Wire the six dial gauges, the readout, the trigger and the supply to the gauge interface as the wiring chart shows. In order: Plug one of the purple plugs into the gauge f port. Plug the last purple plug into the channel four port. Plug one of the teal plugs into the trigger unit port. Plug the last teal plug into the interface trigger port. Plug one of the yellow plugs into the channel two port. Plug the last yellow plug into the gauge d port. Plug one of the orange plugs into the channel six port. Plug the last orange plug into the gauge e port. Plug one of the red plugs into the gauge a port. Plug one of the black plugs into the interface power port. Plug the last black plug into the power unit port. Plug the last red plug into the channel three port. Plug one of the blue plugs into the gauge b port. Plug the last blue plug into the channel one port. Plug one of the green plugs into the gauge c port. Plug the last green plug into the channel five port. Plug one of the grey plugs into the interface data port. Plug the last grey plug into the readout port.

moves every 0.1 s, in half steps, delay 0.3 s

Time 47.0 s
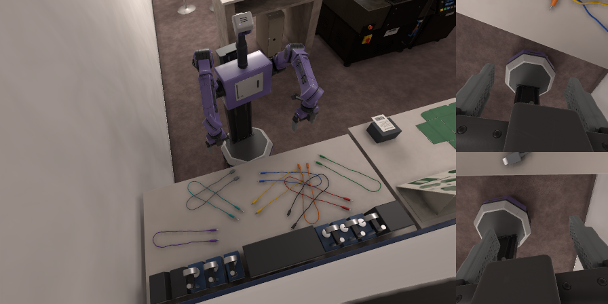C557 R456744412502600501410502457094e451661488 L568728425503600504410504457094e566679506

hold
R500496500 L500496500
R500484500e500484500 L500484500e500484500
R500466500e500466500 L500466500e500466500
R500446500e499450503 L500446500e500450500
R499434503e499442503 L501434502e499444498
R499430503e499440503 L501432502e499442498
R500432500e499440503 L500434500e499442498
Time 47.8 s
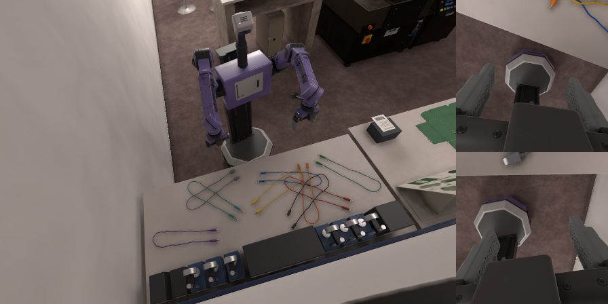C557 R456741412502600501410502458094e451657488 L568725425503600504410504457094e566676506

R500440500e500440500 L500440500e500442500
R502440499e500442500 L500440500e500442500
R500444500e500442500 L500442500e500442500
R500444500e500442500 L500444500e500442500
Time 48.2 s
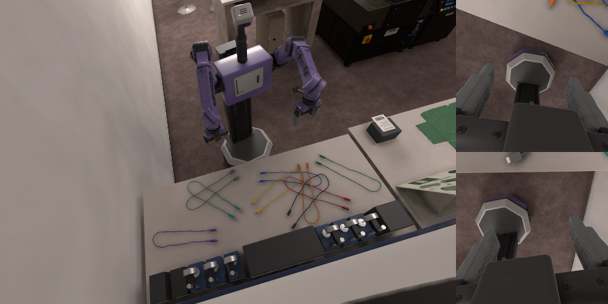C557 R456732412502600501410502457094e450650488 L568716426503600504410505457094e566669506

R500452500e501442494 L500452500e501440502
Re501456494 Le501454502
R500484500 L500484500
hold
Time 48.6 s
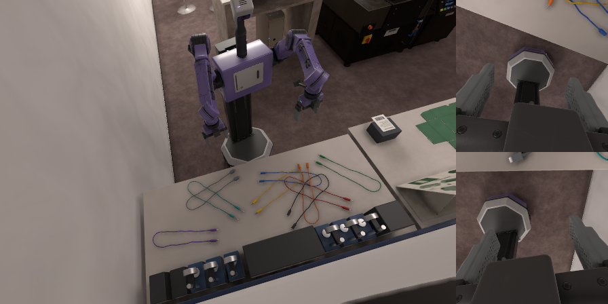C557 R456723412502600501410502457094e450641488 L568707425503600504410505457094e566660506

R500498500
hold
hold
B501500498
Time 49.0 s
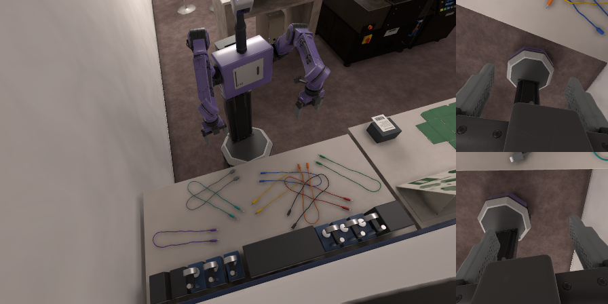C557 R456719412502600501410502457094e451636488 L568703425503600504410505457094e566654506

B505500490
B511500478
L498502497 B517499463
R497502495 B523499450
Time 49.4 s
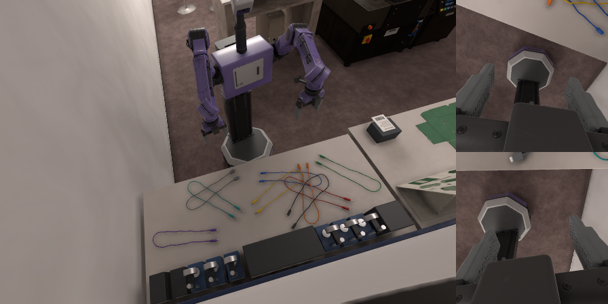C557 R455719412502600501409502458094e450636487 L567703425503600503409504458094e566654505

L496502493 B529498440
R494502499 L495500496 B534498432
L496500498 B537498425
B538497421
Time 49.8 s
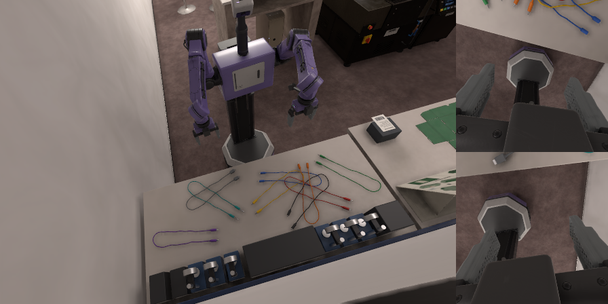C557 R443719410502600501405502468094e447636486 L556703411503600503406504468094e564654494

L497500499 B539497419
B538497420
B537497425
B534498430
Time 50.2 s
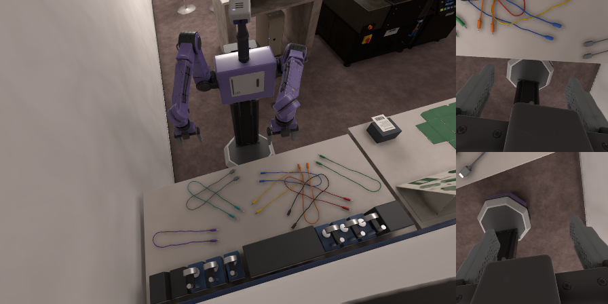C557 R419719410502600500401502489094e440636483 L529703386504600502401504489094e556654466

B530498440
B524499450
L505498504 B519499461
B513499474
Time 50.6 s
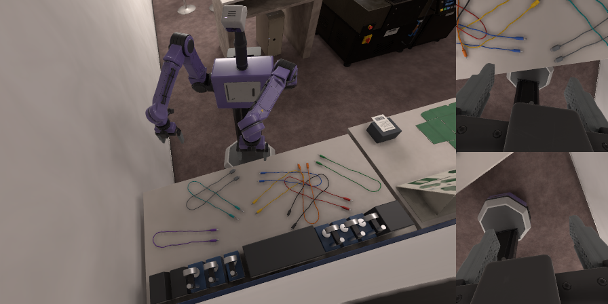C557 R394719415502600500401502512094e430636482 L496703366505600502401505511094e538655436

R504498502
R504498500 L506498501 B506499504
B513500521
B524500537
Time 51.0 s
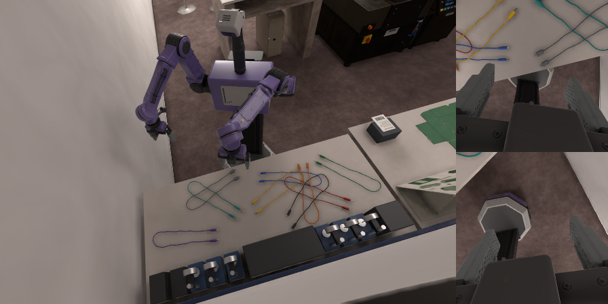C557 R385719418503600500402503520094e427636482 L483703361505600501402505520094e531654427

R503502486 L505506490 B533501553
B542502565
L506504491 B548503575
B551503578
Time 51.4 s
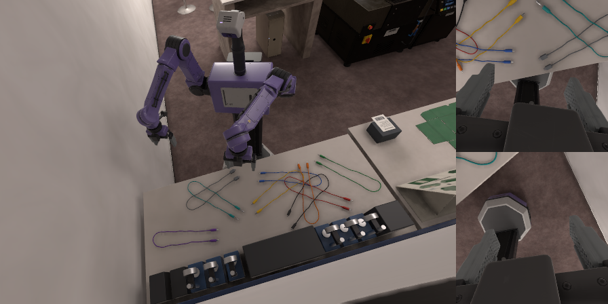C557 R392719402502600499401502512094e428636468 L494703354505600501401505511094e536654422

R506498501 B550504579
B548503575
B544503568
B537502556
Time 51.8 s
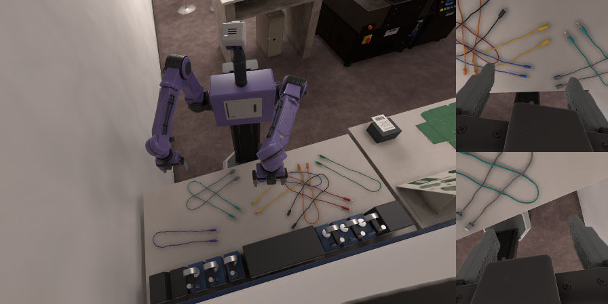C557 R414719360502600500400502491094e435636434 L524703336504600503401505490094e550654412

B528502544
R497498507 L496496505 B517501526
hold
R492496510 L491494508
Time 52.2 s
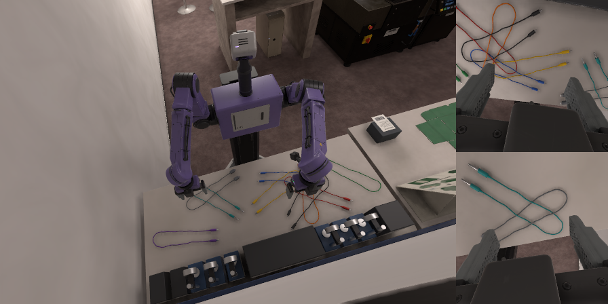C557 R437720333502600501403502475094e445636409 L550704326504600503404504474094e562654407

L492496505
hold
hold
hold
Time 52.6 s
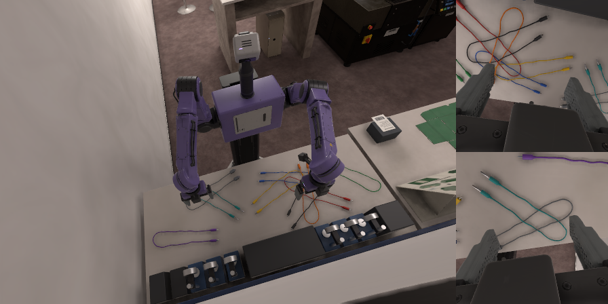C557 R439719331502600501404502473094e447636407 L552703327504600503404504472094e564654407

hold
hold
hold
hold
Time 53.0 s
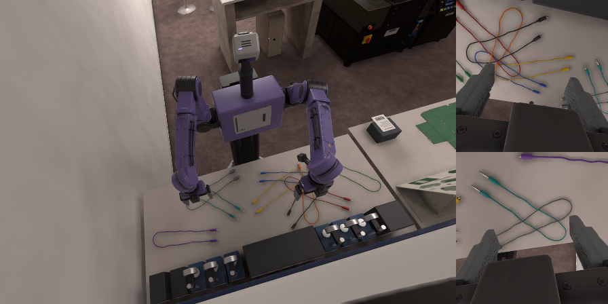C557 R439719331502600501404502473094e446636407 L552703326504600503404504472094e563654406

hold
hold
hold
R500508496499494498500
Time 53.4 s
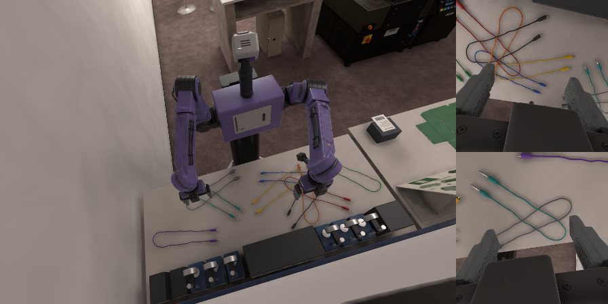C557 R439719331502600501404502473094e446636407 L551703326504600503404505472094e563654406

R501516490498488497493
R503530482496478493500
R505542473493470493493
R505550466492462491500
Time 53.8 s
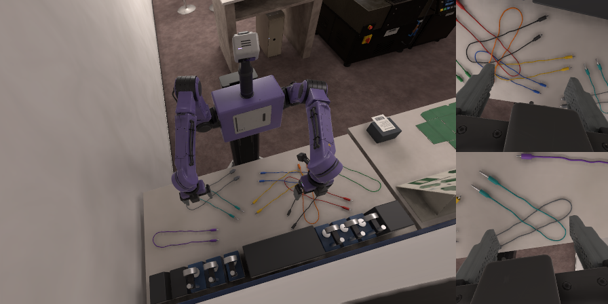C557 R439720331503600500404503471089e446636406 L551703326504600503404504472094e563654406

R503556463491458489495
R503558460491456489500
R503560460491456489494
R505558459491458489500
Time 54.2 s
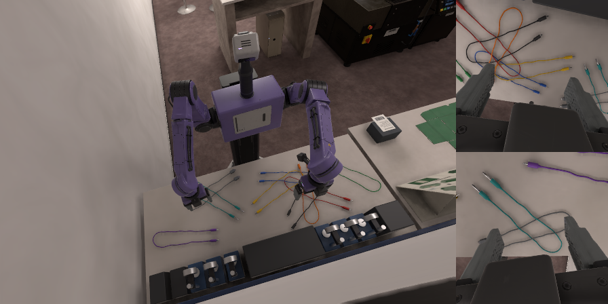C557 R439727326507600498411506454077e440638401 L552703326504600503404504472094e563654406

R506558461491458489495
R505558464490456488500
R504558465490456488495
R503558463490456488500
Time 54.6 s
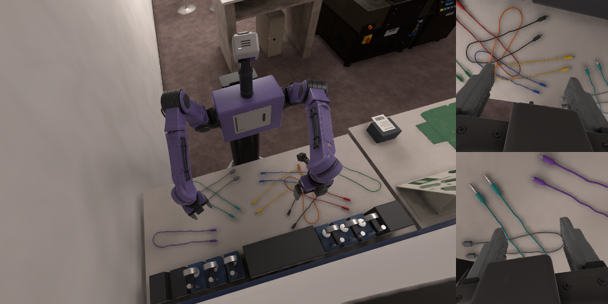C557 R439736319514599496425508435066e432642393 L551703326504600503404504472094e563654406

R501558461491458489494
R504560462491458489500
R504560462491456489495
R507560462490456488500
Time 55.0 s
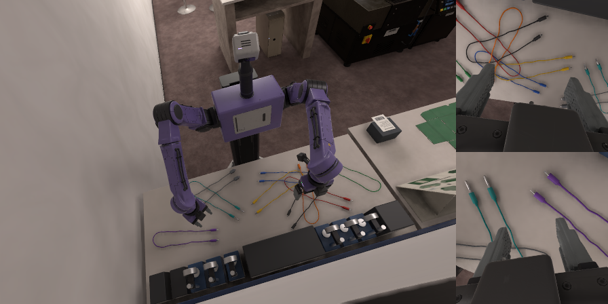C557 R440746313521598496443509418055e424649385 L551703326504600503404504472094e563654406

R507558462490456488495
R507556462490458488500
R505556464491458489495
R504556465491458489500
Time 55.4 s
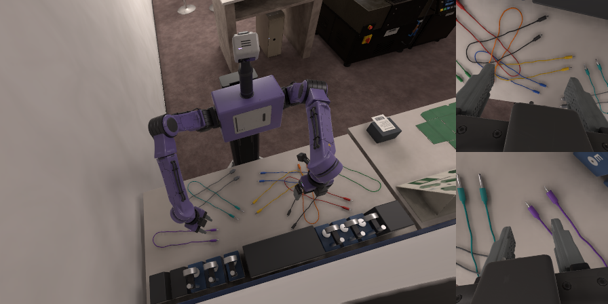C557 R440755306528596497464508407045e417659378 L551703326504600503404504472094e563654406

R505556466491458489496
R504554469491460489500
R502550473491464489500
R501540478493472493500
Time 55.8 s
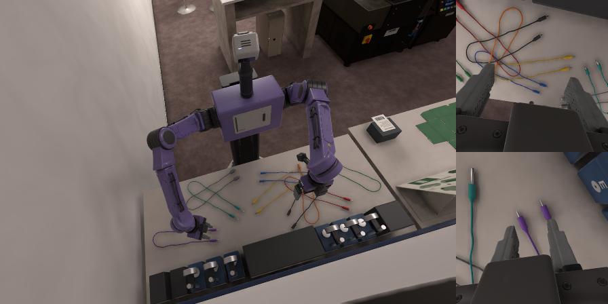C557 R441763300533594500484506401036e414667373 L551703326504600503404504472094e563654406

R502530485496480493500
R502516492498488497500
R502508496499494498503
hold
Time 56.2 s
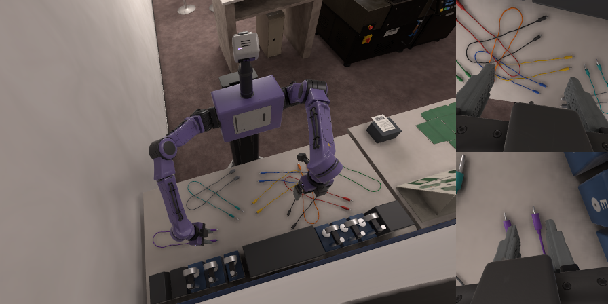C557 R442771295538592503504502400036e412679367 L551703326504600503404505472094e563654406

R500500500499500498495
hold
R500500500500500500500
hold
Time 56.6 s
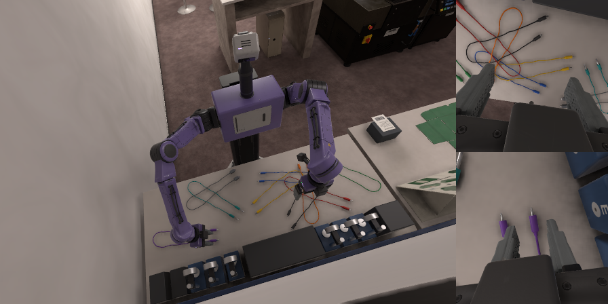C557 R442772295539592504507502400039e412680366 L551703326504600503404504472094e563654406

hold
hold
hold
hold
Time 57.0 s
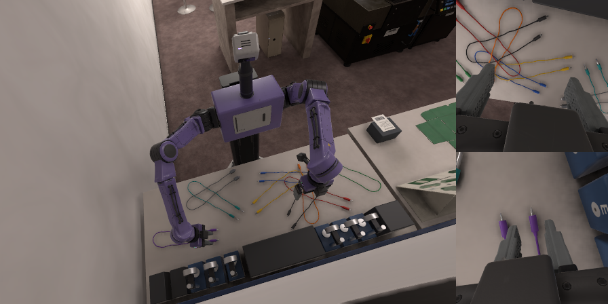C557 R442772295539592504507502400034e412680366 L551703326504600503404505472094e563654406

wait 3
R501506502
R501516502
R504532502
R504544502
R504554502
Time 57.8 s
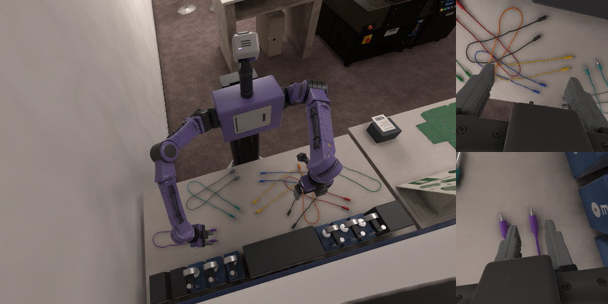C557 R442773295539592504507502400034e412681366 L551703326504600503404504472094e563654406

R503554501
R502546499497498499500
R503532501
R501518502
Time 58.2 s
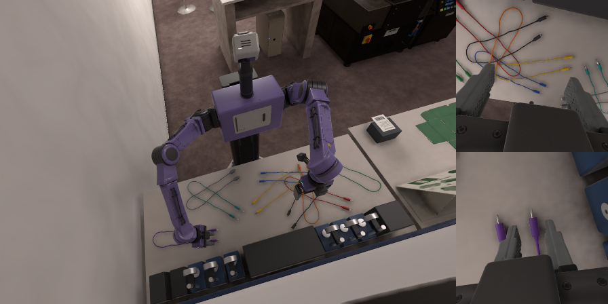C557 R443780295539592504507502400034e413685364 L551703326504600503404505472094e563654406

R500508500500500500500
hold
R500500500500500500466
hold
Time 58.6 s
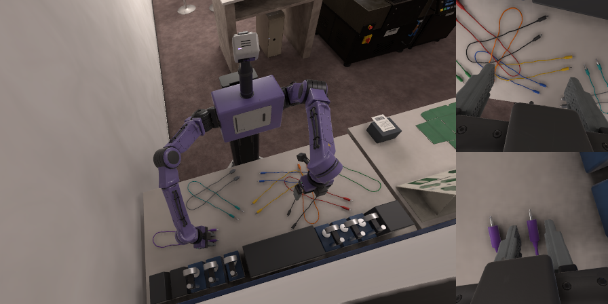C557 R443784295539592504508501400034e413687363 L551703326504600503404505472094e563654406

hold
hold
hold
hold
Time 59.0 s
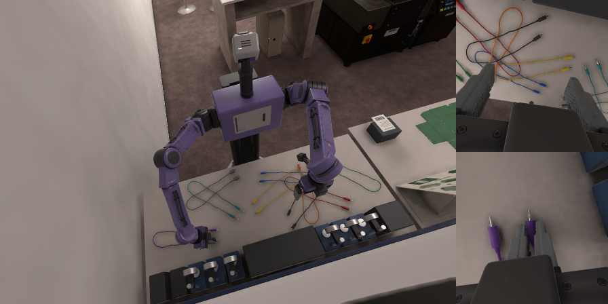C557 R443785295539592504508501400012e413688363 L551703326504600503404505472094e563654406

R500488500500506500500
R499476498500512500500
R494462494500522500500
R490456492500528500500
R485464491500536500500
R482476490503540501500
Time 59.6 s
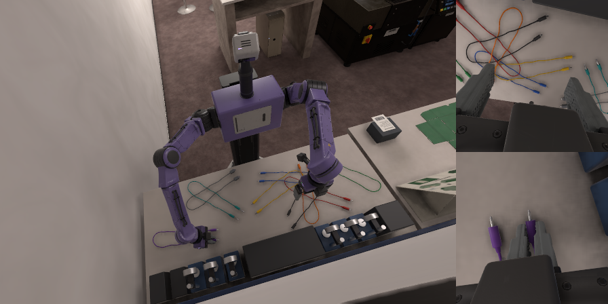C557 R443783295539592503505501400012e413686364 L551703326504600503404505472094e563654406

R479488485503544501500
R477494482500546500500
R472496482500546500500
R472496485500546500500
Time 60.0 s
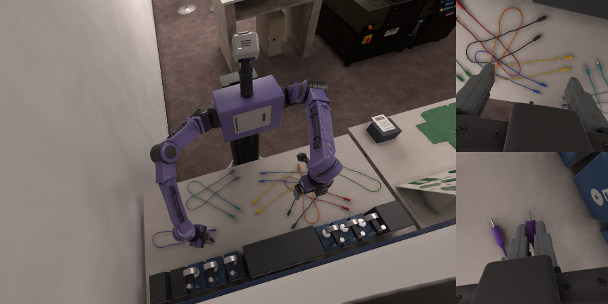C557 R440777294539592495486501401012e412680366 L551703326504600503404504472094e563654406

R470494486500544500500
R470496486498544501500
R469496484498544501500
R470494483498546501500
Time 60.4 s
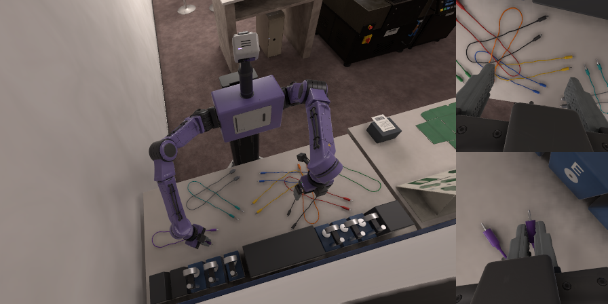C557 R436777292537592486462502408012e411678367 L551703326504600503404505472094e563654406

R469494484500546500500
R470494483500546500500
R469494484500546500500
R467496485500546500500
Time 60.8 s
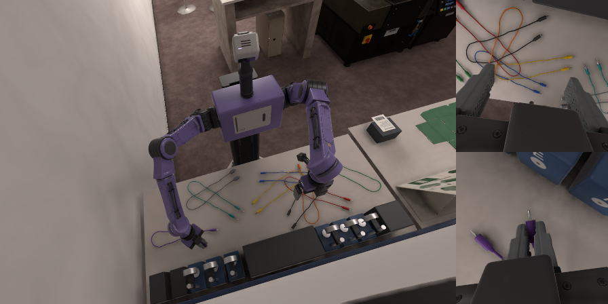C557 R432776291533592479444501417012e412676368 L551703326504600503404505472094e563654406

R470496486500546500500
R473496484500544500500
R477496479501546502500
R480496472501544502500
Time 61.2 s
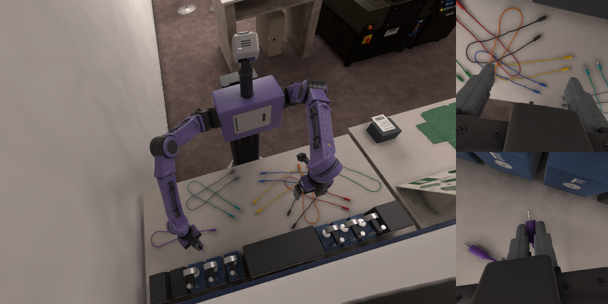C557 R427775290526592471423501436012e416673368 L551703326504600503404505472094e563654406

R488498470500542500500
R495500470500538500500
R500500474498530501500
R502500480498522501500
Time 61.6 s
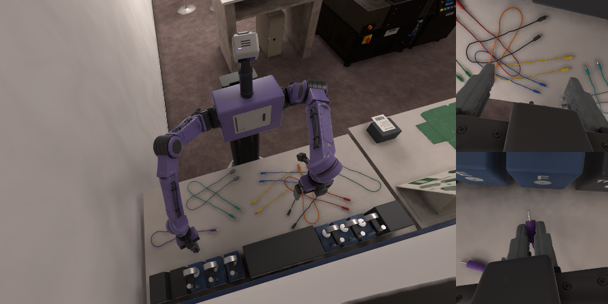C557 R424775287518592466410501456012e422672366 L551703326504600503404505472094e563654406

hold
R501498494
R501498497500502500500
R500498500
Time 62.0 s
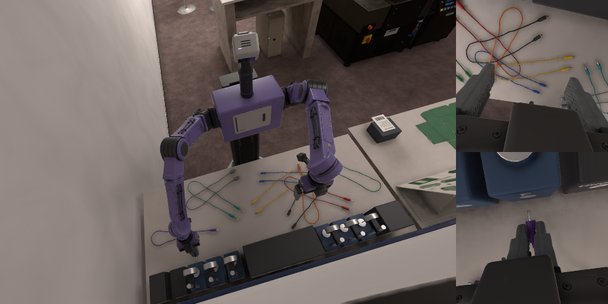C557 R424775284512592463405501470012e427672364 L551703326504600503404505472094e563654406

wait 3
R500500500
R501502497
R501502494
R503502493
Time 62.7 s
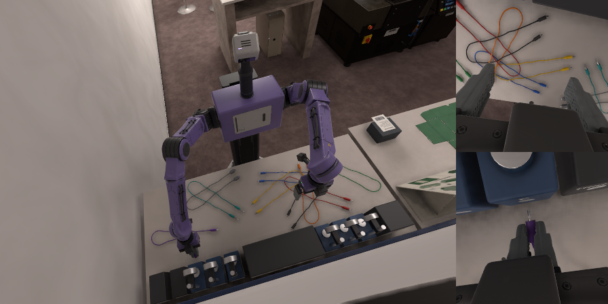C557 R424775283511592463404501473012e428672364 L551703326504600503404504472094e563654406

R505502492
R504502491
R504500491
R504500491
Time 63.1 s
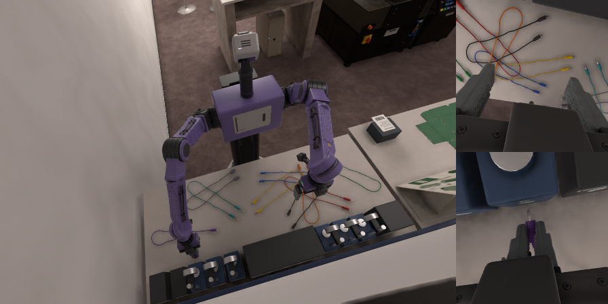C557 R424775282511592463404501473012e428673364 L551703326504600503404505472094e563654406

R504500491
R504500491
R504498491
R504498491
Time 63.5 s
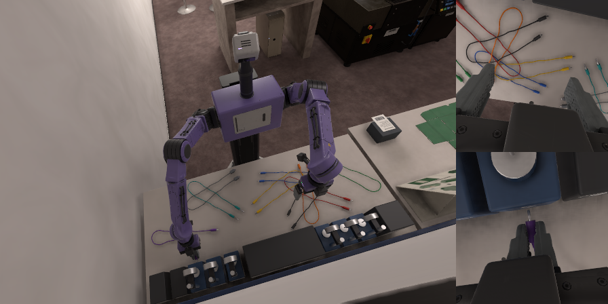C557 R425775281511592463404501473012e429674363 L551703326504600503404505472094e563654406

R502498489
R502500489
R504500488
R504500488
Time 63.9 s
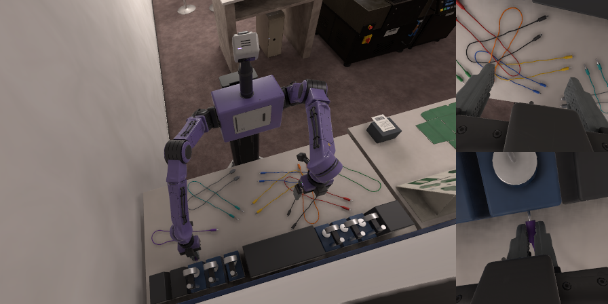C557 R425775280511592463404501473012e429675362 L551703326504600503404505472094e563654406

R504502488499500498500
R504502488
R500502500
R501500502500500500500
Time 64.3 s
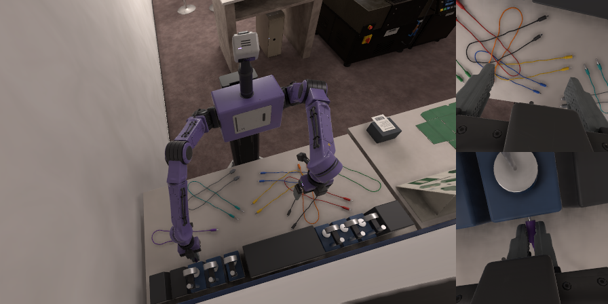C557 R425775279511592463404501473012e430676362 L551703326504600503404504472094e563654406

hold
R501500502
hold
hold
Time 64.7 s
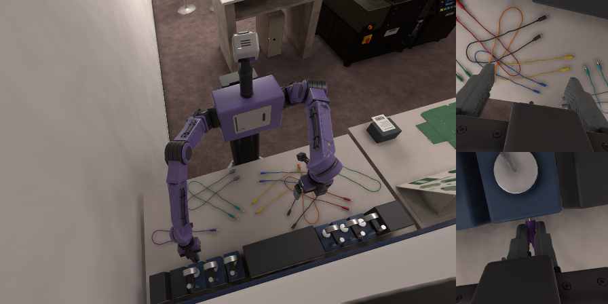C557 R425775278512592463404501473012e429676362 L551703326504600503404505472094e563654406

R503502501
R503502498
hold
R504500495
R505500492
hold
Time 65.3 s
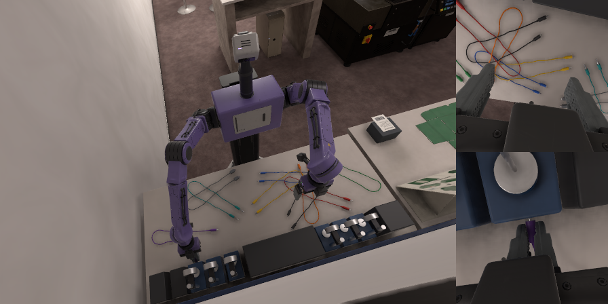C557 R425775278511592463404501473012e430676362 L551703326504600503404505472094e563654406

R505502490499500498500
R504502488
R505502485
R505502485
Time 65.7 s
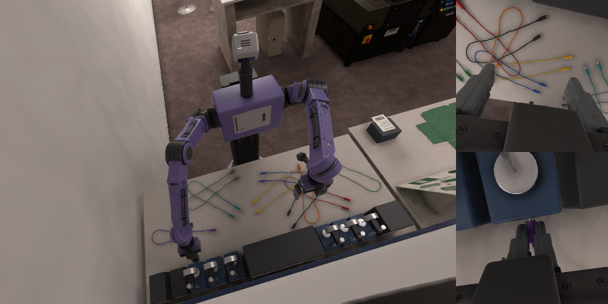C557 R425775278511592464404501473012e430677361 L551703327504600503404505472094e563654406

R505502482
R505502482
R505502482
hold
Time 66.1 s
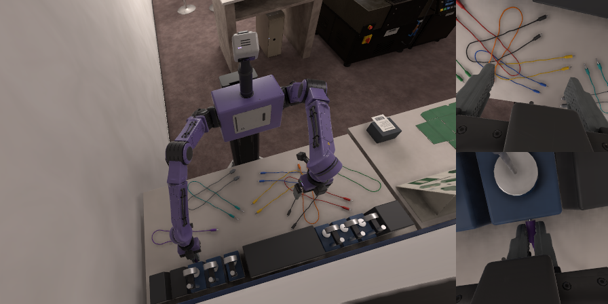C557 R425775278512592464404501473012e430677361 L551703327504600503404504472094e563654406

hold
hold
hold
R505502492
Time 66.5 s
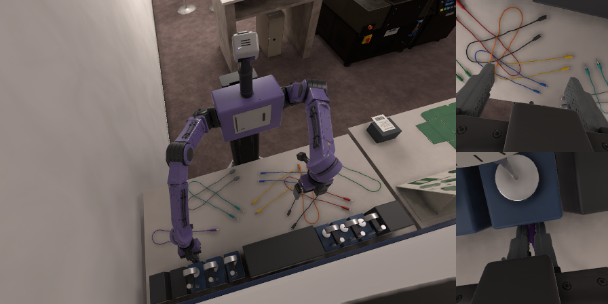C557 R426775277512592464404501473012e430678361 L551703327504600503404504472094e563654406

R502502496
R502502499
R501502502
hold
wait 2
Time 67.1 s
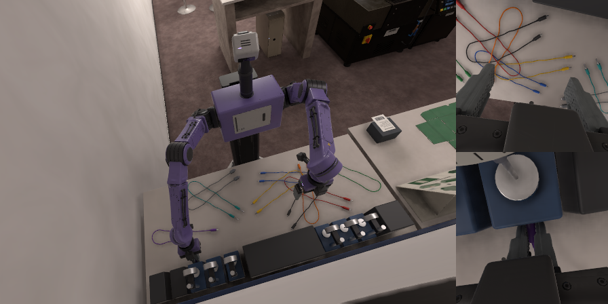C557 R426775277512592463404501473012e430677361 L551703326504600503404505472094e563654406

hold
R502500503
R502500506
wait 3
R501498502500500500500
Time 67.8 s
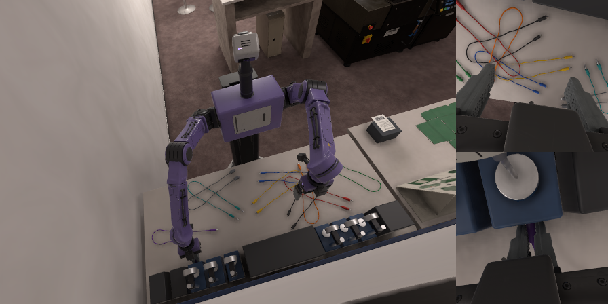C557 R426775277512592462404501473012e430676362 L551703326504600503404505472094e563654406

hold
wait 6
R501498502500500500520
R499500503
hold
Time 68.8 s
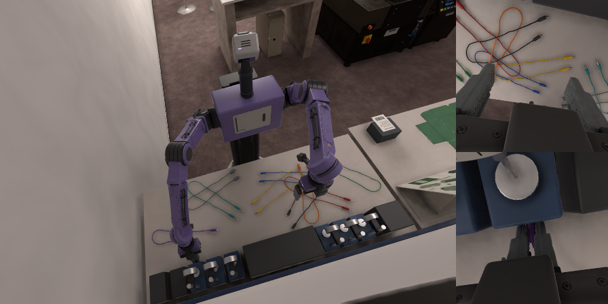C557 R426775277512592462404501473012e430677362 L551703326504600503404505472094e563654406

R497502502
hold
R497492507
R496474517
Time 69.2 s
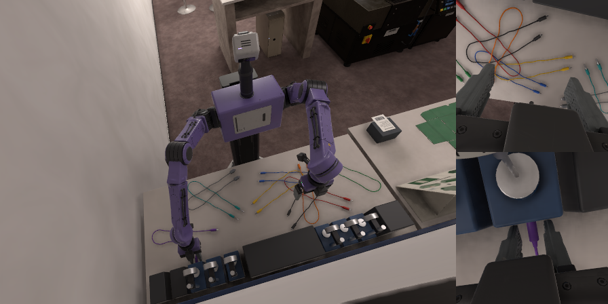C557 R426775277512592462404501473032e430677362 L551703326504600503404504472094e563654406

R498458530500496500500
R502450544502490499500
R506460546502480499500
R512476542502468499500
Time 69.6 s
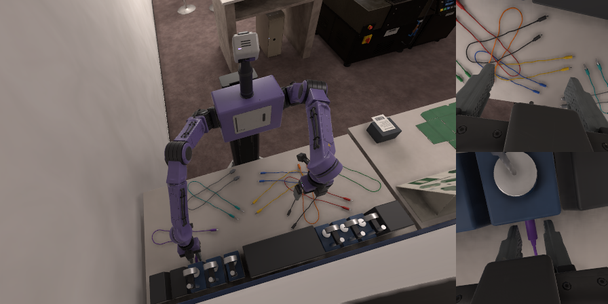C557 R425774278512592462404501473032e429675362 L551703326504600503404505472094e563654406

R518494536500458500500
R521504534501452502500
R525508536501452502500
R526508538500452500500
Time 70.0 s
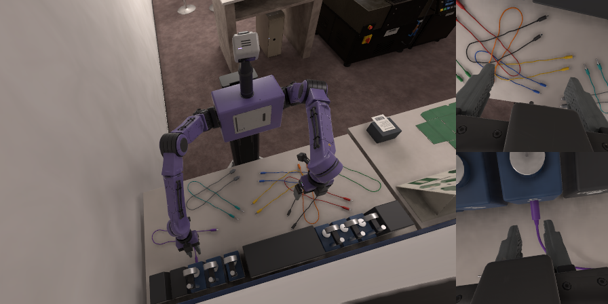C557 R426768285516592464407502463032e424668368 L552703326504600503404504472094e563654406

R527510539500452500500
R526512541502450499500
R526512541502450499500
R526512541502450499500
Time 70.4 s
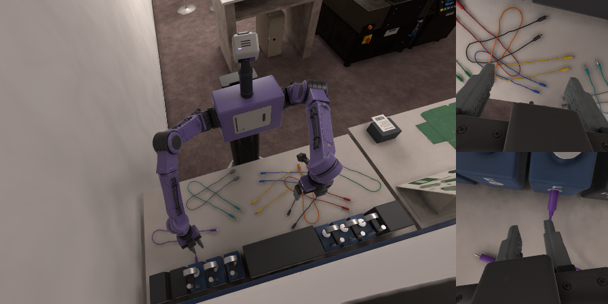C557 R429769289524592469420501441032e417668370 L551703326504600503404504472094e563654406

R525510539500450500500
R523510540500450500500
R523510540500452500500
R524510542500452500500
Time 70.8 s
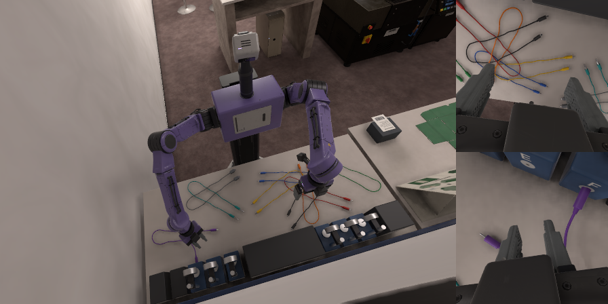C557 R432771294531592476435502424032e413669371 L551703326504600503404504472094e563654406

R524512542502452499500
R522512543502450499500
R521510541502450499500
R521508541500450500500
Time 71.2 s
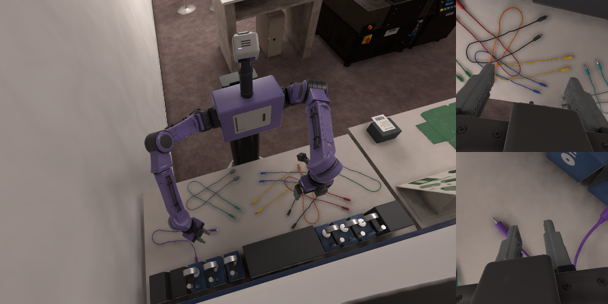C557 R436772300536592486460501408032e408672373 L551703326504600503404504472094e563654406

R520508539500454500500
R520508535500458500500
R516508530500464500500
R512506523500472500500
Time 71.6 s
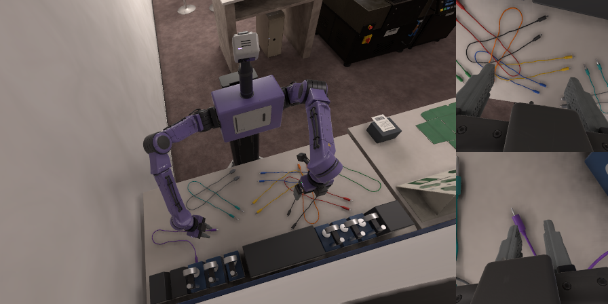C557 R439774304538592495483502401032e406674373 L551703326504600503404504472094e563654406

R508504516500482500500
hold
hold
hold
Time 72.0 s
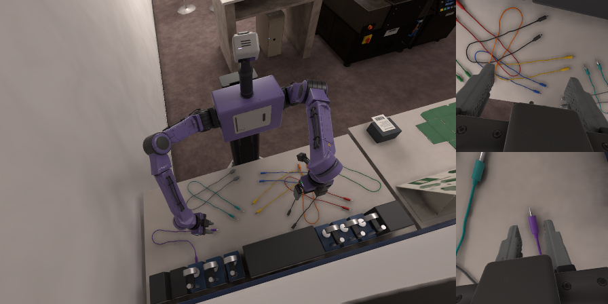C557 R442775308539592503504502400032e405675373 L551703326504600503404504472094e563654406

hold
R502506499
R501514497
R500524496
R498530494
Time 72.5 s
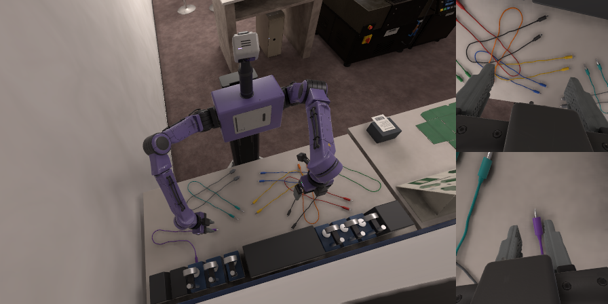C557 R442775309538592505508502400032e405675373 L551703326504600503404505472094e563654406

R500536493
R500538493499502498500
R498532494
R500524496
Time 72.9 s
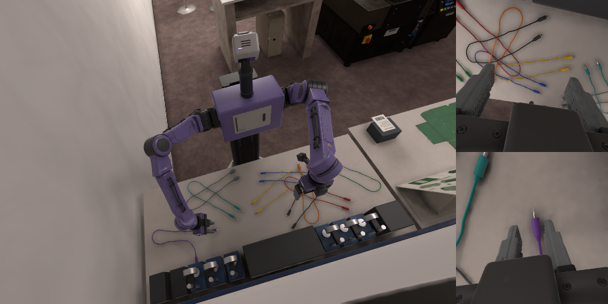C557 R442779309538592505508502400032e406678371 L551703326504600503404505472094e563654406

hold
hold
R500502500
R500500500500500500469
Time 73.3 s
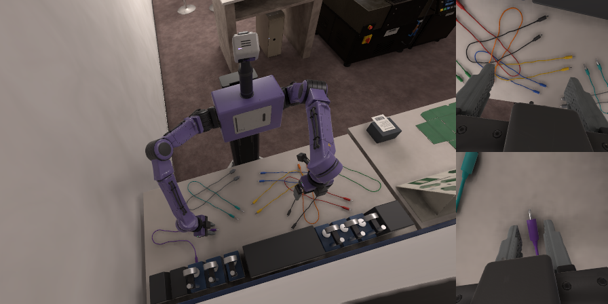C557 R442784308539592504507502400032e406681369 L551703326504600503404505472094e563654406

hold
hold
hold
hold
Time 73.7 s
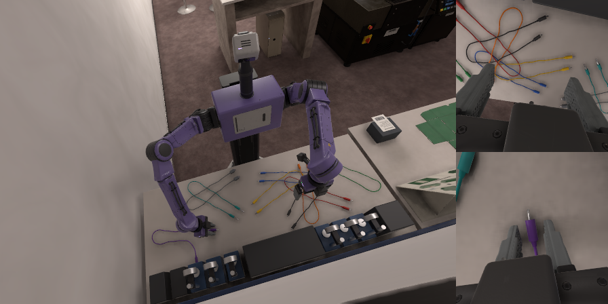C557 R442784308539592504507502400012e406681369 L551703326504600503404504472094e563654406

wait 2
Re478518507
Re462532515
Re449544520
Re449550520
Re452552521
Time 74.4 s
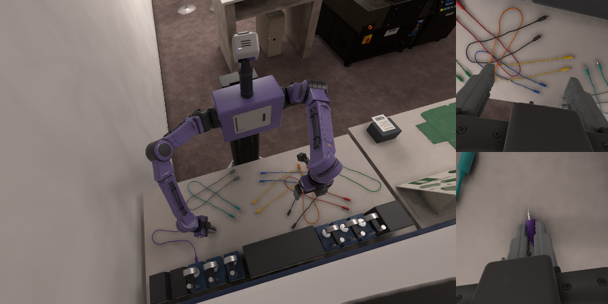C557 R442784307539592504507502400011e404683370 L552703326504600503404504472094e563654406

Re455554522
Re460556523
Re465556522
R500492500500502500500
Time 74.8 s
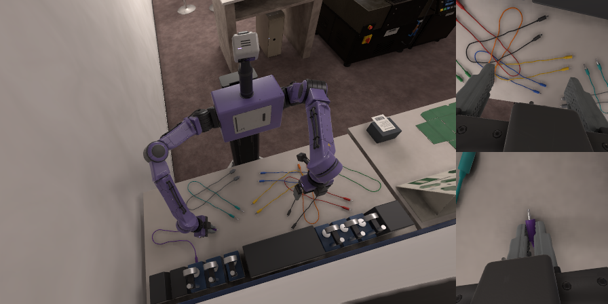C557 R442784308539592505507502400011e398689372 L551703326504600503404505472094e563654406

R500476500500506500500
R509464499500514500500
R525458498500522500500
R544462498500532500500
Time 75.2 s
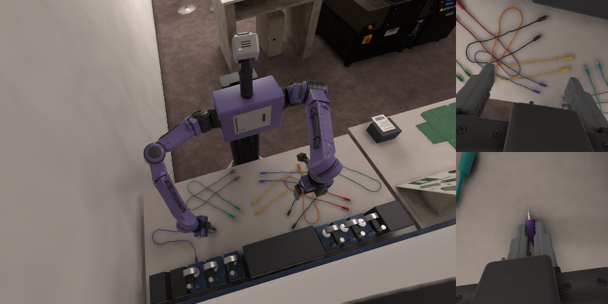C557 R442784308539592504507502400011e392697375 L551703326504600503404504472094e563655406

R564470497500538500500
R579480497500542500500e519472485
R589488498500544500500
R592490499499544498500
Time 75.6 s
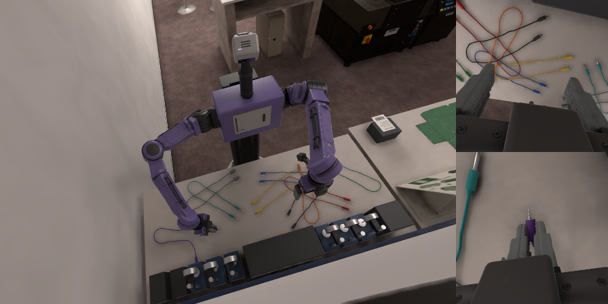C557 R446778308539592499494502400011e391695377 L551703326504600503404505472094e563655406

R592492499499546498500
R592492499499546498500
R592492499500546500500
R592494499500546500500
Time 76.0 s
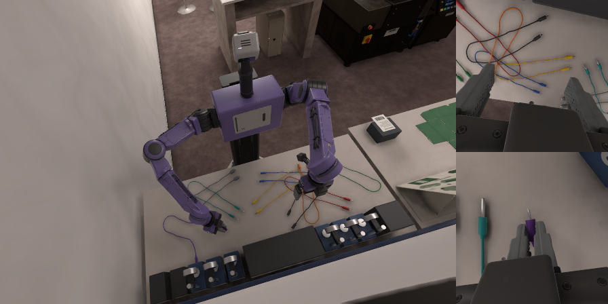C557 R460776308538592489469502405011e397688373 L551703326504600503404505472094e563654406

R594494499500546500500e609436467
R594496499500546500500e622436472
R596496498500546500500e635440478
R594498499498546501500e647444485
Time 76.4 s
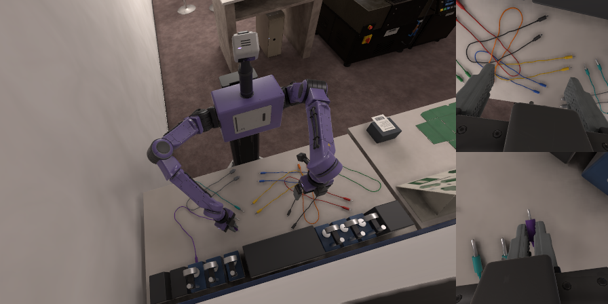C557 R473775309534592481449502414011e407681369 L551703326504600503404505472094e563654406

R593500498498546501500e653452495
R593500498499546498500e654462504
R593498498499546498500e650472512
R592496499499546498500
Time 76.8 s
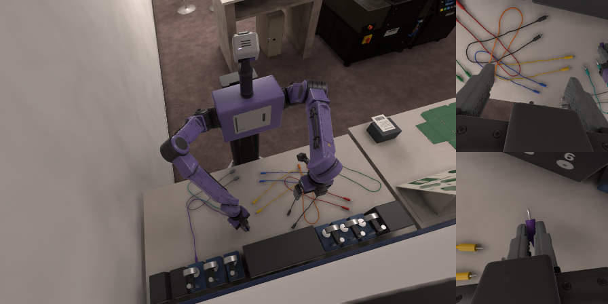C557 R489775310527592473428501431011e432670364 L551703326504600503404505472094e563654406

R590498500500544500500
R578500493500542500500
R563500479500540500500
R542500469499534498500
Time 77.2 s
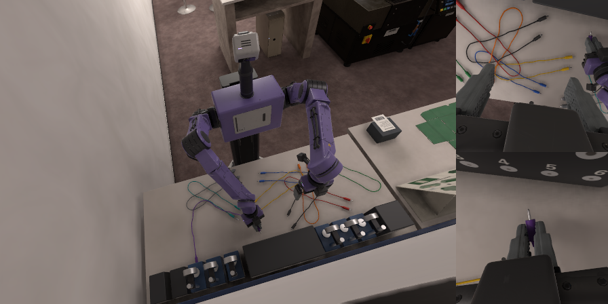C557 R504775311520592467413501451011e454667366 L551703326504600503404505472094e563654406

R524500466499526498500
R510502475499518498500
hold
R501500494
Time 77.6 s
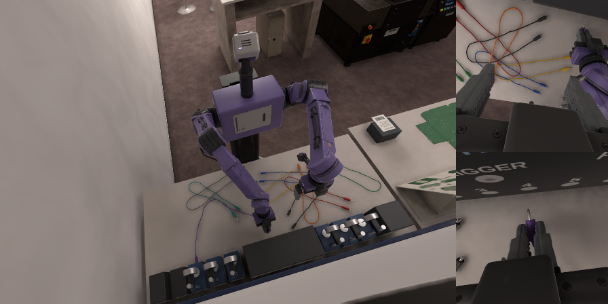C557 R512775308514592463405501468011e465670368 L552703326504600503404504472094e563654406

hold
hold
hold
hold
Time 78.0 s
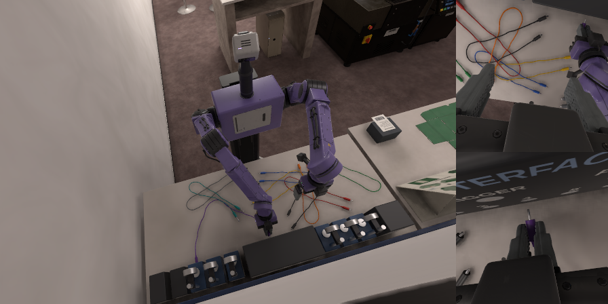C557 R513775306512592462404502473011e467671367 L551703326504600503404505472094e563654406

R498500497
R496498493
R494498490
R495498489
R498500489
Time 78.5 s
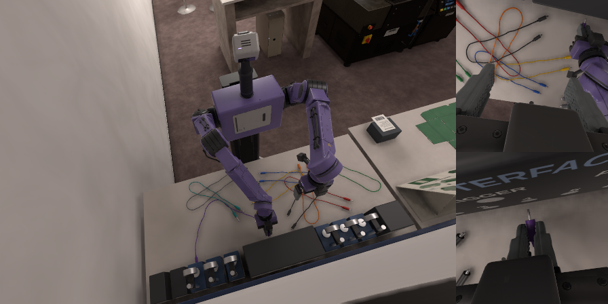C557 R513775306512592462404502473011e467671367 L551703326504600503404504472094e563654406

R501500490
R504500491
R504500491
R504500491
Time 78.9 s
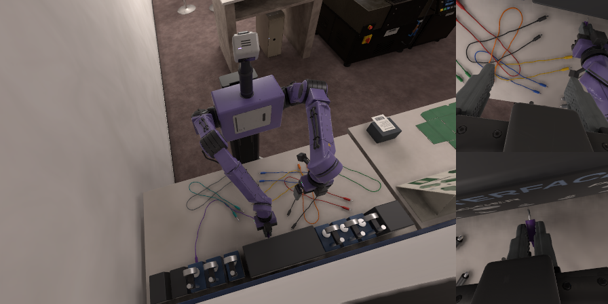C557 R512775304512592463404502473011e466672367 L551703326504600503404505472094e563654406

R502500489
R502500489
R501500487
R501500487
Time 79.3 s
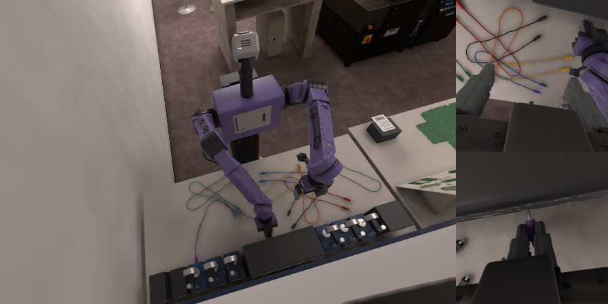C557 R513775303512592463404502473011e465673366 L551703326504600503404504472094e563654406

R503500486
R503500486
R501500487498500501500
R502500485
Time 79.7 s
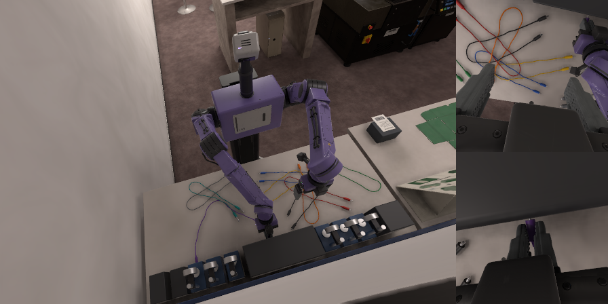C557 R513775301512592463404502472011e465674365 L551703327504600503404504472094e563654406

R503500482
R502500480
R503500479
hold
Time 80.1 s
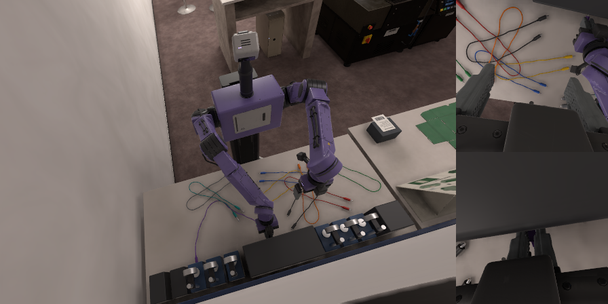C557 R513775301512592463404501472011e465675365 L551703327504600503404504472094e563654406

hold
hold
hold
R499500491
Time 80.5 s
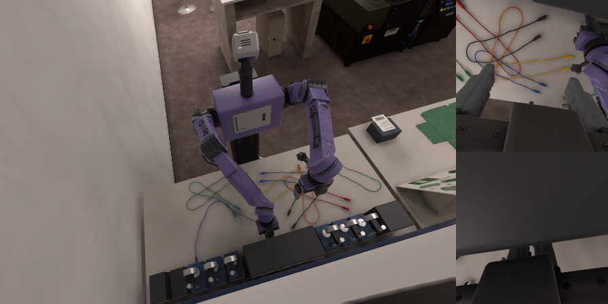C557 R514775300512592463404501472011e465676364 L551703327504600503404504472094e563654406

R498500497
R497500499
R497500502
hold
R497500502
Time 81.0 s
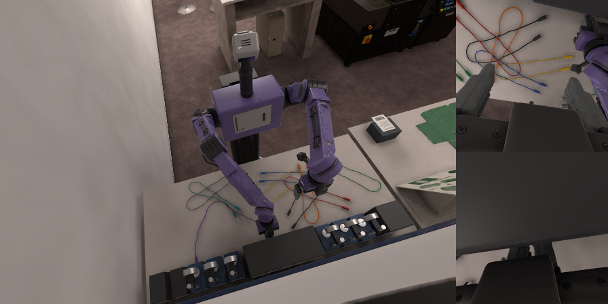C557 R514775300512592463404501472011e465675364 L552703327504600503404504472094e563654406

hold
hold
R497500502501500502517
R496500500
hold
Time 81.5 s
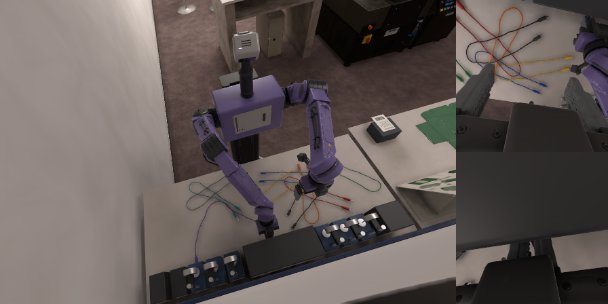C557 R514775300512592462404501472011e466675365 L552703326504600503404504472094e563654406

R498498501
R498486508
R496472519e486472511
R480456532500496500500
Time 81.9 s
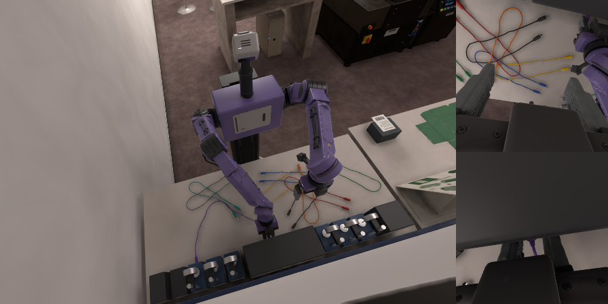C557 R513775300512592463404501472028e465675365 L551703326504600503404505472094e563654406

R461452543500494500503
R436468552500488500500
R413490557500484500494
R399510561500480500500
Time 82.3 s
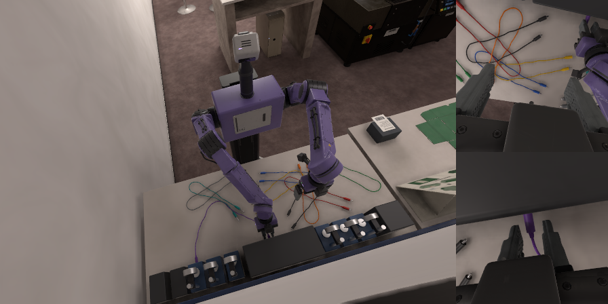C557 R512771303512592463404501471028e464672366 L552703326504600503404504472094e563654406

R395520562503480501500
R395524562503480501500
R396522561503480501500
R403520559501480502500
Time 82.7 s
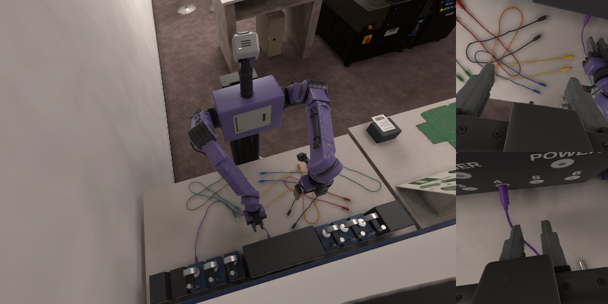C557 R497769312516592463407501462025e454660371 L551703326504600503404504472094e563655406

R413516553501482502503
R431514544501486502500
R449510532502490499496
R470506519
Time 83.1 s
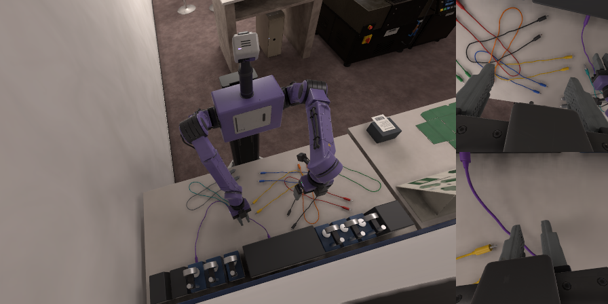C557 R483772319519592465411501454027e449656374 L551703326504600503404504472094e563655406

hold
R493502504
hold
hold
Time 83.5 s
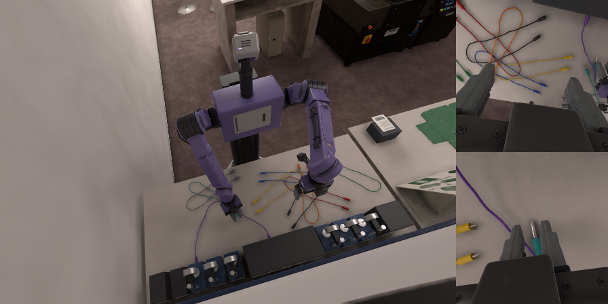C557 R475773324521592467414501449024e446653377 L551703326504600503404504472094e563654406

hold
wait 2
R502506499500498500503
R502514499
R504524500500496500495
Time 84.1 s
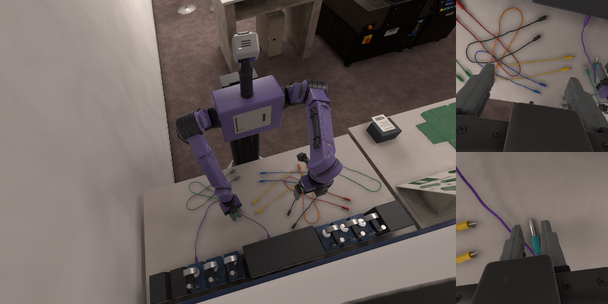C557 R474773324521592467414501449024e446653377 L551703326504600503404504472094e563654406

R506532498498496501500
R508538497498494501500e565522490
R506542498500494500500e571526488
R502540503500494500500e567526493
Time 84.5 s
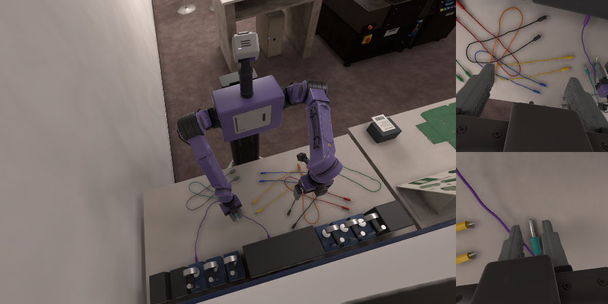C557 R474776324521592468415502448022e450655375 L551703326504600503404505472094e563654406

R496536512500494500500e568524499
R488524522e563514510
R482512528500498500503e550504516
R480504532e540500518
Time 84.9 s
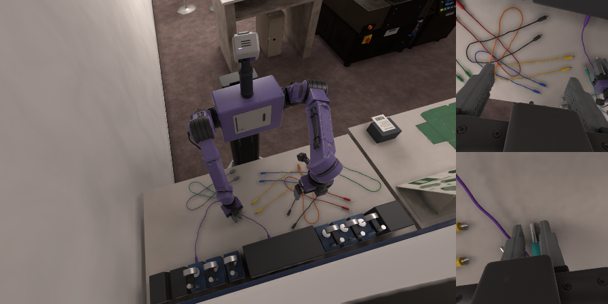C557 R475782324522592468416501445022e460659374 L552703326504600503404505472094e563654406

R480502532500500500496e530498517
R484502527e522498512
R486500519e515498509
Re508498505
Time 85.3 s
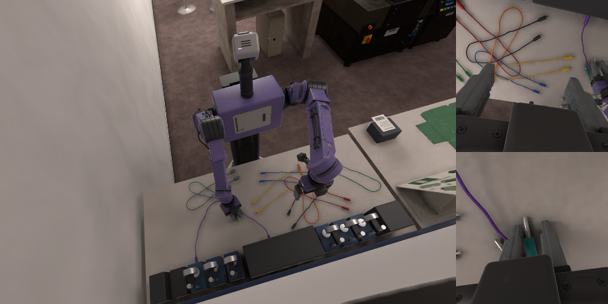C557 R473784328523592468417501444025e467659376 L552703326504600503404505472094e563655406

hold
R499500503
hold
hold
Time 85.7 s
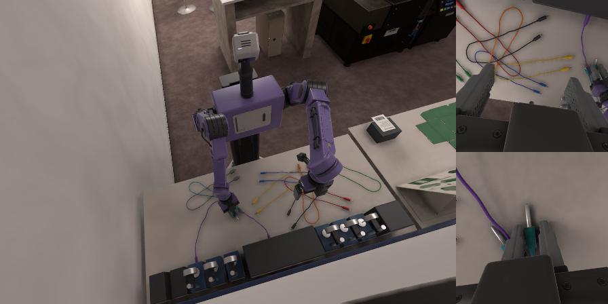C557 R471784331523592468417501444021e469659377 L551703326504600503404505472094e563654406

hold
hold
R499500503500502500500
R499500506500504500500
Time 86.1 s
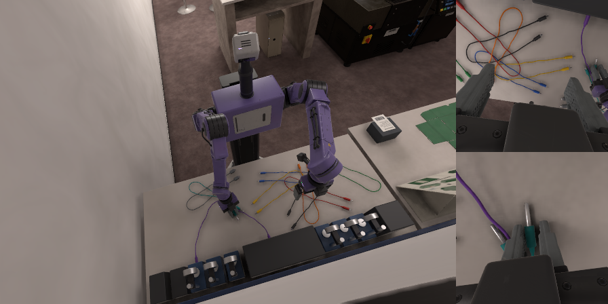C557 R471784331523592468417501444021e469659378 L551703326504600503404505472094e563654406

R499500510500506500500e509498506
R498500511500508500500e507496507
R498500511500508500500e503496505
R499500510500508500500e498496504
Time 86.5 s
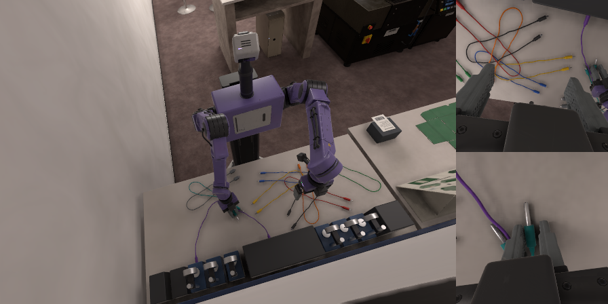C557 R470784331522592468416501445021e470659378 L551703326504600503404505472094e563654406

Re497496502
hold
hold
R500498500500500500479
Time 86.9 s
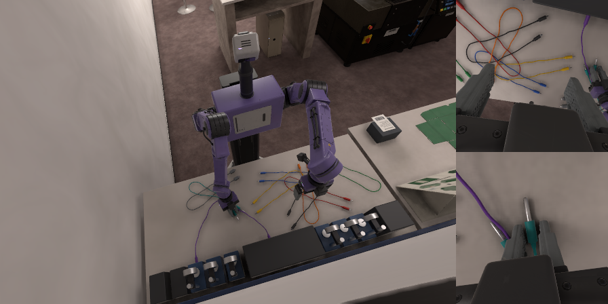C557 R470784333521592467415501448021e471659379 L551703326504600503404504472094e563654406

hold
hold
hold
hold
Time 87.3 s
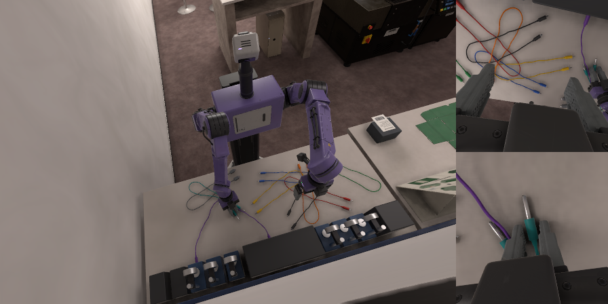C557 R470784333521592467414501449012e470658379 L551703326504600503404504472094e563655406

hold
R498484501501500502500
R496468500504502502500
R477450491504504502500
R456442478504506502500
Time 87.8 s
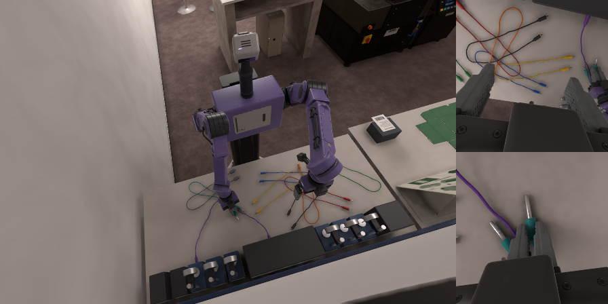C557 R470784333521592467414501449011e470658379 L551703326504600503404504472094e563655406

R430442464504508502500
R413448453503508501500
R403454448501508502500
R398460447500508500500
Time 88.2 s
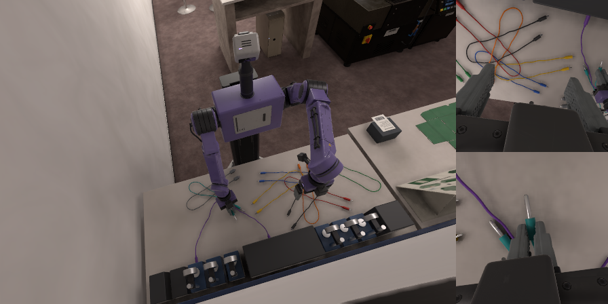C557 R466776331518593469413501451011e451651379 L552703326504600503404504472094e563655406

R396462448500510500500
R398466447500510500500
R397474442500510500500
R397484438500510500500
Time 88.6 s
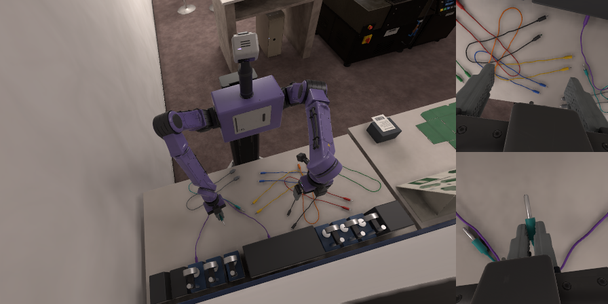C557 R450769323517593468411501455011e418655382 L551703326504600503404505472094e563655406

R399498434500510500500
R400510431501510502500e440560498
R400520431501510502500
R400524428501510502500
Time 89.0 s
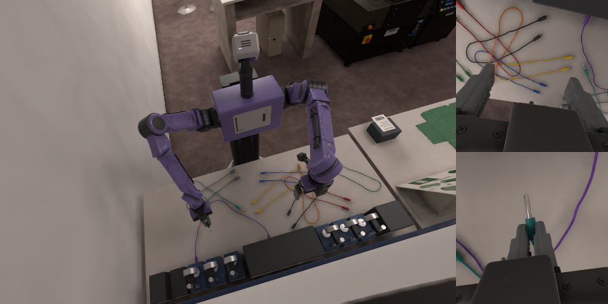C557 R435766314516593467408502460011e402662385 L551703326504600503404504472094e563655406

R401526426498510501500
R404526426498510501500
R404526426498510501500
R407526428498510501500
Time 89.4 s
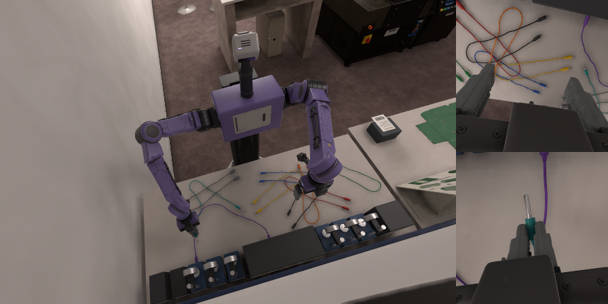C557 R422768304514594468407501464011e396670384 L551703326504600503404504472094e563654406

R422522429498508501500
R442516430497508499500
R468510438497508499500
R488504451
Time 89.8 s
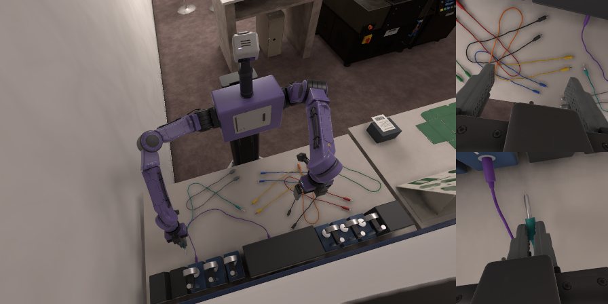C557 R407773293512594467405501469011e393680380 L551703326504600503404504472094e563654406

R501500468
hold
R503498493
hold
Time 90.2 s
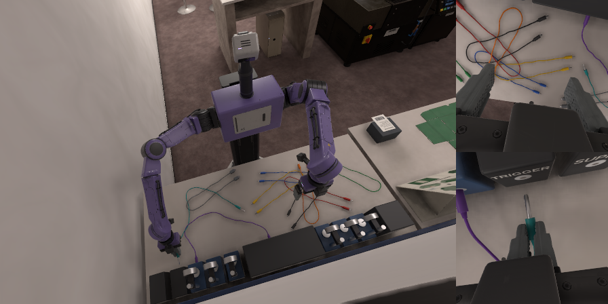C557 R402775284511593466404501472011e396687375 L551703326504600503404505472094e563654406

hold
hold
hold
hold
hold
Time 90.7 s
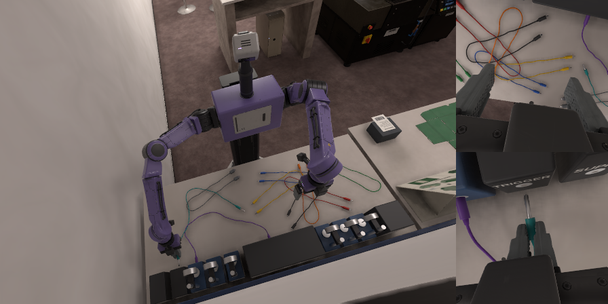C557 R402774282511593465404501473011e397687373 L551703326504600503404505472094e563654406

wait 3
R501502497497500499500
R500502493
R501502490494500499500
R502500489
R502500489
R502498489
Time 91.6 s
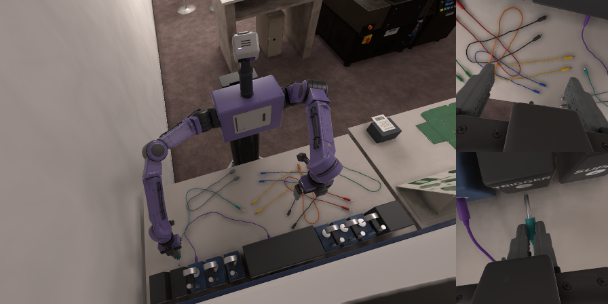C557 R402775282511593465404501473011e397688373 L551703326504600503404505472094e563654406

R502498489
R504498488
R503500486
R503500486
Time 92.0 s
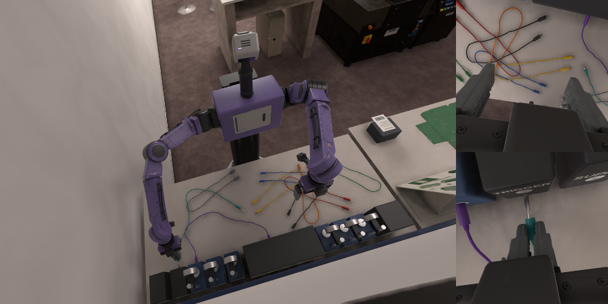C557 R402775280512592463404501472011e398689372 L551703326504600503404505472094e563654406

R503500486
R501500487
R502500489
R502500489
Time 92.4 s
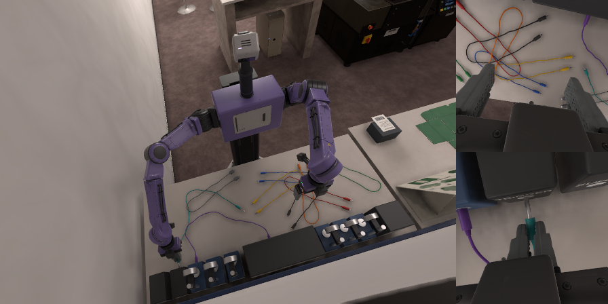C557 R403775279512592464404501472011e399689371 L551703326504600503404504472094e563654406

R501500487
R502498485
R504498483
R502498485
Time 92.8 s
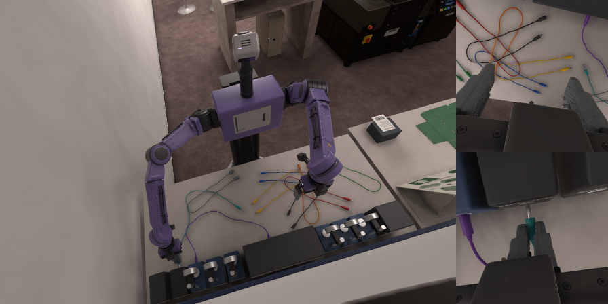C557 R403775277512592463404501472011e400690370 L551703326504600503404504472094e563654406

R502500485
R502500485
R503500482
R503500479
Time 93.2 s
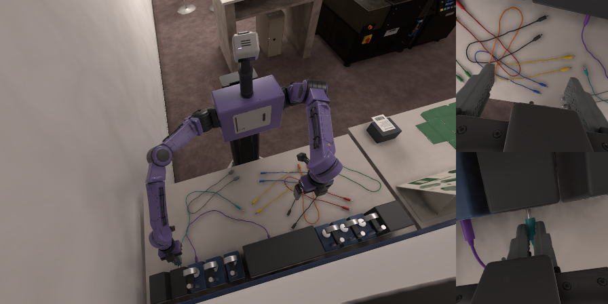C557 R404775275512592464404501472011e402692368 L551703326504600503404504472094e563654406

R504500476
R503500475
R504500476
R502500480
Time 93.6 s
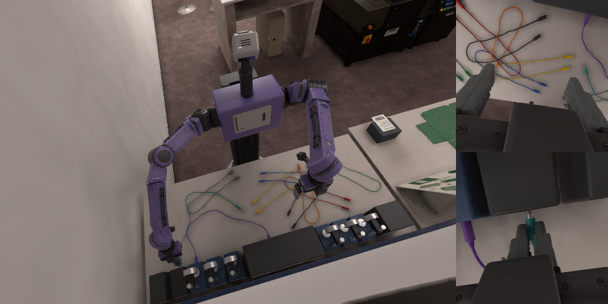C557 R404775275512593464404501472011e403693367 L551703327504600503404504472094e563654406

hold
hold
hold
R500500493
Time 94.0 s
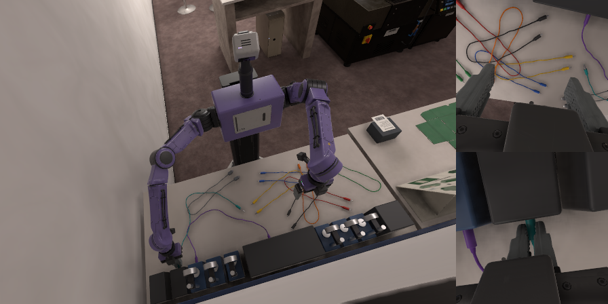C557 R405775273512593464404501472011e405694366 L551703327504600503404504472094e563654406

R499500498
R498500501
hold
R499500503
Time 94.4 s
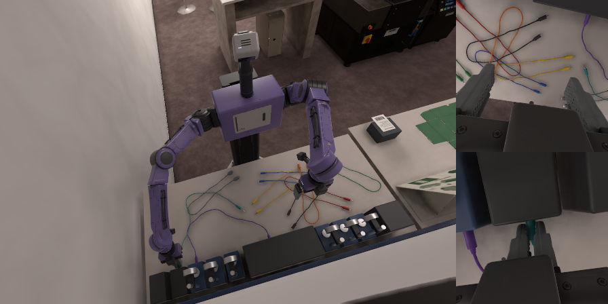C557 R405775273512593464404501472011e405694366 L551703327504600503404504472094e563654406

hold
hold
hold
R498498501500500500517
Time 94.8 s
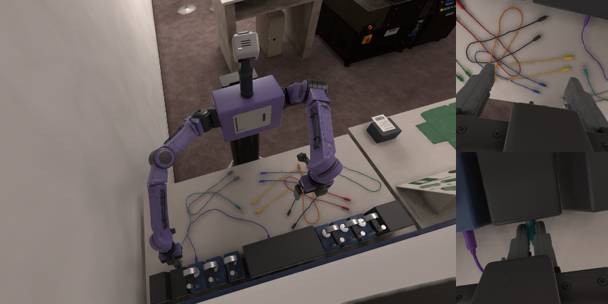C557 R405775273512592463404501472011e404693367 L552703326504600503404505472094e563654406

hold
hold
R500496500
R498484508
R501468521e477474524
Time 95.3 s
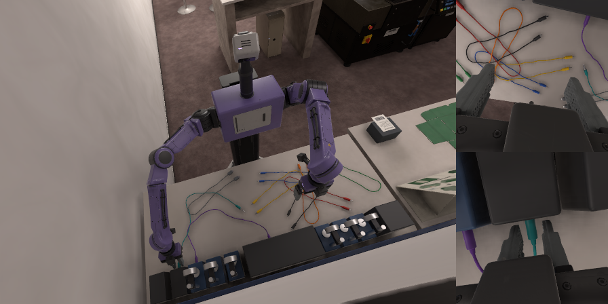C557 R404775273512592463404501472028e404693367 L551703326504600503404505472094e563654406

R511456540501496502500
R526452557501492502500
R550468572502486503500
R573488582504482502500
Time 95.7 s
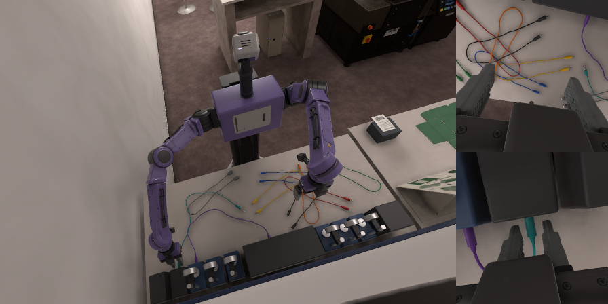C557 R404772274512592463404501473028e401690370 L551703326504600503404505472094e563655406

R589506588507478503500
R594514589507476503500e489462528
R597516590507474503500e497464521
R600516591506474501500e503466517
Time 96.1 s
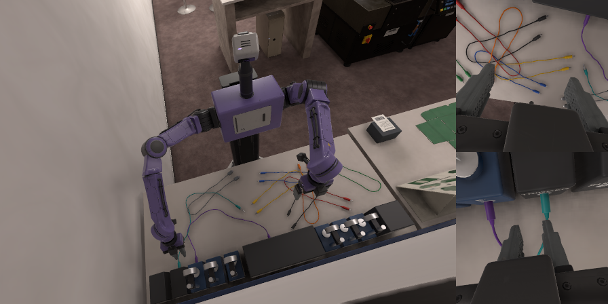C557 R410767283512592464406500467028e398683375 L551703326504600503404504472094e563655406

R601516592506474501500e514462510
R603514591507474503500e520462506
R603512591507474503500
R601512592507474503500
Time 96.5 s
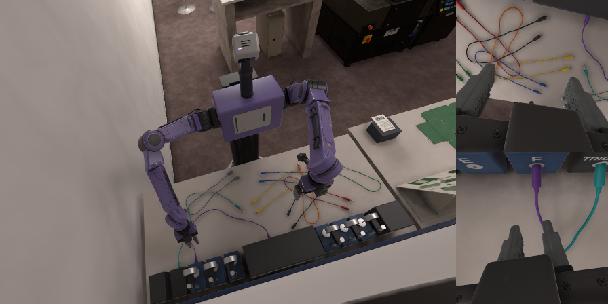C557 R424769296515594468411499455028e397677379 L551703326504600503404505472094e563654406

R599514593507474503500
R598512594506474501500
R597512593506474501500e548466491
R598512592506474501500e554468487
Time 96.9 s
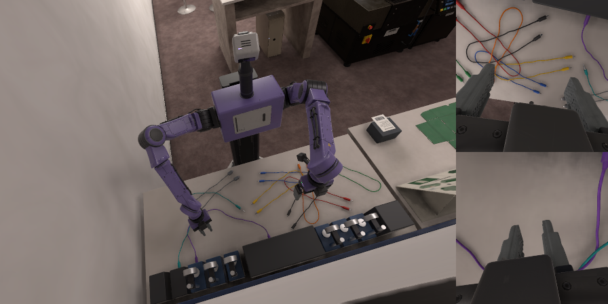C557 R441772311518595474418499442028e403669379 L551703326504600503404505472094e563654406

R600514591507474503500e563470484
R599514589507474503500e573472480
R594514585507476503500e575474481
R583512575506478501500e573478485
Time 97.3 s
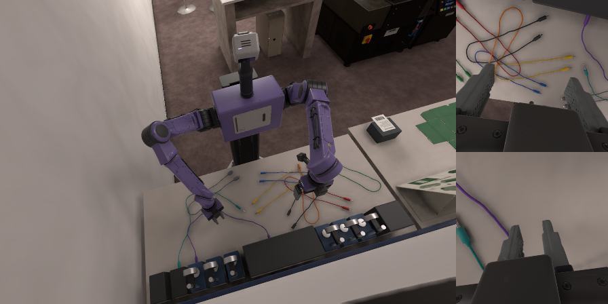C557 R456773324520596479427500432028e411663377 L551703326504600503404505472094e563654406

R566510560503484501500e559484489
R547508544503488501500e542492492
R529504527
hold
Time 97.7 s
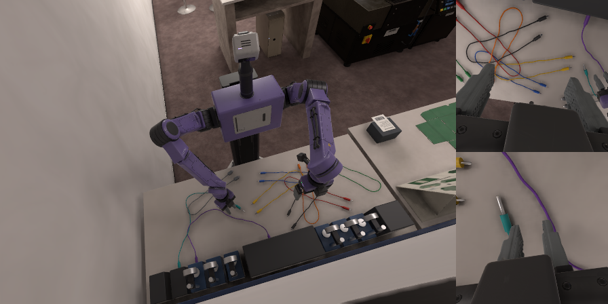C557 R469775335520597484435501424028e421659375 L551703326504600503404505472094e563654406

hold
hold
hold
R500506500
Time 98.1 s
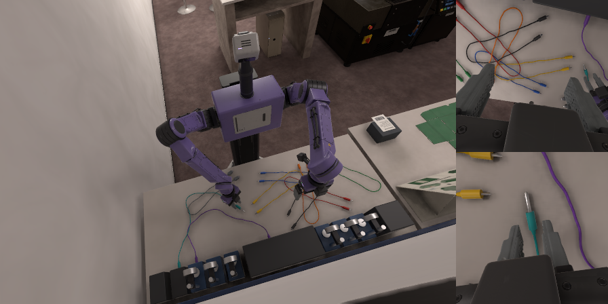C557 R475776340521597486439501421028e426658374 L551703326504600503404505472094e563654406

R499512498
R501522497
R502530496500498500500
R503534498
R503534498
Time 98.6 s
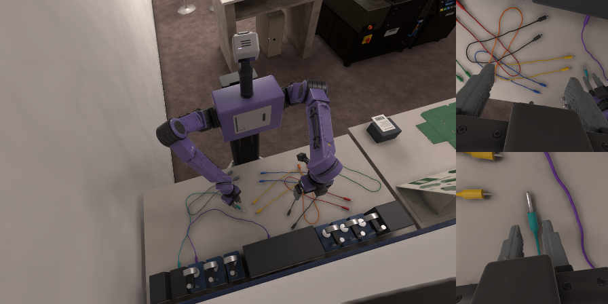C557 R475777341521597486439501420028e427658374 L551703326504600503404505472094e563654406

R503528498
R502520499
hold
R500506500
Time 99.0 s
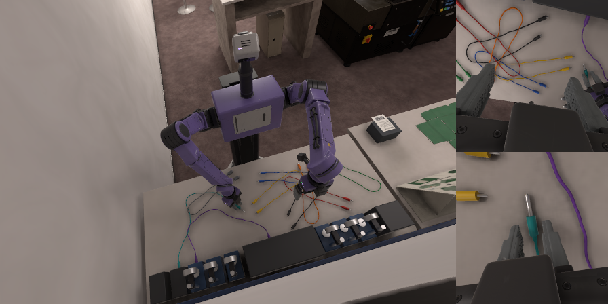C557 R475782340521597486440502420028e433661371 L551703326504600503404505472094e563654406

hold
R500500500500500500472
R500500500
hold
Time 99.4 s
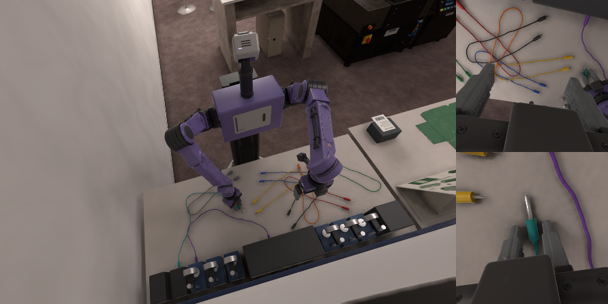C557 R475784340521597486440502420028e435661370 L551703326504600503404505472094e563654406

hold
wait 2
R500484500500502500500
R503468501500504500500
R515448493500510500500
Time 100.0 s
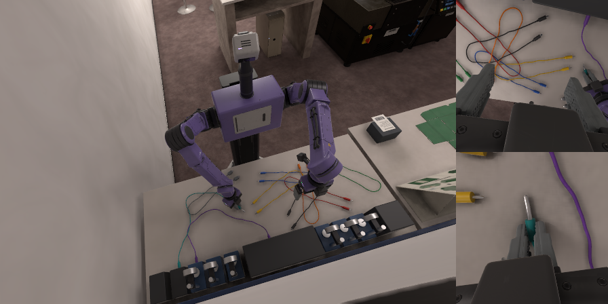C557 R475784340521597486440502420011e434661370 L551703326504600503404505472094e563654406

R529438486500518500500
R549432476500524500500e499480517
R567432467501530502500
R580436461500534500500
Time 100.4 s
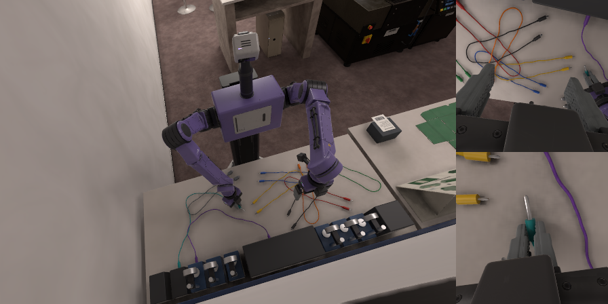C557 R477778339521597485437501423012e431659373 L551703326504600503404505472094e563654406

R586442457500536500500
R590448455500536500500
R589454451500536500500
R591462445499536498500
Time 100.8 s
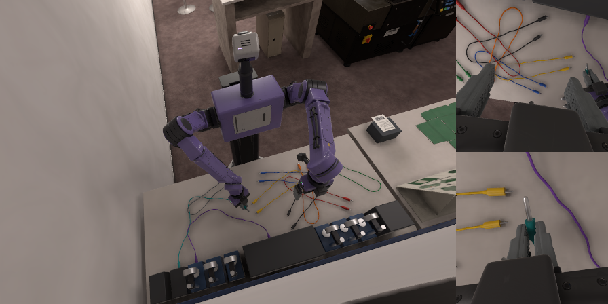C557 R486769335518597482426501433012e434656374 L551703326504600503404505472094e563654406

R591470438499536498500
R591478431499536498500
R587484428499534498500e576542478
R574488430499532498500e564546478
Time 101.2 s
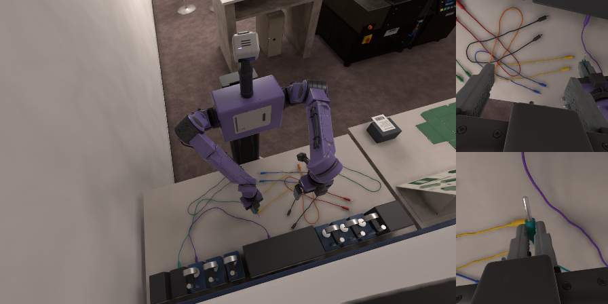C557 R502762327513597479413501450012e448656373 L551703326504600503404505472094e563654406

R558492435499526498500
R538494445499520498500
R523496454499514498500
R512498471
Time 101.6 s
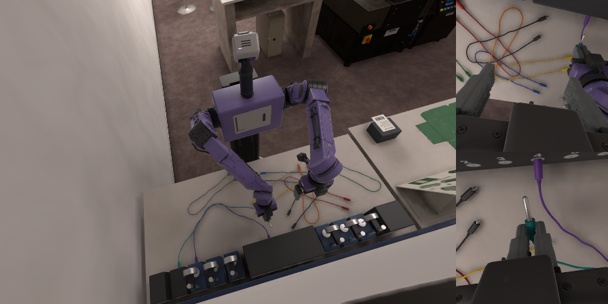C557 R514760317510597477406501466012e459663370 L552703326504600503404504472094e563654406

R505498485500504500500
R501500494500502500500
hold
hold
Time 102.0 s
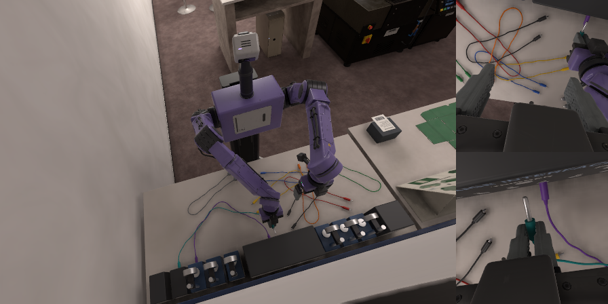C557 R518759311509597476404502472012e462667369 L551703326504600503404505472094e563655406

R500500500503500501500
R499500498507500503500
R499500498512500504500
R500500496517500504500
R499502498520500506500
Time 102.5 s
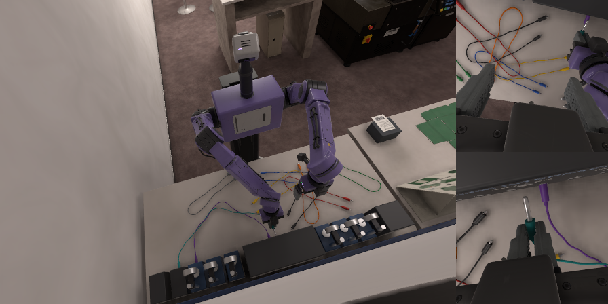C557 R518759311508597477404502473012e462667368 L551703326504600503404504472094e563655406

R499502498522500505500
R497502499522500505500
R499500498519500504500
R497498499515500505500
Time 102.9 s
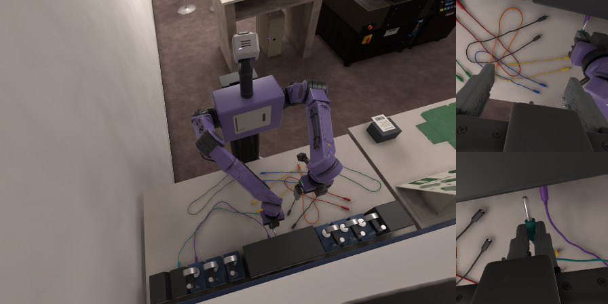C557 R518759310506599485404502473012e462670366 L551703326504600503404504472094e563655406

R500500500511500502500
hold
R501500502
hold
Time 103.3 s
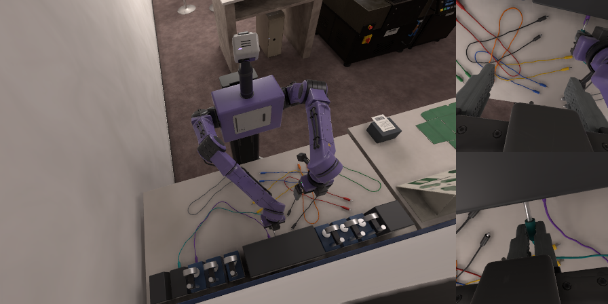C557 R517759309503600496404502473012e463676364 L551703326504600503404505472094e563655406

hold
R499498498
R502498496
R503498493
R503500493501500502500
R503500493
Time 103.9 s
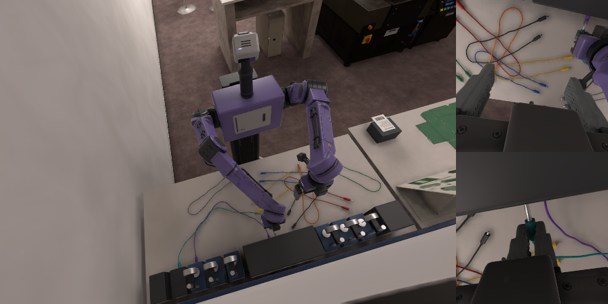C557 R517759309503600497404502473012e463677363 L551703326504600503404504472094e563655406

R505500492
R504500491
R502500489
R501500487
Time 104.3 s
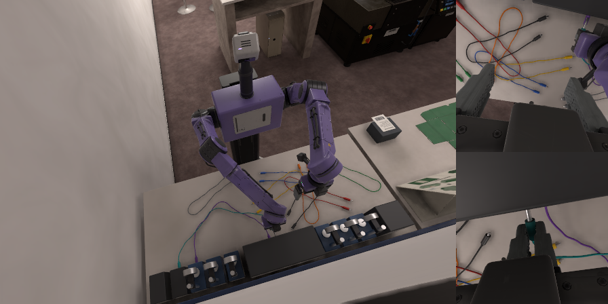C557 R518759308503600498404502473012e464678363 L551703326504600503404504472094e563655406

R501500487
R504500488
R501500487
R501500487
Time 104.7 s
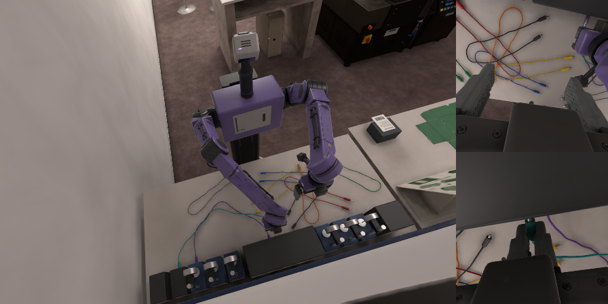C557 R518759307502600498404502473012e465680363 L551703326504600503404504472094e563655406

R501500487
R504502488
R503502486
R505502485
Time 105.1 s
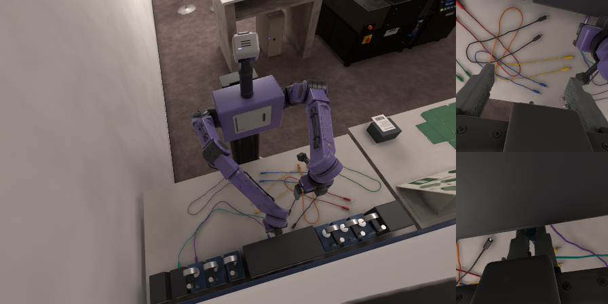C557 R519759305503600498404502473012e466682362 L552703326504600503404504472094e563655406

R504502483
R504502483
R504502483
R504502481
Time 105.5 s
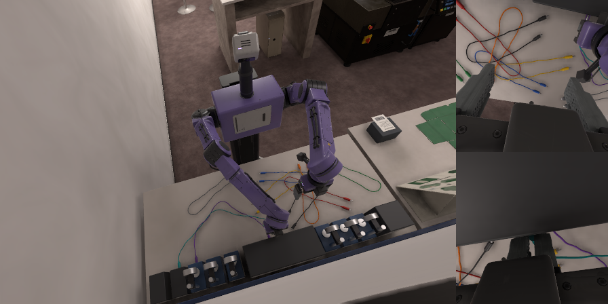C557 R519759304502600498404502473012e467684362 L551703327504600503404504472094e563655406

R506502480
R507502477
R505502478
R505502482
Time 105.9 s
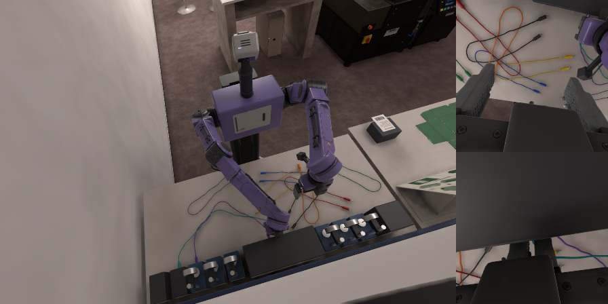C557 R520759302502600499404502473012e469687362 L551703327504600503404504472094e563655406

R505502485
hold
hold
hold
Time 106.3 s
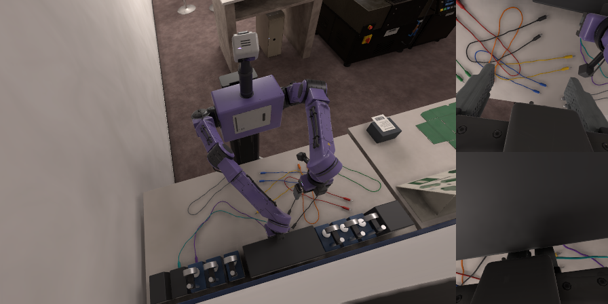C557 R520759300502600499404502473012e470689362 L551703327504600503404505472094e563655406

hold
R502502496
R500502500
R499502503
R499502506
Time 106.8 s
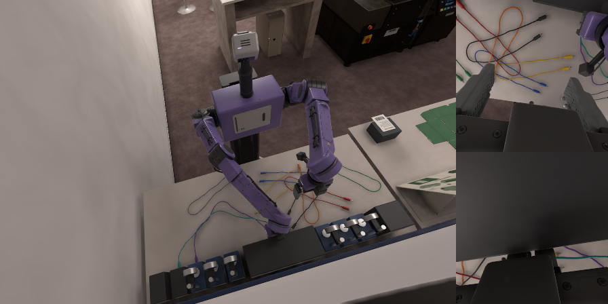C557 R520759300502600499404502473012e471689362 L551703327504600503404505472094e563655406

hold
hold
hold
R499500506500500500500
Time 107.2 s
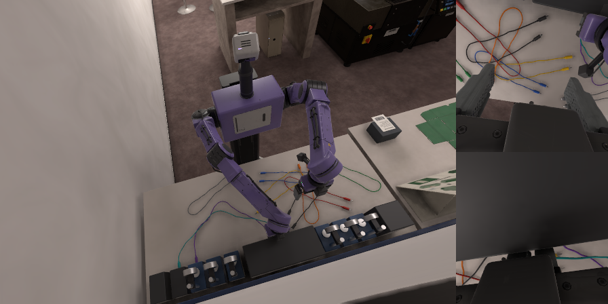C557 R520759300502600498404502473012e470687362 L552703326504600503404504472094e563655406

hold
hold
hold
hold
Re491506494
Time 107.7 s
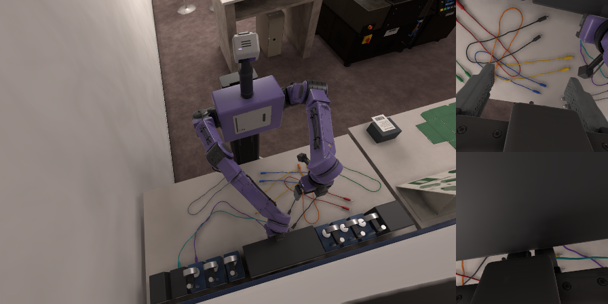C557 R520759300503600497404502473012e469686362 L552703326504600503404504472094e563655406

Re484514489
Re476522484
Re472528482
Re472532482
R499500506502500499517e476532484
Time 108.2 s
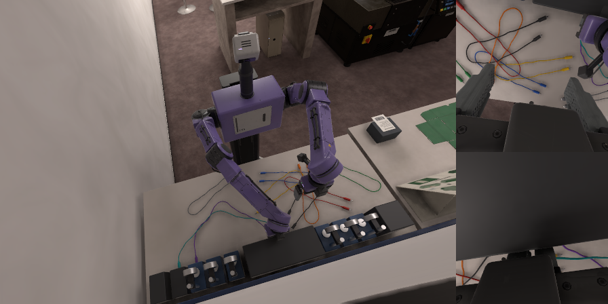C557 R520759300503600497404502473012e467688361 L552703326504600503404504472094e563655406

Re484524489
R499500503
R499500498500500500500
R502496499
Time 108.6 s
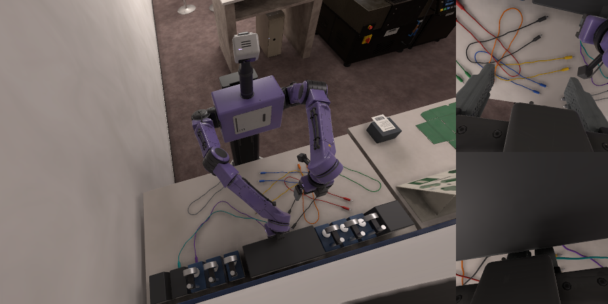C557 R520759300502600497404502473023e464691359 L552703326504600503404504472094e563655406

R499480503
R499462510500502500500
R497450518497506499500
R498450527496514500500
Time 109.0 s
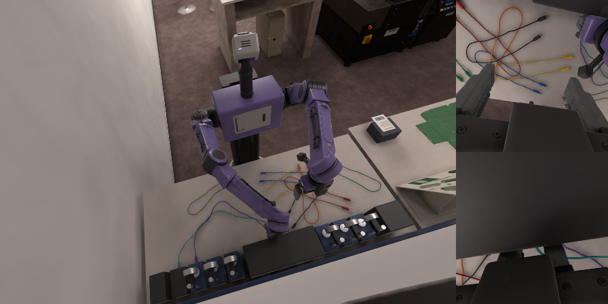C557 R520759301503600497404502473029e463693358 L551703326504600503404504472094e563655406

R498464534491524501500
R499482539489534502500
R497496544487540501500e476450511
R497502547487542501500
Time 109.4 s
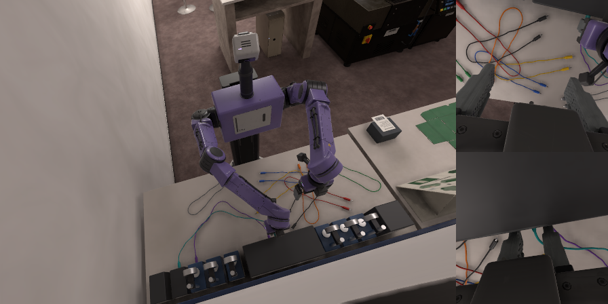C557 R520752304503600496403502477029e460685359 L551703326504600503404504472094e563655406

R495504548485542502500
R495504548484542501500
R495506548484542501500
R492510548486544500500
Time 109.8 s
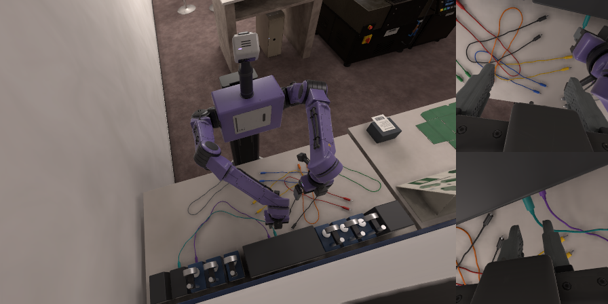C557 R520751311500599488400500497029e457677361 L552703326504600503404504472094e563654406

R490512544487544501500
R486516542487544501500e518466524
R482522540488542503500e522472524
R480530539489544505500e526478522
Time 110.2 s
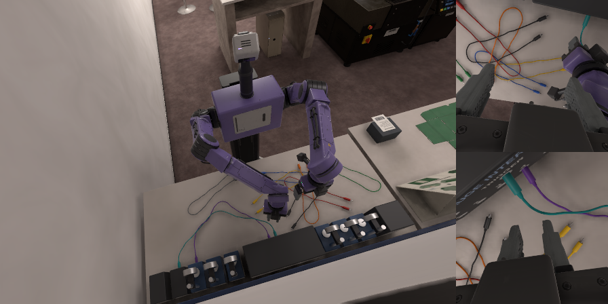C557 R520752319496598480402500520029e458670365 L552703326504600503404504472094e563654406

R475538539490544506500
R471544540490544506500
R466552540491544508500
R464556537491544508500
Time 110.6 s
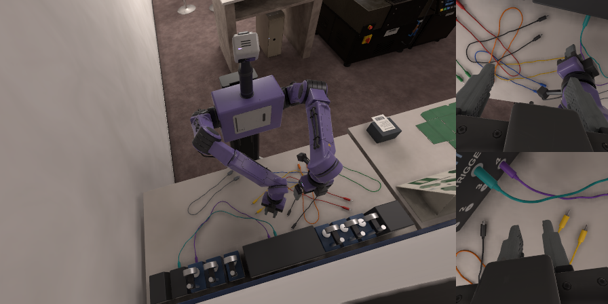C557 R518756326490596475409501542029e461665369 L551703326504600503404505472094e563654406

R465558534491544508500e542506514
R466560533493544507500
R470556531493540507500
R473548529493536504500
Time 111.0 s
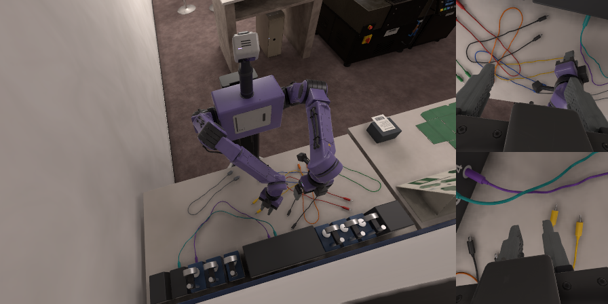C557 R515763331481595474420500560029e466664372 L551703326504600503404505472094e563654406

R479536523493526504500
R482524516495520503500
R489514509
hold
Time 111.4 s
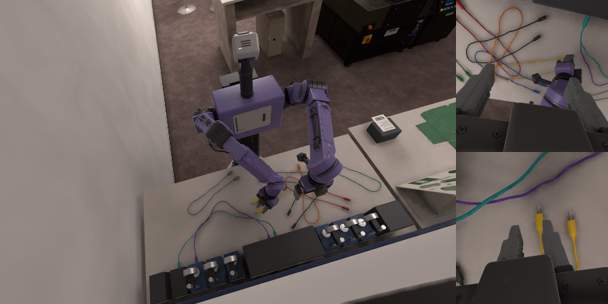C557 R511773336471593476437501577029e474667374 L551703326504600503404505472094e563654406

hold
hold
hold
R500506500
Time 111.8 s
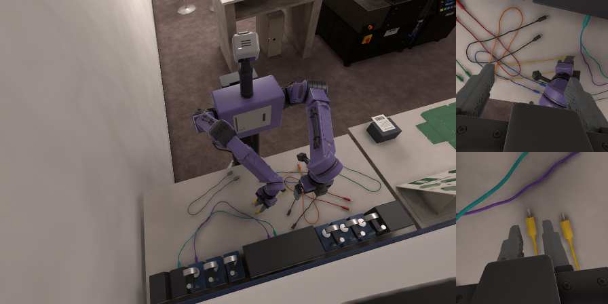C557 R509775337469592476442502581029e475667374 L551703326504600503404505472094e563654406

R500512500
R502524499
R503532498e507524489
R503538498
R503538498502498499500
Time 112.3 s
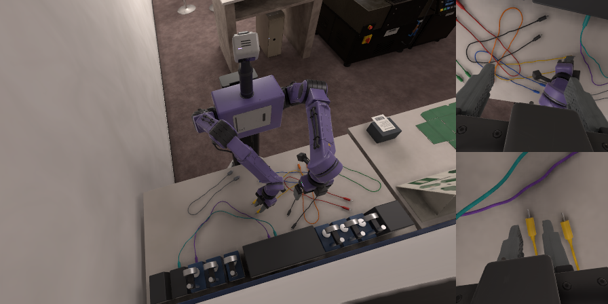C557 R509776337469592476442501581029e476667374 L551703326504600503404504472094e563654406

R503532498
R502524499
hold
R500506500
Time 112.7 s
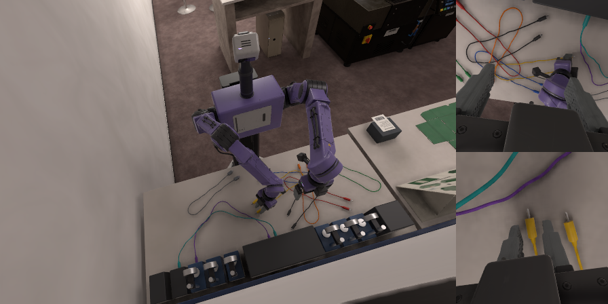C557 R510781337469592476442501581029e477671372 L552703326504600503404504472094e563654406

hold
R500500500500500500471
hold
hold
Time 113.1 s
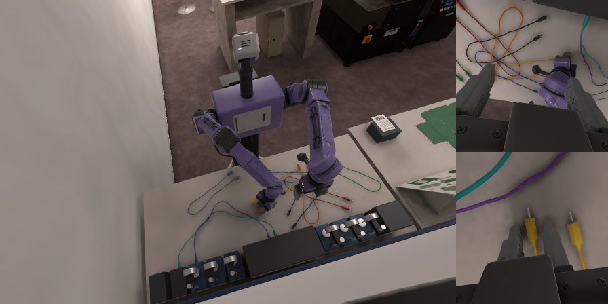C557 R510784337469592477441501581029e478673372 L551703326504600503404504472094e563654406

hold
hold
hold
R502484499500496500500
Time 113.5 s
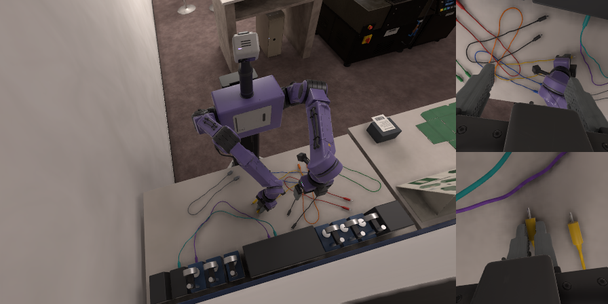C557 R510784337469592477441501581012e478673372 L551703326504600503404504472094e563654406

R503470498500490500500
R511460498500482500500
R518460498500474500500
R528470499500466500500e488482503
R535480499500460500500
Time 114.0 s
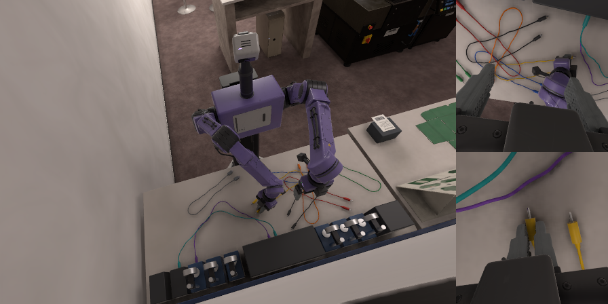C557 R510782337470592476439501579012e477672372 L552703326504600503404504472094e563654406

R541488498500458500500
R544492498500456500500
R546494497499456498500
R547494499499454498500
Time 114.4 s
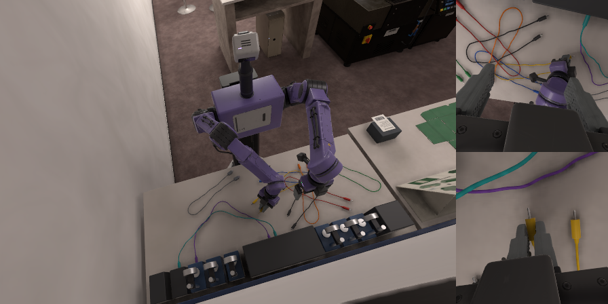C557 R513777337474592471426501567012e475669373 L551703326504600503404504472094e563654406

R544496496499454498500e494506494
R543496494500454500500e491510489
R540496489500456500500
R541496486500456500500
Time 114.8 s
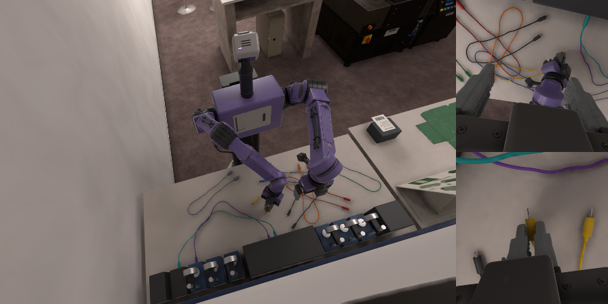C557 R519776337482592465412501548012e476669373 L552703326504600503404504472094e563654406

R541496479500456500500
R545496474500454500500
R547496458500454500500
R546496442499454498500e481540470
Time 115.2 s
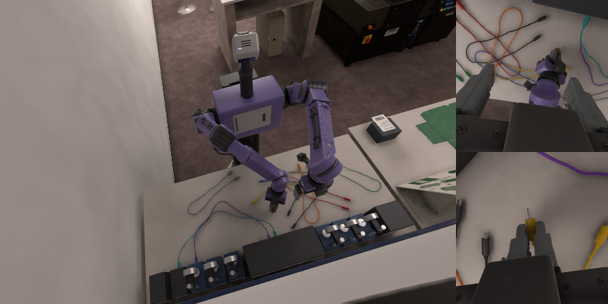C557 R525776334492592462403501523012e474671371 L551703326504600503404504472094e563654406

R544498432501456497500e478548465
R538498426499456498500e475552464
R534498426500460500500
R529498430500464500500
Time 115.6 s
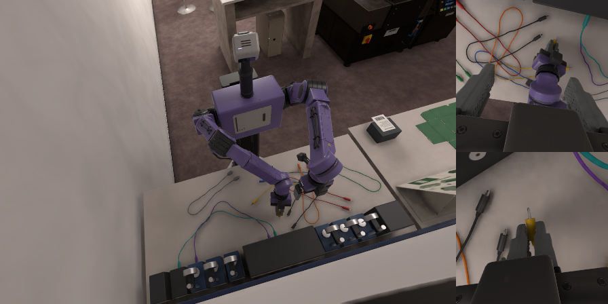C557 R532775327501592462400501499012e472676367 L552703326504600503404504472094e563655406

R522498441500470500500
R514498455499478498500
R507500474
R503498486499494498500
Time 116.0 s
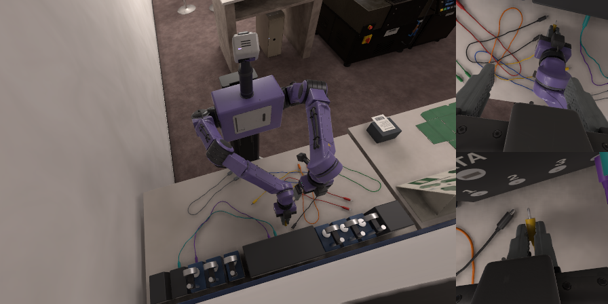C557 R536775317508593463402501480012e470682364 L551703326504600503404505472094e563654406

hold
hold
R500500500
hold
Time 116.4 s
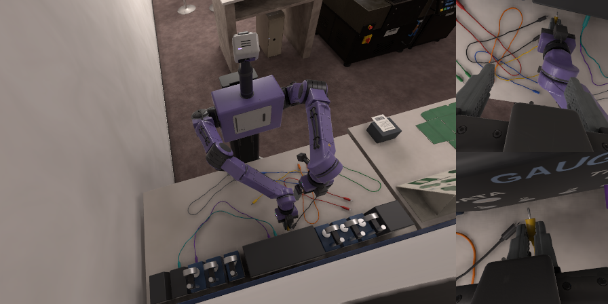C557 R537775312512592463404501473012e469686362 L551703326504600503404505472094e563654406

hold
hold
hold
hold
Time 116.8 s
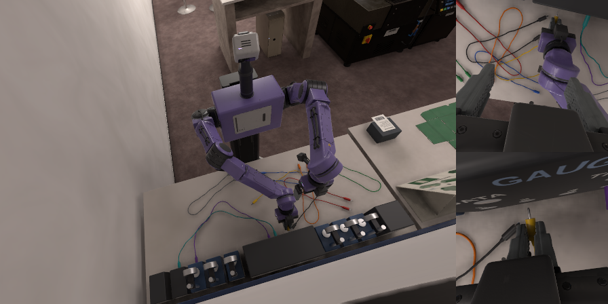C557 R537775312512592463404501473012e469686362 L552703326504600503404504472094e563654406

hold
R501500497
R501498494
R501498494
R502498492
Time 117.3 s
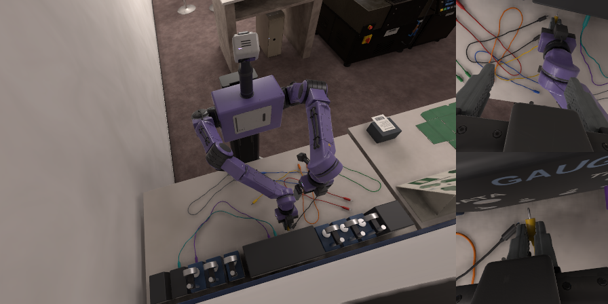C557 R537775312512592463404501473012e469686362 L551703326504600503404504472094e563654406

R500498493
R501498490
R501498490
R502500492
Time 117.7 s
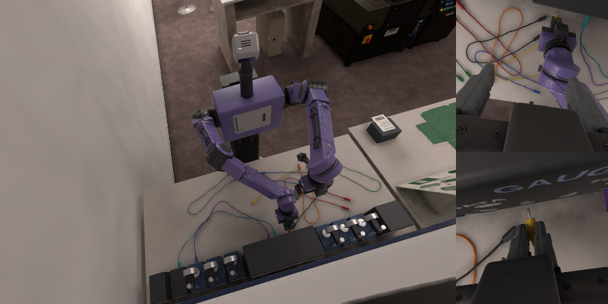C557 R537775311512592463404501473012e469687362 L551703326504600503404504472094e563654406

R502500492
R502500492
R502500492
R502500489
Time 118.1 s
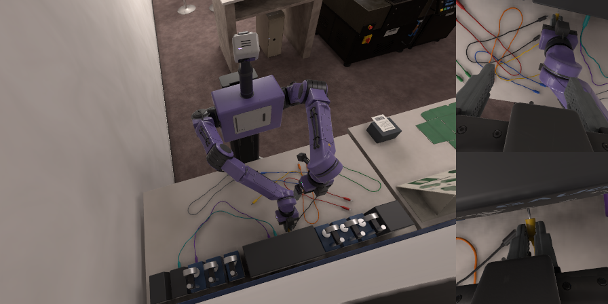C557 R537775309512592463404501473012e469688362 L551703326504600503404504472094e563654406

R502500489
R503500486
R503500486
R503500486
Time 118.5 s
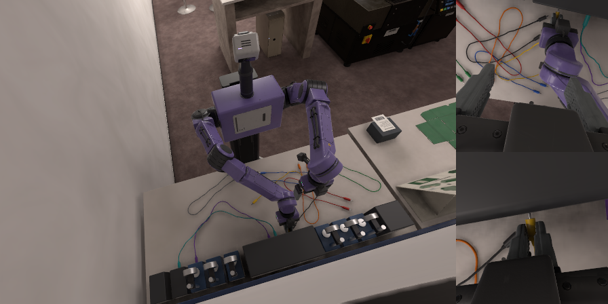C557 R537775309512592464404501473012e470689361 L551703327504600503404504472094e563654406

R503500486
R504500483
R504500481
R504500481
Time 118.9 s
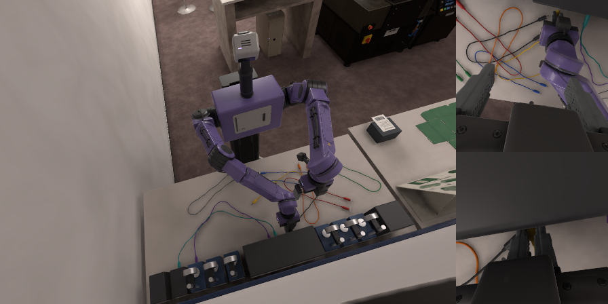C557 R538775308511593464404501473012e470690361 L551703327504600503404504472094e563654406

R505500482
R503500486
hold
hold
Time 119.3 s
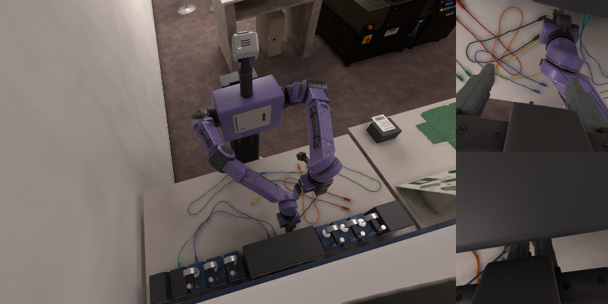C557 R538775306511593464404501473012e471691361 L551703327504600503404505472094e563654406

hold
R501500494
R499500498
R498500501
R498500504
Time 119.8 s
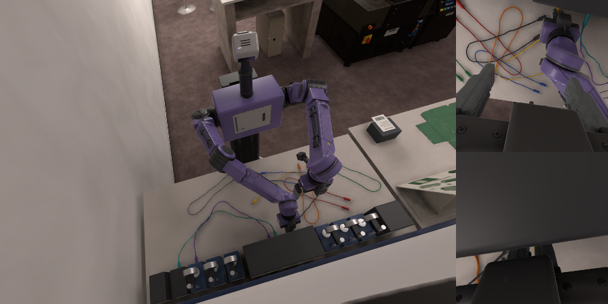C557 R538775306511593464404501473012e471692361 L551703327504600503404505472094e563654406

hold
hold
hold
hold
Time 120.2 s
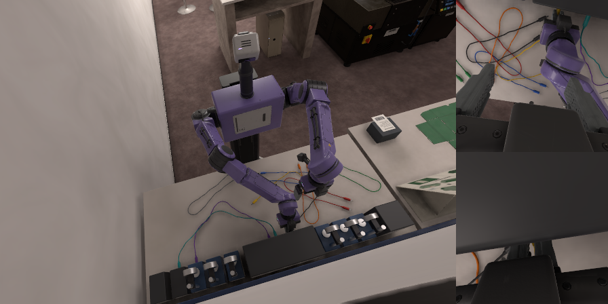C557 R538775306512592463404502473012e470690361 L552703326504600503404504472094e563654406

R499498503501500502517
hold
R501498502
R501498502500500500500
R501486509e490490499
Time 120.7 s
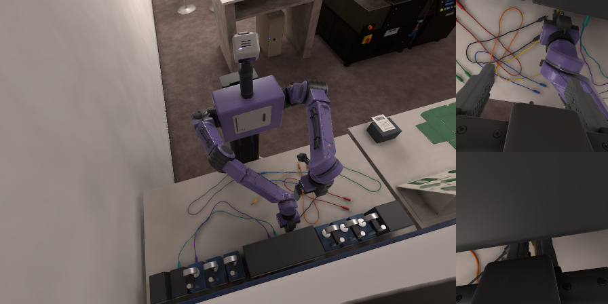C557 R538775306512592463404502473026e470690361 L552703326504600503404504472094e563654406

R497470521
R489452535500506500500
R480446551500512500500
R471458563500524500500
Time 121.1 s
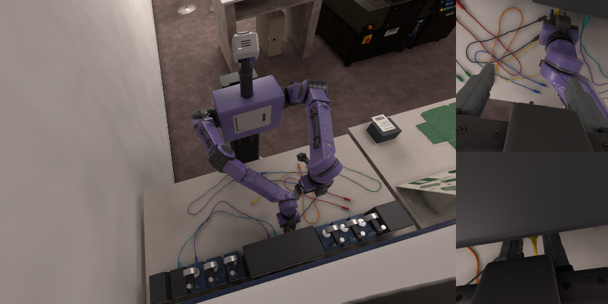C557 R538774307511592464404501473029e470689361 L552703326504600503404504472094e563654406

R465476572500536500500e497432528
R459492578500544500500e506438532
R455500578501548502500e512442535
R452502578501550502500e516446537
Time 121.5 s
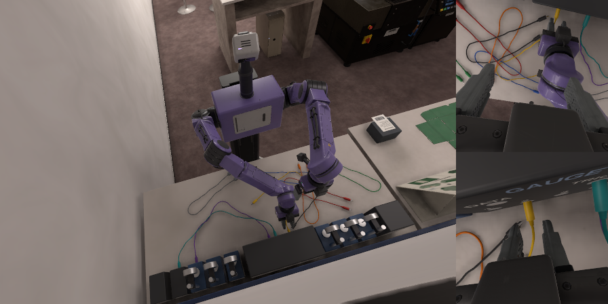C557 R535767315509592462402502480029e467678364 L551703326504600503404504472094e563655406

R448506575501550502500e519450538
R446510572499550503500e518458536
R444514564499550503500
R442516558500550500500
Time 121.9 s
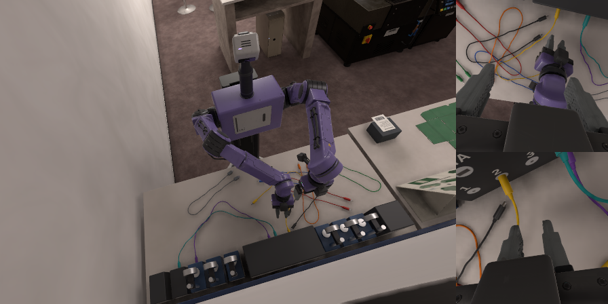C557 R530766327500592461400502504029e469669370 L552703326504600503404504472094e563655406

R441518552500550500500
R438520548500550500500
R435522546501550502500e510484520
R431524544501550502500e507488515
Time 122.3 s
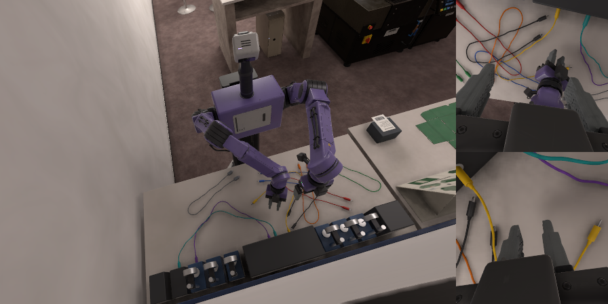C557 R523768336491592462404501527029e471665374 L551703326504600503404504472094e563654406

R431524541501550502500e503490512
R435522536500546500500e505490511
R443520534500542500500e504492510
R455516526500532500500
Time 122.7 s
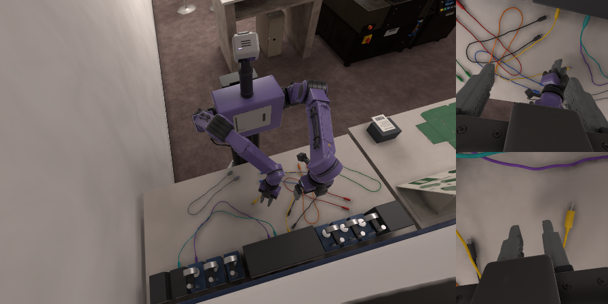C557 R514771344480592466416502554029e473661378 L552703326504600503404504472094e563654406

R466512521501524502500
R480508513
hold
hold
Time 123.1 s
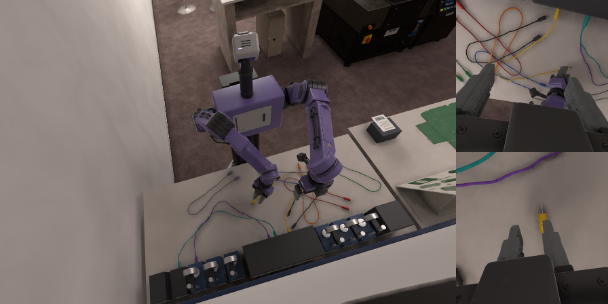C557 R506774349474592471428502570029e474660379 L551703326504600503404504472094e563654406

hold
hold
R500506500
R500512500
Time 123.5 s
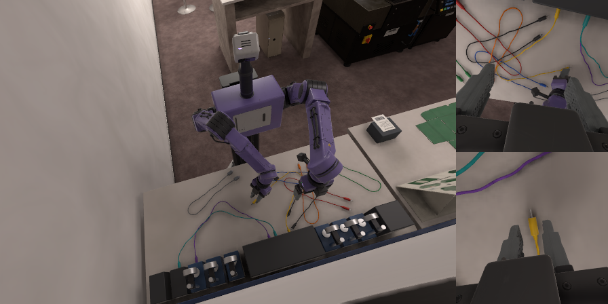C557 R504775350472592473432501574029e474660379 L551703326504600503404504472094e563654406

R500524500
R500534500
R500540500499498498500
R500540500
R500532500
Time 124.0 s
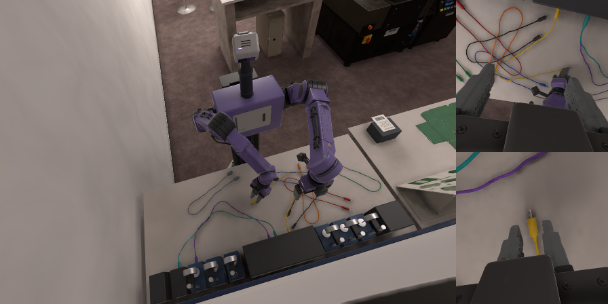C557 R504778350472592473432501574029e475661379 L551703326504600503404504472094e563654406

R499524498e506516491
R500514500
hold
hold
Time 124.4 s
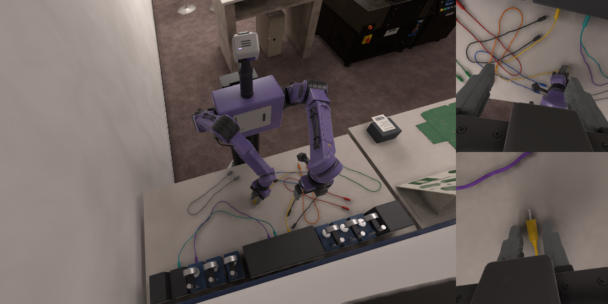C557 R504784350472592472432501573029e478665378 L552703326504600503404504472094e563654406

R501500502500500500472
hold
hold
R500500500
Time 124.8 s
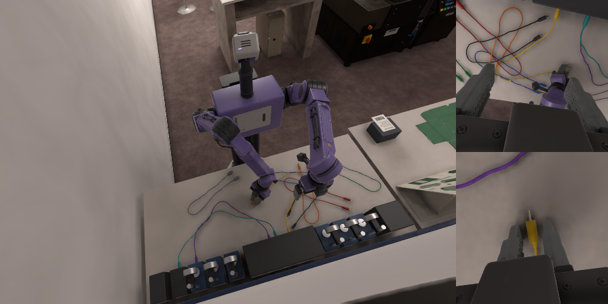C557 R504785350473592472432502573027e478666377 L551703326504600503404504472094e563654406

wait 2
R500488500500496500500
R499474498500494500500
R491456494500488500500
R480446487500484500500
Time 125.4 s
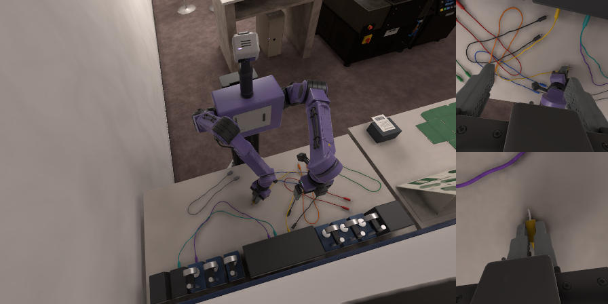C557 R504784350472592472431501573011e478666377 L551703326504600503404504472094e563655406

R463446476500480500500e441458500
R450452466500476500500
R440458458501476502500
R435462454501474502500
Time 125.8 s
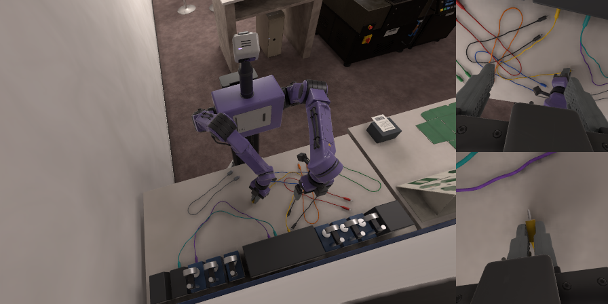C557 R502778349474592471427502568011e475662379 L552703326504600503404504472094e563655406

R431466451501474502500e420478494
R430472450500474500500e415482492
R430478450500470500500e414488491
R433484450500464500500e415492492
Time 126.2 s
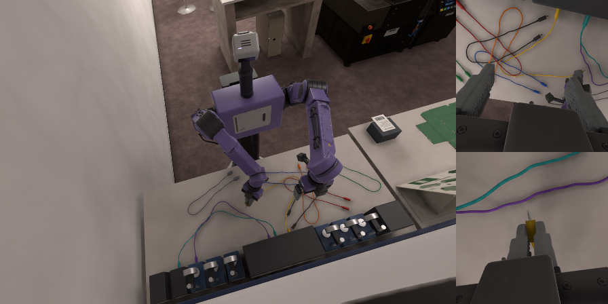C557 R493772343478592468419501558011e464656378 L551703326504600503404504472094e563654406

R433490450500460500500e415498492
R436496451500456500500e412506492
R436502448498456501500e411512490
R439506449498454501500
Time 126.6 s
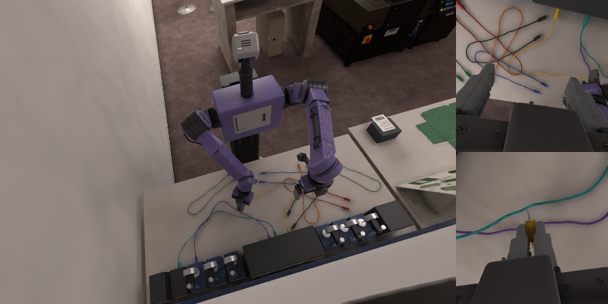C557 R480768334485592465409501541011e448654376 L551703326504600503404504472094e563654406

R442508446498454501500
R450510447500454500500
R458512441500458500500
R465514434500462500500
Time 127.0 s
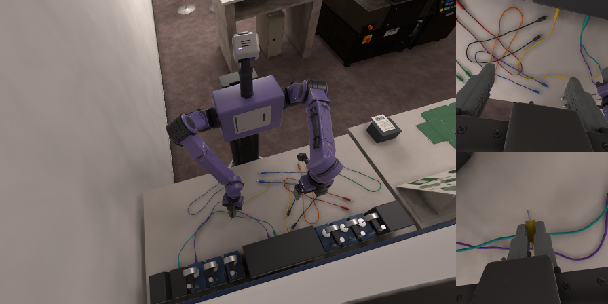C557 R470769326494592462402501518011e434656374 L551703326504600503404504472094e563654406

R480516423500468500500e452550476
R491518418500472500500e465556470
R502518413498474501500e476560466
R508518415497476499500e485560465
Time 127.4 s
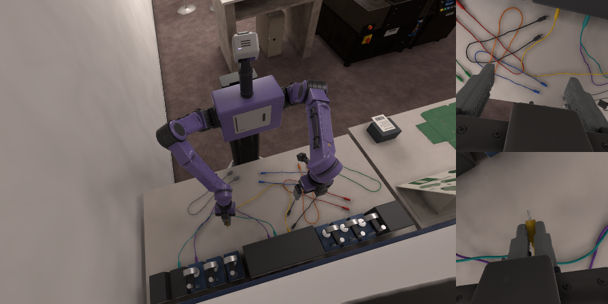C557 R463771315502592462400501497011e424662372 L551703326504600503404504472094e563654406

R512514419499476498500
R513510428499476498500
R513506442499478498500
R511502458499484498500
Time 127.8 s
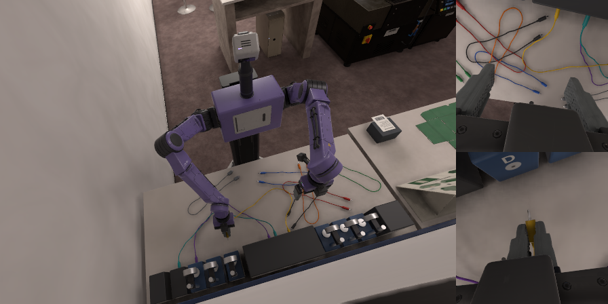C557 R464773304506592462401501485011e421669368 L551703326504600503404504472094e563654406

R507500474500490500500
R504500488
hold
hold
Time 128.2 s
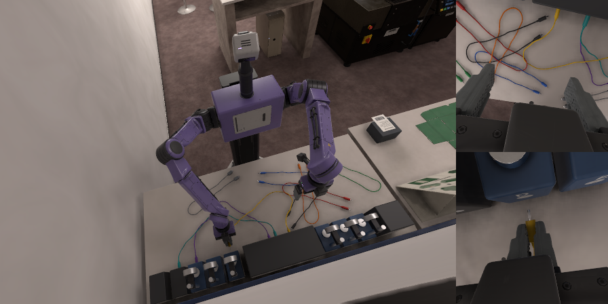C557 R465775294511592463403502474011e420676364 L551703326504600503404505472094e563654406

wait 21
R502500499
R500502496
R500502493
R502502492
R504502491
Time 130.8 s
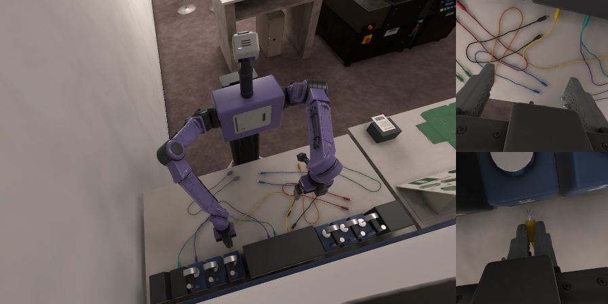C557 R465775293511592463404501473011e420678363 L551703326504600503404505472094e563654406

R504500491
R504500491
R502498489
R502500489
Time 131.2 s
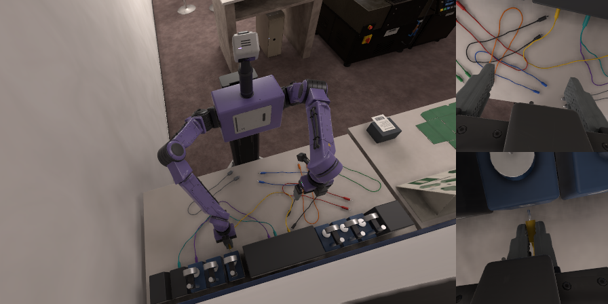C557 R466775292511592463404501473011e421679363 L551703326504600503404505472094e563654406

R502500492
R502500492
R502500492
R502502489
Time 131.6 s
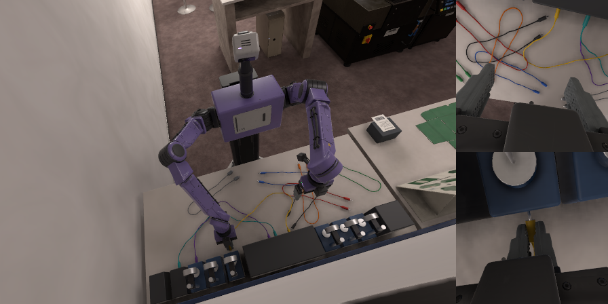C557 R466775290511592463404501473011e422679362 L551703326504600503404505472094e563654406

R504502488
R503502486
R503502486
R503502486
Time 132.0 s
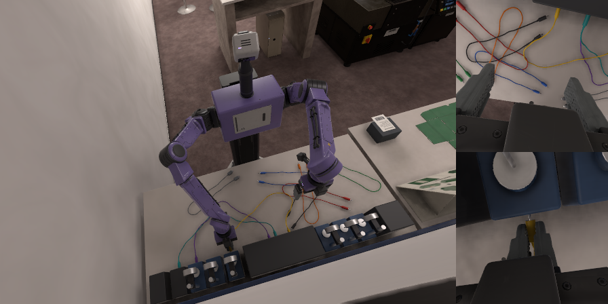C557 R466775290511592464404501473011e422680362 L551703327504600503404504472094e563654406

R504502483
R504502481497500499500
R504502481
R504502481
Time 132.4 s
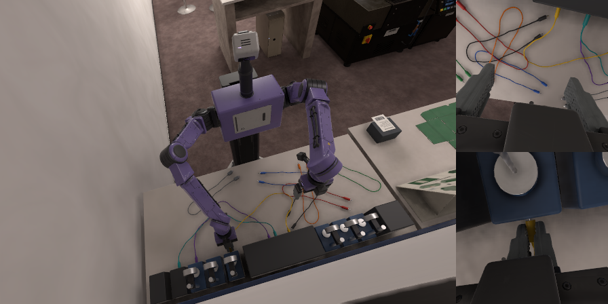C557 R466775289511593464404501473011e423681361 L551703327504600503404504472094e563654406

hold
hold
hold
hold
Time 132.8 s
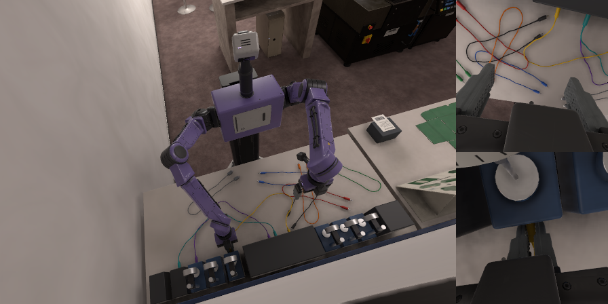C557 R467775288511593464404501473011e423682361 L551703327504600503404504472094e563654406

R502502492
R501502497
R501502502
R500502504
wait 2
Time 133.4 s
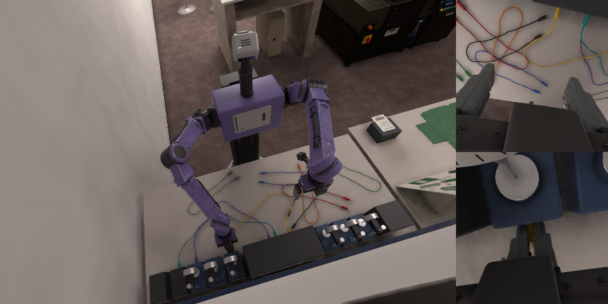C557 R467775288511592463404501473011e423681361 L551703327504600503404504472094e563654406

hold
hold
R499500503502498499517 L512500516500500500497
L528502532500500500492
R498500501 L549502554
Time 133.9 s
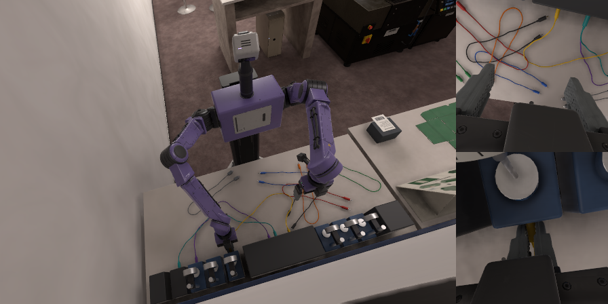C557 R467775288511592462404501473011e423680361 L551703326504600503404505472094e563654406

R501494502500500500500 L564504575500500500486
R498482508e490492506 L577506588
R497464518e482478516 L584508599500500500494
R498446534500496500500e469464526 L587506604
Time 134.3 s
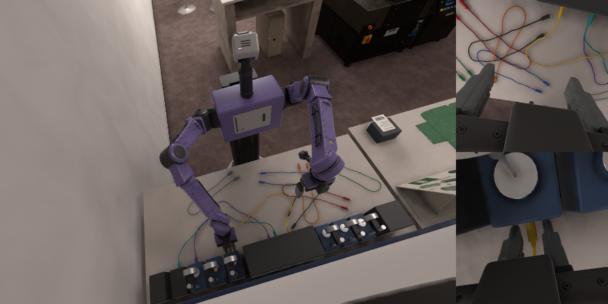C557 R466775288512592463404502473028e423681361 L556704331504600503404505472085e567648413

R500434549501490502500e463456535 L587502608500500500494
R506434562502478503500e455460538 L589502607
R513442570505466504500 L588504605503500501494
R517450572505458504500 L586506602e596504595
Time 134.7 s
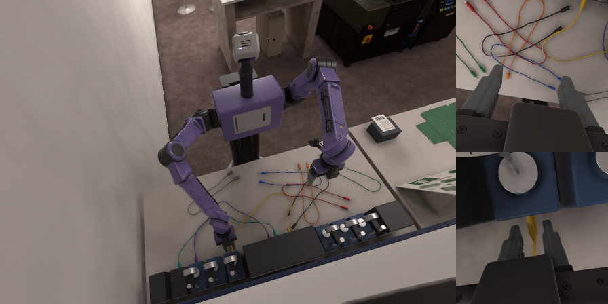C557 R466771290512592463404502472028e421678363 L567705343504600502404504472074e573642425

R520458573506456506500 L584506599503502501494e653540592
R523458573506454506500 L584504596e697584591
R525456577506452506500 L591504599500500500494e705622585
R529452579506450506500 L596504600e685648579
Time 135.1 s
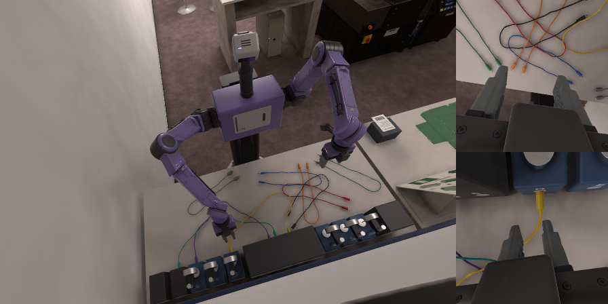C557 R467761301516593467410500456028e411672370 L581705362503600503404504472056e588639444

R529452579508450505500 L596504600499498498494e656662571
R527452580508450505500 L594504599e624668566
R523454580508450505500 L595506601501500497494e597668557
R521452582506450506500 L596506600e573664551
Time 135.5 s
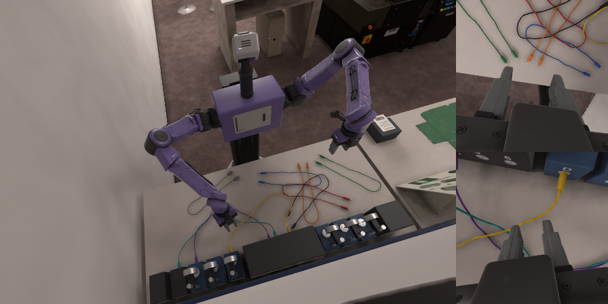C557 R471754311521594474424499435028e405671375 L595706377502600503404503473044e618659458

R519450583506450506500 L595508598503500498496e549654544
R520452577505454504500 L576506575
R519456571507458503500 L548506543501498497500
R513468551507468503500
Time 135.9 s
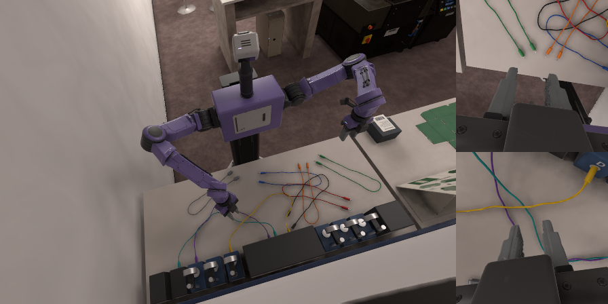C557 R474746322524596483443500418028e400670379 L608707393503600502404503474034e631685467

hold
hold
R502498503
R501500502500500500500
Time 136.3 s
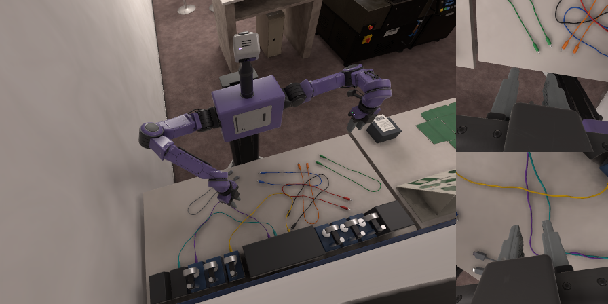C557 R477740332525596490461501408028e398670382 L616708400503600502404504473034e633693469

R501500502
hold
hold
B500500506
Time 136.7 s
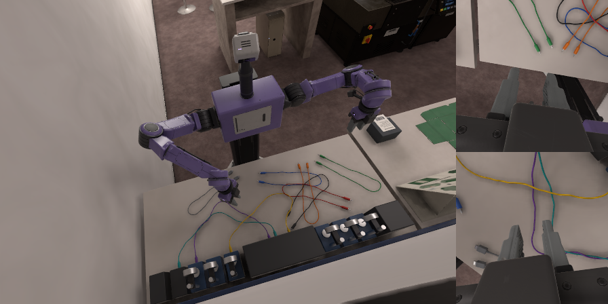C557 R477739332525597492464502407028e398670382 L616708400504600503404504473034e633693469

B500500518
B500500535
R503498501 B500500550
R506498501 L504500502 B500500562
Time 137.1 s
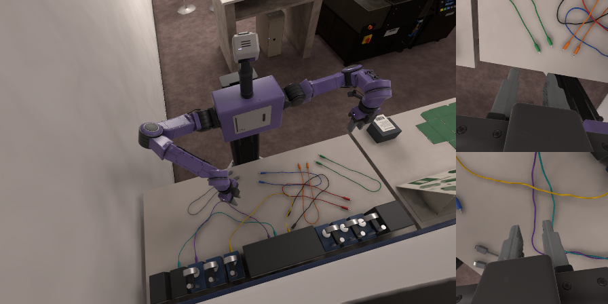C557 R478739332525596492464502407028e400670380 L616708401504600503404505472034e633693471

B500500571
B500500576
B499500576
R500500500500498500500 B499500573
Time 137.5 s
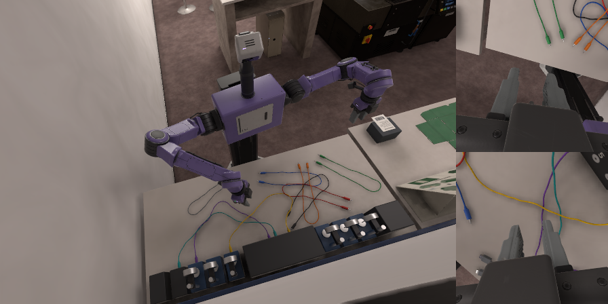C557 R497739330526596496478502402028e414670365 L624708419504600503409505458034e629693493

B499500568
B499500559
B499500545
R497500499 B499500530
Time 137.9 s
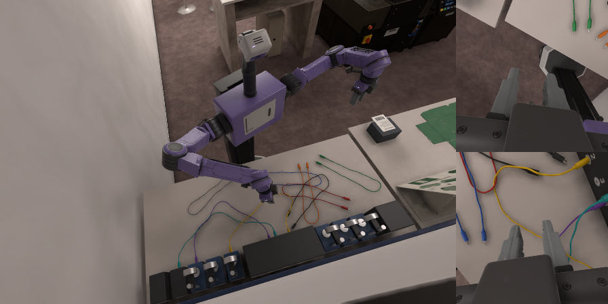C557 R525739333526597501499501400028e436670349 L629708446503600504420504440034e619693519

B500500514
R494500499500502500500
R496500498
hold
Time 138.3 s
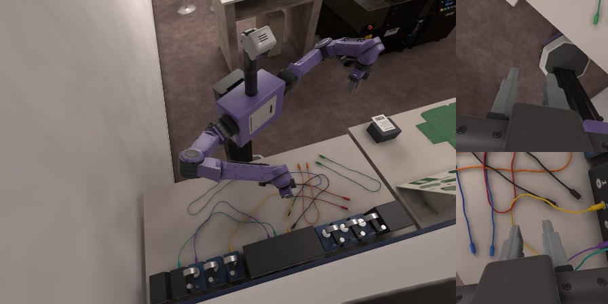C557 R539739337526597504512501401028e447670344 L630708462502600504428504431034e613693531

hold
hold
hold
hold
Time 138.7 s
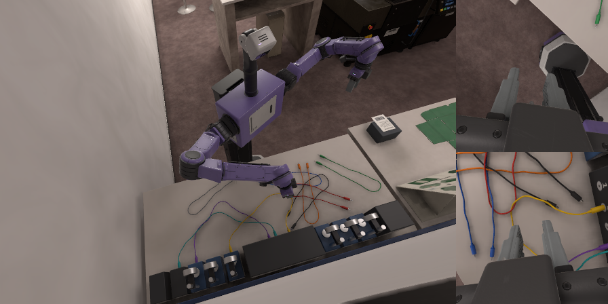C557 R539739337526597504511502401028e446670344 L630708462502600504428505431034e613693530

R507506507500496500500
R513512518502490499500
R526520533502478499500
R533528545502470496500
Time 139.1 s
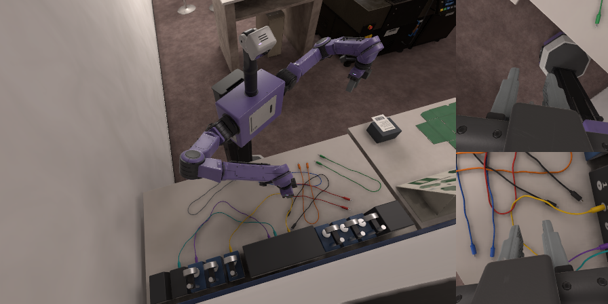C557 R539739337526597504511501401028e446670344 L630708462502600504428505431034e613693530

R541534554502462496500
R545540559504458495500
R547542563504454495500
R548542564505454497500e561524480
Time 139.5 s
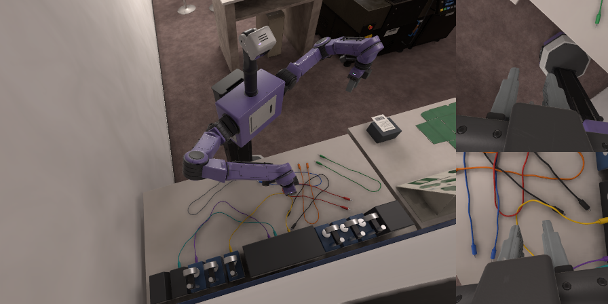C557 R544743343526596508524502403028e451670343 L630708462502600504428505431034e613693530

R549540566504454495500
R546540565504454495500
R545540564504454495500
R545540564504454495500
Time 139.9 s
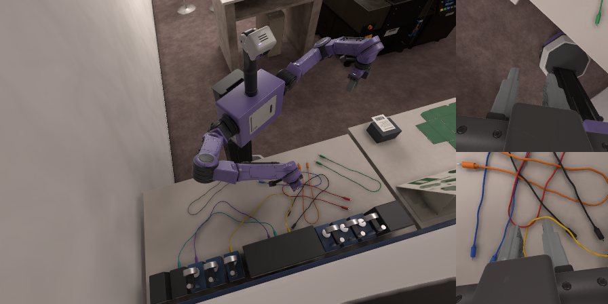C557 R551749350525596516544503410028e458672341 L630708462502600504428505431034e613693530

R545540564502454496500
R548540564504454495500
R550542563504454495500e573542496
R550542563504454495500e574546498
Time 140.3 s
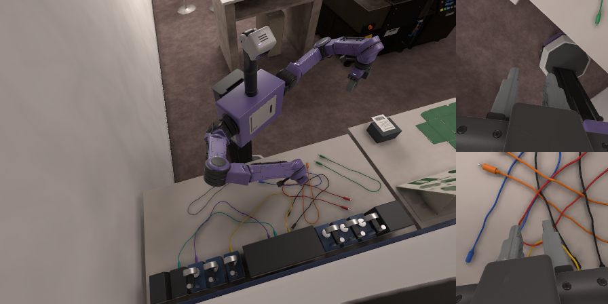C557 R559755360522595523565504424028e469676339 L630708462502600504428505431034e613693530

R548542562504456495500e575548502
R547540563504456495500e575546507
R546540561504456495500e573548511
R544540562504454495500e573550515
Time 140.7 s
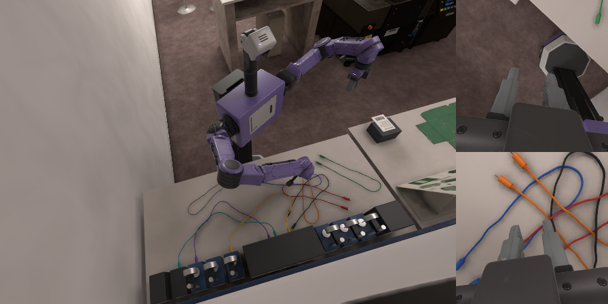C557 R567762369517594530582504442028e480681338 L630708462502600504428505431034e613693530

R545540564504454495500e574550520
R545540564502454496500e573550525
R542538559502458496500
R536534553502462496500
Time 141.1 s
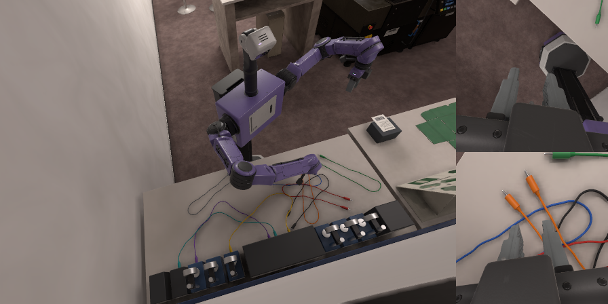C557 R576769380510593535594503467028e495691340 L630708462502600504428505431034e613693530

R528526541502470496500
R520518532503478498500
R512510519
hold
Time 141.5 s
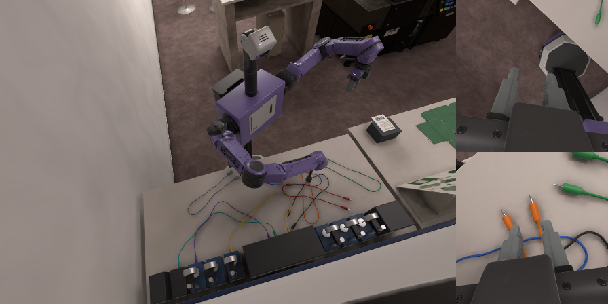C557 R583774389503592538599502488028e504697345 L630708462502600504428505431034e613693530

hold
hold
hold
R500506500
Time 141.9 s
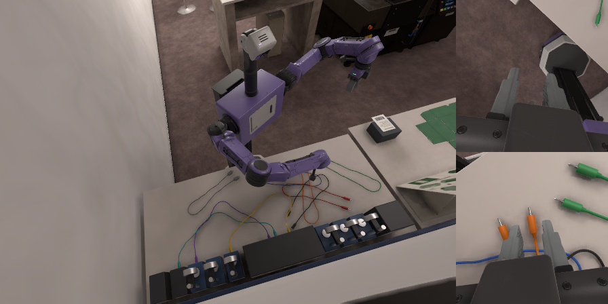C557 R584776391501592539600502493028e507699346 L630708462502600504428505431034e613693530

R501512502500502500500
R499522503
R498528504
R498534504
R498536504499500498500
R499530503
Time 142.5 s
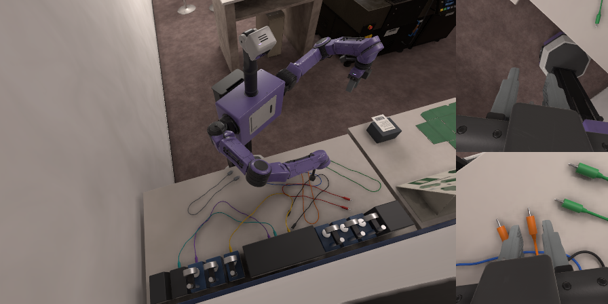C557 R585777391502592539600502492028e507700346 L630708462502600504428505431034e613693530

R499522503
hold
R500506500
hold
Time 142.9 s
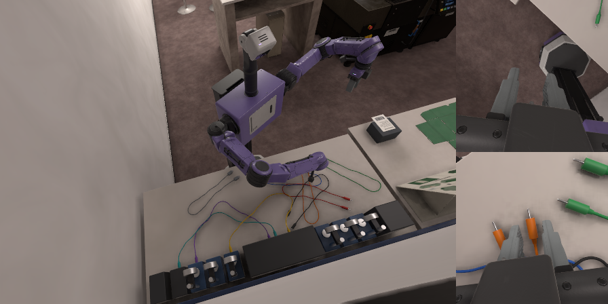C557 R584783392502592539600501492028e508703347 L630708462502600504428505431034e613693530

R499502498500500500472
hold
hold
R500500500
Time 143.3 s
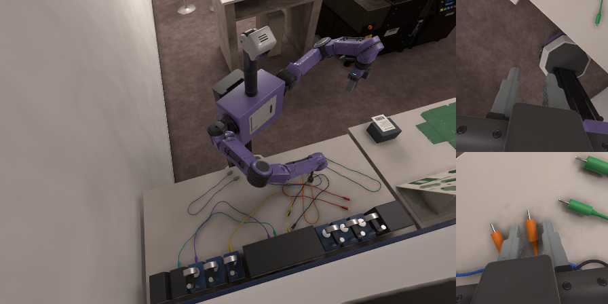C557 R584784392502592539600501492028e508703347 L630708462502600504428505431034e613693530

hold
hold
R500500500500500500515
R500500500500500500509
hold
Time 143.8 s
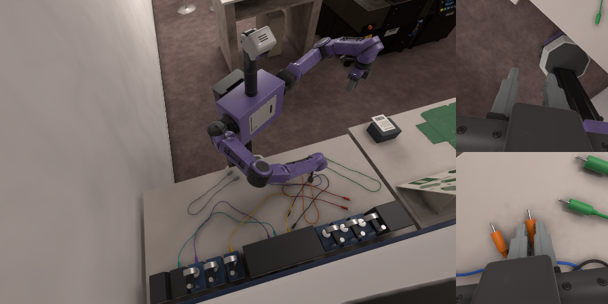C557 R584784392502592539600501492011e508703347 L630708462502600504428505431034e613693530

hold
hold
R498502501
R498504501
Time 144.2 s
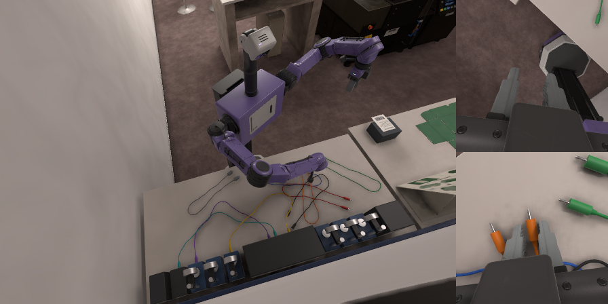C557 R584784392502592539600501492020e508703347 L630708462502600504428505431034e613693530

R498506501
R500506500
hold
hold
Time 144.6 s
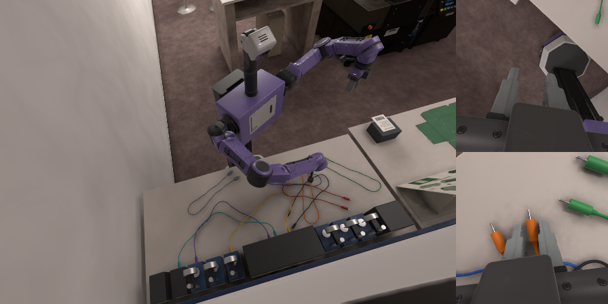C557 R584784392502592539600501492020e508703347 L630708462502600504428505431034e613693530

hold
R500502500500500500480
R500500500
hold
hold
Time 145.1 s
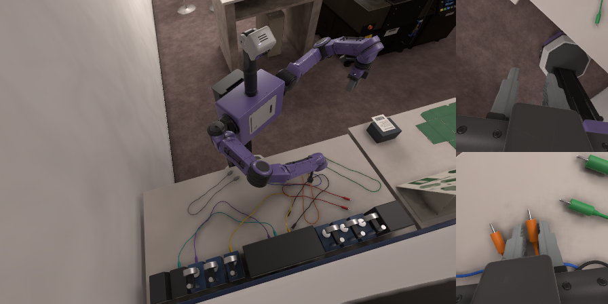C557 R584785392502592539600501492021e509704347 L630708462502600504428505431034e613693530

hold
hold
hold
R501486497500502500500
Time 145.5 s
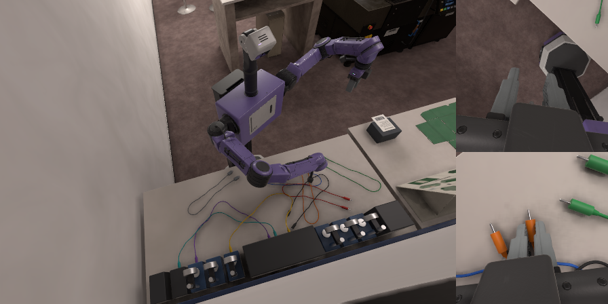C557 R584785392502592539600501492011e508703347 L630708462502600504428505431034e613693530

R501470497500504500500
R502450492500510500500e485476491
R502440489502516499500
R506436484508526497500
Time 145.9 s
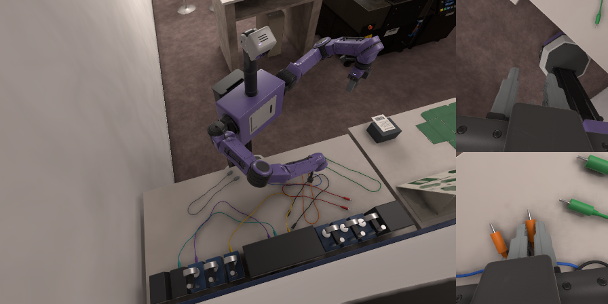C557 R584783392502592539600501491011e508702347 L630708462502600504428505431034e613693530

R509436477511534495500
R513438473513540494500
R516438466515544493500
R515438464515546493500
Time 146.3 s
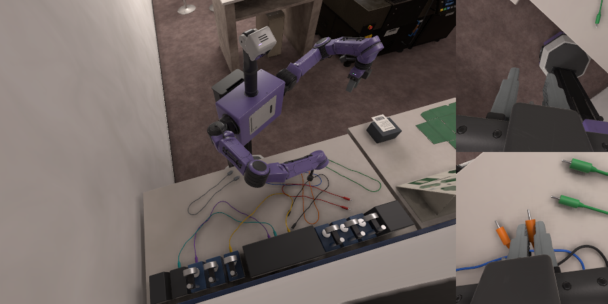C557 R585775390507591540598500483011e505699345 L630708462502600504428505431034e613693530

R515438464515546493500
R513440461515546493500
R512442459515546493500
R510444456515546493500e450478484
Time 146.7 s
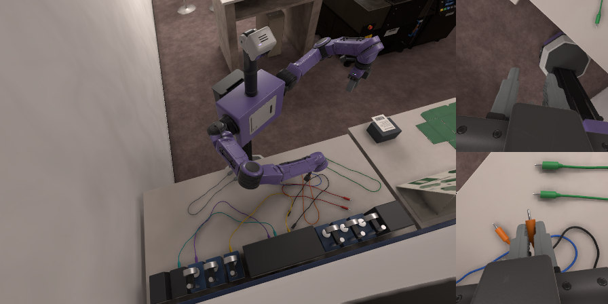C557 R586766385520588543592499460011e499694342 L630708462502600504428504431034e613693530

R511448453512546493500
R509454451509546492500
R508460450507546493500
R508464450505546492500
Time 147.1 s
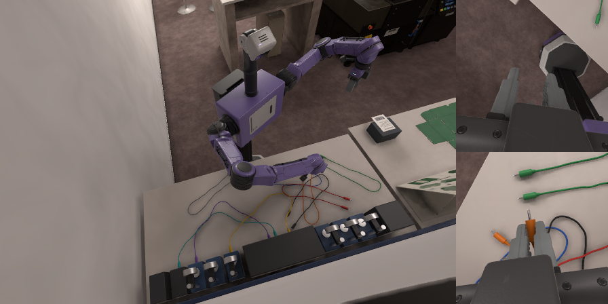C557 R586758378533584543579500439011e492689340 L630708462502600504428504431034e613693530

R507468448503548493500
R505470447501548494500
R502470447501548494500
R501472445501548494500e478444518
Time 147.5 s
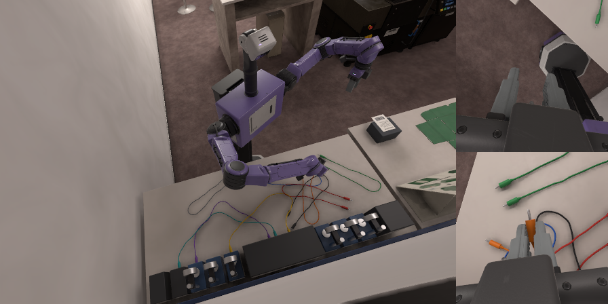C557 R587751370548580535559500419011e484683339 L630708462502600504428505431034e613693530

R499474446501548494500e483442522
R496478446501548494500e489436531
R492480446501548494500e495426541
R487482446501548494500e502418556
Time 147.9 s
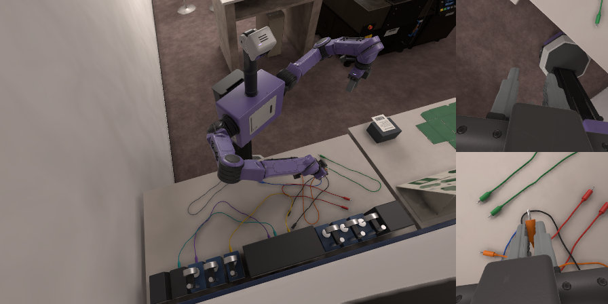C557 R586747363558578522537499407011e481674342 L630708462502600504428505431034e613693530

R484484449504548495500e511412569
R478486447503548498500e518412581
R473488446503548501500e523416589
R469490447500548504500
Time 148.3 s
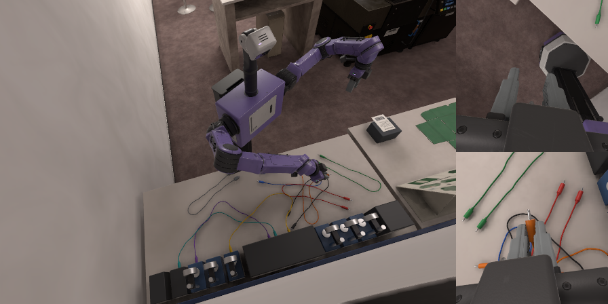C557 R584744356564577509515499401011e480666346 L630708462502600504428505431034e613693530

R464494447502548506500
R458496449502548506500
R453500452502548506500
R449502454502548506500
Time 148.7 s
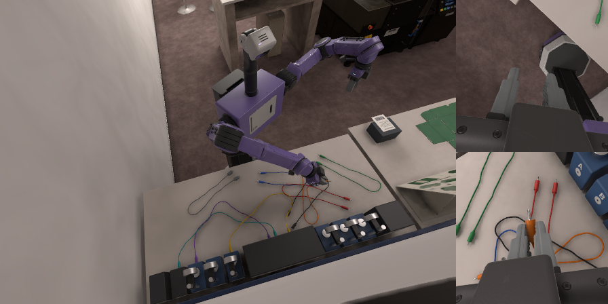C557 R580743350564577494490501401011e483653359 L630708462502600504428505431034e613693530

R446504456502548506500
R443504458503548508500
R440504458503548508500
R433508457503548508500
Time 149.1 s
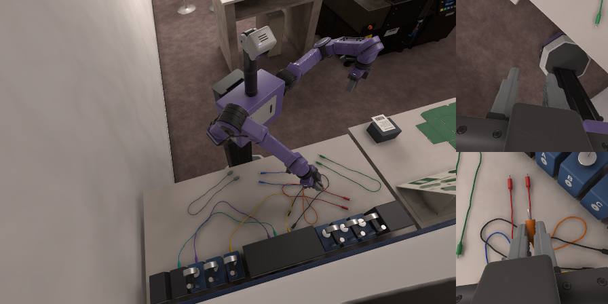C557 R572743343557579478462502408011e488644376 L630708462502600504428505431034e613693530

R426510457503546508500
R415514459504544507500
R406516460507542507500
R398516463509540506500
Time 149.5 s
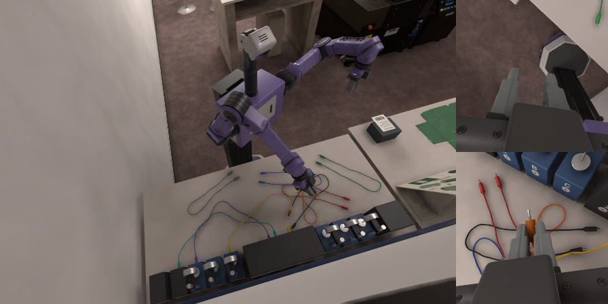C557 R564743338548581467442501418011e491642383 L630708462502600504428505431034e613693530

R395518462509538506500
R392518464507536507500e473492495
R393520466507536507500e476494492
R398516470507534507500e475494490
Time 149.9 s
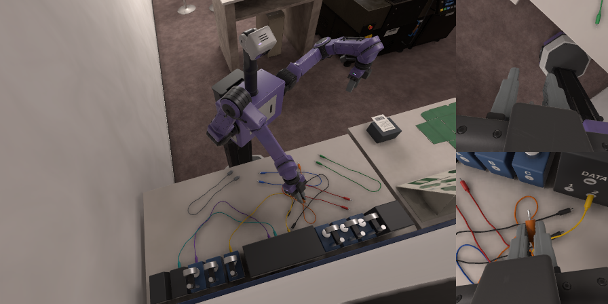C557 R548746332536584460424502435011e489640388 L630708462502600504428504431034e613693530

R407514473506530506500e479494492
R427510478505524504500e484496494
R447508484504516502500e490498495
R468506490504510502500e495500496
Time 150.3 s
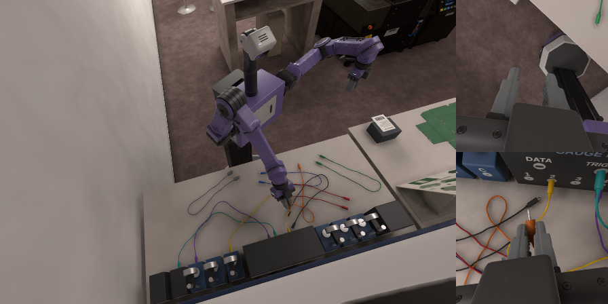C557 R533748328526587458414501450011e485639387 L630708462502600504428504431034e613693530

Re499500498
hold
hold
hold
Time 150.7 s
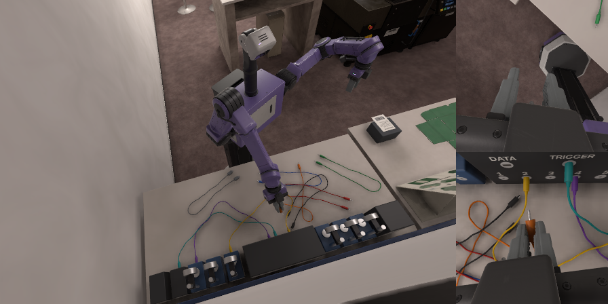C557 R526749326522588458410501456011e484638386 L630708462502600504428505431034e613693530

hold
R490496495500502500500
R477492491
R458484482503504501500
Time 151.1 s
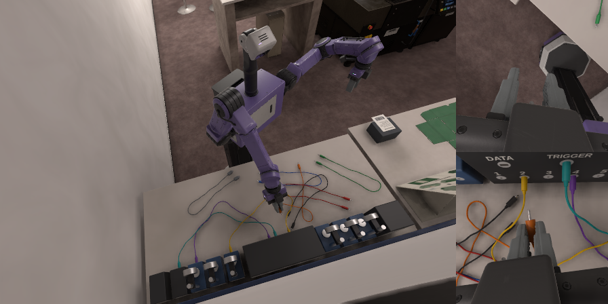C557 R526749326521588458410501456011e484638386 L630708462502600504428505431034e613693530

R443478477
R443478477504504502500e421494476
R448484481e444496490
R457486485504502502500e481494512
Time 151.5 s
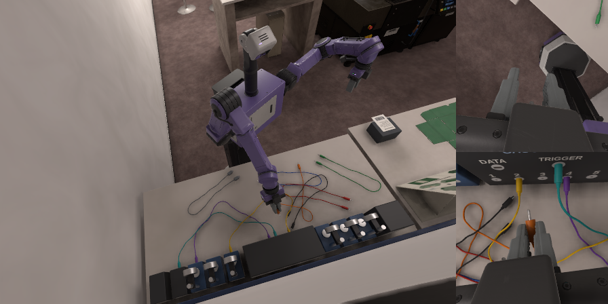C557 R521747324521589459409501458011e479637385 L630708462502600504428504431034e613693530

R462488489504502502500e522494535
R464486487e548494550
R462484484501504502500e556496552
R457482480e552500548
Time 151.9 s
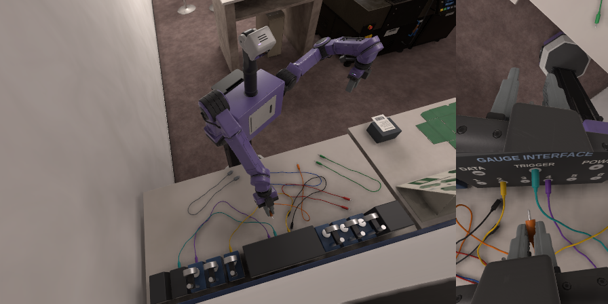C557 R514745321519590460409502459011e473637385 L630707462502600504428505431034e613693530

R453480478501504502500e541502538
R443478474503504501500e528502530
R431474470503504501500e516500518
R422472467503504501500e505500508
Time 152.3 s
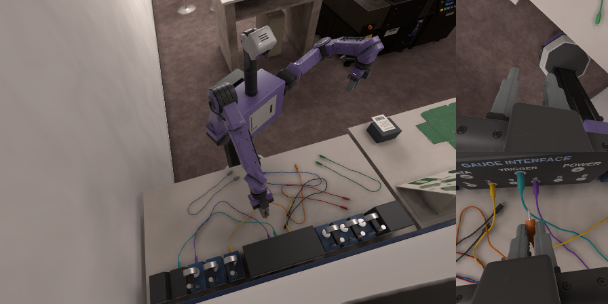C557 R507743318518590461408501461011e480636392 L630708462502600504428505431034e613693530

R415472466504504502500e496498500
R413474467504506502500e490498495
R412476470504506502500e486498490
R412478470504508502500e486498490
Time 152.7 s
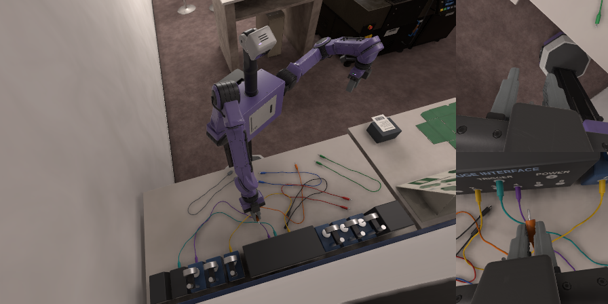C557 R496738314517591462407501463011e482636394 L630708462502600504428504431034e613693530

R409480472503512501500e485500488
R408480475501514502500e484500489
R408482478500514500500e484500489
R407484481500514500500e485500488
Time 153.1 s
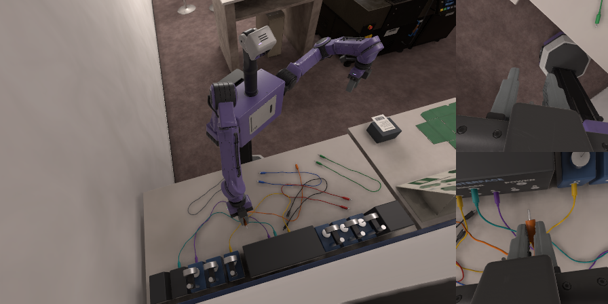C557 R485735309515592463406501465011e480636393 L630708462502600504428505431034e613693530

R408488482500514500500e495502484
R406488482501514502500e506506480
R407490483501514502500e516508476
R407488483499514503500e520510471
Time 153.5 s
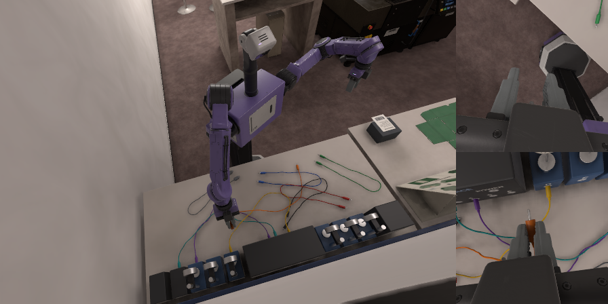C557 R471732306513592463404502472011e477636391 L630708462502600504428504431034e613693530

R408486485498514501500e522512467
R407486483498514501500e523516462
R408486482500514500500e522518456
R413488482500512500500e516520454
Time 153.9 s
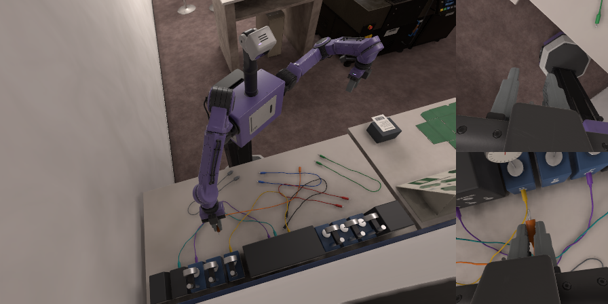C557 R455731303509592462402501480011e478637387 L630708462502600504428505431034e613693530

R419488485500510500500e502516458
R435492487499508503500e492510469
R452492492499506503500e490506480
R472494494
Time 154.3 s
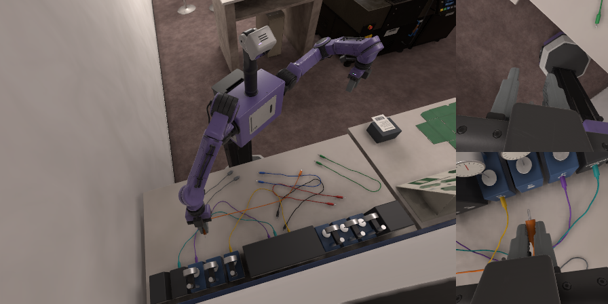C557 R443729301507592462401502486011e481639382 L630708462502600504428504431034e613693530

R486496500500504500500
R494498499500502500500
hold
hold
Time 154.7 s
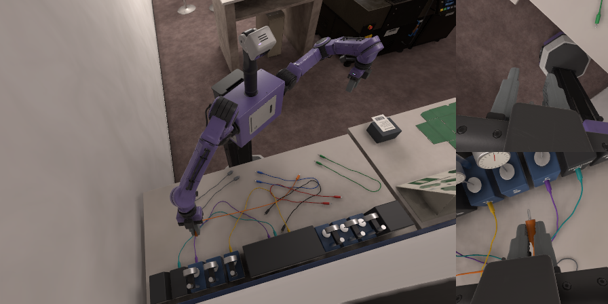C557 R436728300505592461401501490011e480640378 L630708462502600504428505431034e613693530

R500500500
hold
hold
hold
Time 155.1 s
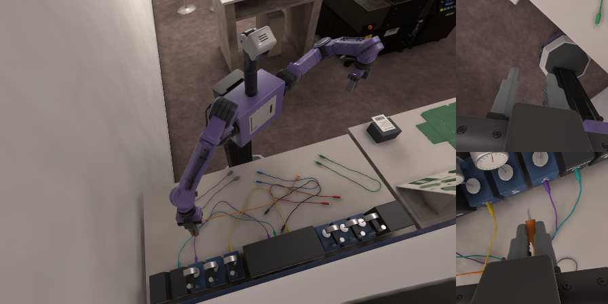C557 R436728300505592461400501490011e479640378 L630708462502600504428505431034e613693530

hold
hold
hold
hold
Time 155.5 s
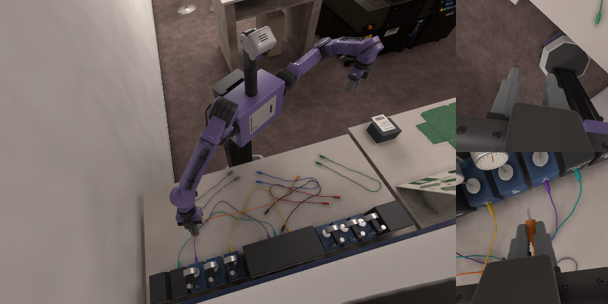C557 R436728300505592461400501490011e480640378 L630708462502600504428505431034e613693530

hold
hold
hold
hold
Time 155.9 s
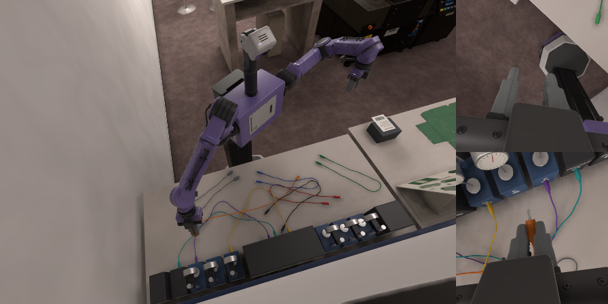C557 R436728300505592461400501490011e480640378 L630708462502600504428505431034e613693530

hold
hold
hold
hold
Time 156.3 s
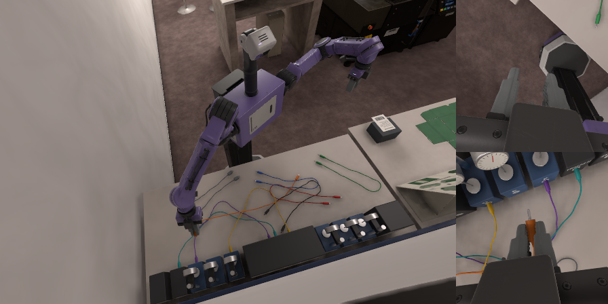C557 R436728300505592461400501490011e480640378 L630708462502600504428505431034e613693530

hold
hold
hold
hold
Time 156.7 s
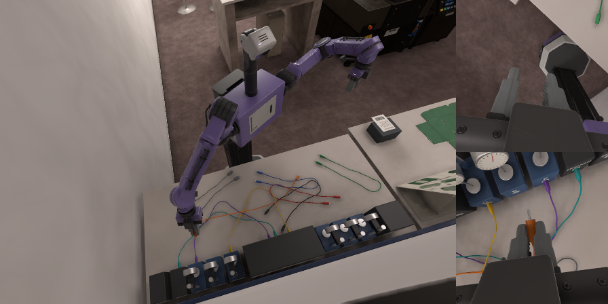C557 R436728300505592461400501490011e480640378 L630708462502600504428505431034e613693530

hold
hold
hold
hold
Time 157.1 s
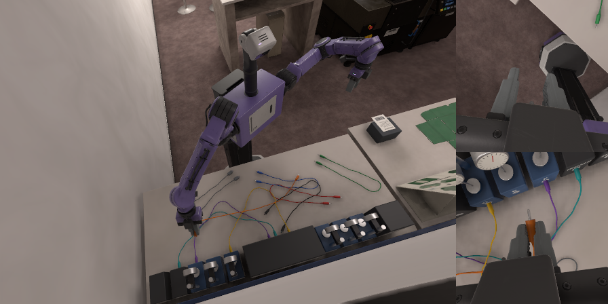C557 R436728300505592461400501490011e480640378 L630708462502600504428505431034e613693530

hold
hold
hold
hold
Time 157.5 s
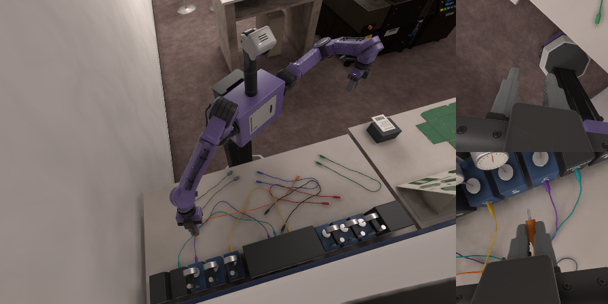C557 R436728300505592461400501490011e480640378 L630708462502600504428505431034e613693530

hold
hold
hold
hold
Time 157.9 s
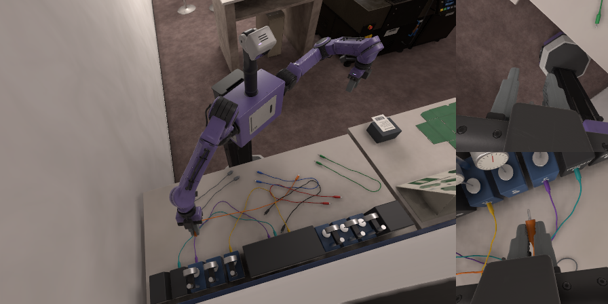C557 R436728300505592461400501490011e480640378 L630708462502600504428505431034e613693530

hold
hold
hold
hold
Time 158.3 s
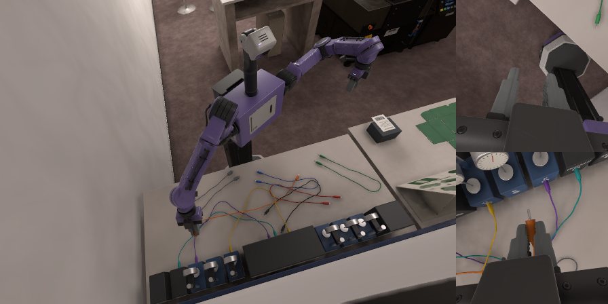C557 R436728300505592461400501490011e480640378 L630708462502600504428505431034e613693530

hold
R496492498
R492484495
R487472494497500499500
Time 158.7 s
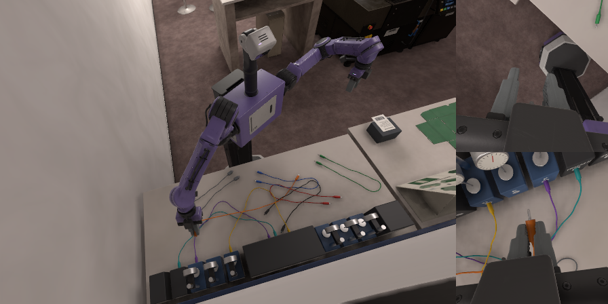C557 R436728300505592461400501490011e480640378 L630708462502600504428505431034e613693530

R482462495e507500503
R480454494e515502502
R478448495496500500500e515504502
R479444492
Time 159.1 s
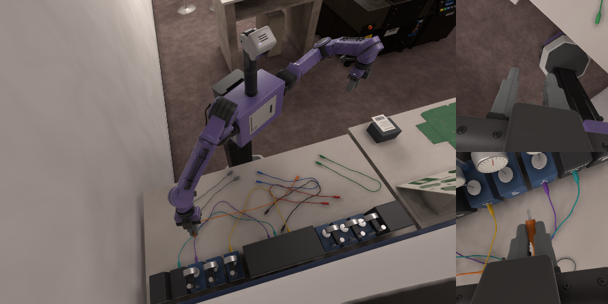C557 R434724299505592460400501490011e479640378 L630708462502600504428505431034e613693530

R479444492
R477444493497500499500e501498502
R476446496497500499500e506502498
R476446496496500500500e506502498
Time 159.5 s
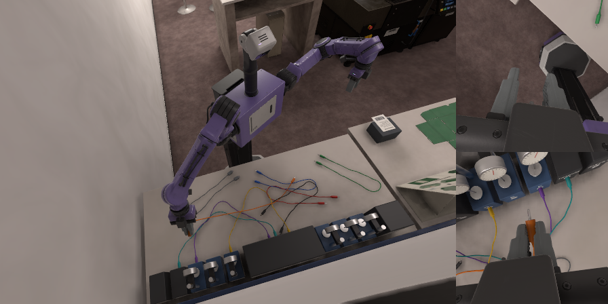C557 R431717298505591459400501490011e481640378 L630708462502600504428505431034e613693530

R476446496e498500501
R478444495496500500500e490496504
R475442494e493498497
R474442493496500498500e497502492
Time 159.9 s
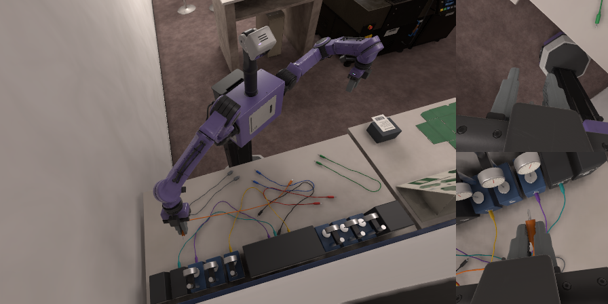C557 R427708297505590457400501490011e481640379 L630708462502600504428505431034e613693530

R475442490e495504489
R476444489497500499500
R477444491496500500500
R480448494
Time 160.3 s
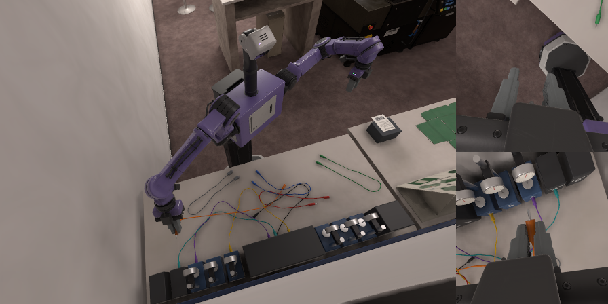C557 R424700297505590456400501490011e480640379 L630708462502600504428505431034e613693530

R481452496e491498496
R486464497497500499500e498504489
R491474496e503506486
R493486497e504506491
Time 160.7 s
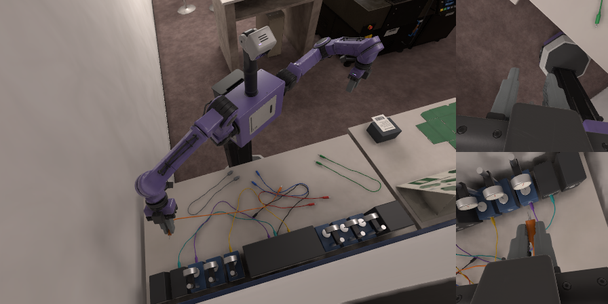C557 R421692295505589454400501490011e478640378 L630708462502600504428505431034e613693530

hold
hold
hold
hold
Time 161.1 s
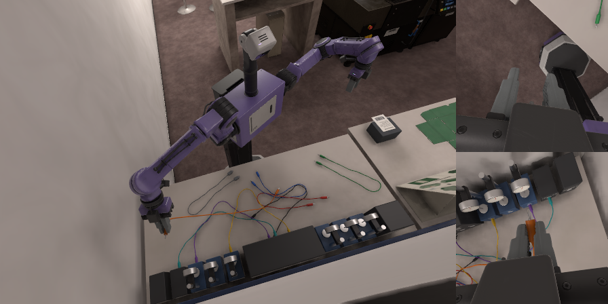C557 R419688295506588453400501490011e478640377 L630708462502600504428505431034e613693530

hold
hold
hold
hold
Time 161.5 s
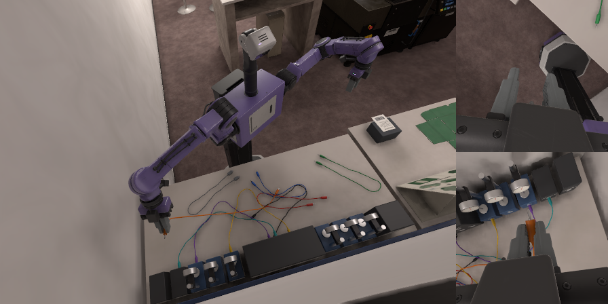C557 R419688295506588453400501490011e478641376 L630708462502600504428505431034e613693530

hold
R514492503500494500500
R529484505500488500500
R552470507497480499500
R570458510497472499500e523494528
R587450511497466499500e530496528
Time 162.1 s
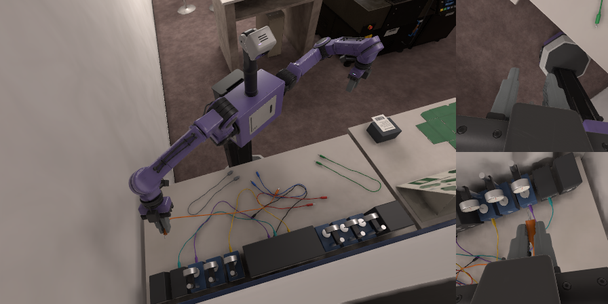C557 R420687295506588453401501489011e478641377 L630708462502600504428505431034e613693530

R596446513499462498500e528496530
R600444512499460498500e525496529
R602444511499458498500e526500526
R602444511497458499500e523500526
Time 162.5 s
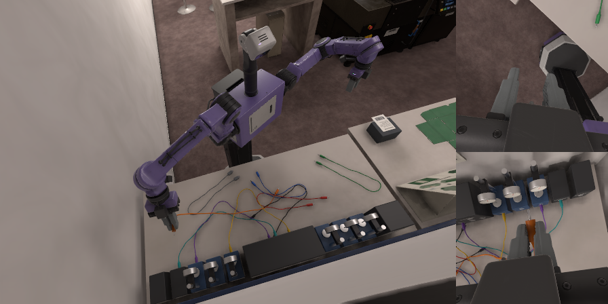C557 R431680296514588454404501473011e483639382 L630708462502600504428505431034e613693530

R602444511497458499500e514498526
R605444512496458498500e507494529
R605446512498460497500
R604450515498462497500
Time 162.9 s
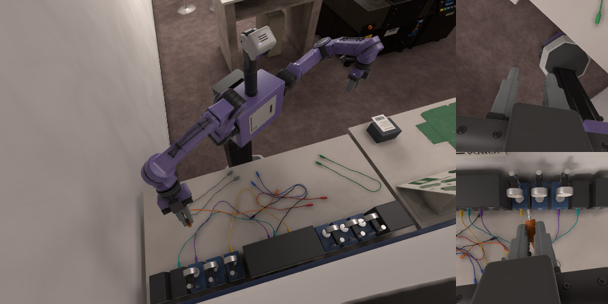C557 R446672297524587457412501453011e487639386 L630708462502600504428505431034e613693530

R604454515498464497500
R605456516497466495500
R608458517497468495500e507498526
R611460518496470493500e509500522
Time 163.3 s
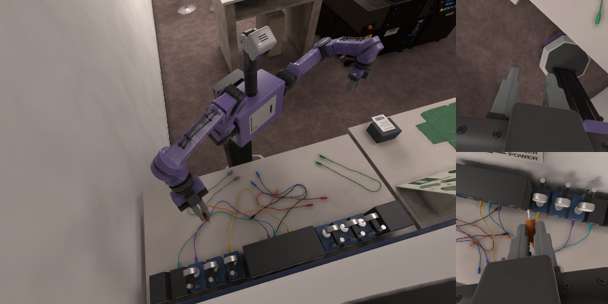C557 R462664298533586461423501436011e487638391 L630708462502600504428505431034e613693530

R611462518496470493500e512502519
R609466516496470493500
R608468517496472493500
R606468518497472495500
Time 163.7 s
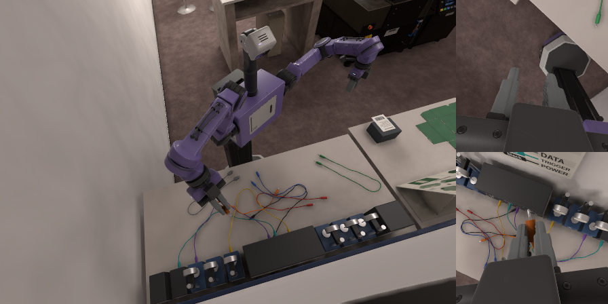C557 R476659300540585465433501425011e488638394 L630708462502600504428505431034e613693530

R607468520496472493500
R607466522496470493500e507500507
R607468527496470493500e509502506
R606468530497478495500
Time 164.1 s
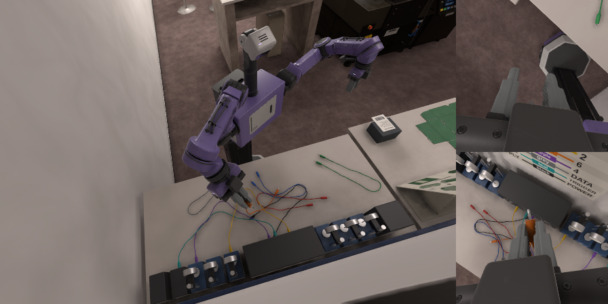C557 R494653303548582471447501415011e489638397 L630708462502600504428505431034e613693530

R606470530498486497500
R607470531498494497500
R607470534
R605472538e511502524
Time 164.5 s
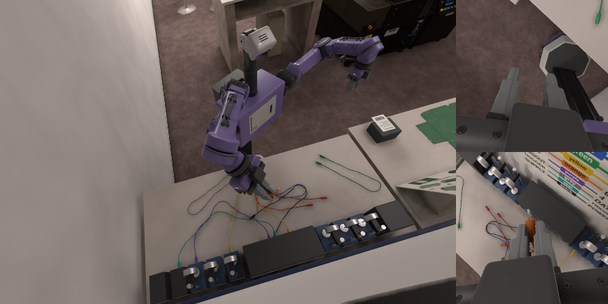C557 R509649306554581476458501409011e490638398 L630708462502600504428505431034e613693530

R599472541498500497500e501498523
R592474541e490494521
R582478536e492498514
R566482529
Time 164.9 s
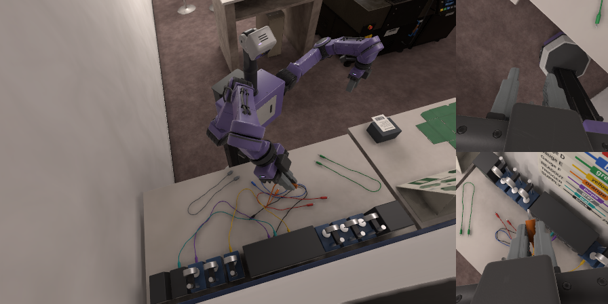C557 R525645311555580476459500409011e493639400 L630708462502600504428505431034e613693530

R548486519
R529492512
R515496505
R506498501501500497500
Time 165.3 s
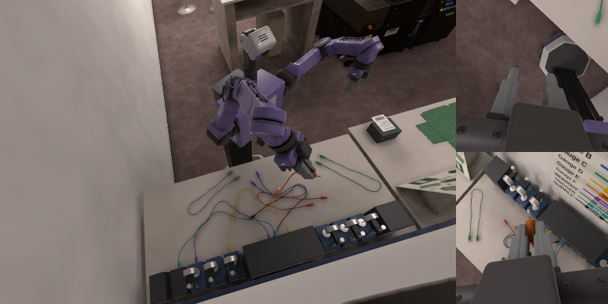C557 R538641317556579475459500409011e492639403 L630708462502600504428505431034e613693530

hold
hold
R498500501500500500500
hold
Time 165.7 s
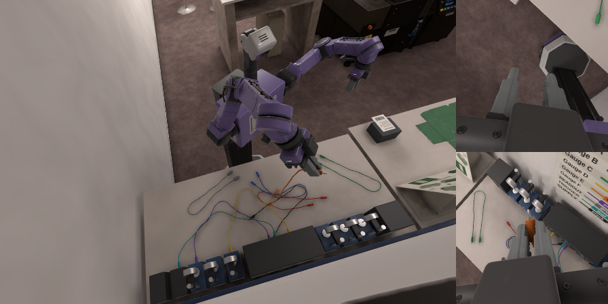C557 R540641317556579475459501409011e493639403 L630708462502600504428505431034e613693530

hold
hold
hold
hold
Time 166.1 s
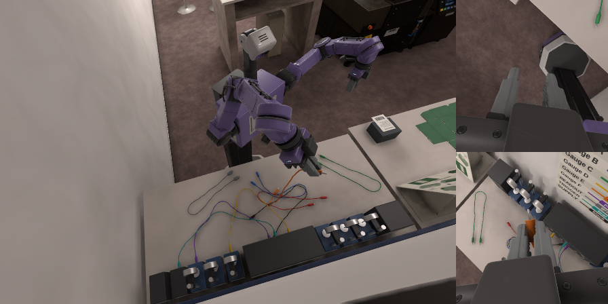C557 R540641317556579475459501409011e493639403 L630708462502600504428505431034e613693530

hold
hold
hold
hold
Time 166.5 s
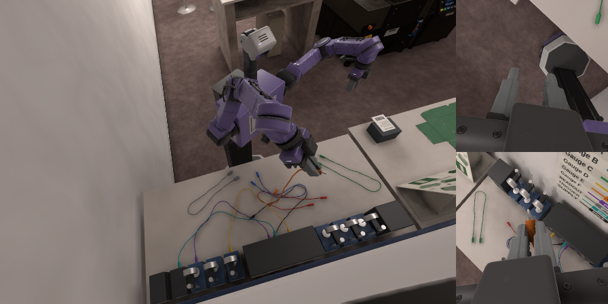C557 R540641317556579475459501409011e493639403 L630708462502600504428505431034e613693530

R502492499499500498500
R503484501497500495500
R506474501496500490500
R506464501495500489500
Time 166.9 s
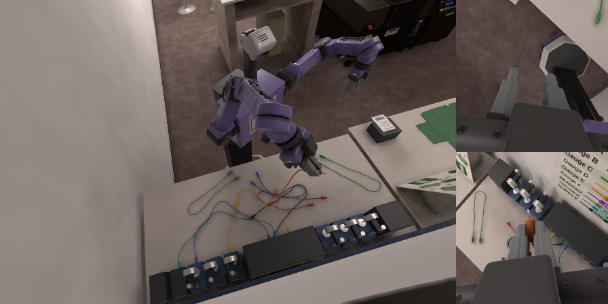C557 R540641317556579475459501409011e493639403 L630708462502600504428505431034e613693530

R507456503494500487500
R508452505493500485500
R510450505492500484500
R512450504492500484500
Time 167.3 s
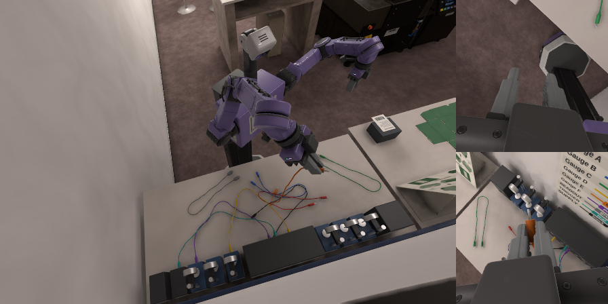C557 R541636318560575474459501409011e491638403 L630708462502600504428505431034e613693530

R512448504492500484500
R511448502493500485500e498498497
R509448504492500484500e498498497
R509448504492500484500
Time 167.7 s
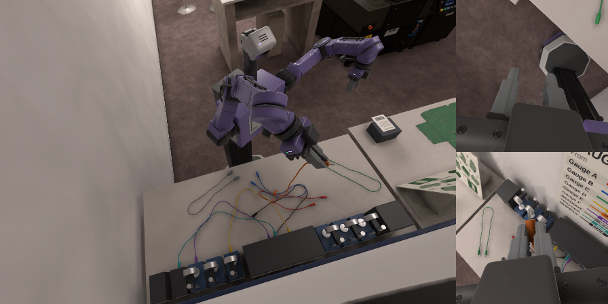C557 R542629318566569471459500409011e490638403 L630708462502600504428505431034e613693530

R509448504492500484500
R509446504492500484500
R509446504493500485500
R509448504493500485500
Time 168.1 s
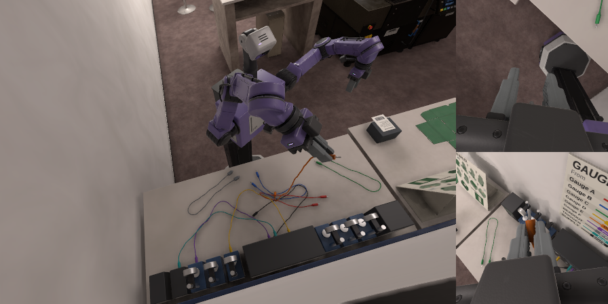C557 R544622319572562468459500409011e489638402 L630708462502600504428505431034e613693530

R510448505493500485500
R512448504492500484500
R512448504492500484500
R512450504492500484500
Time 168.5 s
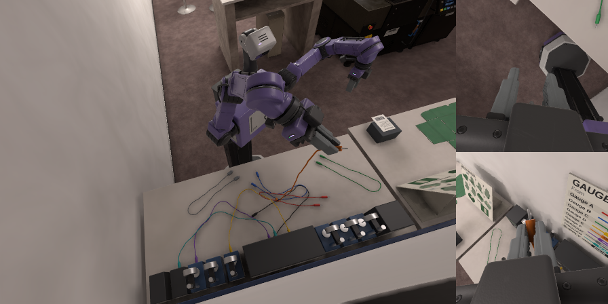C557 R545615320576556466459500409011e488637401 L630708462502600504428505431034e613693530

R511452502491500486500
R508458502493500488500
R506466501494500490500
R504476502
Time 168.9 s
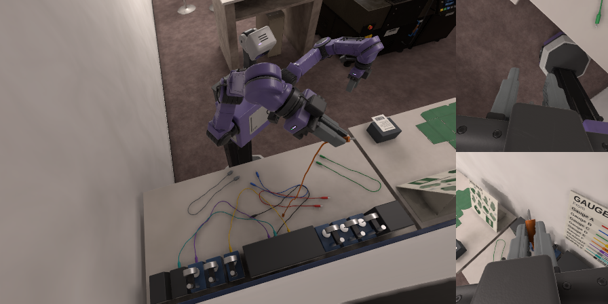C557 R547607320580547464459500409011e487637400 L630708462502600504428505431034e613693530

R503484501
hold
R500496500499500498500
hold
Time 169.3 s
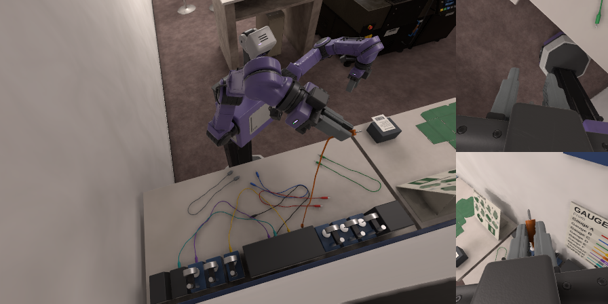C557 R548603321582543463459499409011e486637398 L630708462502600504428505431034e613693530

hold
hold
hold
hold
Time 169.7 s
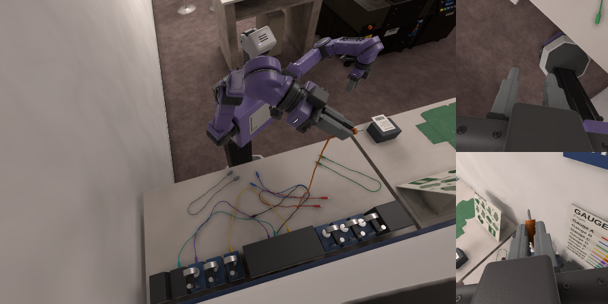C557 R548602320583542462459499409011e486637398 L630708462502600504428505431034e613693530

hold
hold
hold
hold
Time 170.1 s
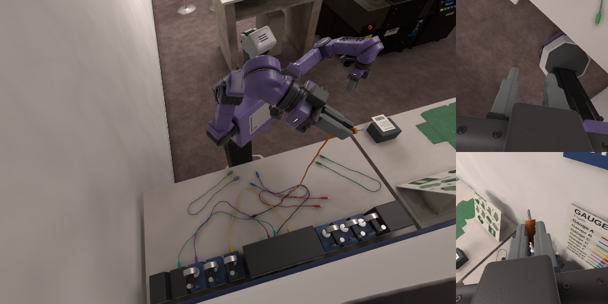C557 R548602321583542462459499409011e486637399 L630708462502600504428505431034e613693530

hold
hold
hold
hold
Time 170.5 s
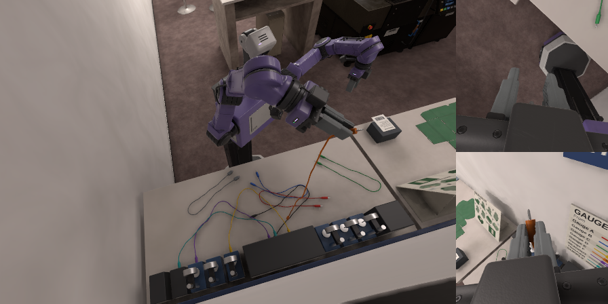C557 R548602321583542462459499409011e486637399 L630708462502600504428505431034e613693530

hold
hold
hold
hold
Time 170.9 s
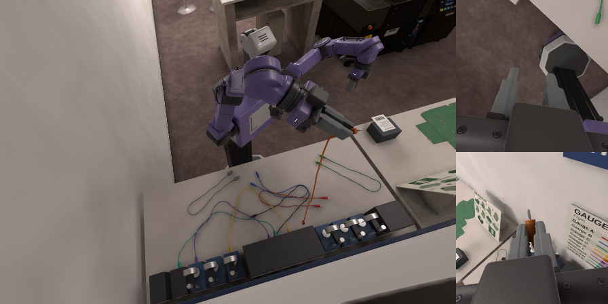C557 R548602321583542462459499409011e486637399 L630708462502600504428505431034e613693530

hold
hold
hold
hold
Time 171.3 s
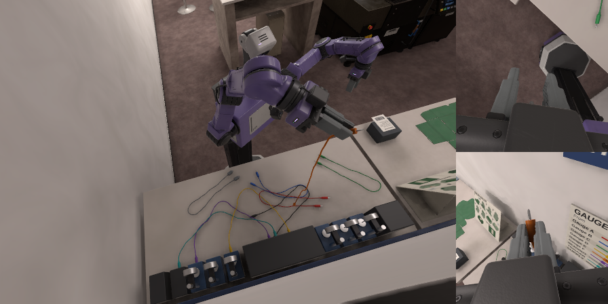C557 R548602321583542462459499409011e486637399 L630708462502600504428505431034e613693530

hold
hold
hold
hold
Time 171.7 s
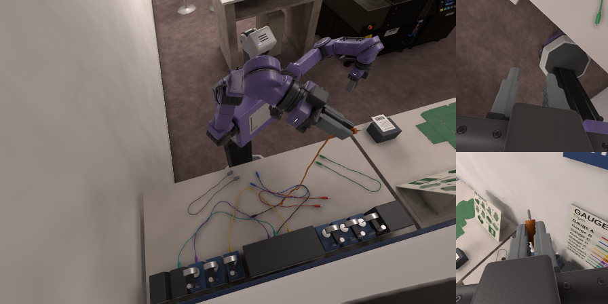C557 R548602321583542462459499409011e486637399 L630708462502600504428505431034e613693530

hold
hold
hold
hold
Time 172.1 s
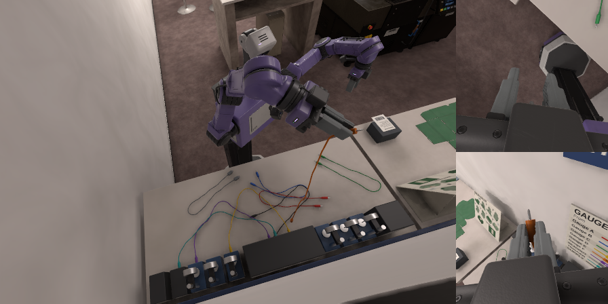C557 R548602321583542462459499409011e486637399 L630708462502600504428505431034e613693530

hold
hold
hold
hold
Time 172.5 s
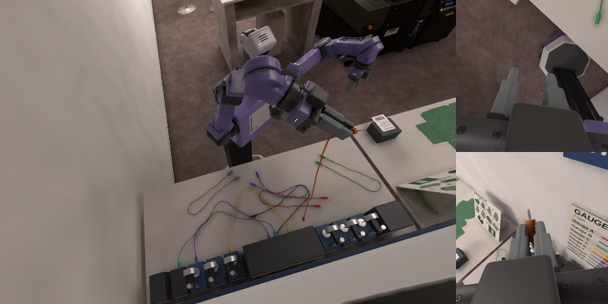C557 R548602321583542462459499409011e486637399 L630708462502600504428505431034e613693530

hold
hold
hold
hold
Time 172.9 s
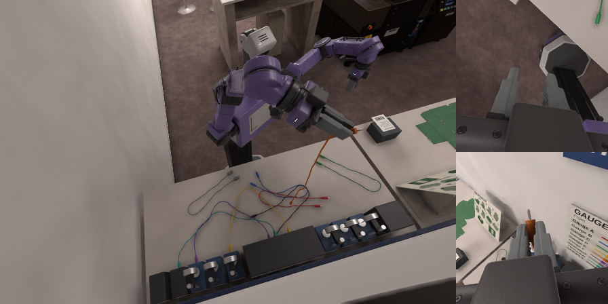C557 R548602321583542462459499409011e486637399 L630708462502600504428505431034e613693530

hold
hold
hold
hold
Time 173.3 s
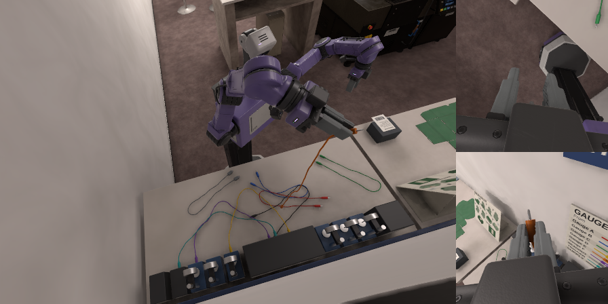C557 R548602321583542462459499409011e486637399 L630708462502600504428505431034e613693530

hold
hold
hold
hold
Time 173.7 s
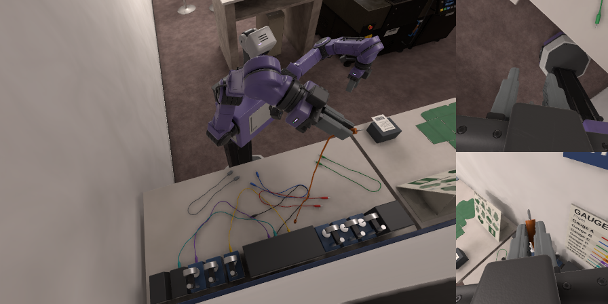C557 R548602321583542462459499409011e486637399 L630708462502600504428505431034e613693530

hold
hold
hold
hold
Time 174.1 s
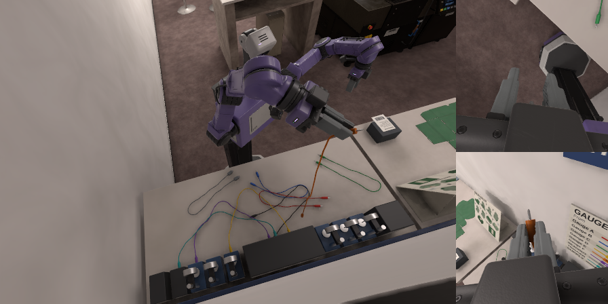C557 R548602321583542462459499409011e486637399 L630708462502600504428505431034e613693530

hold
hold
hold
hold
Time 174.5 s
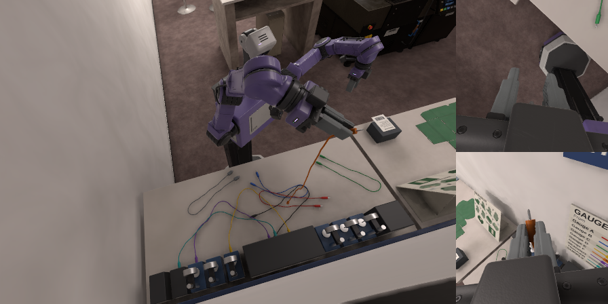C557 R548602321583542462459499409011e486637399 L630708462502600504428505431034e613693530

hold
hold
hold
hold
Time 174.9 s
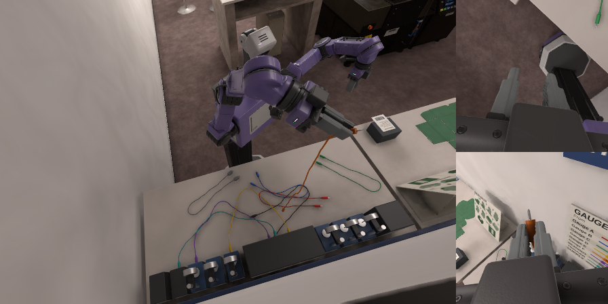C557 R548602321583542462459499409011e486637399 L630708462502600504428505431034e613693530

hold
hold
hold
hold
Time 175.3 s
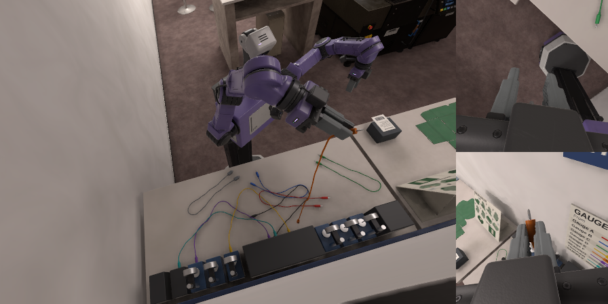C557 R548602321583542462459499409011e486637399 L630708462502600504428505431034e613693530

hold
hold
hold
hold
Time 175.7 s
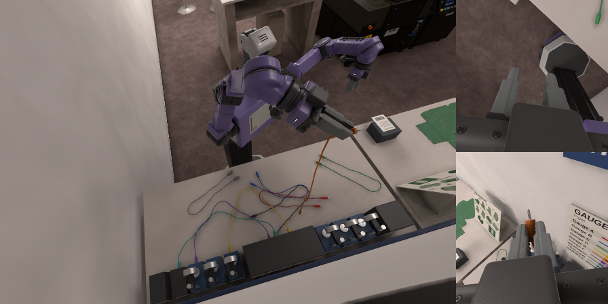C557 R548602321583542462459499409011e486637399 L630708462502600504428505431034e613693530

hold
hold
hold
hold
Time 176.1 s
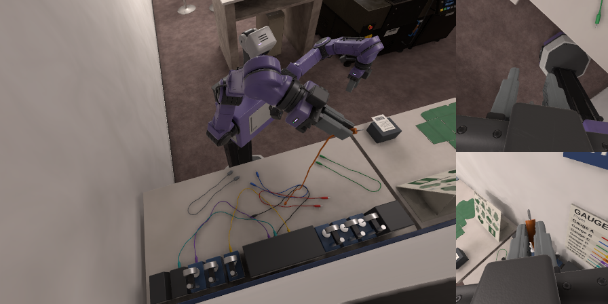C557 R548602321583542462459499409011e486637399 L630708462502600504428505431034e613693530

hold
hold
hold
hold
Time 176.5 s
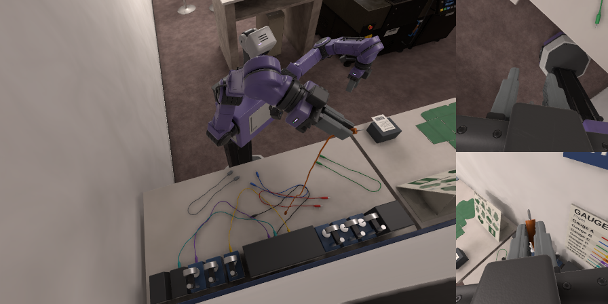C557 R548602321583542462459499409011e486637399 L630708462502600504428505431034e613693530

hold
hold
hold
hold
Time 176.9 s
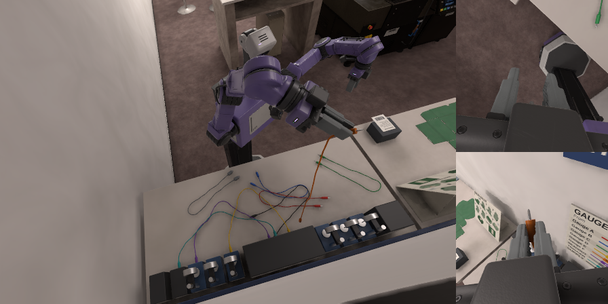C557 R548602321583542462459499409011e486637399 L630708462502600504428505431034e613693530

hold
hold
hold
hold
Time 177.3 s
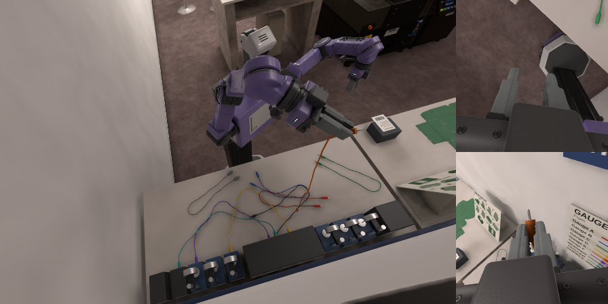C557 R548602321583542462459499409011e486637399 L630708462502600504428505431034e613693530

hold
hold
hold
hold
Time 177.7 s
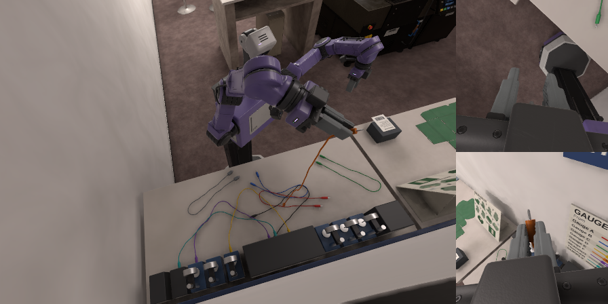C557 R548602321583542462459499409011e486637399 L630708462502600504428505431034e613693530

hold
hold
hold
hold
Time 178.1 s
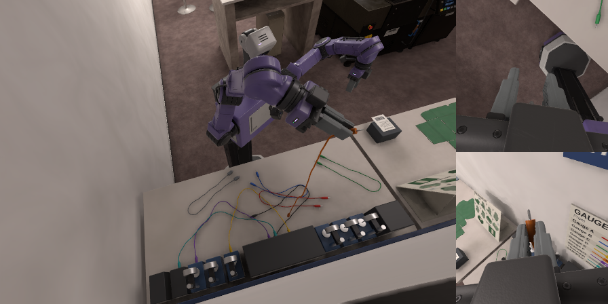C557 R548602321583542462459499409011e486637399 L630708462502600504428505431034e613693530

hold
hold
hold
hold
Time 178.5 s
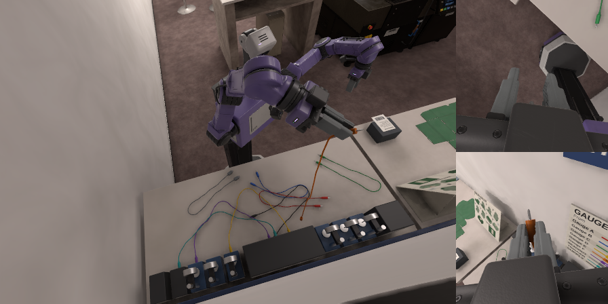C557 R548602321583542462459499409011e486637399 L630708462502600504428505431034e613693530

hold
hold
hold
hold
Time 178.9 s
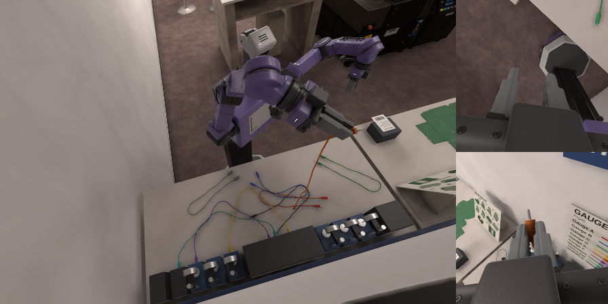C557 R548602321583542462459499409011e486637399 L630708462502600504428505431034e613693530

hold
hold
hold
hold
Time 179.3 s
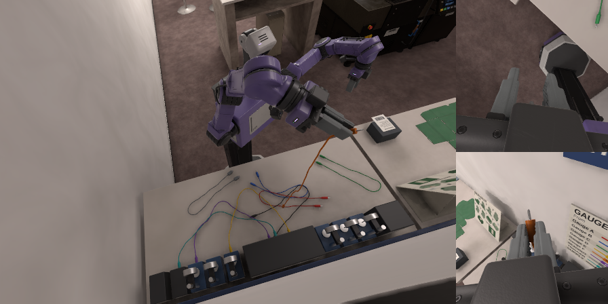C557 R548602321583542462459499409011e486637399 L630708462502600504428505431034e613693530

hold
hold
hold
hold
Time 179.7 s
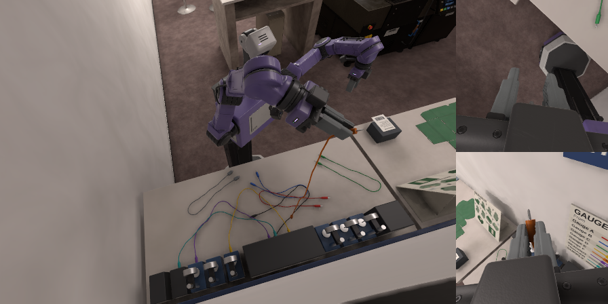C557 R548602321583542462459499409011e486637399 L630708462502600504428505431034e613693530

hold
hold
hold
hold
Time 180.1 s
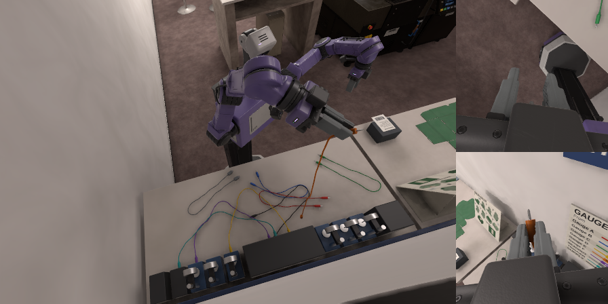C557 R548602321583542462459499409011e486637399 L630708462502600504428505431034e613693530

hold
hold
hold
hold
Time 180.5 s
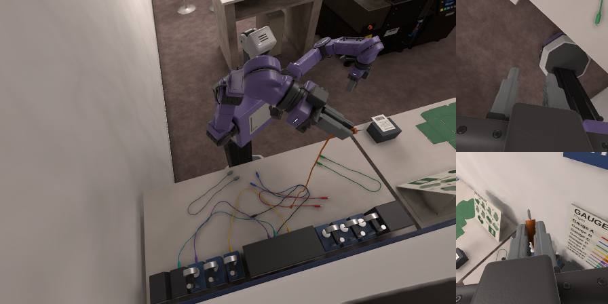C557 R548602321583542462459499409011e486637399 L630708462502600504428505431034e613693530

hold
hold
hold
hold
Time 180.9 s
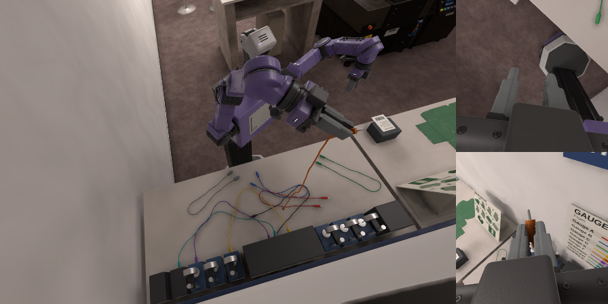C557 R548602321583542462459499409011e486637399 L630708462502600504428505431034e613693530

hold
hold
hold
hold
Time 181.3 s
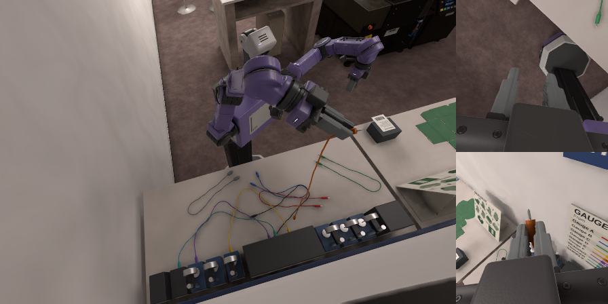C557 R548602321583542462459499409011e486637399 L630708462502600504428505431034e613693530

hold
hold
hold
hold
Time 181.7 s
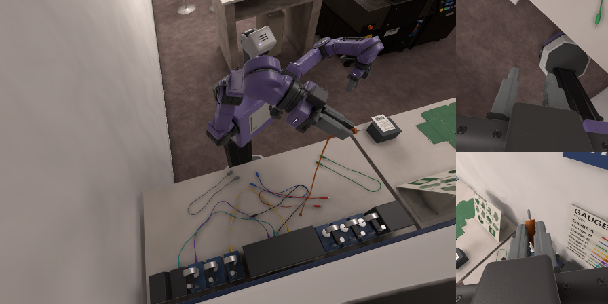C557 R548602321583542462459499409011e486637399 L630708462502600504428505431034e613693530

hold
hold
hold
hold
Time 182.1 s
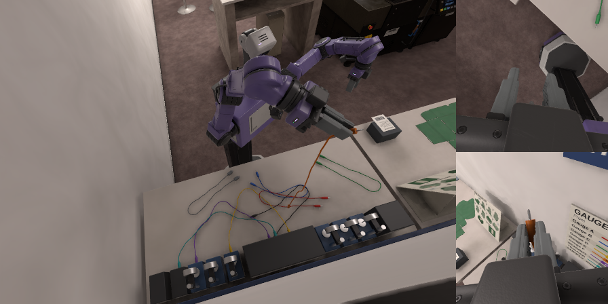C557 R548602321583542462459499409011e486637399 L630708462502600504428505431034e613693530

hold
hold
hold
hold
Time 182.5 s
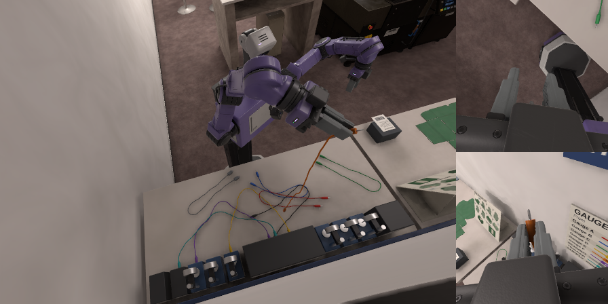C557 R548602321583542462459499409011e486637399 L630708462502600504428505431034e613693530

hold
hold
hold
hold
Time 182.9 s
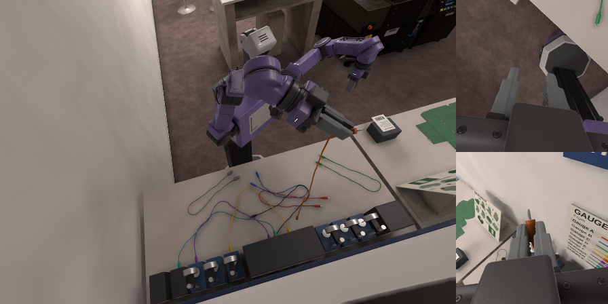C557 R548602321583542462459499409011e486637399 L630708462502600504428505431034e613693530

hold
hold
hold
hold
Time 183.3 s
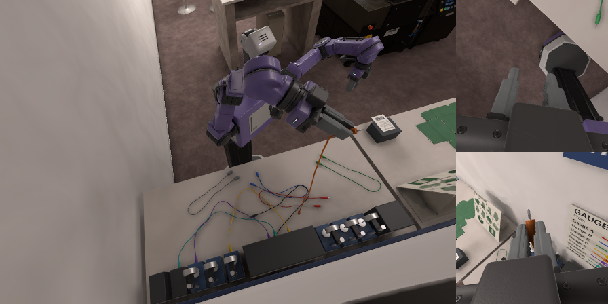C557 R548602321583542462459499409011e486637399 L630708462502600504428505431034e613693530

hold
hold
hold
hold
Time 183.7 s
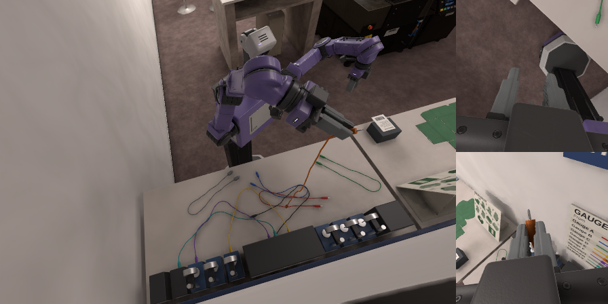C557 R548602321583542462459499409011e486637399 L630708462502600504428505431034e613693530

hold
hold
hold
hold
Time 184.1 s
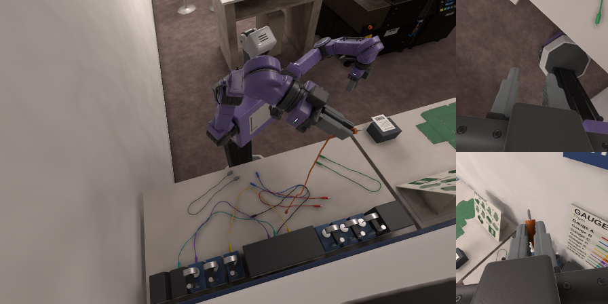C557 R548602321583542462459499409011e486637399 L630708462502600504428505431034e613693530

hold
hold
hold
hold
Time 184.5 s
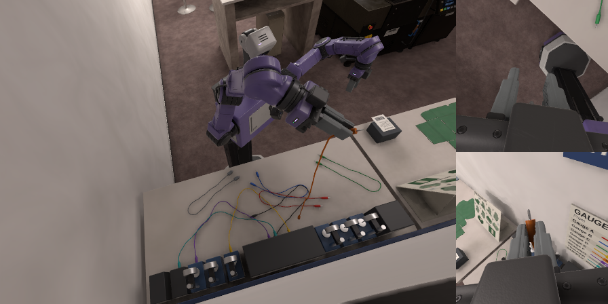C557 R548602321583542462459499409011e486637399 L630708462502600504428505431034e613693530

hold
hold
hold
hold
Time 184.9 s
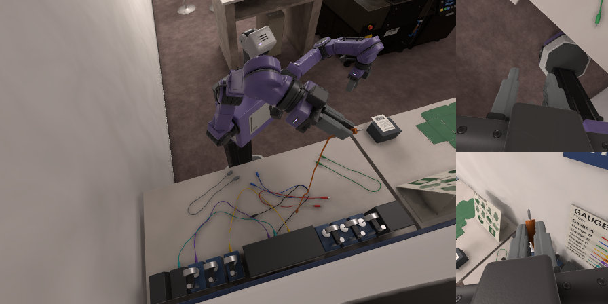C557 R548602321583542462459499409011e486637399 L630708462502600504428505431034e613693530

hold
hold
hold
hold
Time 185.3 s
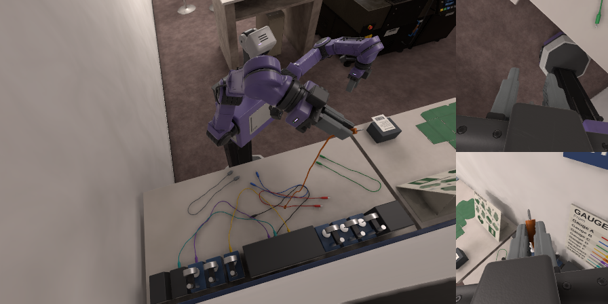C557 R548602321583542462459499409011e486637399 L630708462502600504428505431034e613693530

hold
hold
hold
hold
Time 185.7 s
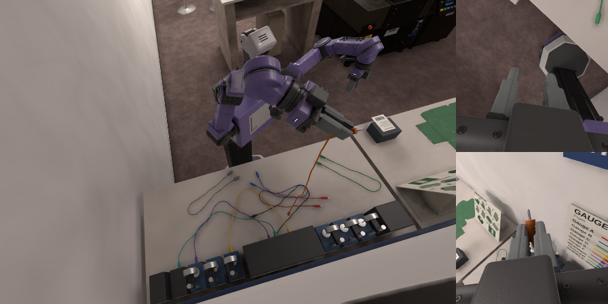C557 R548602321583542462459499409011e486637399 L630708462502600504428505431034e613693530

hold
hold
hold
hold
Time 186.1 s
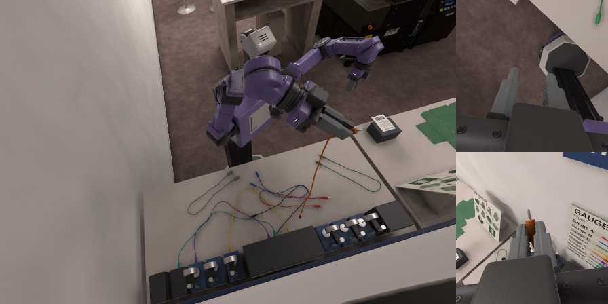C557 R548602321583542462459499409011e486637399 L630708462502600504428505431034e613693530

hold
hold
hold
hold
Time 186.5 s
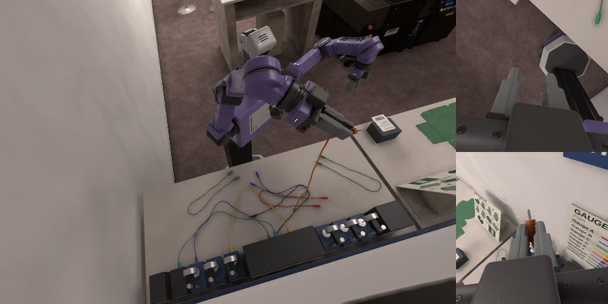C557 R548602321583542462459499409011e486637399 L630708462502600504428505431034e613693530

hold
hold
hold
hold
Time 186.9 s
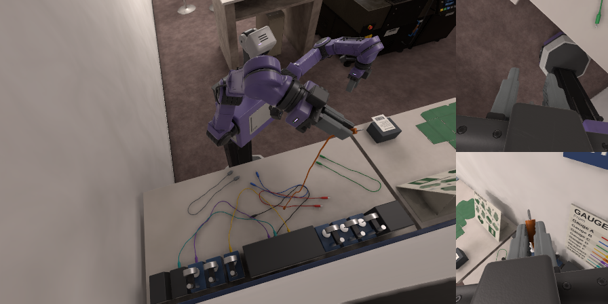C557 R548602321583542462459499409011e486637399 L630708462502600504428505431034e613693530

hold
hold
hold
hold
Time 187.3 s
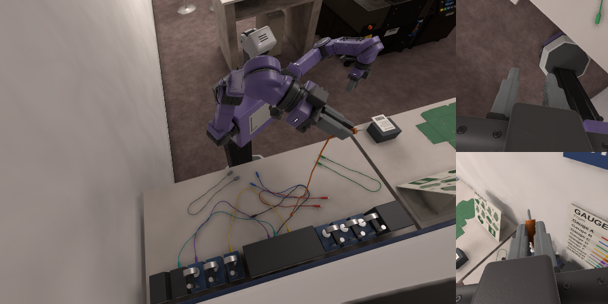C557 R548602321583542462459499409011e486637399 L630708462502600504428505431034e613693530

hold
hold
hold
hold
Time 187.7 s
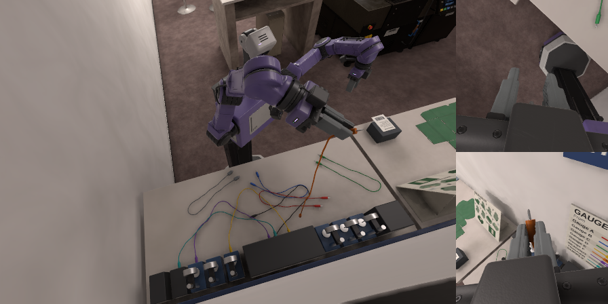C557 R548602321583542462459499409011e486637399 L630708462502600504428505431034e613693530

hold
hold
hold
hold
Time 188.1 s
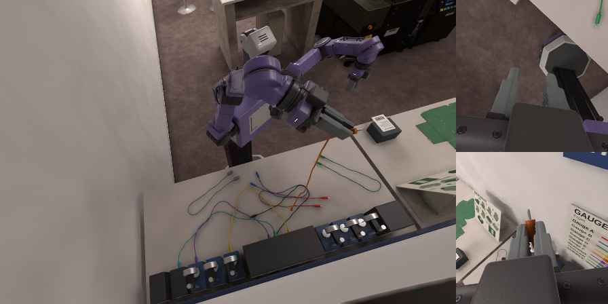C557 R548602321583542462459499409011e486637399 L630708462502600504428505431034e613693530

hold
hold
hold
hold
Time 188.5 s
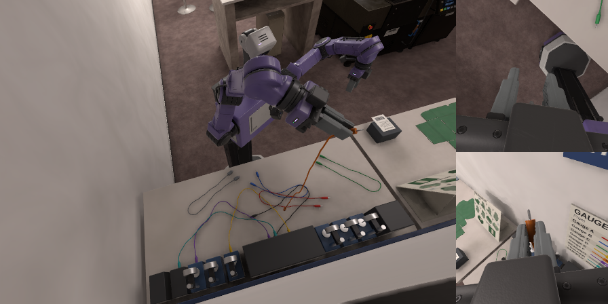C557 R548602321583542462459499409011e486637399 L630708462502600504428505431034e613693530

hold
hold
hold
hold
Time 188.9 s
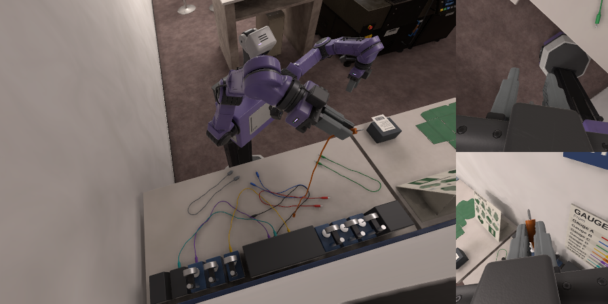C557 R548602321583542462459499409011e486637399 L630708462502600504428505431034e613693530

hold
hold
hold
hold
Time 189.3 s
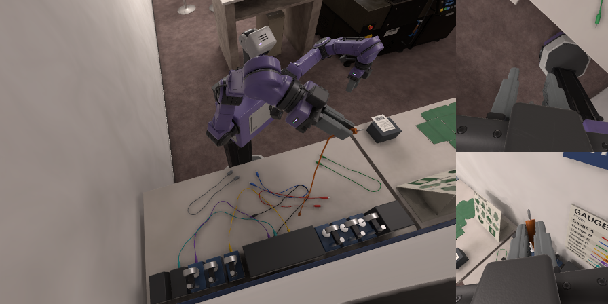C557 R548602321583542462459499409011e486637399 L630708462502600504428505431034e613693530

hold
hold
hold
hold
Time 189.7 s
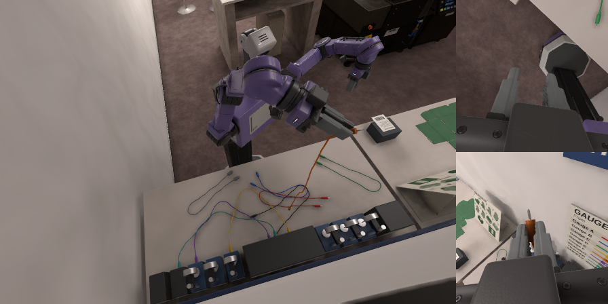C557 R548602321583542462459499409011e486637399 L630708462502600504428505431034e613693530

hold
hold
hold
hold
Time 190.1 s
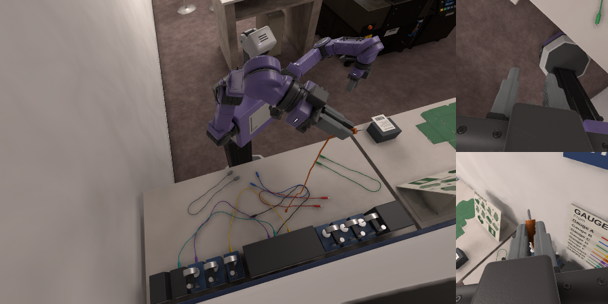C557 R548602321583542462459499409011e486637399 L630708462502600504428505431034e613693530

hold
hold
hold
hold
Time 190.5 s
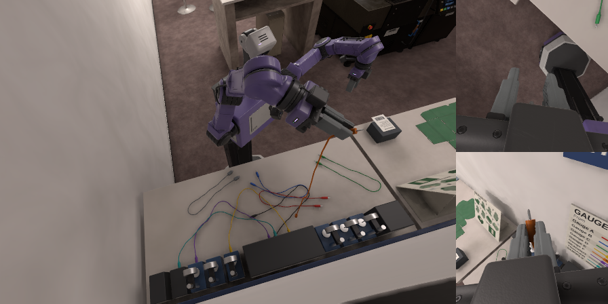C557 R548602321583542462459499409011e486637399 L630708462502600504428505431034e613693530

hold
hold
hold
hold
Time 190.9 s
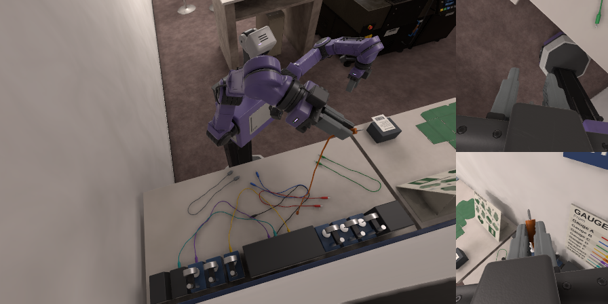C557 R548602321583542462459499409011e486637399 L630708462502600504428505431034e613693530

hold
hold
hold
hold
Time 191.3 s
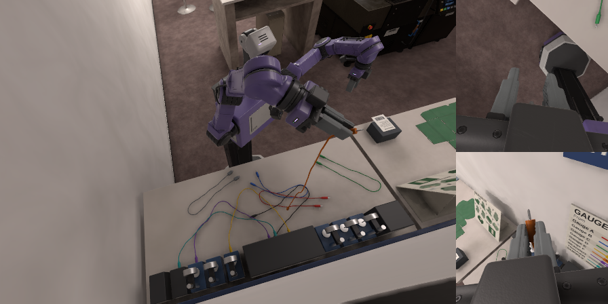C557 R548602321583542462459499409011e486637399 L630708462502600504428505431034e613693530

hold
hold
hold
hold
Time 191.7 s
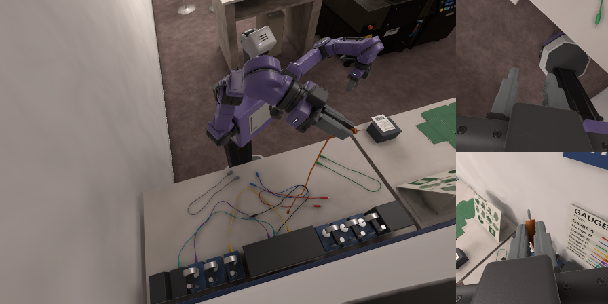C557 R548602321583542462459499409011e486637399 L630708462502600504428505431034e613693530

hold
hold
hold
hold
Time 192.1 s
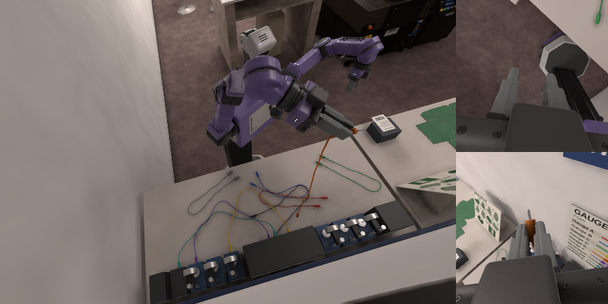C557 R548602321583542462459499409011e486637399 L630708462502600504428505431034e613693530

hold
hold
hold
hold
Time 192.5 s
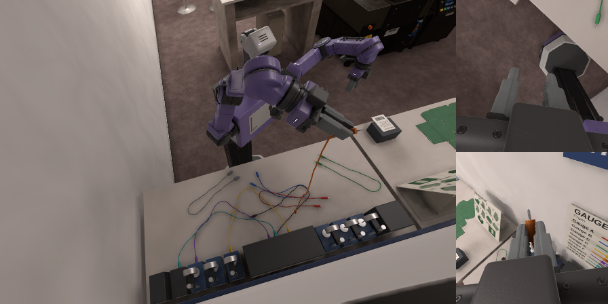C557 R548602321583542462459499409011e486637399 L630708462502600504428505431034e613693530

hold
hold
hold
R497498499
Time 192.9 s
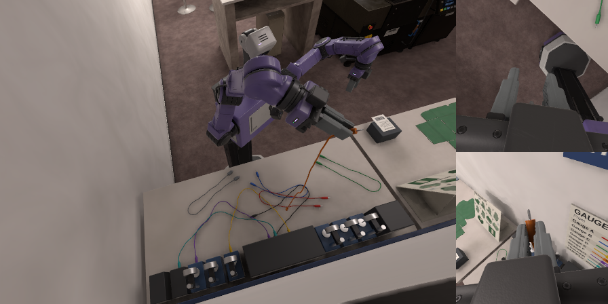C557 R548602321583542462459499409011e486637399 L630708462502600504428505431034e613693530

R494498499
R488496496499502498500
R481492493499504498500e503500505
R473490491498506497500e499498506
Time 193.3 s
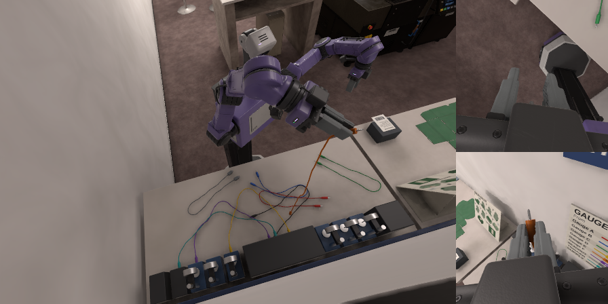C557 R548602321582542462459499409011e486637398 L630708462502600504428505431034e613693530

R466486488498508497500e498498504
R460482485497508495500e493498504
R452478483497510495500e494498502
R443476481497510495500e494498502
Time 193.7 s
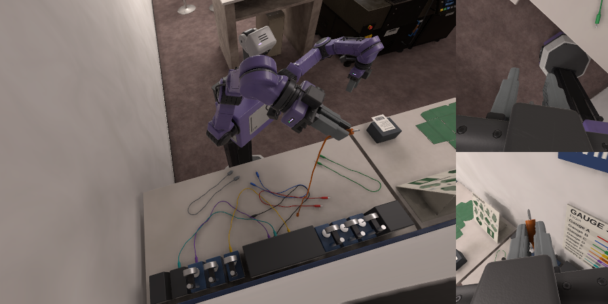C557 R545601320582541460457499410011e486637399 L630708462502600504428505431034e613693530

R435474480496512493500e493498500
R427472475496514493500e492498498
R421470472496516493500e489498498
R411470468496520493500e489496498
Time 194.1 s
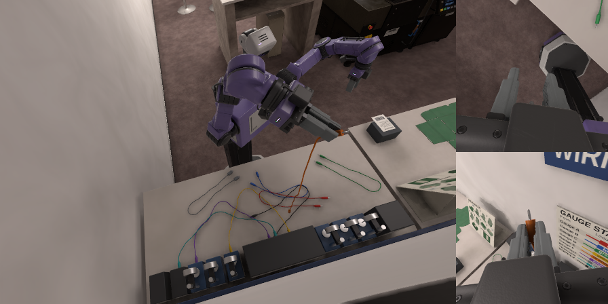C557 R538598317581538456453498412011e485637399 L630708462502600504428505431034e613693530

R400472466496524493500e491496501
R390476465496532493500e497498507
R380480464496538493500e501500513
R372484463494544494500e504500514
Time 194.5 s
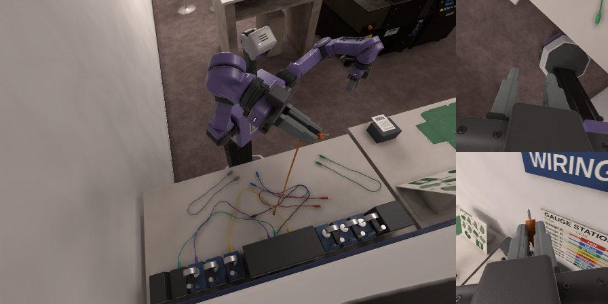C557 R526594313578534448445498416011e484636399 L630708462502600504428505431034e613693530

R365488462494544494500e503500512
R360492463495546496500
R357494465495546496500e504502502
R357496468496546498500e515506490
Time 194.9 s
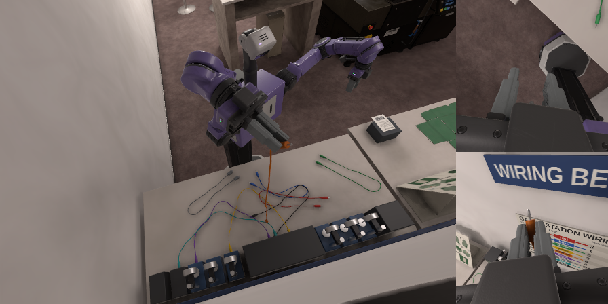C557 R508591309568530433430499428011e483636400 L630708462502600504428505431034e613693530

R355498469496546498500e524510475
R354500472497548499500e523510469
R354502474497550499500e514508470
R351506478498550501500e505506473
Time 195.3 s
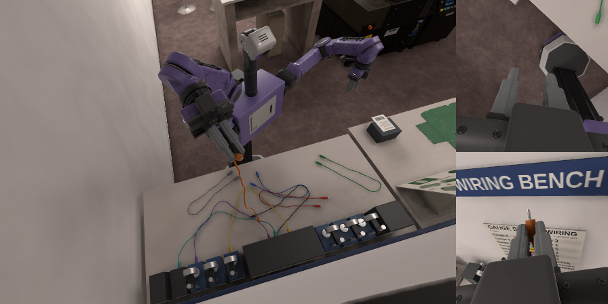C557 R487590304551527418415499447011e483636401 L630708462502600504428505431034e613693530

R349508482500550500500e498504475
R347510486500550500500e495502473
R348512488500548500500e493502471
R351514493500548500500e492504469
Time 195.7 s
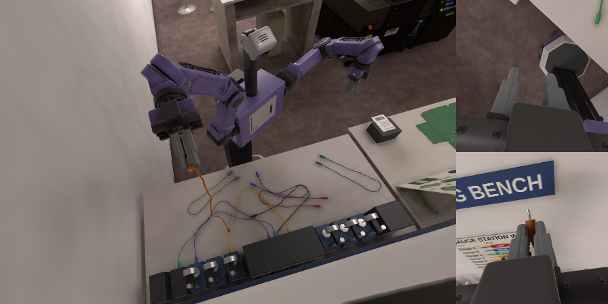C557 R463591301526526407404499473011e485637395 L630708462502600504428505431034e613693530

R351516497500546500500
R357520505503542501500
R358522512506538498500
R363524518508532497500
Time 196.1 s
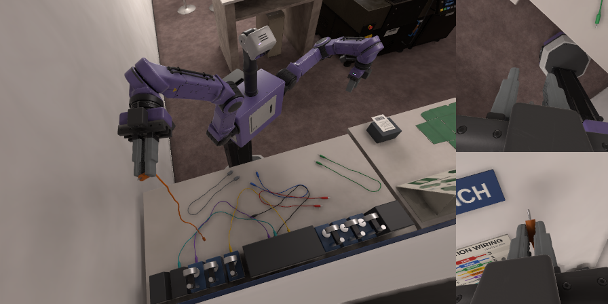C557 R443592300505526404400499494011e484637392 L630708462502600504428505431034e613693530

R366526523510530496500e459496476
R375528523508526497500e460498478
R384530522509524499500e462500477
R392528521509522499500e459500481
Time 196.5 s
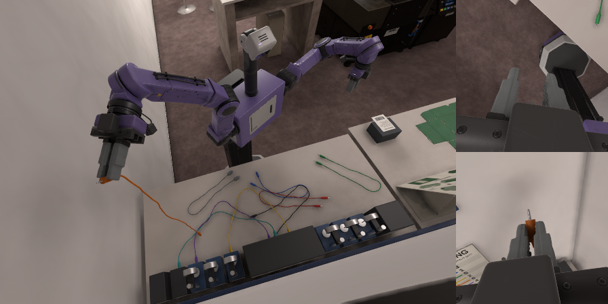C557 R423596302486529405401499514011e480637389 L630708462502600504428505431034e613693530

R401524520508520497500e458500482
R410520519506518498500
R416518517506516498500
R427516515504514500500
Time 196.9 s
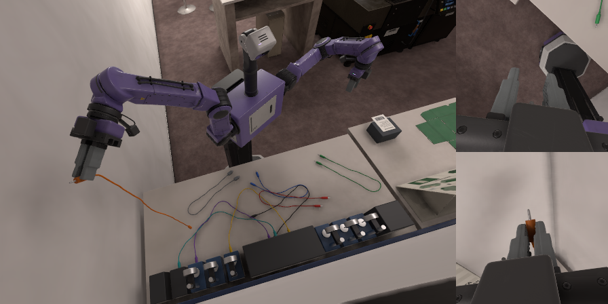C557 R404600306474534410404500527011e472637385 L630708462502600504428505431034e613693530

R434514516504512500500
R443514515504512500500
R451512512503510498500
R460512511502508499500
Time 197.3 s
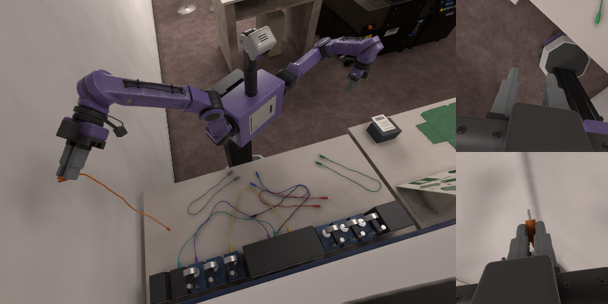C557 R392603308467537413406499535011e466637383 L630708462502600504428505431034e613693530

R469508508502506499500
R477506505
R484504505503504501500
R490514504
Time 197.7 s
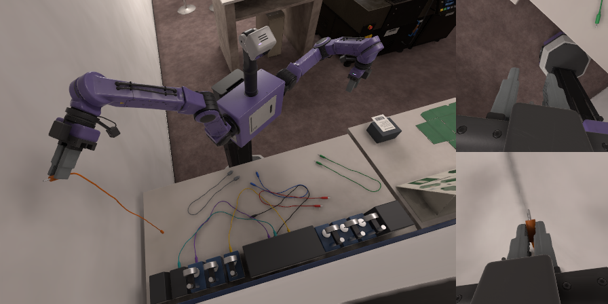C557 R386604310464539415408499539011e463637382 L630708462502600504428505431034e613693530

R496526505503502498500
R500542504505500497500e527502495
R503556505508500495500
R507562507510500496500
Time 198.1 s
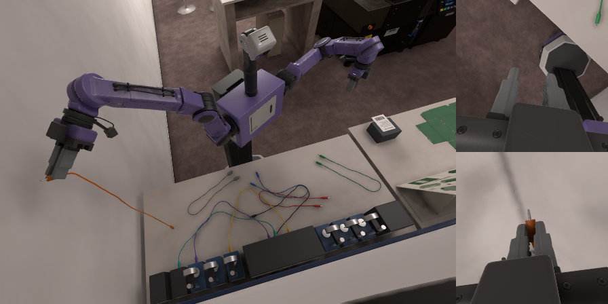C557 R384605311462539416409499541011e462637382 L630708462502600504428505431034e613693530

R508566509511500495500
R510568512511500495500
R512570516511500495500
R513570518510500494500e543504501
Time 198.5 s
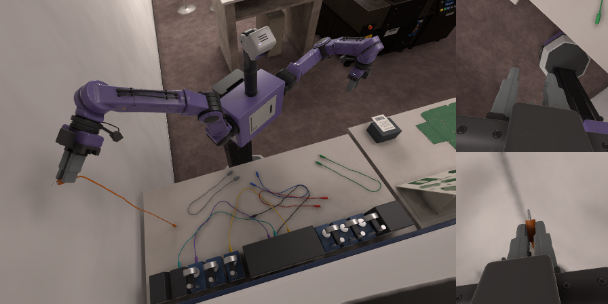C557 R384613312463543418409499541011e466637382 L630708462502600504428505431034e613693530

R517568520511500495500
R517568523510500494500
R519566526511500495500
R519560526
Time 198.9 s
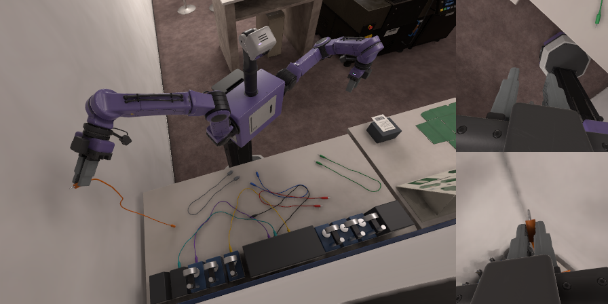C557 R386624314464548420409499541011e473637382 L630708462502600504428505431034e613693530

R517550523508500497500
R512532516505500497500
hold
hold
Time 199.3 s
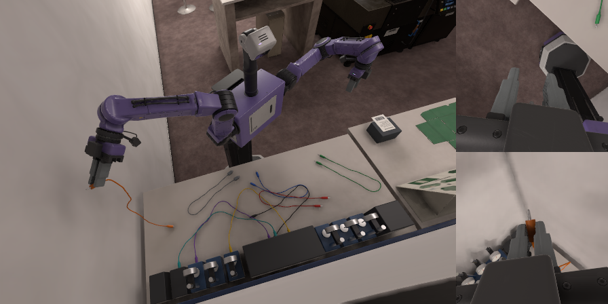C557 R389633317465553422409499541011e479638383 L630708462502600504428505431034e613693530

hold
hold
R500500500
hold
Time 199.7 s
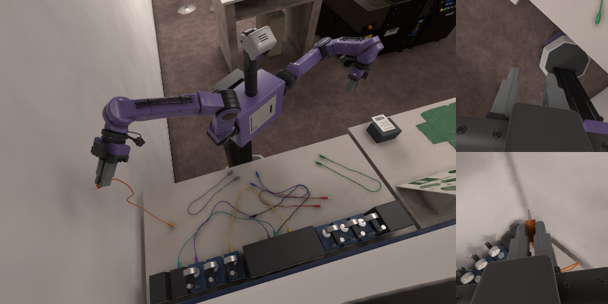C557 R390636319466555423409500541011e482638384 L630708462502600504428505431034e613693530

hold
hold
hold
hold
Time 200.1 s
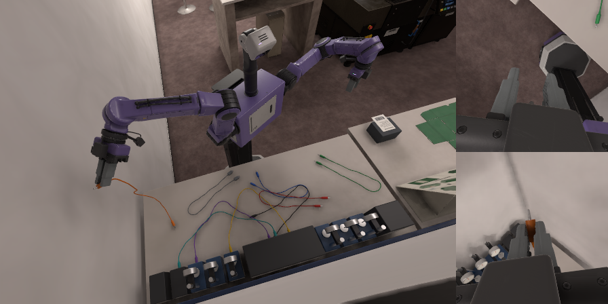C557 R390636319466555423409500541011e482638384 L630708462502600504428505431034e613693530

hold
hold
hold
hold
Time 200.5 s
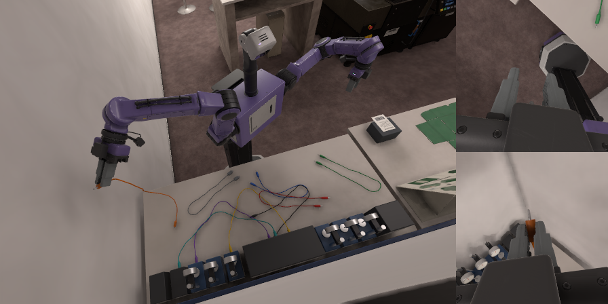C557 R390636319466555423409500541011e482638384 L630708462502600504428505431034e613693530

hold
hold
hold
hold
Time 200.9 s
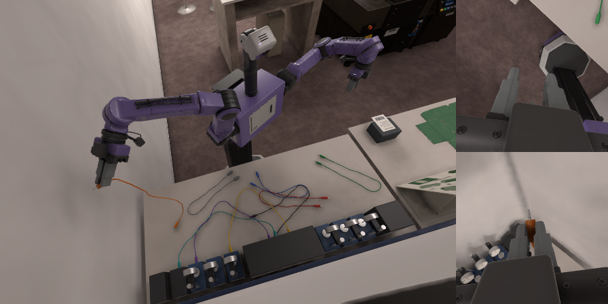C557 R390636319466555423409500541011e482638384 L630708462502600504428505431034e613693530

hold
hold
hold
hold
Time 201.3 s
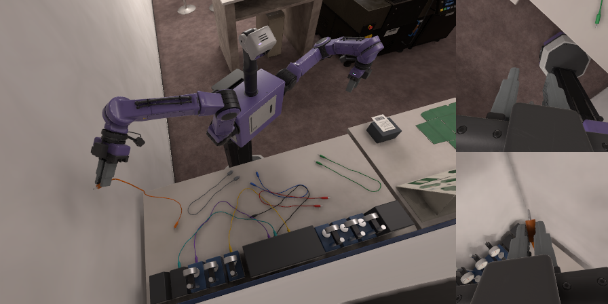C557 R390636319466555423409500541011e482638384 L630708462502600504428505431034e613693530

hold
hold
hold
hold
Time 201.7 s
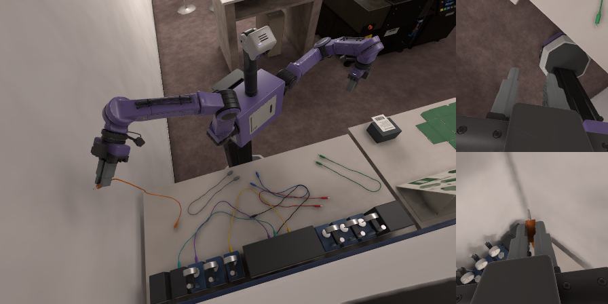C557 R390636319466555423409500541011e482638384 L630708462502600504428505431034e613693530

hold
hold
hold
hold
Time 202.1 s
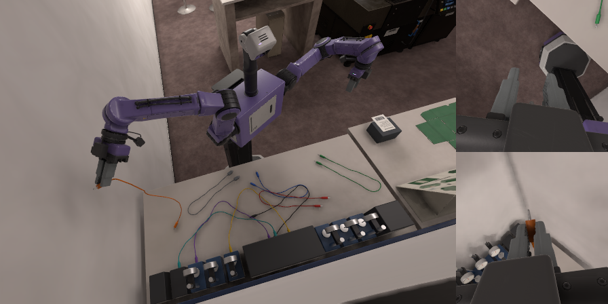C557 R390636319466555423409500541011e482638384 L630708462502600504428505431034e613693530

hold
Re495494522
Re490488540
Re483484556
R504508502502498499500
R510522501504496500500
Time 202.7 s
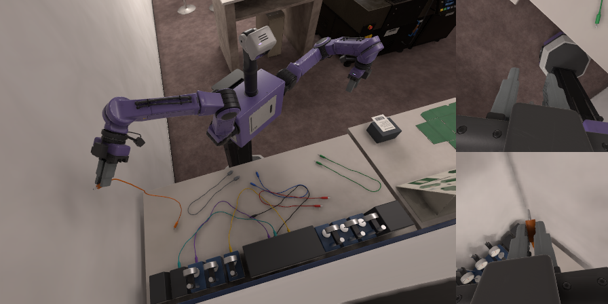C557 R390636319466555424409500541011e482638385 L630708462502600504428505431034e613693530

R522544498508494497500
R535566495511492495500
R543584494513490494500e532508501
R548596493516488495500
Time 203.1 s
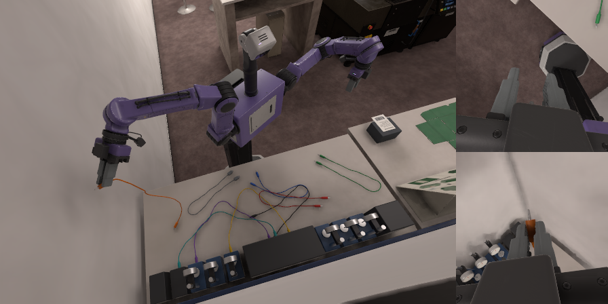C557 R391639319467556424408500539011e480636392 L630708462502600504428505431034e613693530

R549600495517488494500
R551604494517488494500
R551602494519488493500e527508497
R552602493517486494500e526508496
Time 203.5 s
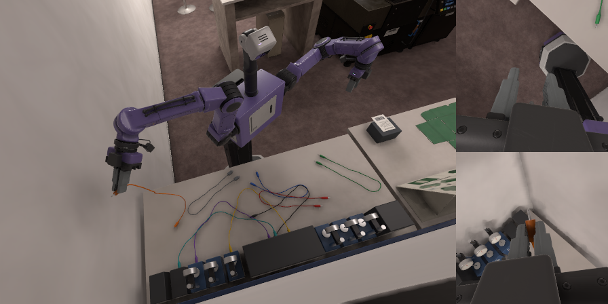C557 R397652318473562426406499534011e485637392 L630708462502600504428505431034e613693530

R553600495517486494500e527510495
R559600496517486494500e527510497
R560600498516486495500e527512497
R563598495516484495500
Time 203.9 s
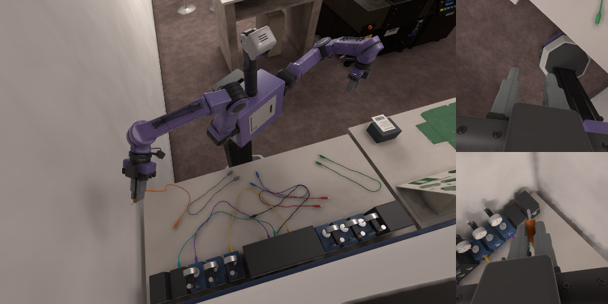C557 R405667317480569431404499528011e489639392 L630708462502600504428505431034e613693530

R565594494514484496500
R567592493514484496500
R568590492515484498500e527514497
R571588493515484498500e527514495
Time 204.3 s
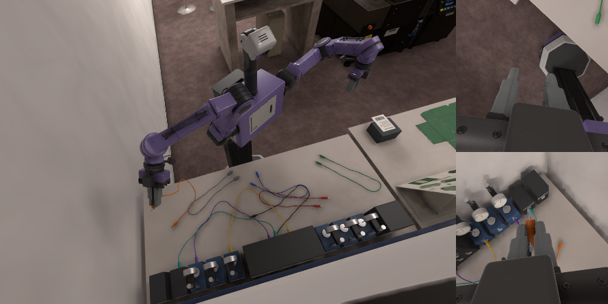C557 R413680316486575435402500521011e493640392 L630708462502600504428505431034e613693530

R571588493513484499500e525514494
R570588491512484497500e516508499
R570590494512482497500e503500508
R570588494512482497500e493494511
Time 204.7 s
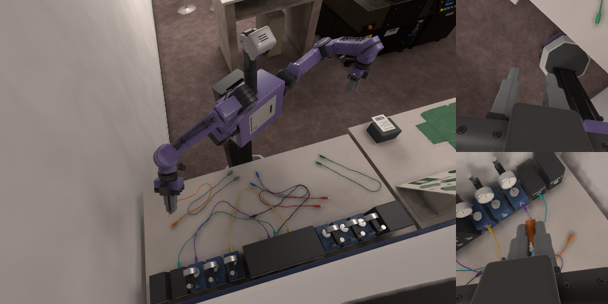C557 R423694315492579440401500513011e497642392 L630708462502600504428505431034e613693530

R573586496512482497500e490492514
R575584495513484499500e497498507
R579582495513486499500e499500503
R580580492512486500500
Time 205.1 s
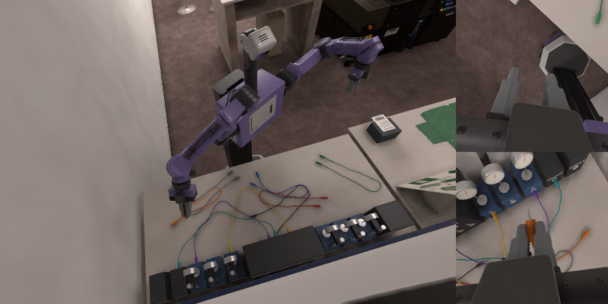C557 R433707313498583445400500504011e498643392 L630708462502600504428505431034e613693530

R583580493509488499500e503502498
R581578494509488499500e507504493
R582578495509488499500
R582574495510488501500
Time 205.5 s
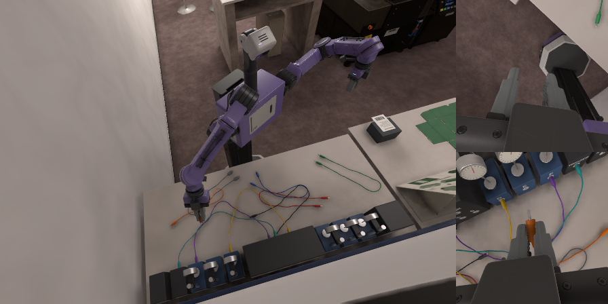C557 R445720312502587450400500496011e498643393 L630708462502600504428505431034e613693530

R582574495510488501500e510508482
R585572496509488499500e501504483
R585574496509488499500e499506477
R582574495509486499500
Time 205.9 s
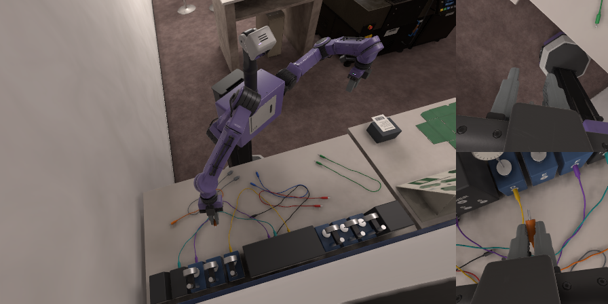C557 R457732310505589455401500490011e500644391 L630708462502600504428505431034e613693530

R578578493507488500500
R574582489506488501500
R568586488503488501500
R564588485502488499500e503526441
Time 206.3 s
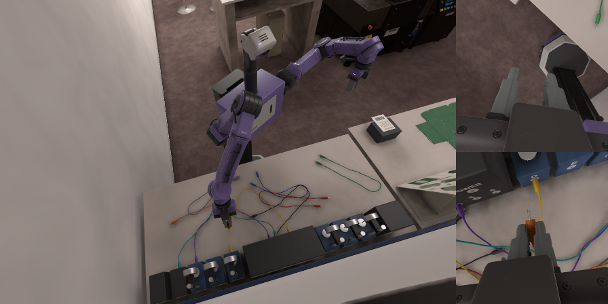C557 R471744309508591460402501483011e501646387 L630708462502600504428505431034e613693530

R559590484502488499500e502530435
R552592481500488500500e504538431
R543588475e503544430
R534582467499494498500e502548432
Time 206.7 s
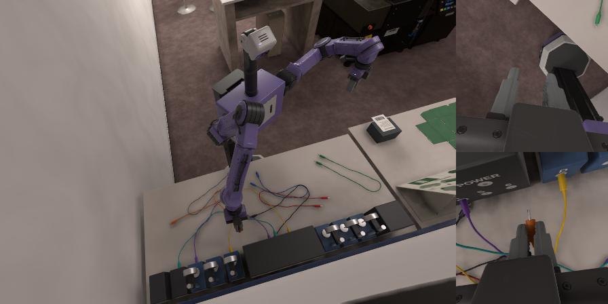C557 R482758307510592463403501477011e502650378 L630708462502600504428505431034e613693530

R522566464
R512548466
R506530475
hold
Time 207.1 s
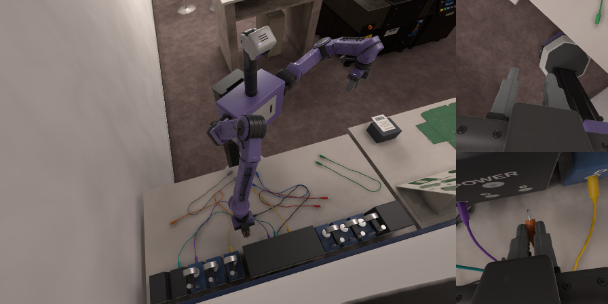C557 R488771302512592463404501473011e503657368 L630708462502600504428504431034e613693530

hold
hold
hold
R499500498
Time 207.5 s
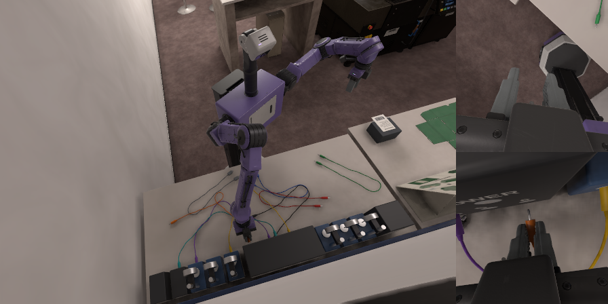C557 R488775299512592463404502473011e503660364 L630708462502600504428505431034e613693530

R500500496
R500500493
R502500492
R501500490
R501500490
R501502490
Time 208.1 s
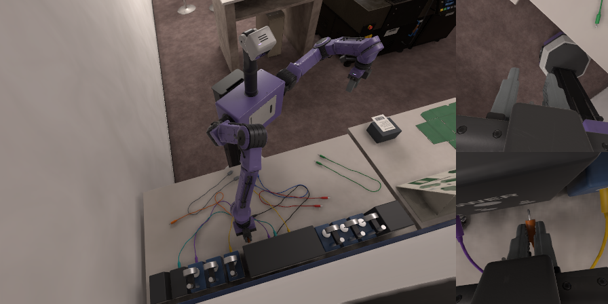C557 R488775299512592463404502473011e503660363 L630708462502600504428505431034e613693530

R502500492
R504500491
R504500491
R502500489
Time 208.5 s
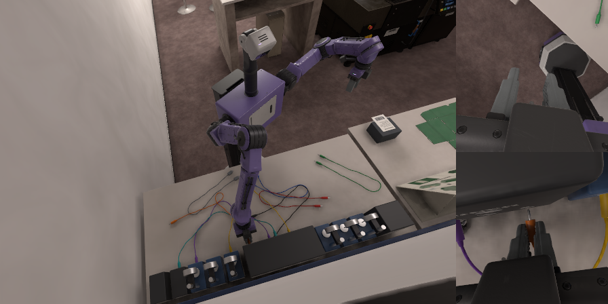C557 R489775297512592463404502473011e502661363 L630708462502600504428505431034e613693530

R502500489
R501500487
R503500486
R503500486
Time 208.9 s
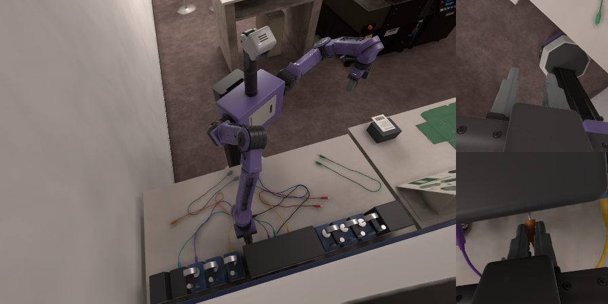C557 R489775296512592463404502472011e503661362 L630708462502600504428504431034e613693530

R501500487
R502500485
R503502482
R503502482
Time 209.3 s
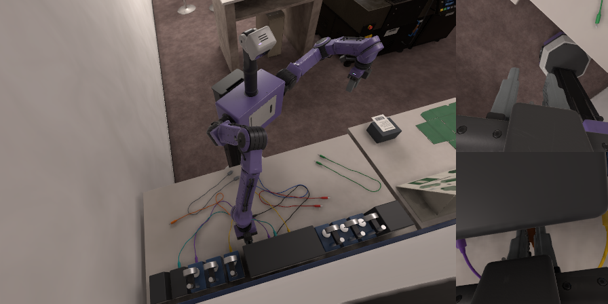C557 R489775295512592463404502472011e503662362 L630708462502600504428504431034e613693530

R504502481
R504502481
R504502483
hold
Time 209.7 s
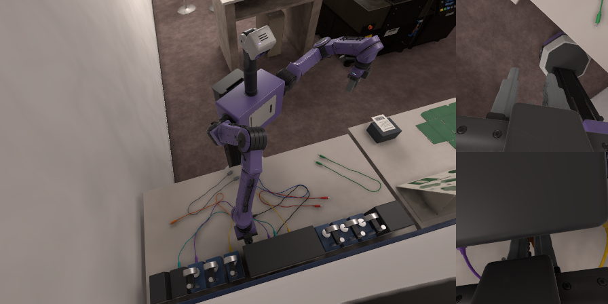C557 R489775294512592464404502472011e503663361 L630708463502600504428504431034e613693530

hold
hold
R502502492
R500502496
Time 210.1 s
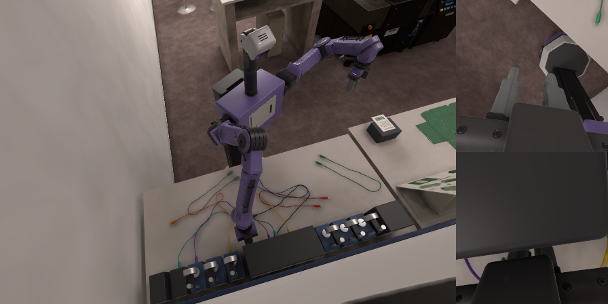C557 R490775294512592464404502472011e503663361 L630708463502600504428504431034e613693530

R499502498
R498502501
hold
hold
hold
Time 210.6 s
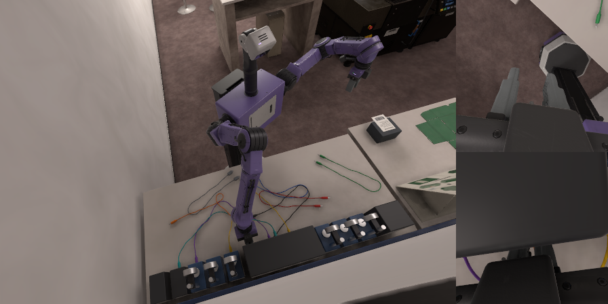C557 R490775294512592463404502472011e503662361 L630708462502600504428504431034e613693530

hold
R499500503
R499500506
hold
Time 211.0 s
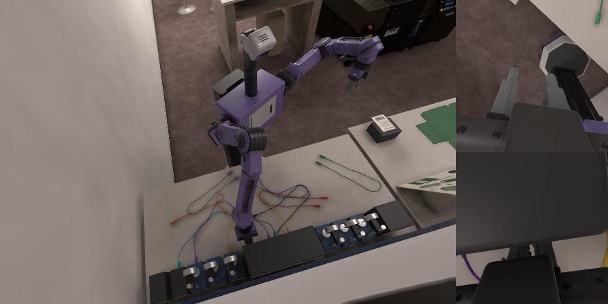C557 R490775294512592463404502472011e502662361 L630708462502600504428505431034e613693530

hold
hold
R500500504501500502517
R501500502
hold
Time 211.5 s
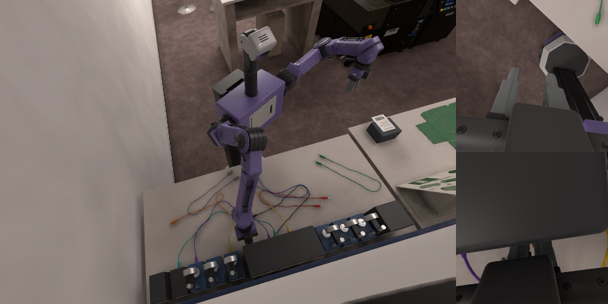C557 R490775294512592462404502473011e502662361 L630708462502600504428505431034e613693530

R502496499
R499486506
R494470516499500498500
R482450528499504498500e500464540
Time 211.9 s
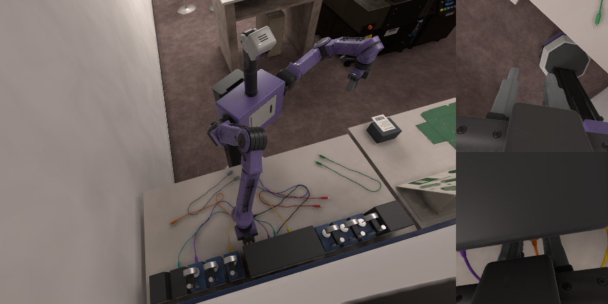C557 R490775294512592463404501473028e503662362 L630708462502600504428505431034e613693530

R465440539500508500500
R438444544500520500500
R411458547501530502500
R392468547500536500500
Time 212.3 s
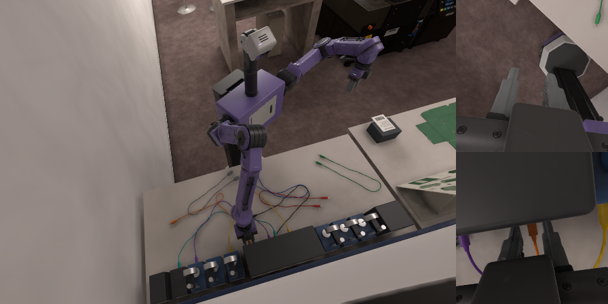C557 R489772296512592462404501473028e502659364 L630708462502600504428505431034e613693530

R382474546500538500500e475472516
R375476546500540500500
R375478546501540502500
R376484543501540502500
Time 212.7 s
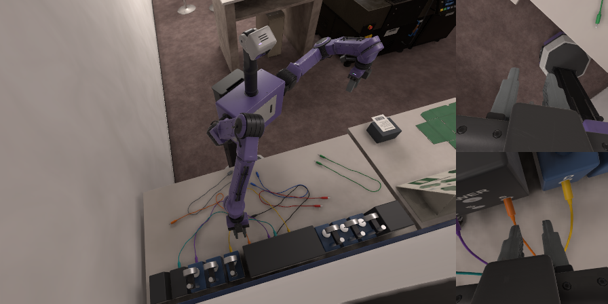C557 R478764303507592461401501485028e500653371 L630708462502600504428504431034e613693530

R379490541501540502500
R385500535500542500500e467496478
R389508530500544500500e470504472
R394516527500546500500e469512463
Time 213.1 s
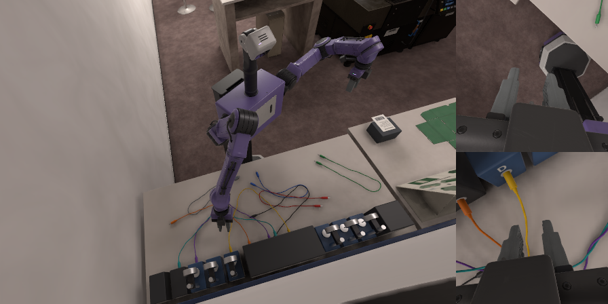C557 R458760311498592461400501508028e494648371 L630708462502600504428504431034e613693530

R395522524501546502500e466516458
R393524525501546502500e460518452
R389528523500546500500e453522449
R385530523500548500500
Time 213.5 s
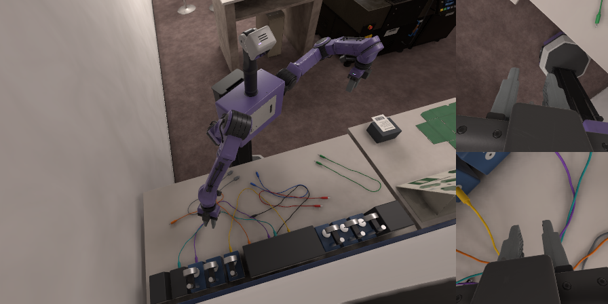C557 R442761316489592462405502531028e489649366 L630708462502600504428504431034e613693530

R383532524500548500500
R382530523501548502500
R382530523501546502500
R382532523501546502500
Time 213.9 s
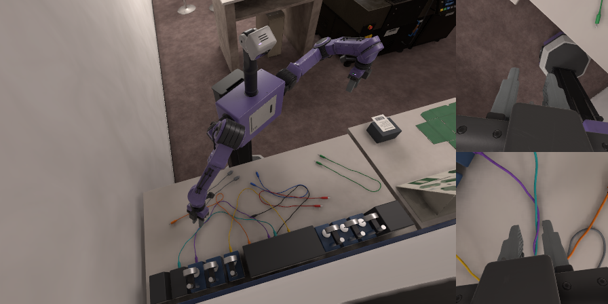C557 R428765319482592466414502551028e483652360 L630708462502600504428504431034e613693530

R386532522498546501500
R393532522498544501500
R405526518498540501500
R424520515501530502500
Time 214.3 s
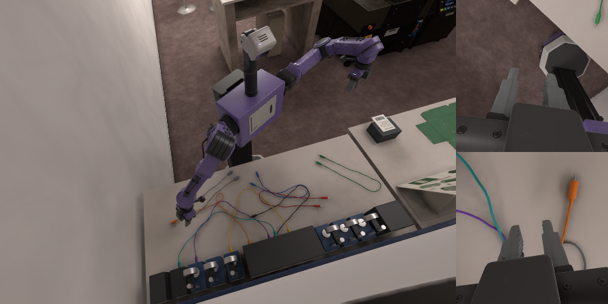C557 R409770322473592473431501573028e470658351 L630708462502600504428504431034e613693530

R445514511501522502500
R467508507
hold
R494500502
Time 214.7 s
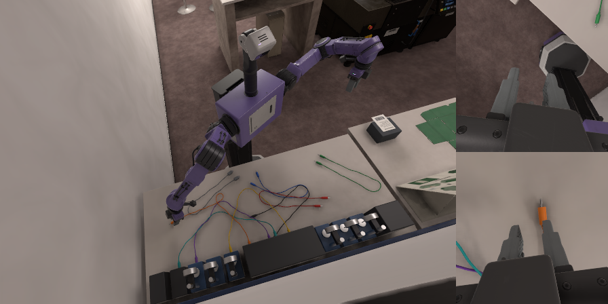C557 R396774324468592478446502584028e464662347 L630708462502600504428504431034e613693530

R498500501500502500500
hold
hold
hold
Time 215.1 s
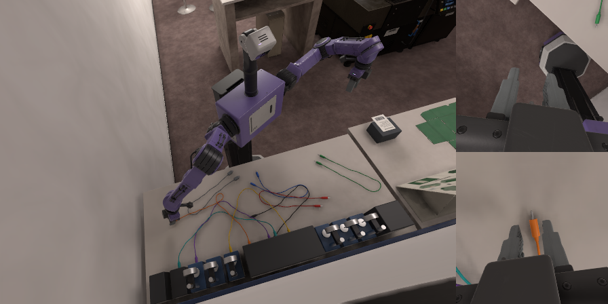C557 R392775325466592480451501587028e462664345 L630708462502600504428505431034e613693530

R501506502
R501512502e495504496
R504524502e487508494
R504534502500498500500e480514491
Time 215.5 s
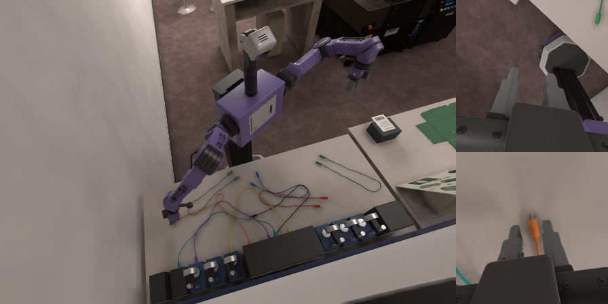C557 R392775325466592480451501587028e462665345 L630708462502600504428505431034e613693530

R504540502
R502542503
R501534502500498500500
R501526502
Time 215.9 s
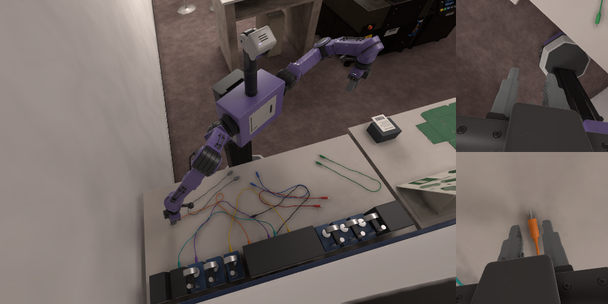C557 R393779326466592480451501587028e461666344 L630708462502600504428505431034e613693530

hold
hold
hold
hold
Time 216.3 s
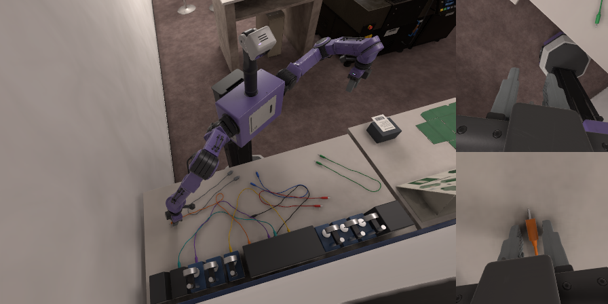C557 R393784326467592480450501587028e458669343 L630708462502600504428505431034e613693530

hold
R501502502500500500496
R501502502500500500472
hold
hold
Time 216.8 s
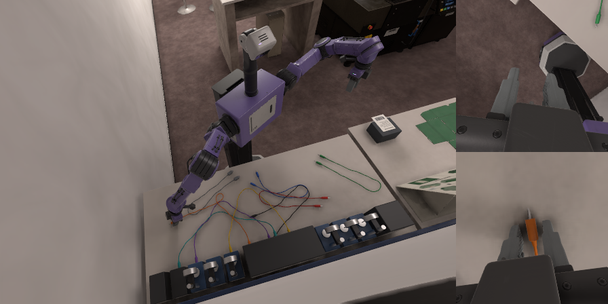C557 R393785326467592480450501587028e458669342 L630708462502600504428505431034e613693530

hold
hold
hold
R498484501500498500500
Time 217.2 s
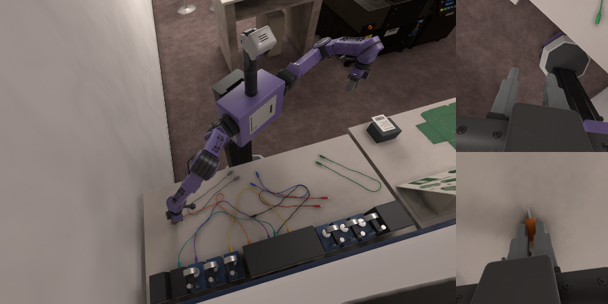C557 R393785326467592479450501587011e458669342 L630708462502600504428505431034e613693530

R501468502500494500500
R511452495500484500500
R524448489500476500500
R541452479500468500500
R553458471500462500500
R561464466500456500500
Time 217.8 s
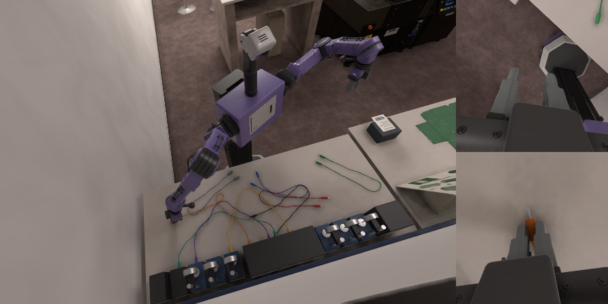C557 R393781326467592479448501585011e459667344 L630708462502600504428505431034e613693530

R566468465500454500500
R567470467500454500500
R568470466500454500500
R567472467500454500500
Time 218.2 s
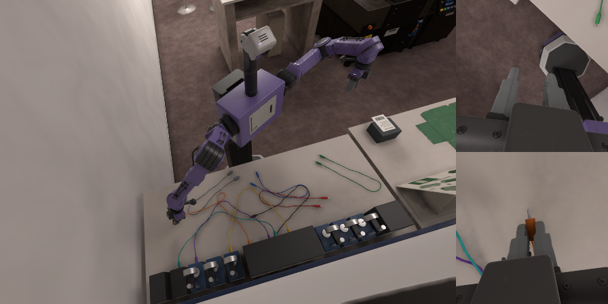C557 R400774323472592473433501574011e465661347 L630708462502600504428505431034e613693530

R567474467500452500500
R567480467500452500500e528486518
R568484466499452498500e526490514
R574492463499454498500
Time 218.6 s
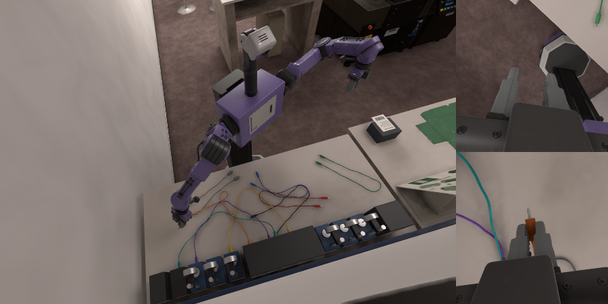C557 R409769318479592467417501555011e470657351 L630708462502600504428505431034e613693530

R579496460499454498500
R584504456500454500500
R583510455500454500500
R581516456500454500500
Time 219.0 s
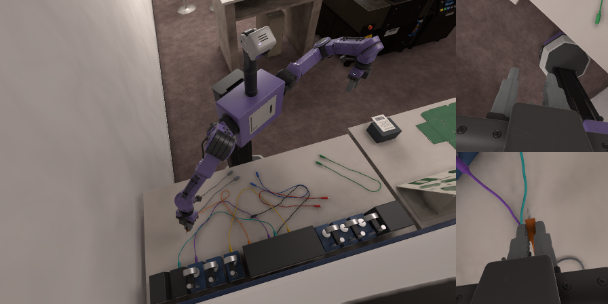C557 R420767312489592462405501530011e476655354 L630708462502600504428505431034e613693530

R578518455500452500500
R573522451500454500500e508520483
R568526443500456500500e507528477
R558528435500460500500e504536469
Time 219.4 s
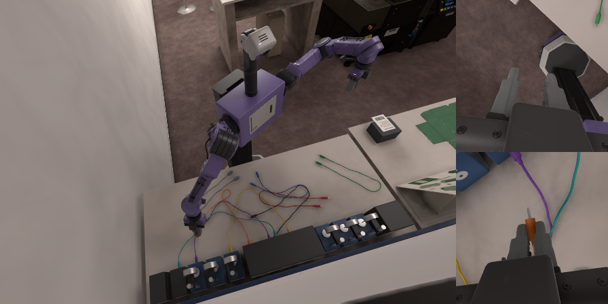C557 R430768306497592461400501509011e477655354 L630708462502600504428505431034e613693530

R547528432500466500500e499538468
R534524441499474498500e496534472
R522516453499482498500
R511510472
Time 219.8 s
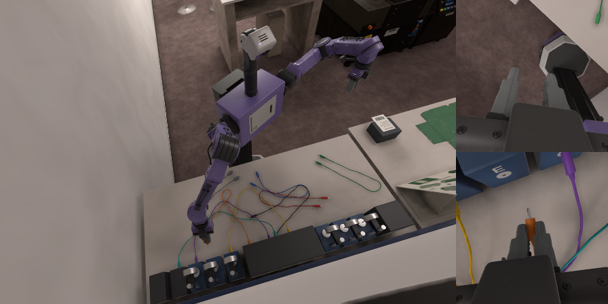C557 R441772296508592462402501482011e479661350 L630708462502600504428504431034e613693530

R505502485
hold
hold
hold
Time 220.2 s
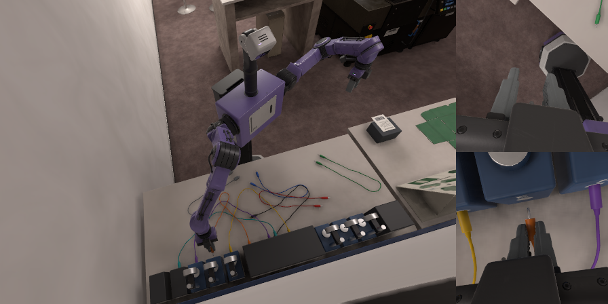C557 R444775288512592463404501473011e478664347 L630708462502600504428505431034e613693530

hold
R501502497
R502502496
R504502495
R503502493
R503502493
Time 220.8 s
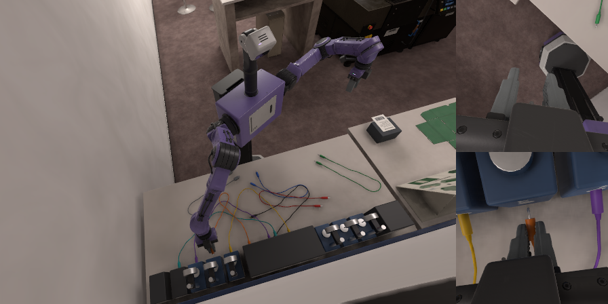C557 R444775288512592462404501473011e478664347 L630708462502600504428505431034e613693530

R502502492
R504500491
R504500491
R502500492
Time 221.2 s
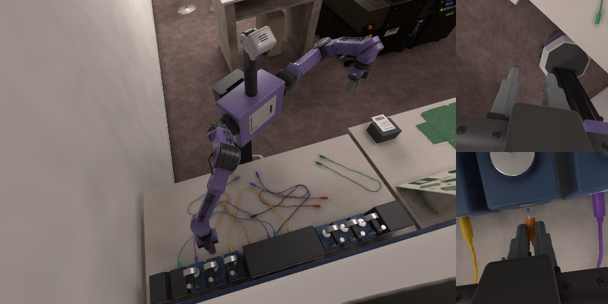C557 R445775287512592462404501473011e478665346 L630708462502600504428505431034e613693530

R502500489
R501500487
R501502487
R502500489
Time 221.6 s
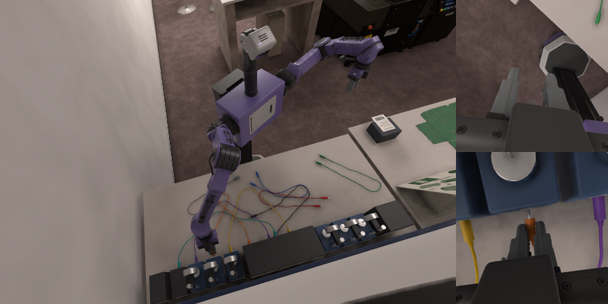C557 R445775286512592463404501473011e479665346 L630708462502600504428504431034e613693530

R502500489
R502500489
R503500486
R504500483
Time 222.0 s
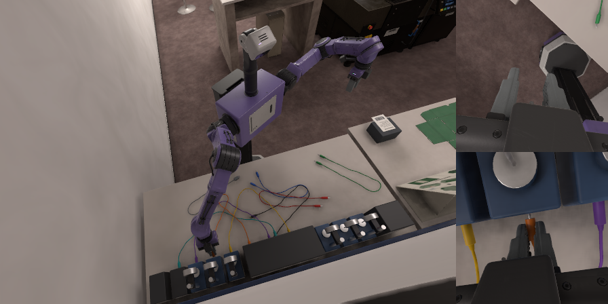C557 R445775285512592463404501473011e479666346 L630708462502600504428504431034e613693530

R504500483
R504500481
R504502481
R504502481
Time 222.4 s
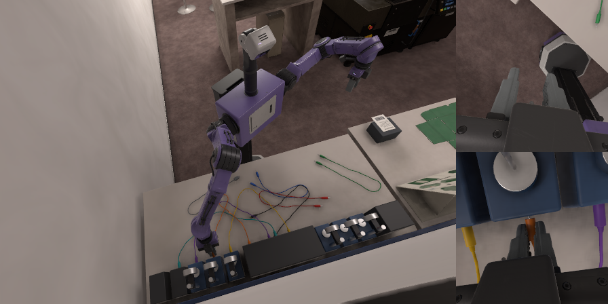C557 R446775284512592463404501473011e479667345 L630708462502600504428504431034e613693530

hold
hold
hold
hold
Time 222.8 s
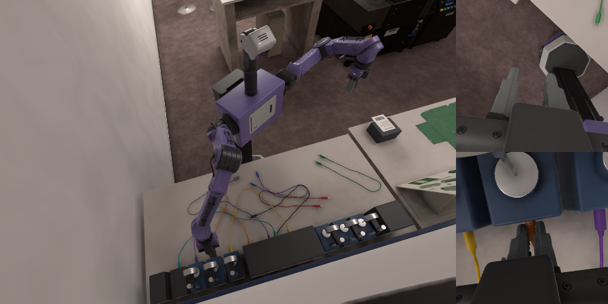C557 R446775283512592463404501473011e479667345 L630708463502600504428504431034e613693530

R501502494
R500502500
R499502503
hold
R500502504
hold
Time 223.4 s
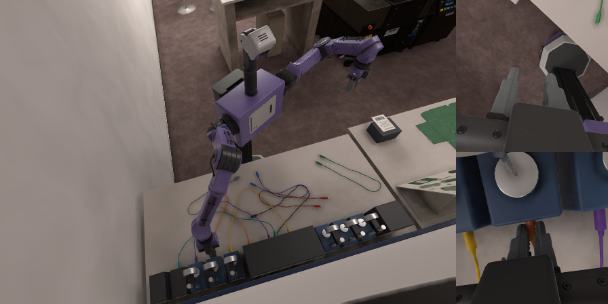C557 R446775283512592463404501473011e479667345 L630708462502600504428504431034e613693530

hold
hold
R500502504
Re478490502
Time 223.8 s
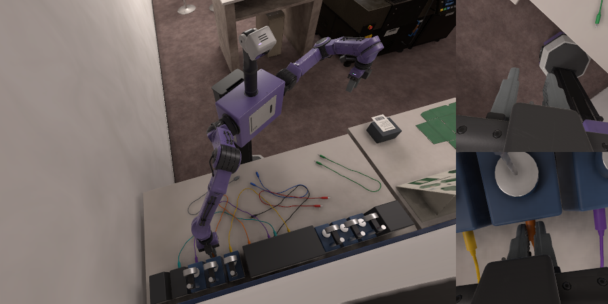C557 R446775283512592462404501473011e479666346 L630708462502600504428505431034e613693530

Re449480506
Re425472509
Re415472511
Re413476512
R499502506502500499517e418482512
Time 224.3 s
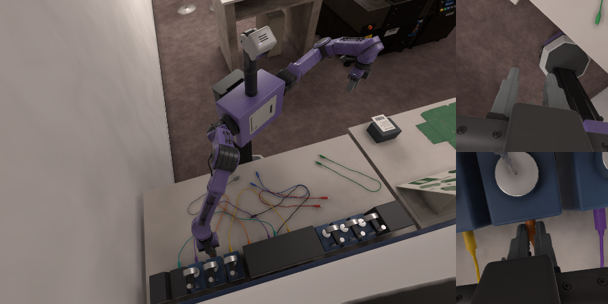C557 R446775283512592462404501473011e476665346 L630708462502600504428505431034e613693530

R498500504e438488511
R500496500
R499494498
hold
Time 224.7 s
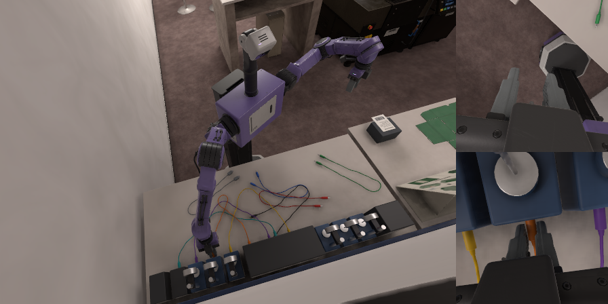C557 R446776283512592462404501473028e464661348 L630708462502600504428505431034e613693530

R499486506
R497472514498500501500
R501450528
R508432540500500500500
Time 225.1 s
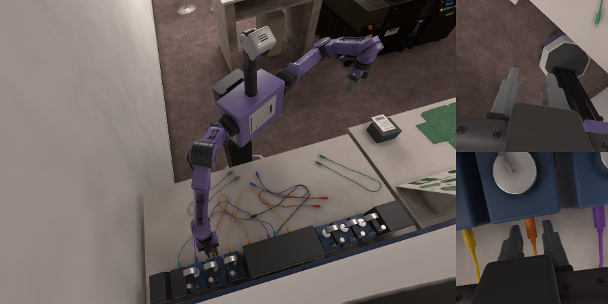C557 R446775284512592463404501473028e459660349 L630708462502600504428505431034e613693530

R529426550503502501500
R551430555504504500500
R570434558506506501500e588450568
R580438558e598458573
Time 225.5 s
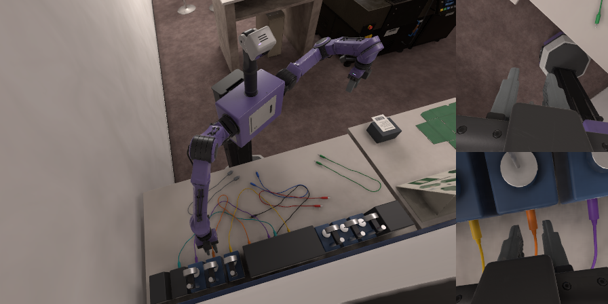C557 R446769287512592462404501473028e461655353 L630707462502600504428505431034e613693530

R581440557506506501500
R581442557504506500500
R582440555504506500500
R582440555504506500500
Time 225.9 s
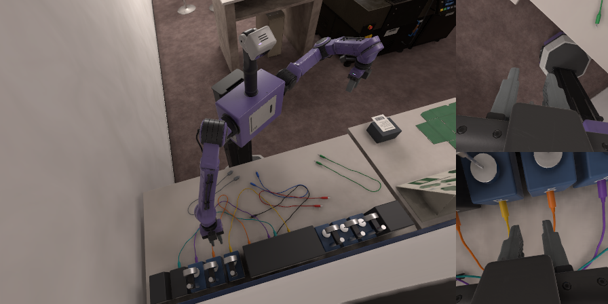C557 R454758295510592463403501475028e472647363 L630708462502600504428505431034e613693530

R579442554506506501500
R573446551
R558456544
R542468533503502501500
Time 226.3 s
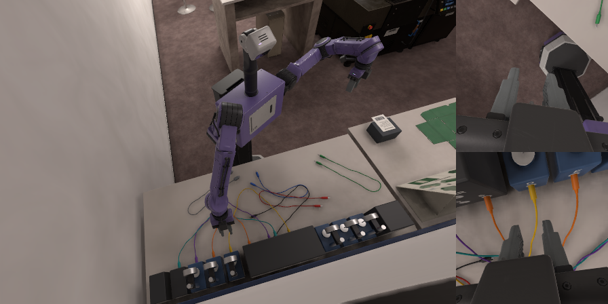C557 R469747305509593465402501479028e489642381 L630708462502600504428505431034e613693530

R524482520
hold
R505498504
hold
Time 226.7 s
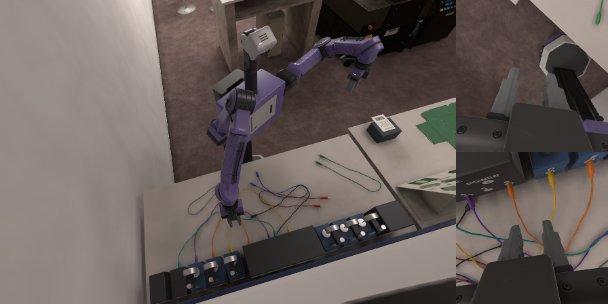C557 R477741311508594466402501480028e496642390 L630708462502600504428505431034e613693530

hold
hold
B500500497
B501500486
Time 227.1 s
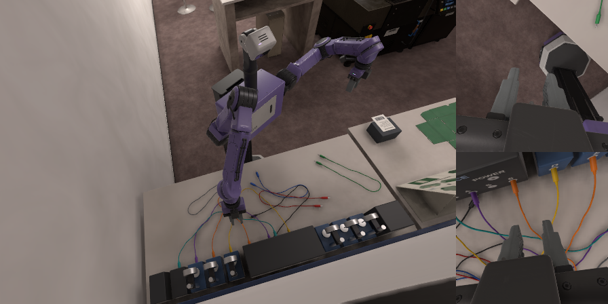C557 R478740312508594466402501481028e497642392 L630708462502600504428505431034e613693530

B503500469
R497500499500502500500 L500500496 B505500451
R496502498 B506500438
B507500432
L498500497 B507500432
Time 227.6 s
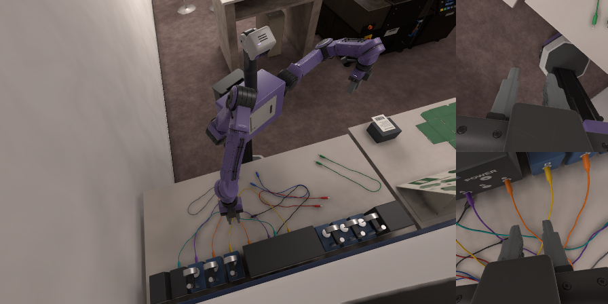C557 R471740313506594466401501486028e493642392 L630708455502600504424504435034e619693521

B506500439
B504500450
B503500468
L500500504 B502500486
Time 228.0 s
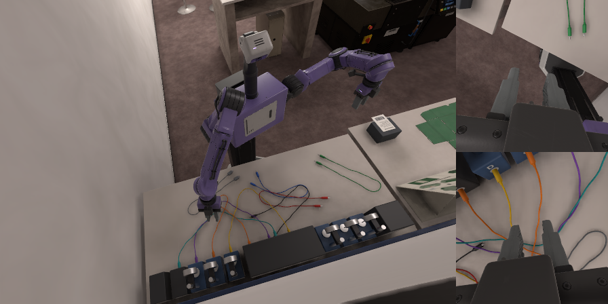C557 R446740318499594466400501506028e482642392 L629708427503600504413505450034e630693495

R503498501 L503500505
L503500505
hold
hold
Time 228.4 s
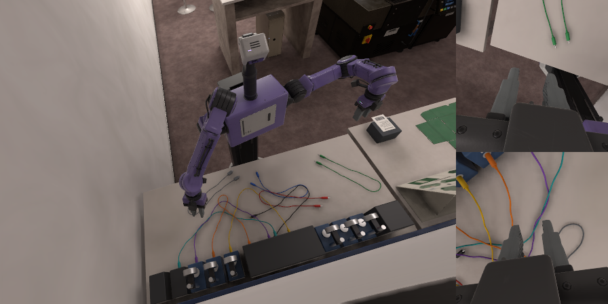C557 R435740322496594466401501514028e479642393 L626708416504600504410505457034e632693486

R499502498
hold
hold
hold
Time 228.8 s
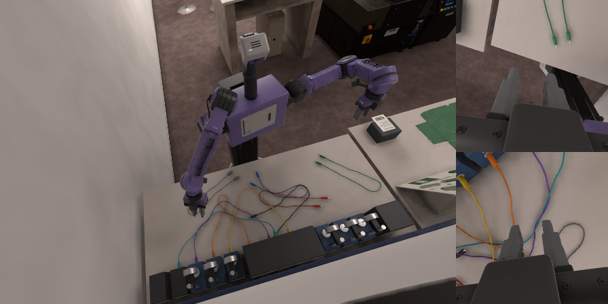C557 R436740322496594466401501514028e479642393 L627708417503600503410504457034e632693487

L495512489499494498500
L489526476498488497500
L479548456496480493500e507508481
L473564439494472490503e508504476
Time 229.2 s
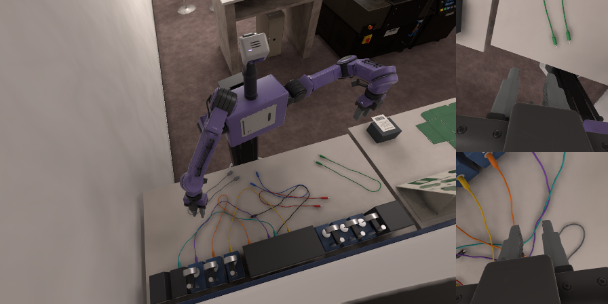C557 R436740322496594466401501513028e479642392 L627708417503600503410505457034e632693487

L463578426491468489500
L457586421490464488496
L455590417490462488500
L454590416490462488500
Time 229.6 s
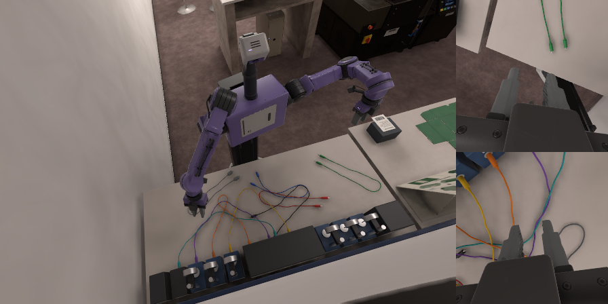C557 R436740322496594466401501513028e479642392 L624715410507600503415507447037e633693483

L454592413488462489500
L454594413488462489500
L455594415488460489500e498470414
L458592418488460489503
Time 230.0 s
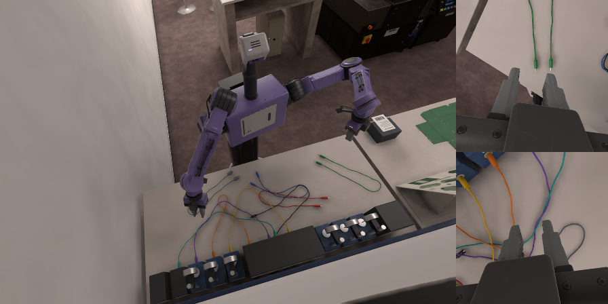C557 R436740322496594466401501514028e479642392 L618727398513599501426510433033e634690478

L458590418488460489500
L456590416490460488494
L455592415490460488500
L455592415490462488500e464490372
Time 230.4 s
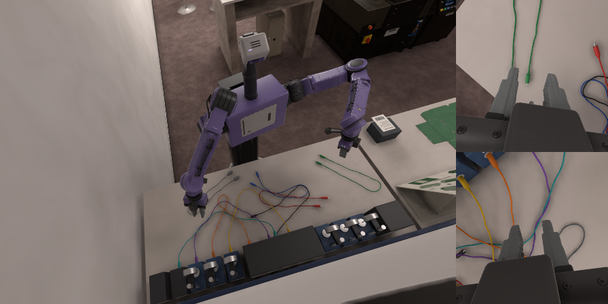C557 R436740322496594466401501514028e479642392 L610743383520598499445511417036e633683461

L455592415488462489500e456502371
L455594415488462489500e449512371
L455592417488460489500e441518374
L455590422490460488503e433526379
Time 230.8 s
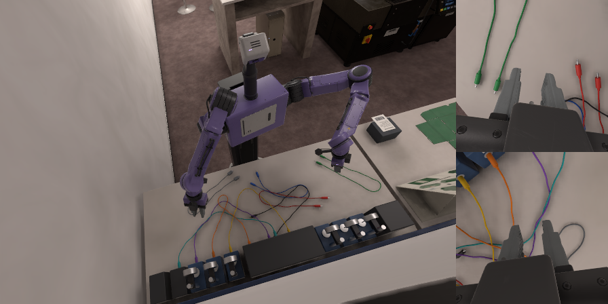C557 R436740322496594466401501514028e479642392 L604755371526597500462510408030e629680446

L457584428490462488500e430532390
L463574434491468489495e433536405
L470558445492474491500e445532428
L479542459493482493500
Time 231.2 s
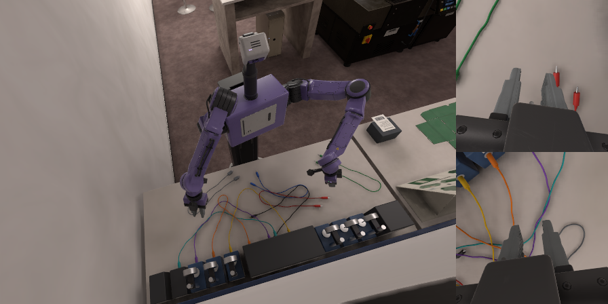C557 R436740322496594466401501514028e479642392 L597771356533595502485507401033e618683422

L488526477495488496500
hold
hold
L499500498
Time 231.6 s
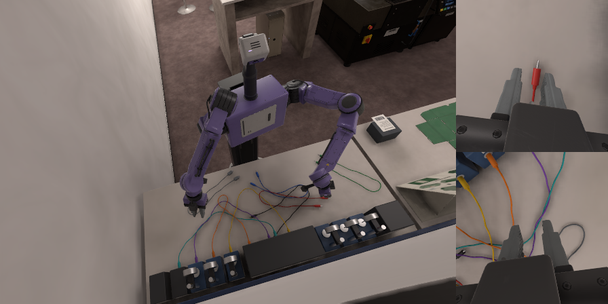C557 R436740322496594466401501514028e479643393 L593781347537593503498504400028e611688412

hold
hold
L500506500
L502512499
L502522499
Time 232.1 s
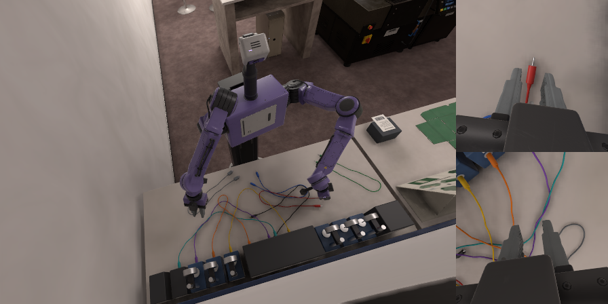C557 R436740322496594466401501513028e479643393 L592782346537593503500503400028e610688411

L500530500
L499536498500498500500
L497538499
L497532499
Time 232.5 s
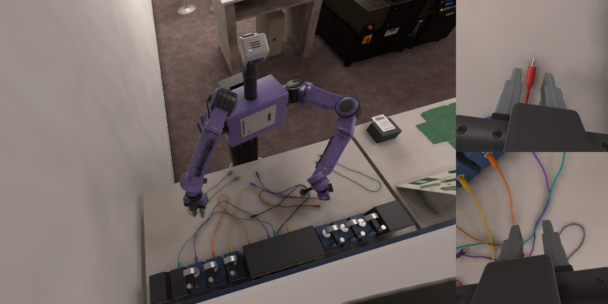C557 R436740322496594466401501514028e479643393 L592784346537593503500503400028e610689411

L497524499
Le502512499
hold
hold
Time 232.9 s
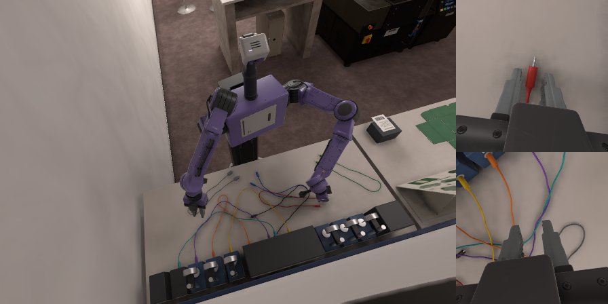C557 R436740322496594466401501514028e479643393 L592790346537593504501503400028e609692409

hold
hold
L501500502500500500496
L501500502500500500472
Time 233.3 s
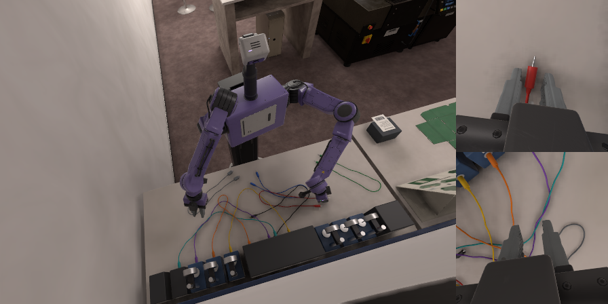C557 R436740322496594466401501514028e479643393 L592790346537593503501503400028e609693409

hold
hold
hold
hold
hold
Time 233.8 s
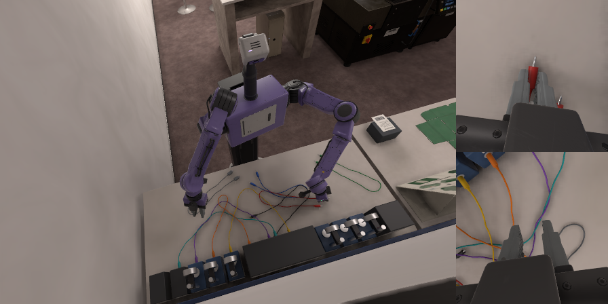C557 R436740322496594466401501513028e479643393 L592790346537593503501503400011e609693409

L502484499500502500500
L504468500500506500500
L511456498500516500500
L518458495500526500500
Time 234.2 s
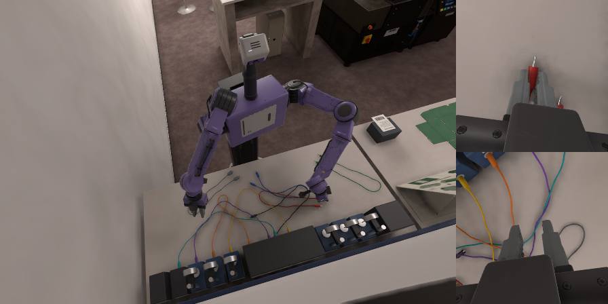C557 R436740322496594466401501513028e479643393 L592790346537593503501503400011e609693409

L527468495500536500500e535492532
L535478492500542500500e540502536
L539486490500546500500
L541490490500548500500
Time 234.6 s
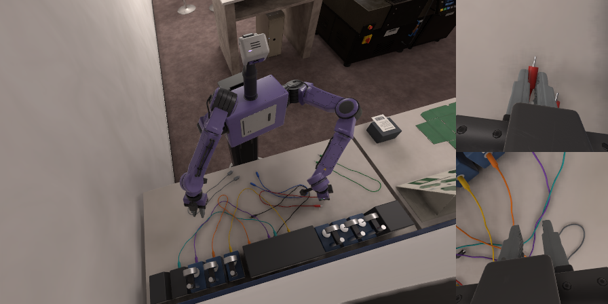C557 R436740322496594466401501513028e479643393 L593785346537593501495503400011e611690411

L541492490499548498500
L541492490499548498500
L539494490499548498500e537514543
L535494488500548500500e535518540
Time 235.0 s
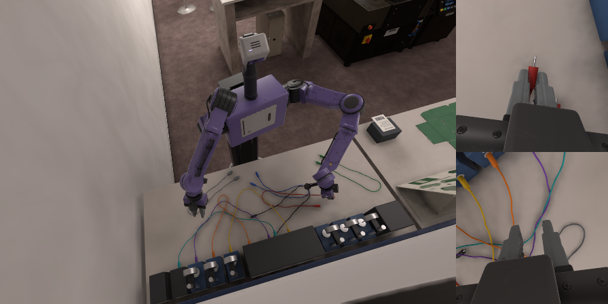C557 R436740322496594466401501513028e479642392 L599782345536593491469503405011e618690419

L533494484500548500500
L530494481500548500500
L527496476500548500500
L525496472500548500500
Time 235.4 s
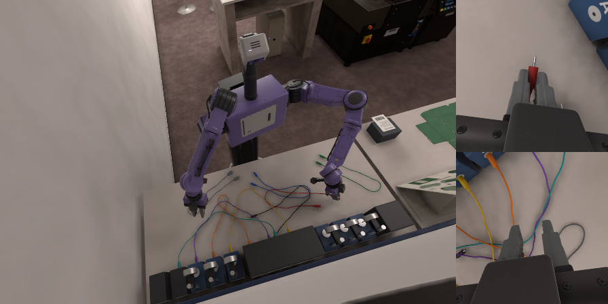C557 R436740322496594466401501513028e479642392 L605781344533593482446503416011e623692425

L522494467500550500500
L521494466498550501500
L518496465498550501500e509522511
L516498466498548501500e507524507
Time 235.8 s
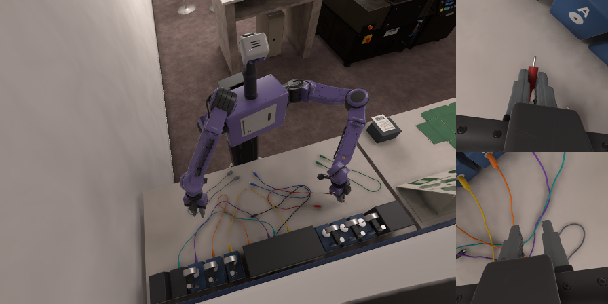C557 R436740322496594466401501513028e479642392 L609781341528593476428504430011e625694428

L513500461499544498500e502526499
L513502456499540498500
L508502460500532500500
L506504468500524500500
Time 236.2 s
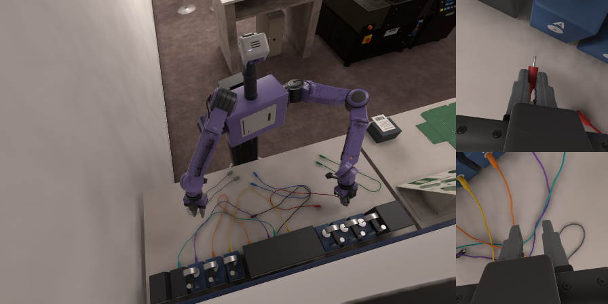C557 R436740322496594466401501513028e479642392 L613780337520593469413503452011e627697429

hold
L502502492
hold
hold
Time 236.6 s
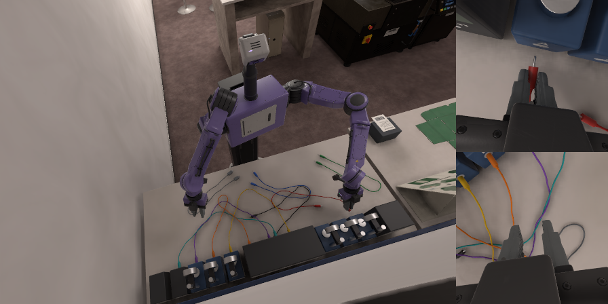C557 R436740322496594466401501514028e479643393 L615780330514593466405503470011e626700427

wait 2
L501500497
L500498496
L498498494
L500498493
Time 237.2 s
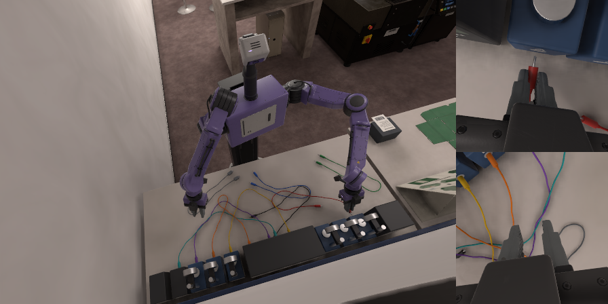C557 R436740322496594466401501513028e479643393 L615781330514593465404503472011e626701427

L500500493
L502500492
L502498492
L502498492
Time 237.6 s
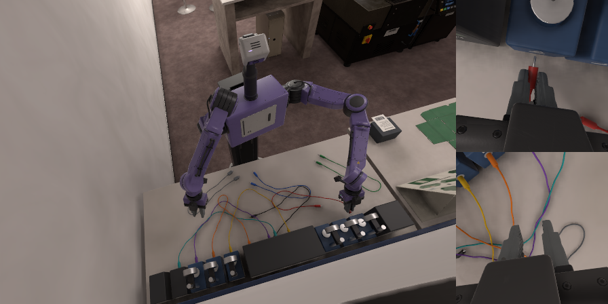C557 R436740322496594466401501514028e479643393 L615780329513593465404503472011e625701426

L502498492
L502500492
L504500491
L504498491
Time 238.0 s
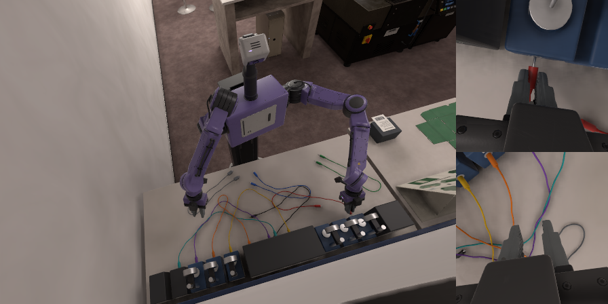C557 R436740322496594466401501514028e479643393 L615780328513593465404503472011e624701425

L502500489
L504500488
L503500486
L502500489
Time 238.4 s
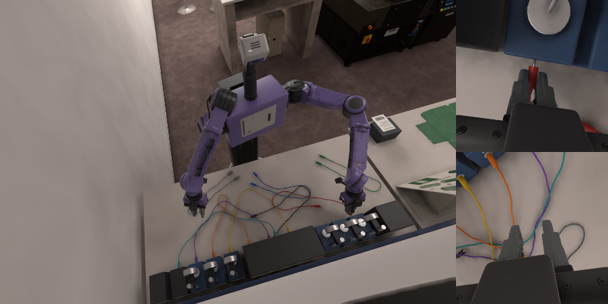C557 R436740322496594466401501513028e479643393 L615781327513593466404503472011e624701424

L503500486
L505498485
L504498483
L505498482
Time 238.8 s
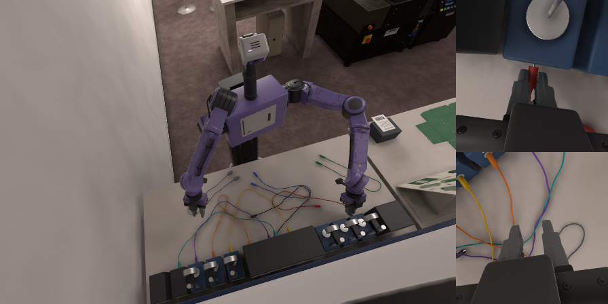C557 R436740322496594466401501513028e479643393 L615780326513593466404503472011e623701423

hold
hold
hold
hold
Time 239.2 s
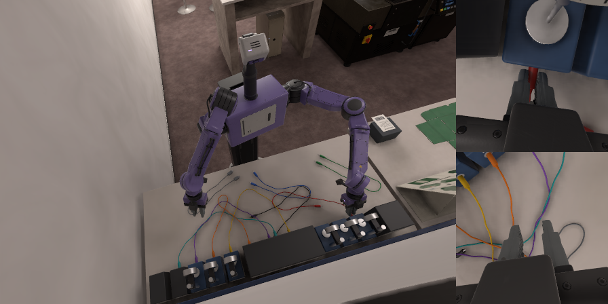C557 R436740322496594466401501513028e479643393 L616780325513593466404503472011e622702422

hold
L501498494
L498498501
L498498504
L499498506
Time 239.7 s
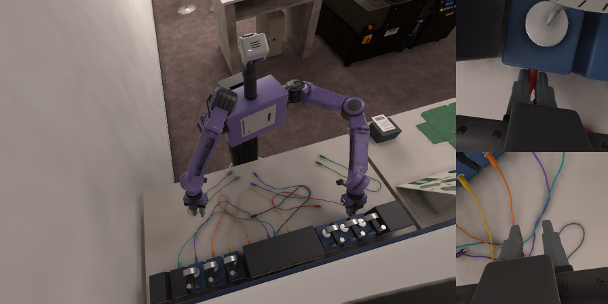C557 R436740322496594466401501513028e479643393 L616780325513593466404503472011e622702422

hold
hold
L496498505
hold
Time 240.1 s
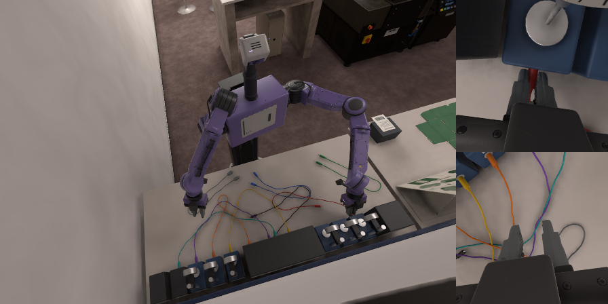C557 R436740322496594466401501514028e479643393 L616781325514593465404503472011e623701423

L496498505500502500500
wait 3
L499500503501500502517
L500500500
L502500499
L502498499500500500500
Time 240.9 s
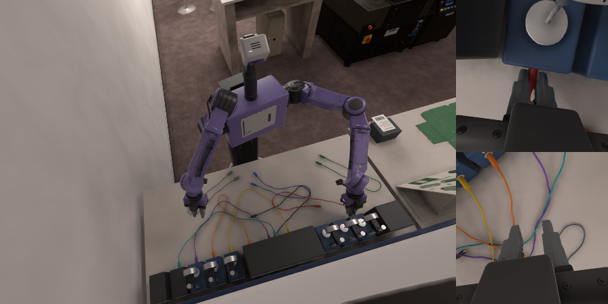C557 R436740322496594466401501514028e479643393 L616781325514593465404503472011e623701423

L499488506
L494470513e511488517
L484452524502504499500
L469440529503508501500
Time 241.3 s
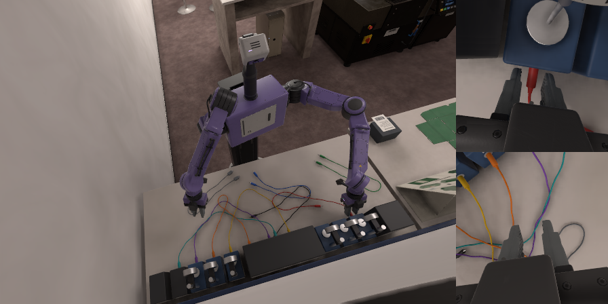C557 R436740322496594466401501513028e479643393 L616780325513593465404503472028e623701423

L445448530507520500500
L421460524510530501500
L402474522513538499500e492486491
L392480521514542500500
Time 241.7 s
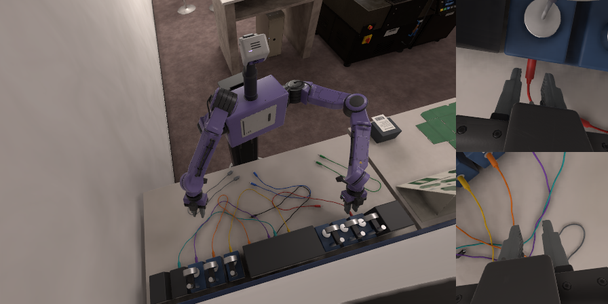C557 R436740322496594466401501514028e479643393 L613774328512593465403503474028e625697426

L387484520514542500500
L386488515514542500500
L388494510514542500500
L392500505513544499503e467502455
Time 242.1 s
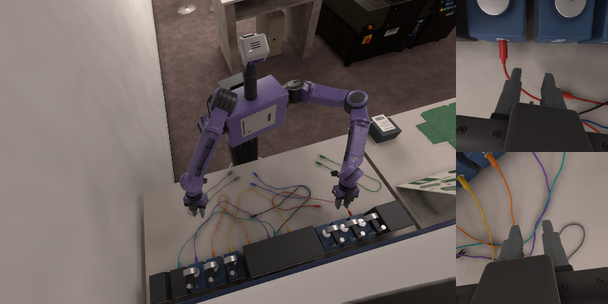C557 R436740322496594466401501514028e479643393 L601769331507595468401504490028e624695426

L399508498512544497500e464510454
L407514495510544496495e462516451
L411524490510544496500e456520450
L414528488510544496500e451522448
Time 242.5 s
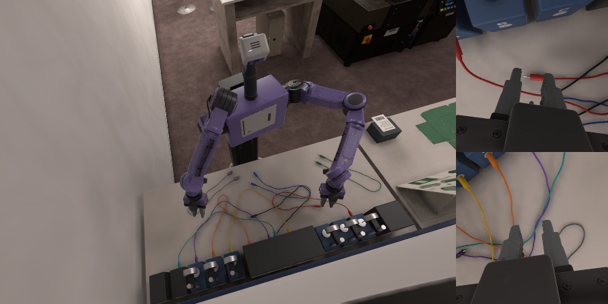C557 R436740322496594466401501513028e479642392 L583768334500597475401504516031e619694418

L414534484510544496500e444528445
L414534481508544495500e438526447
L413534479508542495500e432532446
L415534478508542495497
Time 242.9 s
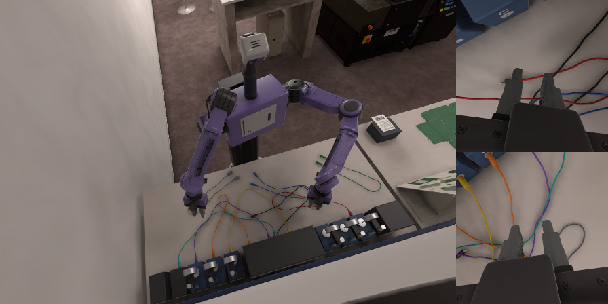C557 R436740322496594466401501513028e479642392 L570771332497598481408505539026e612697410

L422530481508540495500
L432528482507536496500
L446522487505528497500
L460516490503522498500
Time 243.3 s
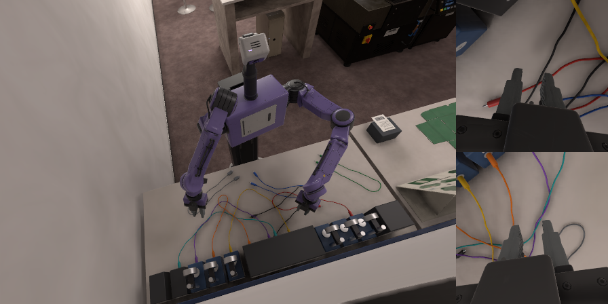C557 R436740322496594466401501514028e479642392 L559776329496599486418505557026e604701404

L477508493
hold
hold
hold
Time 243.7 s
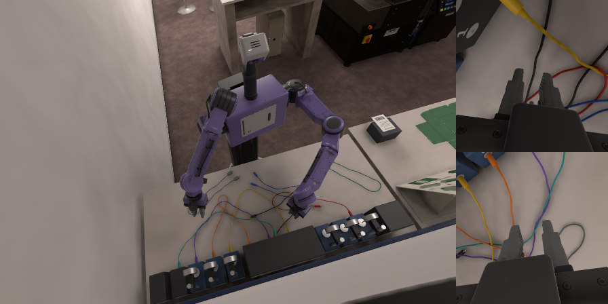C557 R436740322496594466401501514028e479642392 L550779326497600491429504570023e594705399

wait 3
L500506500
L498514501
L498528501
L498538501
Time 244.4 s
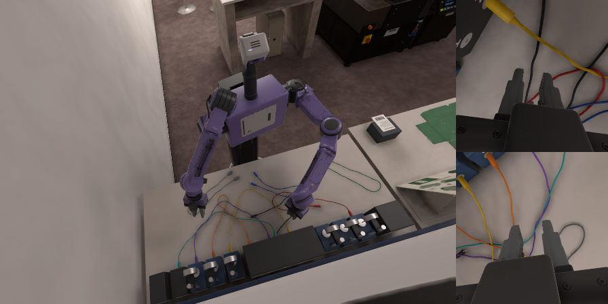C557 R436740322496594466401501513028e479642392 L549780326496600491431504572023e593705398

L498546501e493530497
L498546501
L498540501
L499528498
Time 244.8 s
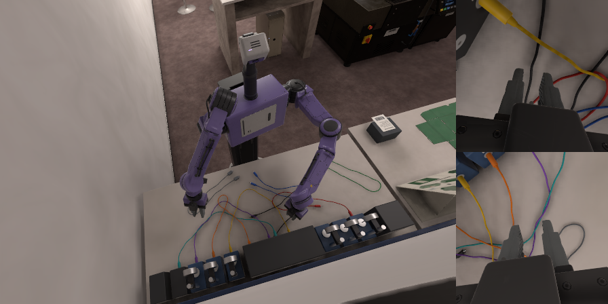C557 R436740322496594466401501514028e479642392 L549785326497600491431504572023e592707398

hold
hold
L500502500
hold
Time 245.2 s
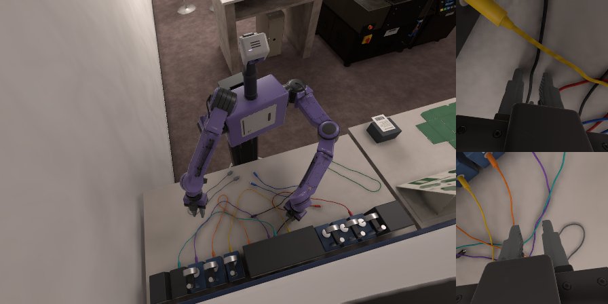C557 R436740322496594466401501513028e479642392 L548790326496600491431504572023e591711397

hold
L501502502500500500496
L498502501500500500477
hold
L498502501
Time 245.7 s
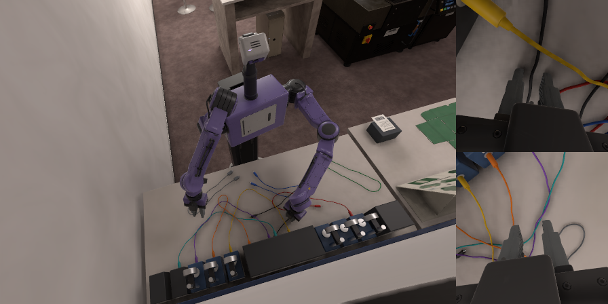C557 R436740322496594466401501513028e479642392 L548791326496600491431504572019e591711397

hold
hold
hold
L498492504
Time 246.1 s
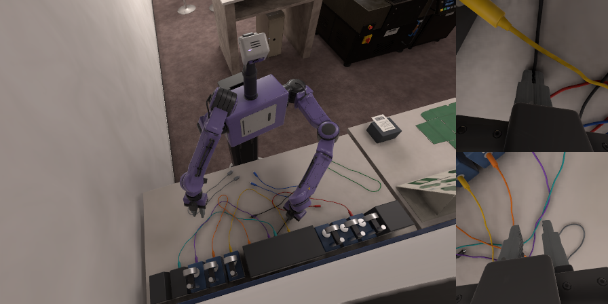C557 R436740322496594466401501513028e479642392 L548791326496600491431504572003e591711397

L495486510
L482482521502498499500
L471484533502496499500
L460486542502494499500e509482504
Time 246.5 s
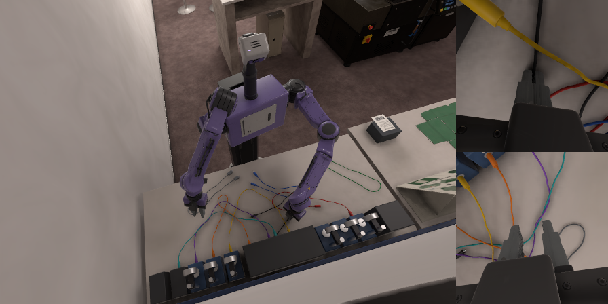C557 R436740322496594466401501513028e479642392 L548790326496600491431504572003e591711397

L457490548500492500500
L458492550500490500500
L460494553500488500500
L463494557501488502500
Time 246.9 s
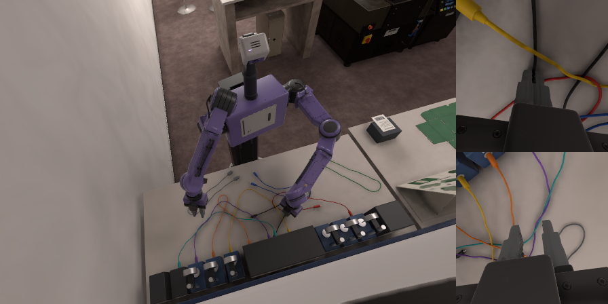C557 R436740322496594466401501514028e479643392 L543788332497600491429504571003e593707398

L464496559501486502500e510480505
L471498556501486502500e509484504
L475502551500486500500e510488505
L483502541500488500500
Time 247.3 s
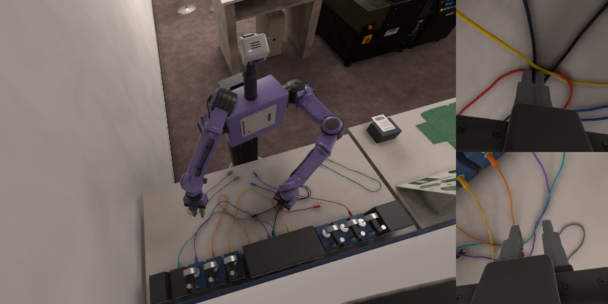C557 R436740322496594466401501514028e479643393 L537787339498600490425505566003e594704398

L489504531500490500500
L493502519
hold
hold
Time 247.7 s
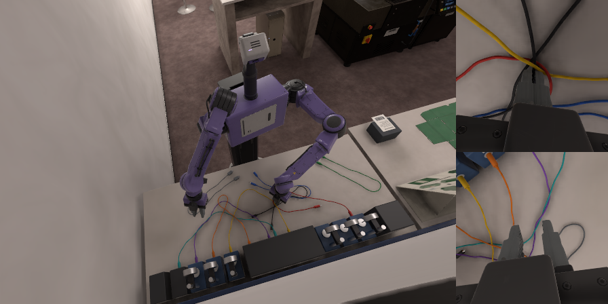C557 R436740322496594466401501513028e479642392 L533787347498599490420505560003e596702399

hold
hold
L502500503
L506500506500502500500
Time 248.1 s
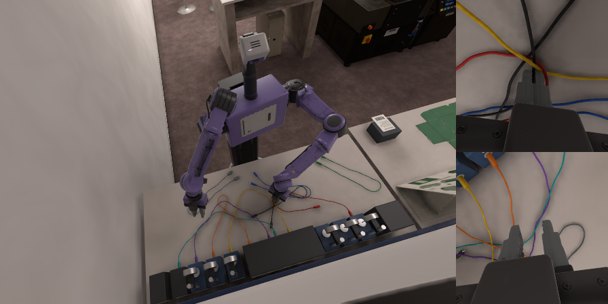C557 R436740322496594466401501513028e479642392 L533787348498600490420504559003e596701400

L510500512500504500500
L513500518500506500500
L517500520500506500500
L517500520502506499500
L515500516502506499500
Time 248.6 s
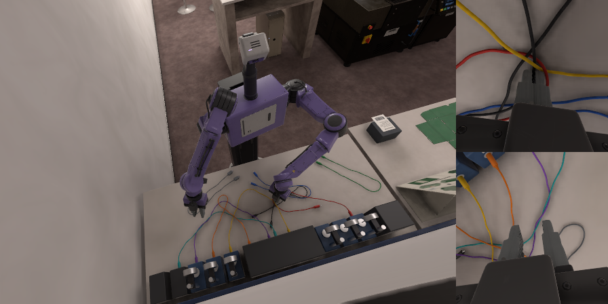C557 R436740322496594466401501513028e479642392 L534787350498600490421504561003e598701400

L510500512502504499515
L505500508500502500512
hold
hold
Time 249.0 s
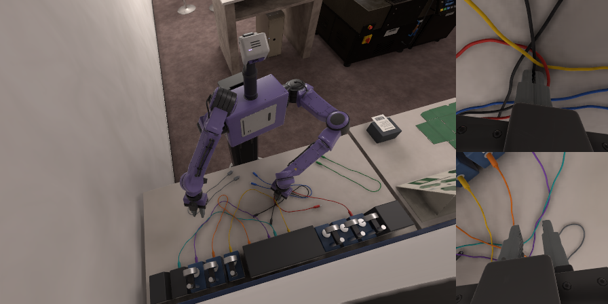C557 R436740322496594466401501513028e479642392 L536787352498600491422504563014e600700402

hold
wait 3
L500482500500500500505
L500462500e506484506
L506438501500498500500e512470511
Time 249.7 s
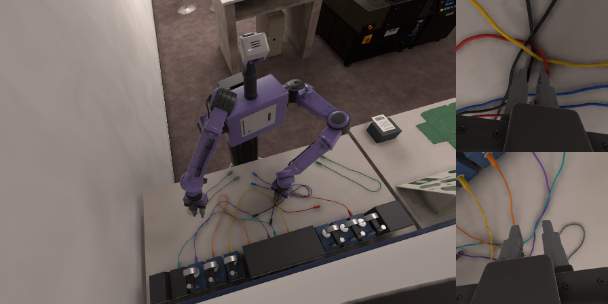C557 R436740322496594466401501513028e479642392 L537787353498600491423504563015e601700402

L513428506500492500500e519462519
L526436512498480501500
L541454519497468502503
L554468525495460503500
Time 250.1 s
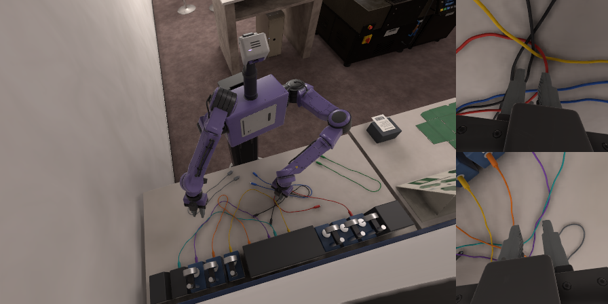C557 R436740322496594466401501513028e479642392 L537783353498600491422504563020e601698403

L562478527494456502500e551468546
L566480529494454502500
L567482531494452502503
L567482531495452503500
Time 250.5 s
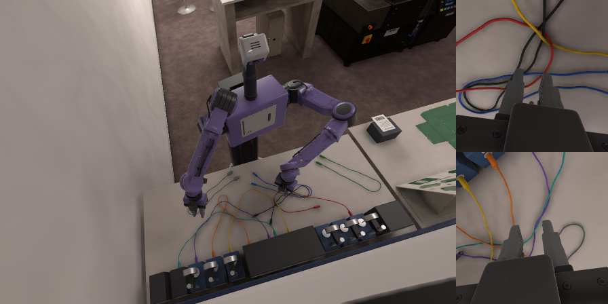C557 R436740322496594466401501514028e479643393 L541775355499599489415505552023e606691407

L566482529493452504500e544476555
L568484528494452502500e543480556
L567484527494452502500
L569486523494454502500
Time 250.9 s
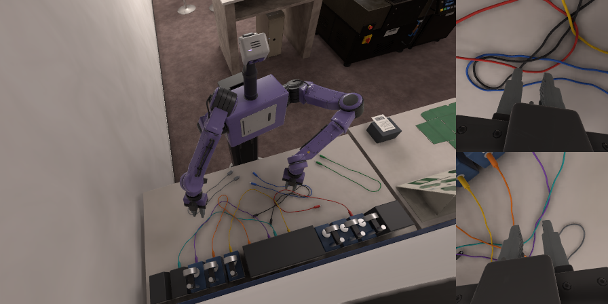C557 R436740322496594466401501513028e479642392 L552772361501599484404505526026e615685418

L568488521496454500505
L569490520496454500500
L571492519496452498497e524490546
L572496516496452498500
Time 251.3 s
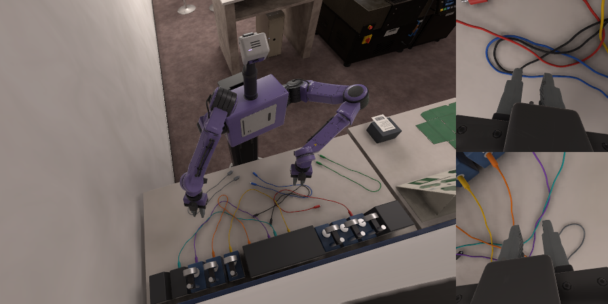C557 R436740322496594466401501513028e479642392 L560770364503598482400504504026e620683424

L571496514496452498500
L570496513497452499500
L569496511497452499500
L565496509496456498500
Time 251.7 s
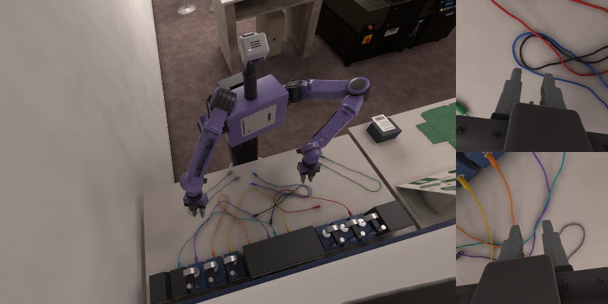C557 R436740322496594466401501513028e479642392 L572768367509598481403504476028e625681433

L558496509496460498500e511498529
L545496507498468497500
L535496506499476498500
hold
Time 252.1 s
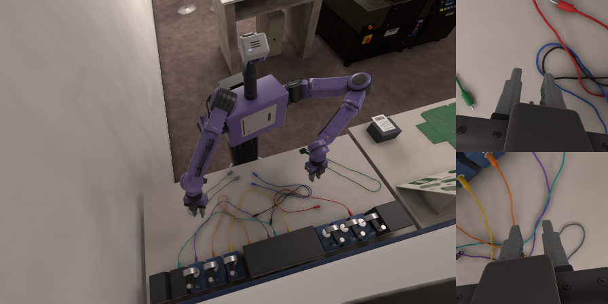C557 R436740322496594466401501513028e479642392 L581768368514597482412504452028e627680439

hold
hold
hold
hold
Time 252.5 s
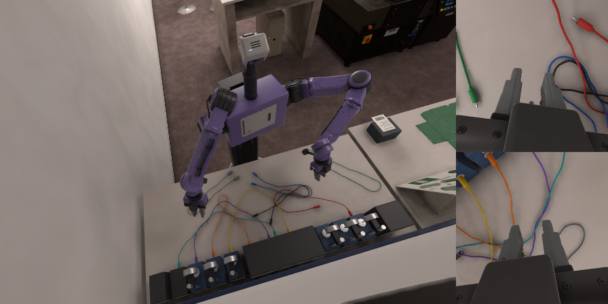C557 R436740322496594466401501513028e479642392 L586767369517597483419504442028e627680440

hold
R507506503503500501500
R514514508509500499500e498502494
R526526512513500499500e496502490
R538538519521500499500e492502484
R549550526528498499500e492504479
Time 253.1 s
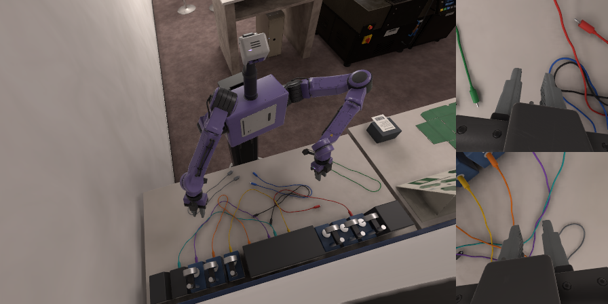C557 R436740322496594466401501514028e479642392 L587767369517597483419504441028e627680441

R561558533533498500500e491506475
R568564540536498505500e491508470
R573566544539500509500e489510467
R577564546537498514500e488510465
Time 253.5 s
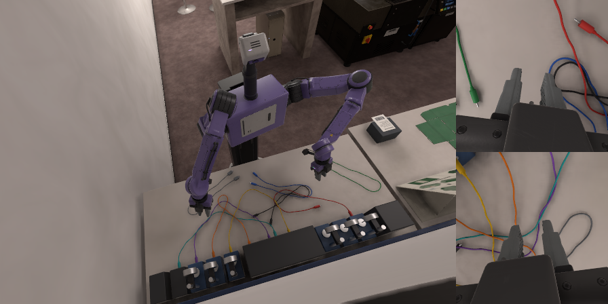C557 R443747325497598479401500513028e478643389 L587767369517597483419504441028e627680441

R580560544532498517500e485512462
R582556540527498521500e485514462
R586548531519496523500e484516460
R589542522511496524500e483518459
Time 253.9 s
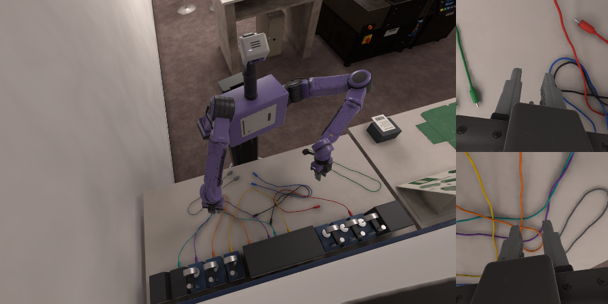C557 R453755330492600497401492512028e477644386 L587767369517597483419504441028e627680441

R597534507498494523500e482516460
R604526496487494517500e481518462
R614516485477496512500e479516463
R623506477469496503500e481516467
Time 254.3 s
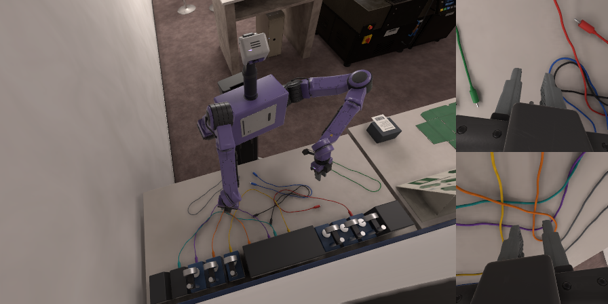C557 R469763335478597507403477508028e475647378 L587767369517597483419504441028e627680441

R630496470464498495500e482516469
R633486468459500488500e482514471
R633478468459502481500e481514474
R629472468462504477500e483514477
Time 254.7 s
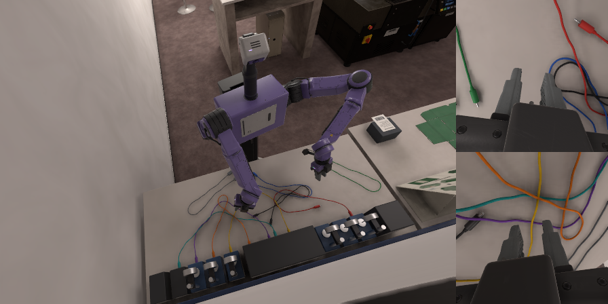C557 R484765333472596496404473508028e473649374 L587767369517597483419504441028e627680441

R619468472464506473500e485512481
R605466476468506473500e487510482
R587466480474506474500e489506486
R567472486480504480500e491506489
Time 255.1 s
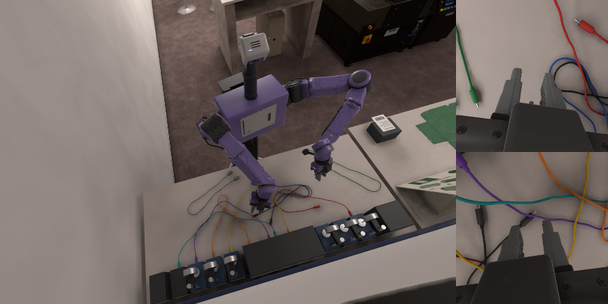C557 R506763329482595474402486514028e470652369 L587767369517597483419504441028e627680441

R546480490486504485500e494504494 L500500500
hold
R512494497
hold
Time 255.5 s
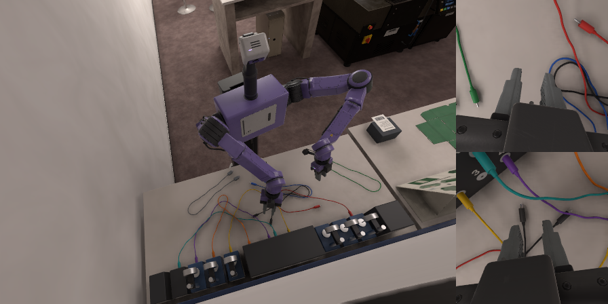C557 R518759327492593463402499518028e469653367 L587767369517597483419504441028e627680441

hold
hold
R499510498
R497522495500500500503
R496538490
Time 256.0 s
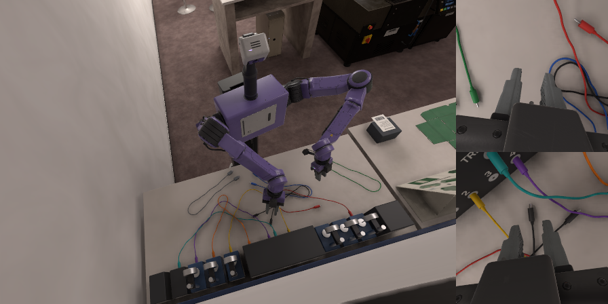C557 R520758327494592461402501518028e469654367 L587767369517597483419504441028e627680441

R497550488500500500495
R498560485
R499564484e527536476
R500562486
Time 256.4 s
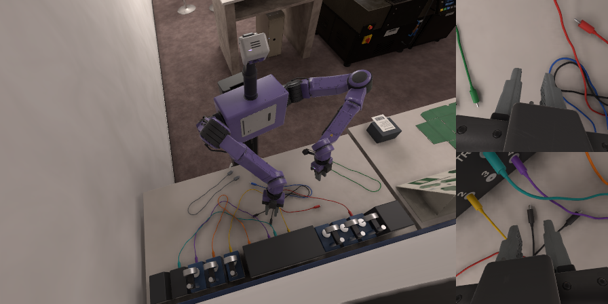C557 R519762326494592461402501519026e471656366 L587767369517597483419504441028e627680441

R501556487
R500546488
R499534491
hold
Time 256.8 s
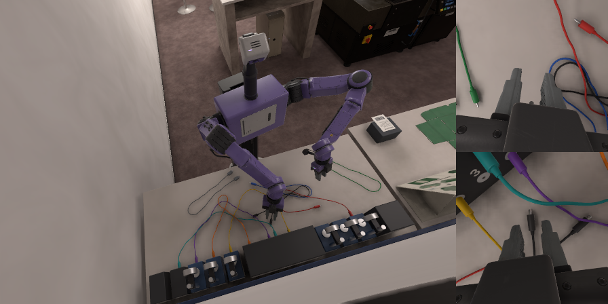C557 R519771323493592461402501519026e474660363 L587767369517597483419504441028e627680441

R499510498
hold
hold
hold
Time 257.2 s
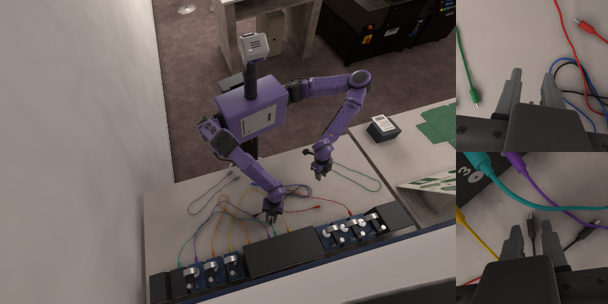C557 R519776322494592461402501518026e477664361 L587767369517597483419504441028e627680441

R500504500
R502510499500502500500
R503520501500504500500
R504530502
R504536502500506500500
R504538502502506499500e518526491
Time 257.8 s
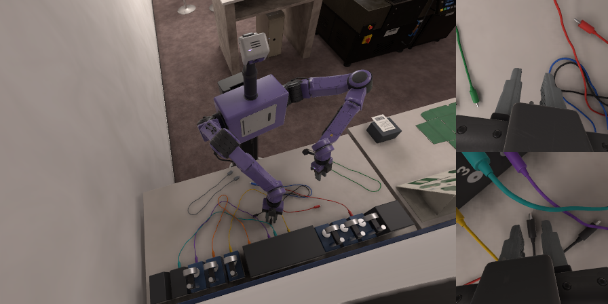C557 R519777322494592461402501519026e478665361 L587767369517597483419504441028e627680441

R503530501e512522490
R503522501e507518493
R500512500500502500500e505510497
R500506500e502506499
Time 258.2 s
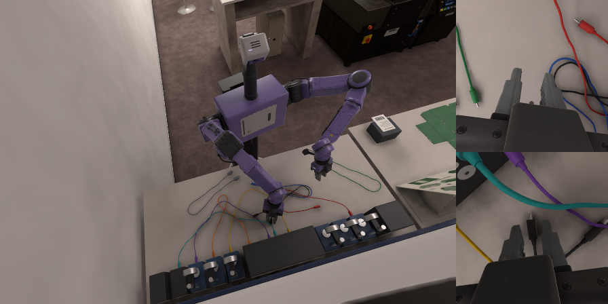C557 R520782322492592462402501521026e481667360 L587767369517597483419504441028e627680441

hold
hold
hold
R501498502499500498496
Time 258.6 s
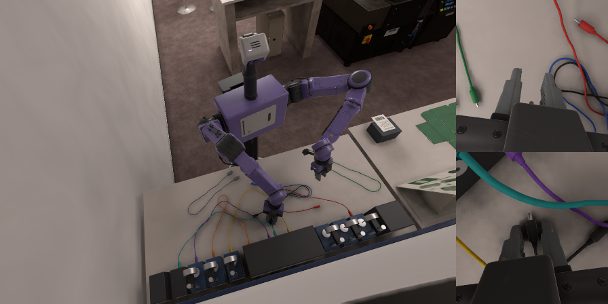C557 R520785322492592462403501523026e482670359 L587767369517597483419504441028e627680441

R500498504499500498474
hold
hold
hold
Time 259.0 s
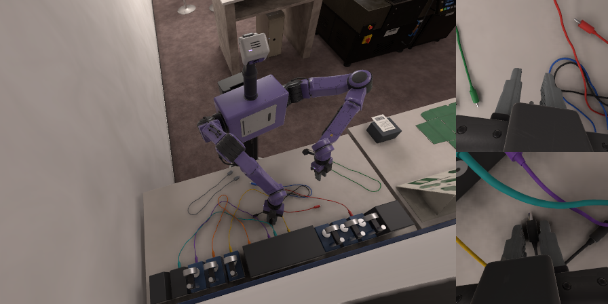C557 R520785322492592462403501523012e482670359 L587767369517597483419504441028e627680441

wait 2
R500486500
R501470502
R500450507500498500500
R495434518500496500500e469454518
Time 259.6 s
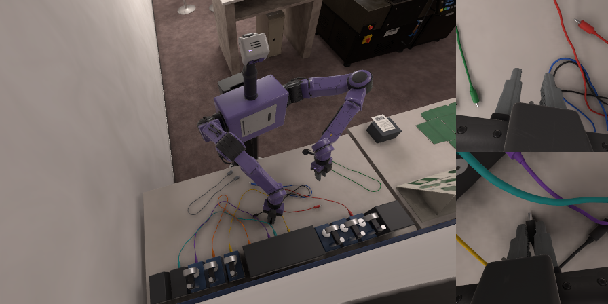C557 R520784323493592462403502523012e482669360 L587767369517597483419504441028e627680441

R489424531501494502500e459442526
R481420541501492502500e450436529
R468420535501486502500e436438529
R455422522500480500500e417442526
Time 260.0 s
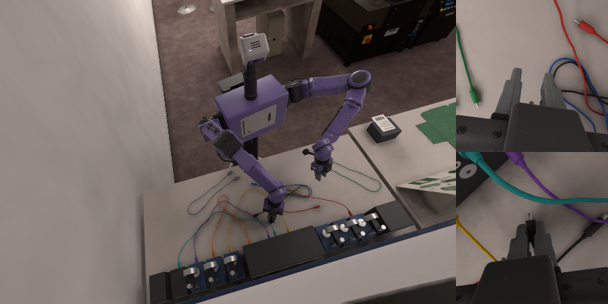C557 R520777324493592462402502522012e478662362 L587767369517597483419504441028e627680441

R443426503500474500500e399452519
R435434487500472500500e387466512
R430446468500470500500e383482503
R431458454501470502500e385498495
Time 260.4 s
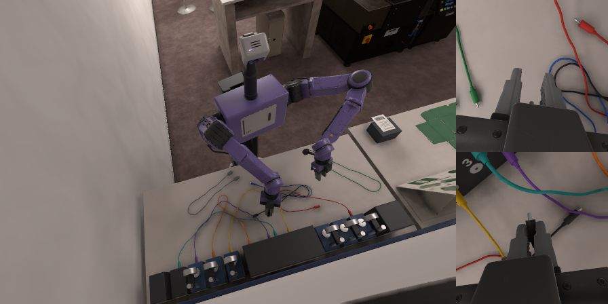C557 R515765329496592461401502514012e467653367 L587767369517597483419504441028e627680441

R436476436501470502500e397516483
R443492425501472502500e410530474
R449508416498472501500e423542468
R455516415498474501500
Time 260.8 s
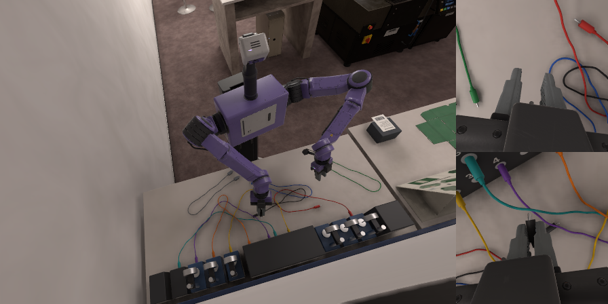C557 R504756324502592461400502498012e449651366 L587767369517597483419504441028e627680441

R465516415497476499500
R477514422500478500500
R491512437500482500500
R500510455500488500500
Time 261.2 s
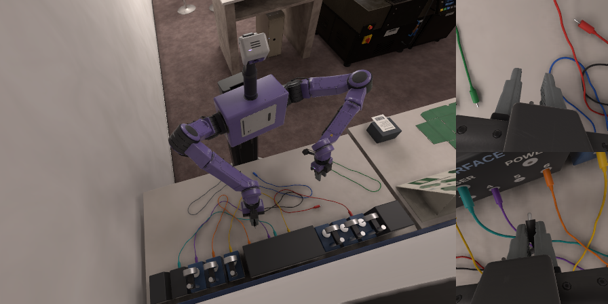C557 R497757312507592462401501485012e440656362 L587767369517597483419504441028e627680441

R505508473
hold
hold
hold
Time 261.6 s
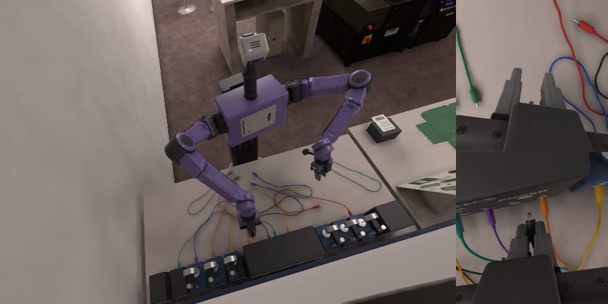C557 R494759301511592463403501474012e436663358 L587767369517597483419504441028e627680441

hold
hold
hold
hold
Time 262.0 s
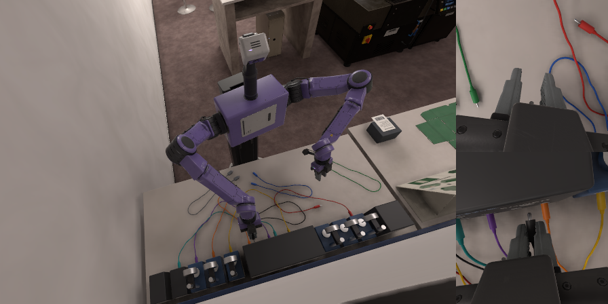C557 R494759300511592463403501474012e436664357 L587767369517597483419504441028e627680441

R502500499
R502502496
R505504492
R505504492
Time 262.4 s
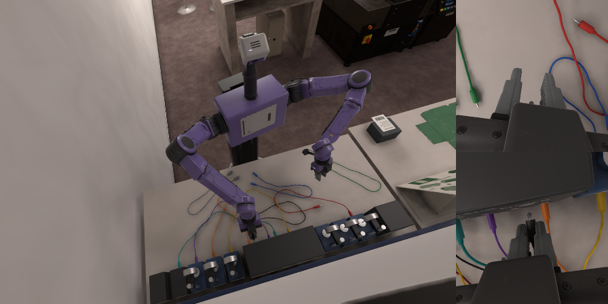C557 R494759300511592463403501474012e436664357 L587767369517597483419504441028e627680441

R505502492
R504500491
R504500491
R504500491
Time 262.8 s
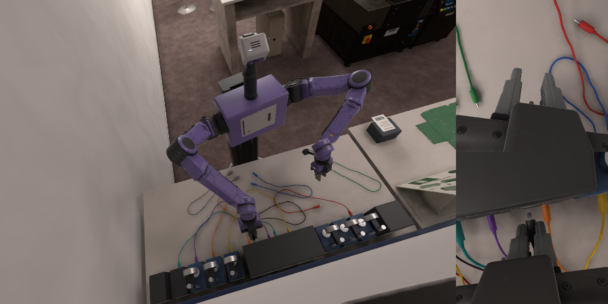C557 R495760299511592463403501474012e437664356 L587767369517597483419504441028e627680441

R504500491
R502500492
R502502489499498498500
R504500488
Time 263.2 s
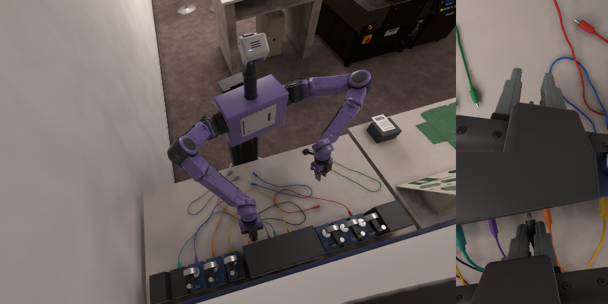C557 R495760298511592463403501474012e438665356 L587767369517597483419504441028e627680441

R504502488
R503502486
R505500485
R505500482
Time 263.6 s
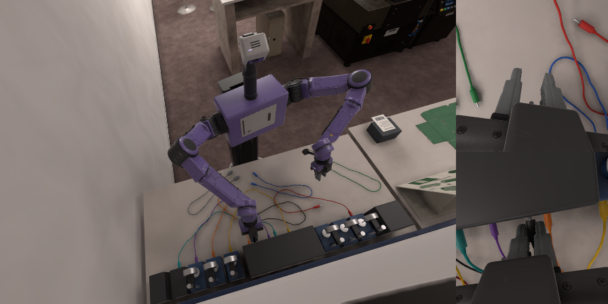C557 R495760297512592463404502473012e438665355 L586767369517597483419504441028e627680441

hold
hold
hold
hold
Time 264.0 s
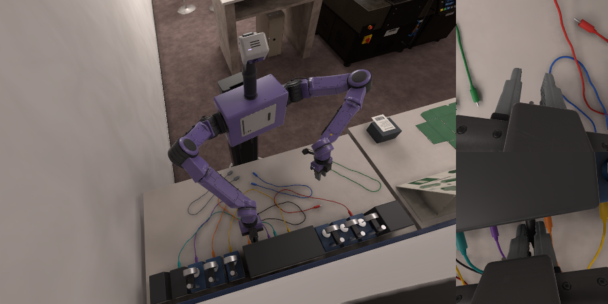C557 R496760296512592464404502473012e438666355 L586767369517597483419504441028e627680441

R503500493
R502500496e497502499
R501502502e496500500
R500502504e494500502
hold
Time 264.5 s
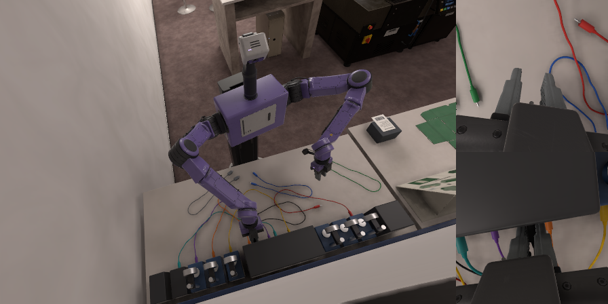C557 R496760295512592463404502473012e438666355 L586767369517597483419504441028e627680441

R500500507
hold
hold
hold
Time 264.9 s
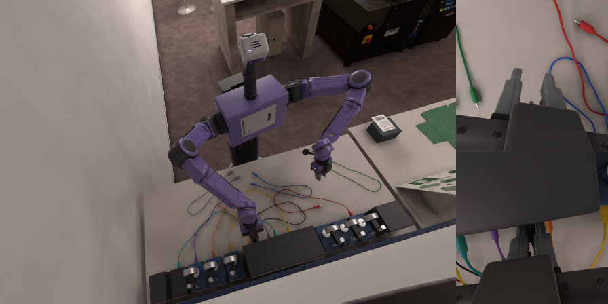C557 R496760295512592462404502473012e438666355 L587767369517597483419504441028e627680441

R499500503503500501517
R498500501
hold
R499498498
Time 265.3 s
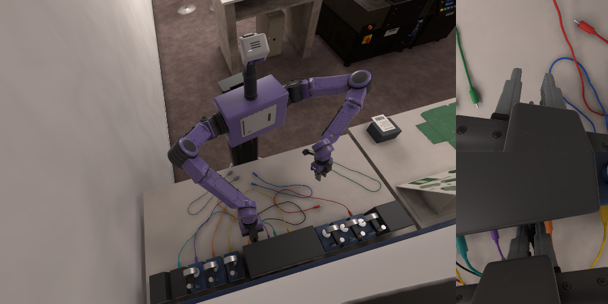C557 R496760296512592462404502473028e438666355 L587767368517597483419504441028e627680441

R499486506500500500500
R497468518
R495454534498506501500
R495448548500512500503
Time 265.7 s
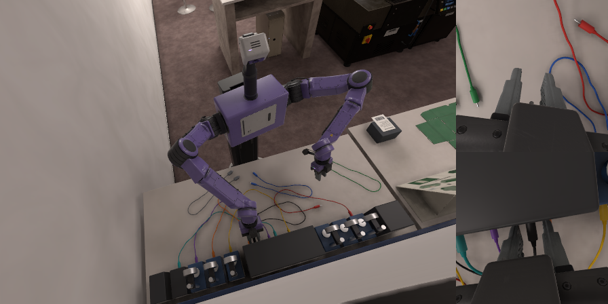C557 R496760296512592463404502473029e437666355 L587767369517597483419504441028e627680441

R496460554500524500500e505456535
R499476555500536500495e525456532
R502492556501544502500
R502498556501548502494
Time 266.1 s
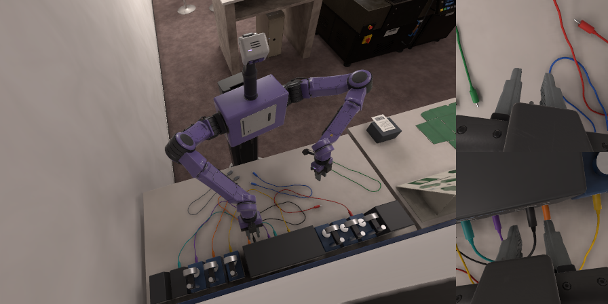C557 R495753300511592462403501477032e436662359 L587767369517597483419504441028e627680441

R501502558500548500504
R500504559500548500490
R500508557500548500500
R503514553500550500503e563478521
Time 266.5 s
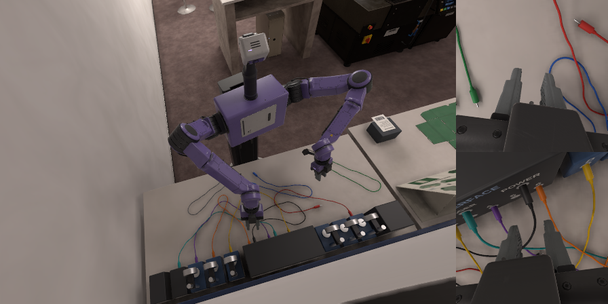C557 R496752311500592461400501502025e443653365 L587767369517597483419504441028e627680441

R507520548500550500500
R509526544500548500500
R511530540500548500500
R512534537502548499500
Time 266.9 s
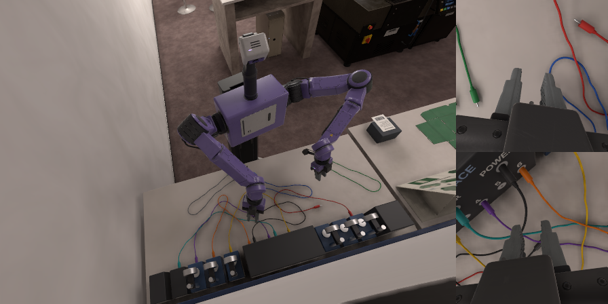C557 R498753320491592462404502528025e453649369 L587767369517597483419504441028e627680441

R514540534502548499500
R515546531502548499500e568522495
R514550526501548502500e567528493
R514552526500548500500e565534490
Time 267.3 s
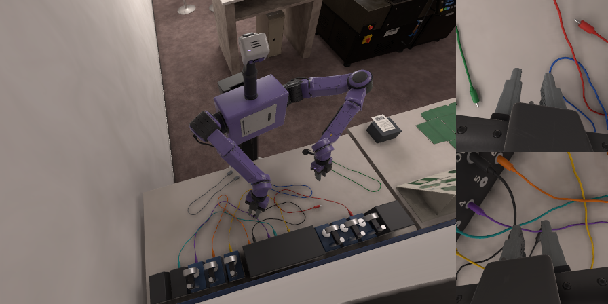C557 R500758326481592466414502552025e464649371 L587767369517597483419504441028e627680440

R515554524500548500500
R515554524500548500500
R512550523500544500500
R511546521500540500500
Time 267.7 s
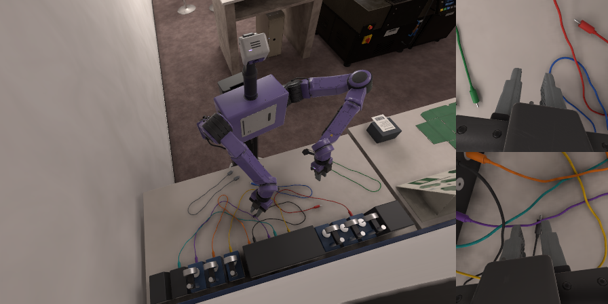C557 R504766329473592472431501572025e475654370 L587767369517597483419504441028e627680441

R511536517500532500500
R507526512500524500500
R505516508
hold
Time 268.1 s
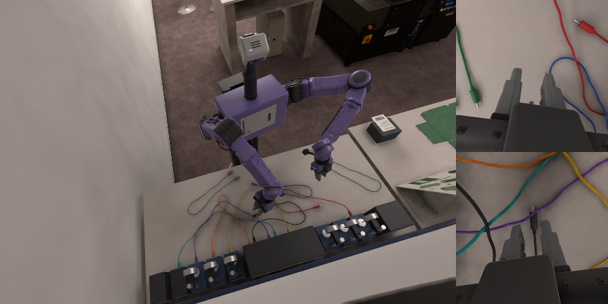C557 R507774332467592479448501586025e482659368 L587767369517597483419504441028e627680441

hold
hold
hold
R502506499
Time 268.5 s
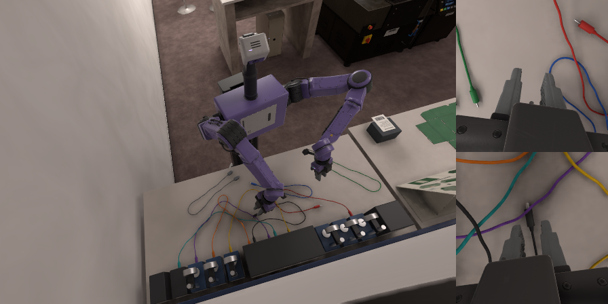C557 R507776333466592481454501589025e484661368 L587767369517597483419504441028e627680441

R502512496500500500503
R502522496e504516488
R501530494500500500496
R500538496
R497540495
R490534495
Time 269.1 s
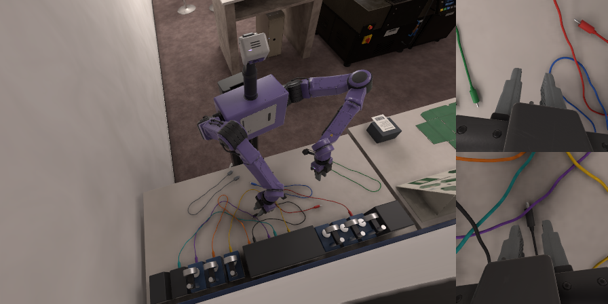C557 R508778333466592481454501589028e485663367 L587767369517597483419504441028e627680441

R481524493
R480514491
R482506495
R488502496
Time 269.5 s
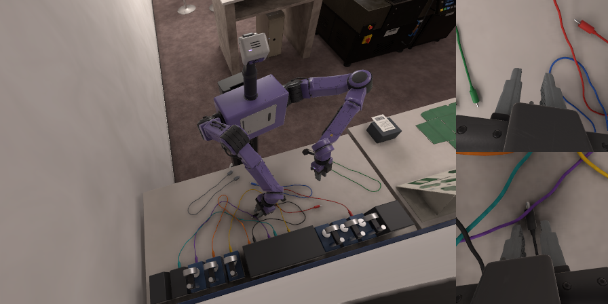C557 R507783332466592481454501589024e487666365 L587767369517597483419504441028e627680441

hold
hold
hold
R499500498500500500497
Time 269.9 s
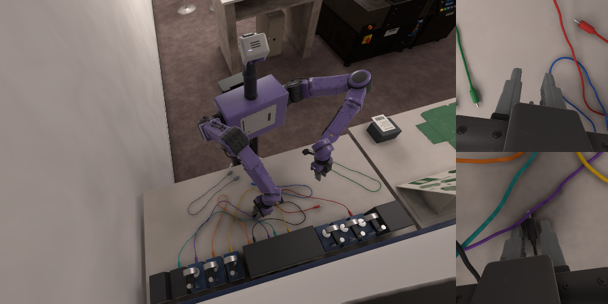C557 R505785331466592481454501589024e486666364 L587767369517597483419504441028e627680441

R500498496500500500476
hold
hold
hold
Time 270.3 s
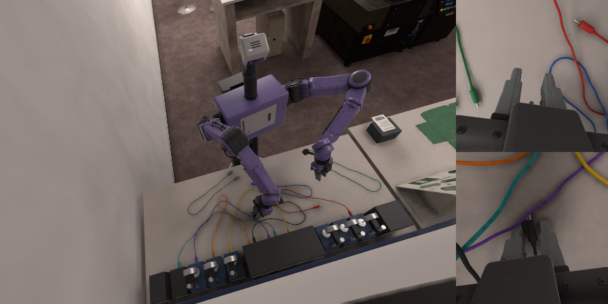C557 R504785331466592481454501589012e486666364 L587767369517597483419504441028e627680441

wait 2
R511498507
R523492514
R530472521500498500500e500482514
R525450524499496498500
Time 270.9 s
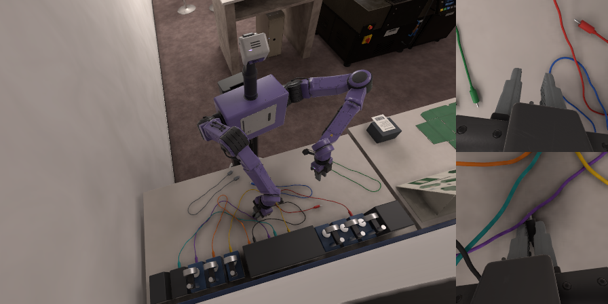C557 R505784330466592481454501589011e486666364 L587767369517597483419504441028e627680441

R501434521500492500500
R471428514500488500500
R443434503500486500500e438440522
R421446495500484500500e428444517
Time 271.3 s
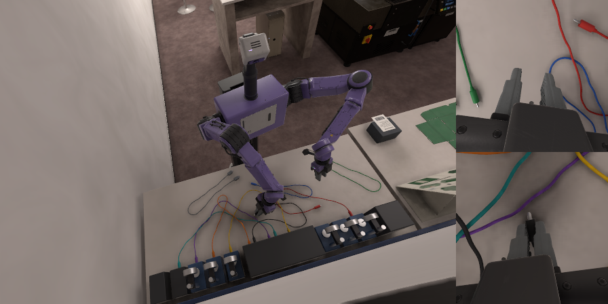C557 R508779334467592480452502588011e486662367 L587767369517597483419504441028e627680441

R407456488500486500500e422452511
R400466485501486502500
R397474483501486502500
R398482482501484502500
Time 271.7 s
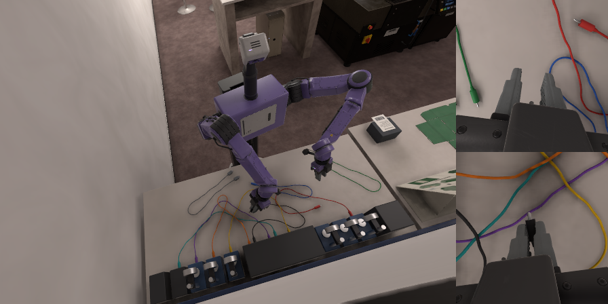C557 R498769334469592477445502584011e476653371 L587767369517597483419504441028e627680441

R399490479500484500500e429480504
R399496474500484500500e430486502
R397500475500486500500e431492499
R394502475500486500500e434494501
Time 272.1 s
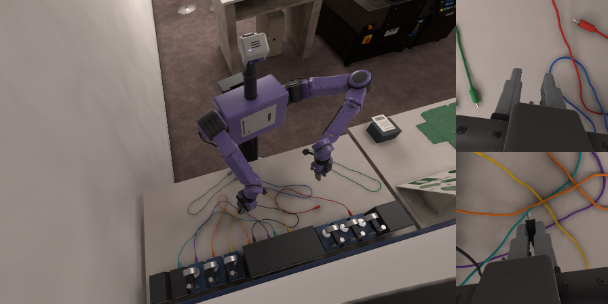C557 R484766331470592475439502580011e467649372 L587767369517597483419504441028e627680441

R395502476500486500500e436494503
R395502476498486501500e434496504
R395502476498486501500
R395500476499486503500
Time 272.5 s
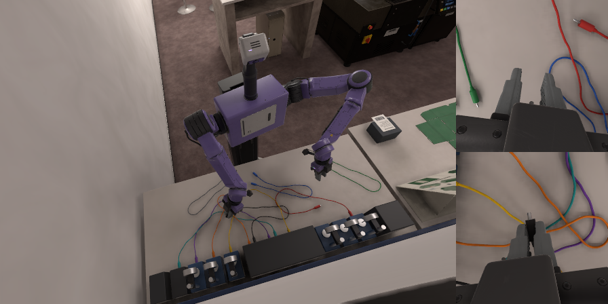C557 R466766327473592473433502574011e454647372 L587767369517597483419504441028e627680441

R400500480501488502500e434502508
R411500483500488500500e437504509
R430500487500490500500e449504509
R450500492e464504506
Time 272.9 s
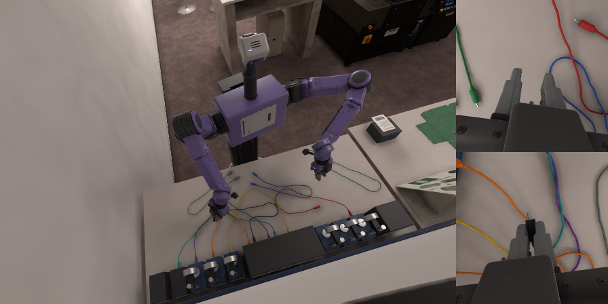C557 R449766323475592471427502568011e443647373 L587767369517597483419504441028e627680441

R471498495e480502506
R486498497
hold
hold
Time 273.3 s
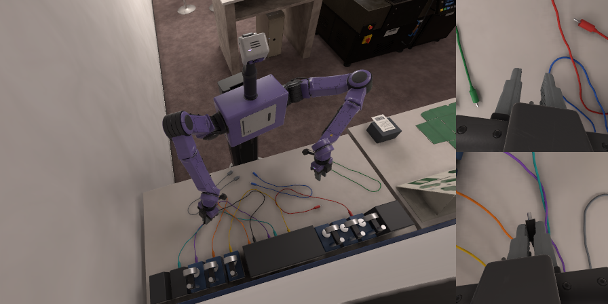C557 R440766321476592470424502565011e436648374 L586767369517597483419504441028e627680441

hold
R486500492500496500500
R470502483500492500500
R449502471500486500500
R429504462500480500500
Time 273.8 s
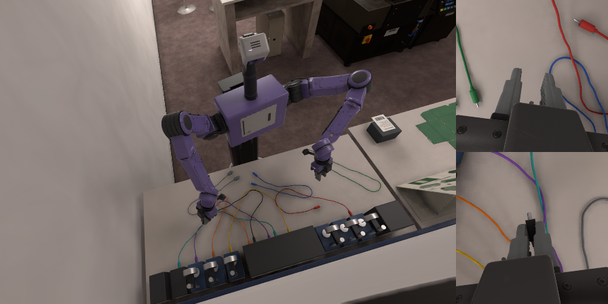C557 R439766321476592470424502565011e436648374 L587767369517597483419504441028e627680441

R415502455500474500500e449518502
R409502449498472501500e453518501
R405500447498472501500e453522501
R402500446498472501500e443530503
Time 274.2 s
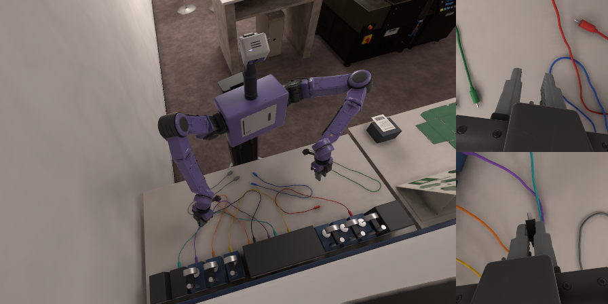C557 R431767317478592468419502559011e428650374 L587767369517597483419504441028e627680441

R401502444498470501500e430538506
R402506442498468501500e422550507
R405508439498464501500e415560509
R410510436498460501500e414572510
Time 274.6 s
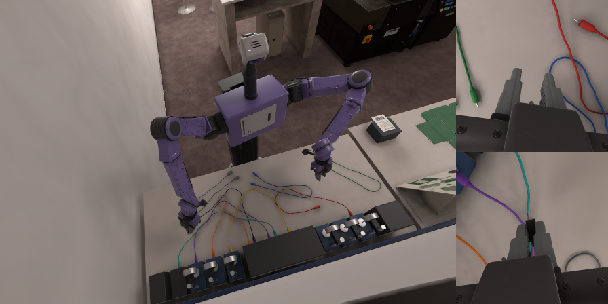C557 R416767309484592465412502547011e419654375 L587767369517597483419504441028e627680441

R418512434499456503500e415582509
R423514430499454503500e422590504
R433518429498452501500e436596496
R441520429500452500500e449598487
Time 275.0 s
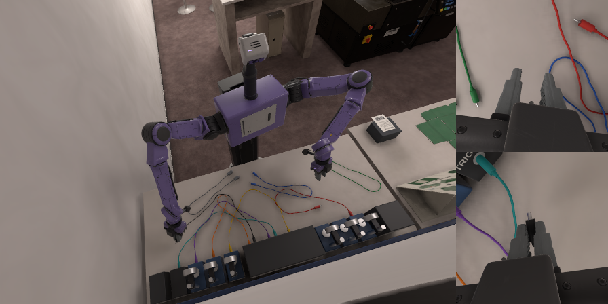C557 R401768299491592462404502529011e406665376 L587767369517597483419504441028e627680441

R448522429500452500500e461602480
R451522429498452501500e476604473
R463520434498456501500e489600467
R476518440498460501500
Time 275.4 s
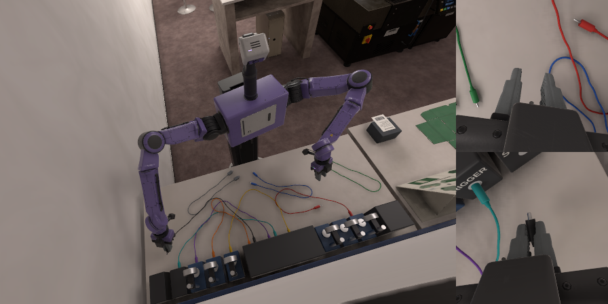C557 R390771287500592461400502504011e396680375 L587767369517597483419504441028e627680441

R488510448498470501500
R497506462498478501500
R501504476
hold
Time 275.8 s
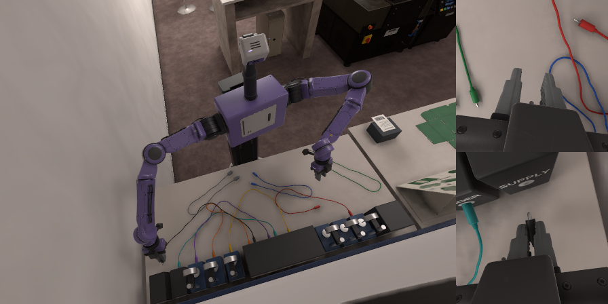C557 R384774276509592462402502481011e396694369 L587767369517597483419504441028e627680441

hold
hold
hold
hold
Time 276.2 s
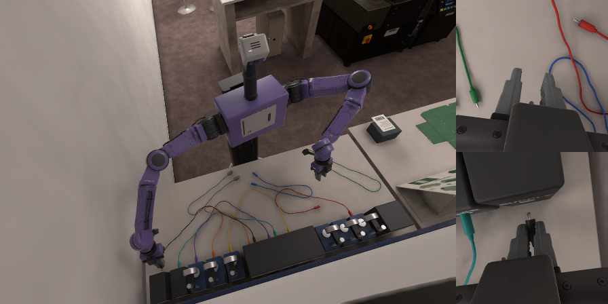C557 R383775273511592463403501474011e398696366 L587767369517597483419504441028e627680441

R501498497
R500498493
R501500490
R502500489500498500500
R505500490
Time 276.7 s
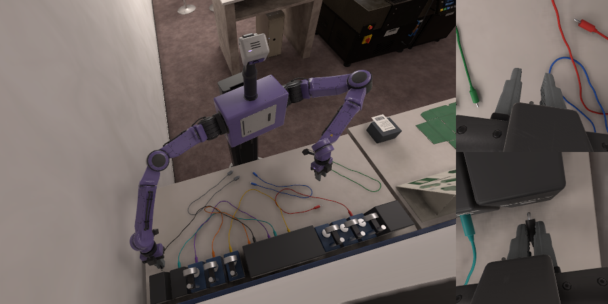C557 R383775272511592462404501474011e398696366 L587767369517597483419504441028e627680441

R502500489
R502498489
R502500489
R502500489
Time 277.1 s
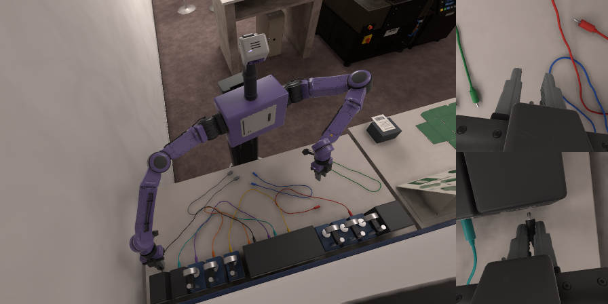C557 R384775270512592463404501473011e399697365 L587767369517597483419504441028e627680441

R502498489
R502498489
R504498488
R504498488
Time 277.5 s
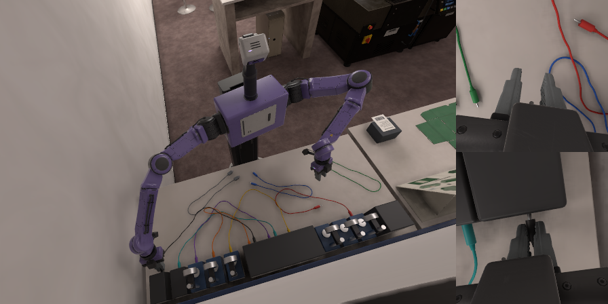C557 R384775269512592463404501473011e401697362 L586767369517597483419504441028e627680441

R503500486
R503500486
R504500483
R504500483
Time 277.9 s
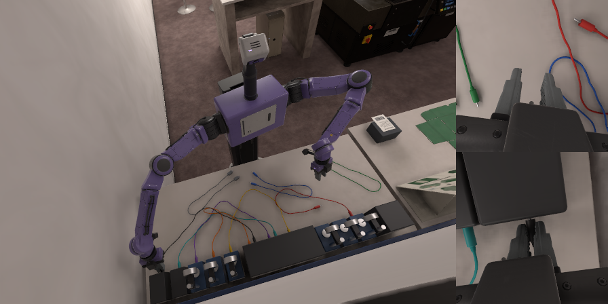C557 R384775268512592464404501473011e402698361 L586767369517597483419504441028e627680441

R504500481
R504500481
hold
hold
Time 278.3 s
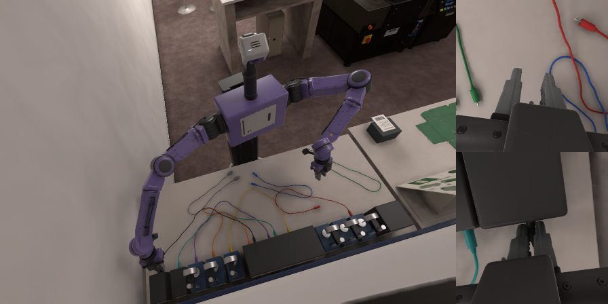C557 R384775267512592464404501473011e404699360 L586767369517597483419504441028e627680441

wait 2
R501498494
R500498500
R500498504
R500498507
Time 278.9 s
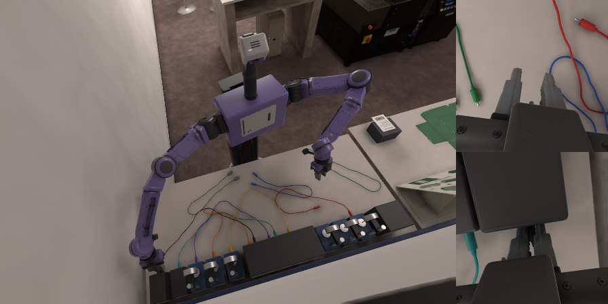C557 R384775267512593464404501473011e405699359 L586767369517597483419504441028e627680441

hold
hold
R502498506
R500498507
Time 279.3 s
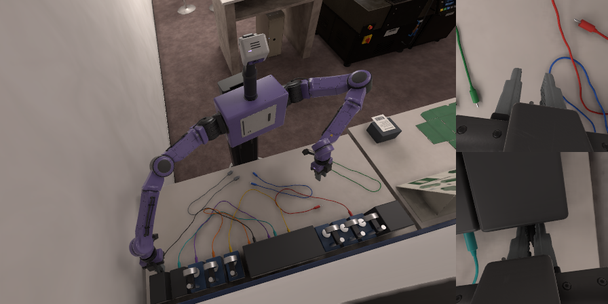C557 R384775267511592463404501473011e403698361 L587767369517597483419504441028e627680441

hold
R500498507502500499500
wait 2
R499498503502500499517
R500500500
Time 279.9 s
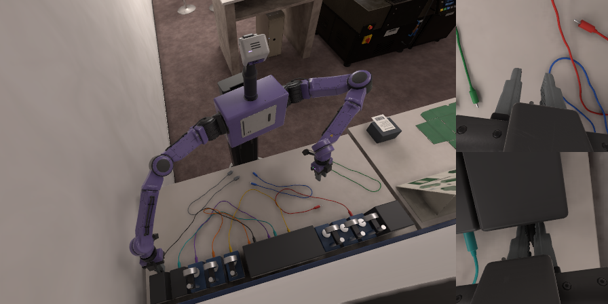C557 R384775267512592462404501473011e402698361 L587767368517597483419504441028e627680441

hold
R502498499
R499484506
R495468518
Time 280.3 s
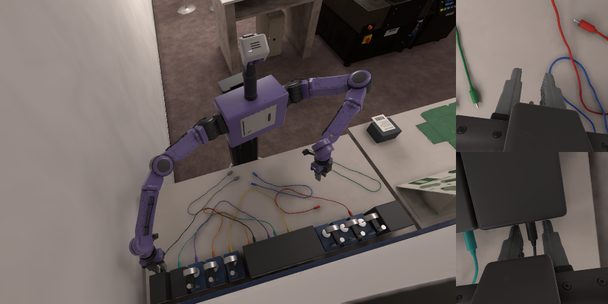C557 R384775267512592462404502474028e403698361 L587767369517597483419504441028e627680441

R495452534e454476551
R500444545501502502500
R507444552e446474572
R519452556503504501500e461456565
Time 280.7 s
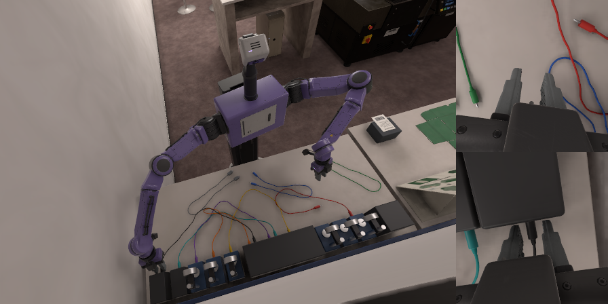C557 R384772268512592463404502473028e400696364 L587767368517597483419504441028e627680441

R528458563504504500500e487420551
R532462570506506501500e520380535
R533458586506510501500e557344526
R534452602507512500500e584330525
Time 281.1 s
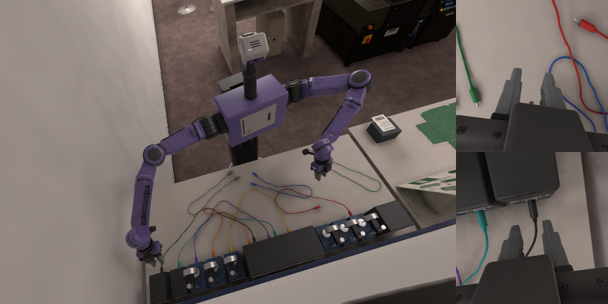C557 R384765275511592463403501474028e394693372 L586767369517597483419504441028e627680440

R537448611507514500500e605334528
R544448614508516502500e616354530
R553452613510518501500e620374533
R562458612513518501500e624392535
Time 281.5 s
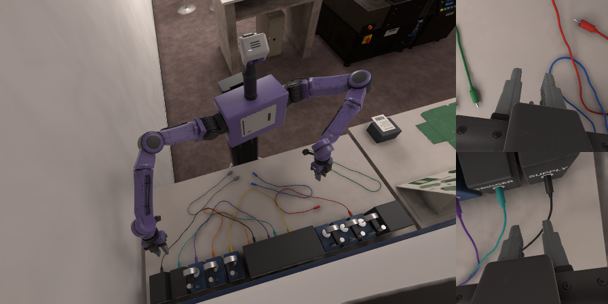C557 R391759286510593464403501477028e399672377 L587767369517597483419504441028e627680441

R571462609513518501500e625408537
R578466604513518501500e626424538
R577470596513518501500e621438537
R572474584512516500500e612452535
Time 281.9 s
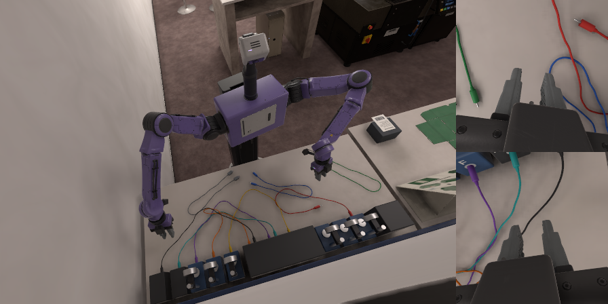C557 R398751304506594467401502486028e416651382 L587767369517597483419504441028e627680441

R559480567510512501500e594466528
R544488550509510499500e571478522
R526494531e545488512
hold
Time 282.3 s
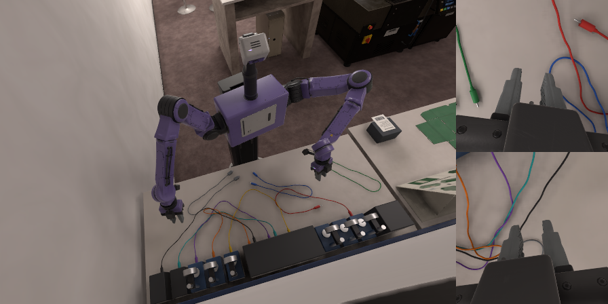C557 R411745320503596473400502496028e438639390 L587767369517597483419504441028e627680441

hold
R501500502
hold
hold
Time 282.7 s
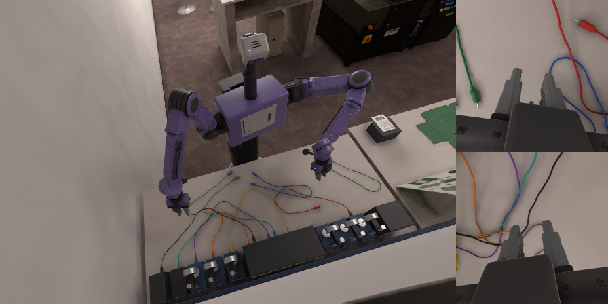C557 R416744325502597476400502499028e443637391 L587767369517597483419504441028e627680441

B499500497
B498500488
B495500474
R497500502 B491500459
L496498500 B488501447
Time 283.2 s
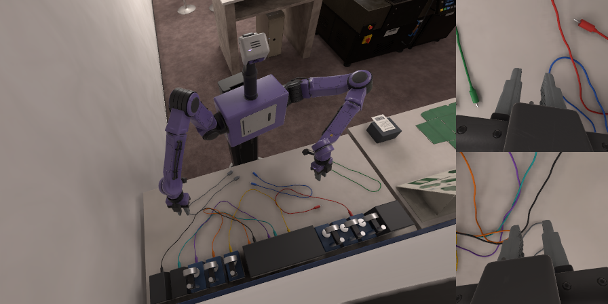C557 R415744326502597476400502500028e443637392 L586767368517597483418504442028e627680440

B486501436
R496498505 L496498500 B485501428
B483501424
B483501421
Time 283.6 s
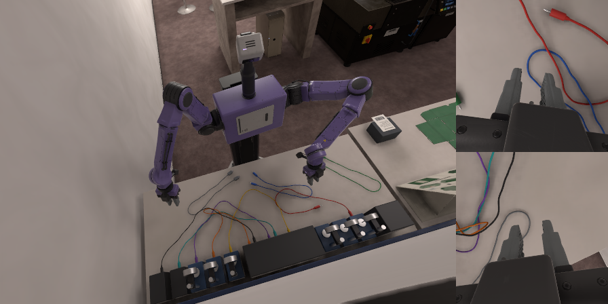C557 R396744344498597476401502515028e433637405 L571767361514597481411504454028e622680426

B483501422
B484501426
B485501433
B488501443
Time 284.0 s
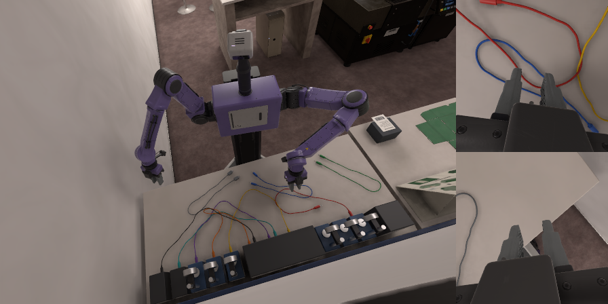C557 R374744372494597477406502533028e424637422 L549767355511597478404504472028e614680411

R503500498 B490501454
B493500469
L503502498 B496500483
R502500496 L504500500
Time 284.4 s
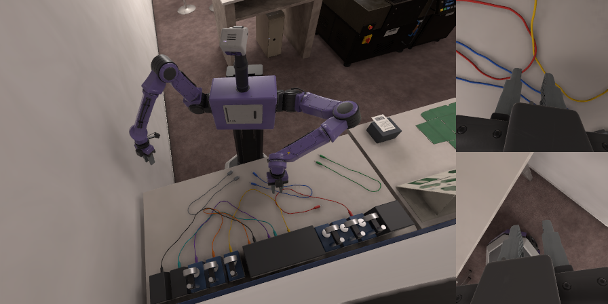C557 R358744404490597478414502551028e416637446 L527767353506597476400504491028e599680394

hold
hold
hold
R500500500
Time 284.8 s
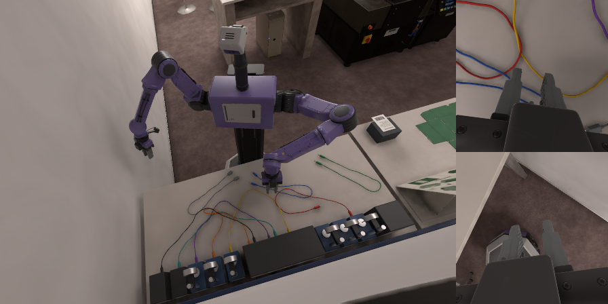C557 R357744409489597479415502553028e416637450 L523767353505597476400504494028e597680392

hold
hold
L502500499
L508500497500494500500
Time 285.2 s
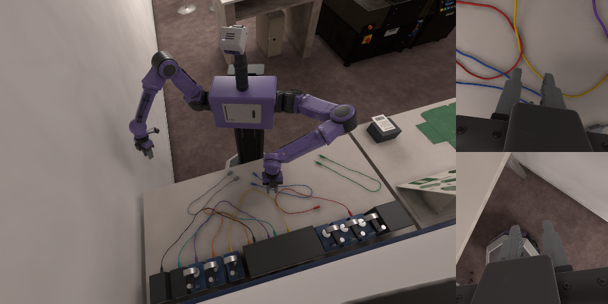C557 R357744409489597479415502553028e416637449 L524767353505597476400504494028e597680392

L515500498499486498500
L527502495499476498500
L538504493499468498500
L546504490497460499500
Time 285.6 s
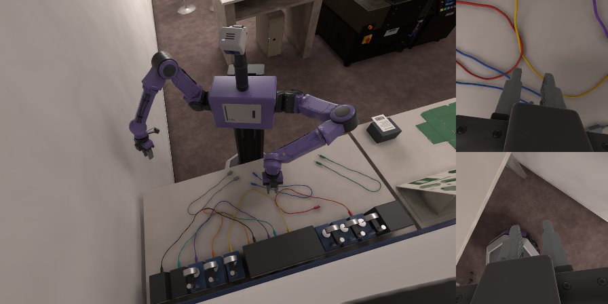C557 R357744409489597479415502553028e416637449 L524767353506597476400504493028e597680392

L552506488496456498500e512496511
L554504487496454498500e511498510
L556506488496452498500e511498510
L556506488496452498500e510496508
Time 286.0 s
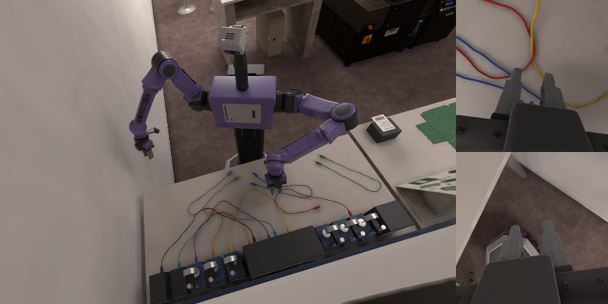C557 R357744409489597479415502553028e416637449 L529768352510597477403505476028e598679393

L558506487498452497500e508496509
L558506487498452497500e507496507
L556506488498452497500e505496508
L555504489496452498500e505496508
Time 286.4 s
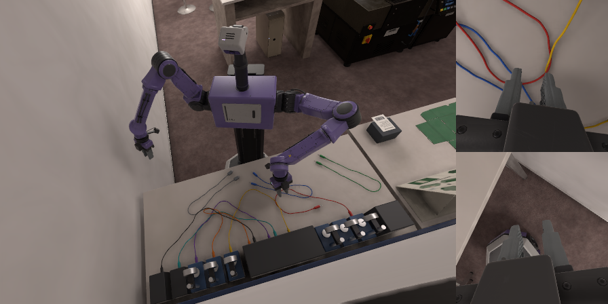C557 R357744409489597479415502553028e416637449 L538769349518596479414505450028e600678395

L555504489496452498500e505496508
L556502488496452498500e507496507
L557504490498454497503e506496506
L555504489498454497500e502496503
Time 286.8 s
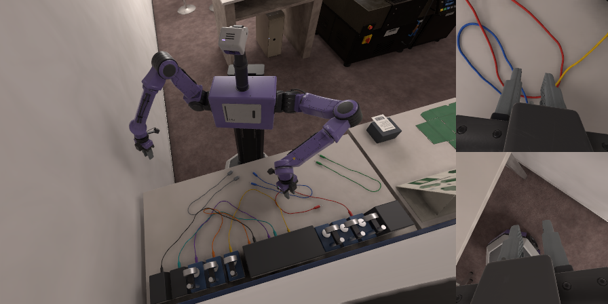C557 R357744409489597479415502553028e416637449 L546770347524596483429505429028e601678397

L551504487496454498496e499496503
L546504487496452498500e496496500
L544506487496452498500e493496497
L546510487498452497500e494498494
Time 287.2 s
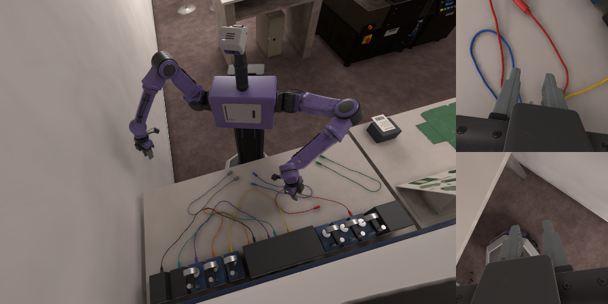C557 R357744409489597479415502553028e416637449 L555770344529595488449505414027e602677397

L551514487498452497500
L556518484500452496500
L556522481500454496500
L553526478500454496500
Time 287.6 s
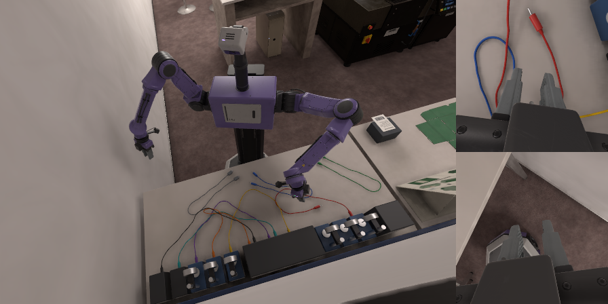C557 R357744409489597479415502553028e416637449 L561771342532595494470504405027e601677397

L551530480500454496500e485514481
L547530480500452496500e484518479
L544528479500454496500
L539526480500456496500e473510477
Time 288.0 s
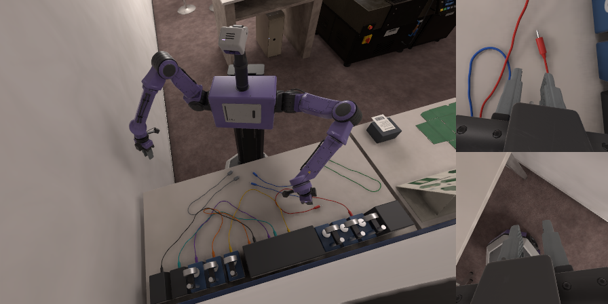C557 R357744409489597479415502553028e416637449 L570776338534594503497504400027e599678394

L536524482500462496500e468500475
L529518486498470497500e468494480
L522514491499478498500e474494486
L513508494499486498500
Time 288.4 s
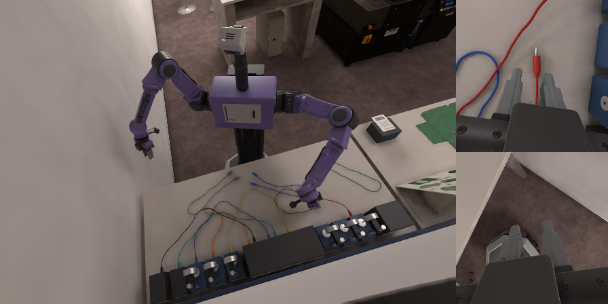C557 R357744409489597479415502553028e416637449 L577780334535593512521504402027e596680391

hold
hold
hold
L500500500
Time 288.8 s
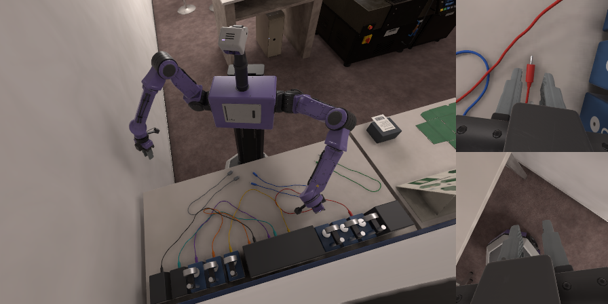C557 R357744409489597479415502553028e416637449 L580782333535593515531503405027e592679389

hold
L500502500500500500503
L498506501
L498512501500500500495e487498494
L494522502e475496487
L493530500e466496484
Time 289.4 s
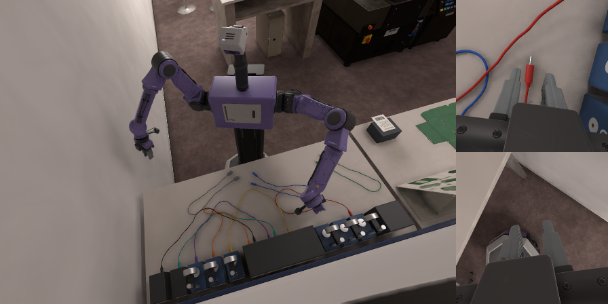C557 R357744409489597479415502553028e416637449 L580782333535593515532503405030e592679389

L497536502e464496480
L501538502e466498484
L507532503e473498487
L508522502498500501504e479498492
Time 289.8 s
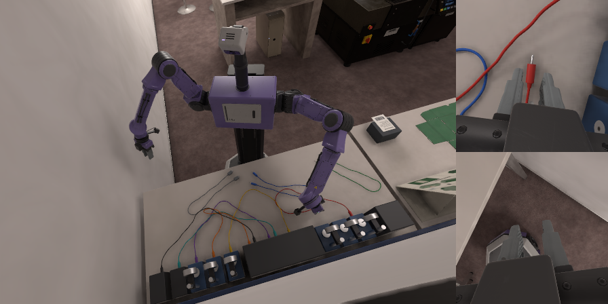C557 R357744409489597479415502553028e416637449 L579786333535593515532503405025e588679387

hold
hold
L501500502500500500497
hold
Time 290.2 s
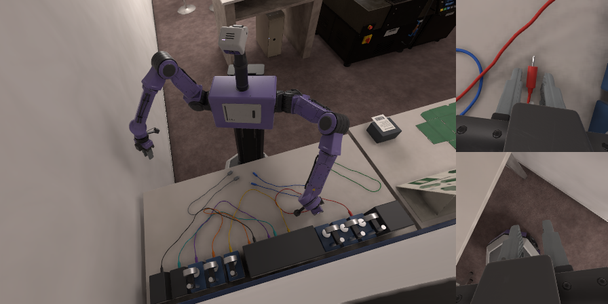C557 R357744409489597479415502553028e416637449 L580790333535593515532503405029e584679385

hold
hold
hold
hold
L499500498500500500496
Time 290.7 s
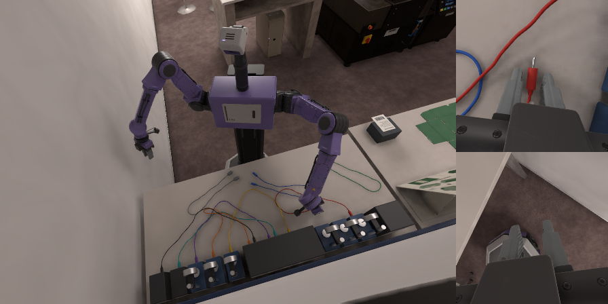C557 R357744409489597479415502553028e416637449 L581790333535593515532503405026e584678385

L497500499500500500474e489496498
Le488494496
hold
hold
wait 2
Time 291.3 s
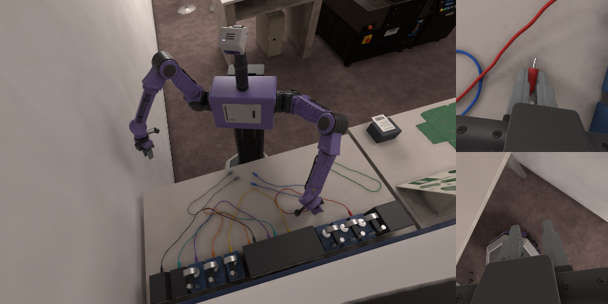C557 R357744409489597479415502553028e416637449 L580790333535593515532503405011e582678384

L494486499500504500500e488486503
L486470497500508500500e477472505
L473452495500516500500
L465440496500526500500
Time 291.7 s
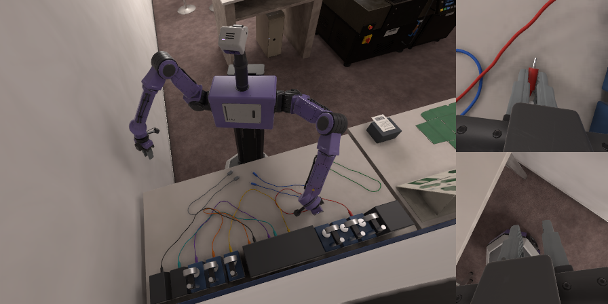C557 R357744409489597479415502553028e416637449 L580790333535593515531503405011e582677384

L460438500500534500500
L458438501500542500500
L456442502502546499500
L452446499502548499500e503464527
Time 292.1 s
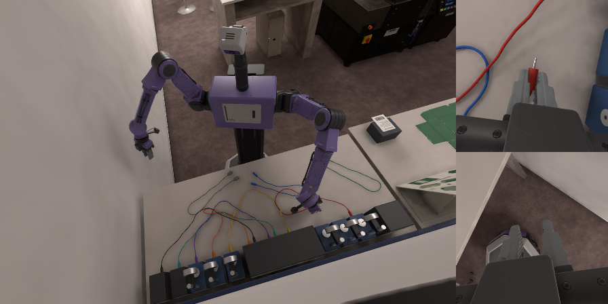C557 R357744409489597479415502553028e416637449 L575782333536593510520503402011e579671387

L446452496500548500500e503470524
L444460493498548501500e506476520
L442468491497548502500e503480517
L444476490495548503500e504486514
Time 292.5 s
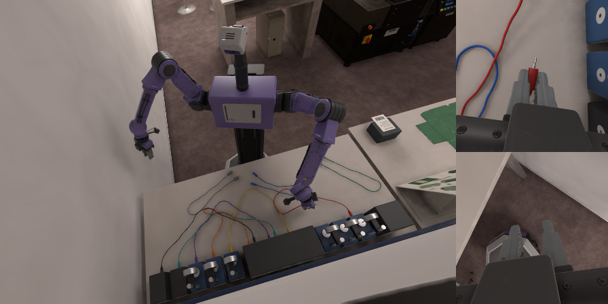C557 R357744409489597479415502553028e416637449 L568774333538593501496503400011e578664391

L441480485493548504500e505490511
L437484483493548504500e504494507
L434484482493550504500e503496505
L433484483493550504500e504498502
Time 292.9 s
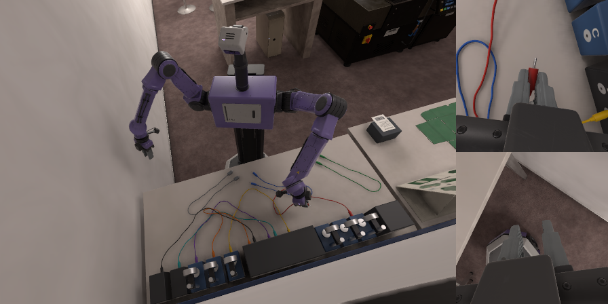C557 R357744409489597479415502553028e416637449 L560770333536593491473501404011e579662393

L435486484493550504500e506500501
L436488481493548504500e507504500
L441492478493548504500e510510496
L441498474494548506500e512516493
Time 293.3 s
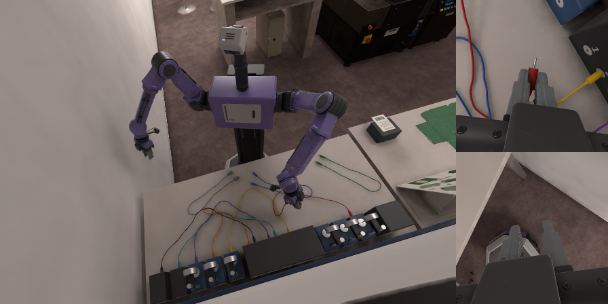C557 R357744409489597479415502553028e416637449 L549767330529593478446497416011e579661394

L439508467493548507500e512524485
L436516462493548511500
L435526454491548513500
L439530449491546515500
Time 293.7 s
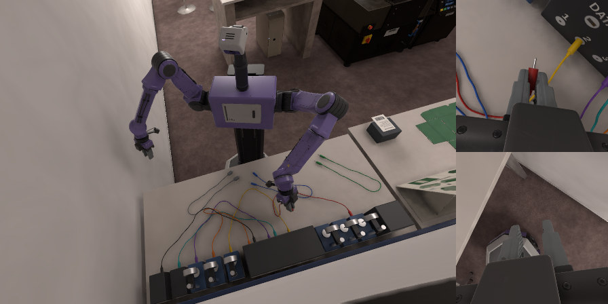C557 R357744409489597479415502553028e416637449 L540766327520593469427493432011e581663393

L448536443491546515500
L455540441492542514500
L465546437493536511500e506566468
L474550436495528508500
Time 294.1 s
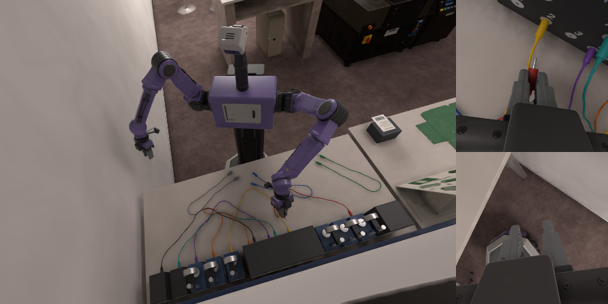C557 R357744409489597479415502553028e416637449 L530770320505592462413485453011e582670389

L485548443496520505500
L492538458498514504500
L497524473
hold
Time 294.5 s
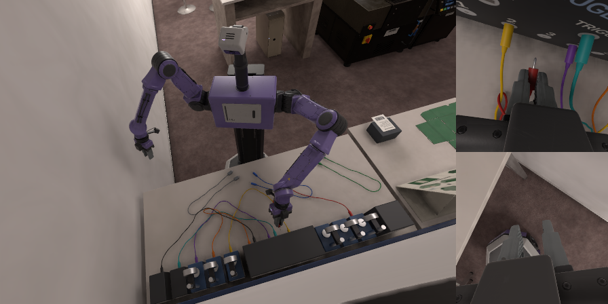C557 R357744409489597479415502553028e416637449 L526777311494591460407480469011e582679384

hold
hold
hold
hold
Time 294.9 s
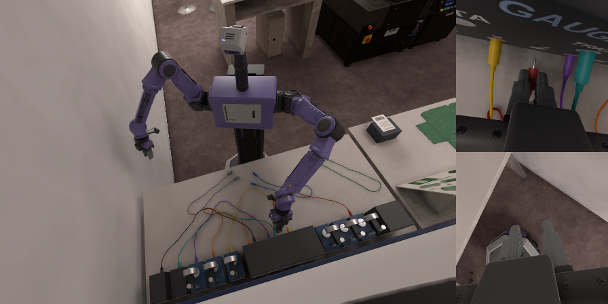C557 R357744409489597479415502553028e416637449 L525780308491591459406479472011e581683382

L500500496
L500500493
L501500490
L501500490
L501500490
L502500492
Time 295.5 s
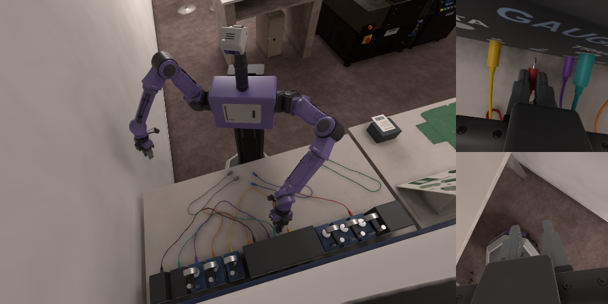C557 R357744409489597479415502553028e416637449 L526780307491591459406479472011e581683382

L502500492
L504500491
L502500489
L502500489
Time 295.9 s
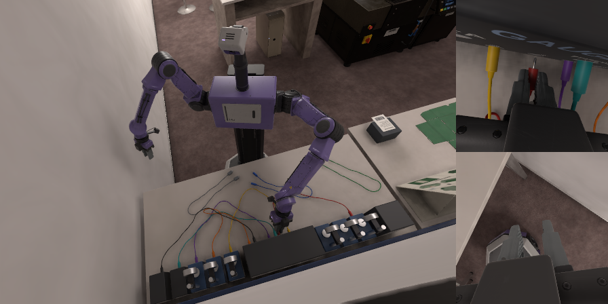C557 R357744409489597479415502553028e416637449 L526780305491591459406479472011e580684381

L504500491
L502500489
L504500488
L504500488
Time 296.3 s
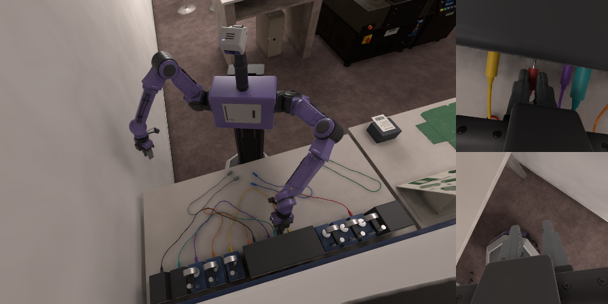C557 R357744409489597479415502553028e416637449 L526780304492591459406479472011e580685381

L503500486
L504500488
L505500485
L504500483
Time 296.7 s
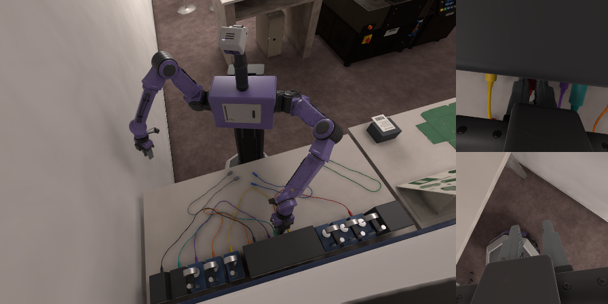C557 R357744409489597479415502553028e416637449 L526780303491591460406479472011e580685381

L504500481
L504500481
L504502481
hold
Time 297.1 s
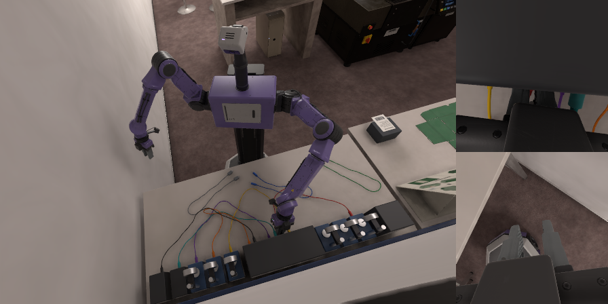C557 R357744409489597479415502553028e416637449 L527780302491591460406479472011e580686380

hold
hold
hold
L501500494
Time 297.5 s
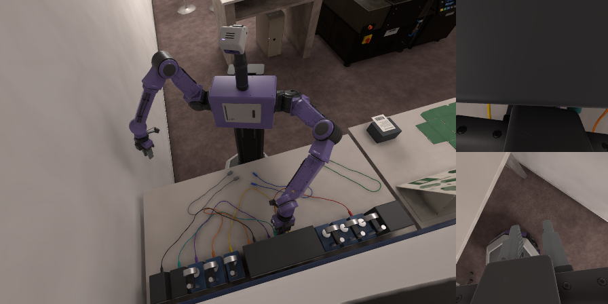C557 R357744409489597479415502553028e416637449 L527780302491591460406479472011e580687380

L500500500
L499500503
L499500506
hold
hold
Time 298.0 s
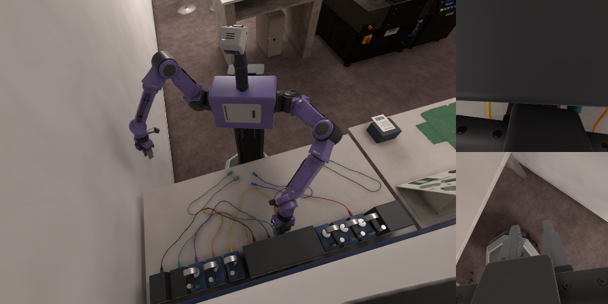C557 R357744409489597479415502553028e416637449 L527780302491591459406479472011e580686380

hold
hold
L498500504502500499514
L499500503502500499509
hold
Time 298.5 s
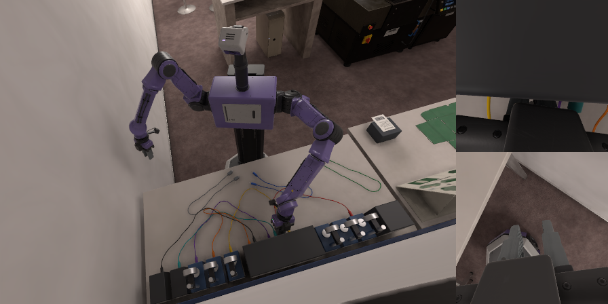C557 R357744408489597479415502553028e416637449 L527781302492591459406479472011e580685381

L502498499
L503486508e516494506
L505468518500502500505e523482514
L505446535501504497500e532464525
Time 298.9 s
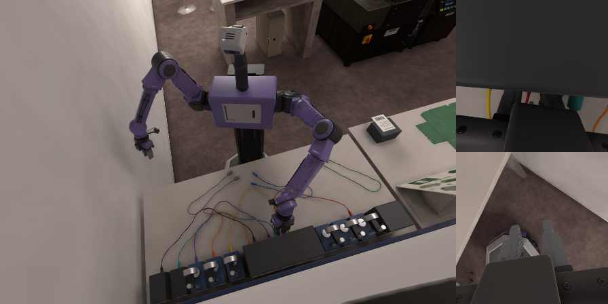C557 R357744409489597479415502553028e416637449 L527780302492591459406479472025e579685380

L508432547502508492500e532454532
L511428555505516482500
L514432560507522474503
L514440562510528468500
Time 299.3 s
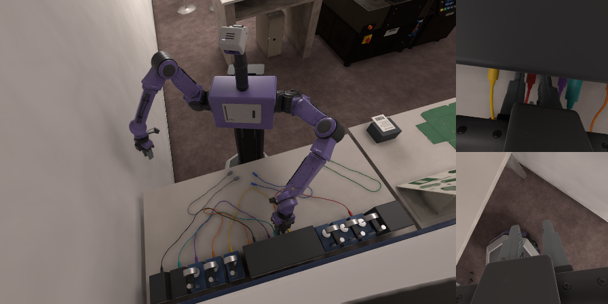C557 R357744409489597479415502553028e416637449 L527776305492591459406480473020e583681383

L510446567512532466500
L502460563509536473500
L495474555505542482500
L489486547502546489500e532502517
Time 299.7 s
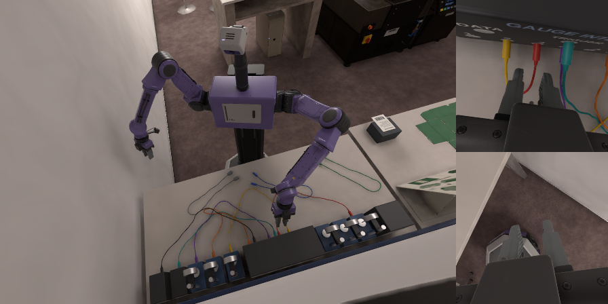C557 R357744409489597479415502553028e416637449 L530765314499593463402492483023e586674388

L488494541501548494500
L482500540501548497500
L477504543500548500500
L473506548500548500500
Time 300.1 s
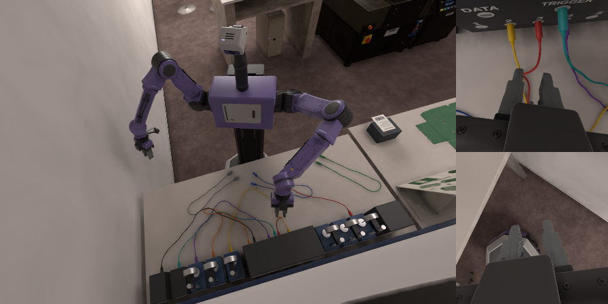C557 R357744409489597479415502553028e416637449 L530761323501594465400503505023e590672391

L471506551500548500500
L473506550500550500500
L474506549501550502500e529522508
L474506549503550501500e528524506
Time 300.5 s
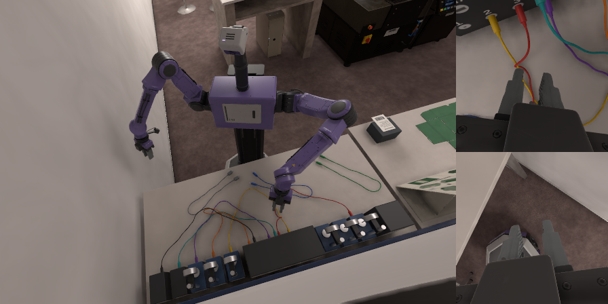C557 R357744409489597479415502553028e416637449 L527762330493594466405504531023e595674393

L473506548502548499500e524524504
L472508546500548500500
L473510548500548500500
L473510548500548500500
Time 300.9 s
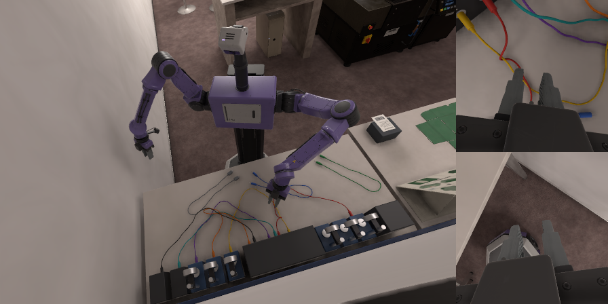C557 R357744409489597479415502553028e416637449 L524763337484594470416503555023e599677395

L475510547500550500500
L476510544500550500500
L476512544501550502500
L476512544501548502500
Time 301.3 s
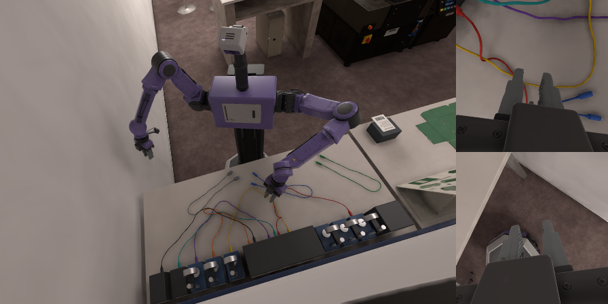C557 R357744409489597479415502553028e416637449 L521764343478594474430504572023e601679395

L476516544501548502500
L476520548501548502500e505526492
L474526557501550502500e504528491
L474530559499550503500
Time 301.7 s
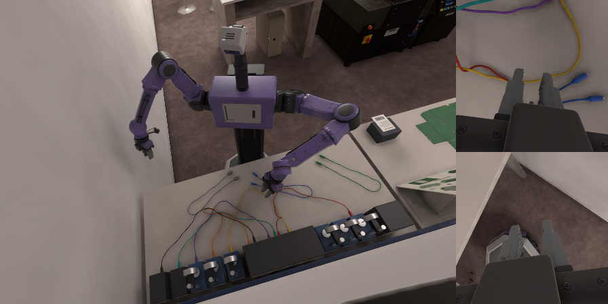C557 R357744409489597479415502553028e416637449 L517766351471594482455503589023e602683394

L473534558499550503500
L473536555499548503500
L474538552501548502500
L474540549499548503500
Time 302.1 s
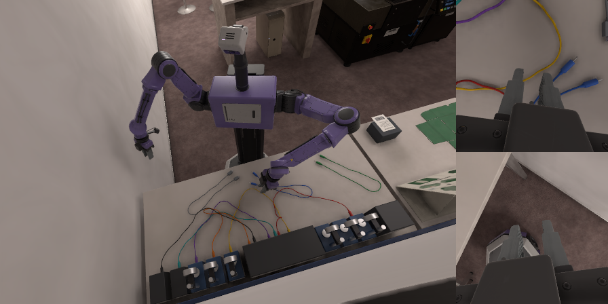C557 R357744409489597479415502553028e416637449 L514769357467594489476503597023e602686393

L475542547499548503500
L477538543500546504500
L481534538502540503500e484530482
L484526531501532502500e489526486
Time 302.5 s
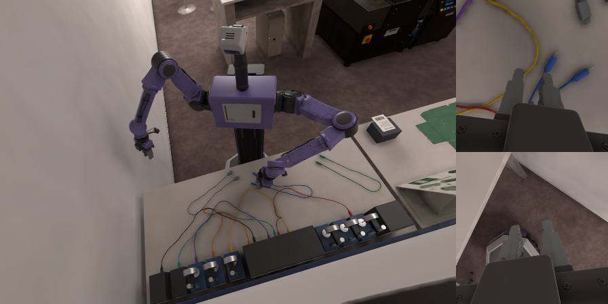C557 R357744409489597479415502553028e416637449 L509776365464593499505503600023e599690390

L491520523501524502500e492520491
L495512515e494510494
Le499504498
hold
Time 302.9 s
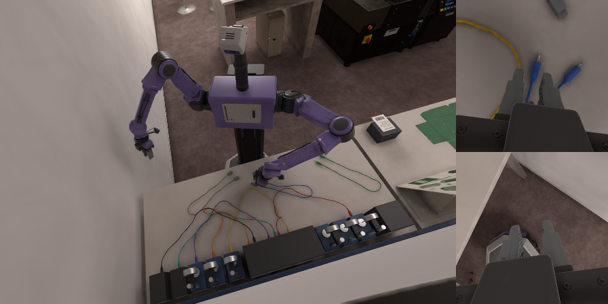C557 R357744409489597479415502553028e416637449 L506781371463593507526503597023e597694387

hold
hold
L498504501
L498510501
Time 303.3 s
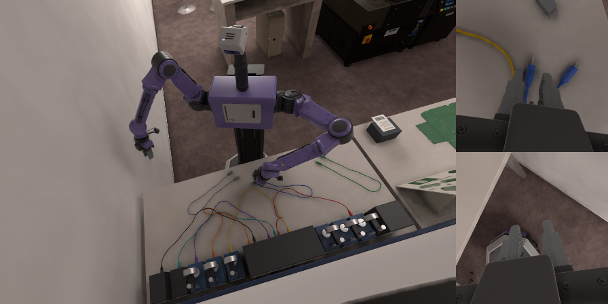C557 R357744409489597479415502553028e416637449 L506782372463593509530503595023e597695387

L497520499500502500500
L499530498
L499536498
L499538498
L500530500
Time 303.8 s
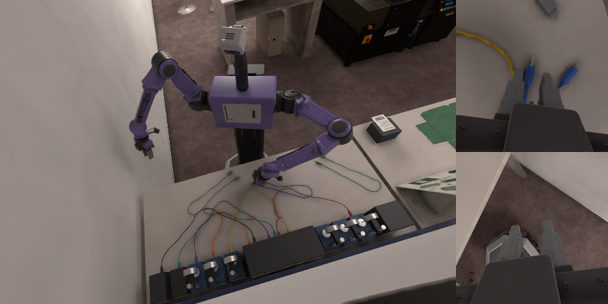C557 R357744409489597479415502553028e416637449 L506783372463593509530503595023e596695387

L500522500497502499500
hold
hold
L500502500500500500500
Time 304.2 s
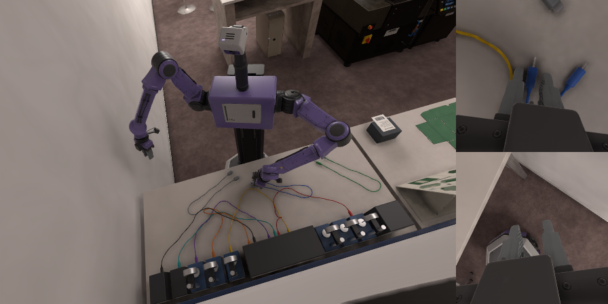C557 R357744409489597479415502553028e416637449 L506789371463593509531503595023e595697385

hold
hold
hold
L503500501500500500496
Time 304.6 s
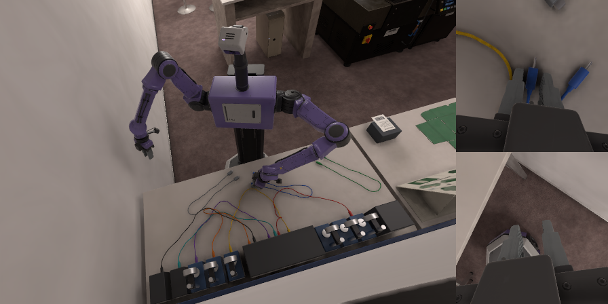C557 R357744409489597479415502553028e416637449 L506790372464593509532503595023e594698385

L506502501500500500477
hold
L504502502
hold
hold
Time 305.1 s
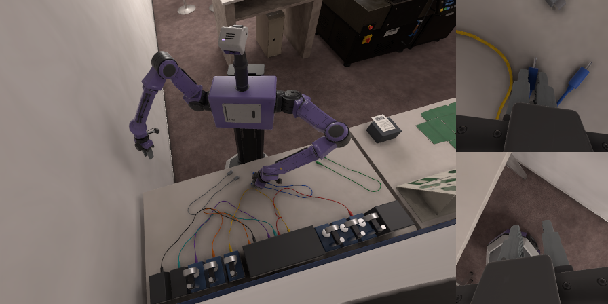C557 R357744409489597479415502553028e416637449 L506790372464593509532503595011e595698385

hold
L501484502500498500500
L503466501500496500500e511488510
L507448493500488500500e521480518
L516438485500478500500e530474526
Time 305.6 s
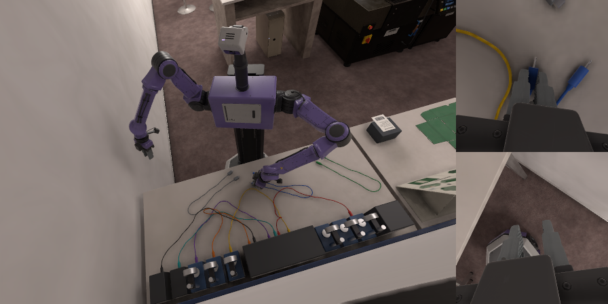C557 R357744409489597479415502553028e416637449 L506790372463593509532503595011e595698385

L526436474500466500500e538472533
L538438462500458500500
L545442455500454500500
L551446449502452499500
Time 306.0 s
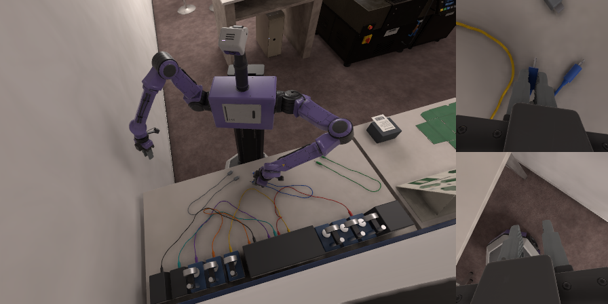C557 R357744409489597479415502553028e416638449 L508783371463593506525504597011e597695387

L556454450502452499500
L559462451500452500500
L558470454500452500500
L558478456500450500500
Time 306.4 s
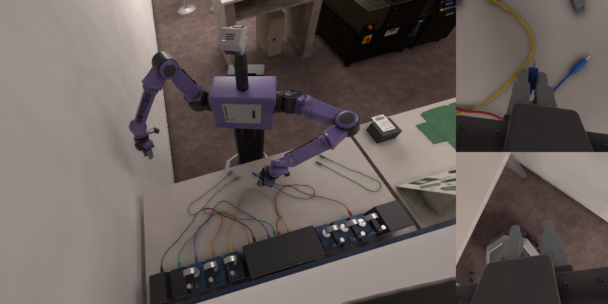C557 R357744409489597479415502553028e416638449 L514774365463593497501503600011e604691394

L559484455500450500500
L563490453500450500500e531510535
L564492452500452500500e530512533
L567494453500452500500e526514531
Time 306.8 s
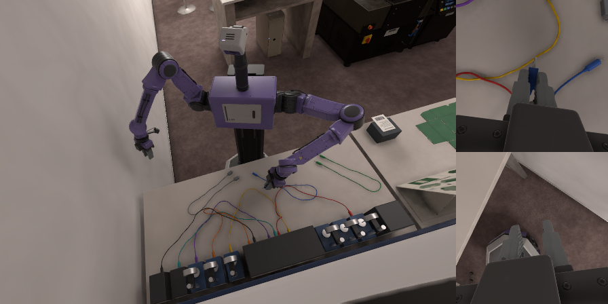C557 R357744409489597479415502553028e416638449 L524769357465593487472503596011e611690402

L568494454499450498500e525512532
L569494456499450498500
L571494460499450498500
L572494461500450500500
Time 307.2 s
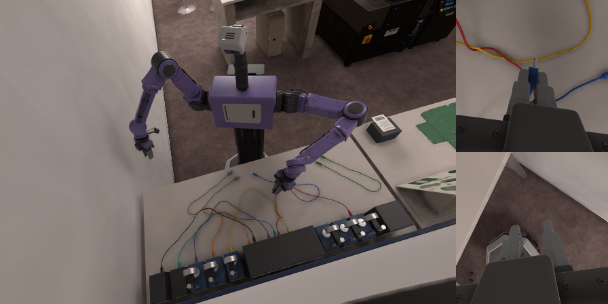C557 R357744409489597479415502553028e416637449 L532768352468593479451503587011e615691406

L575498465500452500500
L577500468500452500500
L581502470500452500500
L584504473502450499500
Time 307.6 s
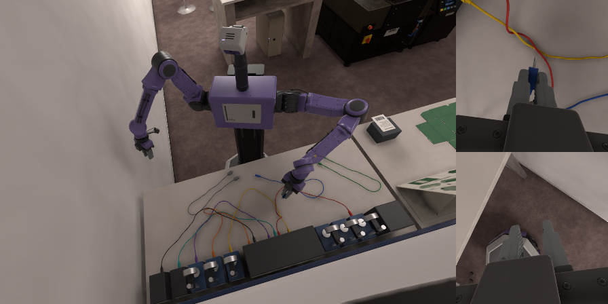C557 R357744409489597479415502553028e416637449 L544767345476593471427503569011e619694412

L588508478502450499500
L591512483501450497500
L592512484499450498500
L593512486499450498500
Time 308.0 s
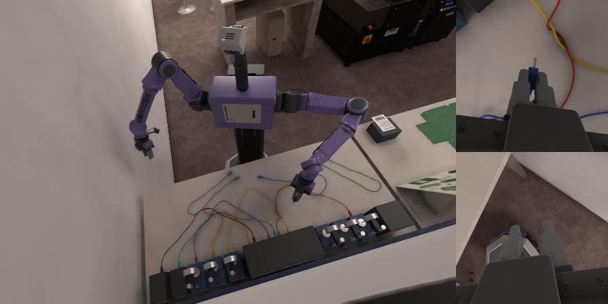C557 R357744409489597479415502553028e416637449 L555767341483593466414503551011e622696416

L592510484500450500500
L590512485500450500500
L586518483500452500500
L585524481499452498500
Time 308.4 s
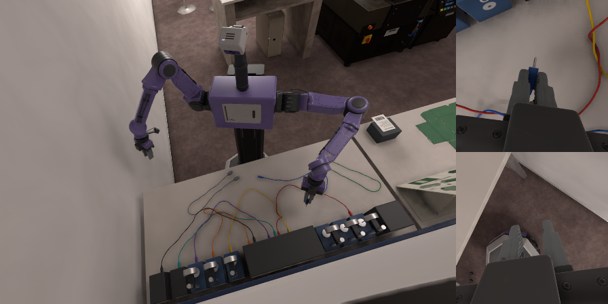C557 R357744409489597479415502553028e416637449 L568769339493593463404503526011e625700422

L586536474500452500500
L586546467500452500500
L575548457500458500500
L560542453499464498500
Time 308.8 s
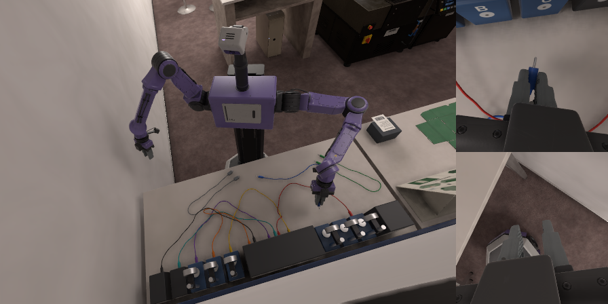C557 R357744409489597479415502553028e416637449 L582773336504593463400503497011e626704426

L543528452499472498500
L527516457499482498500e479478456
L514506470500490500500
hold
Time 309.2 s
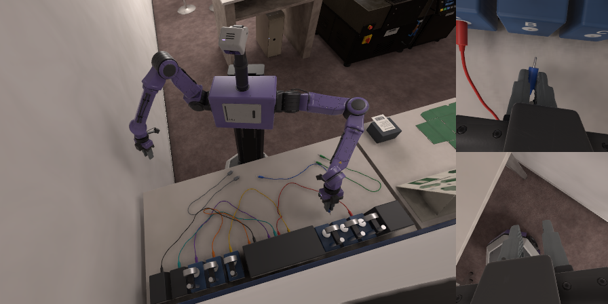C557 R357744409489597479415502553028e416637449 L592780329512593465403503476011e624700420

L501500494500498500500
hold
hold
hold
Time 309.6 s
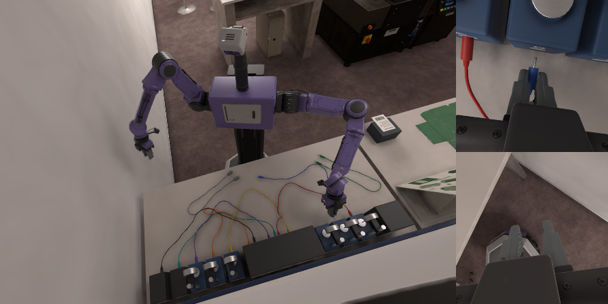C557 R357744409489597479415502553028e416638450 L594780325513593465404503472011e622699416

hold
L501500497
L500502496
L500502493
L499502491
L501500490
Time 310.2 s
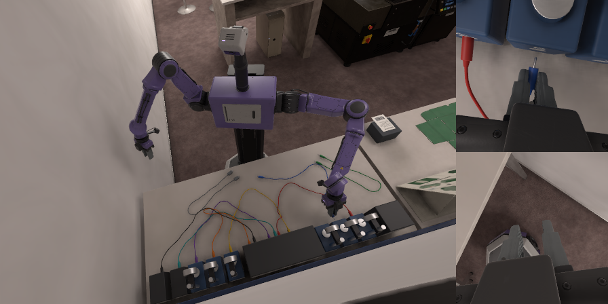C557 R357744409489597479415502553028e416638450 L594781325513593465404503472011e622698415

L501500490
L504500491
L502500492
L502500492
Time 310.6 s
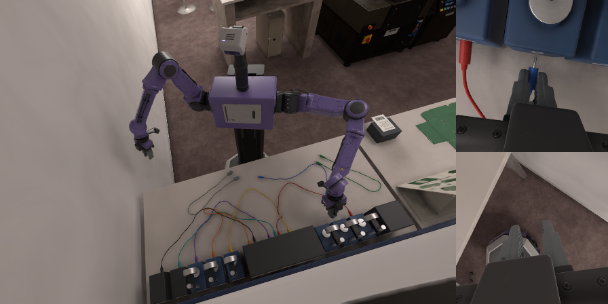C557 R357744409489597479415502553028e416638450 L594781324513593465404503472011e621698414

L501500490
L502500489
L503500486
L505500485
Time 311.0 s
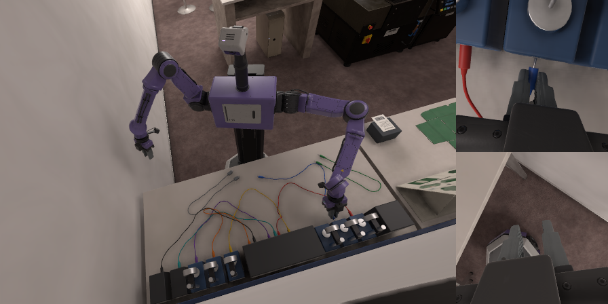C557 R357744409489597479415502553028e416638450 L594781322514593465404503472011e620697413

L503502486
L504502488
R500500500 L504502488
L505502485
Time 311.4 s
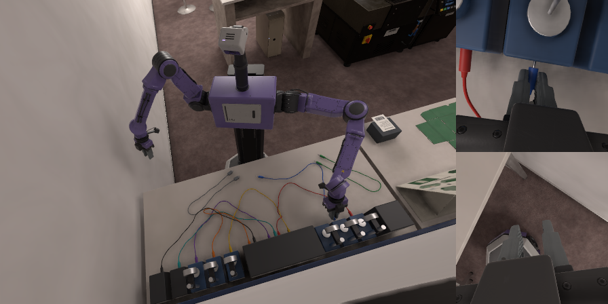C557 R357744409489597479415502553028e416638450 L595781321513593465404503472011e620696412

L504502483
L505502482
L505502482
hold
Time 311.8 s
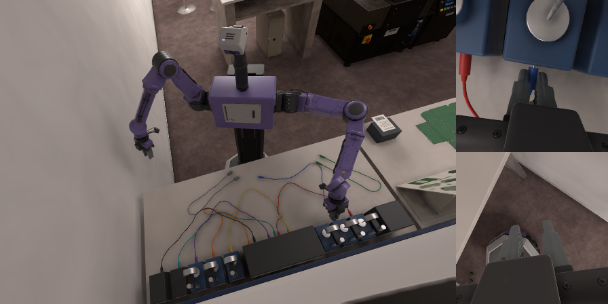C557 R357744409489597479415502553028e416638450 L595781320513593466404503472011e619696411

hold
hold
hold
L501502494
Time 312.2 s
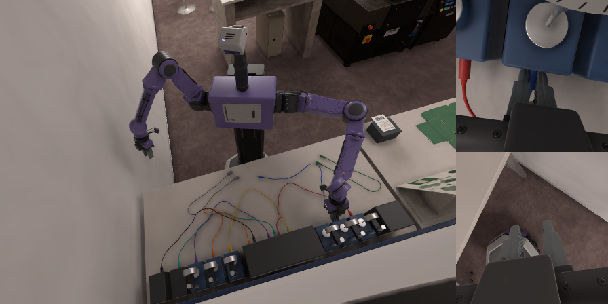C557 R357744409489597479415502553028e416638450 L595781319513593466404503472011e618696410

L501502502
L500502504
L500502507
hold
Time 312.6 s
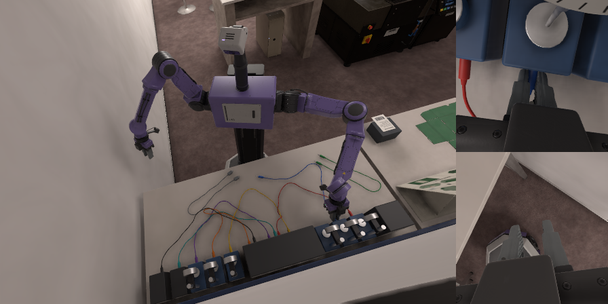C557 R357744409489597479415502553028e416638450 L595781319513593466404503472011e618696410

hold
hold
L499502503503500501515
L497500499
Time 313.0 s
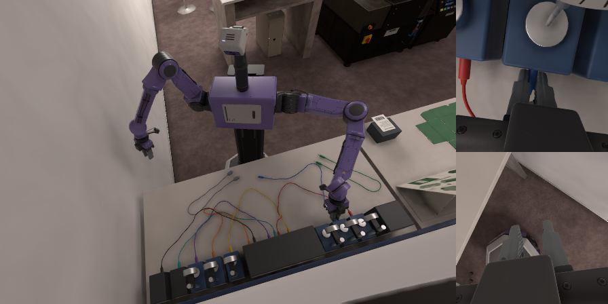C557 R357744409489597479416502553028e416638450 L595781319514592464404503472011e619696411

hold
L499496498500500500500
L499486506
L497470514
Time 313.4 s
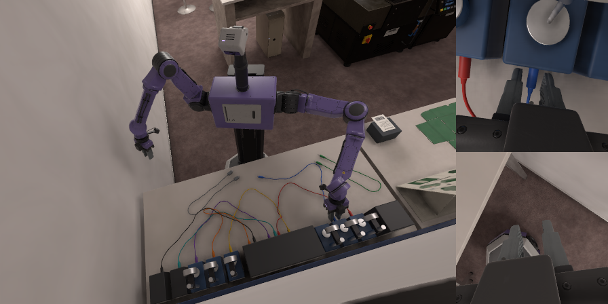C557 R357744409489597479415502553028e416638450 L595781320513593465404503472026e619696411

L486454530500504500500
L475444542500512500500
L459452552500524500500
L447466555500534500500
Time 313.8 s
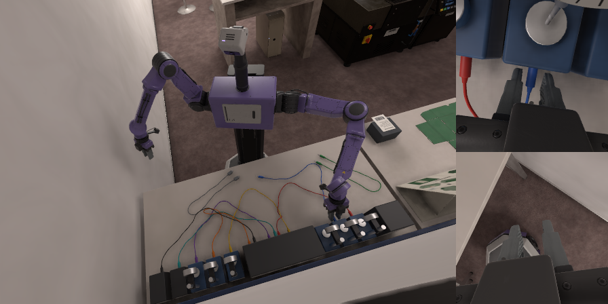C557 R357744409489597479415502553028e416638450 L595778320513593465404503472026e620696413

L435480558500542500500
L426488559500546500500
L427492553500546500500
L431496548500546500500
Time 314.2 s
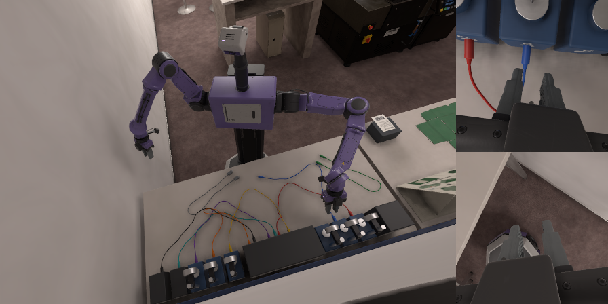C557 R357744409489597479415502553028e416638450 L589771328509593463401503484026e624700421

L432498543500546500500
L432500543503548501500
L428502543503548501500
L426504544501548502500
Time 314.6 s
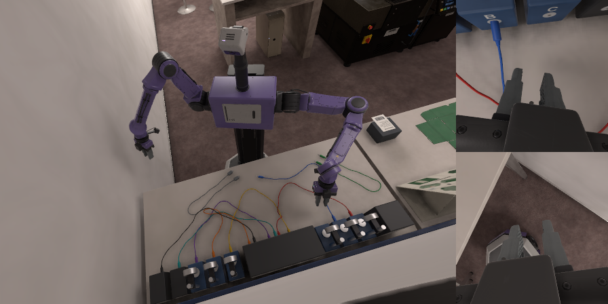C557 R357744409489597479415502553028e416638450 L580770336501592462400503505026e626704425

L426504544500548500500
L425502545500548500500
L427500546500546500500
L426500547500546500500
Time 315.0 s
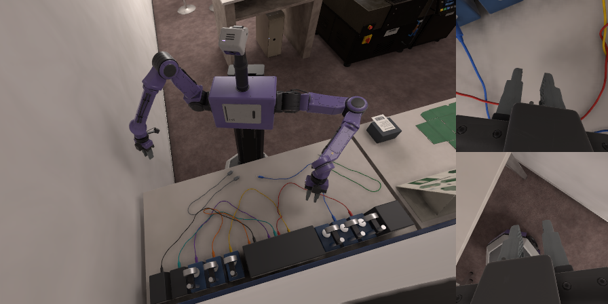C557 R357744409489597479415502553028e416638450 L568770343491593464406503533026e626705427

L426502547501546502500
L427504546501548502500
L432506546501548502500
L433506544500548500500
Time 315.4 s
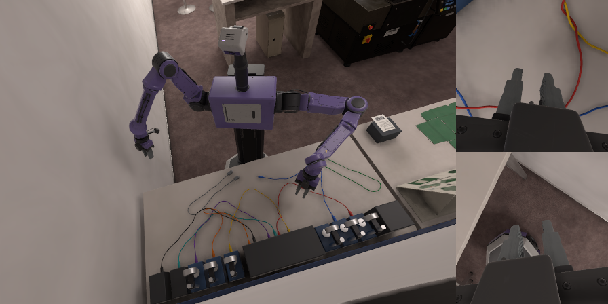C557 R357744409489597479415502553028e416638450 L558770350482593467417504555026e626704425

L436506545500546500500
L437508547500546500500
L437510550501546502500e485484469
L437514550501548502500
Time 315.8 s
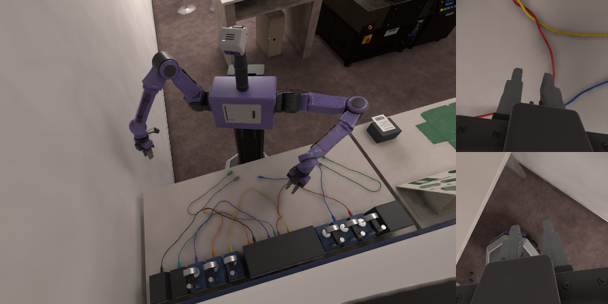C557 R357744409489597479415502553028e416638450 L548771356475593473433503574026e624700421

L437516550501548502500
L439518550500548500500
L442518551500546500500
L442520551500546500500
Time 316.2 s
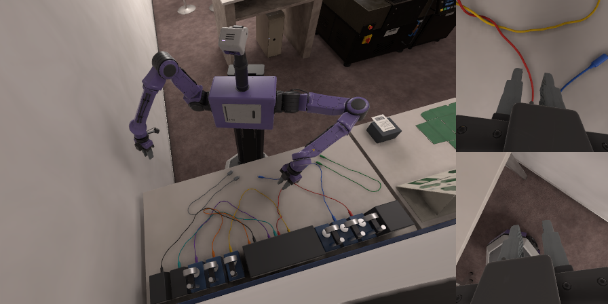C557 R357744409489597479415502553028e416637449 L538773363469593480454503589026e622697416

L445520551499546503500
L447520550501548502500
L448520549501548502500
L450520548500548500500
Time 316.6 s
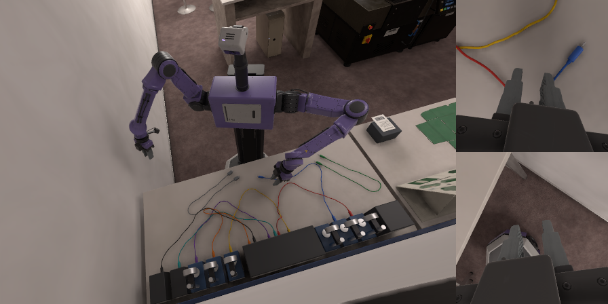C557 R357744409489597479415502553028e416637449 L531776369465593487474503596026e619694411

L452520544500544500500
L459518540500538500500e465502460
L467512530501530502500e474504469
L477510524501522502500
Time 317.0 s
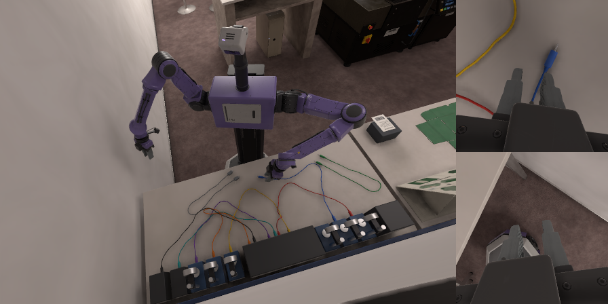C557 R357744409489597479415502553028e416637449 L522779377463593498502503600026e611691401

L485504514
L494502509500508500500
hold
hold
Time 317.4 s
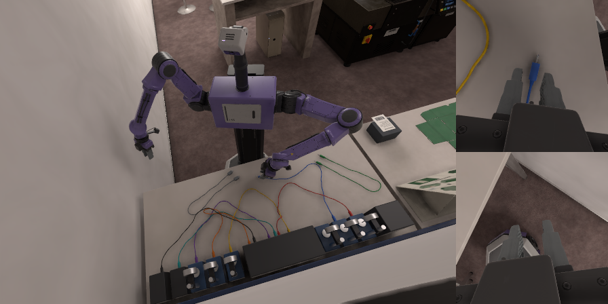C557 R357744409489597479415502553028e416638449 L517781382463593504518503598026e608692397

L500500500
hold
hold
L500506500
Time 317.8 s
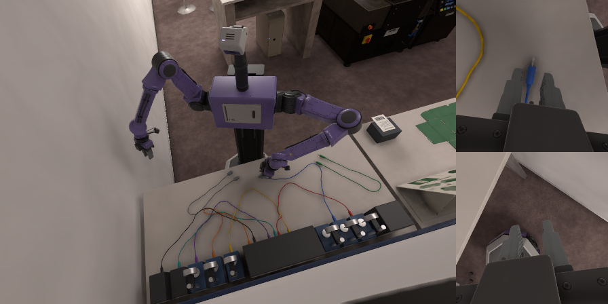C557 R357744409489597479415502553028e416638449 L516781382463593505521503598026e607691396

L502514499
L503526501
L503534501
L503540501
L502540499
L500534500
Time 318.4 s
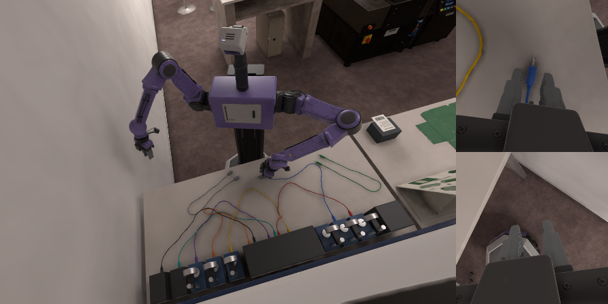C557 R357744409489597479415502553028e416638449 L517784382463593505521503598026e607692396

L500524500
hold
hold
hold
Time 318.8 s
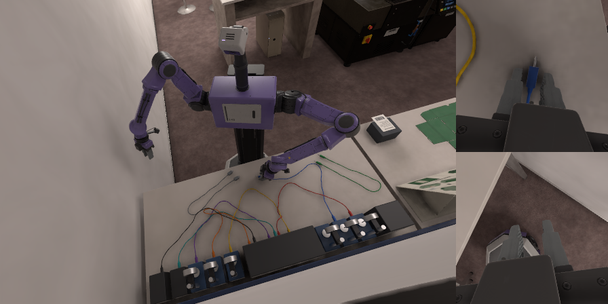C557 R357744409489597479415502553028e416638449 L517790382463593505521503598026e605694394

hold
L502500503500502500496
L503500505500502500474
hold
L502500503500500500500
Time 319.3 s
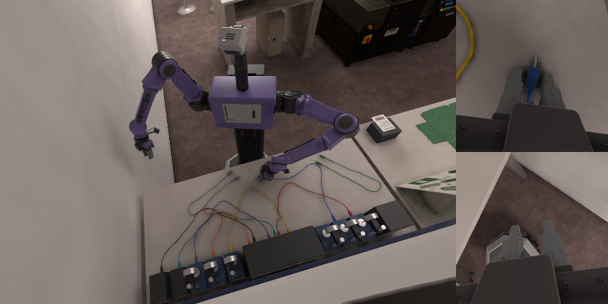C557 R357744409489597479415502553028e416638449 L517791382463593505521503598026e605694393

hold
hold
hold
L502484499500498500500
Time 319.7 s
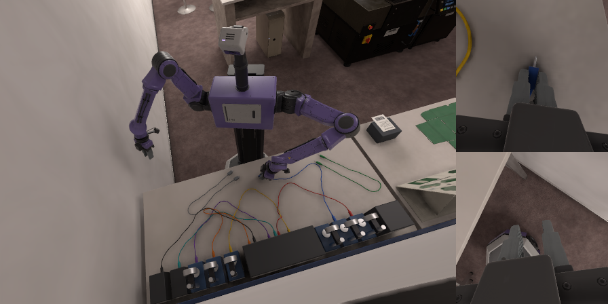C557 R357744409489597479415502553028e416638449 L517791383463593505522503598011e605694394

L502466496500494500500e515494516
L504450488500486500500
L507442477500478500500
L513444461500468500500
L518446446500460500500
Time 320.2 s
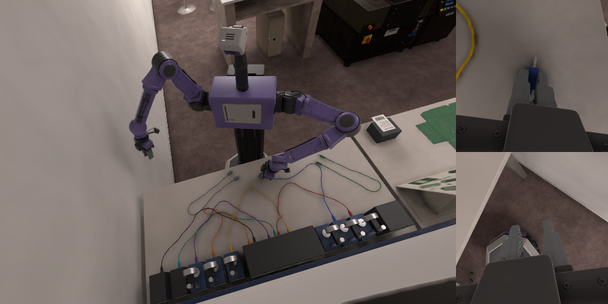C557 R357744409489597479415502553028e416638449 L517787382463593504519503598011e607693396

L523450438500454500500
L527450433500452500500
L530454431500452500500
L533460429500452500500
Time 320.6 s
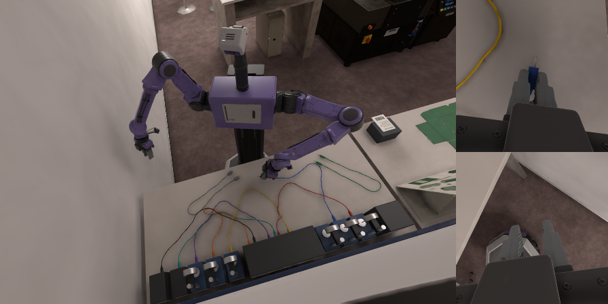C557 R357744409489597479415502553028e416638450 L519779377463593498503503600011e610691399

L531470437500450500500e515496519
L530478446500450500500
L529486453500450500500
L532490456500452500500
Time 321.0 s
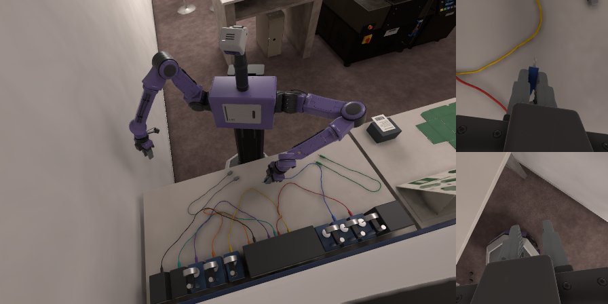C557 R357744409489597479415502553028e416638450 L524772366465593488474503597011e613689404

L533492455500452500500
L536494456500452500500
L538492452499450498500
L540492451499450498500
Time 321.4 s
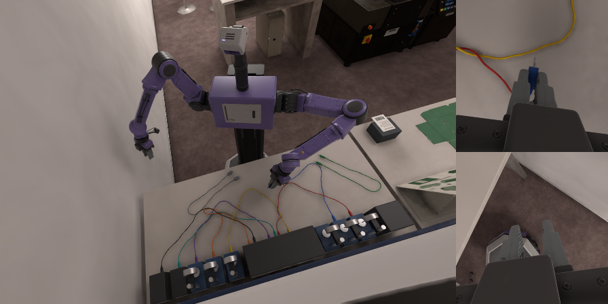C557 R357744409489597479415502553028e416637449 L529770360469593479450503587011e614688406

L540492451500450500500e502496503
L538492452500452500500e501496502
L539494454500452500500
L539496454500452500500
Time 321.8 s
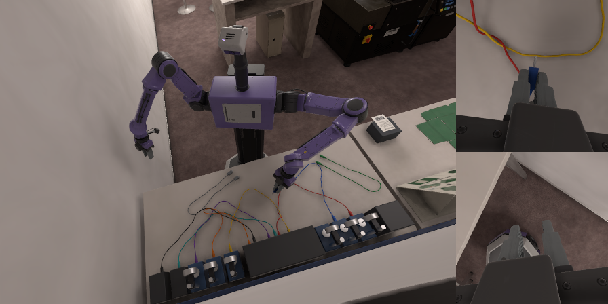C557 R357744409489597479415502553028e416637449 L534769353476593472429503571011e615687407

L538498455499452498500
L535500454499450498500
L533502455499450498500
L533506451500450500500
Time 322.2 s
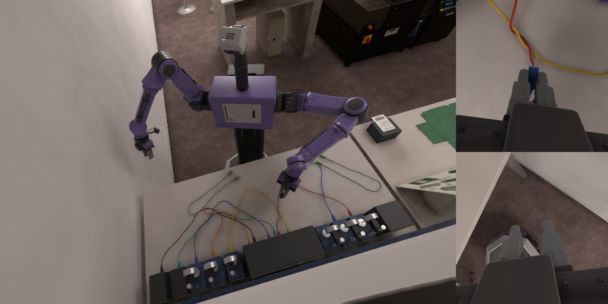C557 R357744409489597479415502553028e416637449 L539768346484593467414503550011e614686407

L533514444500452500500e473490472
L534524434500452500500
L529534430500452500500
L525542427498452501500
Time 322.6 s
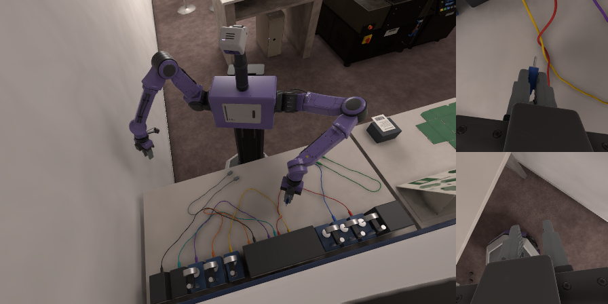C557 R357744409489597479415502553028e416637449 L544769338493593464403503526011e611683404

L520546431498452501500
L519546433497452499500
L518538434499454498500e445510450
L516530435500460500500
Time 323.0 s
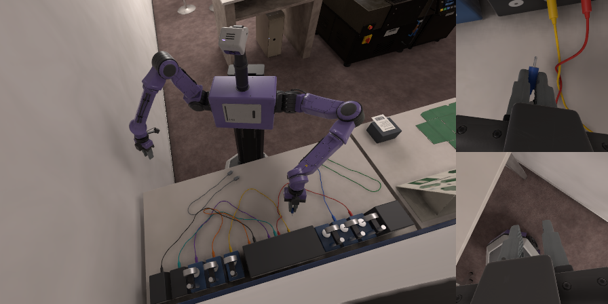C557 R357744409489597479415502553028e416637449 L547775327503593463400503500011e604682396

L515520445500468500500
L512512459498476501500
L507504474
hold
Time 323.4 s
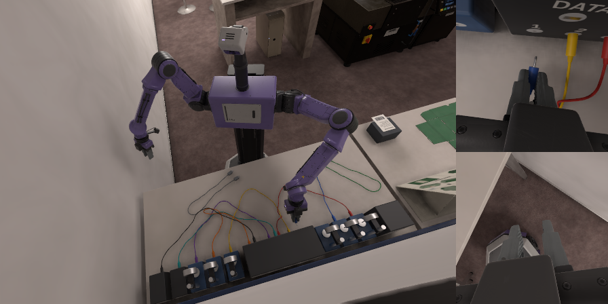C557 R357744409489597479415502553028e416637449 L550780317511593465403503478011e595684389

hold
hold
hold
hold
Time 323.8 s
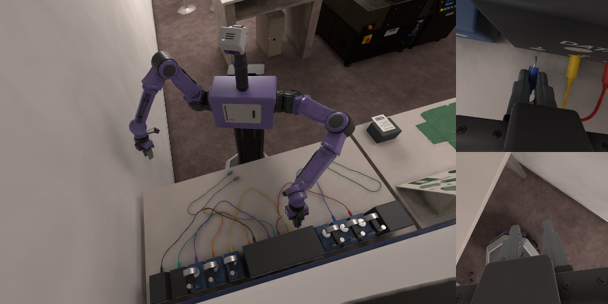C557 R357744409489597479415502553028e416637449 L550781314513593465404503472011e593684387

L501500497
L502500496
L503500493
L502500492
L502502492
L502502492
L502502492
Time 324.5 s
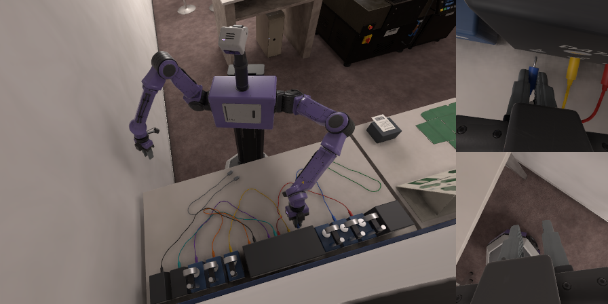C557 R357744409489597479415502553028e416637449 L551781313513593465404503472011e593685387

L504500491
L504500491
L504498491
L502500489
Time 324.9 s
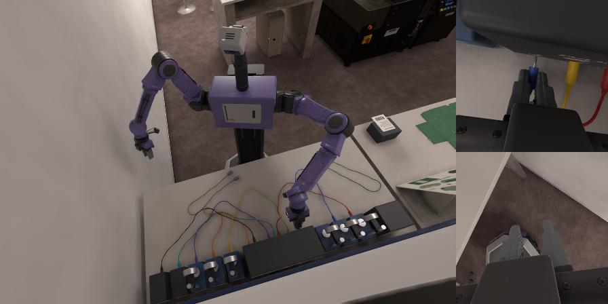C557 R357744409489597479415502553028e416637449 L551781312513593465404503472011e592685387

L502500489
L504502488
L506502487
L506502487
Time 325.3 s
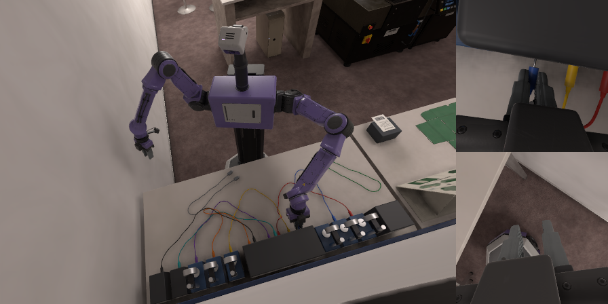C557 R357744409489597479415502553028e416637449 L551781311513593465404503472011e592685386

L506502487
L505502485
L505502482
L507502481
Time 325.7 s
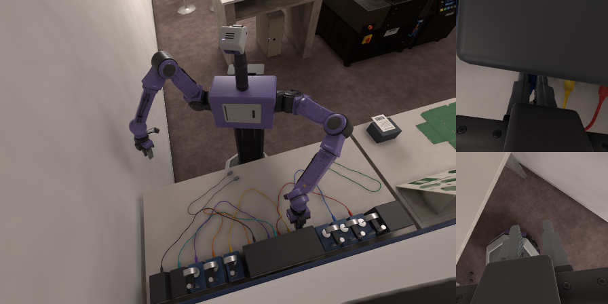C557 R357744409489597479415502553028e416637449 L551781310513593465404503472011e591686386

L507502481
L505502485
hold
hold
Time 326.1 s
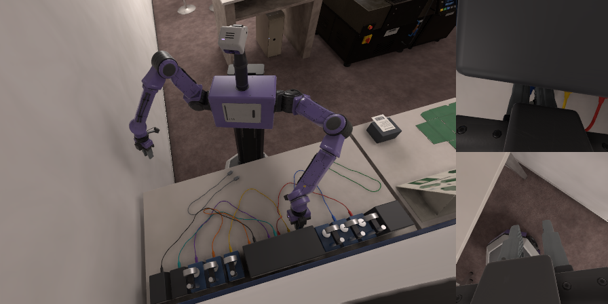C557 R357744409489597479415502553028e416637449 L552781308513593466404503472011e591686385

hold
L503502493
L502502499
L501502502
L500502504
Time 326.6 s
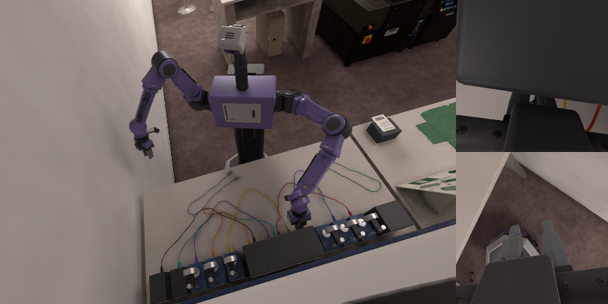C557 R357744409489597479415502553028e416637449 L552781308513593466404503472011e591686385

hold
L500502504
hold
hold
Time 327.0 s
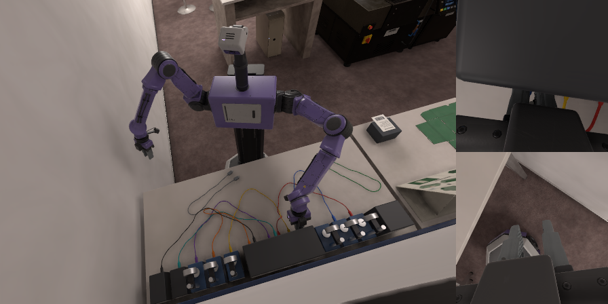C557 R357744409489597479415502553028e416637449 L552781308513593465404503472011e591686386

L500502504502500499515
L501500502
L500498500
L500496500
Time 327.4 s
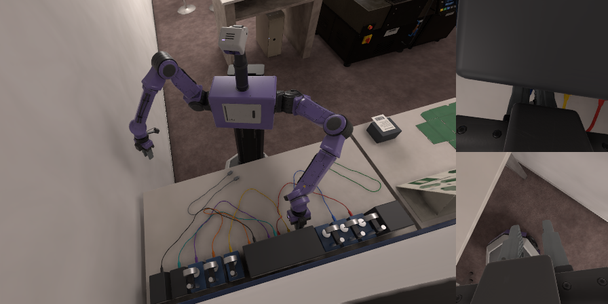C557 R357744409489597479415502553028e416637449 L552781308513593464404503472011e591686386

L498484508
L497468518e520486516
L498448534501504502500
L502438551503510501500
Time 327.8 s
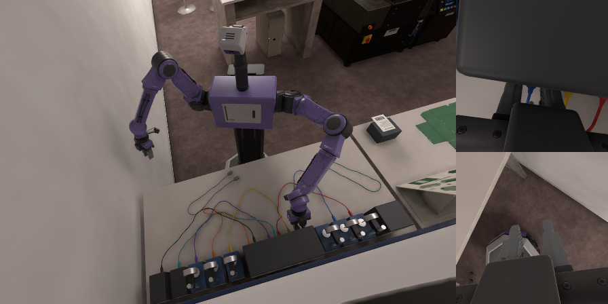C557 R357744409489597479415502553028e416637449 L552781309514593465404503472026e591685386

L512444568506522501500
L524456582507534500500
L534472587508540502500e592512579
L540482586507544500500e593530583
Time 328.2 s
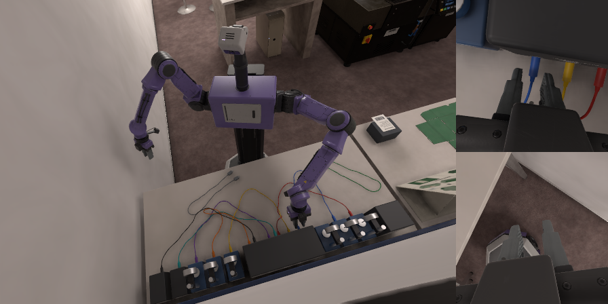C557 R357744409489597479415502553028e416637449 L552774314512593465403503474026e597681391

L538492571506546501500
L533498555504548500500
L531502545503548501500
L532504543502548499500
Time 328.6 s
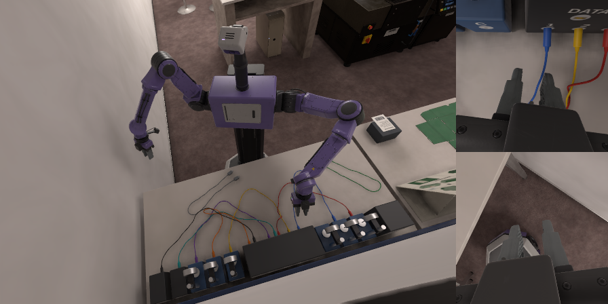C557 R357744409489597479415502553028e416637449 L557769327505594466400503494026e611684404

L536504546500546500500
L538504549500546500500
L540504548500546500500
L539504546500548500500
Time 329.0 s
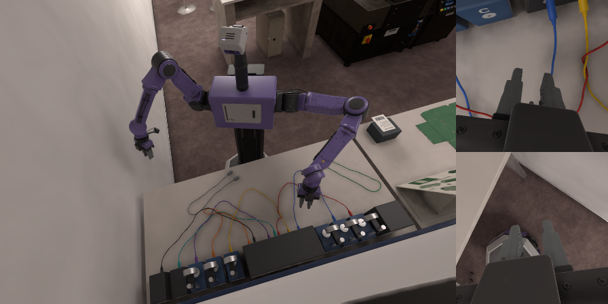C557 R357744409489597479415502553028e416637449 L562769334497594467401503517026e618689411

L536506546500548500500
L536506546500548500500
L539504546500546500500
L540506548500546500500
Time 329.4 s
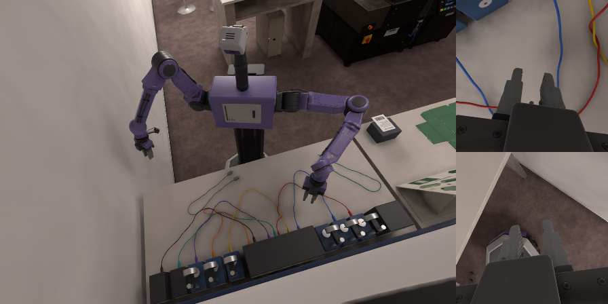C557 R357744409489597479415502553028e416637449 L570769342488594469410503544026e626703426

L540506548500546500500
L538508549500548500500
L537508550500548500500
L535508549500548500500
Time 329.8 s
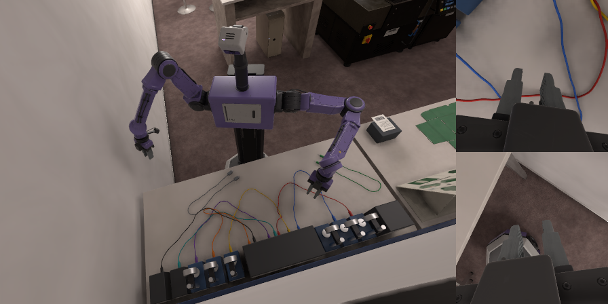C557 R357744409489597479415502553028e416637449 L575770348481594472422503562026e628713434

L533508548500546500500
L533508548500546500500
L532510551500546500500
L531510553500548500500
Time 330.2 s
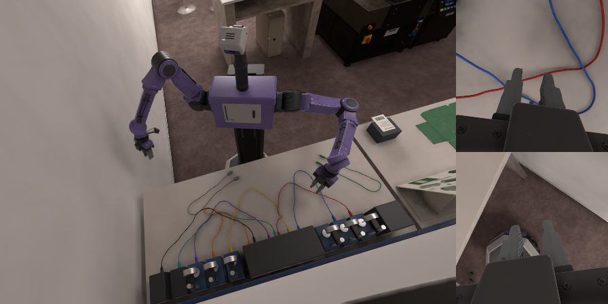C557 R357744409489597479415502553028e416637449 L582771356474594478443503582026e627724444

L532512558501548502500
L531512561501548502500
L529512564501546502500e489524538
L527514568503546501500e489522538
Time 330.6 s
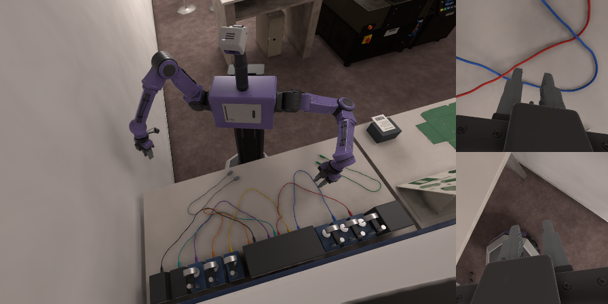C557 R357744409489597479415502553028e416637449 L587772363469594483462504592026e626728448

L526516567503548501500
L526516567503548501500
L525516565501548502500
L523514566501546502500
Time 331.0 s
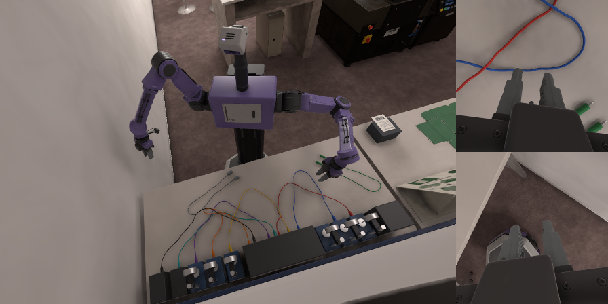C557 R357744409489597479415502553028e416637449 L592775373465593493489503599026e623733456

L523514566501546502500
L521514567500548500500
L522514564500548500500e488506534
L522514564501548502500e487506532
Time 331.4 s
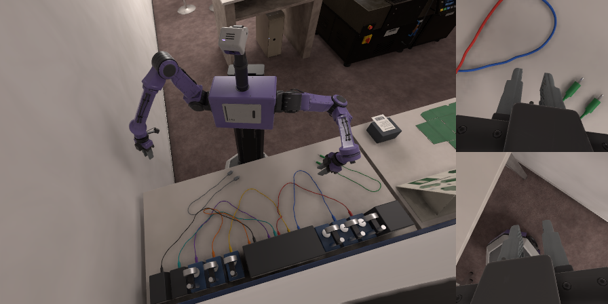C557 R357744409489597479415502553028e416637449 L596777382464593502514503599026e622734462

L521514560501544502500
L518514555503538501500
L514512545503530501500
L511508533502522499500
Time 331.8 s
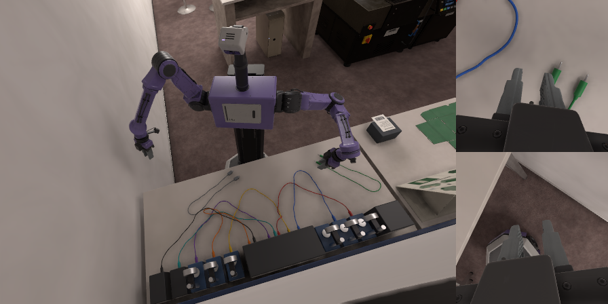C557 R357744409489597479415502553028e416637449 L599779392465593511539504592026e620735467

L507504519500514500500
hold
L502502503
hold
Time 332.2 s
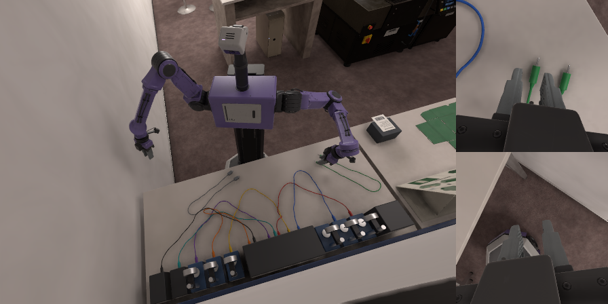C557 R357744409489597479415502553028e416637449 L601781398466593517552503585026e619735470

hold
hold
L500506500
L499512498
L499522498e502498499
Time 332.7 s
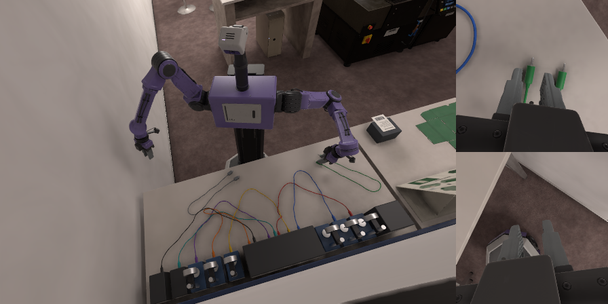C557 R357744409489597479415502553028e416637449 L602781399467593518555503584026e618735471

L498530501500502500500
L498538501
L500540500
L499534498500502500500
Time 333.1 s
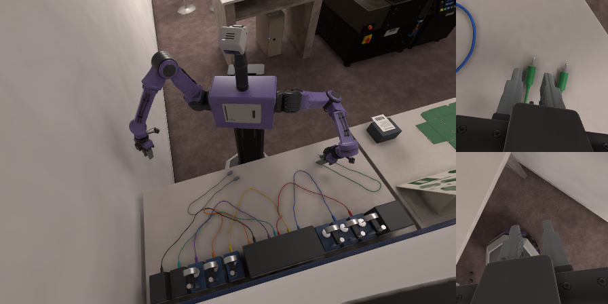C557 R357744409489597479415502553028e416637449 L602784399467593518555503584026e618735471

L499526498
hold
hold
L500502500
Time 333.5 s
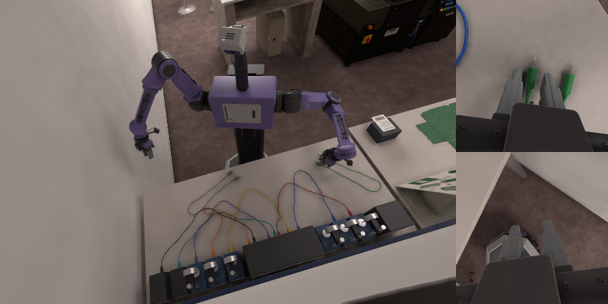C557 R357744409489597479415502553028e416637449 L602789399467593518556503583026e618737471

hold
hold
L504500500500500500496
L508502497500500500474
hold
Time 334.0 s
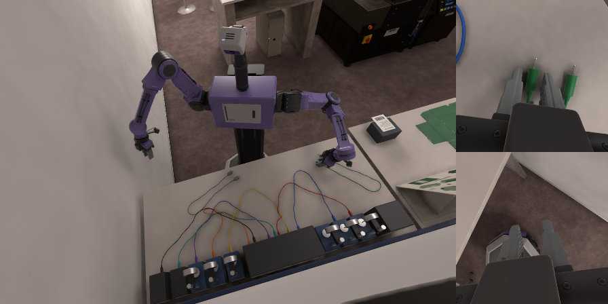C557 R357744409489597479415502553028e416637449 L602790399468593518556503583026e617738471

hold
hold
hold
hold
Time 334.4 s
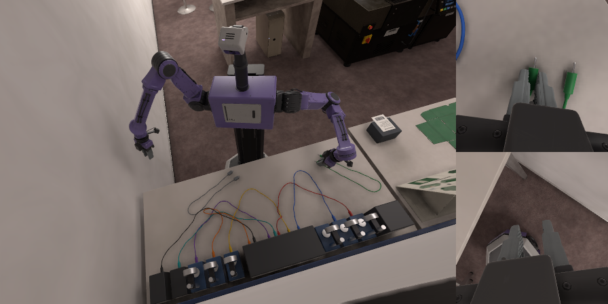C557 R357744409489597479415502553028e416637449 L602790398467593518556503583011e617738470

L502486499500498500500
L501468494500494500500
L496454486500486500500
L487448473500476500500
L479452456500466500500
L475458442500460500500e516486466
L471462436501456502500e514490463
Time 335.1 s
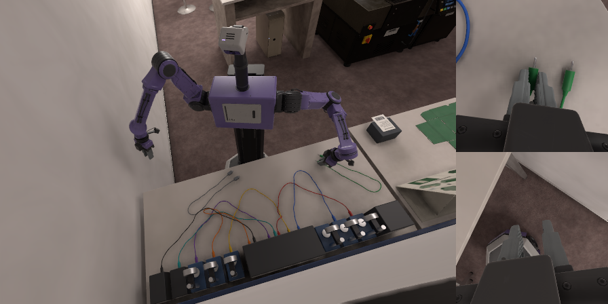C557 R357744409489597479415502553028e416637449 L603786397467593517553503585011e619734470

L469466432501452502500e514492463
L466466432500452500500
L464468428498450501500
L468472430498452501500
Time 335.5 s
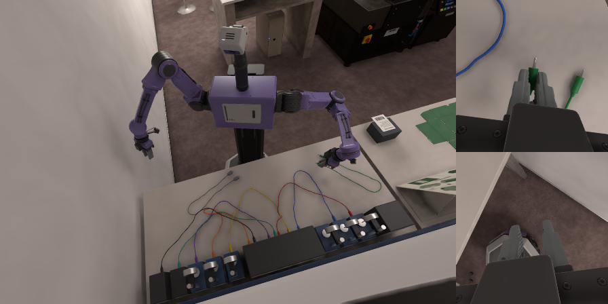C557 R357744409489597479415502553028e416637449 L599780391464593511537503593011e621732466

L471480436498452501500
L476486444500452500500
L477490448500450500500
L478492450498450501500e501500483
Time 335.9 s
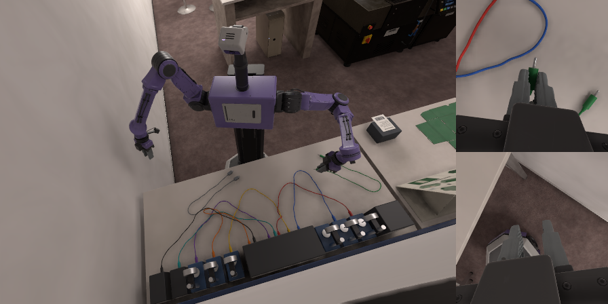C557 R357744409489597479415502553028e416637449 L594775379462593501509503600011e624730458

L477492448497452499500e503500482
L474494448498452501500e503498479
L474496448500452500500
L474496448500452500500
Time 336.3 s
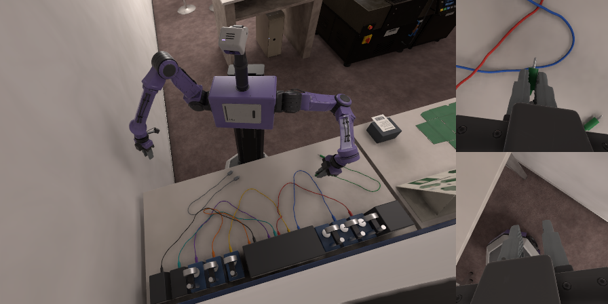C557 R357744409489597479415502553028e416637449 L590773373463593493486502599011e625728455

L474498448500452500500
L474496448497452499500
L474496448498452501500
L476494447498450501500
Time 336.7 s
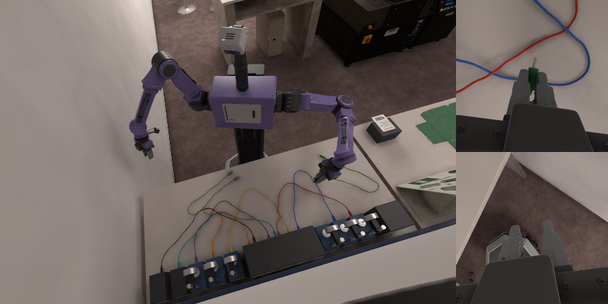C557 R357744409489597479415502553028e416637449 L586773365467593483461502592011e626727451

L477496448500450500500
L481498451500452500500
L482500452499452498500
L484504453499452498500
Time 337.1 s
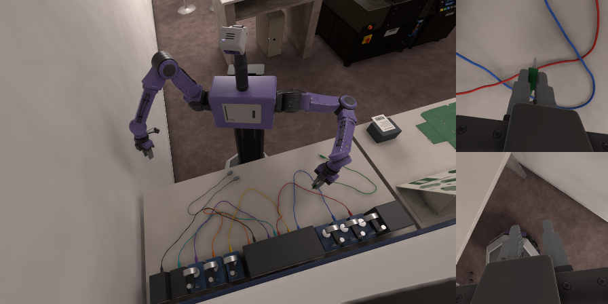C557 R357744409489597479415502553028e416637449 L581772356473593474436503577011e627722444

L483506451497452499500
L486508448498452501500
L486512445498452501500
L490514443500452500500
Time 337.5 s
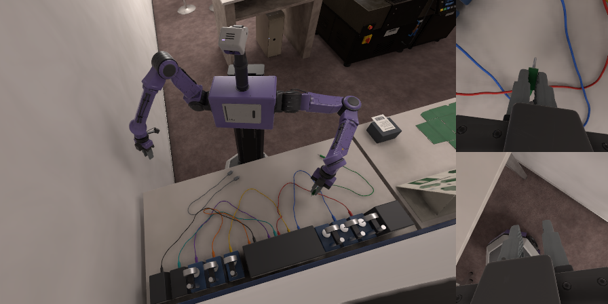C557 R357744409489597479415502553028e416637449 L578772349481593468418503558011e628715437

L491516444500452500500
L492518443500452500500
L493520448500452500500
L495520447498450501500
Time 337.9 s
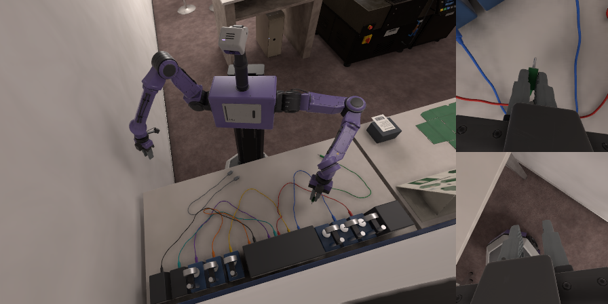C557 R357744409489597479415502553028e416637449 L575774341490593464406503535011e627706427

L496522448498450501500
L496520448498452501500
L497518450499452498500
L501514452499456498500
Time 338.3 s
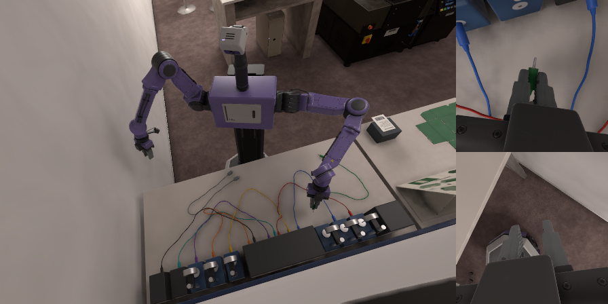C557 R357744409489597479415502553028e416637449 L574777334498593463401503513011e623699418

L504512455500460500500
L508508464500468500500
L509504473500476500500
L506502484
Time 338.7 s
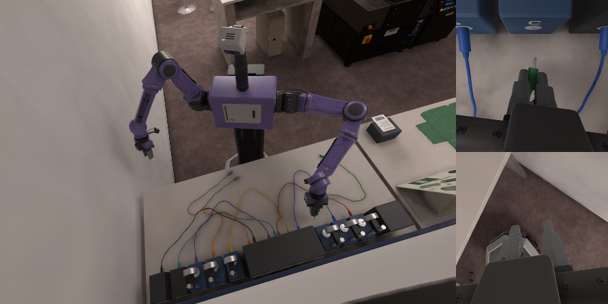C557 R357744409489597479415502553028e416637449 L573780324509593464401503484011e614692405

hold
hold
hold
hold
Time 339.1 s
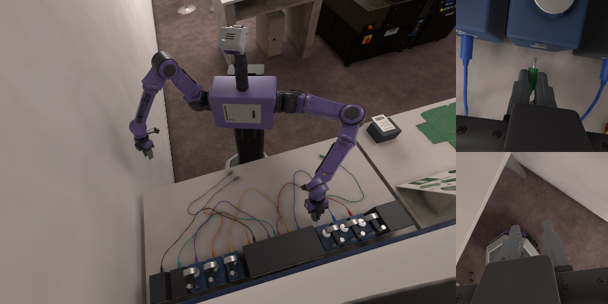C557 R357744409489597479415502553028e416637449 L574781320513593465404503472011e611690401

L501498497
L500498496
L499498491
L499498491
L501498490
L501498490
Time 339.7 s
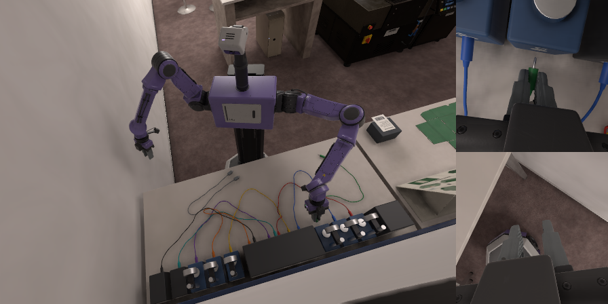C557 R357744409489597479415502553028e416637449 L574781319514593465404503472011e611690401

L502498492
L504500491
L504500491
L504500491
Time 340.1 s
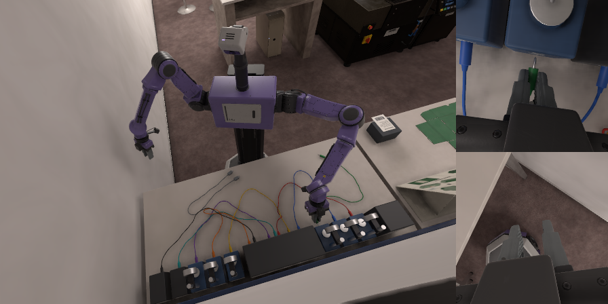C557 R357744409489597479415502553028e416637449 L574781318513593465404503472011e610690400

L502500492
L502500489
L504500488
L504500488
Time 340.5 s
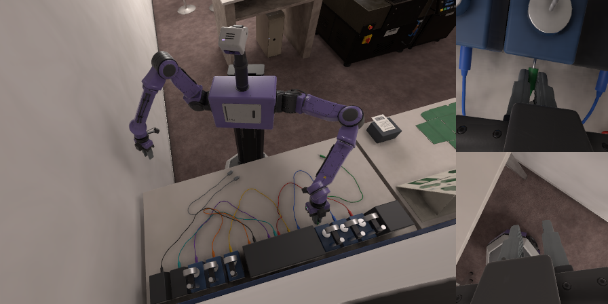C557 R357744409489597479415502553028e416637449 L574781317513593466404503472011e609690399

L504500488
L504500488
L504500488
L505500485
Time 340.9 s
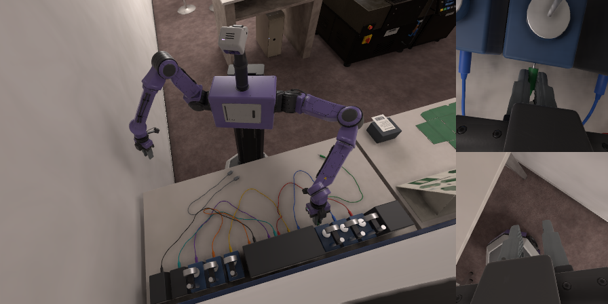C557 R357744409489597479415502553028e416637449 L574781316513593466404503472011e609690398

L505500482
L504500481
L504500481
hold
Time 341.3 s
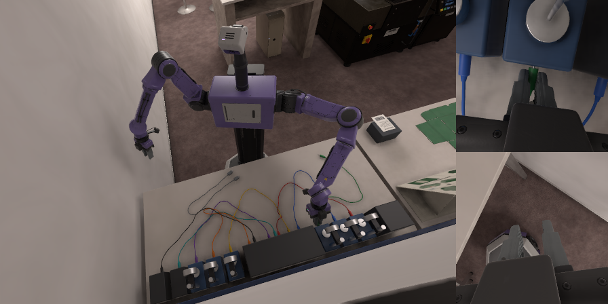C557 R357744409489597479415502553028e416637449 L574781315513593466404503472011e608690398

hold
L504500488
hold
hold
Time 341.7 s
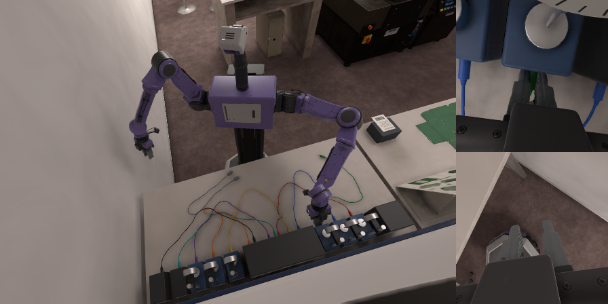C557 R357744409489597479415502553028e416637449 L575781314513593467404504472011e607690397

L503500493
L502500499
L499500503
L500500504
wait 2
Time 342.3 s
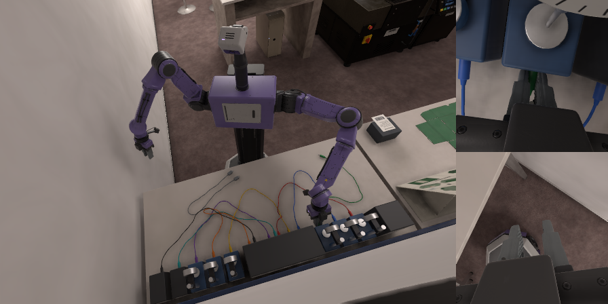C557 R357744409489597479415502553028e416637449 L575781314513593466404504472011e608690397

hold
L499500503500500500515
hold
hold
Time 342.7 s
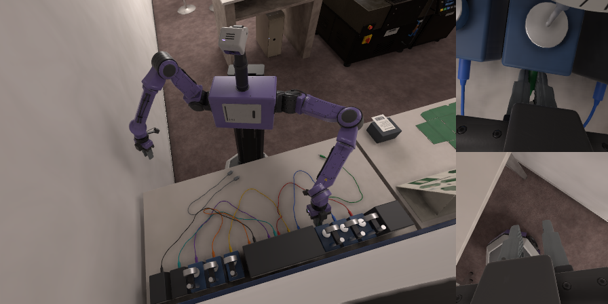C557 R357744409489597479416502553028e416637449 L575781314513593465404503472011e608690398

L499496503
L497484507
L496470517
L497452533500506500500
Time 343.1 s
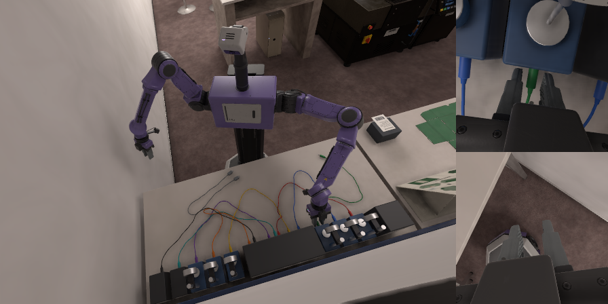C557 R357744409489597479415502553028e416637449 L575781314513593465404503472026e608690398

L500446549503512501500
L508452561504524500500
L514466567506534501500
L520480573507544500500
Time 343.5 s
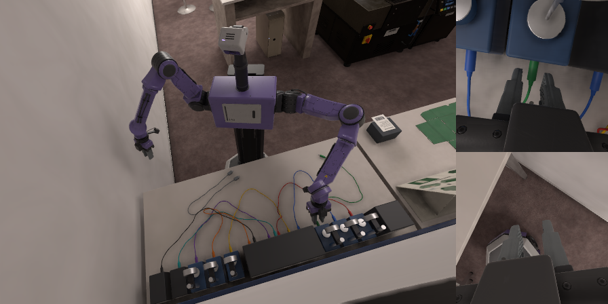C557 R357744409489597479415502553028e416637449 L574775318513593465404503474026e612688402

L522490576507548500500
L524496572507550500500
L523500566506548501500
L521502555503548501500
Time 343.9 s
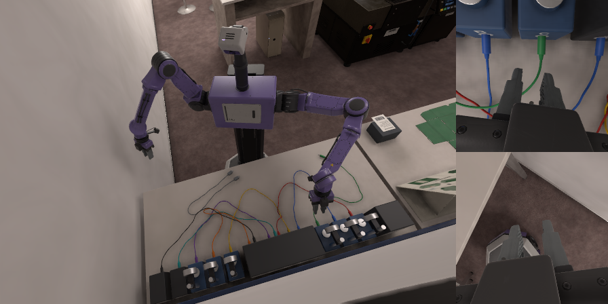C557 R357744409489597479415502553028e416637449 L577770329506594466400504493026e621693415

L519502549500550500500
L521502548500550500500
L525504551500550500500
L528504551500548500500e504572566
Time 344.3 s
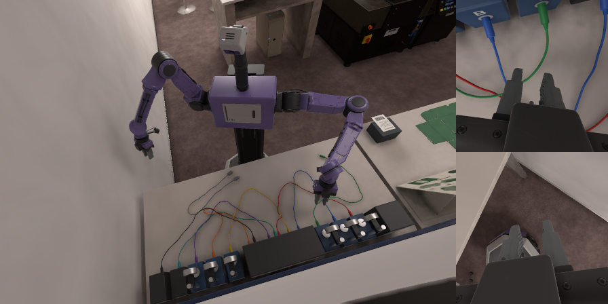C557 R357744409489597479415502553028e416637449 L581770339496594467402503519026e627706427

L527504554500548500500e499564562
L529506553500548500500e496556557
L527506554500548500500e492554555
L529506553500550500500e490550551
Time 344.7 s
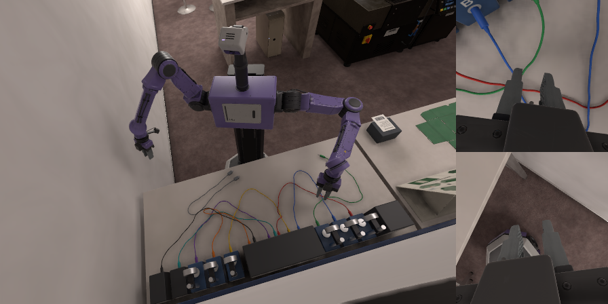C557 R357744409489597479415502553028e416637449 L586770346488594469410503544026e628718438

L528506556500550500500
L528508556500550500500
L526508557500548500500
L525508555500548500500
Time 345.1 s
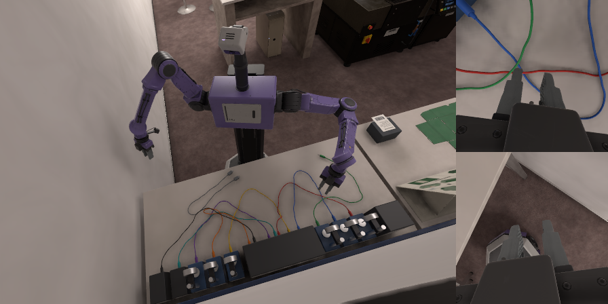C557 R357744409489597479415502553028e416637449 L590771353481594472423503563026e627724445

L524506553500548500500
L524506553502548499500e489520528
L523506554502548499500
L521508560500548500500
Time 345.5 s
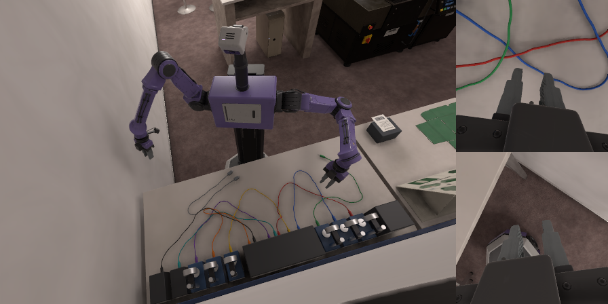C557 R357744409489597479415502553028e416637449 L595772362474594477442504581026e625730452

L520510565501550502500
L522510572501550502500
L523512573501550502500
L522514576501548502500e486514542
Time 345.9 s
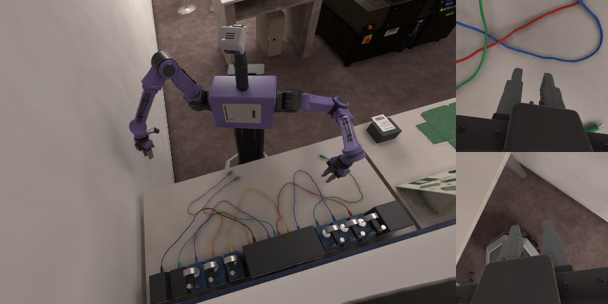C557 R357744409489597479415502553028e416637449 L599773371469594485467504594026e622734458

L520516577501548502500e485514543
L520516580501548502500e485510543
L518514581501550502500e485504543
L518516581501550502500e483500544
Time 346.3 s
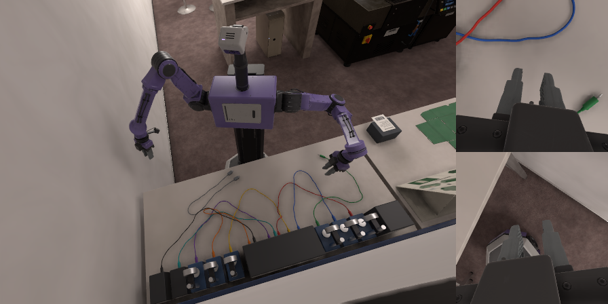C557 R357744409489597479415502553028e416637449 L603776382465593494493504600026e620736464

L516516582503550501500e483498544
L515518580503548501500e486490545
L514518579503548501500e488480545
L514518574501544502500e493472545
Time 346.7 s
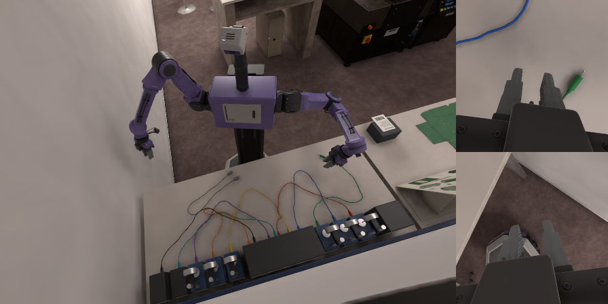C557 R357744409489597479415502553028e416637449 L606778392464593502516504599026e618737470

L512516568501540502500e493468542
L511512555501532502500e497470533
L508508540501524502500e498474523
hold
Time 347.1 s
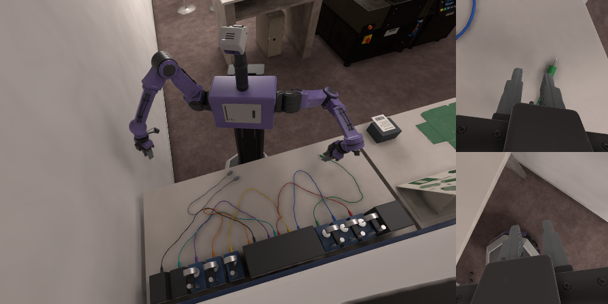C557 R357744409489597479415502553028e416637449 L608781405465593512542504591026e616734479

L503502512
hold
hold
L500500500
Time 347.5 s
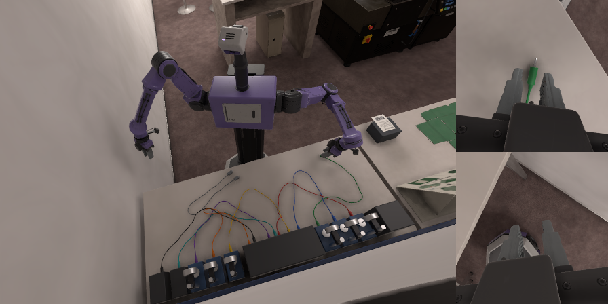C557 R357744409489597479415502553028e416637449 L609782409466593516551504586026e615731482

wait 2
L500506500
L502512499e503496498
L502522499e503492498
L502532499500502500500e505496497
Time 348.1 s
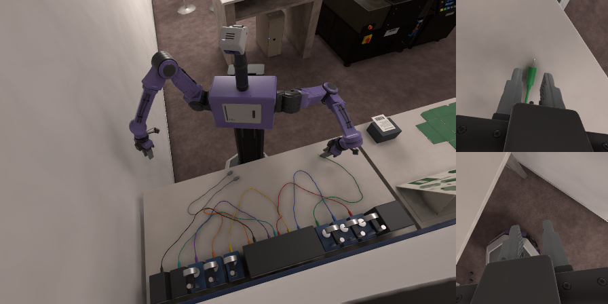C557 R357744409489597479415502553028e416637449 L609782409466593516551504586026e615730482

L502536499e504496495
L503538501e505494497
L503530501499502498500
L503522501
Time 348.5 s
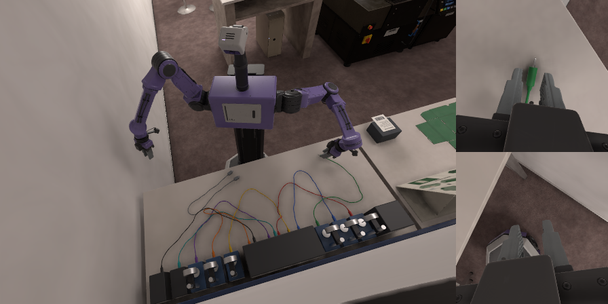C557 R357744409489597479415502553028e416637449 L609785409466593517552503585026e616730481

hold
hold
L500502500500500500500
hold
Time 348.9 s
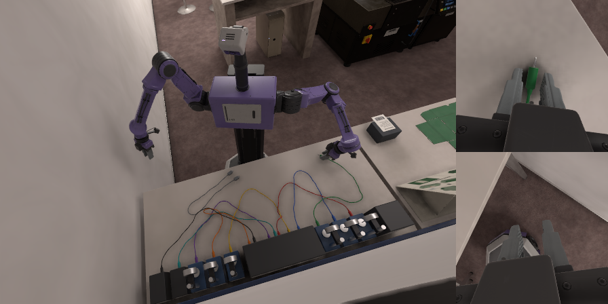C557 R357744409489597479415502553028e416638450 L610790409467593517553503585026e616729481

hold
L500500500500500500474
hold
hold
hold
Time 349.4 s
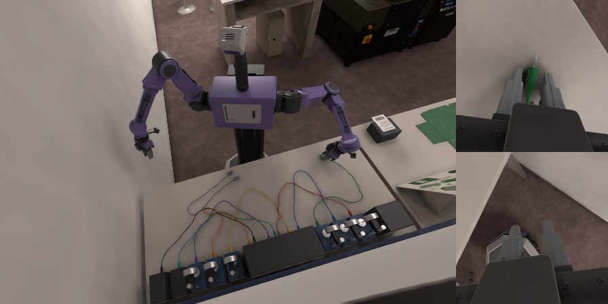C557 R357744409489597479415502553028e416638450 L610790409467593517553503585024e616729481

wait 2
L501484497500498500500
L500468493500494500500
L494454475500486500500
L485448457500476500500
L473450432500466500500
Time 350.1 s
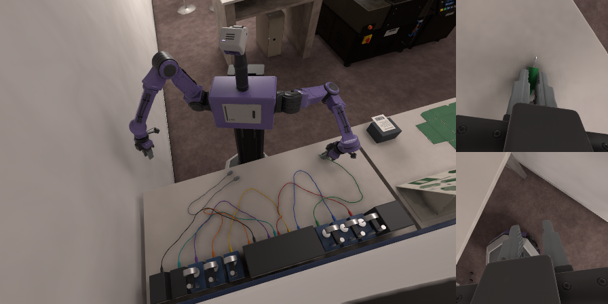C557 R357744409489597479415502553028e416638450 L610790409467593517552503585011e616728481

L463456412500460500500
L456458397501456502500e532486430
L451460393500454500500
L444462396500454500500
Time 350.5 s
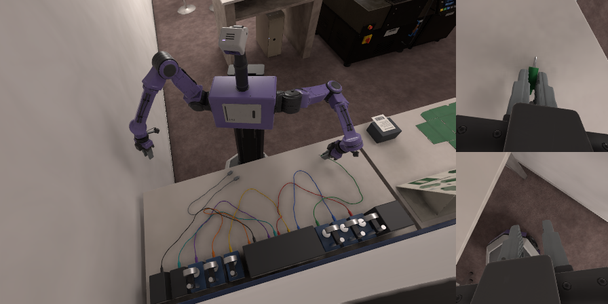C557 R357744409489597479415502553028e416638450 L608783404466593513544503590011e619725478

L436466403500454500500
L430472412498454501500
L428478420498452501500
L424484425498452501500
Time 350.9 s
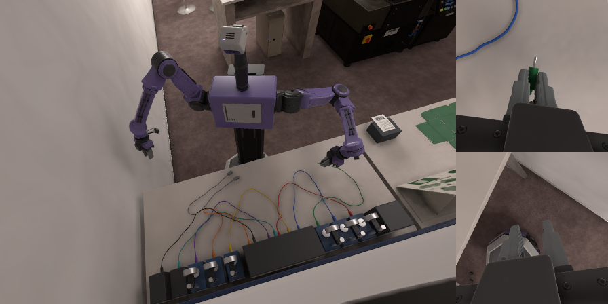C557 R357744409489597479415502553028e415637449 L600776387463593505519502598011e625722464

L418486426498452501500
L414486427498452501500
L411484426497452499500
L409482427497452499500
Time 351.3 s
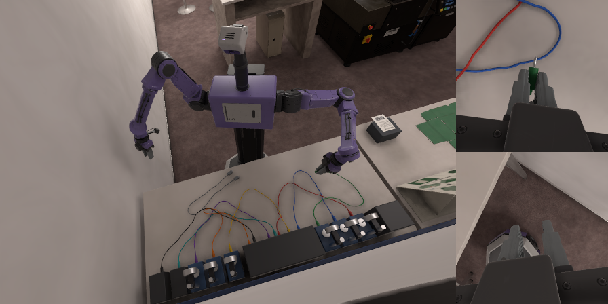C557 R357744409489597479415502553028e415637449 L589773375463593496494502600011e628718455

L408482430497452499500
L410482432498450501500
L410484432498450501500
L409484435498452501500
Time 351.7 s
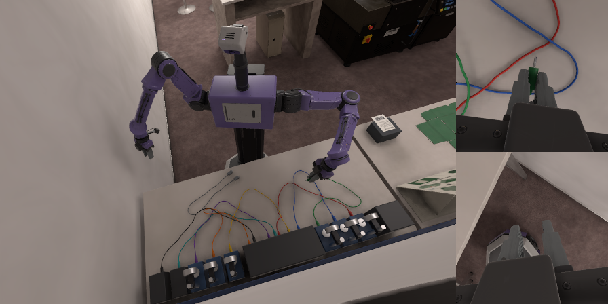C557 R357744409489597479415502553028e415637449 L575770365466593486469503595011e629713443

L409484439499452503500
L410482441499452503500
L410480443500452504500
L408480445502452503500
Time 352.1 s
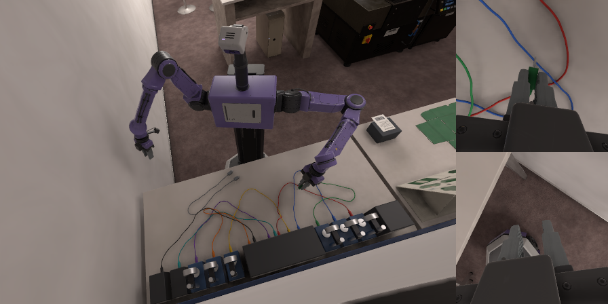C557 R357744409489597479415502553028e416637449 L561768355471593478445503584011e627706428

L407480447502452503500
L409478449502452503500
L410476451500452504500
L410476451500452504500e426454417
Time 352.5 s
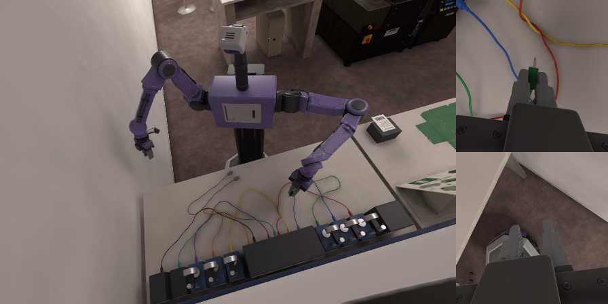C557 R357744409489597479415502553028e416637449 L547765346476593472426501567011e621698413

L413476449500452504500
L419478450500452504500
L427482449502452506500
L431486444502452506500
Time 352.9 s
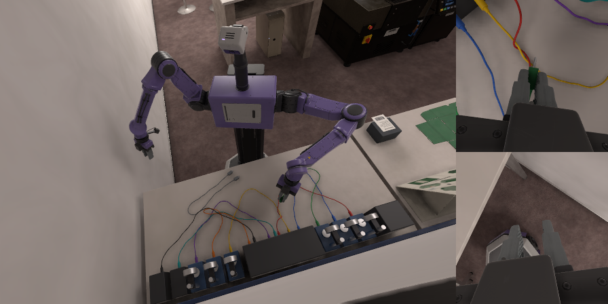C557 R357744409489597479415502553028e416637449 L532762339482593468411499546011e610690399

L433488438501452509500
L435492435499452510500e417484451
L439496434500452512500
L445502435500452512500
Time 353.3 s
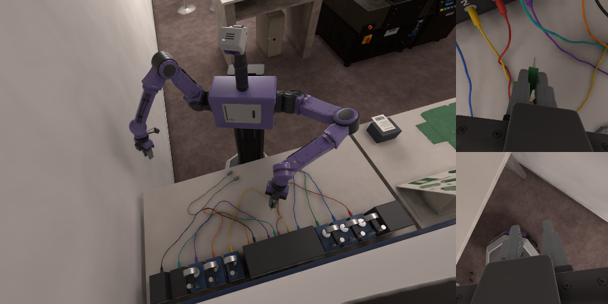C557 R357744409489597479415502553028e416637449 L521759332487593466403496525011e600685392

L451506434499454513500
L458522434499458510500
L464536433498464508500
L475548442499472506500e441532474
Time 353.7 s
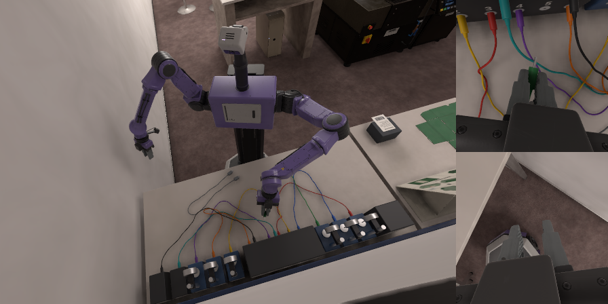C557 R357744409489597479415502553028e416637449 L510758322491593464400491500011e587683384

L484552453498480504500e456536478
L492554465498486504500
L496552472498490504500
L497550476
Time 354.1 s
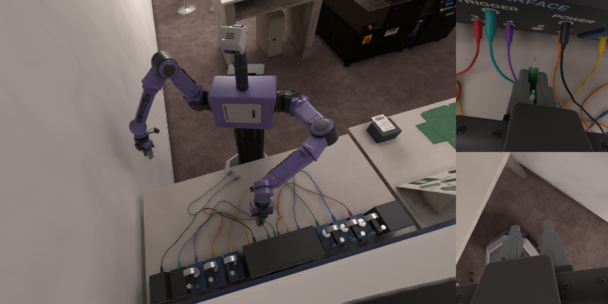C557 R357744409489597479415502553028e416637449 L504763311495592462403486479011e575685379

L499546479498496501500
L498544482
L498542482
L498540485
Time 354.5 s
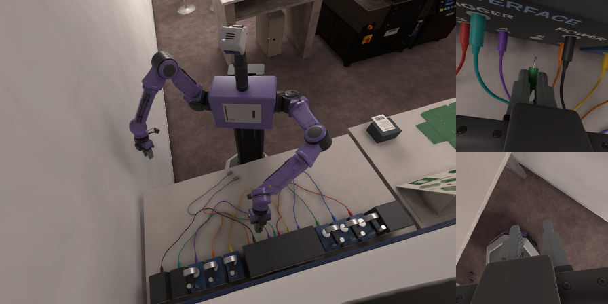C557 R357744409489597479415502553028e416637449 L502771306496592461405484473011e570690377

L497534488
L497526492
hold
hold
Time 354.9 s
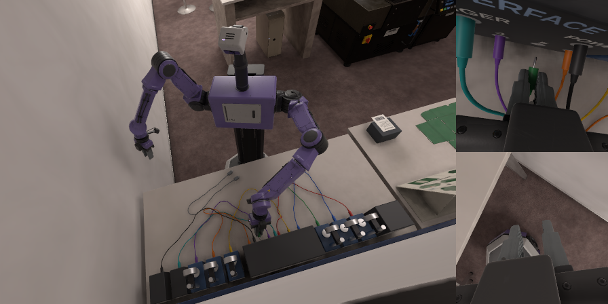C557 R357744409489597479415502553028e416637449 L502778303496592461405484472011e567694375

hold
hold
hold
L501498497
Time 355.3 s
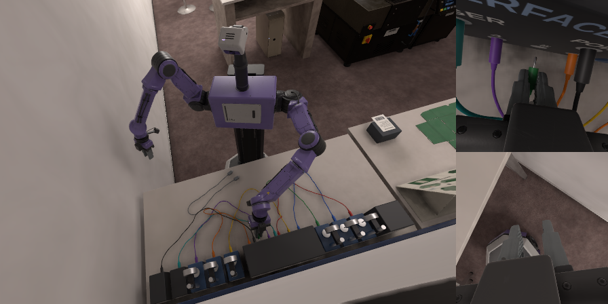C557 R357744409489597479415502553028e416637449 L501781302496592461405484472011e565696375

L500498493e499510498
L501498490
L501500490
L501498490
L501498490
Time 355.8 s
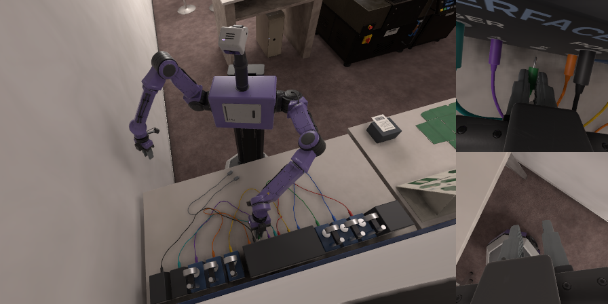C557 R357744409489597479415502553028e416637449 L501781302496592461405484472011e565696375

L501498490
L502500492
L504500491
L504500491
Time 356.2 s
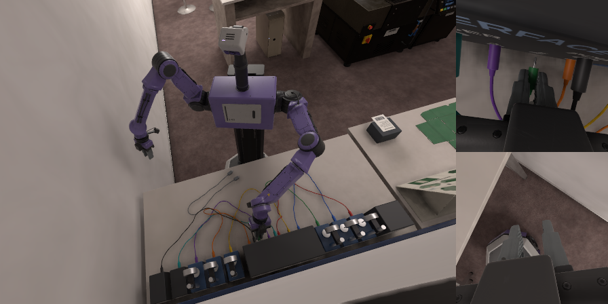C557 R357744409489597479415502553028e416638449 L502781300496592461405484472011e565698375

L502500489
L502500489
L502500489
L502500489
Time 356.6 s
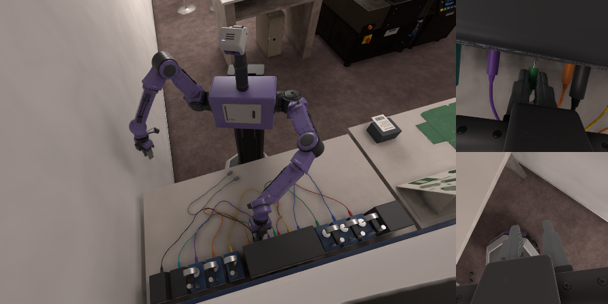C557 R357744409489597479415502553028e416638449 L502781299496592461405484472011e564698375

L504500488
L503500486
L504500488
L503500486
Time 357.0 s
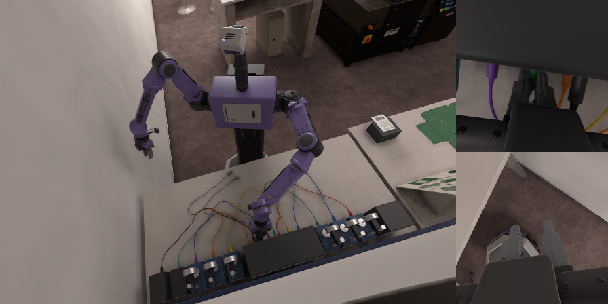C557 R357744409489597479415502553028e416638450 L502781298496592461405484472011e564699374

L504500483
L503500482
L504500481
L506500480
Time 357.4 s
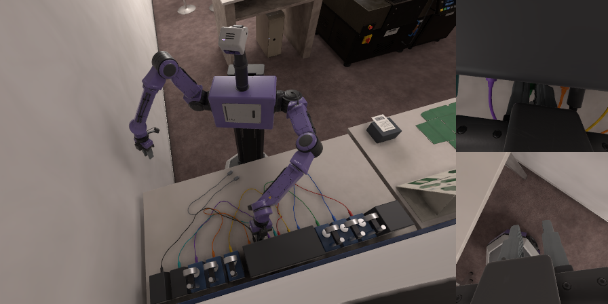C557 R357744409489597479415502553028e416638450 L502780297496592462405484472011e563700374

hold
hold
hold
hold
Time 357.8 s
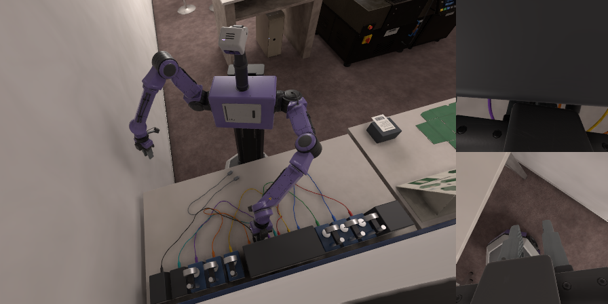C557 R357744409489597479415502553028e416638450 L503780296496592462405484472011e562700374

L502500492
L501502497
L499502503
hold
L499500506
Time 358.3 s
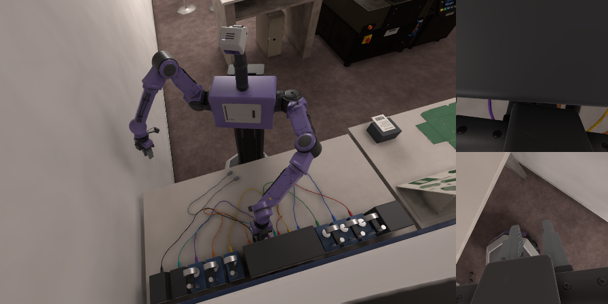C557 R357744409489597479415502553028e416638450 L503780296496592462405484472011e562700374

hold
hold
hold
hold
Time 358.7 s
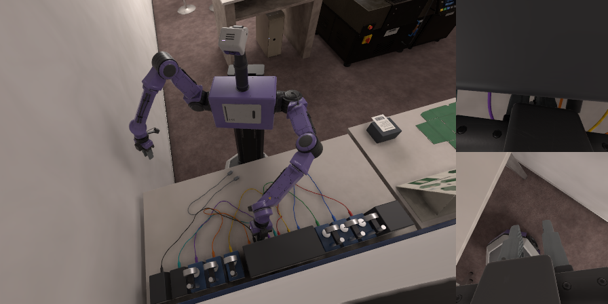C557 R357744409489597479415502553028e416638449 L503781296496592460405484472011e563699374

L499500503502500499514
L498500501502500499508
hold
L500496500
L500484507
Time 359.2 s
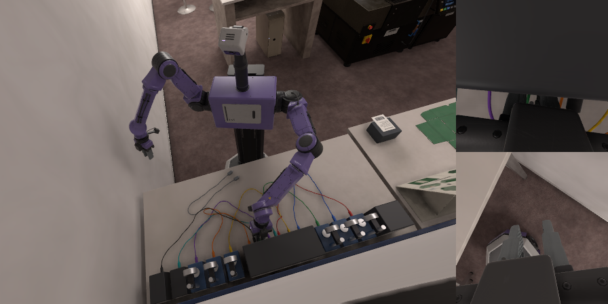C557 R357744409489597479415502553028e416638449 L503781296496592461405484472019e563699374

L502466518e522478505
L504440533501502497500e531460509
L506416546506504494504e534446512
L503400557509508487500e524434516
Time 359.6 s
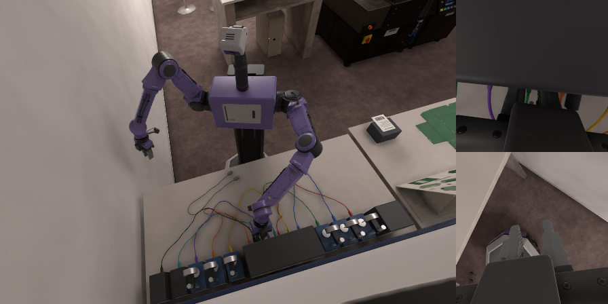C557 R357744409489597479415502553028e416638450 L502779297496592461405484472019e563698375

L500396567514512481504e515432516
L491416572516518480500e508446516
L484440576520526483500
L475472584522534486500
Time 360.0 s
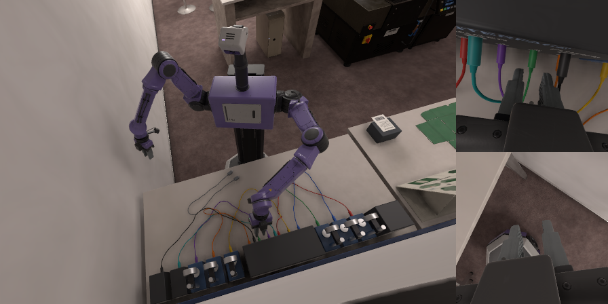C557 R357744409489597479415502553028e416637449 L503766305499593464404490475025e568689377

L466490592522540491503
L460500601522542491500e501492502
L458504605523544492500e500496500
L453506605523544492500e492500498
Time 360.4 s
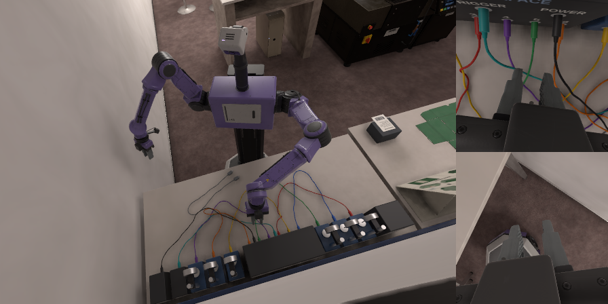C557 R357744409489597479415502553028e416638449 L501758316502596472401499487028e569684378

L451510606523544492503e486502497
L453516605523544492500e481506496
L458518605523544492500e480508494
L462524600522544491500e474510493
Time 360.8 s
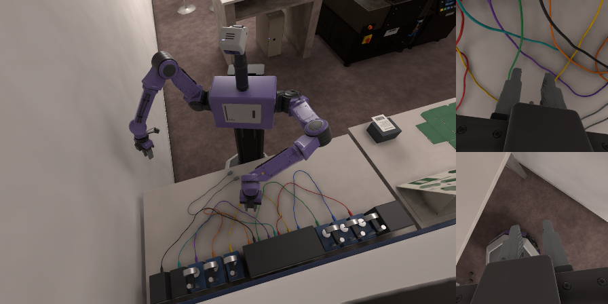C557 R357744409489597479415502553028e416637449 L495758332501598483401503510031e569683379

L465526598521544489500e469512491
L467532594522542486500e460514492
L470536590521542484500e454518491
L471540585523542483500
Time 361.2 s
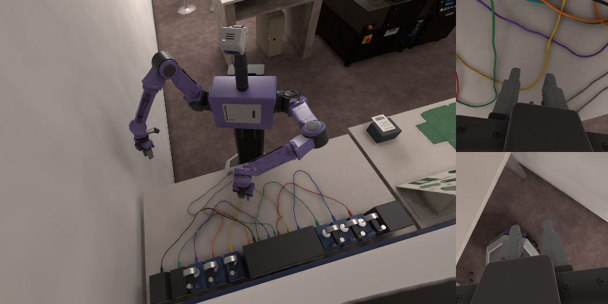C557 R357744409489597479415502553028e416637449 L489761348503600494406505533031e566684378

L474542583520542483500
L476544582520540483500
L478546580520540483500
L475546580520540483500e437534497
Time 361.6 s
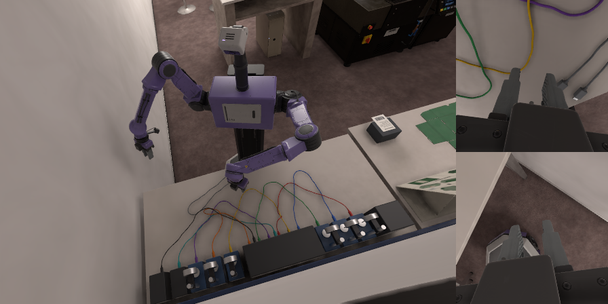C557 R357744409489597479415502553028e416637449 L485767363512599505418507556031e558687376

L476546579520542483500e435538498
L477544572518538484500e437538502
L480538562516534485500e441534504
L486530549514528489500
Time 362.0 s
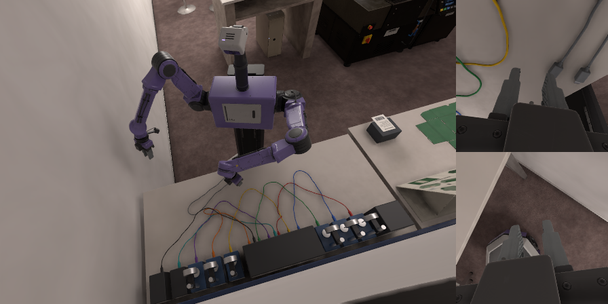C557 R357744409489597479415502553028e416637449 L482773375523597511433508574031e548691376

L490520537511520491500
L495512522
L498506511
hold
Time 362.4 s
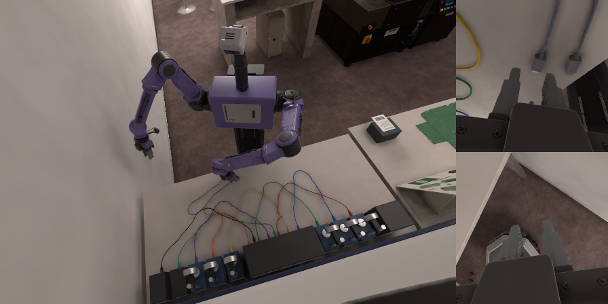C557 R357744409489597479415502553028e416637449 L480778383532594514446505584031e540696376

hold
hold
L500506500
L503514501
L503526501
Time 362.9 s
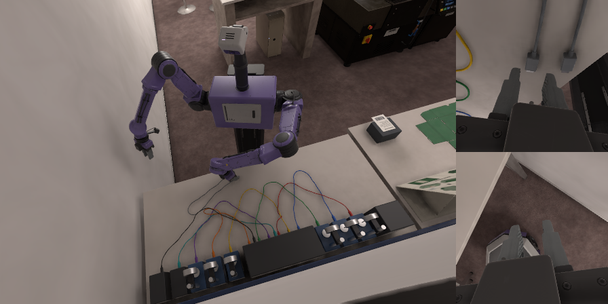C557 R357744409489597479415502553028e416637449 L479779384534593515448505585031e538697377

L503534501
L503540501
L503540501500498500500
L503534501
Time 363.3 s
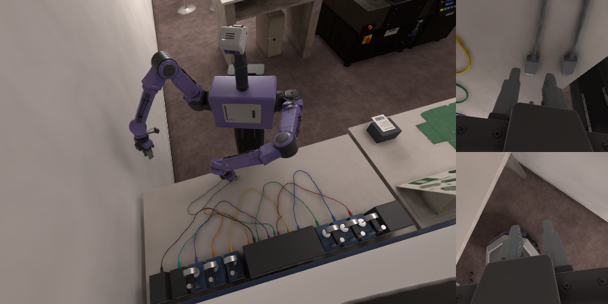C557 R357744409489597479415502553028e416637449 L480782385534593515448505585031e538698376

L504524500
hold
hold
hold
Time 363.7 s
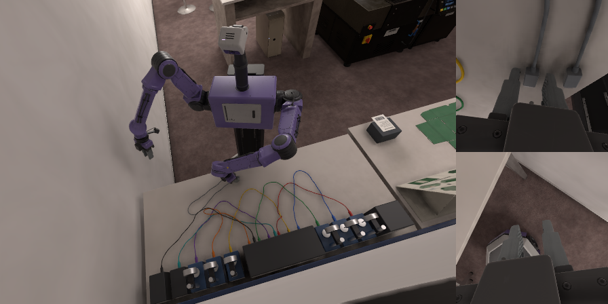C557 R357744409489597479415502553028e416637449 L480788385534593515447505585031e537701376

hold
L500500500498500501497
L499500498
L499498498500500500472e504504500
Le502508499
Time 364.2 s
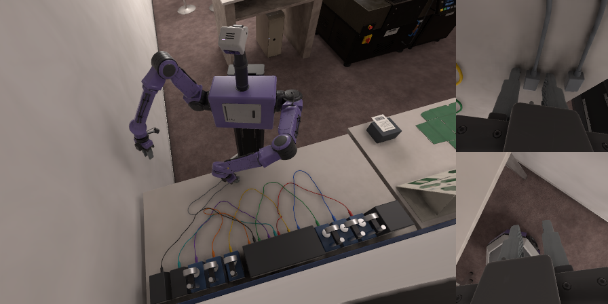C557 R357744409489597479415502553028e416637449 L480788385534593515447505585030e538701376

hold
L500500500
hold
hold
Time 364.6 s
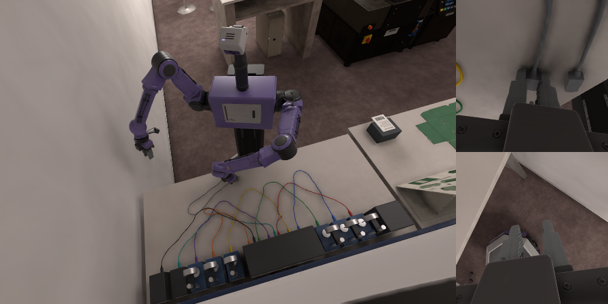C557 R357744409489597479415502553028e416637449 L480788384533593515447505585016e538702376

hold
L502484499500502500500
L507468496500504500500
L519446485500508500500
L533432474500514500500
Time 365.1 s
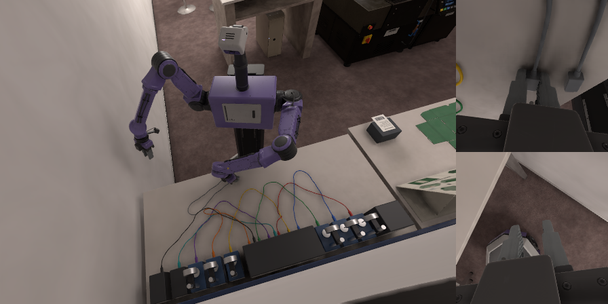C557 R357744409489597479415502553028e416637449 L480788384534593515447505585016e538702376

L551426461500518500500e553456495
L563428453500522500500e565460494
L571436448502526499500e571468496
L575444446502532499500e570472498
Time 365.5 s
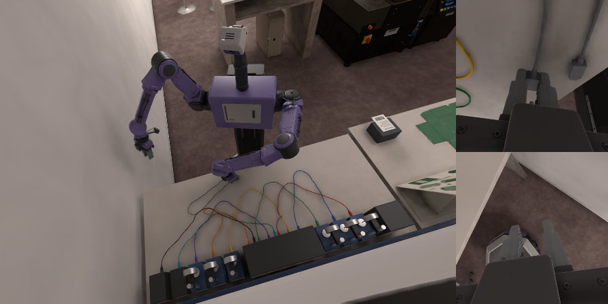C557 R357744409489597479415502553028e416637449 L483780382534593513452505587016e543696376

L575454443501538497500e568480499
L575462443499542498500
L576466437499544498500
L578468436500546500500
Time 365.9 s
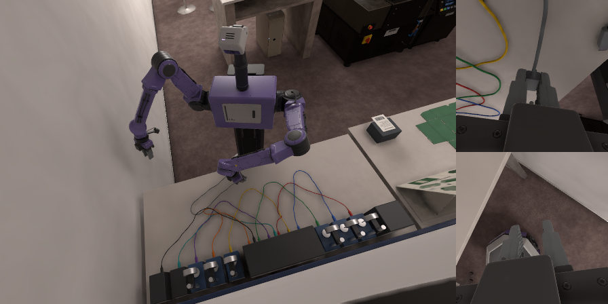C557 R357744409489597479415502553028e416637449 L494771374535593509464504593016e554691375

L580468433500548500500e574502508
L579472434499548498500e575508510
L575476436499548498500e573514511
L573480440499546498500e569516511
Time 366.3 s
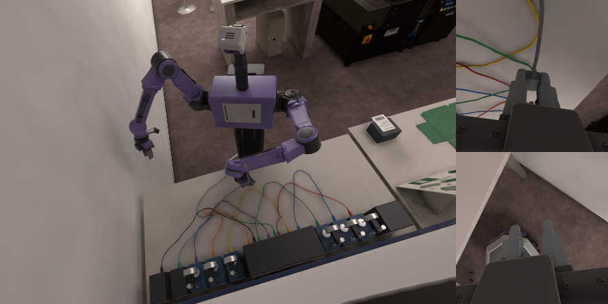C557 R357744409489597479415502553028e415637449 L505766365536593501484505599016e562690376

L565484445499546498500e564520512
L559490448499546498500
L553494450499548498500
L554496451500548500500
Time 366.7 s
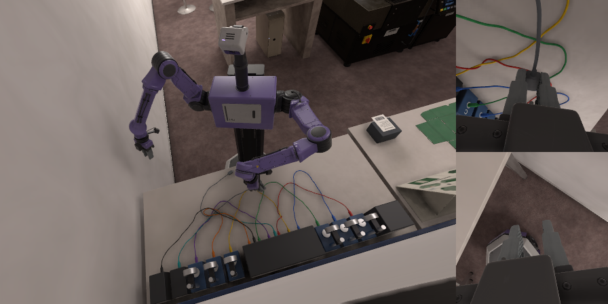C557 R357744409489597479415502553028e416637449 L518761353535593491513505599016e576692378

L554496451500548500500
L554496451500546500500
L552496451500546500500e554532522
L549496450497546499500e550534523
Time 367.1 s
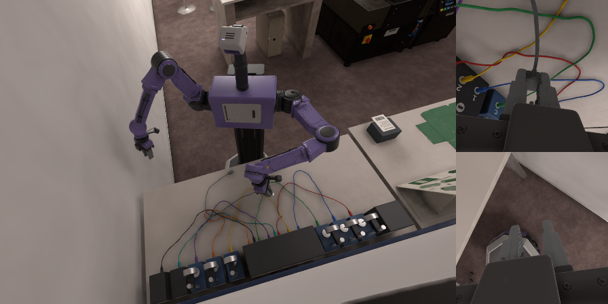C557 R357744409489597479415502553028e415637449 L527760344532593482537505593016e585696380

L546496449497548499500
L544496451497548499500
L543496449500548500500
L542500447500548500500
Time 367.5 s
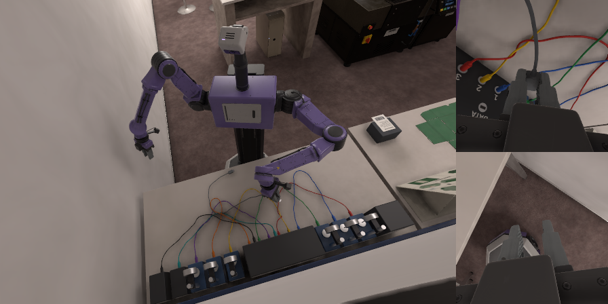C557 R357744409489597479415502553028e416637449 L534760336526593475559505581016e593701384

L541506441500548500500
L539512438500546500500
Re500498500 L537516434498546501500e521530515
L534518434498546501500e514530510
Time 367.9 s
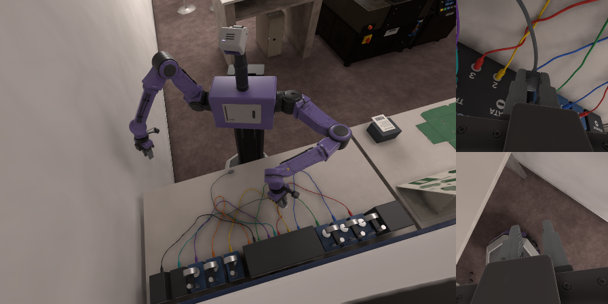C557 R357744409489597479415502553028e416638450 L540759328520593470575505566016e597703386

L529516434498544501500
L524514437497540499500
L518512446497532499500
L512508459498522501500
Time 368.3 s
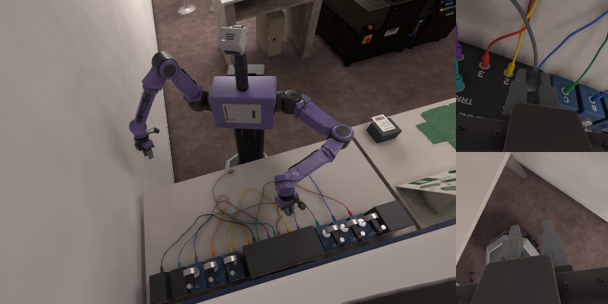C557 R357744409489597479415502553028e416638450 L545762316511593466590505543016e601708389

L507504474498514501500
L503502486
L501500494
hold
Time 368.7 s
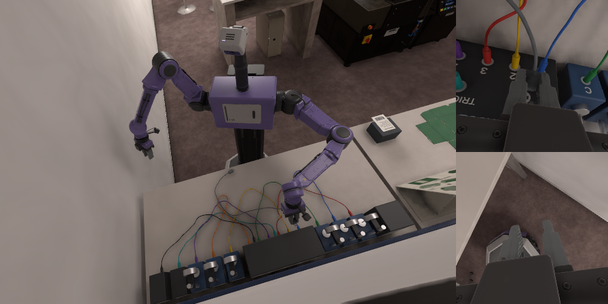C557 R357744409489597479415502553028e416638450 L548764308505593464596505527016e601710389

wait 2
L498500497
L498498494
L497498492
L497498492
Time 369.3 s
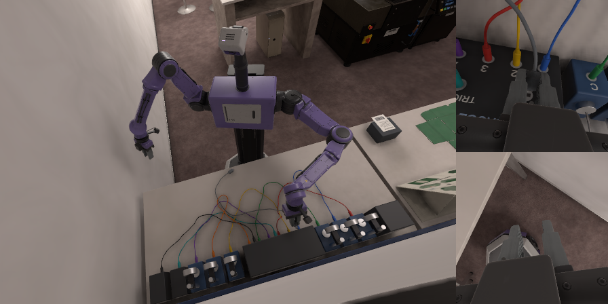C557 R357744409489597479415502553028e416638450 L548764306504593463597506525016e600710389

L499500491
L502500492
L502500492
L502498492
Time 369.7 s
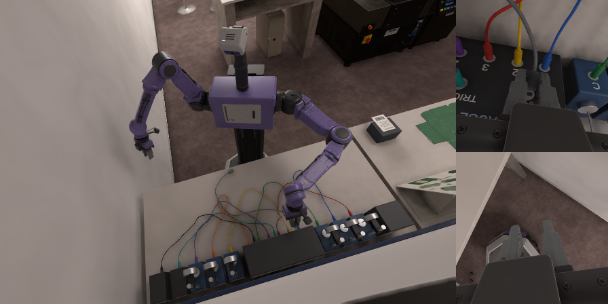C557 R357744409489597479415502553028e416638450 L548764305504593463597506525016e600710388

L502498492
L502498492
L504500491
L504500491
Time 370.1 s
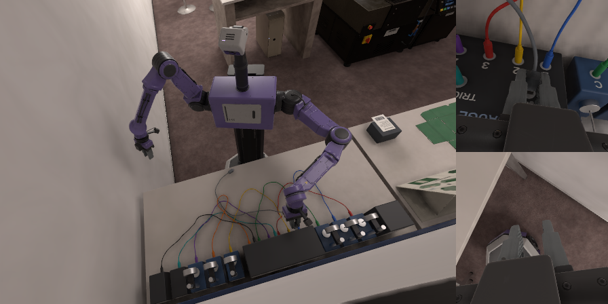C557 R357744409489597479415502553028e416638450 L548764304504593463597506525016e599710387

L504500491
L504498491
L504498488
L503498486
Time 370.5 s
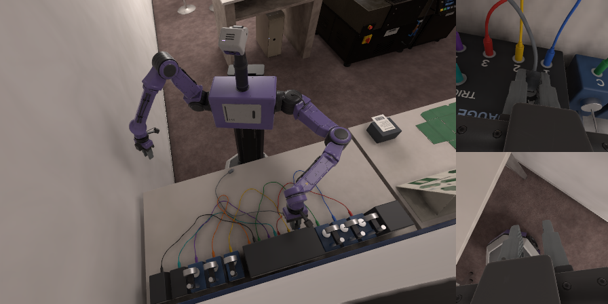C557 R357744409489597479415502553028e416638450 L548764303504593463597506525016e598710387

L503498486
L502498485
L504498483
L504500481
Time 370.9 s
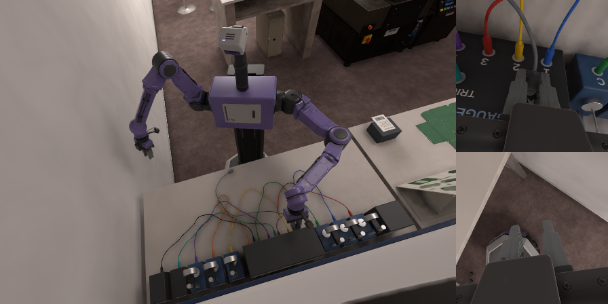C557 R357744409489597479415502553028e416638450 L549764302504593464597506525016e598710387

hold
hold
hold
hold
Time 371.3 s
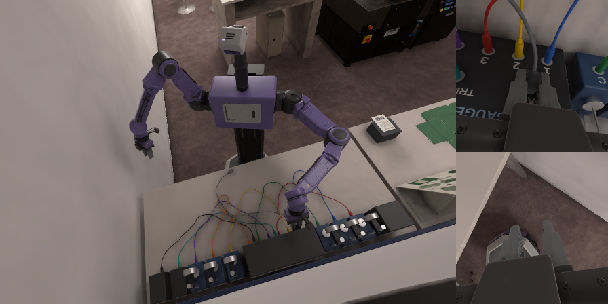C557 R357744409489597479415502553028e416638450 L549764301504593464597506525016e597710386

hold
L500500496e500506500
L498500501e504506502
L498498504e504506502
L497498507
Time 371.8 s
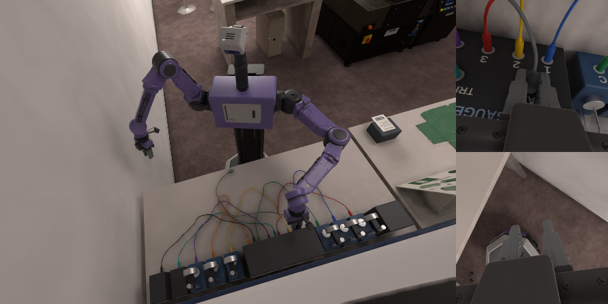C557 R357744409489597479415502553028e416638450 L549764301504593464597505525016e597710386

hold
L497498507500500500500
hold
hold
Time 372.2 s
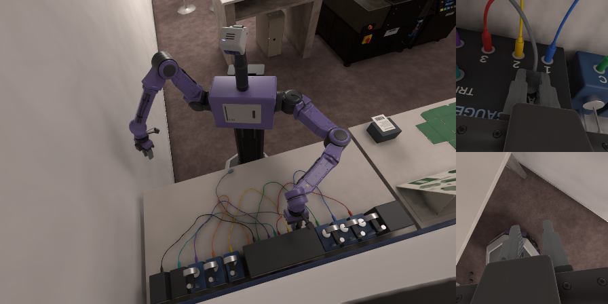C557 R357744408489597479415502553028e416637449 L549764301504593463597505525016e597711387

hold
L497498502500500500515
L497498499
hold
L499496498
L499484506
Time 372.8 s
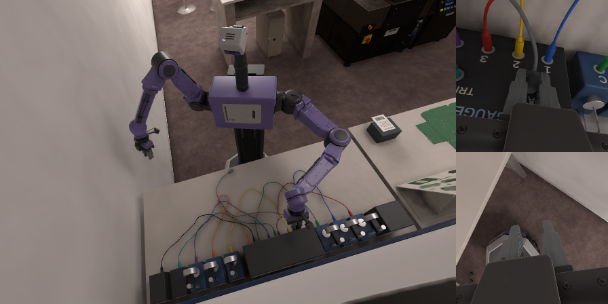C557 R357744409489597479415502553028e416637449 L549764301504593463597506525032e598711387

L497468514
L493452530500496500500
L486444545503490501500
L478452559503478501500
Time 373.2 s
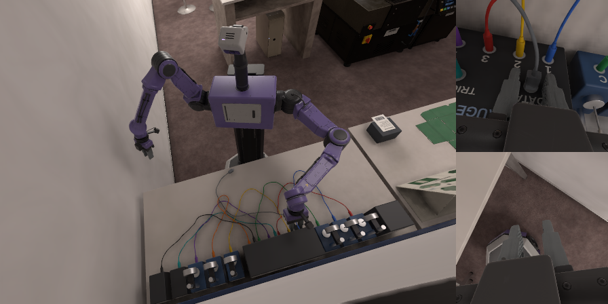C557 R357744409489597479415502553028e416637449 L548763301504593463597505525031e597710387

L469468571503466501500e500478500
L461480581502458499500e496480498
L454486588502454499500
L450490589502454499500
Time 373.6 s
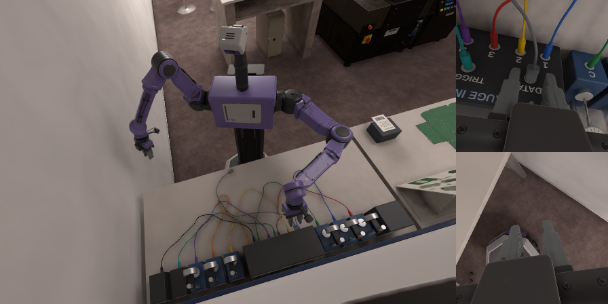C557 R357744409489597479415502553028e416637449 L547755307506593463595506529031e599707388

L447494585502454499500
L449500577502454499500
L447506566502452499500
L445510563502452499500e451474474
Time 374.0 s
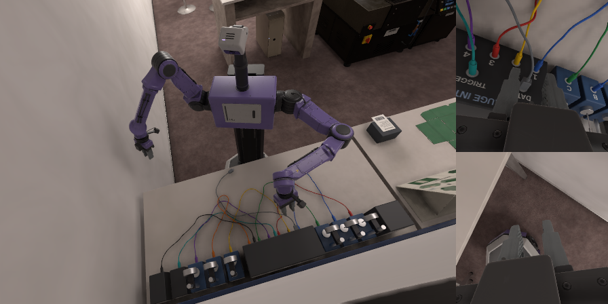C557 R357744409489597479415502553028e416637449 L541752320513593466587506550031e598703387

L440512562503452501500e445476473
L436512564501454502500e442474475
L436510567500454500500e437470476
L433512566500454500500
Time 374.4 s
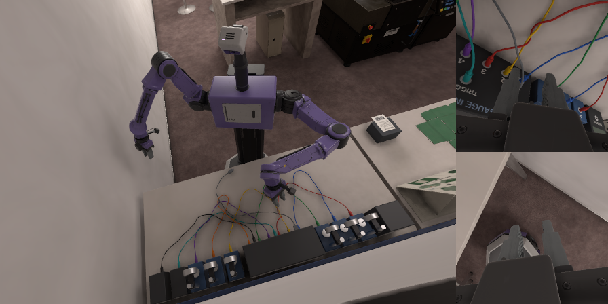C557 R357744409489597479415502553028e416637449 L532753333523593471569505572031e591697383

L434512563500452500500
L433512562500452500500
L433512562502452499500
L434510563502454499500e427474489
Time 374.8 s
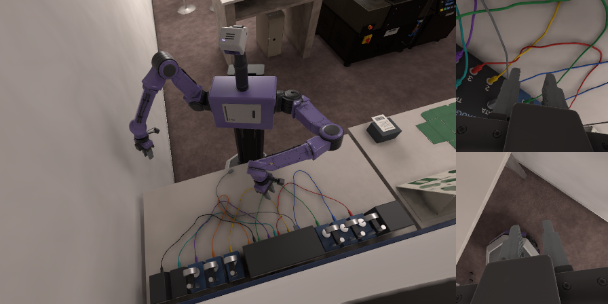C557 R357744409489597479415502553028e416637449 L523755344529593478550505587031e581693379

L436512564501454502500e431480492
L439514565501454502500e435484494
L438518563501454502500e433486495
L432524569500454500500e427490497
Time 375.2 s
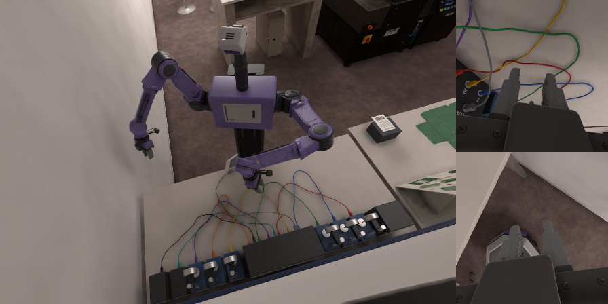C557 R357744409489597479415502553028e416637449 L514757353533593485529505595031e572689377

L425532576500454500500e421496498
L418540580500454500500e415504500
L417546581501454502500e414510502
L418548580501454502500e418516505
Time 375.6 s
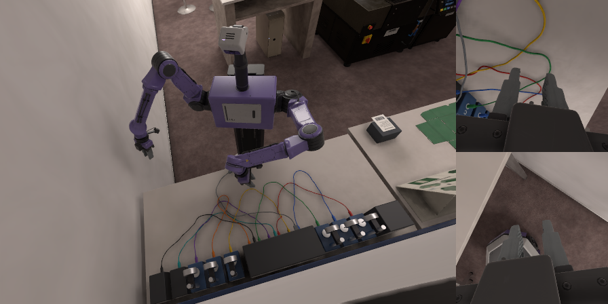C557 R357744409489597479415502553028e416637449 L502760365536593494502505600031e558686376

L421550581501454502500e422520507
L423550580500454500500e423522509
L424552579500454500500e426526511
L428550574501456502500
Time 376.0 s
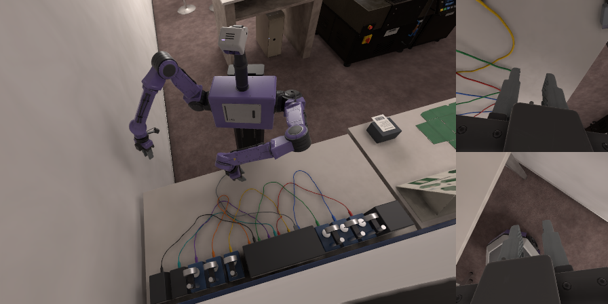C557 R357744409489597479415502553028e416638449 L489767378536593503478505597031e545688377

L436544567499460503500
L450534553499468503500
L465524539501478502500
L480514524
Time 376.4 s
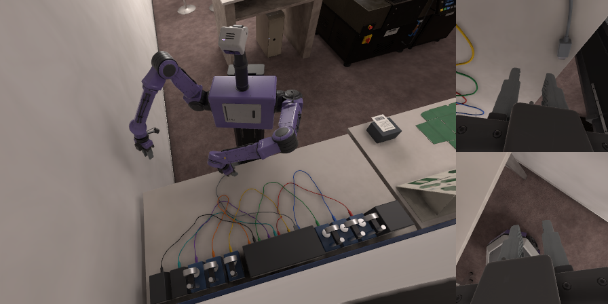C557 R357744409489597479415502553028e416637449 L478773389535593511457505590031e536691378

L490508514501494502500
hold
hold
hold
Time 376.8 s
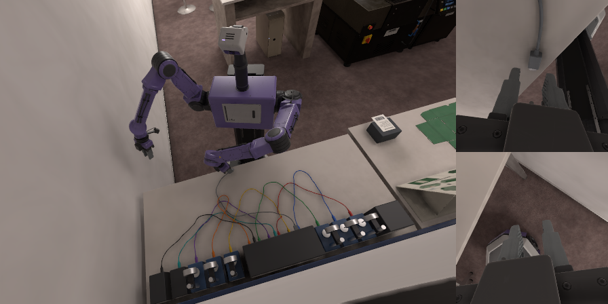C557 R357744409489597479415502553028e416637449 L471778397533593516444505583031e530693380

hold
L502506499
L503512498
L506524498
L506534498500498500500e501524494
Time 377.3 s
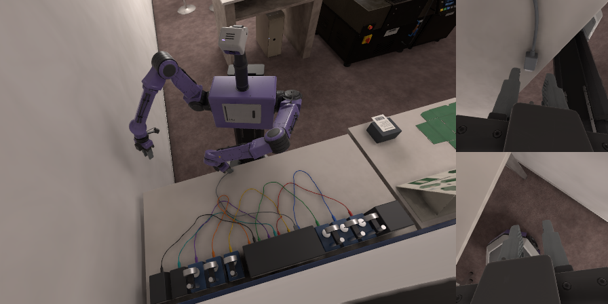C557 R357744409489597479415502553028e416637449 L471779397532593517444505583031e530693380

L508542497e501530494
L508544497
L506538498
L504526500
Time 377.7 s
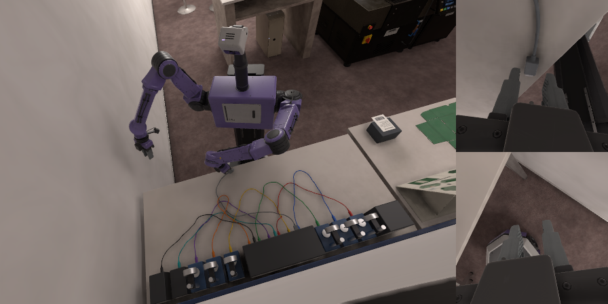C557 R357744409489597479415502553028e416637449 L472783397532593517443505582031e530696379

hold
hold
L500502500
hold
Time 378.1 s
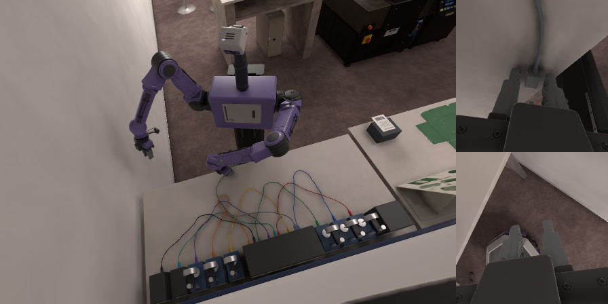C557 R357744409489597479415502553028e416637449 L472788397532593517443505582031e530699379

hold
L498500501500500500496
L497498502500500500468
hold
hold
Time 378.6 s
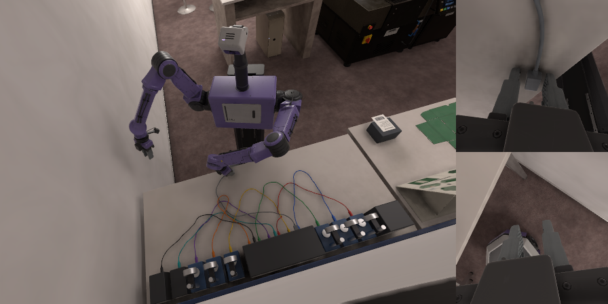C557 R357744409489597479415502553028e416637449 L472788397532593517443505582029e530699379

hold
hold
L501500502
hold
hold
L500500500
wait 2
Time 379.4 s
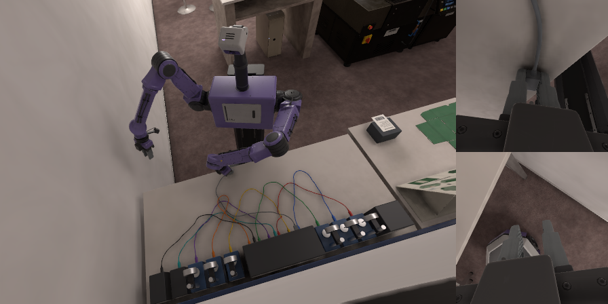C557 R357744409489597479415502553028e416637449 L472788397532593517443505582016e529699379

L502484499
L505470497500504500500
L526456493500508500500e529470493
L551452487500512500500e549464488
L576454482500514500500e572462483
L595458478500516500500e588462482
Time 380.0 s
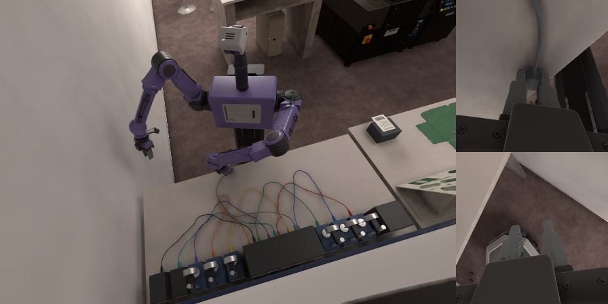C557 R357744409489597479415502553028e416637449 L472786397532593516444505583016e530698379

L608464472499518498500e597464486
L612468467501520497500e603468491
L613470462501526497500e604474496
L610474457501530497500e603480501
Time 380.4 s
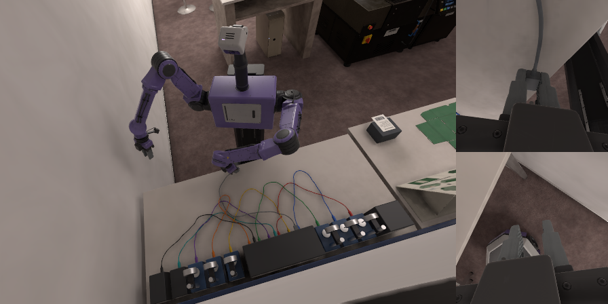C557 R357744409489597479415502553028e415637449 L486778393533594513451505587016e543691376

L611476451501534497500e605486505
L609480448501534497500e604490510
L607480442499534498500e604494515
L605482441500534500500e602498518
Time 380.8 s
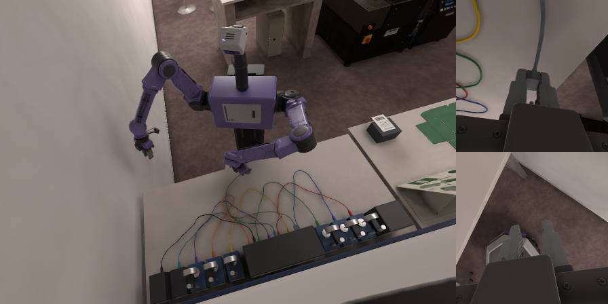C557 R357744409489597479415502553028e416637449 L501774388534593509462505592016e555688376

L605482441500534500500e602500523
L607484444499534498500e602504530
L609484448499534498500e603510536
L610486449499534498500e603514544
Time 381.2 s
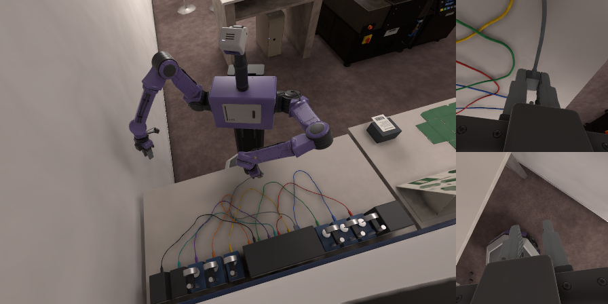C557 R357744409489597479415502553028e416637449 L519771378535594502481505598016e575687379

L611486451501534497500e602520549
L613490454501534497500
L614492459501534497500
L615492461499534498500
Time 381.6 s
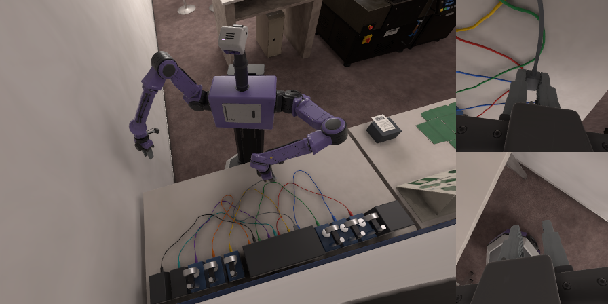C557 R357744409489597479415502553028e416637449 L536769369535594495499505600016e592688385

L614494463499534498500
L612496464499532498500e586540580
L606498469499530498500
L595500471500528500500
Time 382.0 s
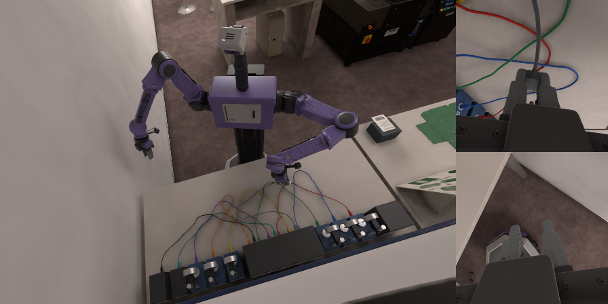C557 R357744409489597479415502553028e416637449 L554767362534593489517505598016e607692395

L578500477499522498500
L556500484499518498500
L534500490
hold
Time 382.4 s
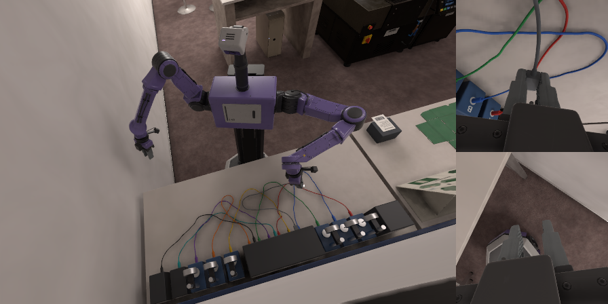C557 R357744409489597479415502553028e416638450 L567767357532594485531505595016e615697405

hold
hold
hold
L515502498500504500500
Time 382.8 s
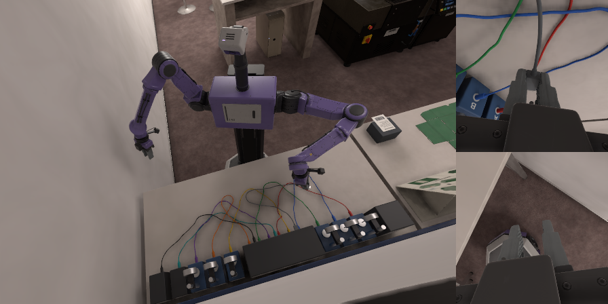C557 R357744409489597479415502553028e416638450 L573767355532593482536505593016e619700410

L533502493500510500500
L560504490500518500500
L580504487500524500500
L596504484500528500500
L605506483500530500500
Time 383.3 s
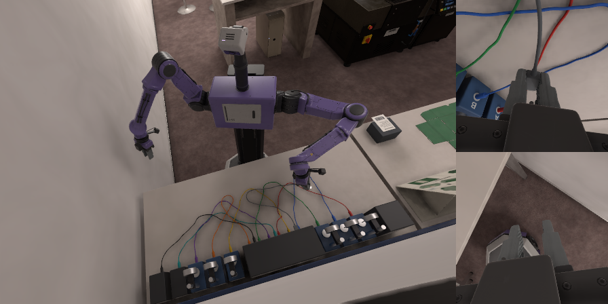C557 R357744409489597479415502553028e416638449 L575767355531593482538505592016e620700412

L611506482500532500500
L613506480500534500500
L614506482499534498500
L614508482499536498500e512524571
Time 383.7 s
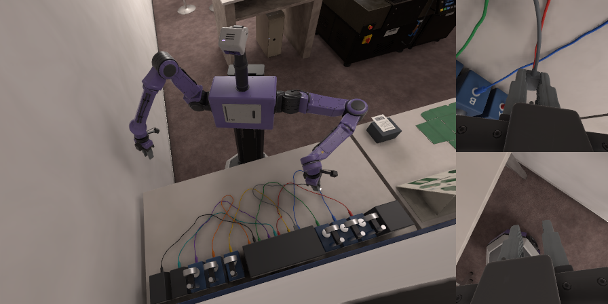C557 R357744409489597479415502553028e416638449 L588768352528593478550505586016e625705423

L615510487499538498500
L616510488499538498500
L615512491499538498500
L612512490499538498500
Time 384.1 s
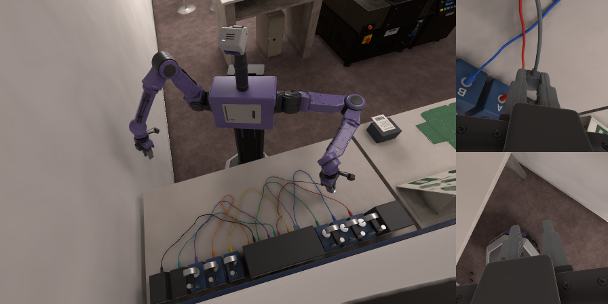C557 R357744409489597479415502553028e416638449 L605769349524593473565505576016e628710436

L608516488500540500500
L605518483500542500500
L599526473500542500500
L591532461499542498500
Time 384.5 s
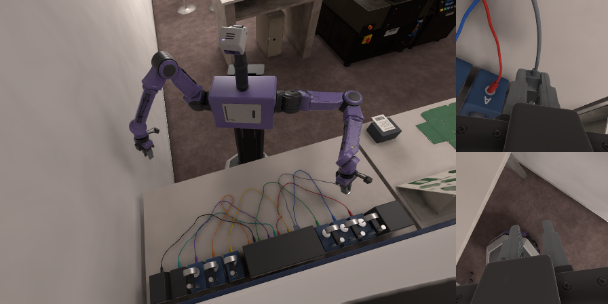C557 R357744409489597479415502553028e416637449 L624771346517593469580505559016e629714446

L576534452499540498500
L560530445499534498500
L539522449499526498500
L524512456497518499500
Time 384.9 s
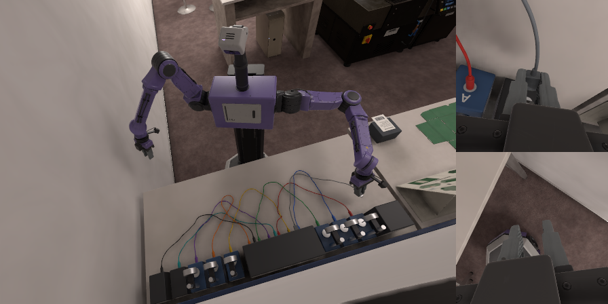C557 R357744409489597479415502553028e416637449 L637775342510594466590505543016e629714445

L510504470497512499500
hold
hold
hold
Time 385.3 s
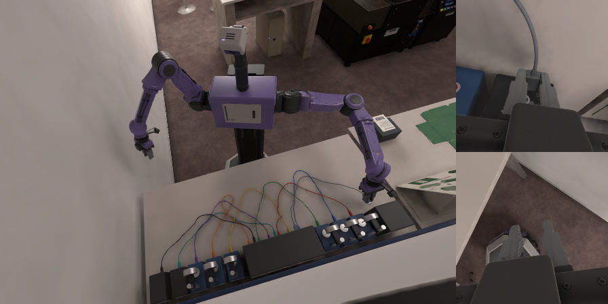C557 R357744409489597479415502553028e416637449 L644779334505593465596505528016e628711437

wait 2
L499500498
L498498494
L499498491
L499500491
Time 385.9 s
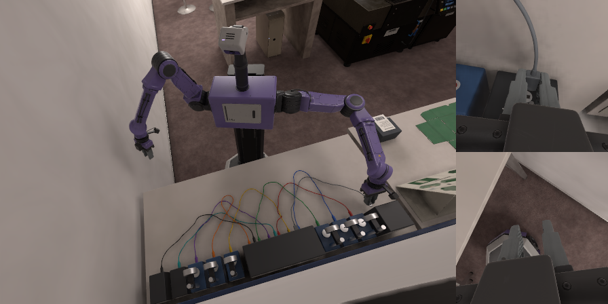C557 R357744409489597479415502553028e416637449 L645779332504593464597505525016e628711436

L501500490
L502500492
L502500492
L502500492
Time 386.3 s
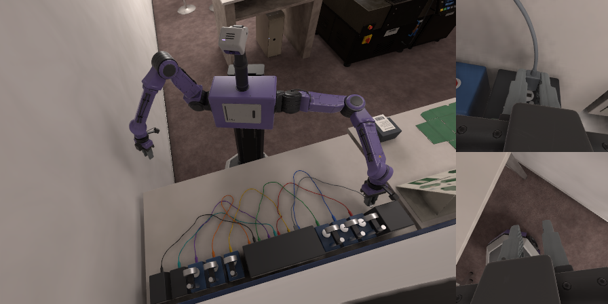C557 R357744409489597479415502553028e416637449 L645779331504593464597505525016e628710434

L502500492
L501500490
L501500490
L501500490
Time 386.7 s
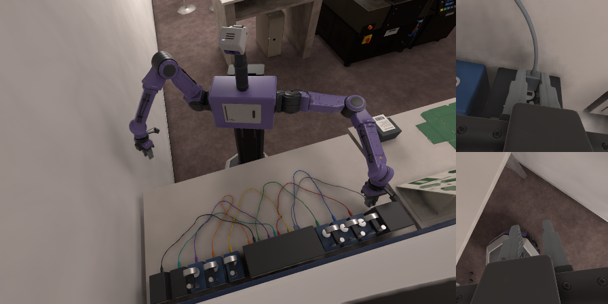C557 R357744409489597479415502553028e416637449 L645779330504593464597505525016e628709433

L504500491
L504500491
L504498491
L502498492
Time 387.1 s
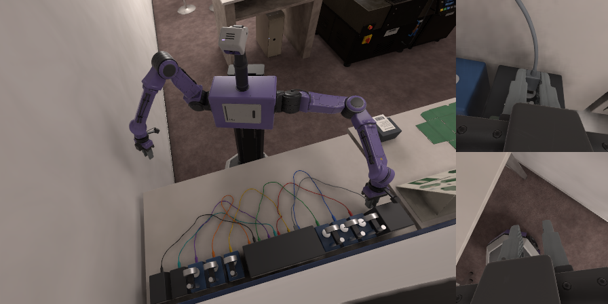C557 R357744409489597479415502553028e416637449 L645779328504593464597505525016e628709431

L502500492
L502500489
L502500489
L503500486
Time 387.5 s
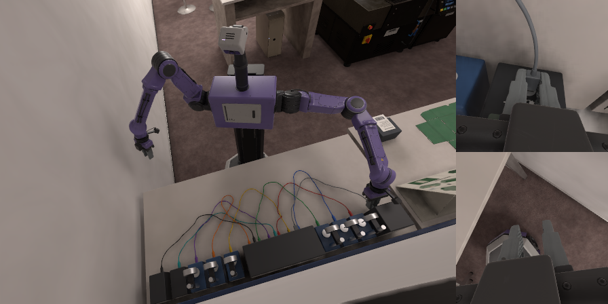C557 R357744409489597479415502553028e416637449 L646779327504593464597505525016e627708429

L503500486
L505500485
L505502482
L504502481
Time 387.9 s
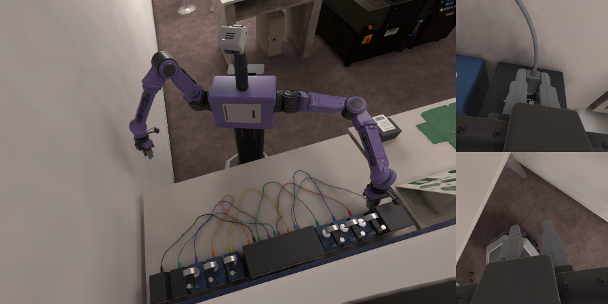C557 R357744409489597479415502553028e416637449 L646779326504594465597505525016e627707428

hold
hold
hold
hold
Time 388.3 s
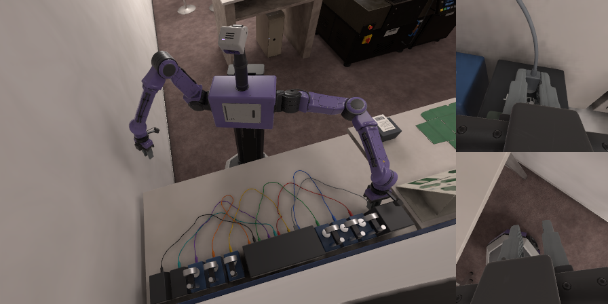C557 R357744409489597479415502553028e416637449 L646779325504594465597505525016e626707426

L501502494
L502502499
L499502503
L499502503
L498502504
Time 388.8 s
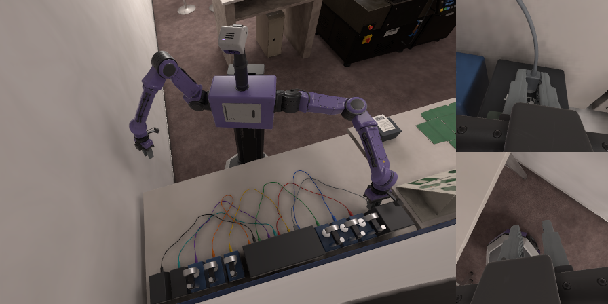C557 R357744409489597479415502553028e416637449 L646779325504593465597505525016e626707427

hold
hold
hold
L499502503503500501515
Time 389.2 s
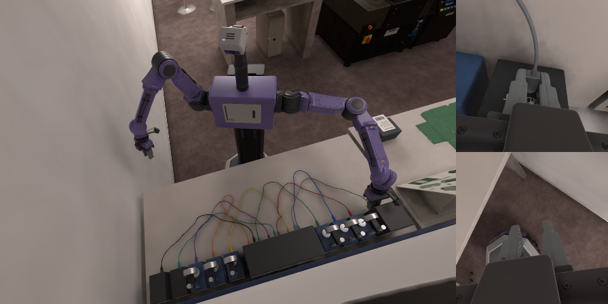C557 R357744409489597479416502553028e416637449 L646779325505593464597505525016e627707428

L501500502
hold
L500496500
L499486506
L495468515498500501503
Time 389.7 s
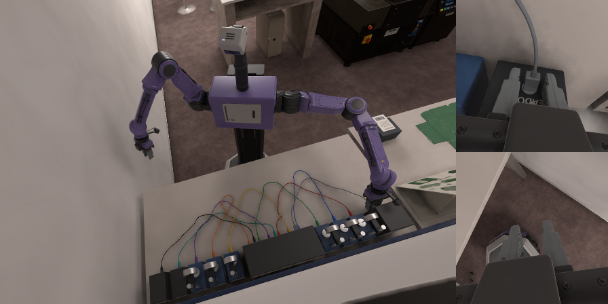C557 R357744409489597479415502553028e416637449 L646779326505593464597505525031e627707428

L491446534500498500500
L488430552503498501509
L488424574507494503500
L490424592511490502509
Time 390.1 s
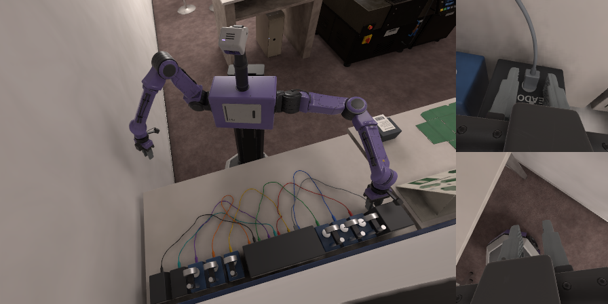C557 R357744409489597479415502553028e416637449 L646777326504593464597505525034e627708429

L491428602514486503500
L492432611515484505510
L492438614518482505500
L488442619519480507511
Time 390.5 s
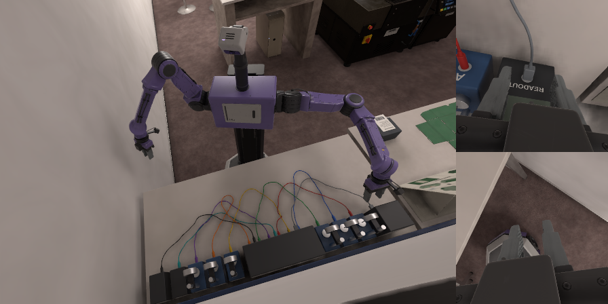C557 R357744409489597479415502553028e416637449 L644765338504594467596505529052e629714443

L487448622521478508500
L489454621523474509508
L493458616523474509500
L497464604521476510503
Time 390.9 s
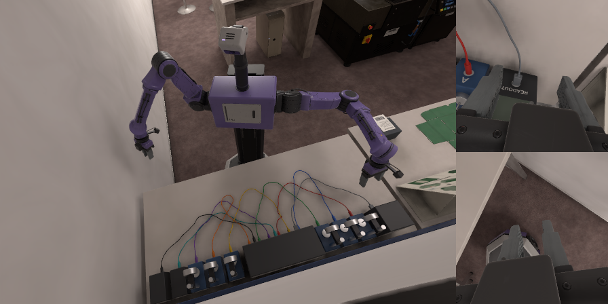C557 R357744409489597479415502553028e416637449 L643756355505597475592506538073e628718454

L499470584517482508500
L499478562513486506500
hold
hold
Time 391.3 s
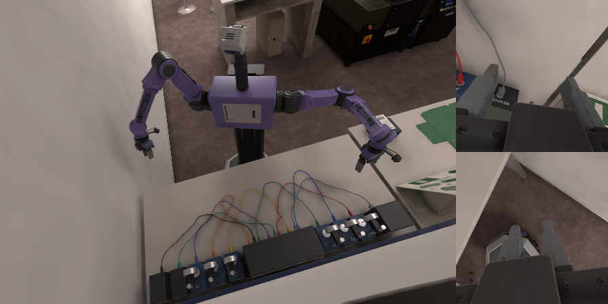C557 R357744409489597479415502553028e416637449 L642750371503599484587505549084e627718461

L499498506
hold
hold
hold
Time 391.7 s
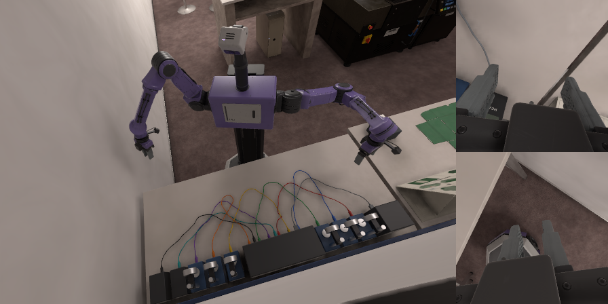C557 R357744409489597479415502553028e416637449 L642748379501599489584505555084e626716465

hold
hold
hold
hold
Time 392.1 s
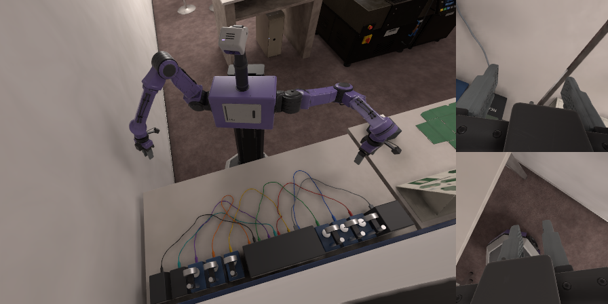C557 R357744409489597479415502553028e416637449 L642748379501599490584505555084e626716465

hold
hold
hold
hold
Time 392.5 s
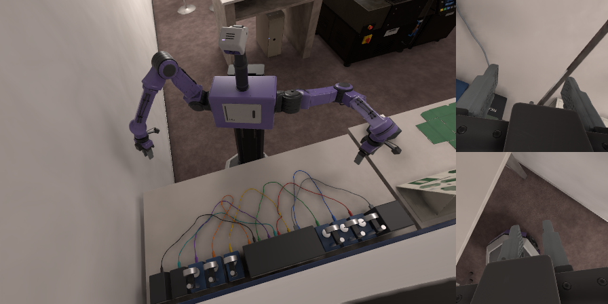C557 R357744409489597479415502553028e416637449 L642748379501599490584505555084e626716465

done
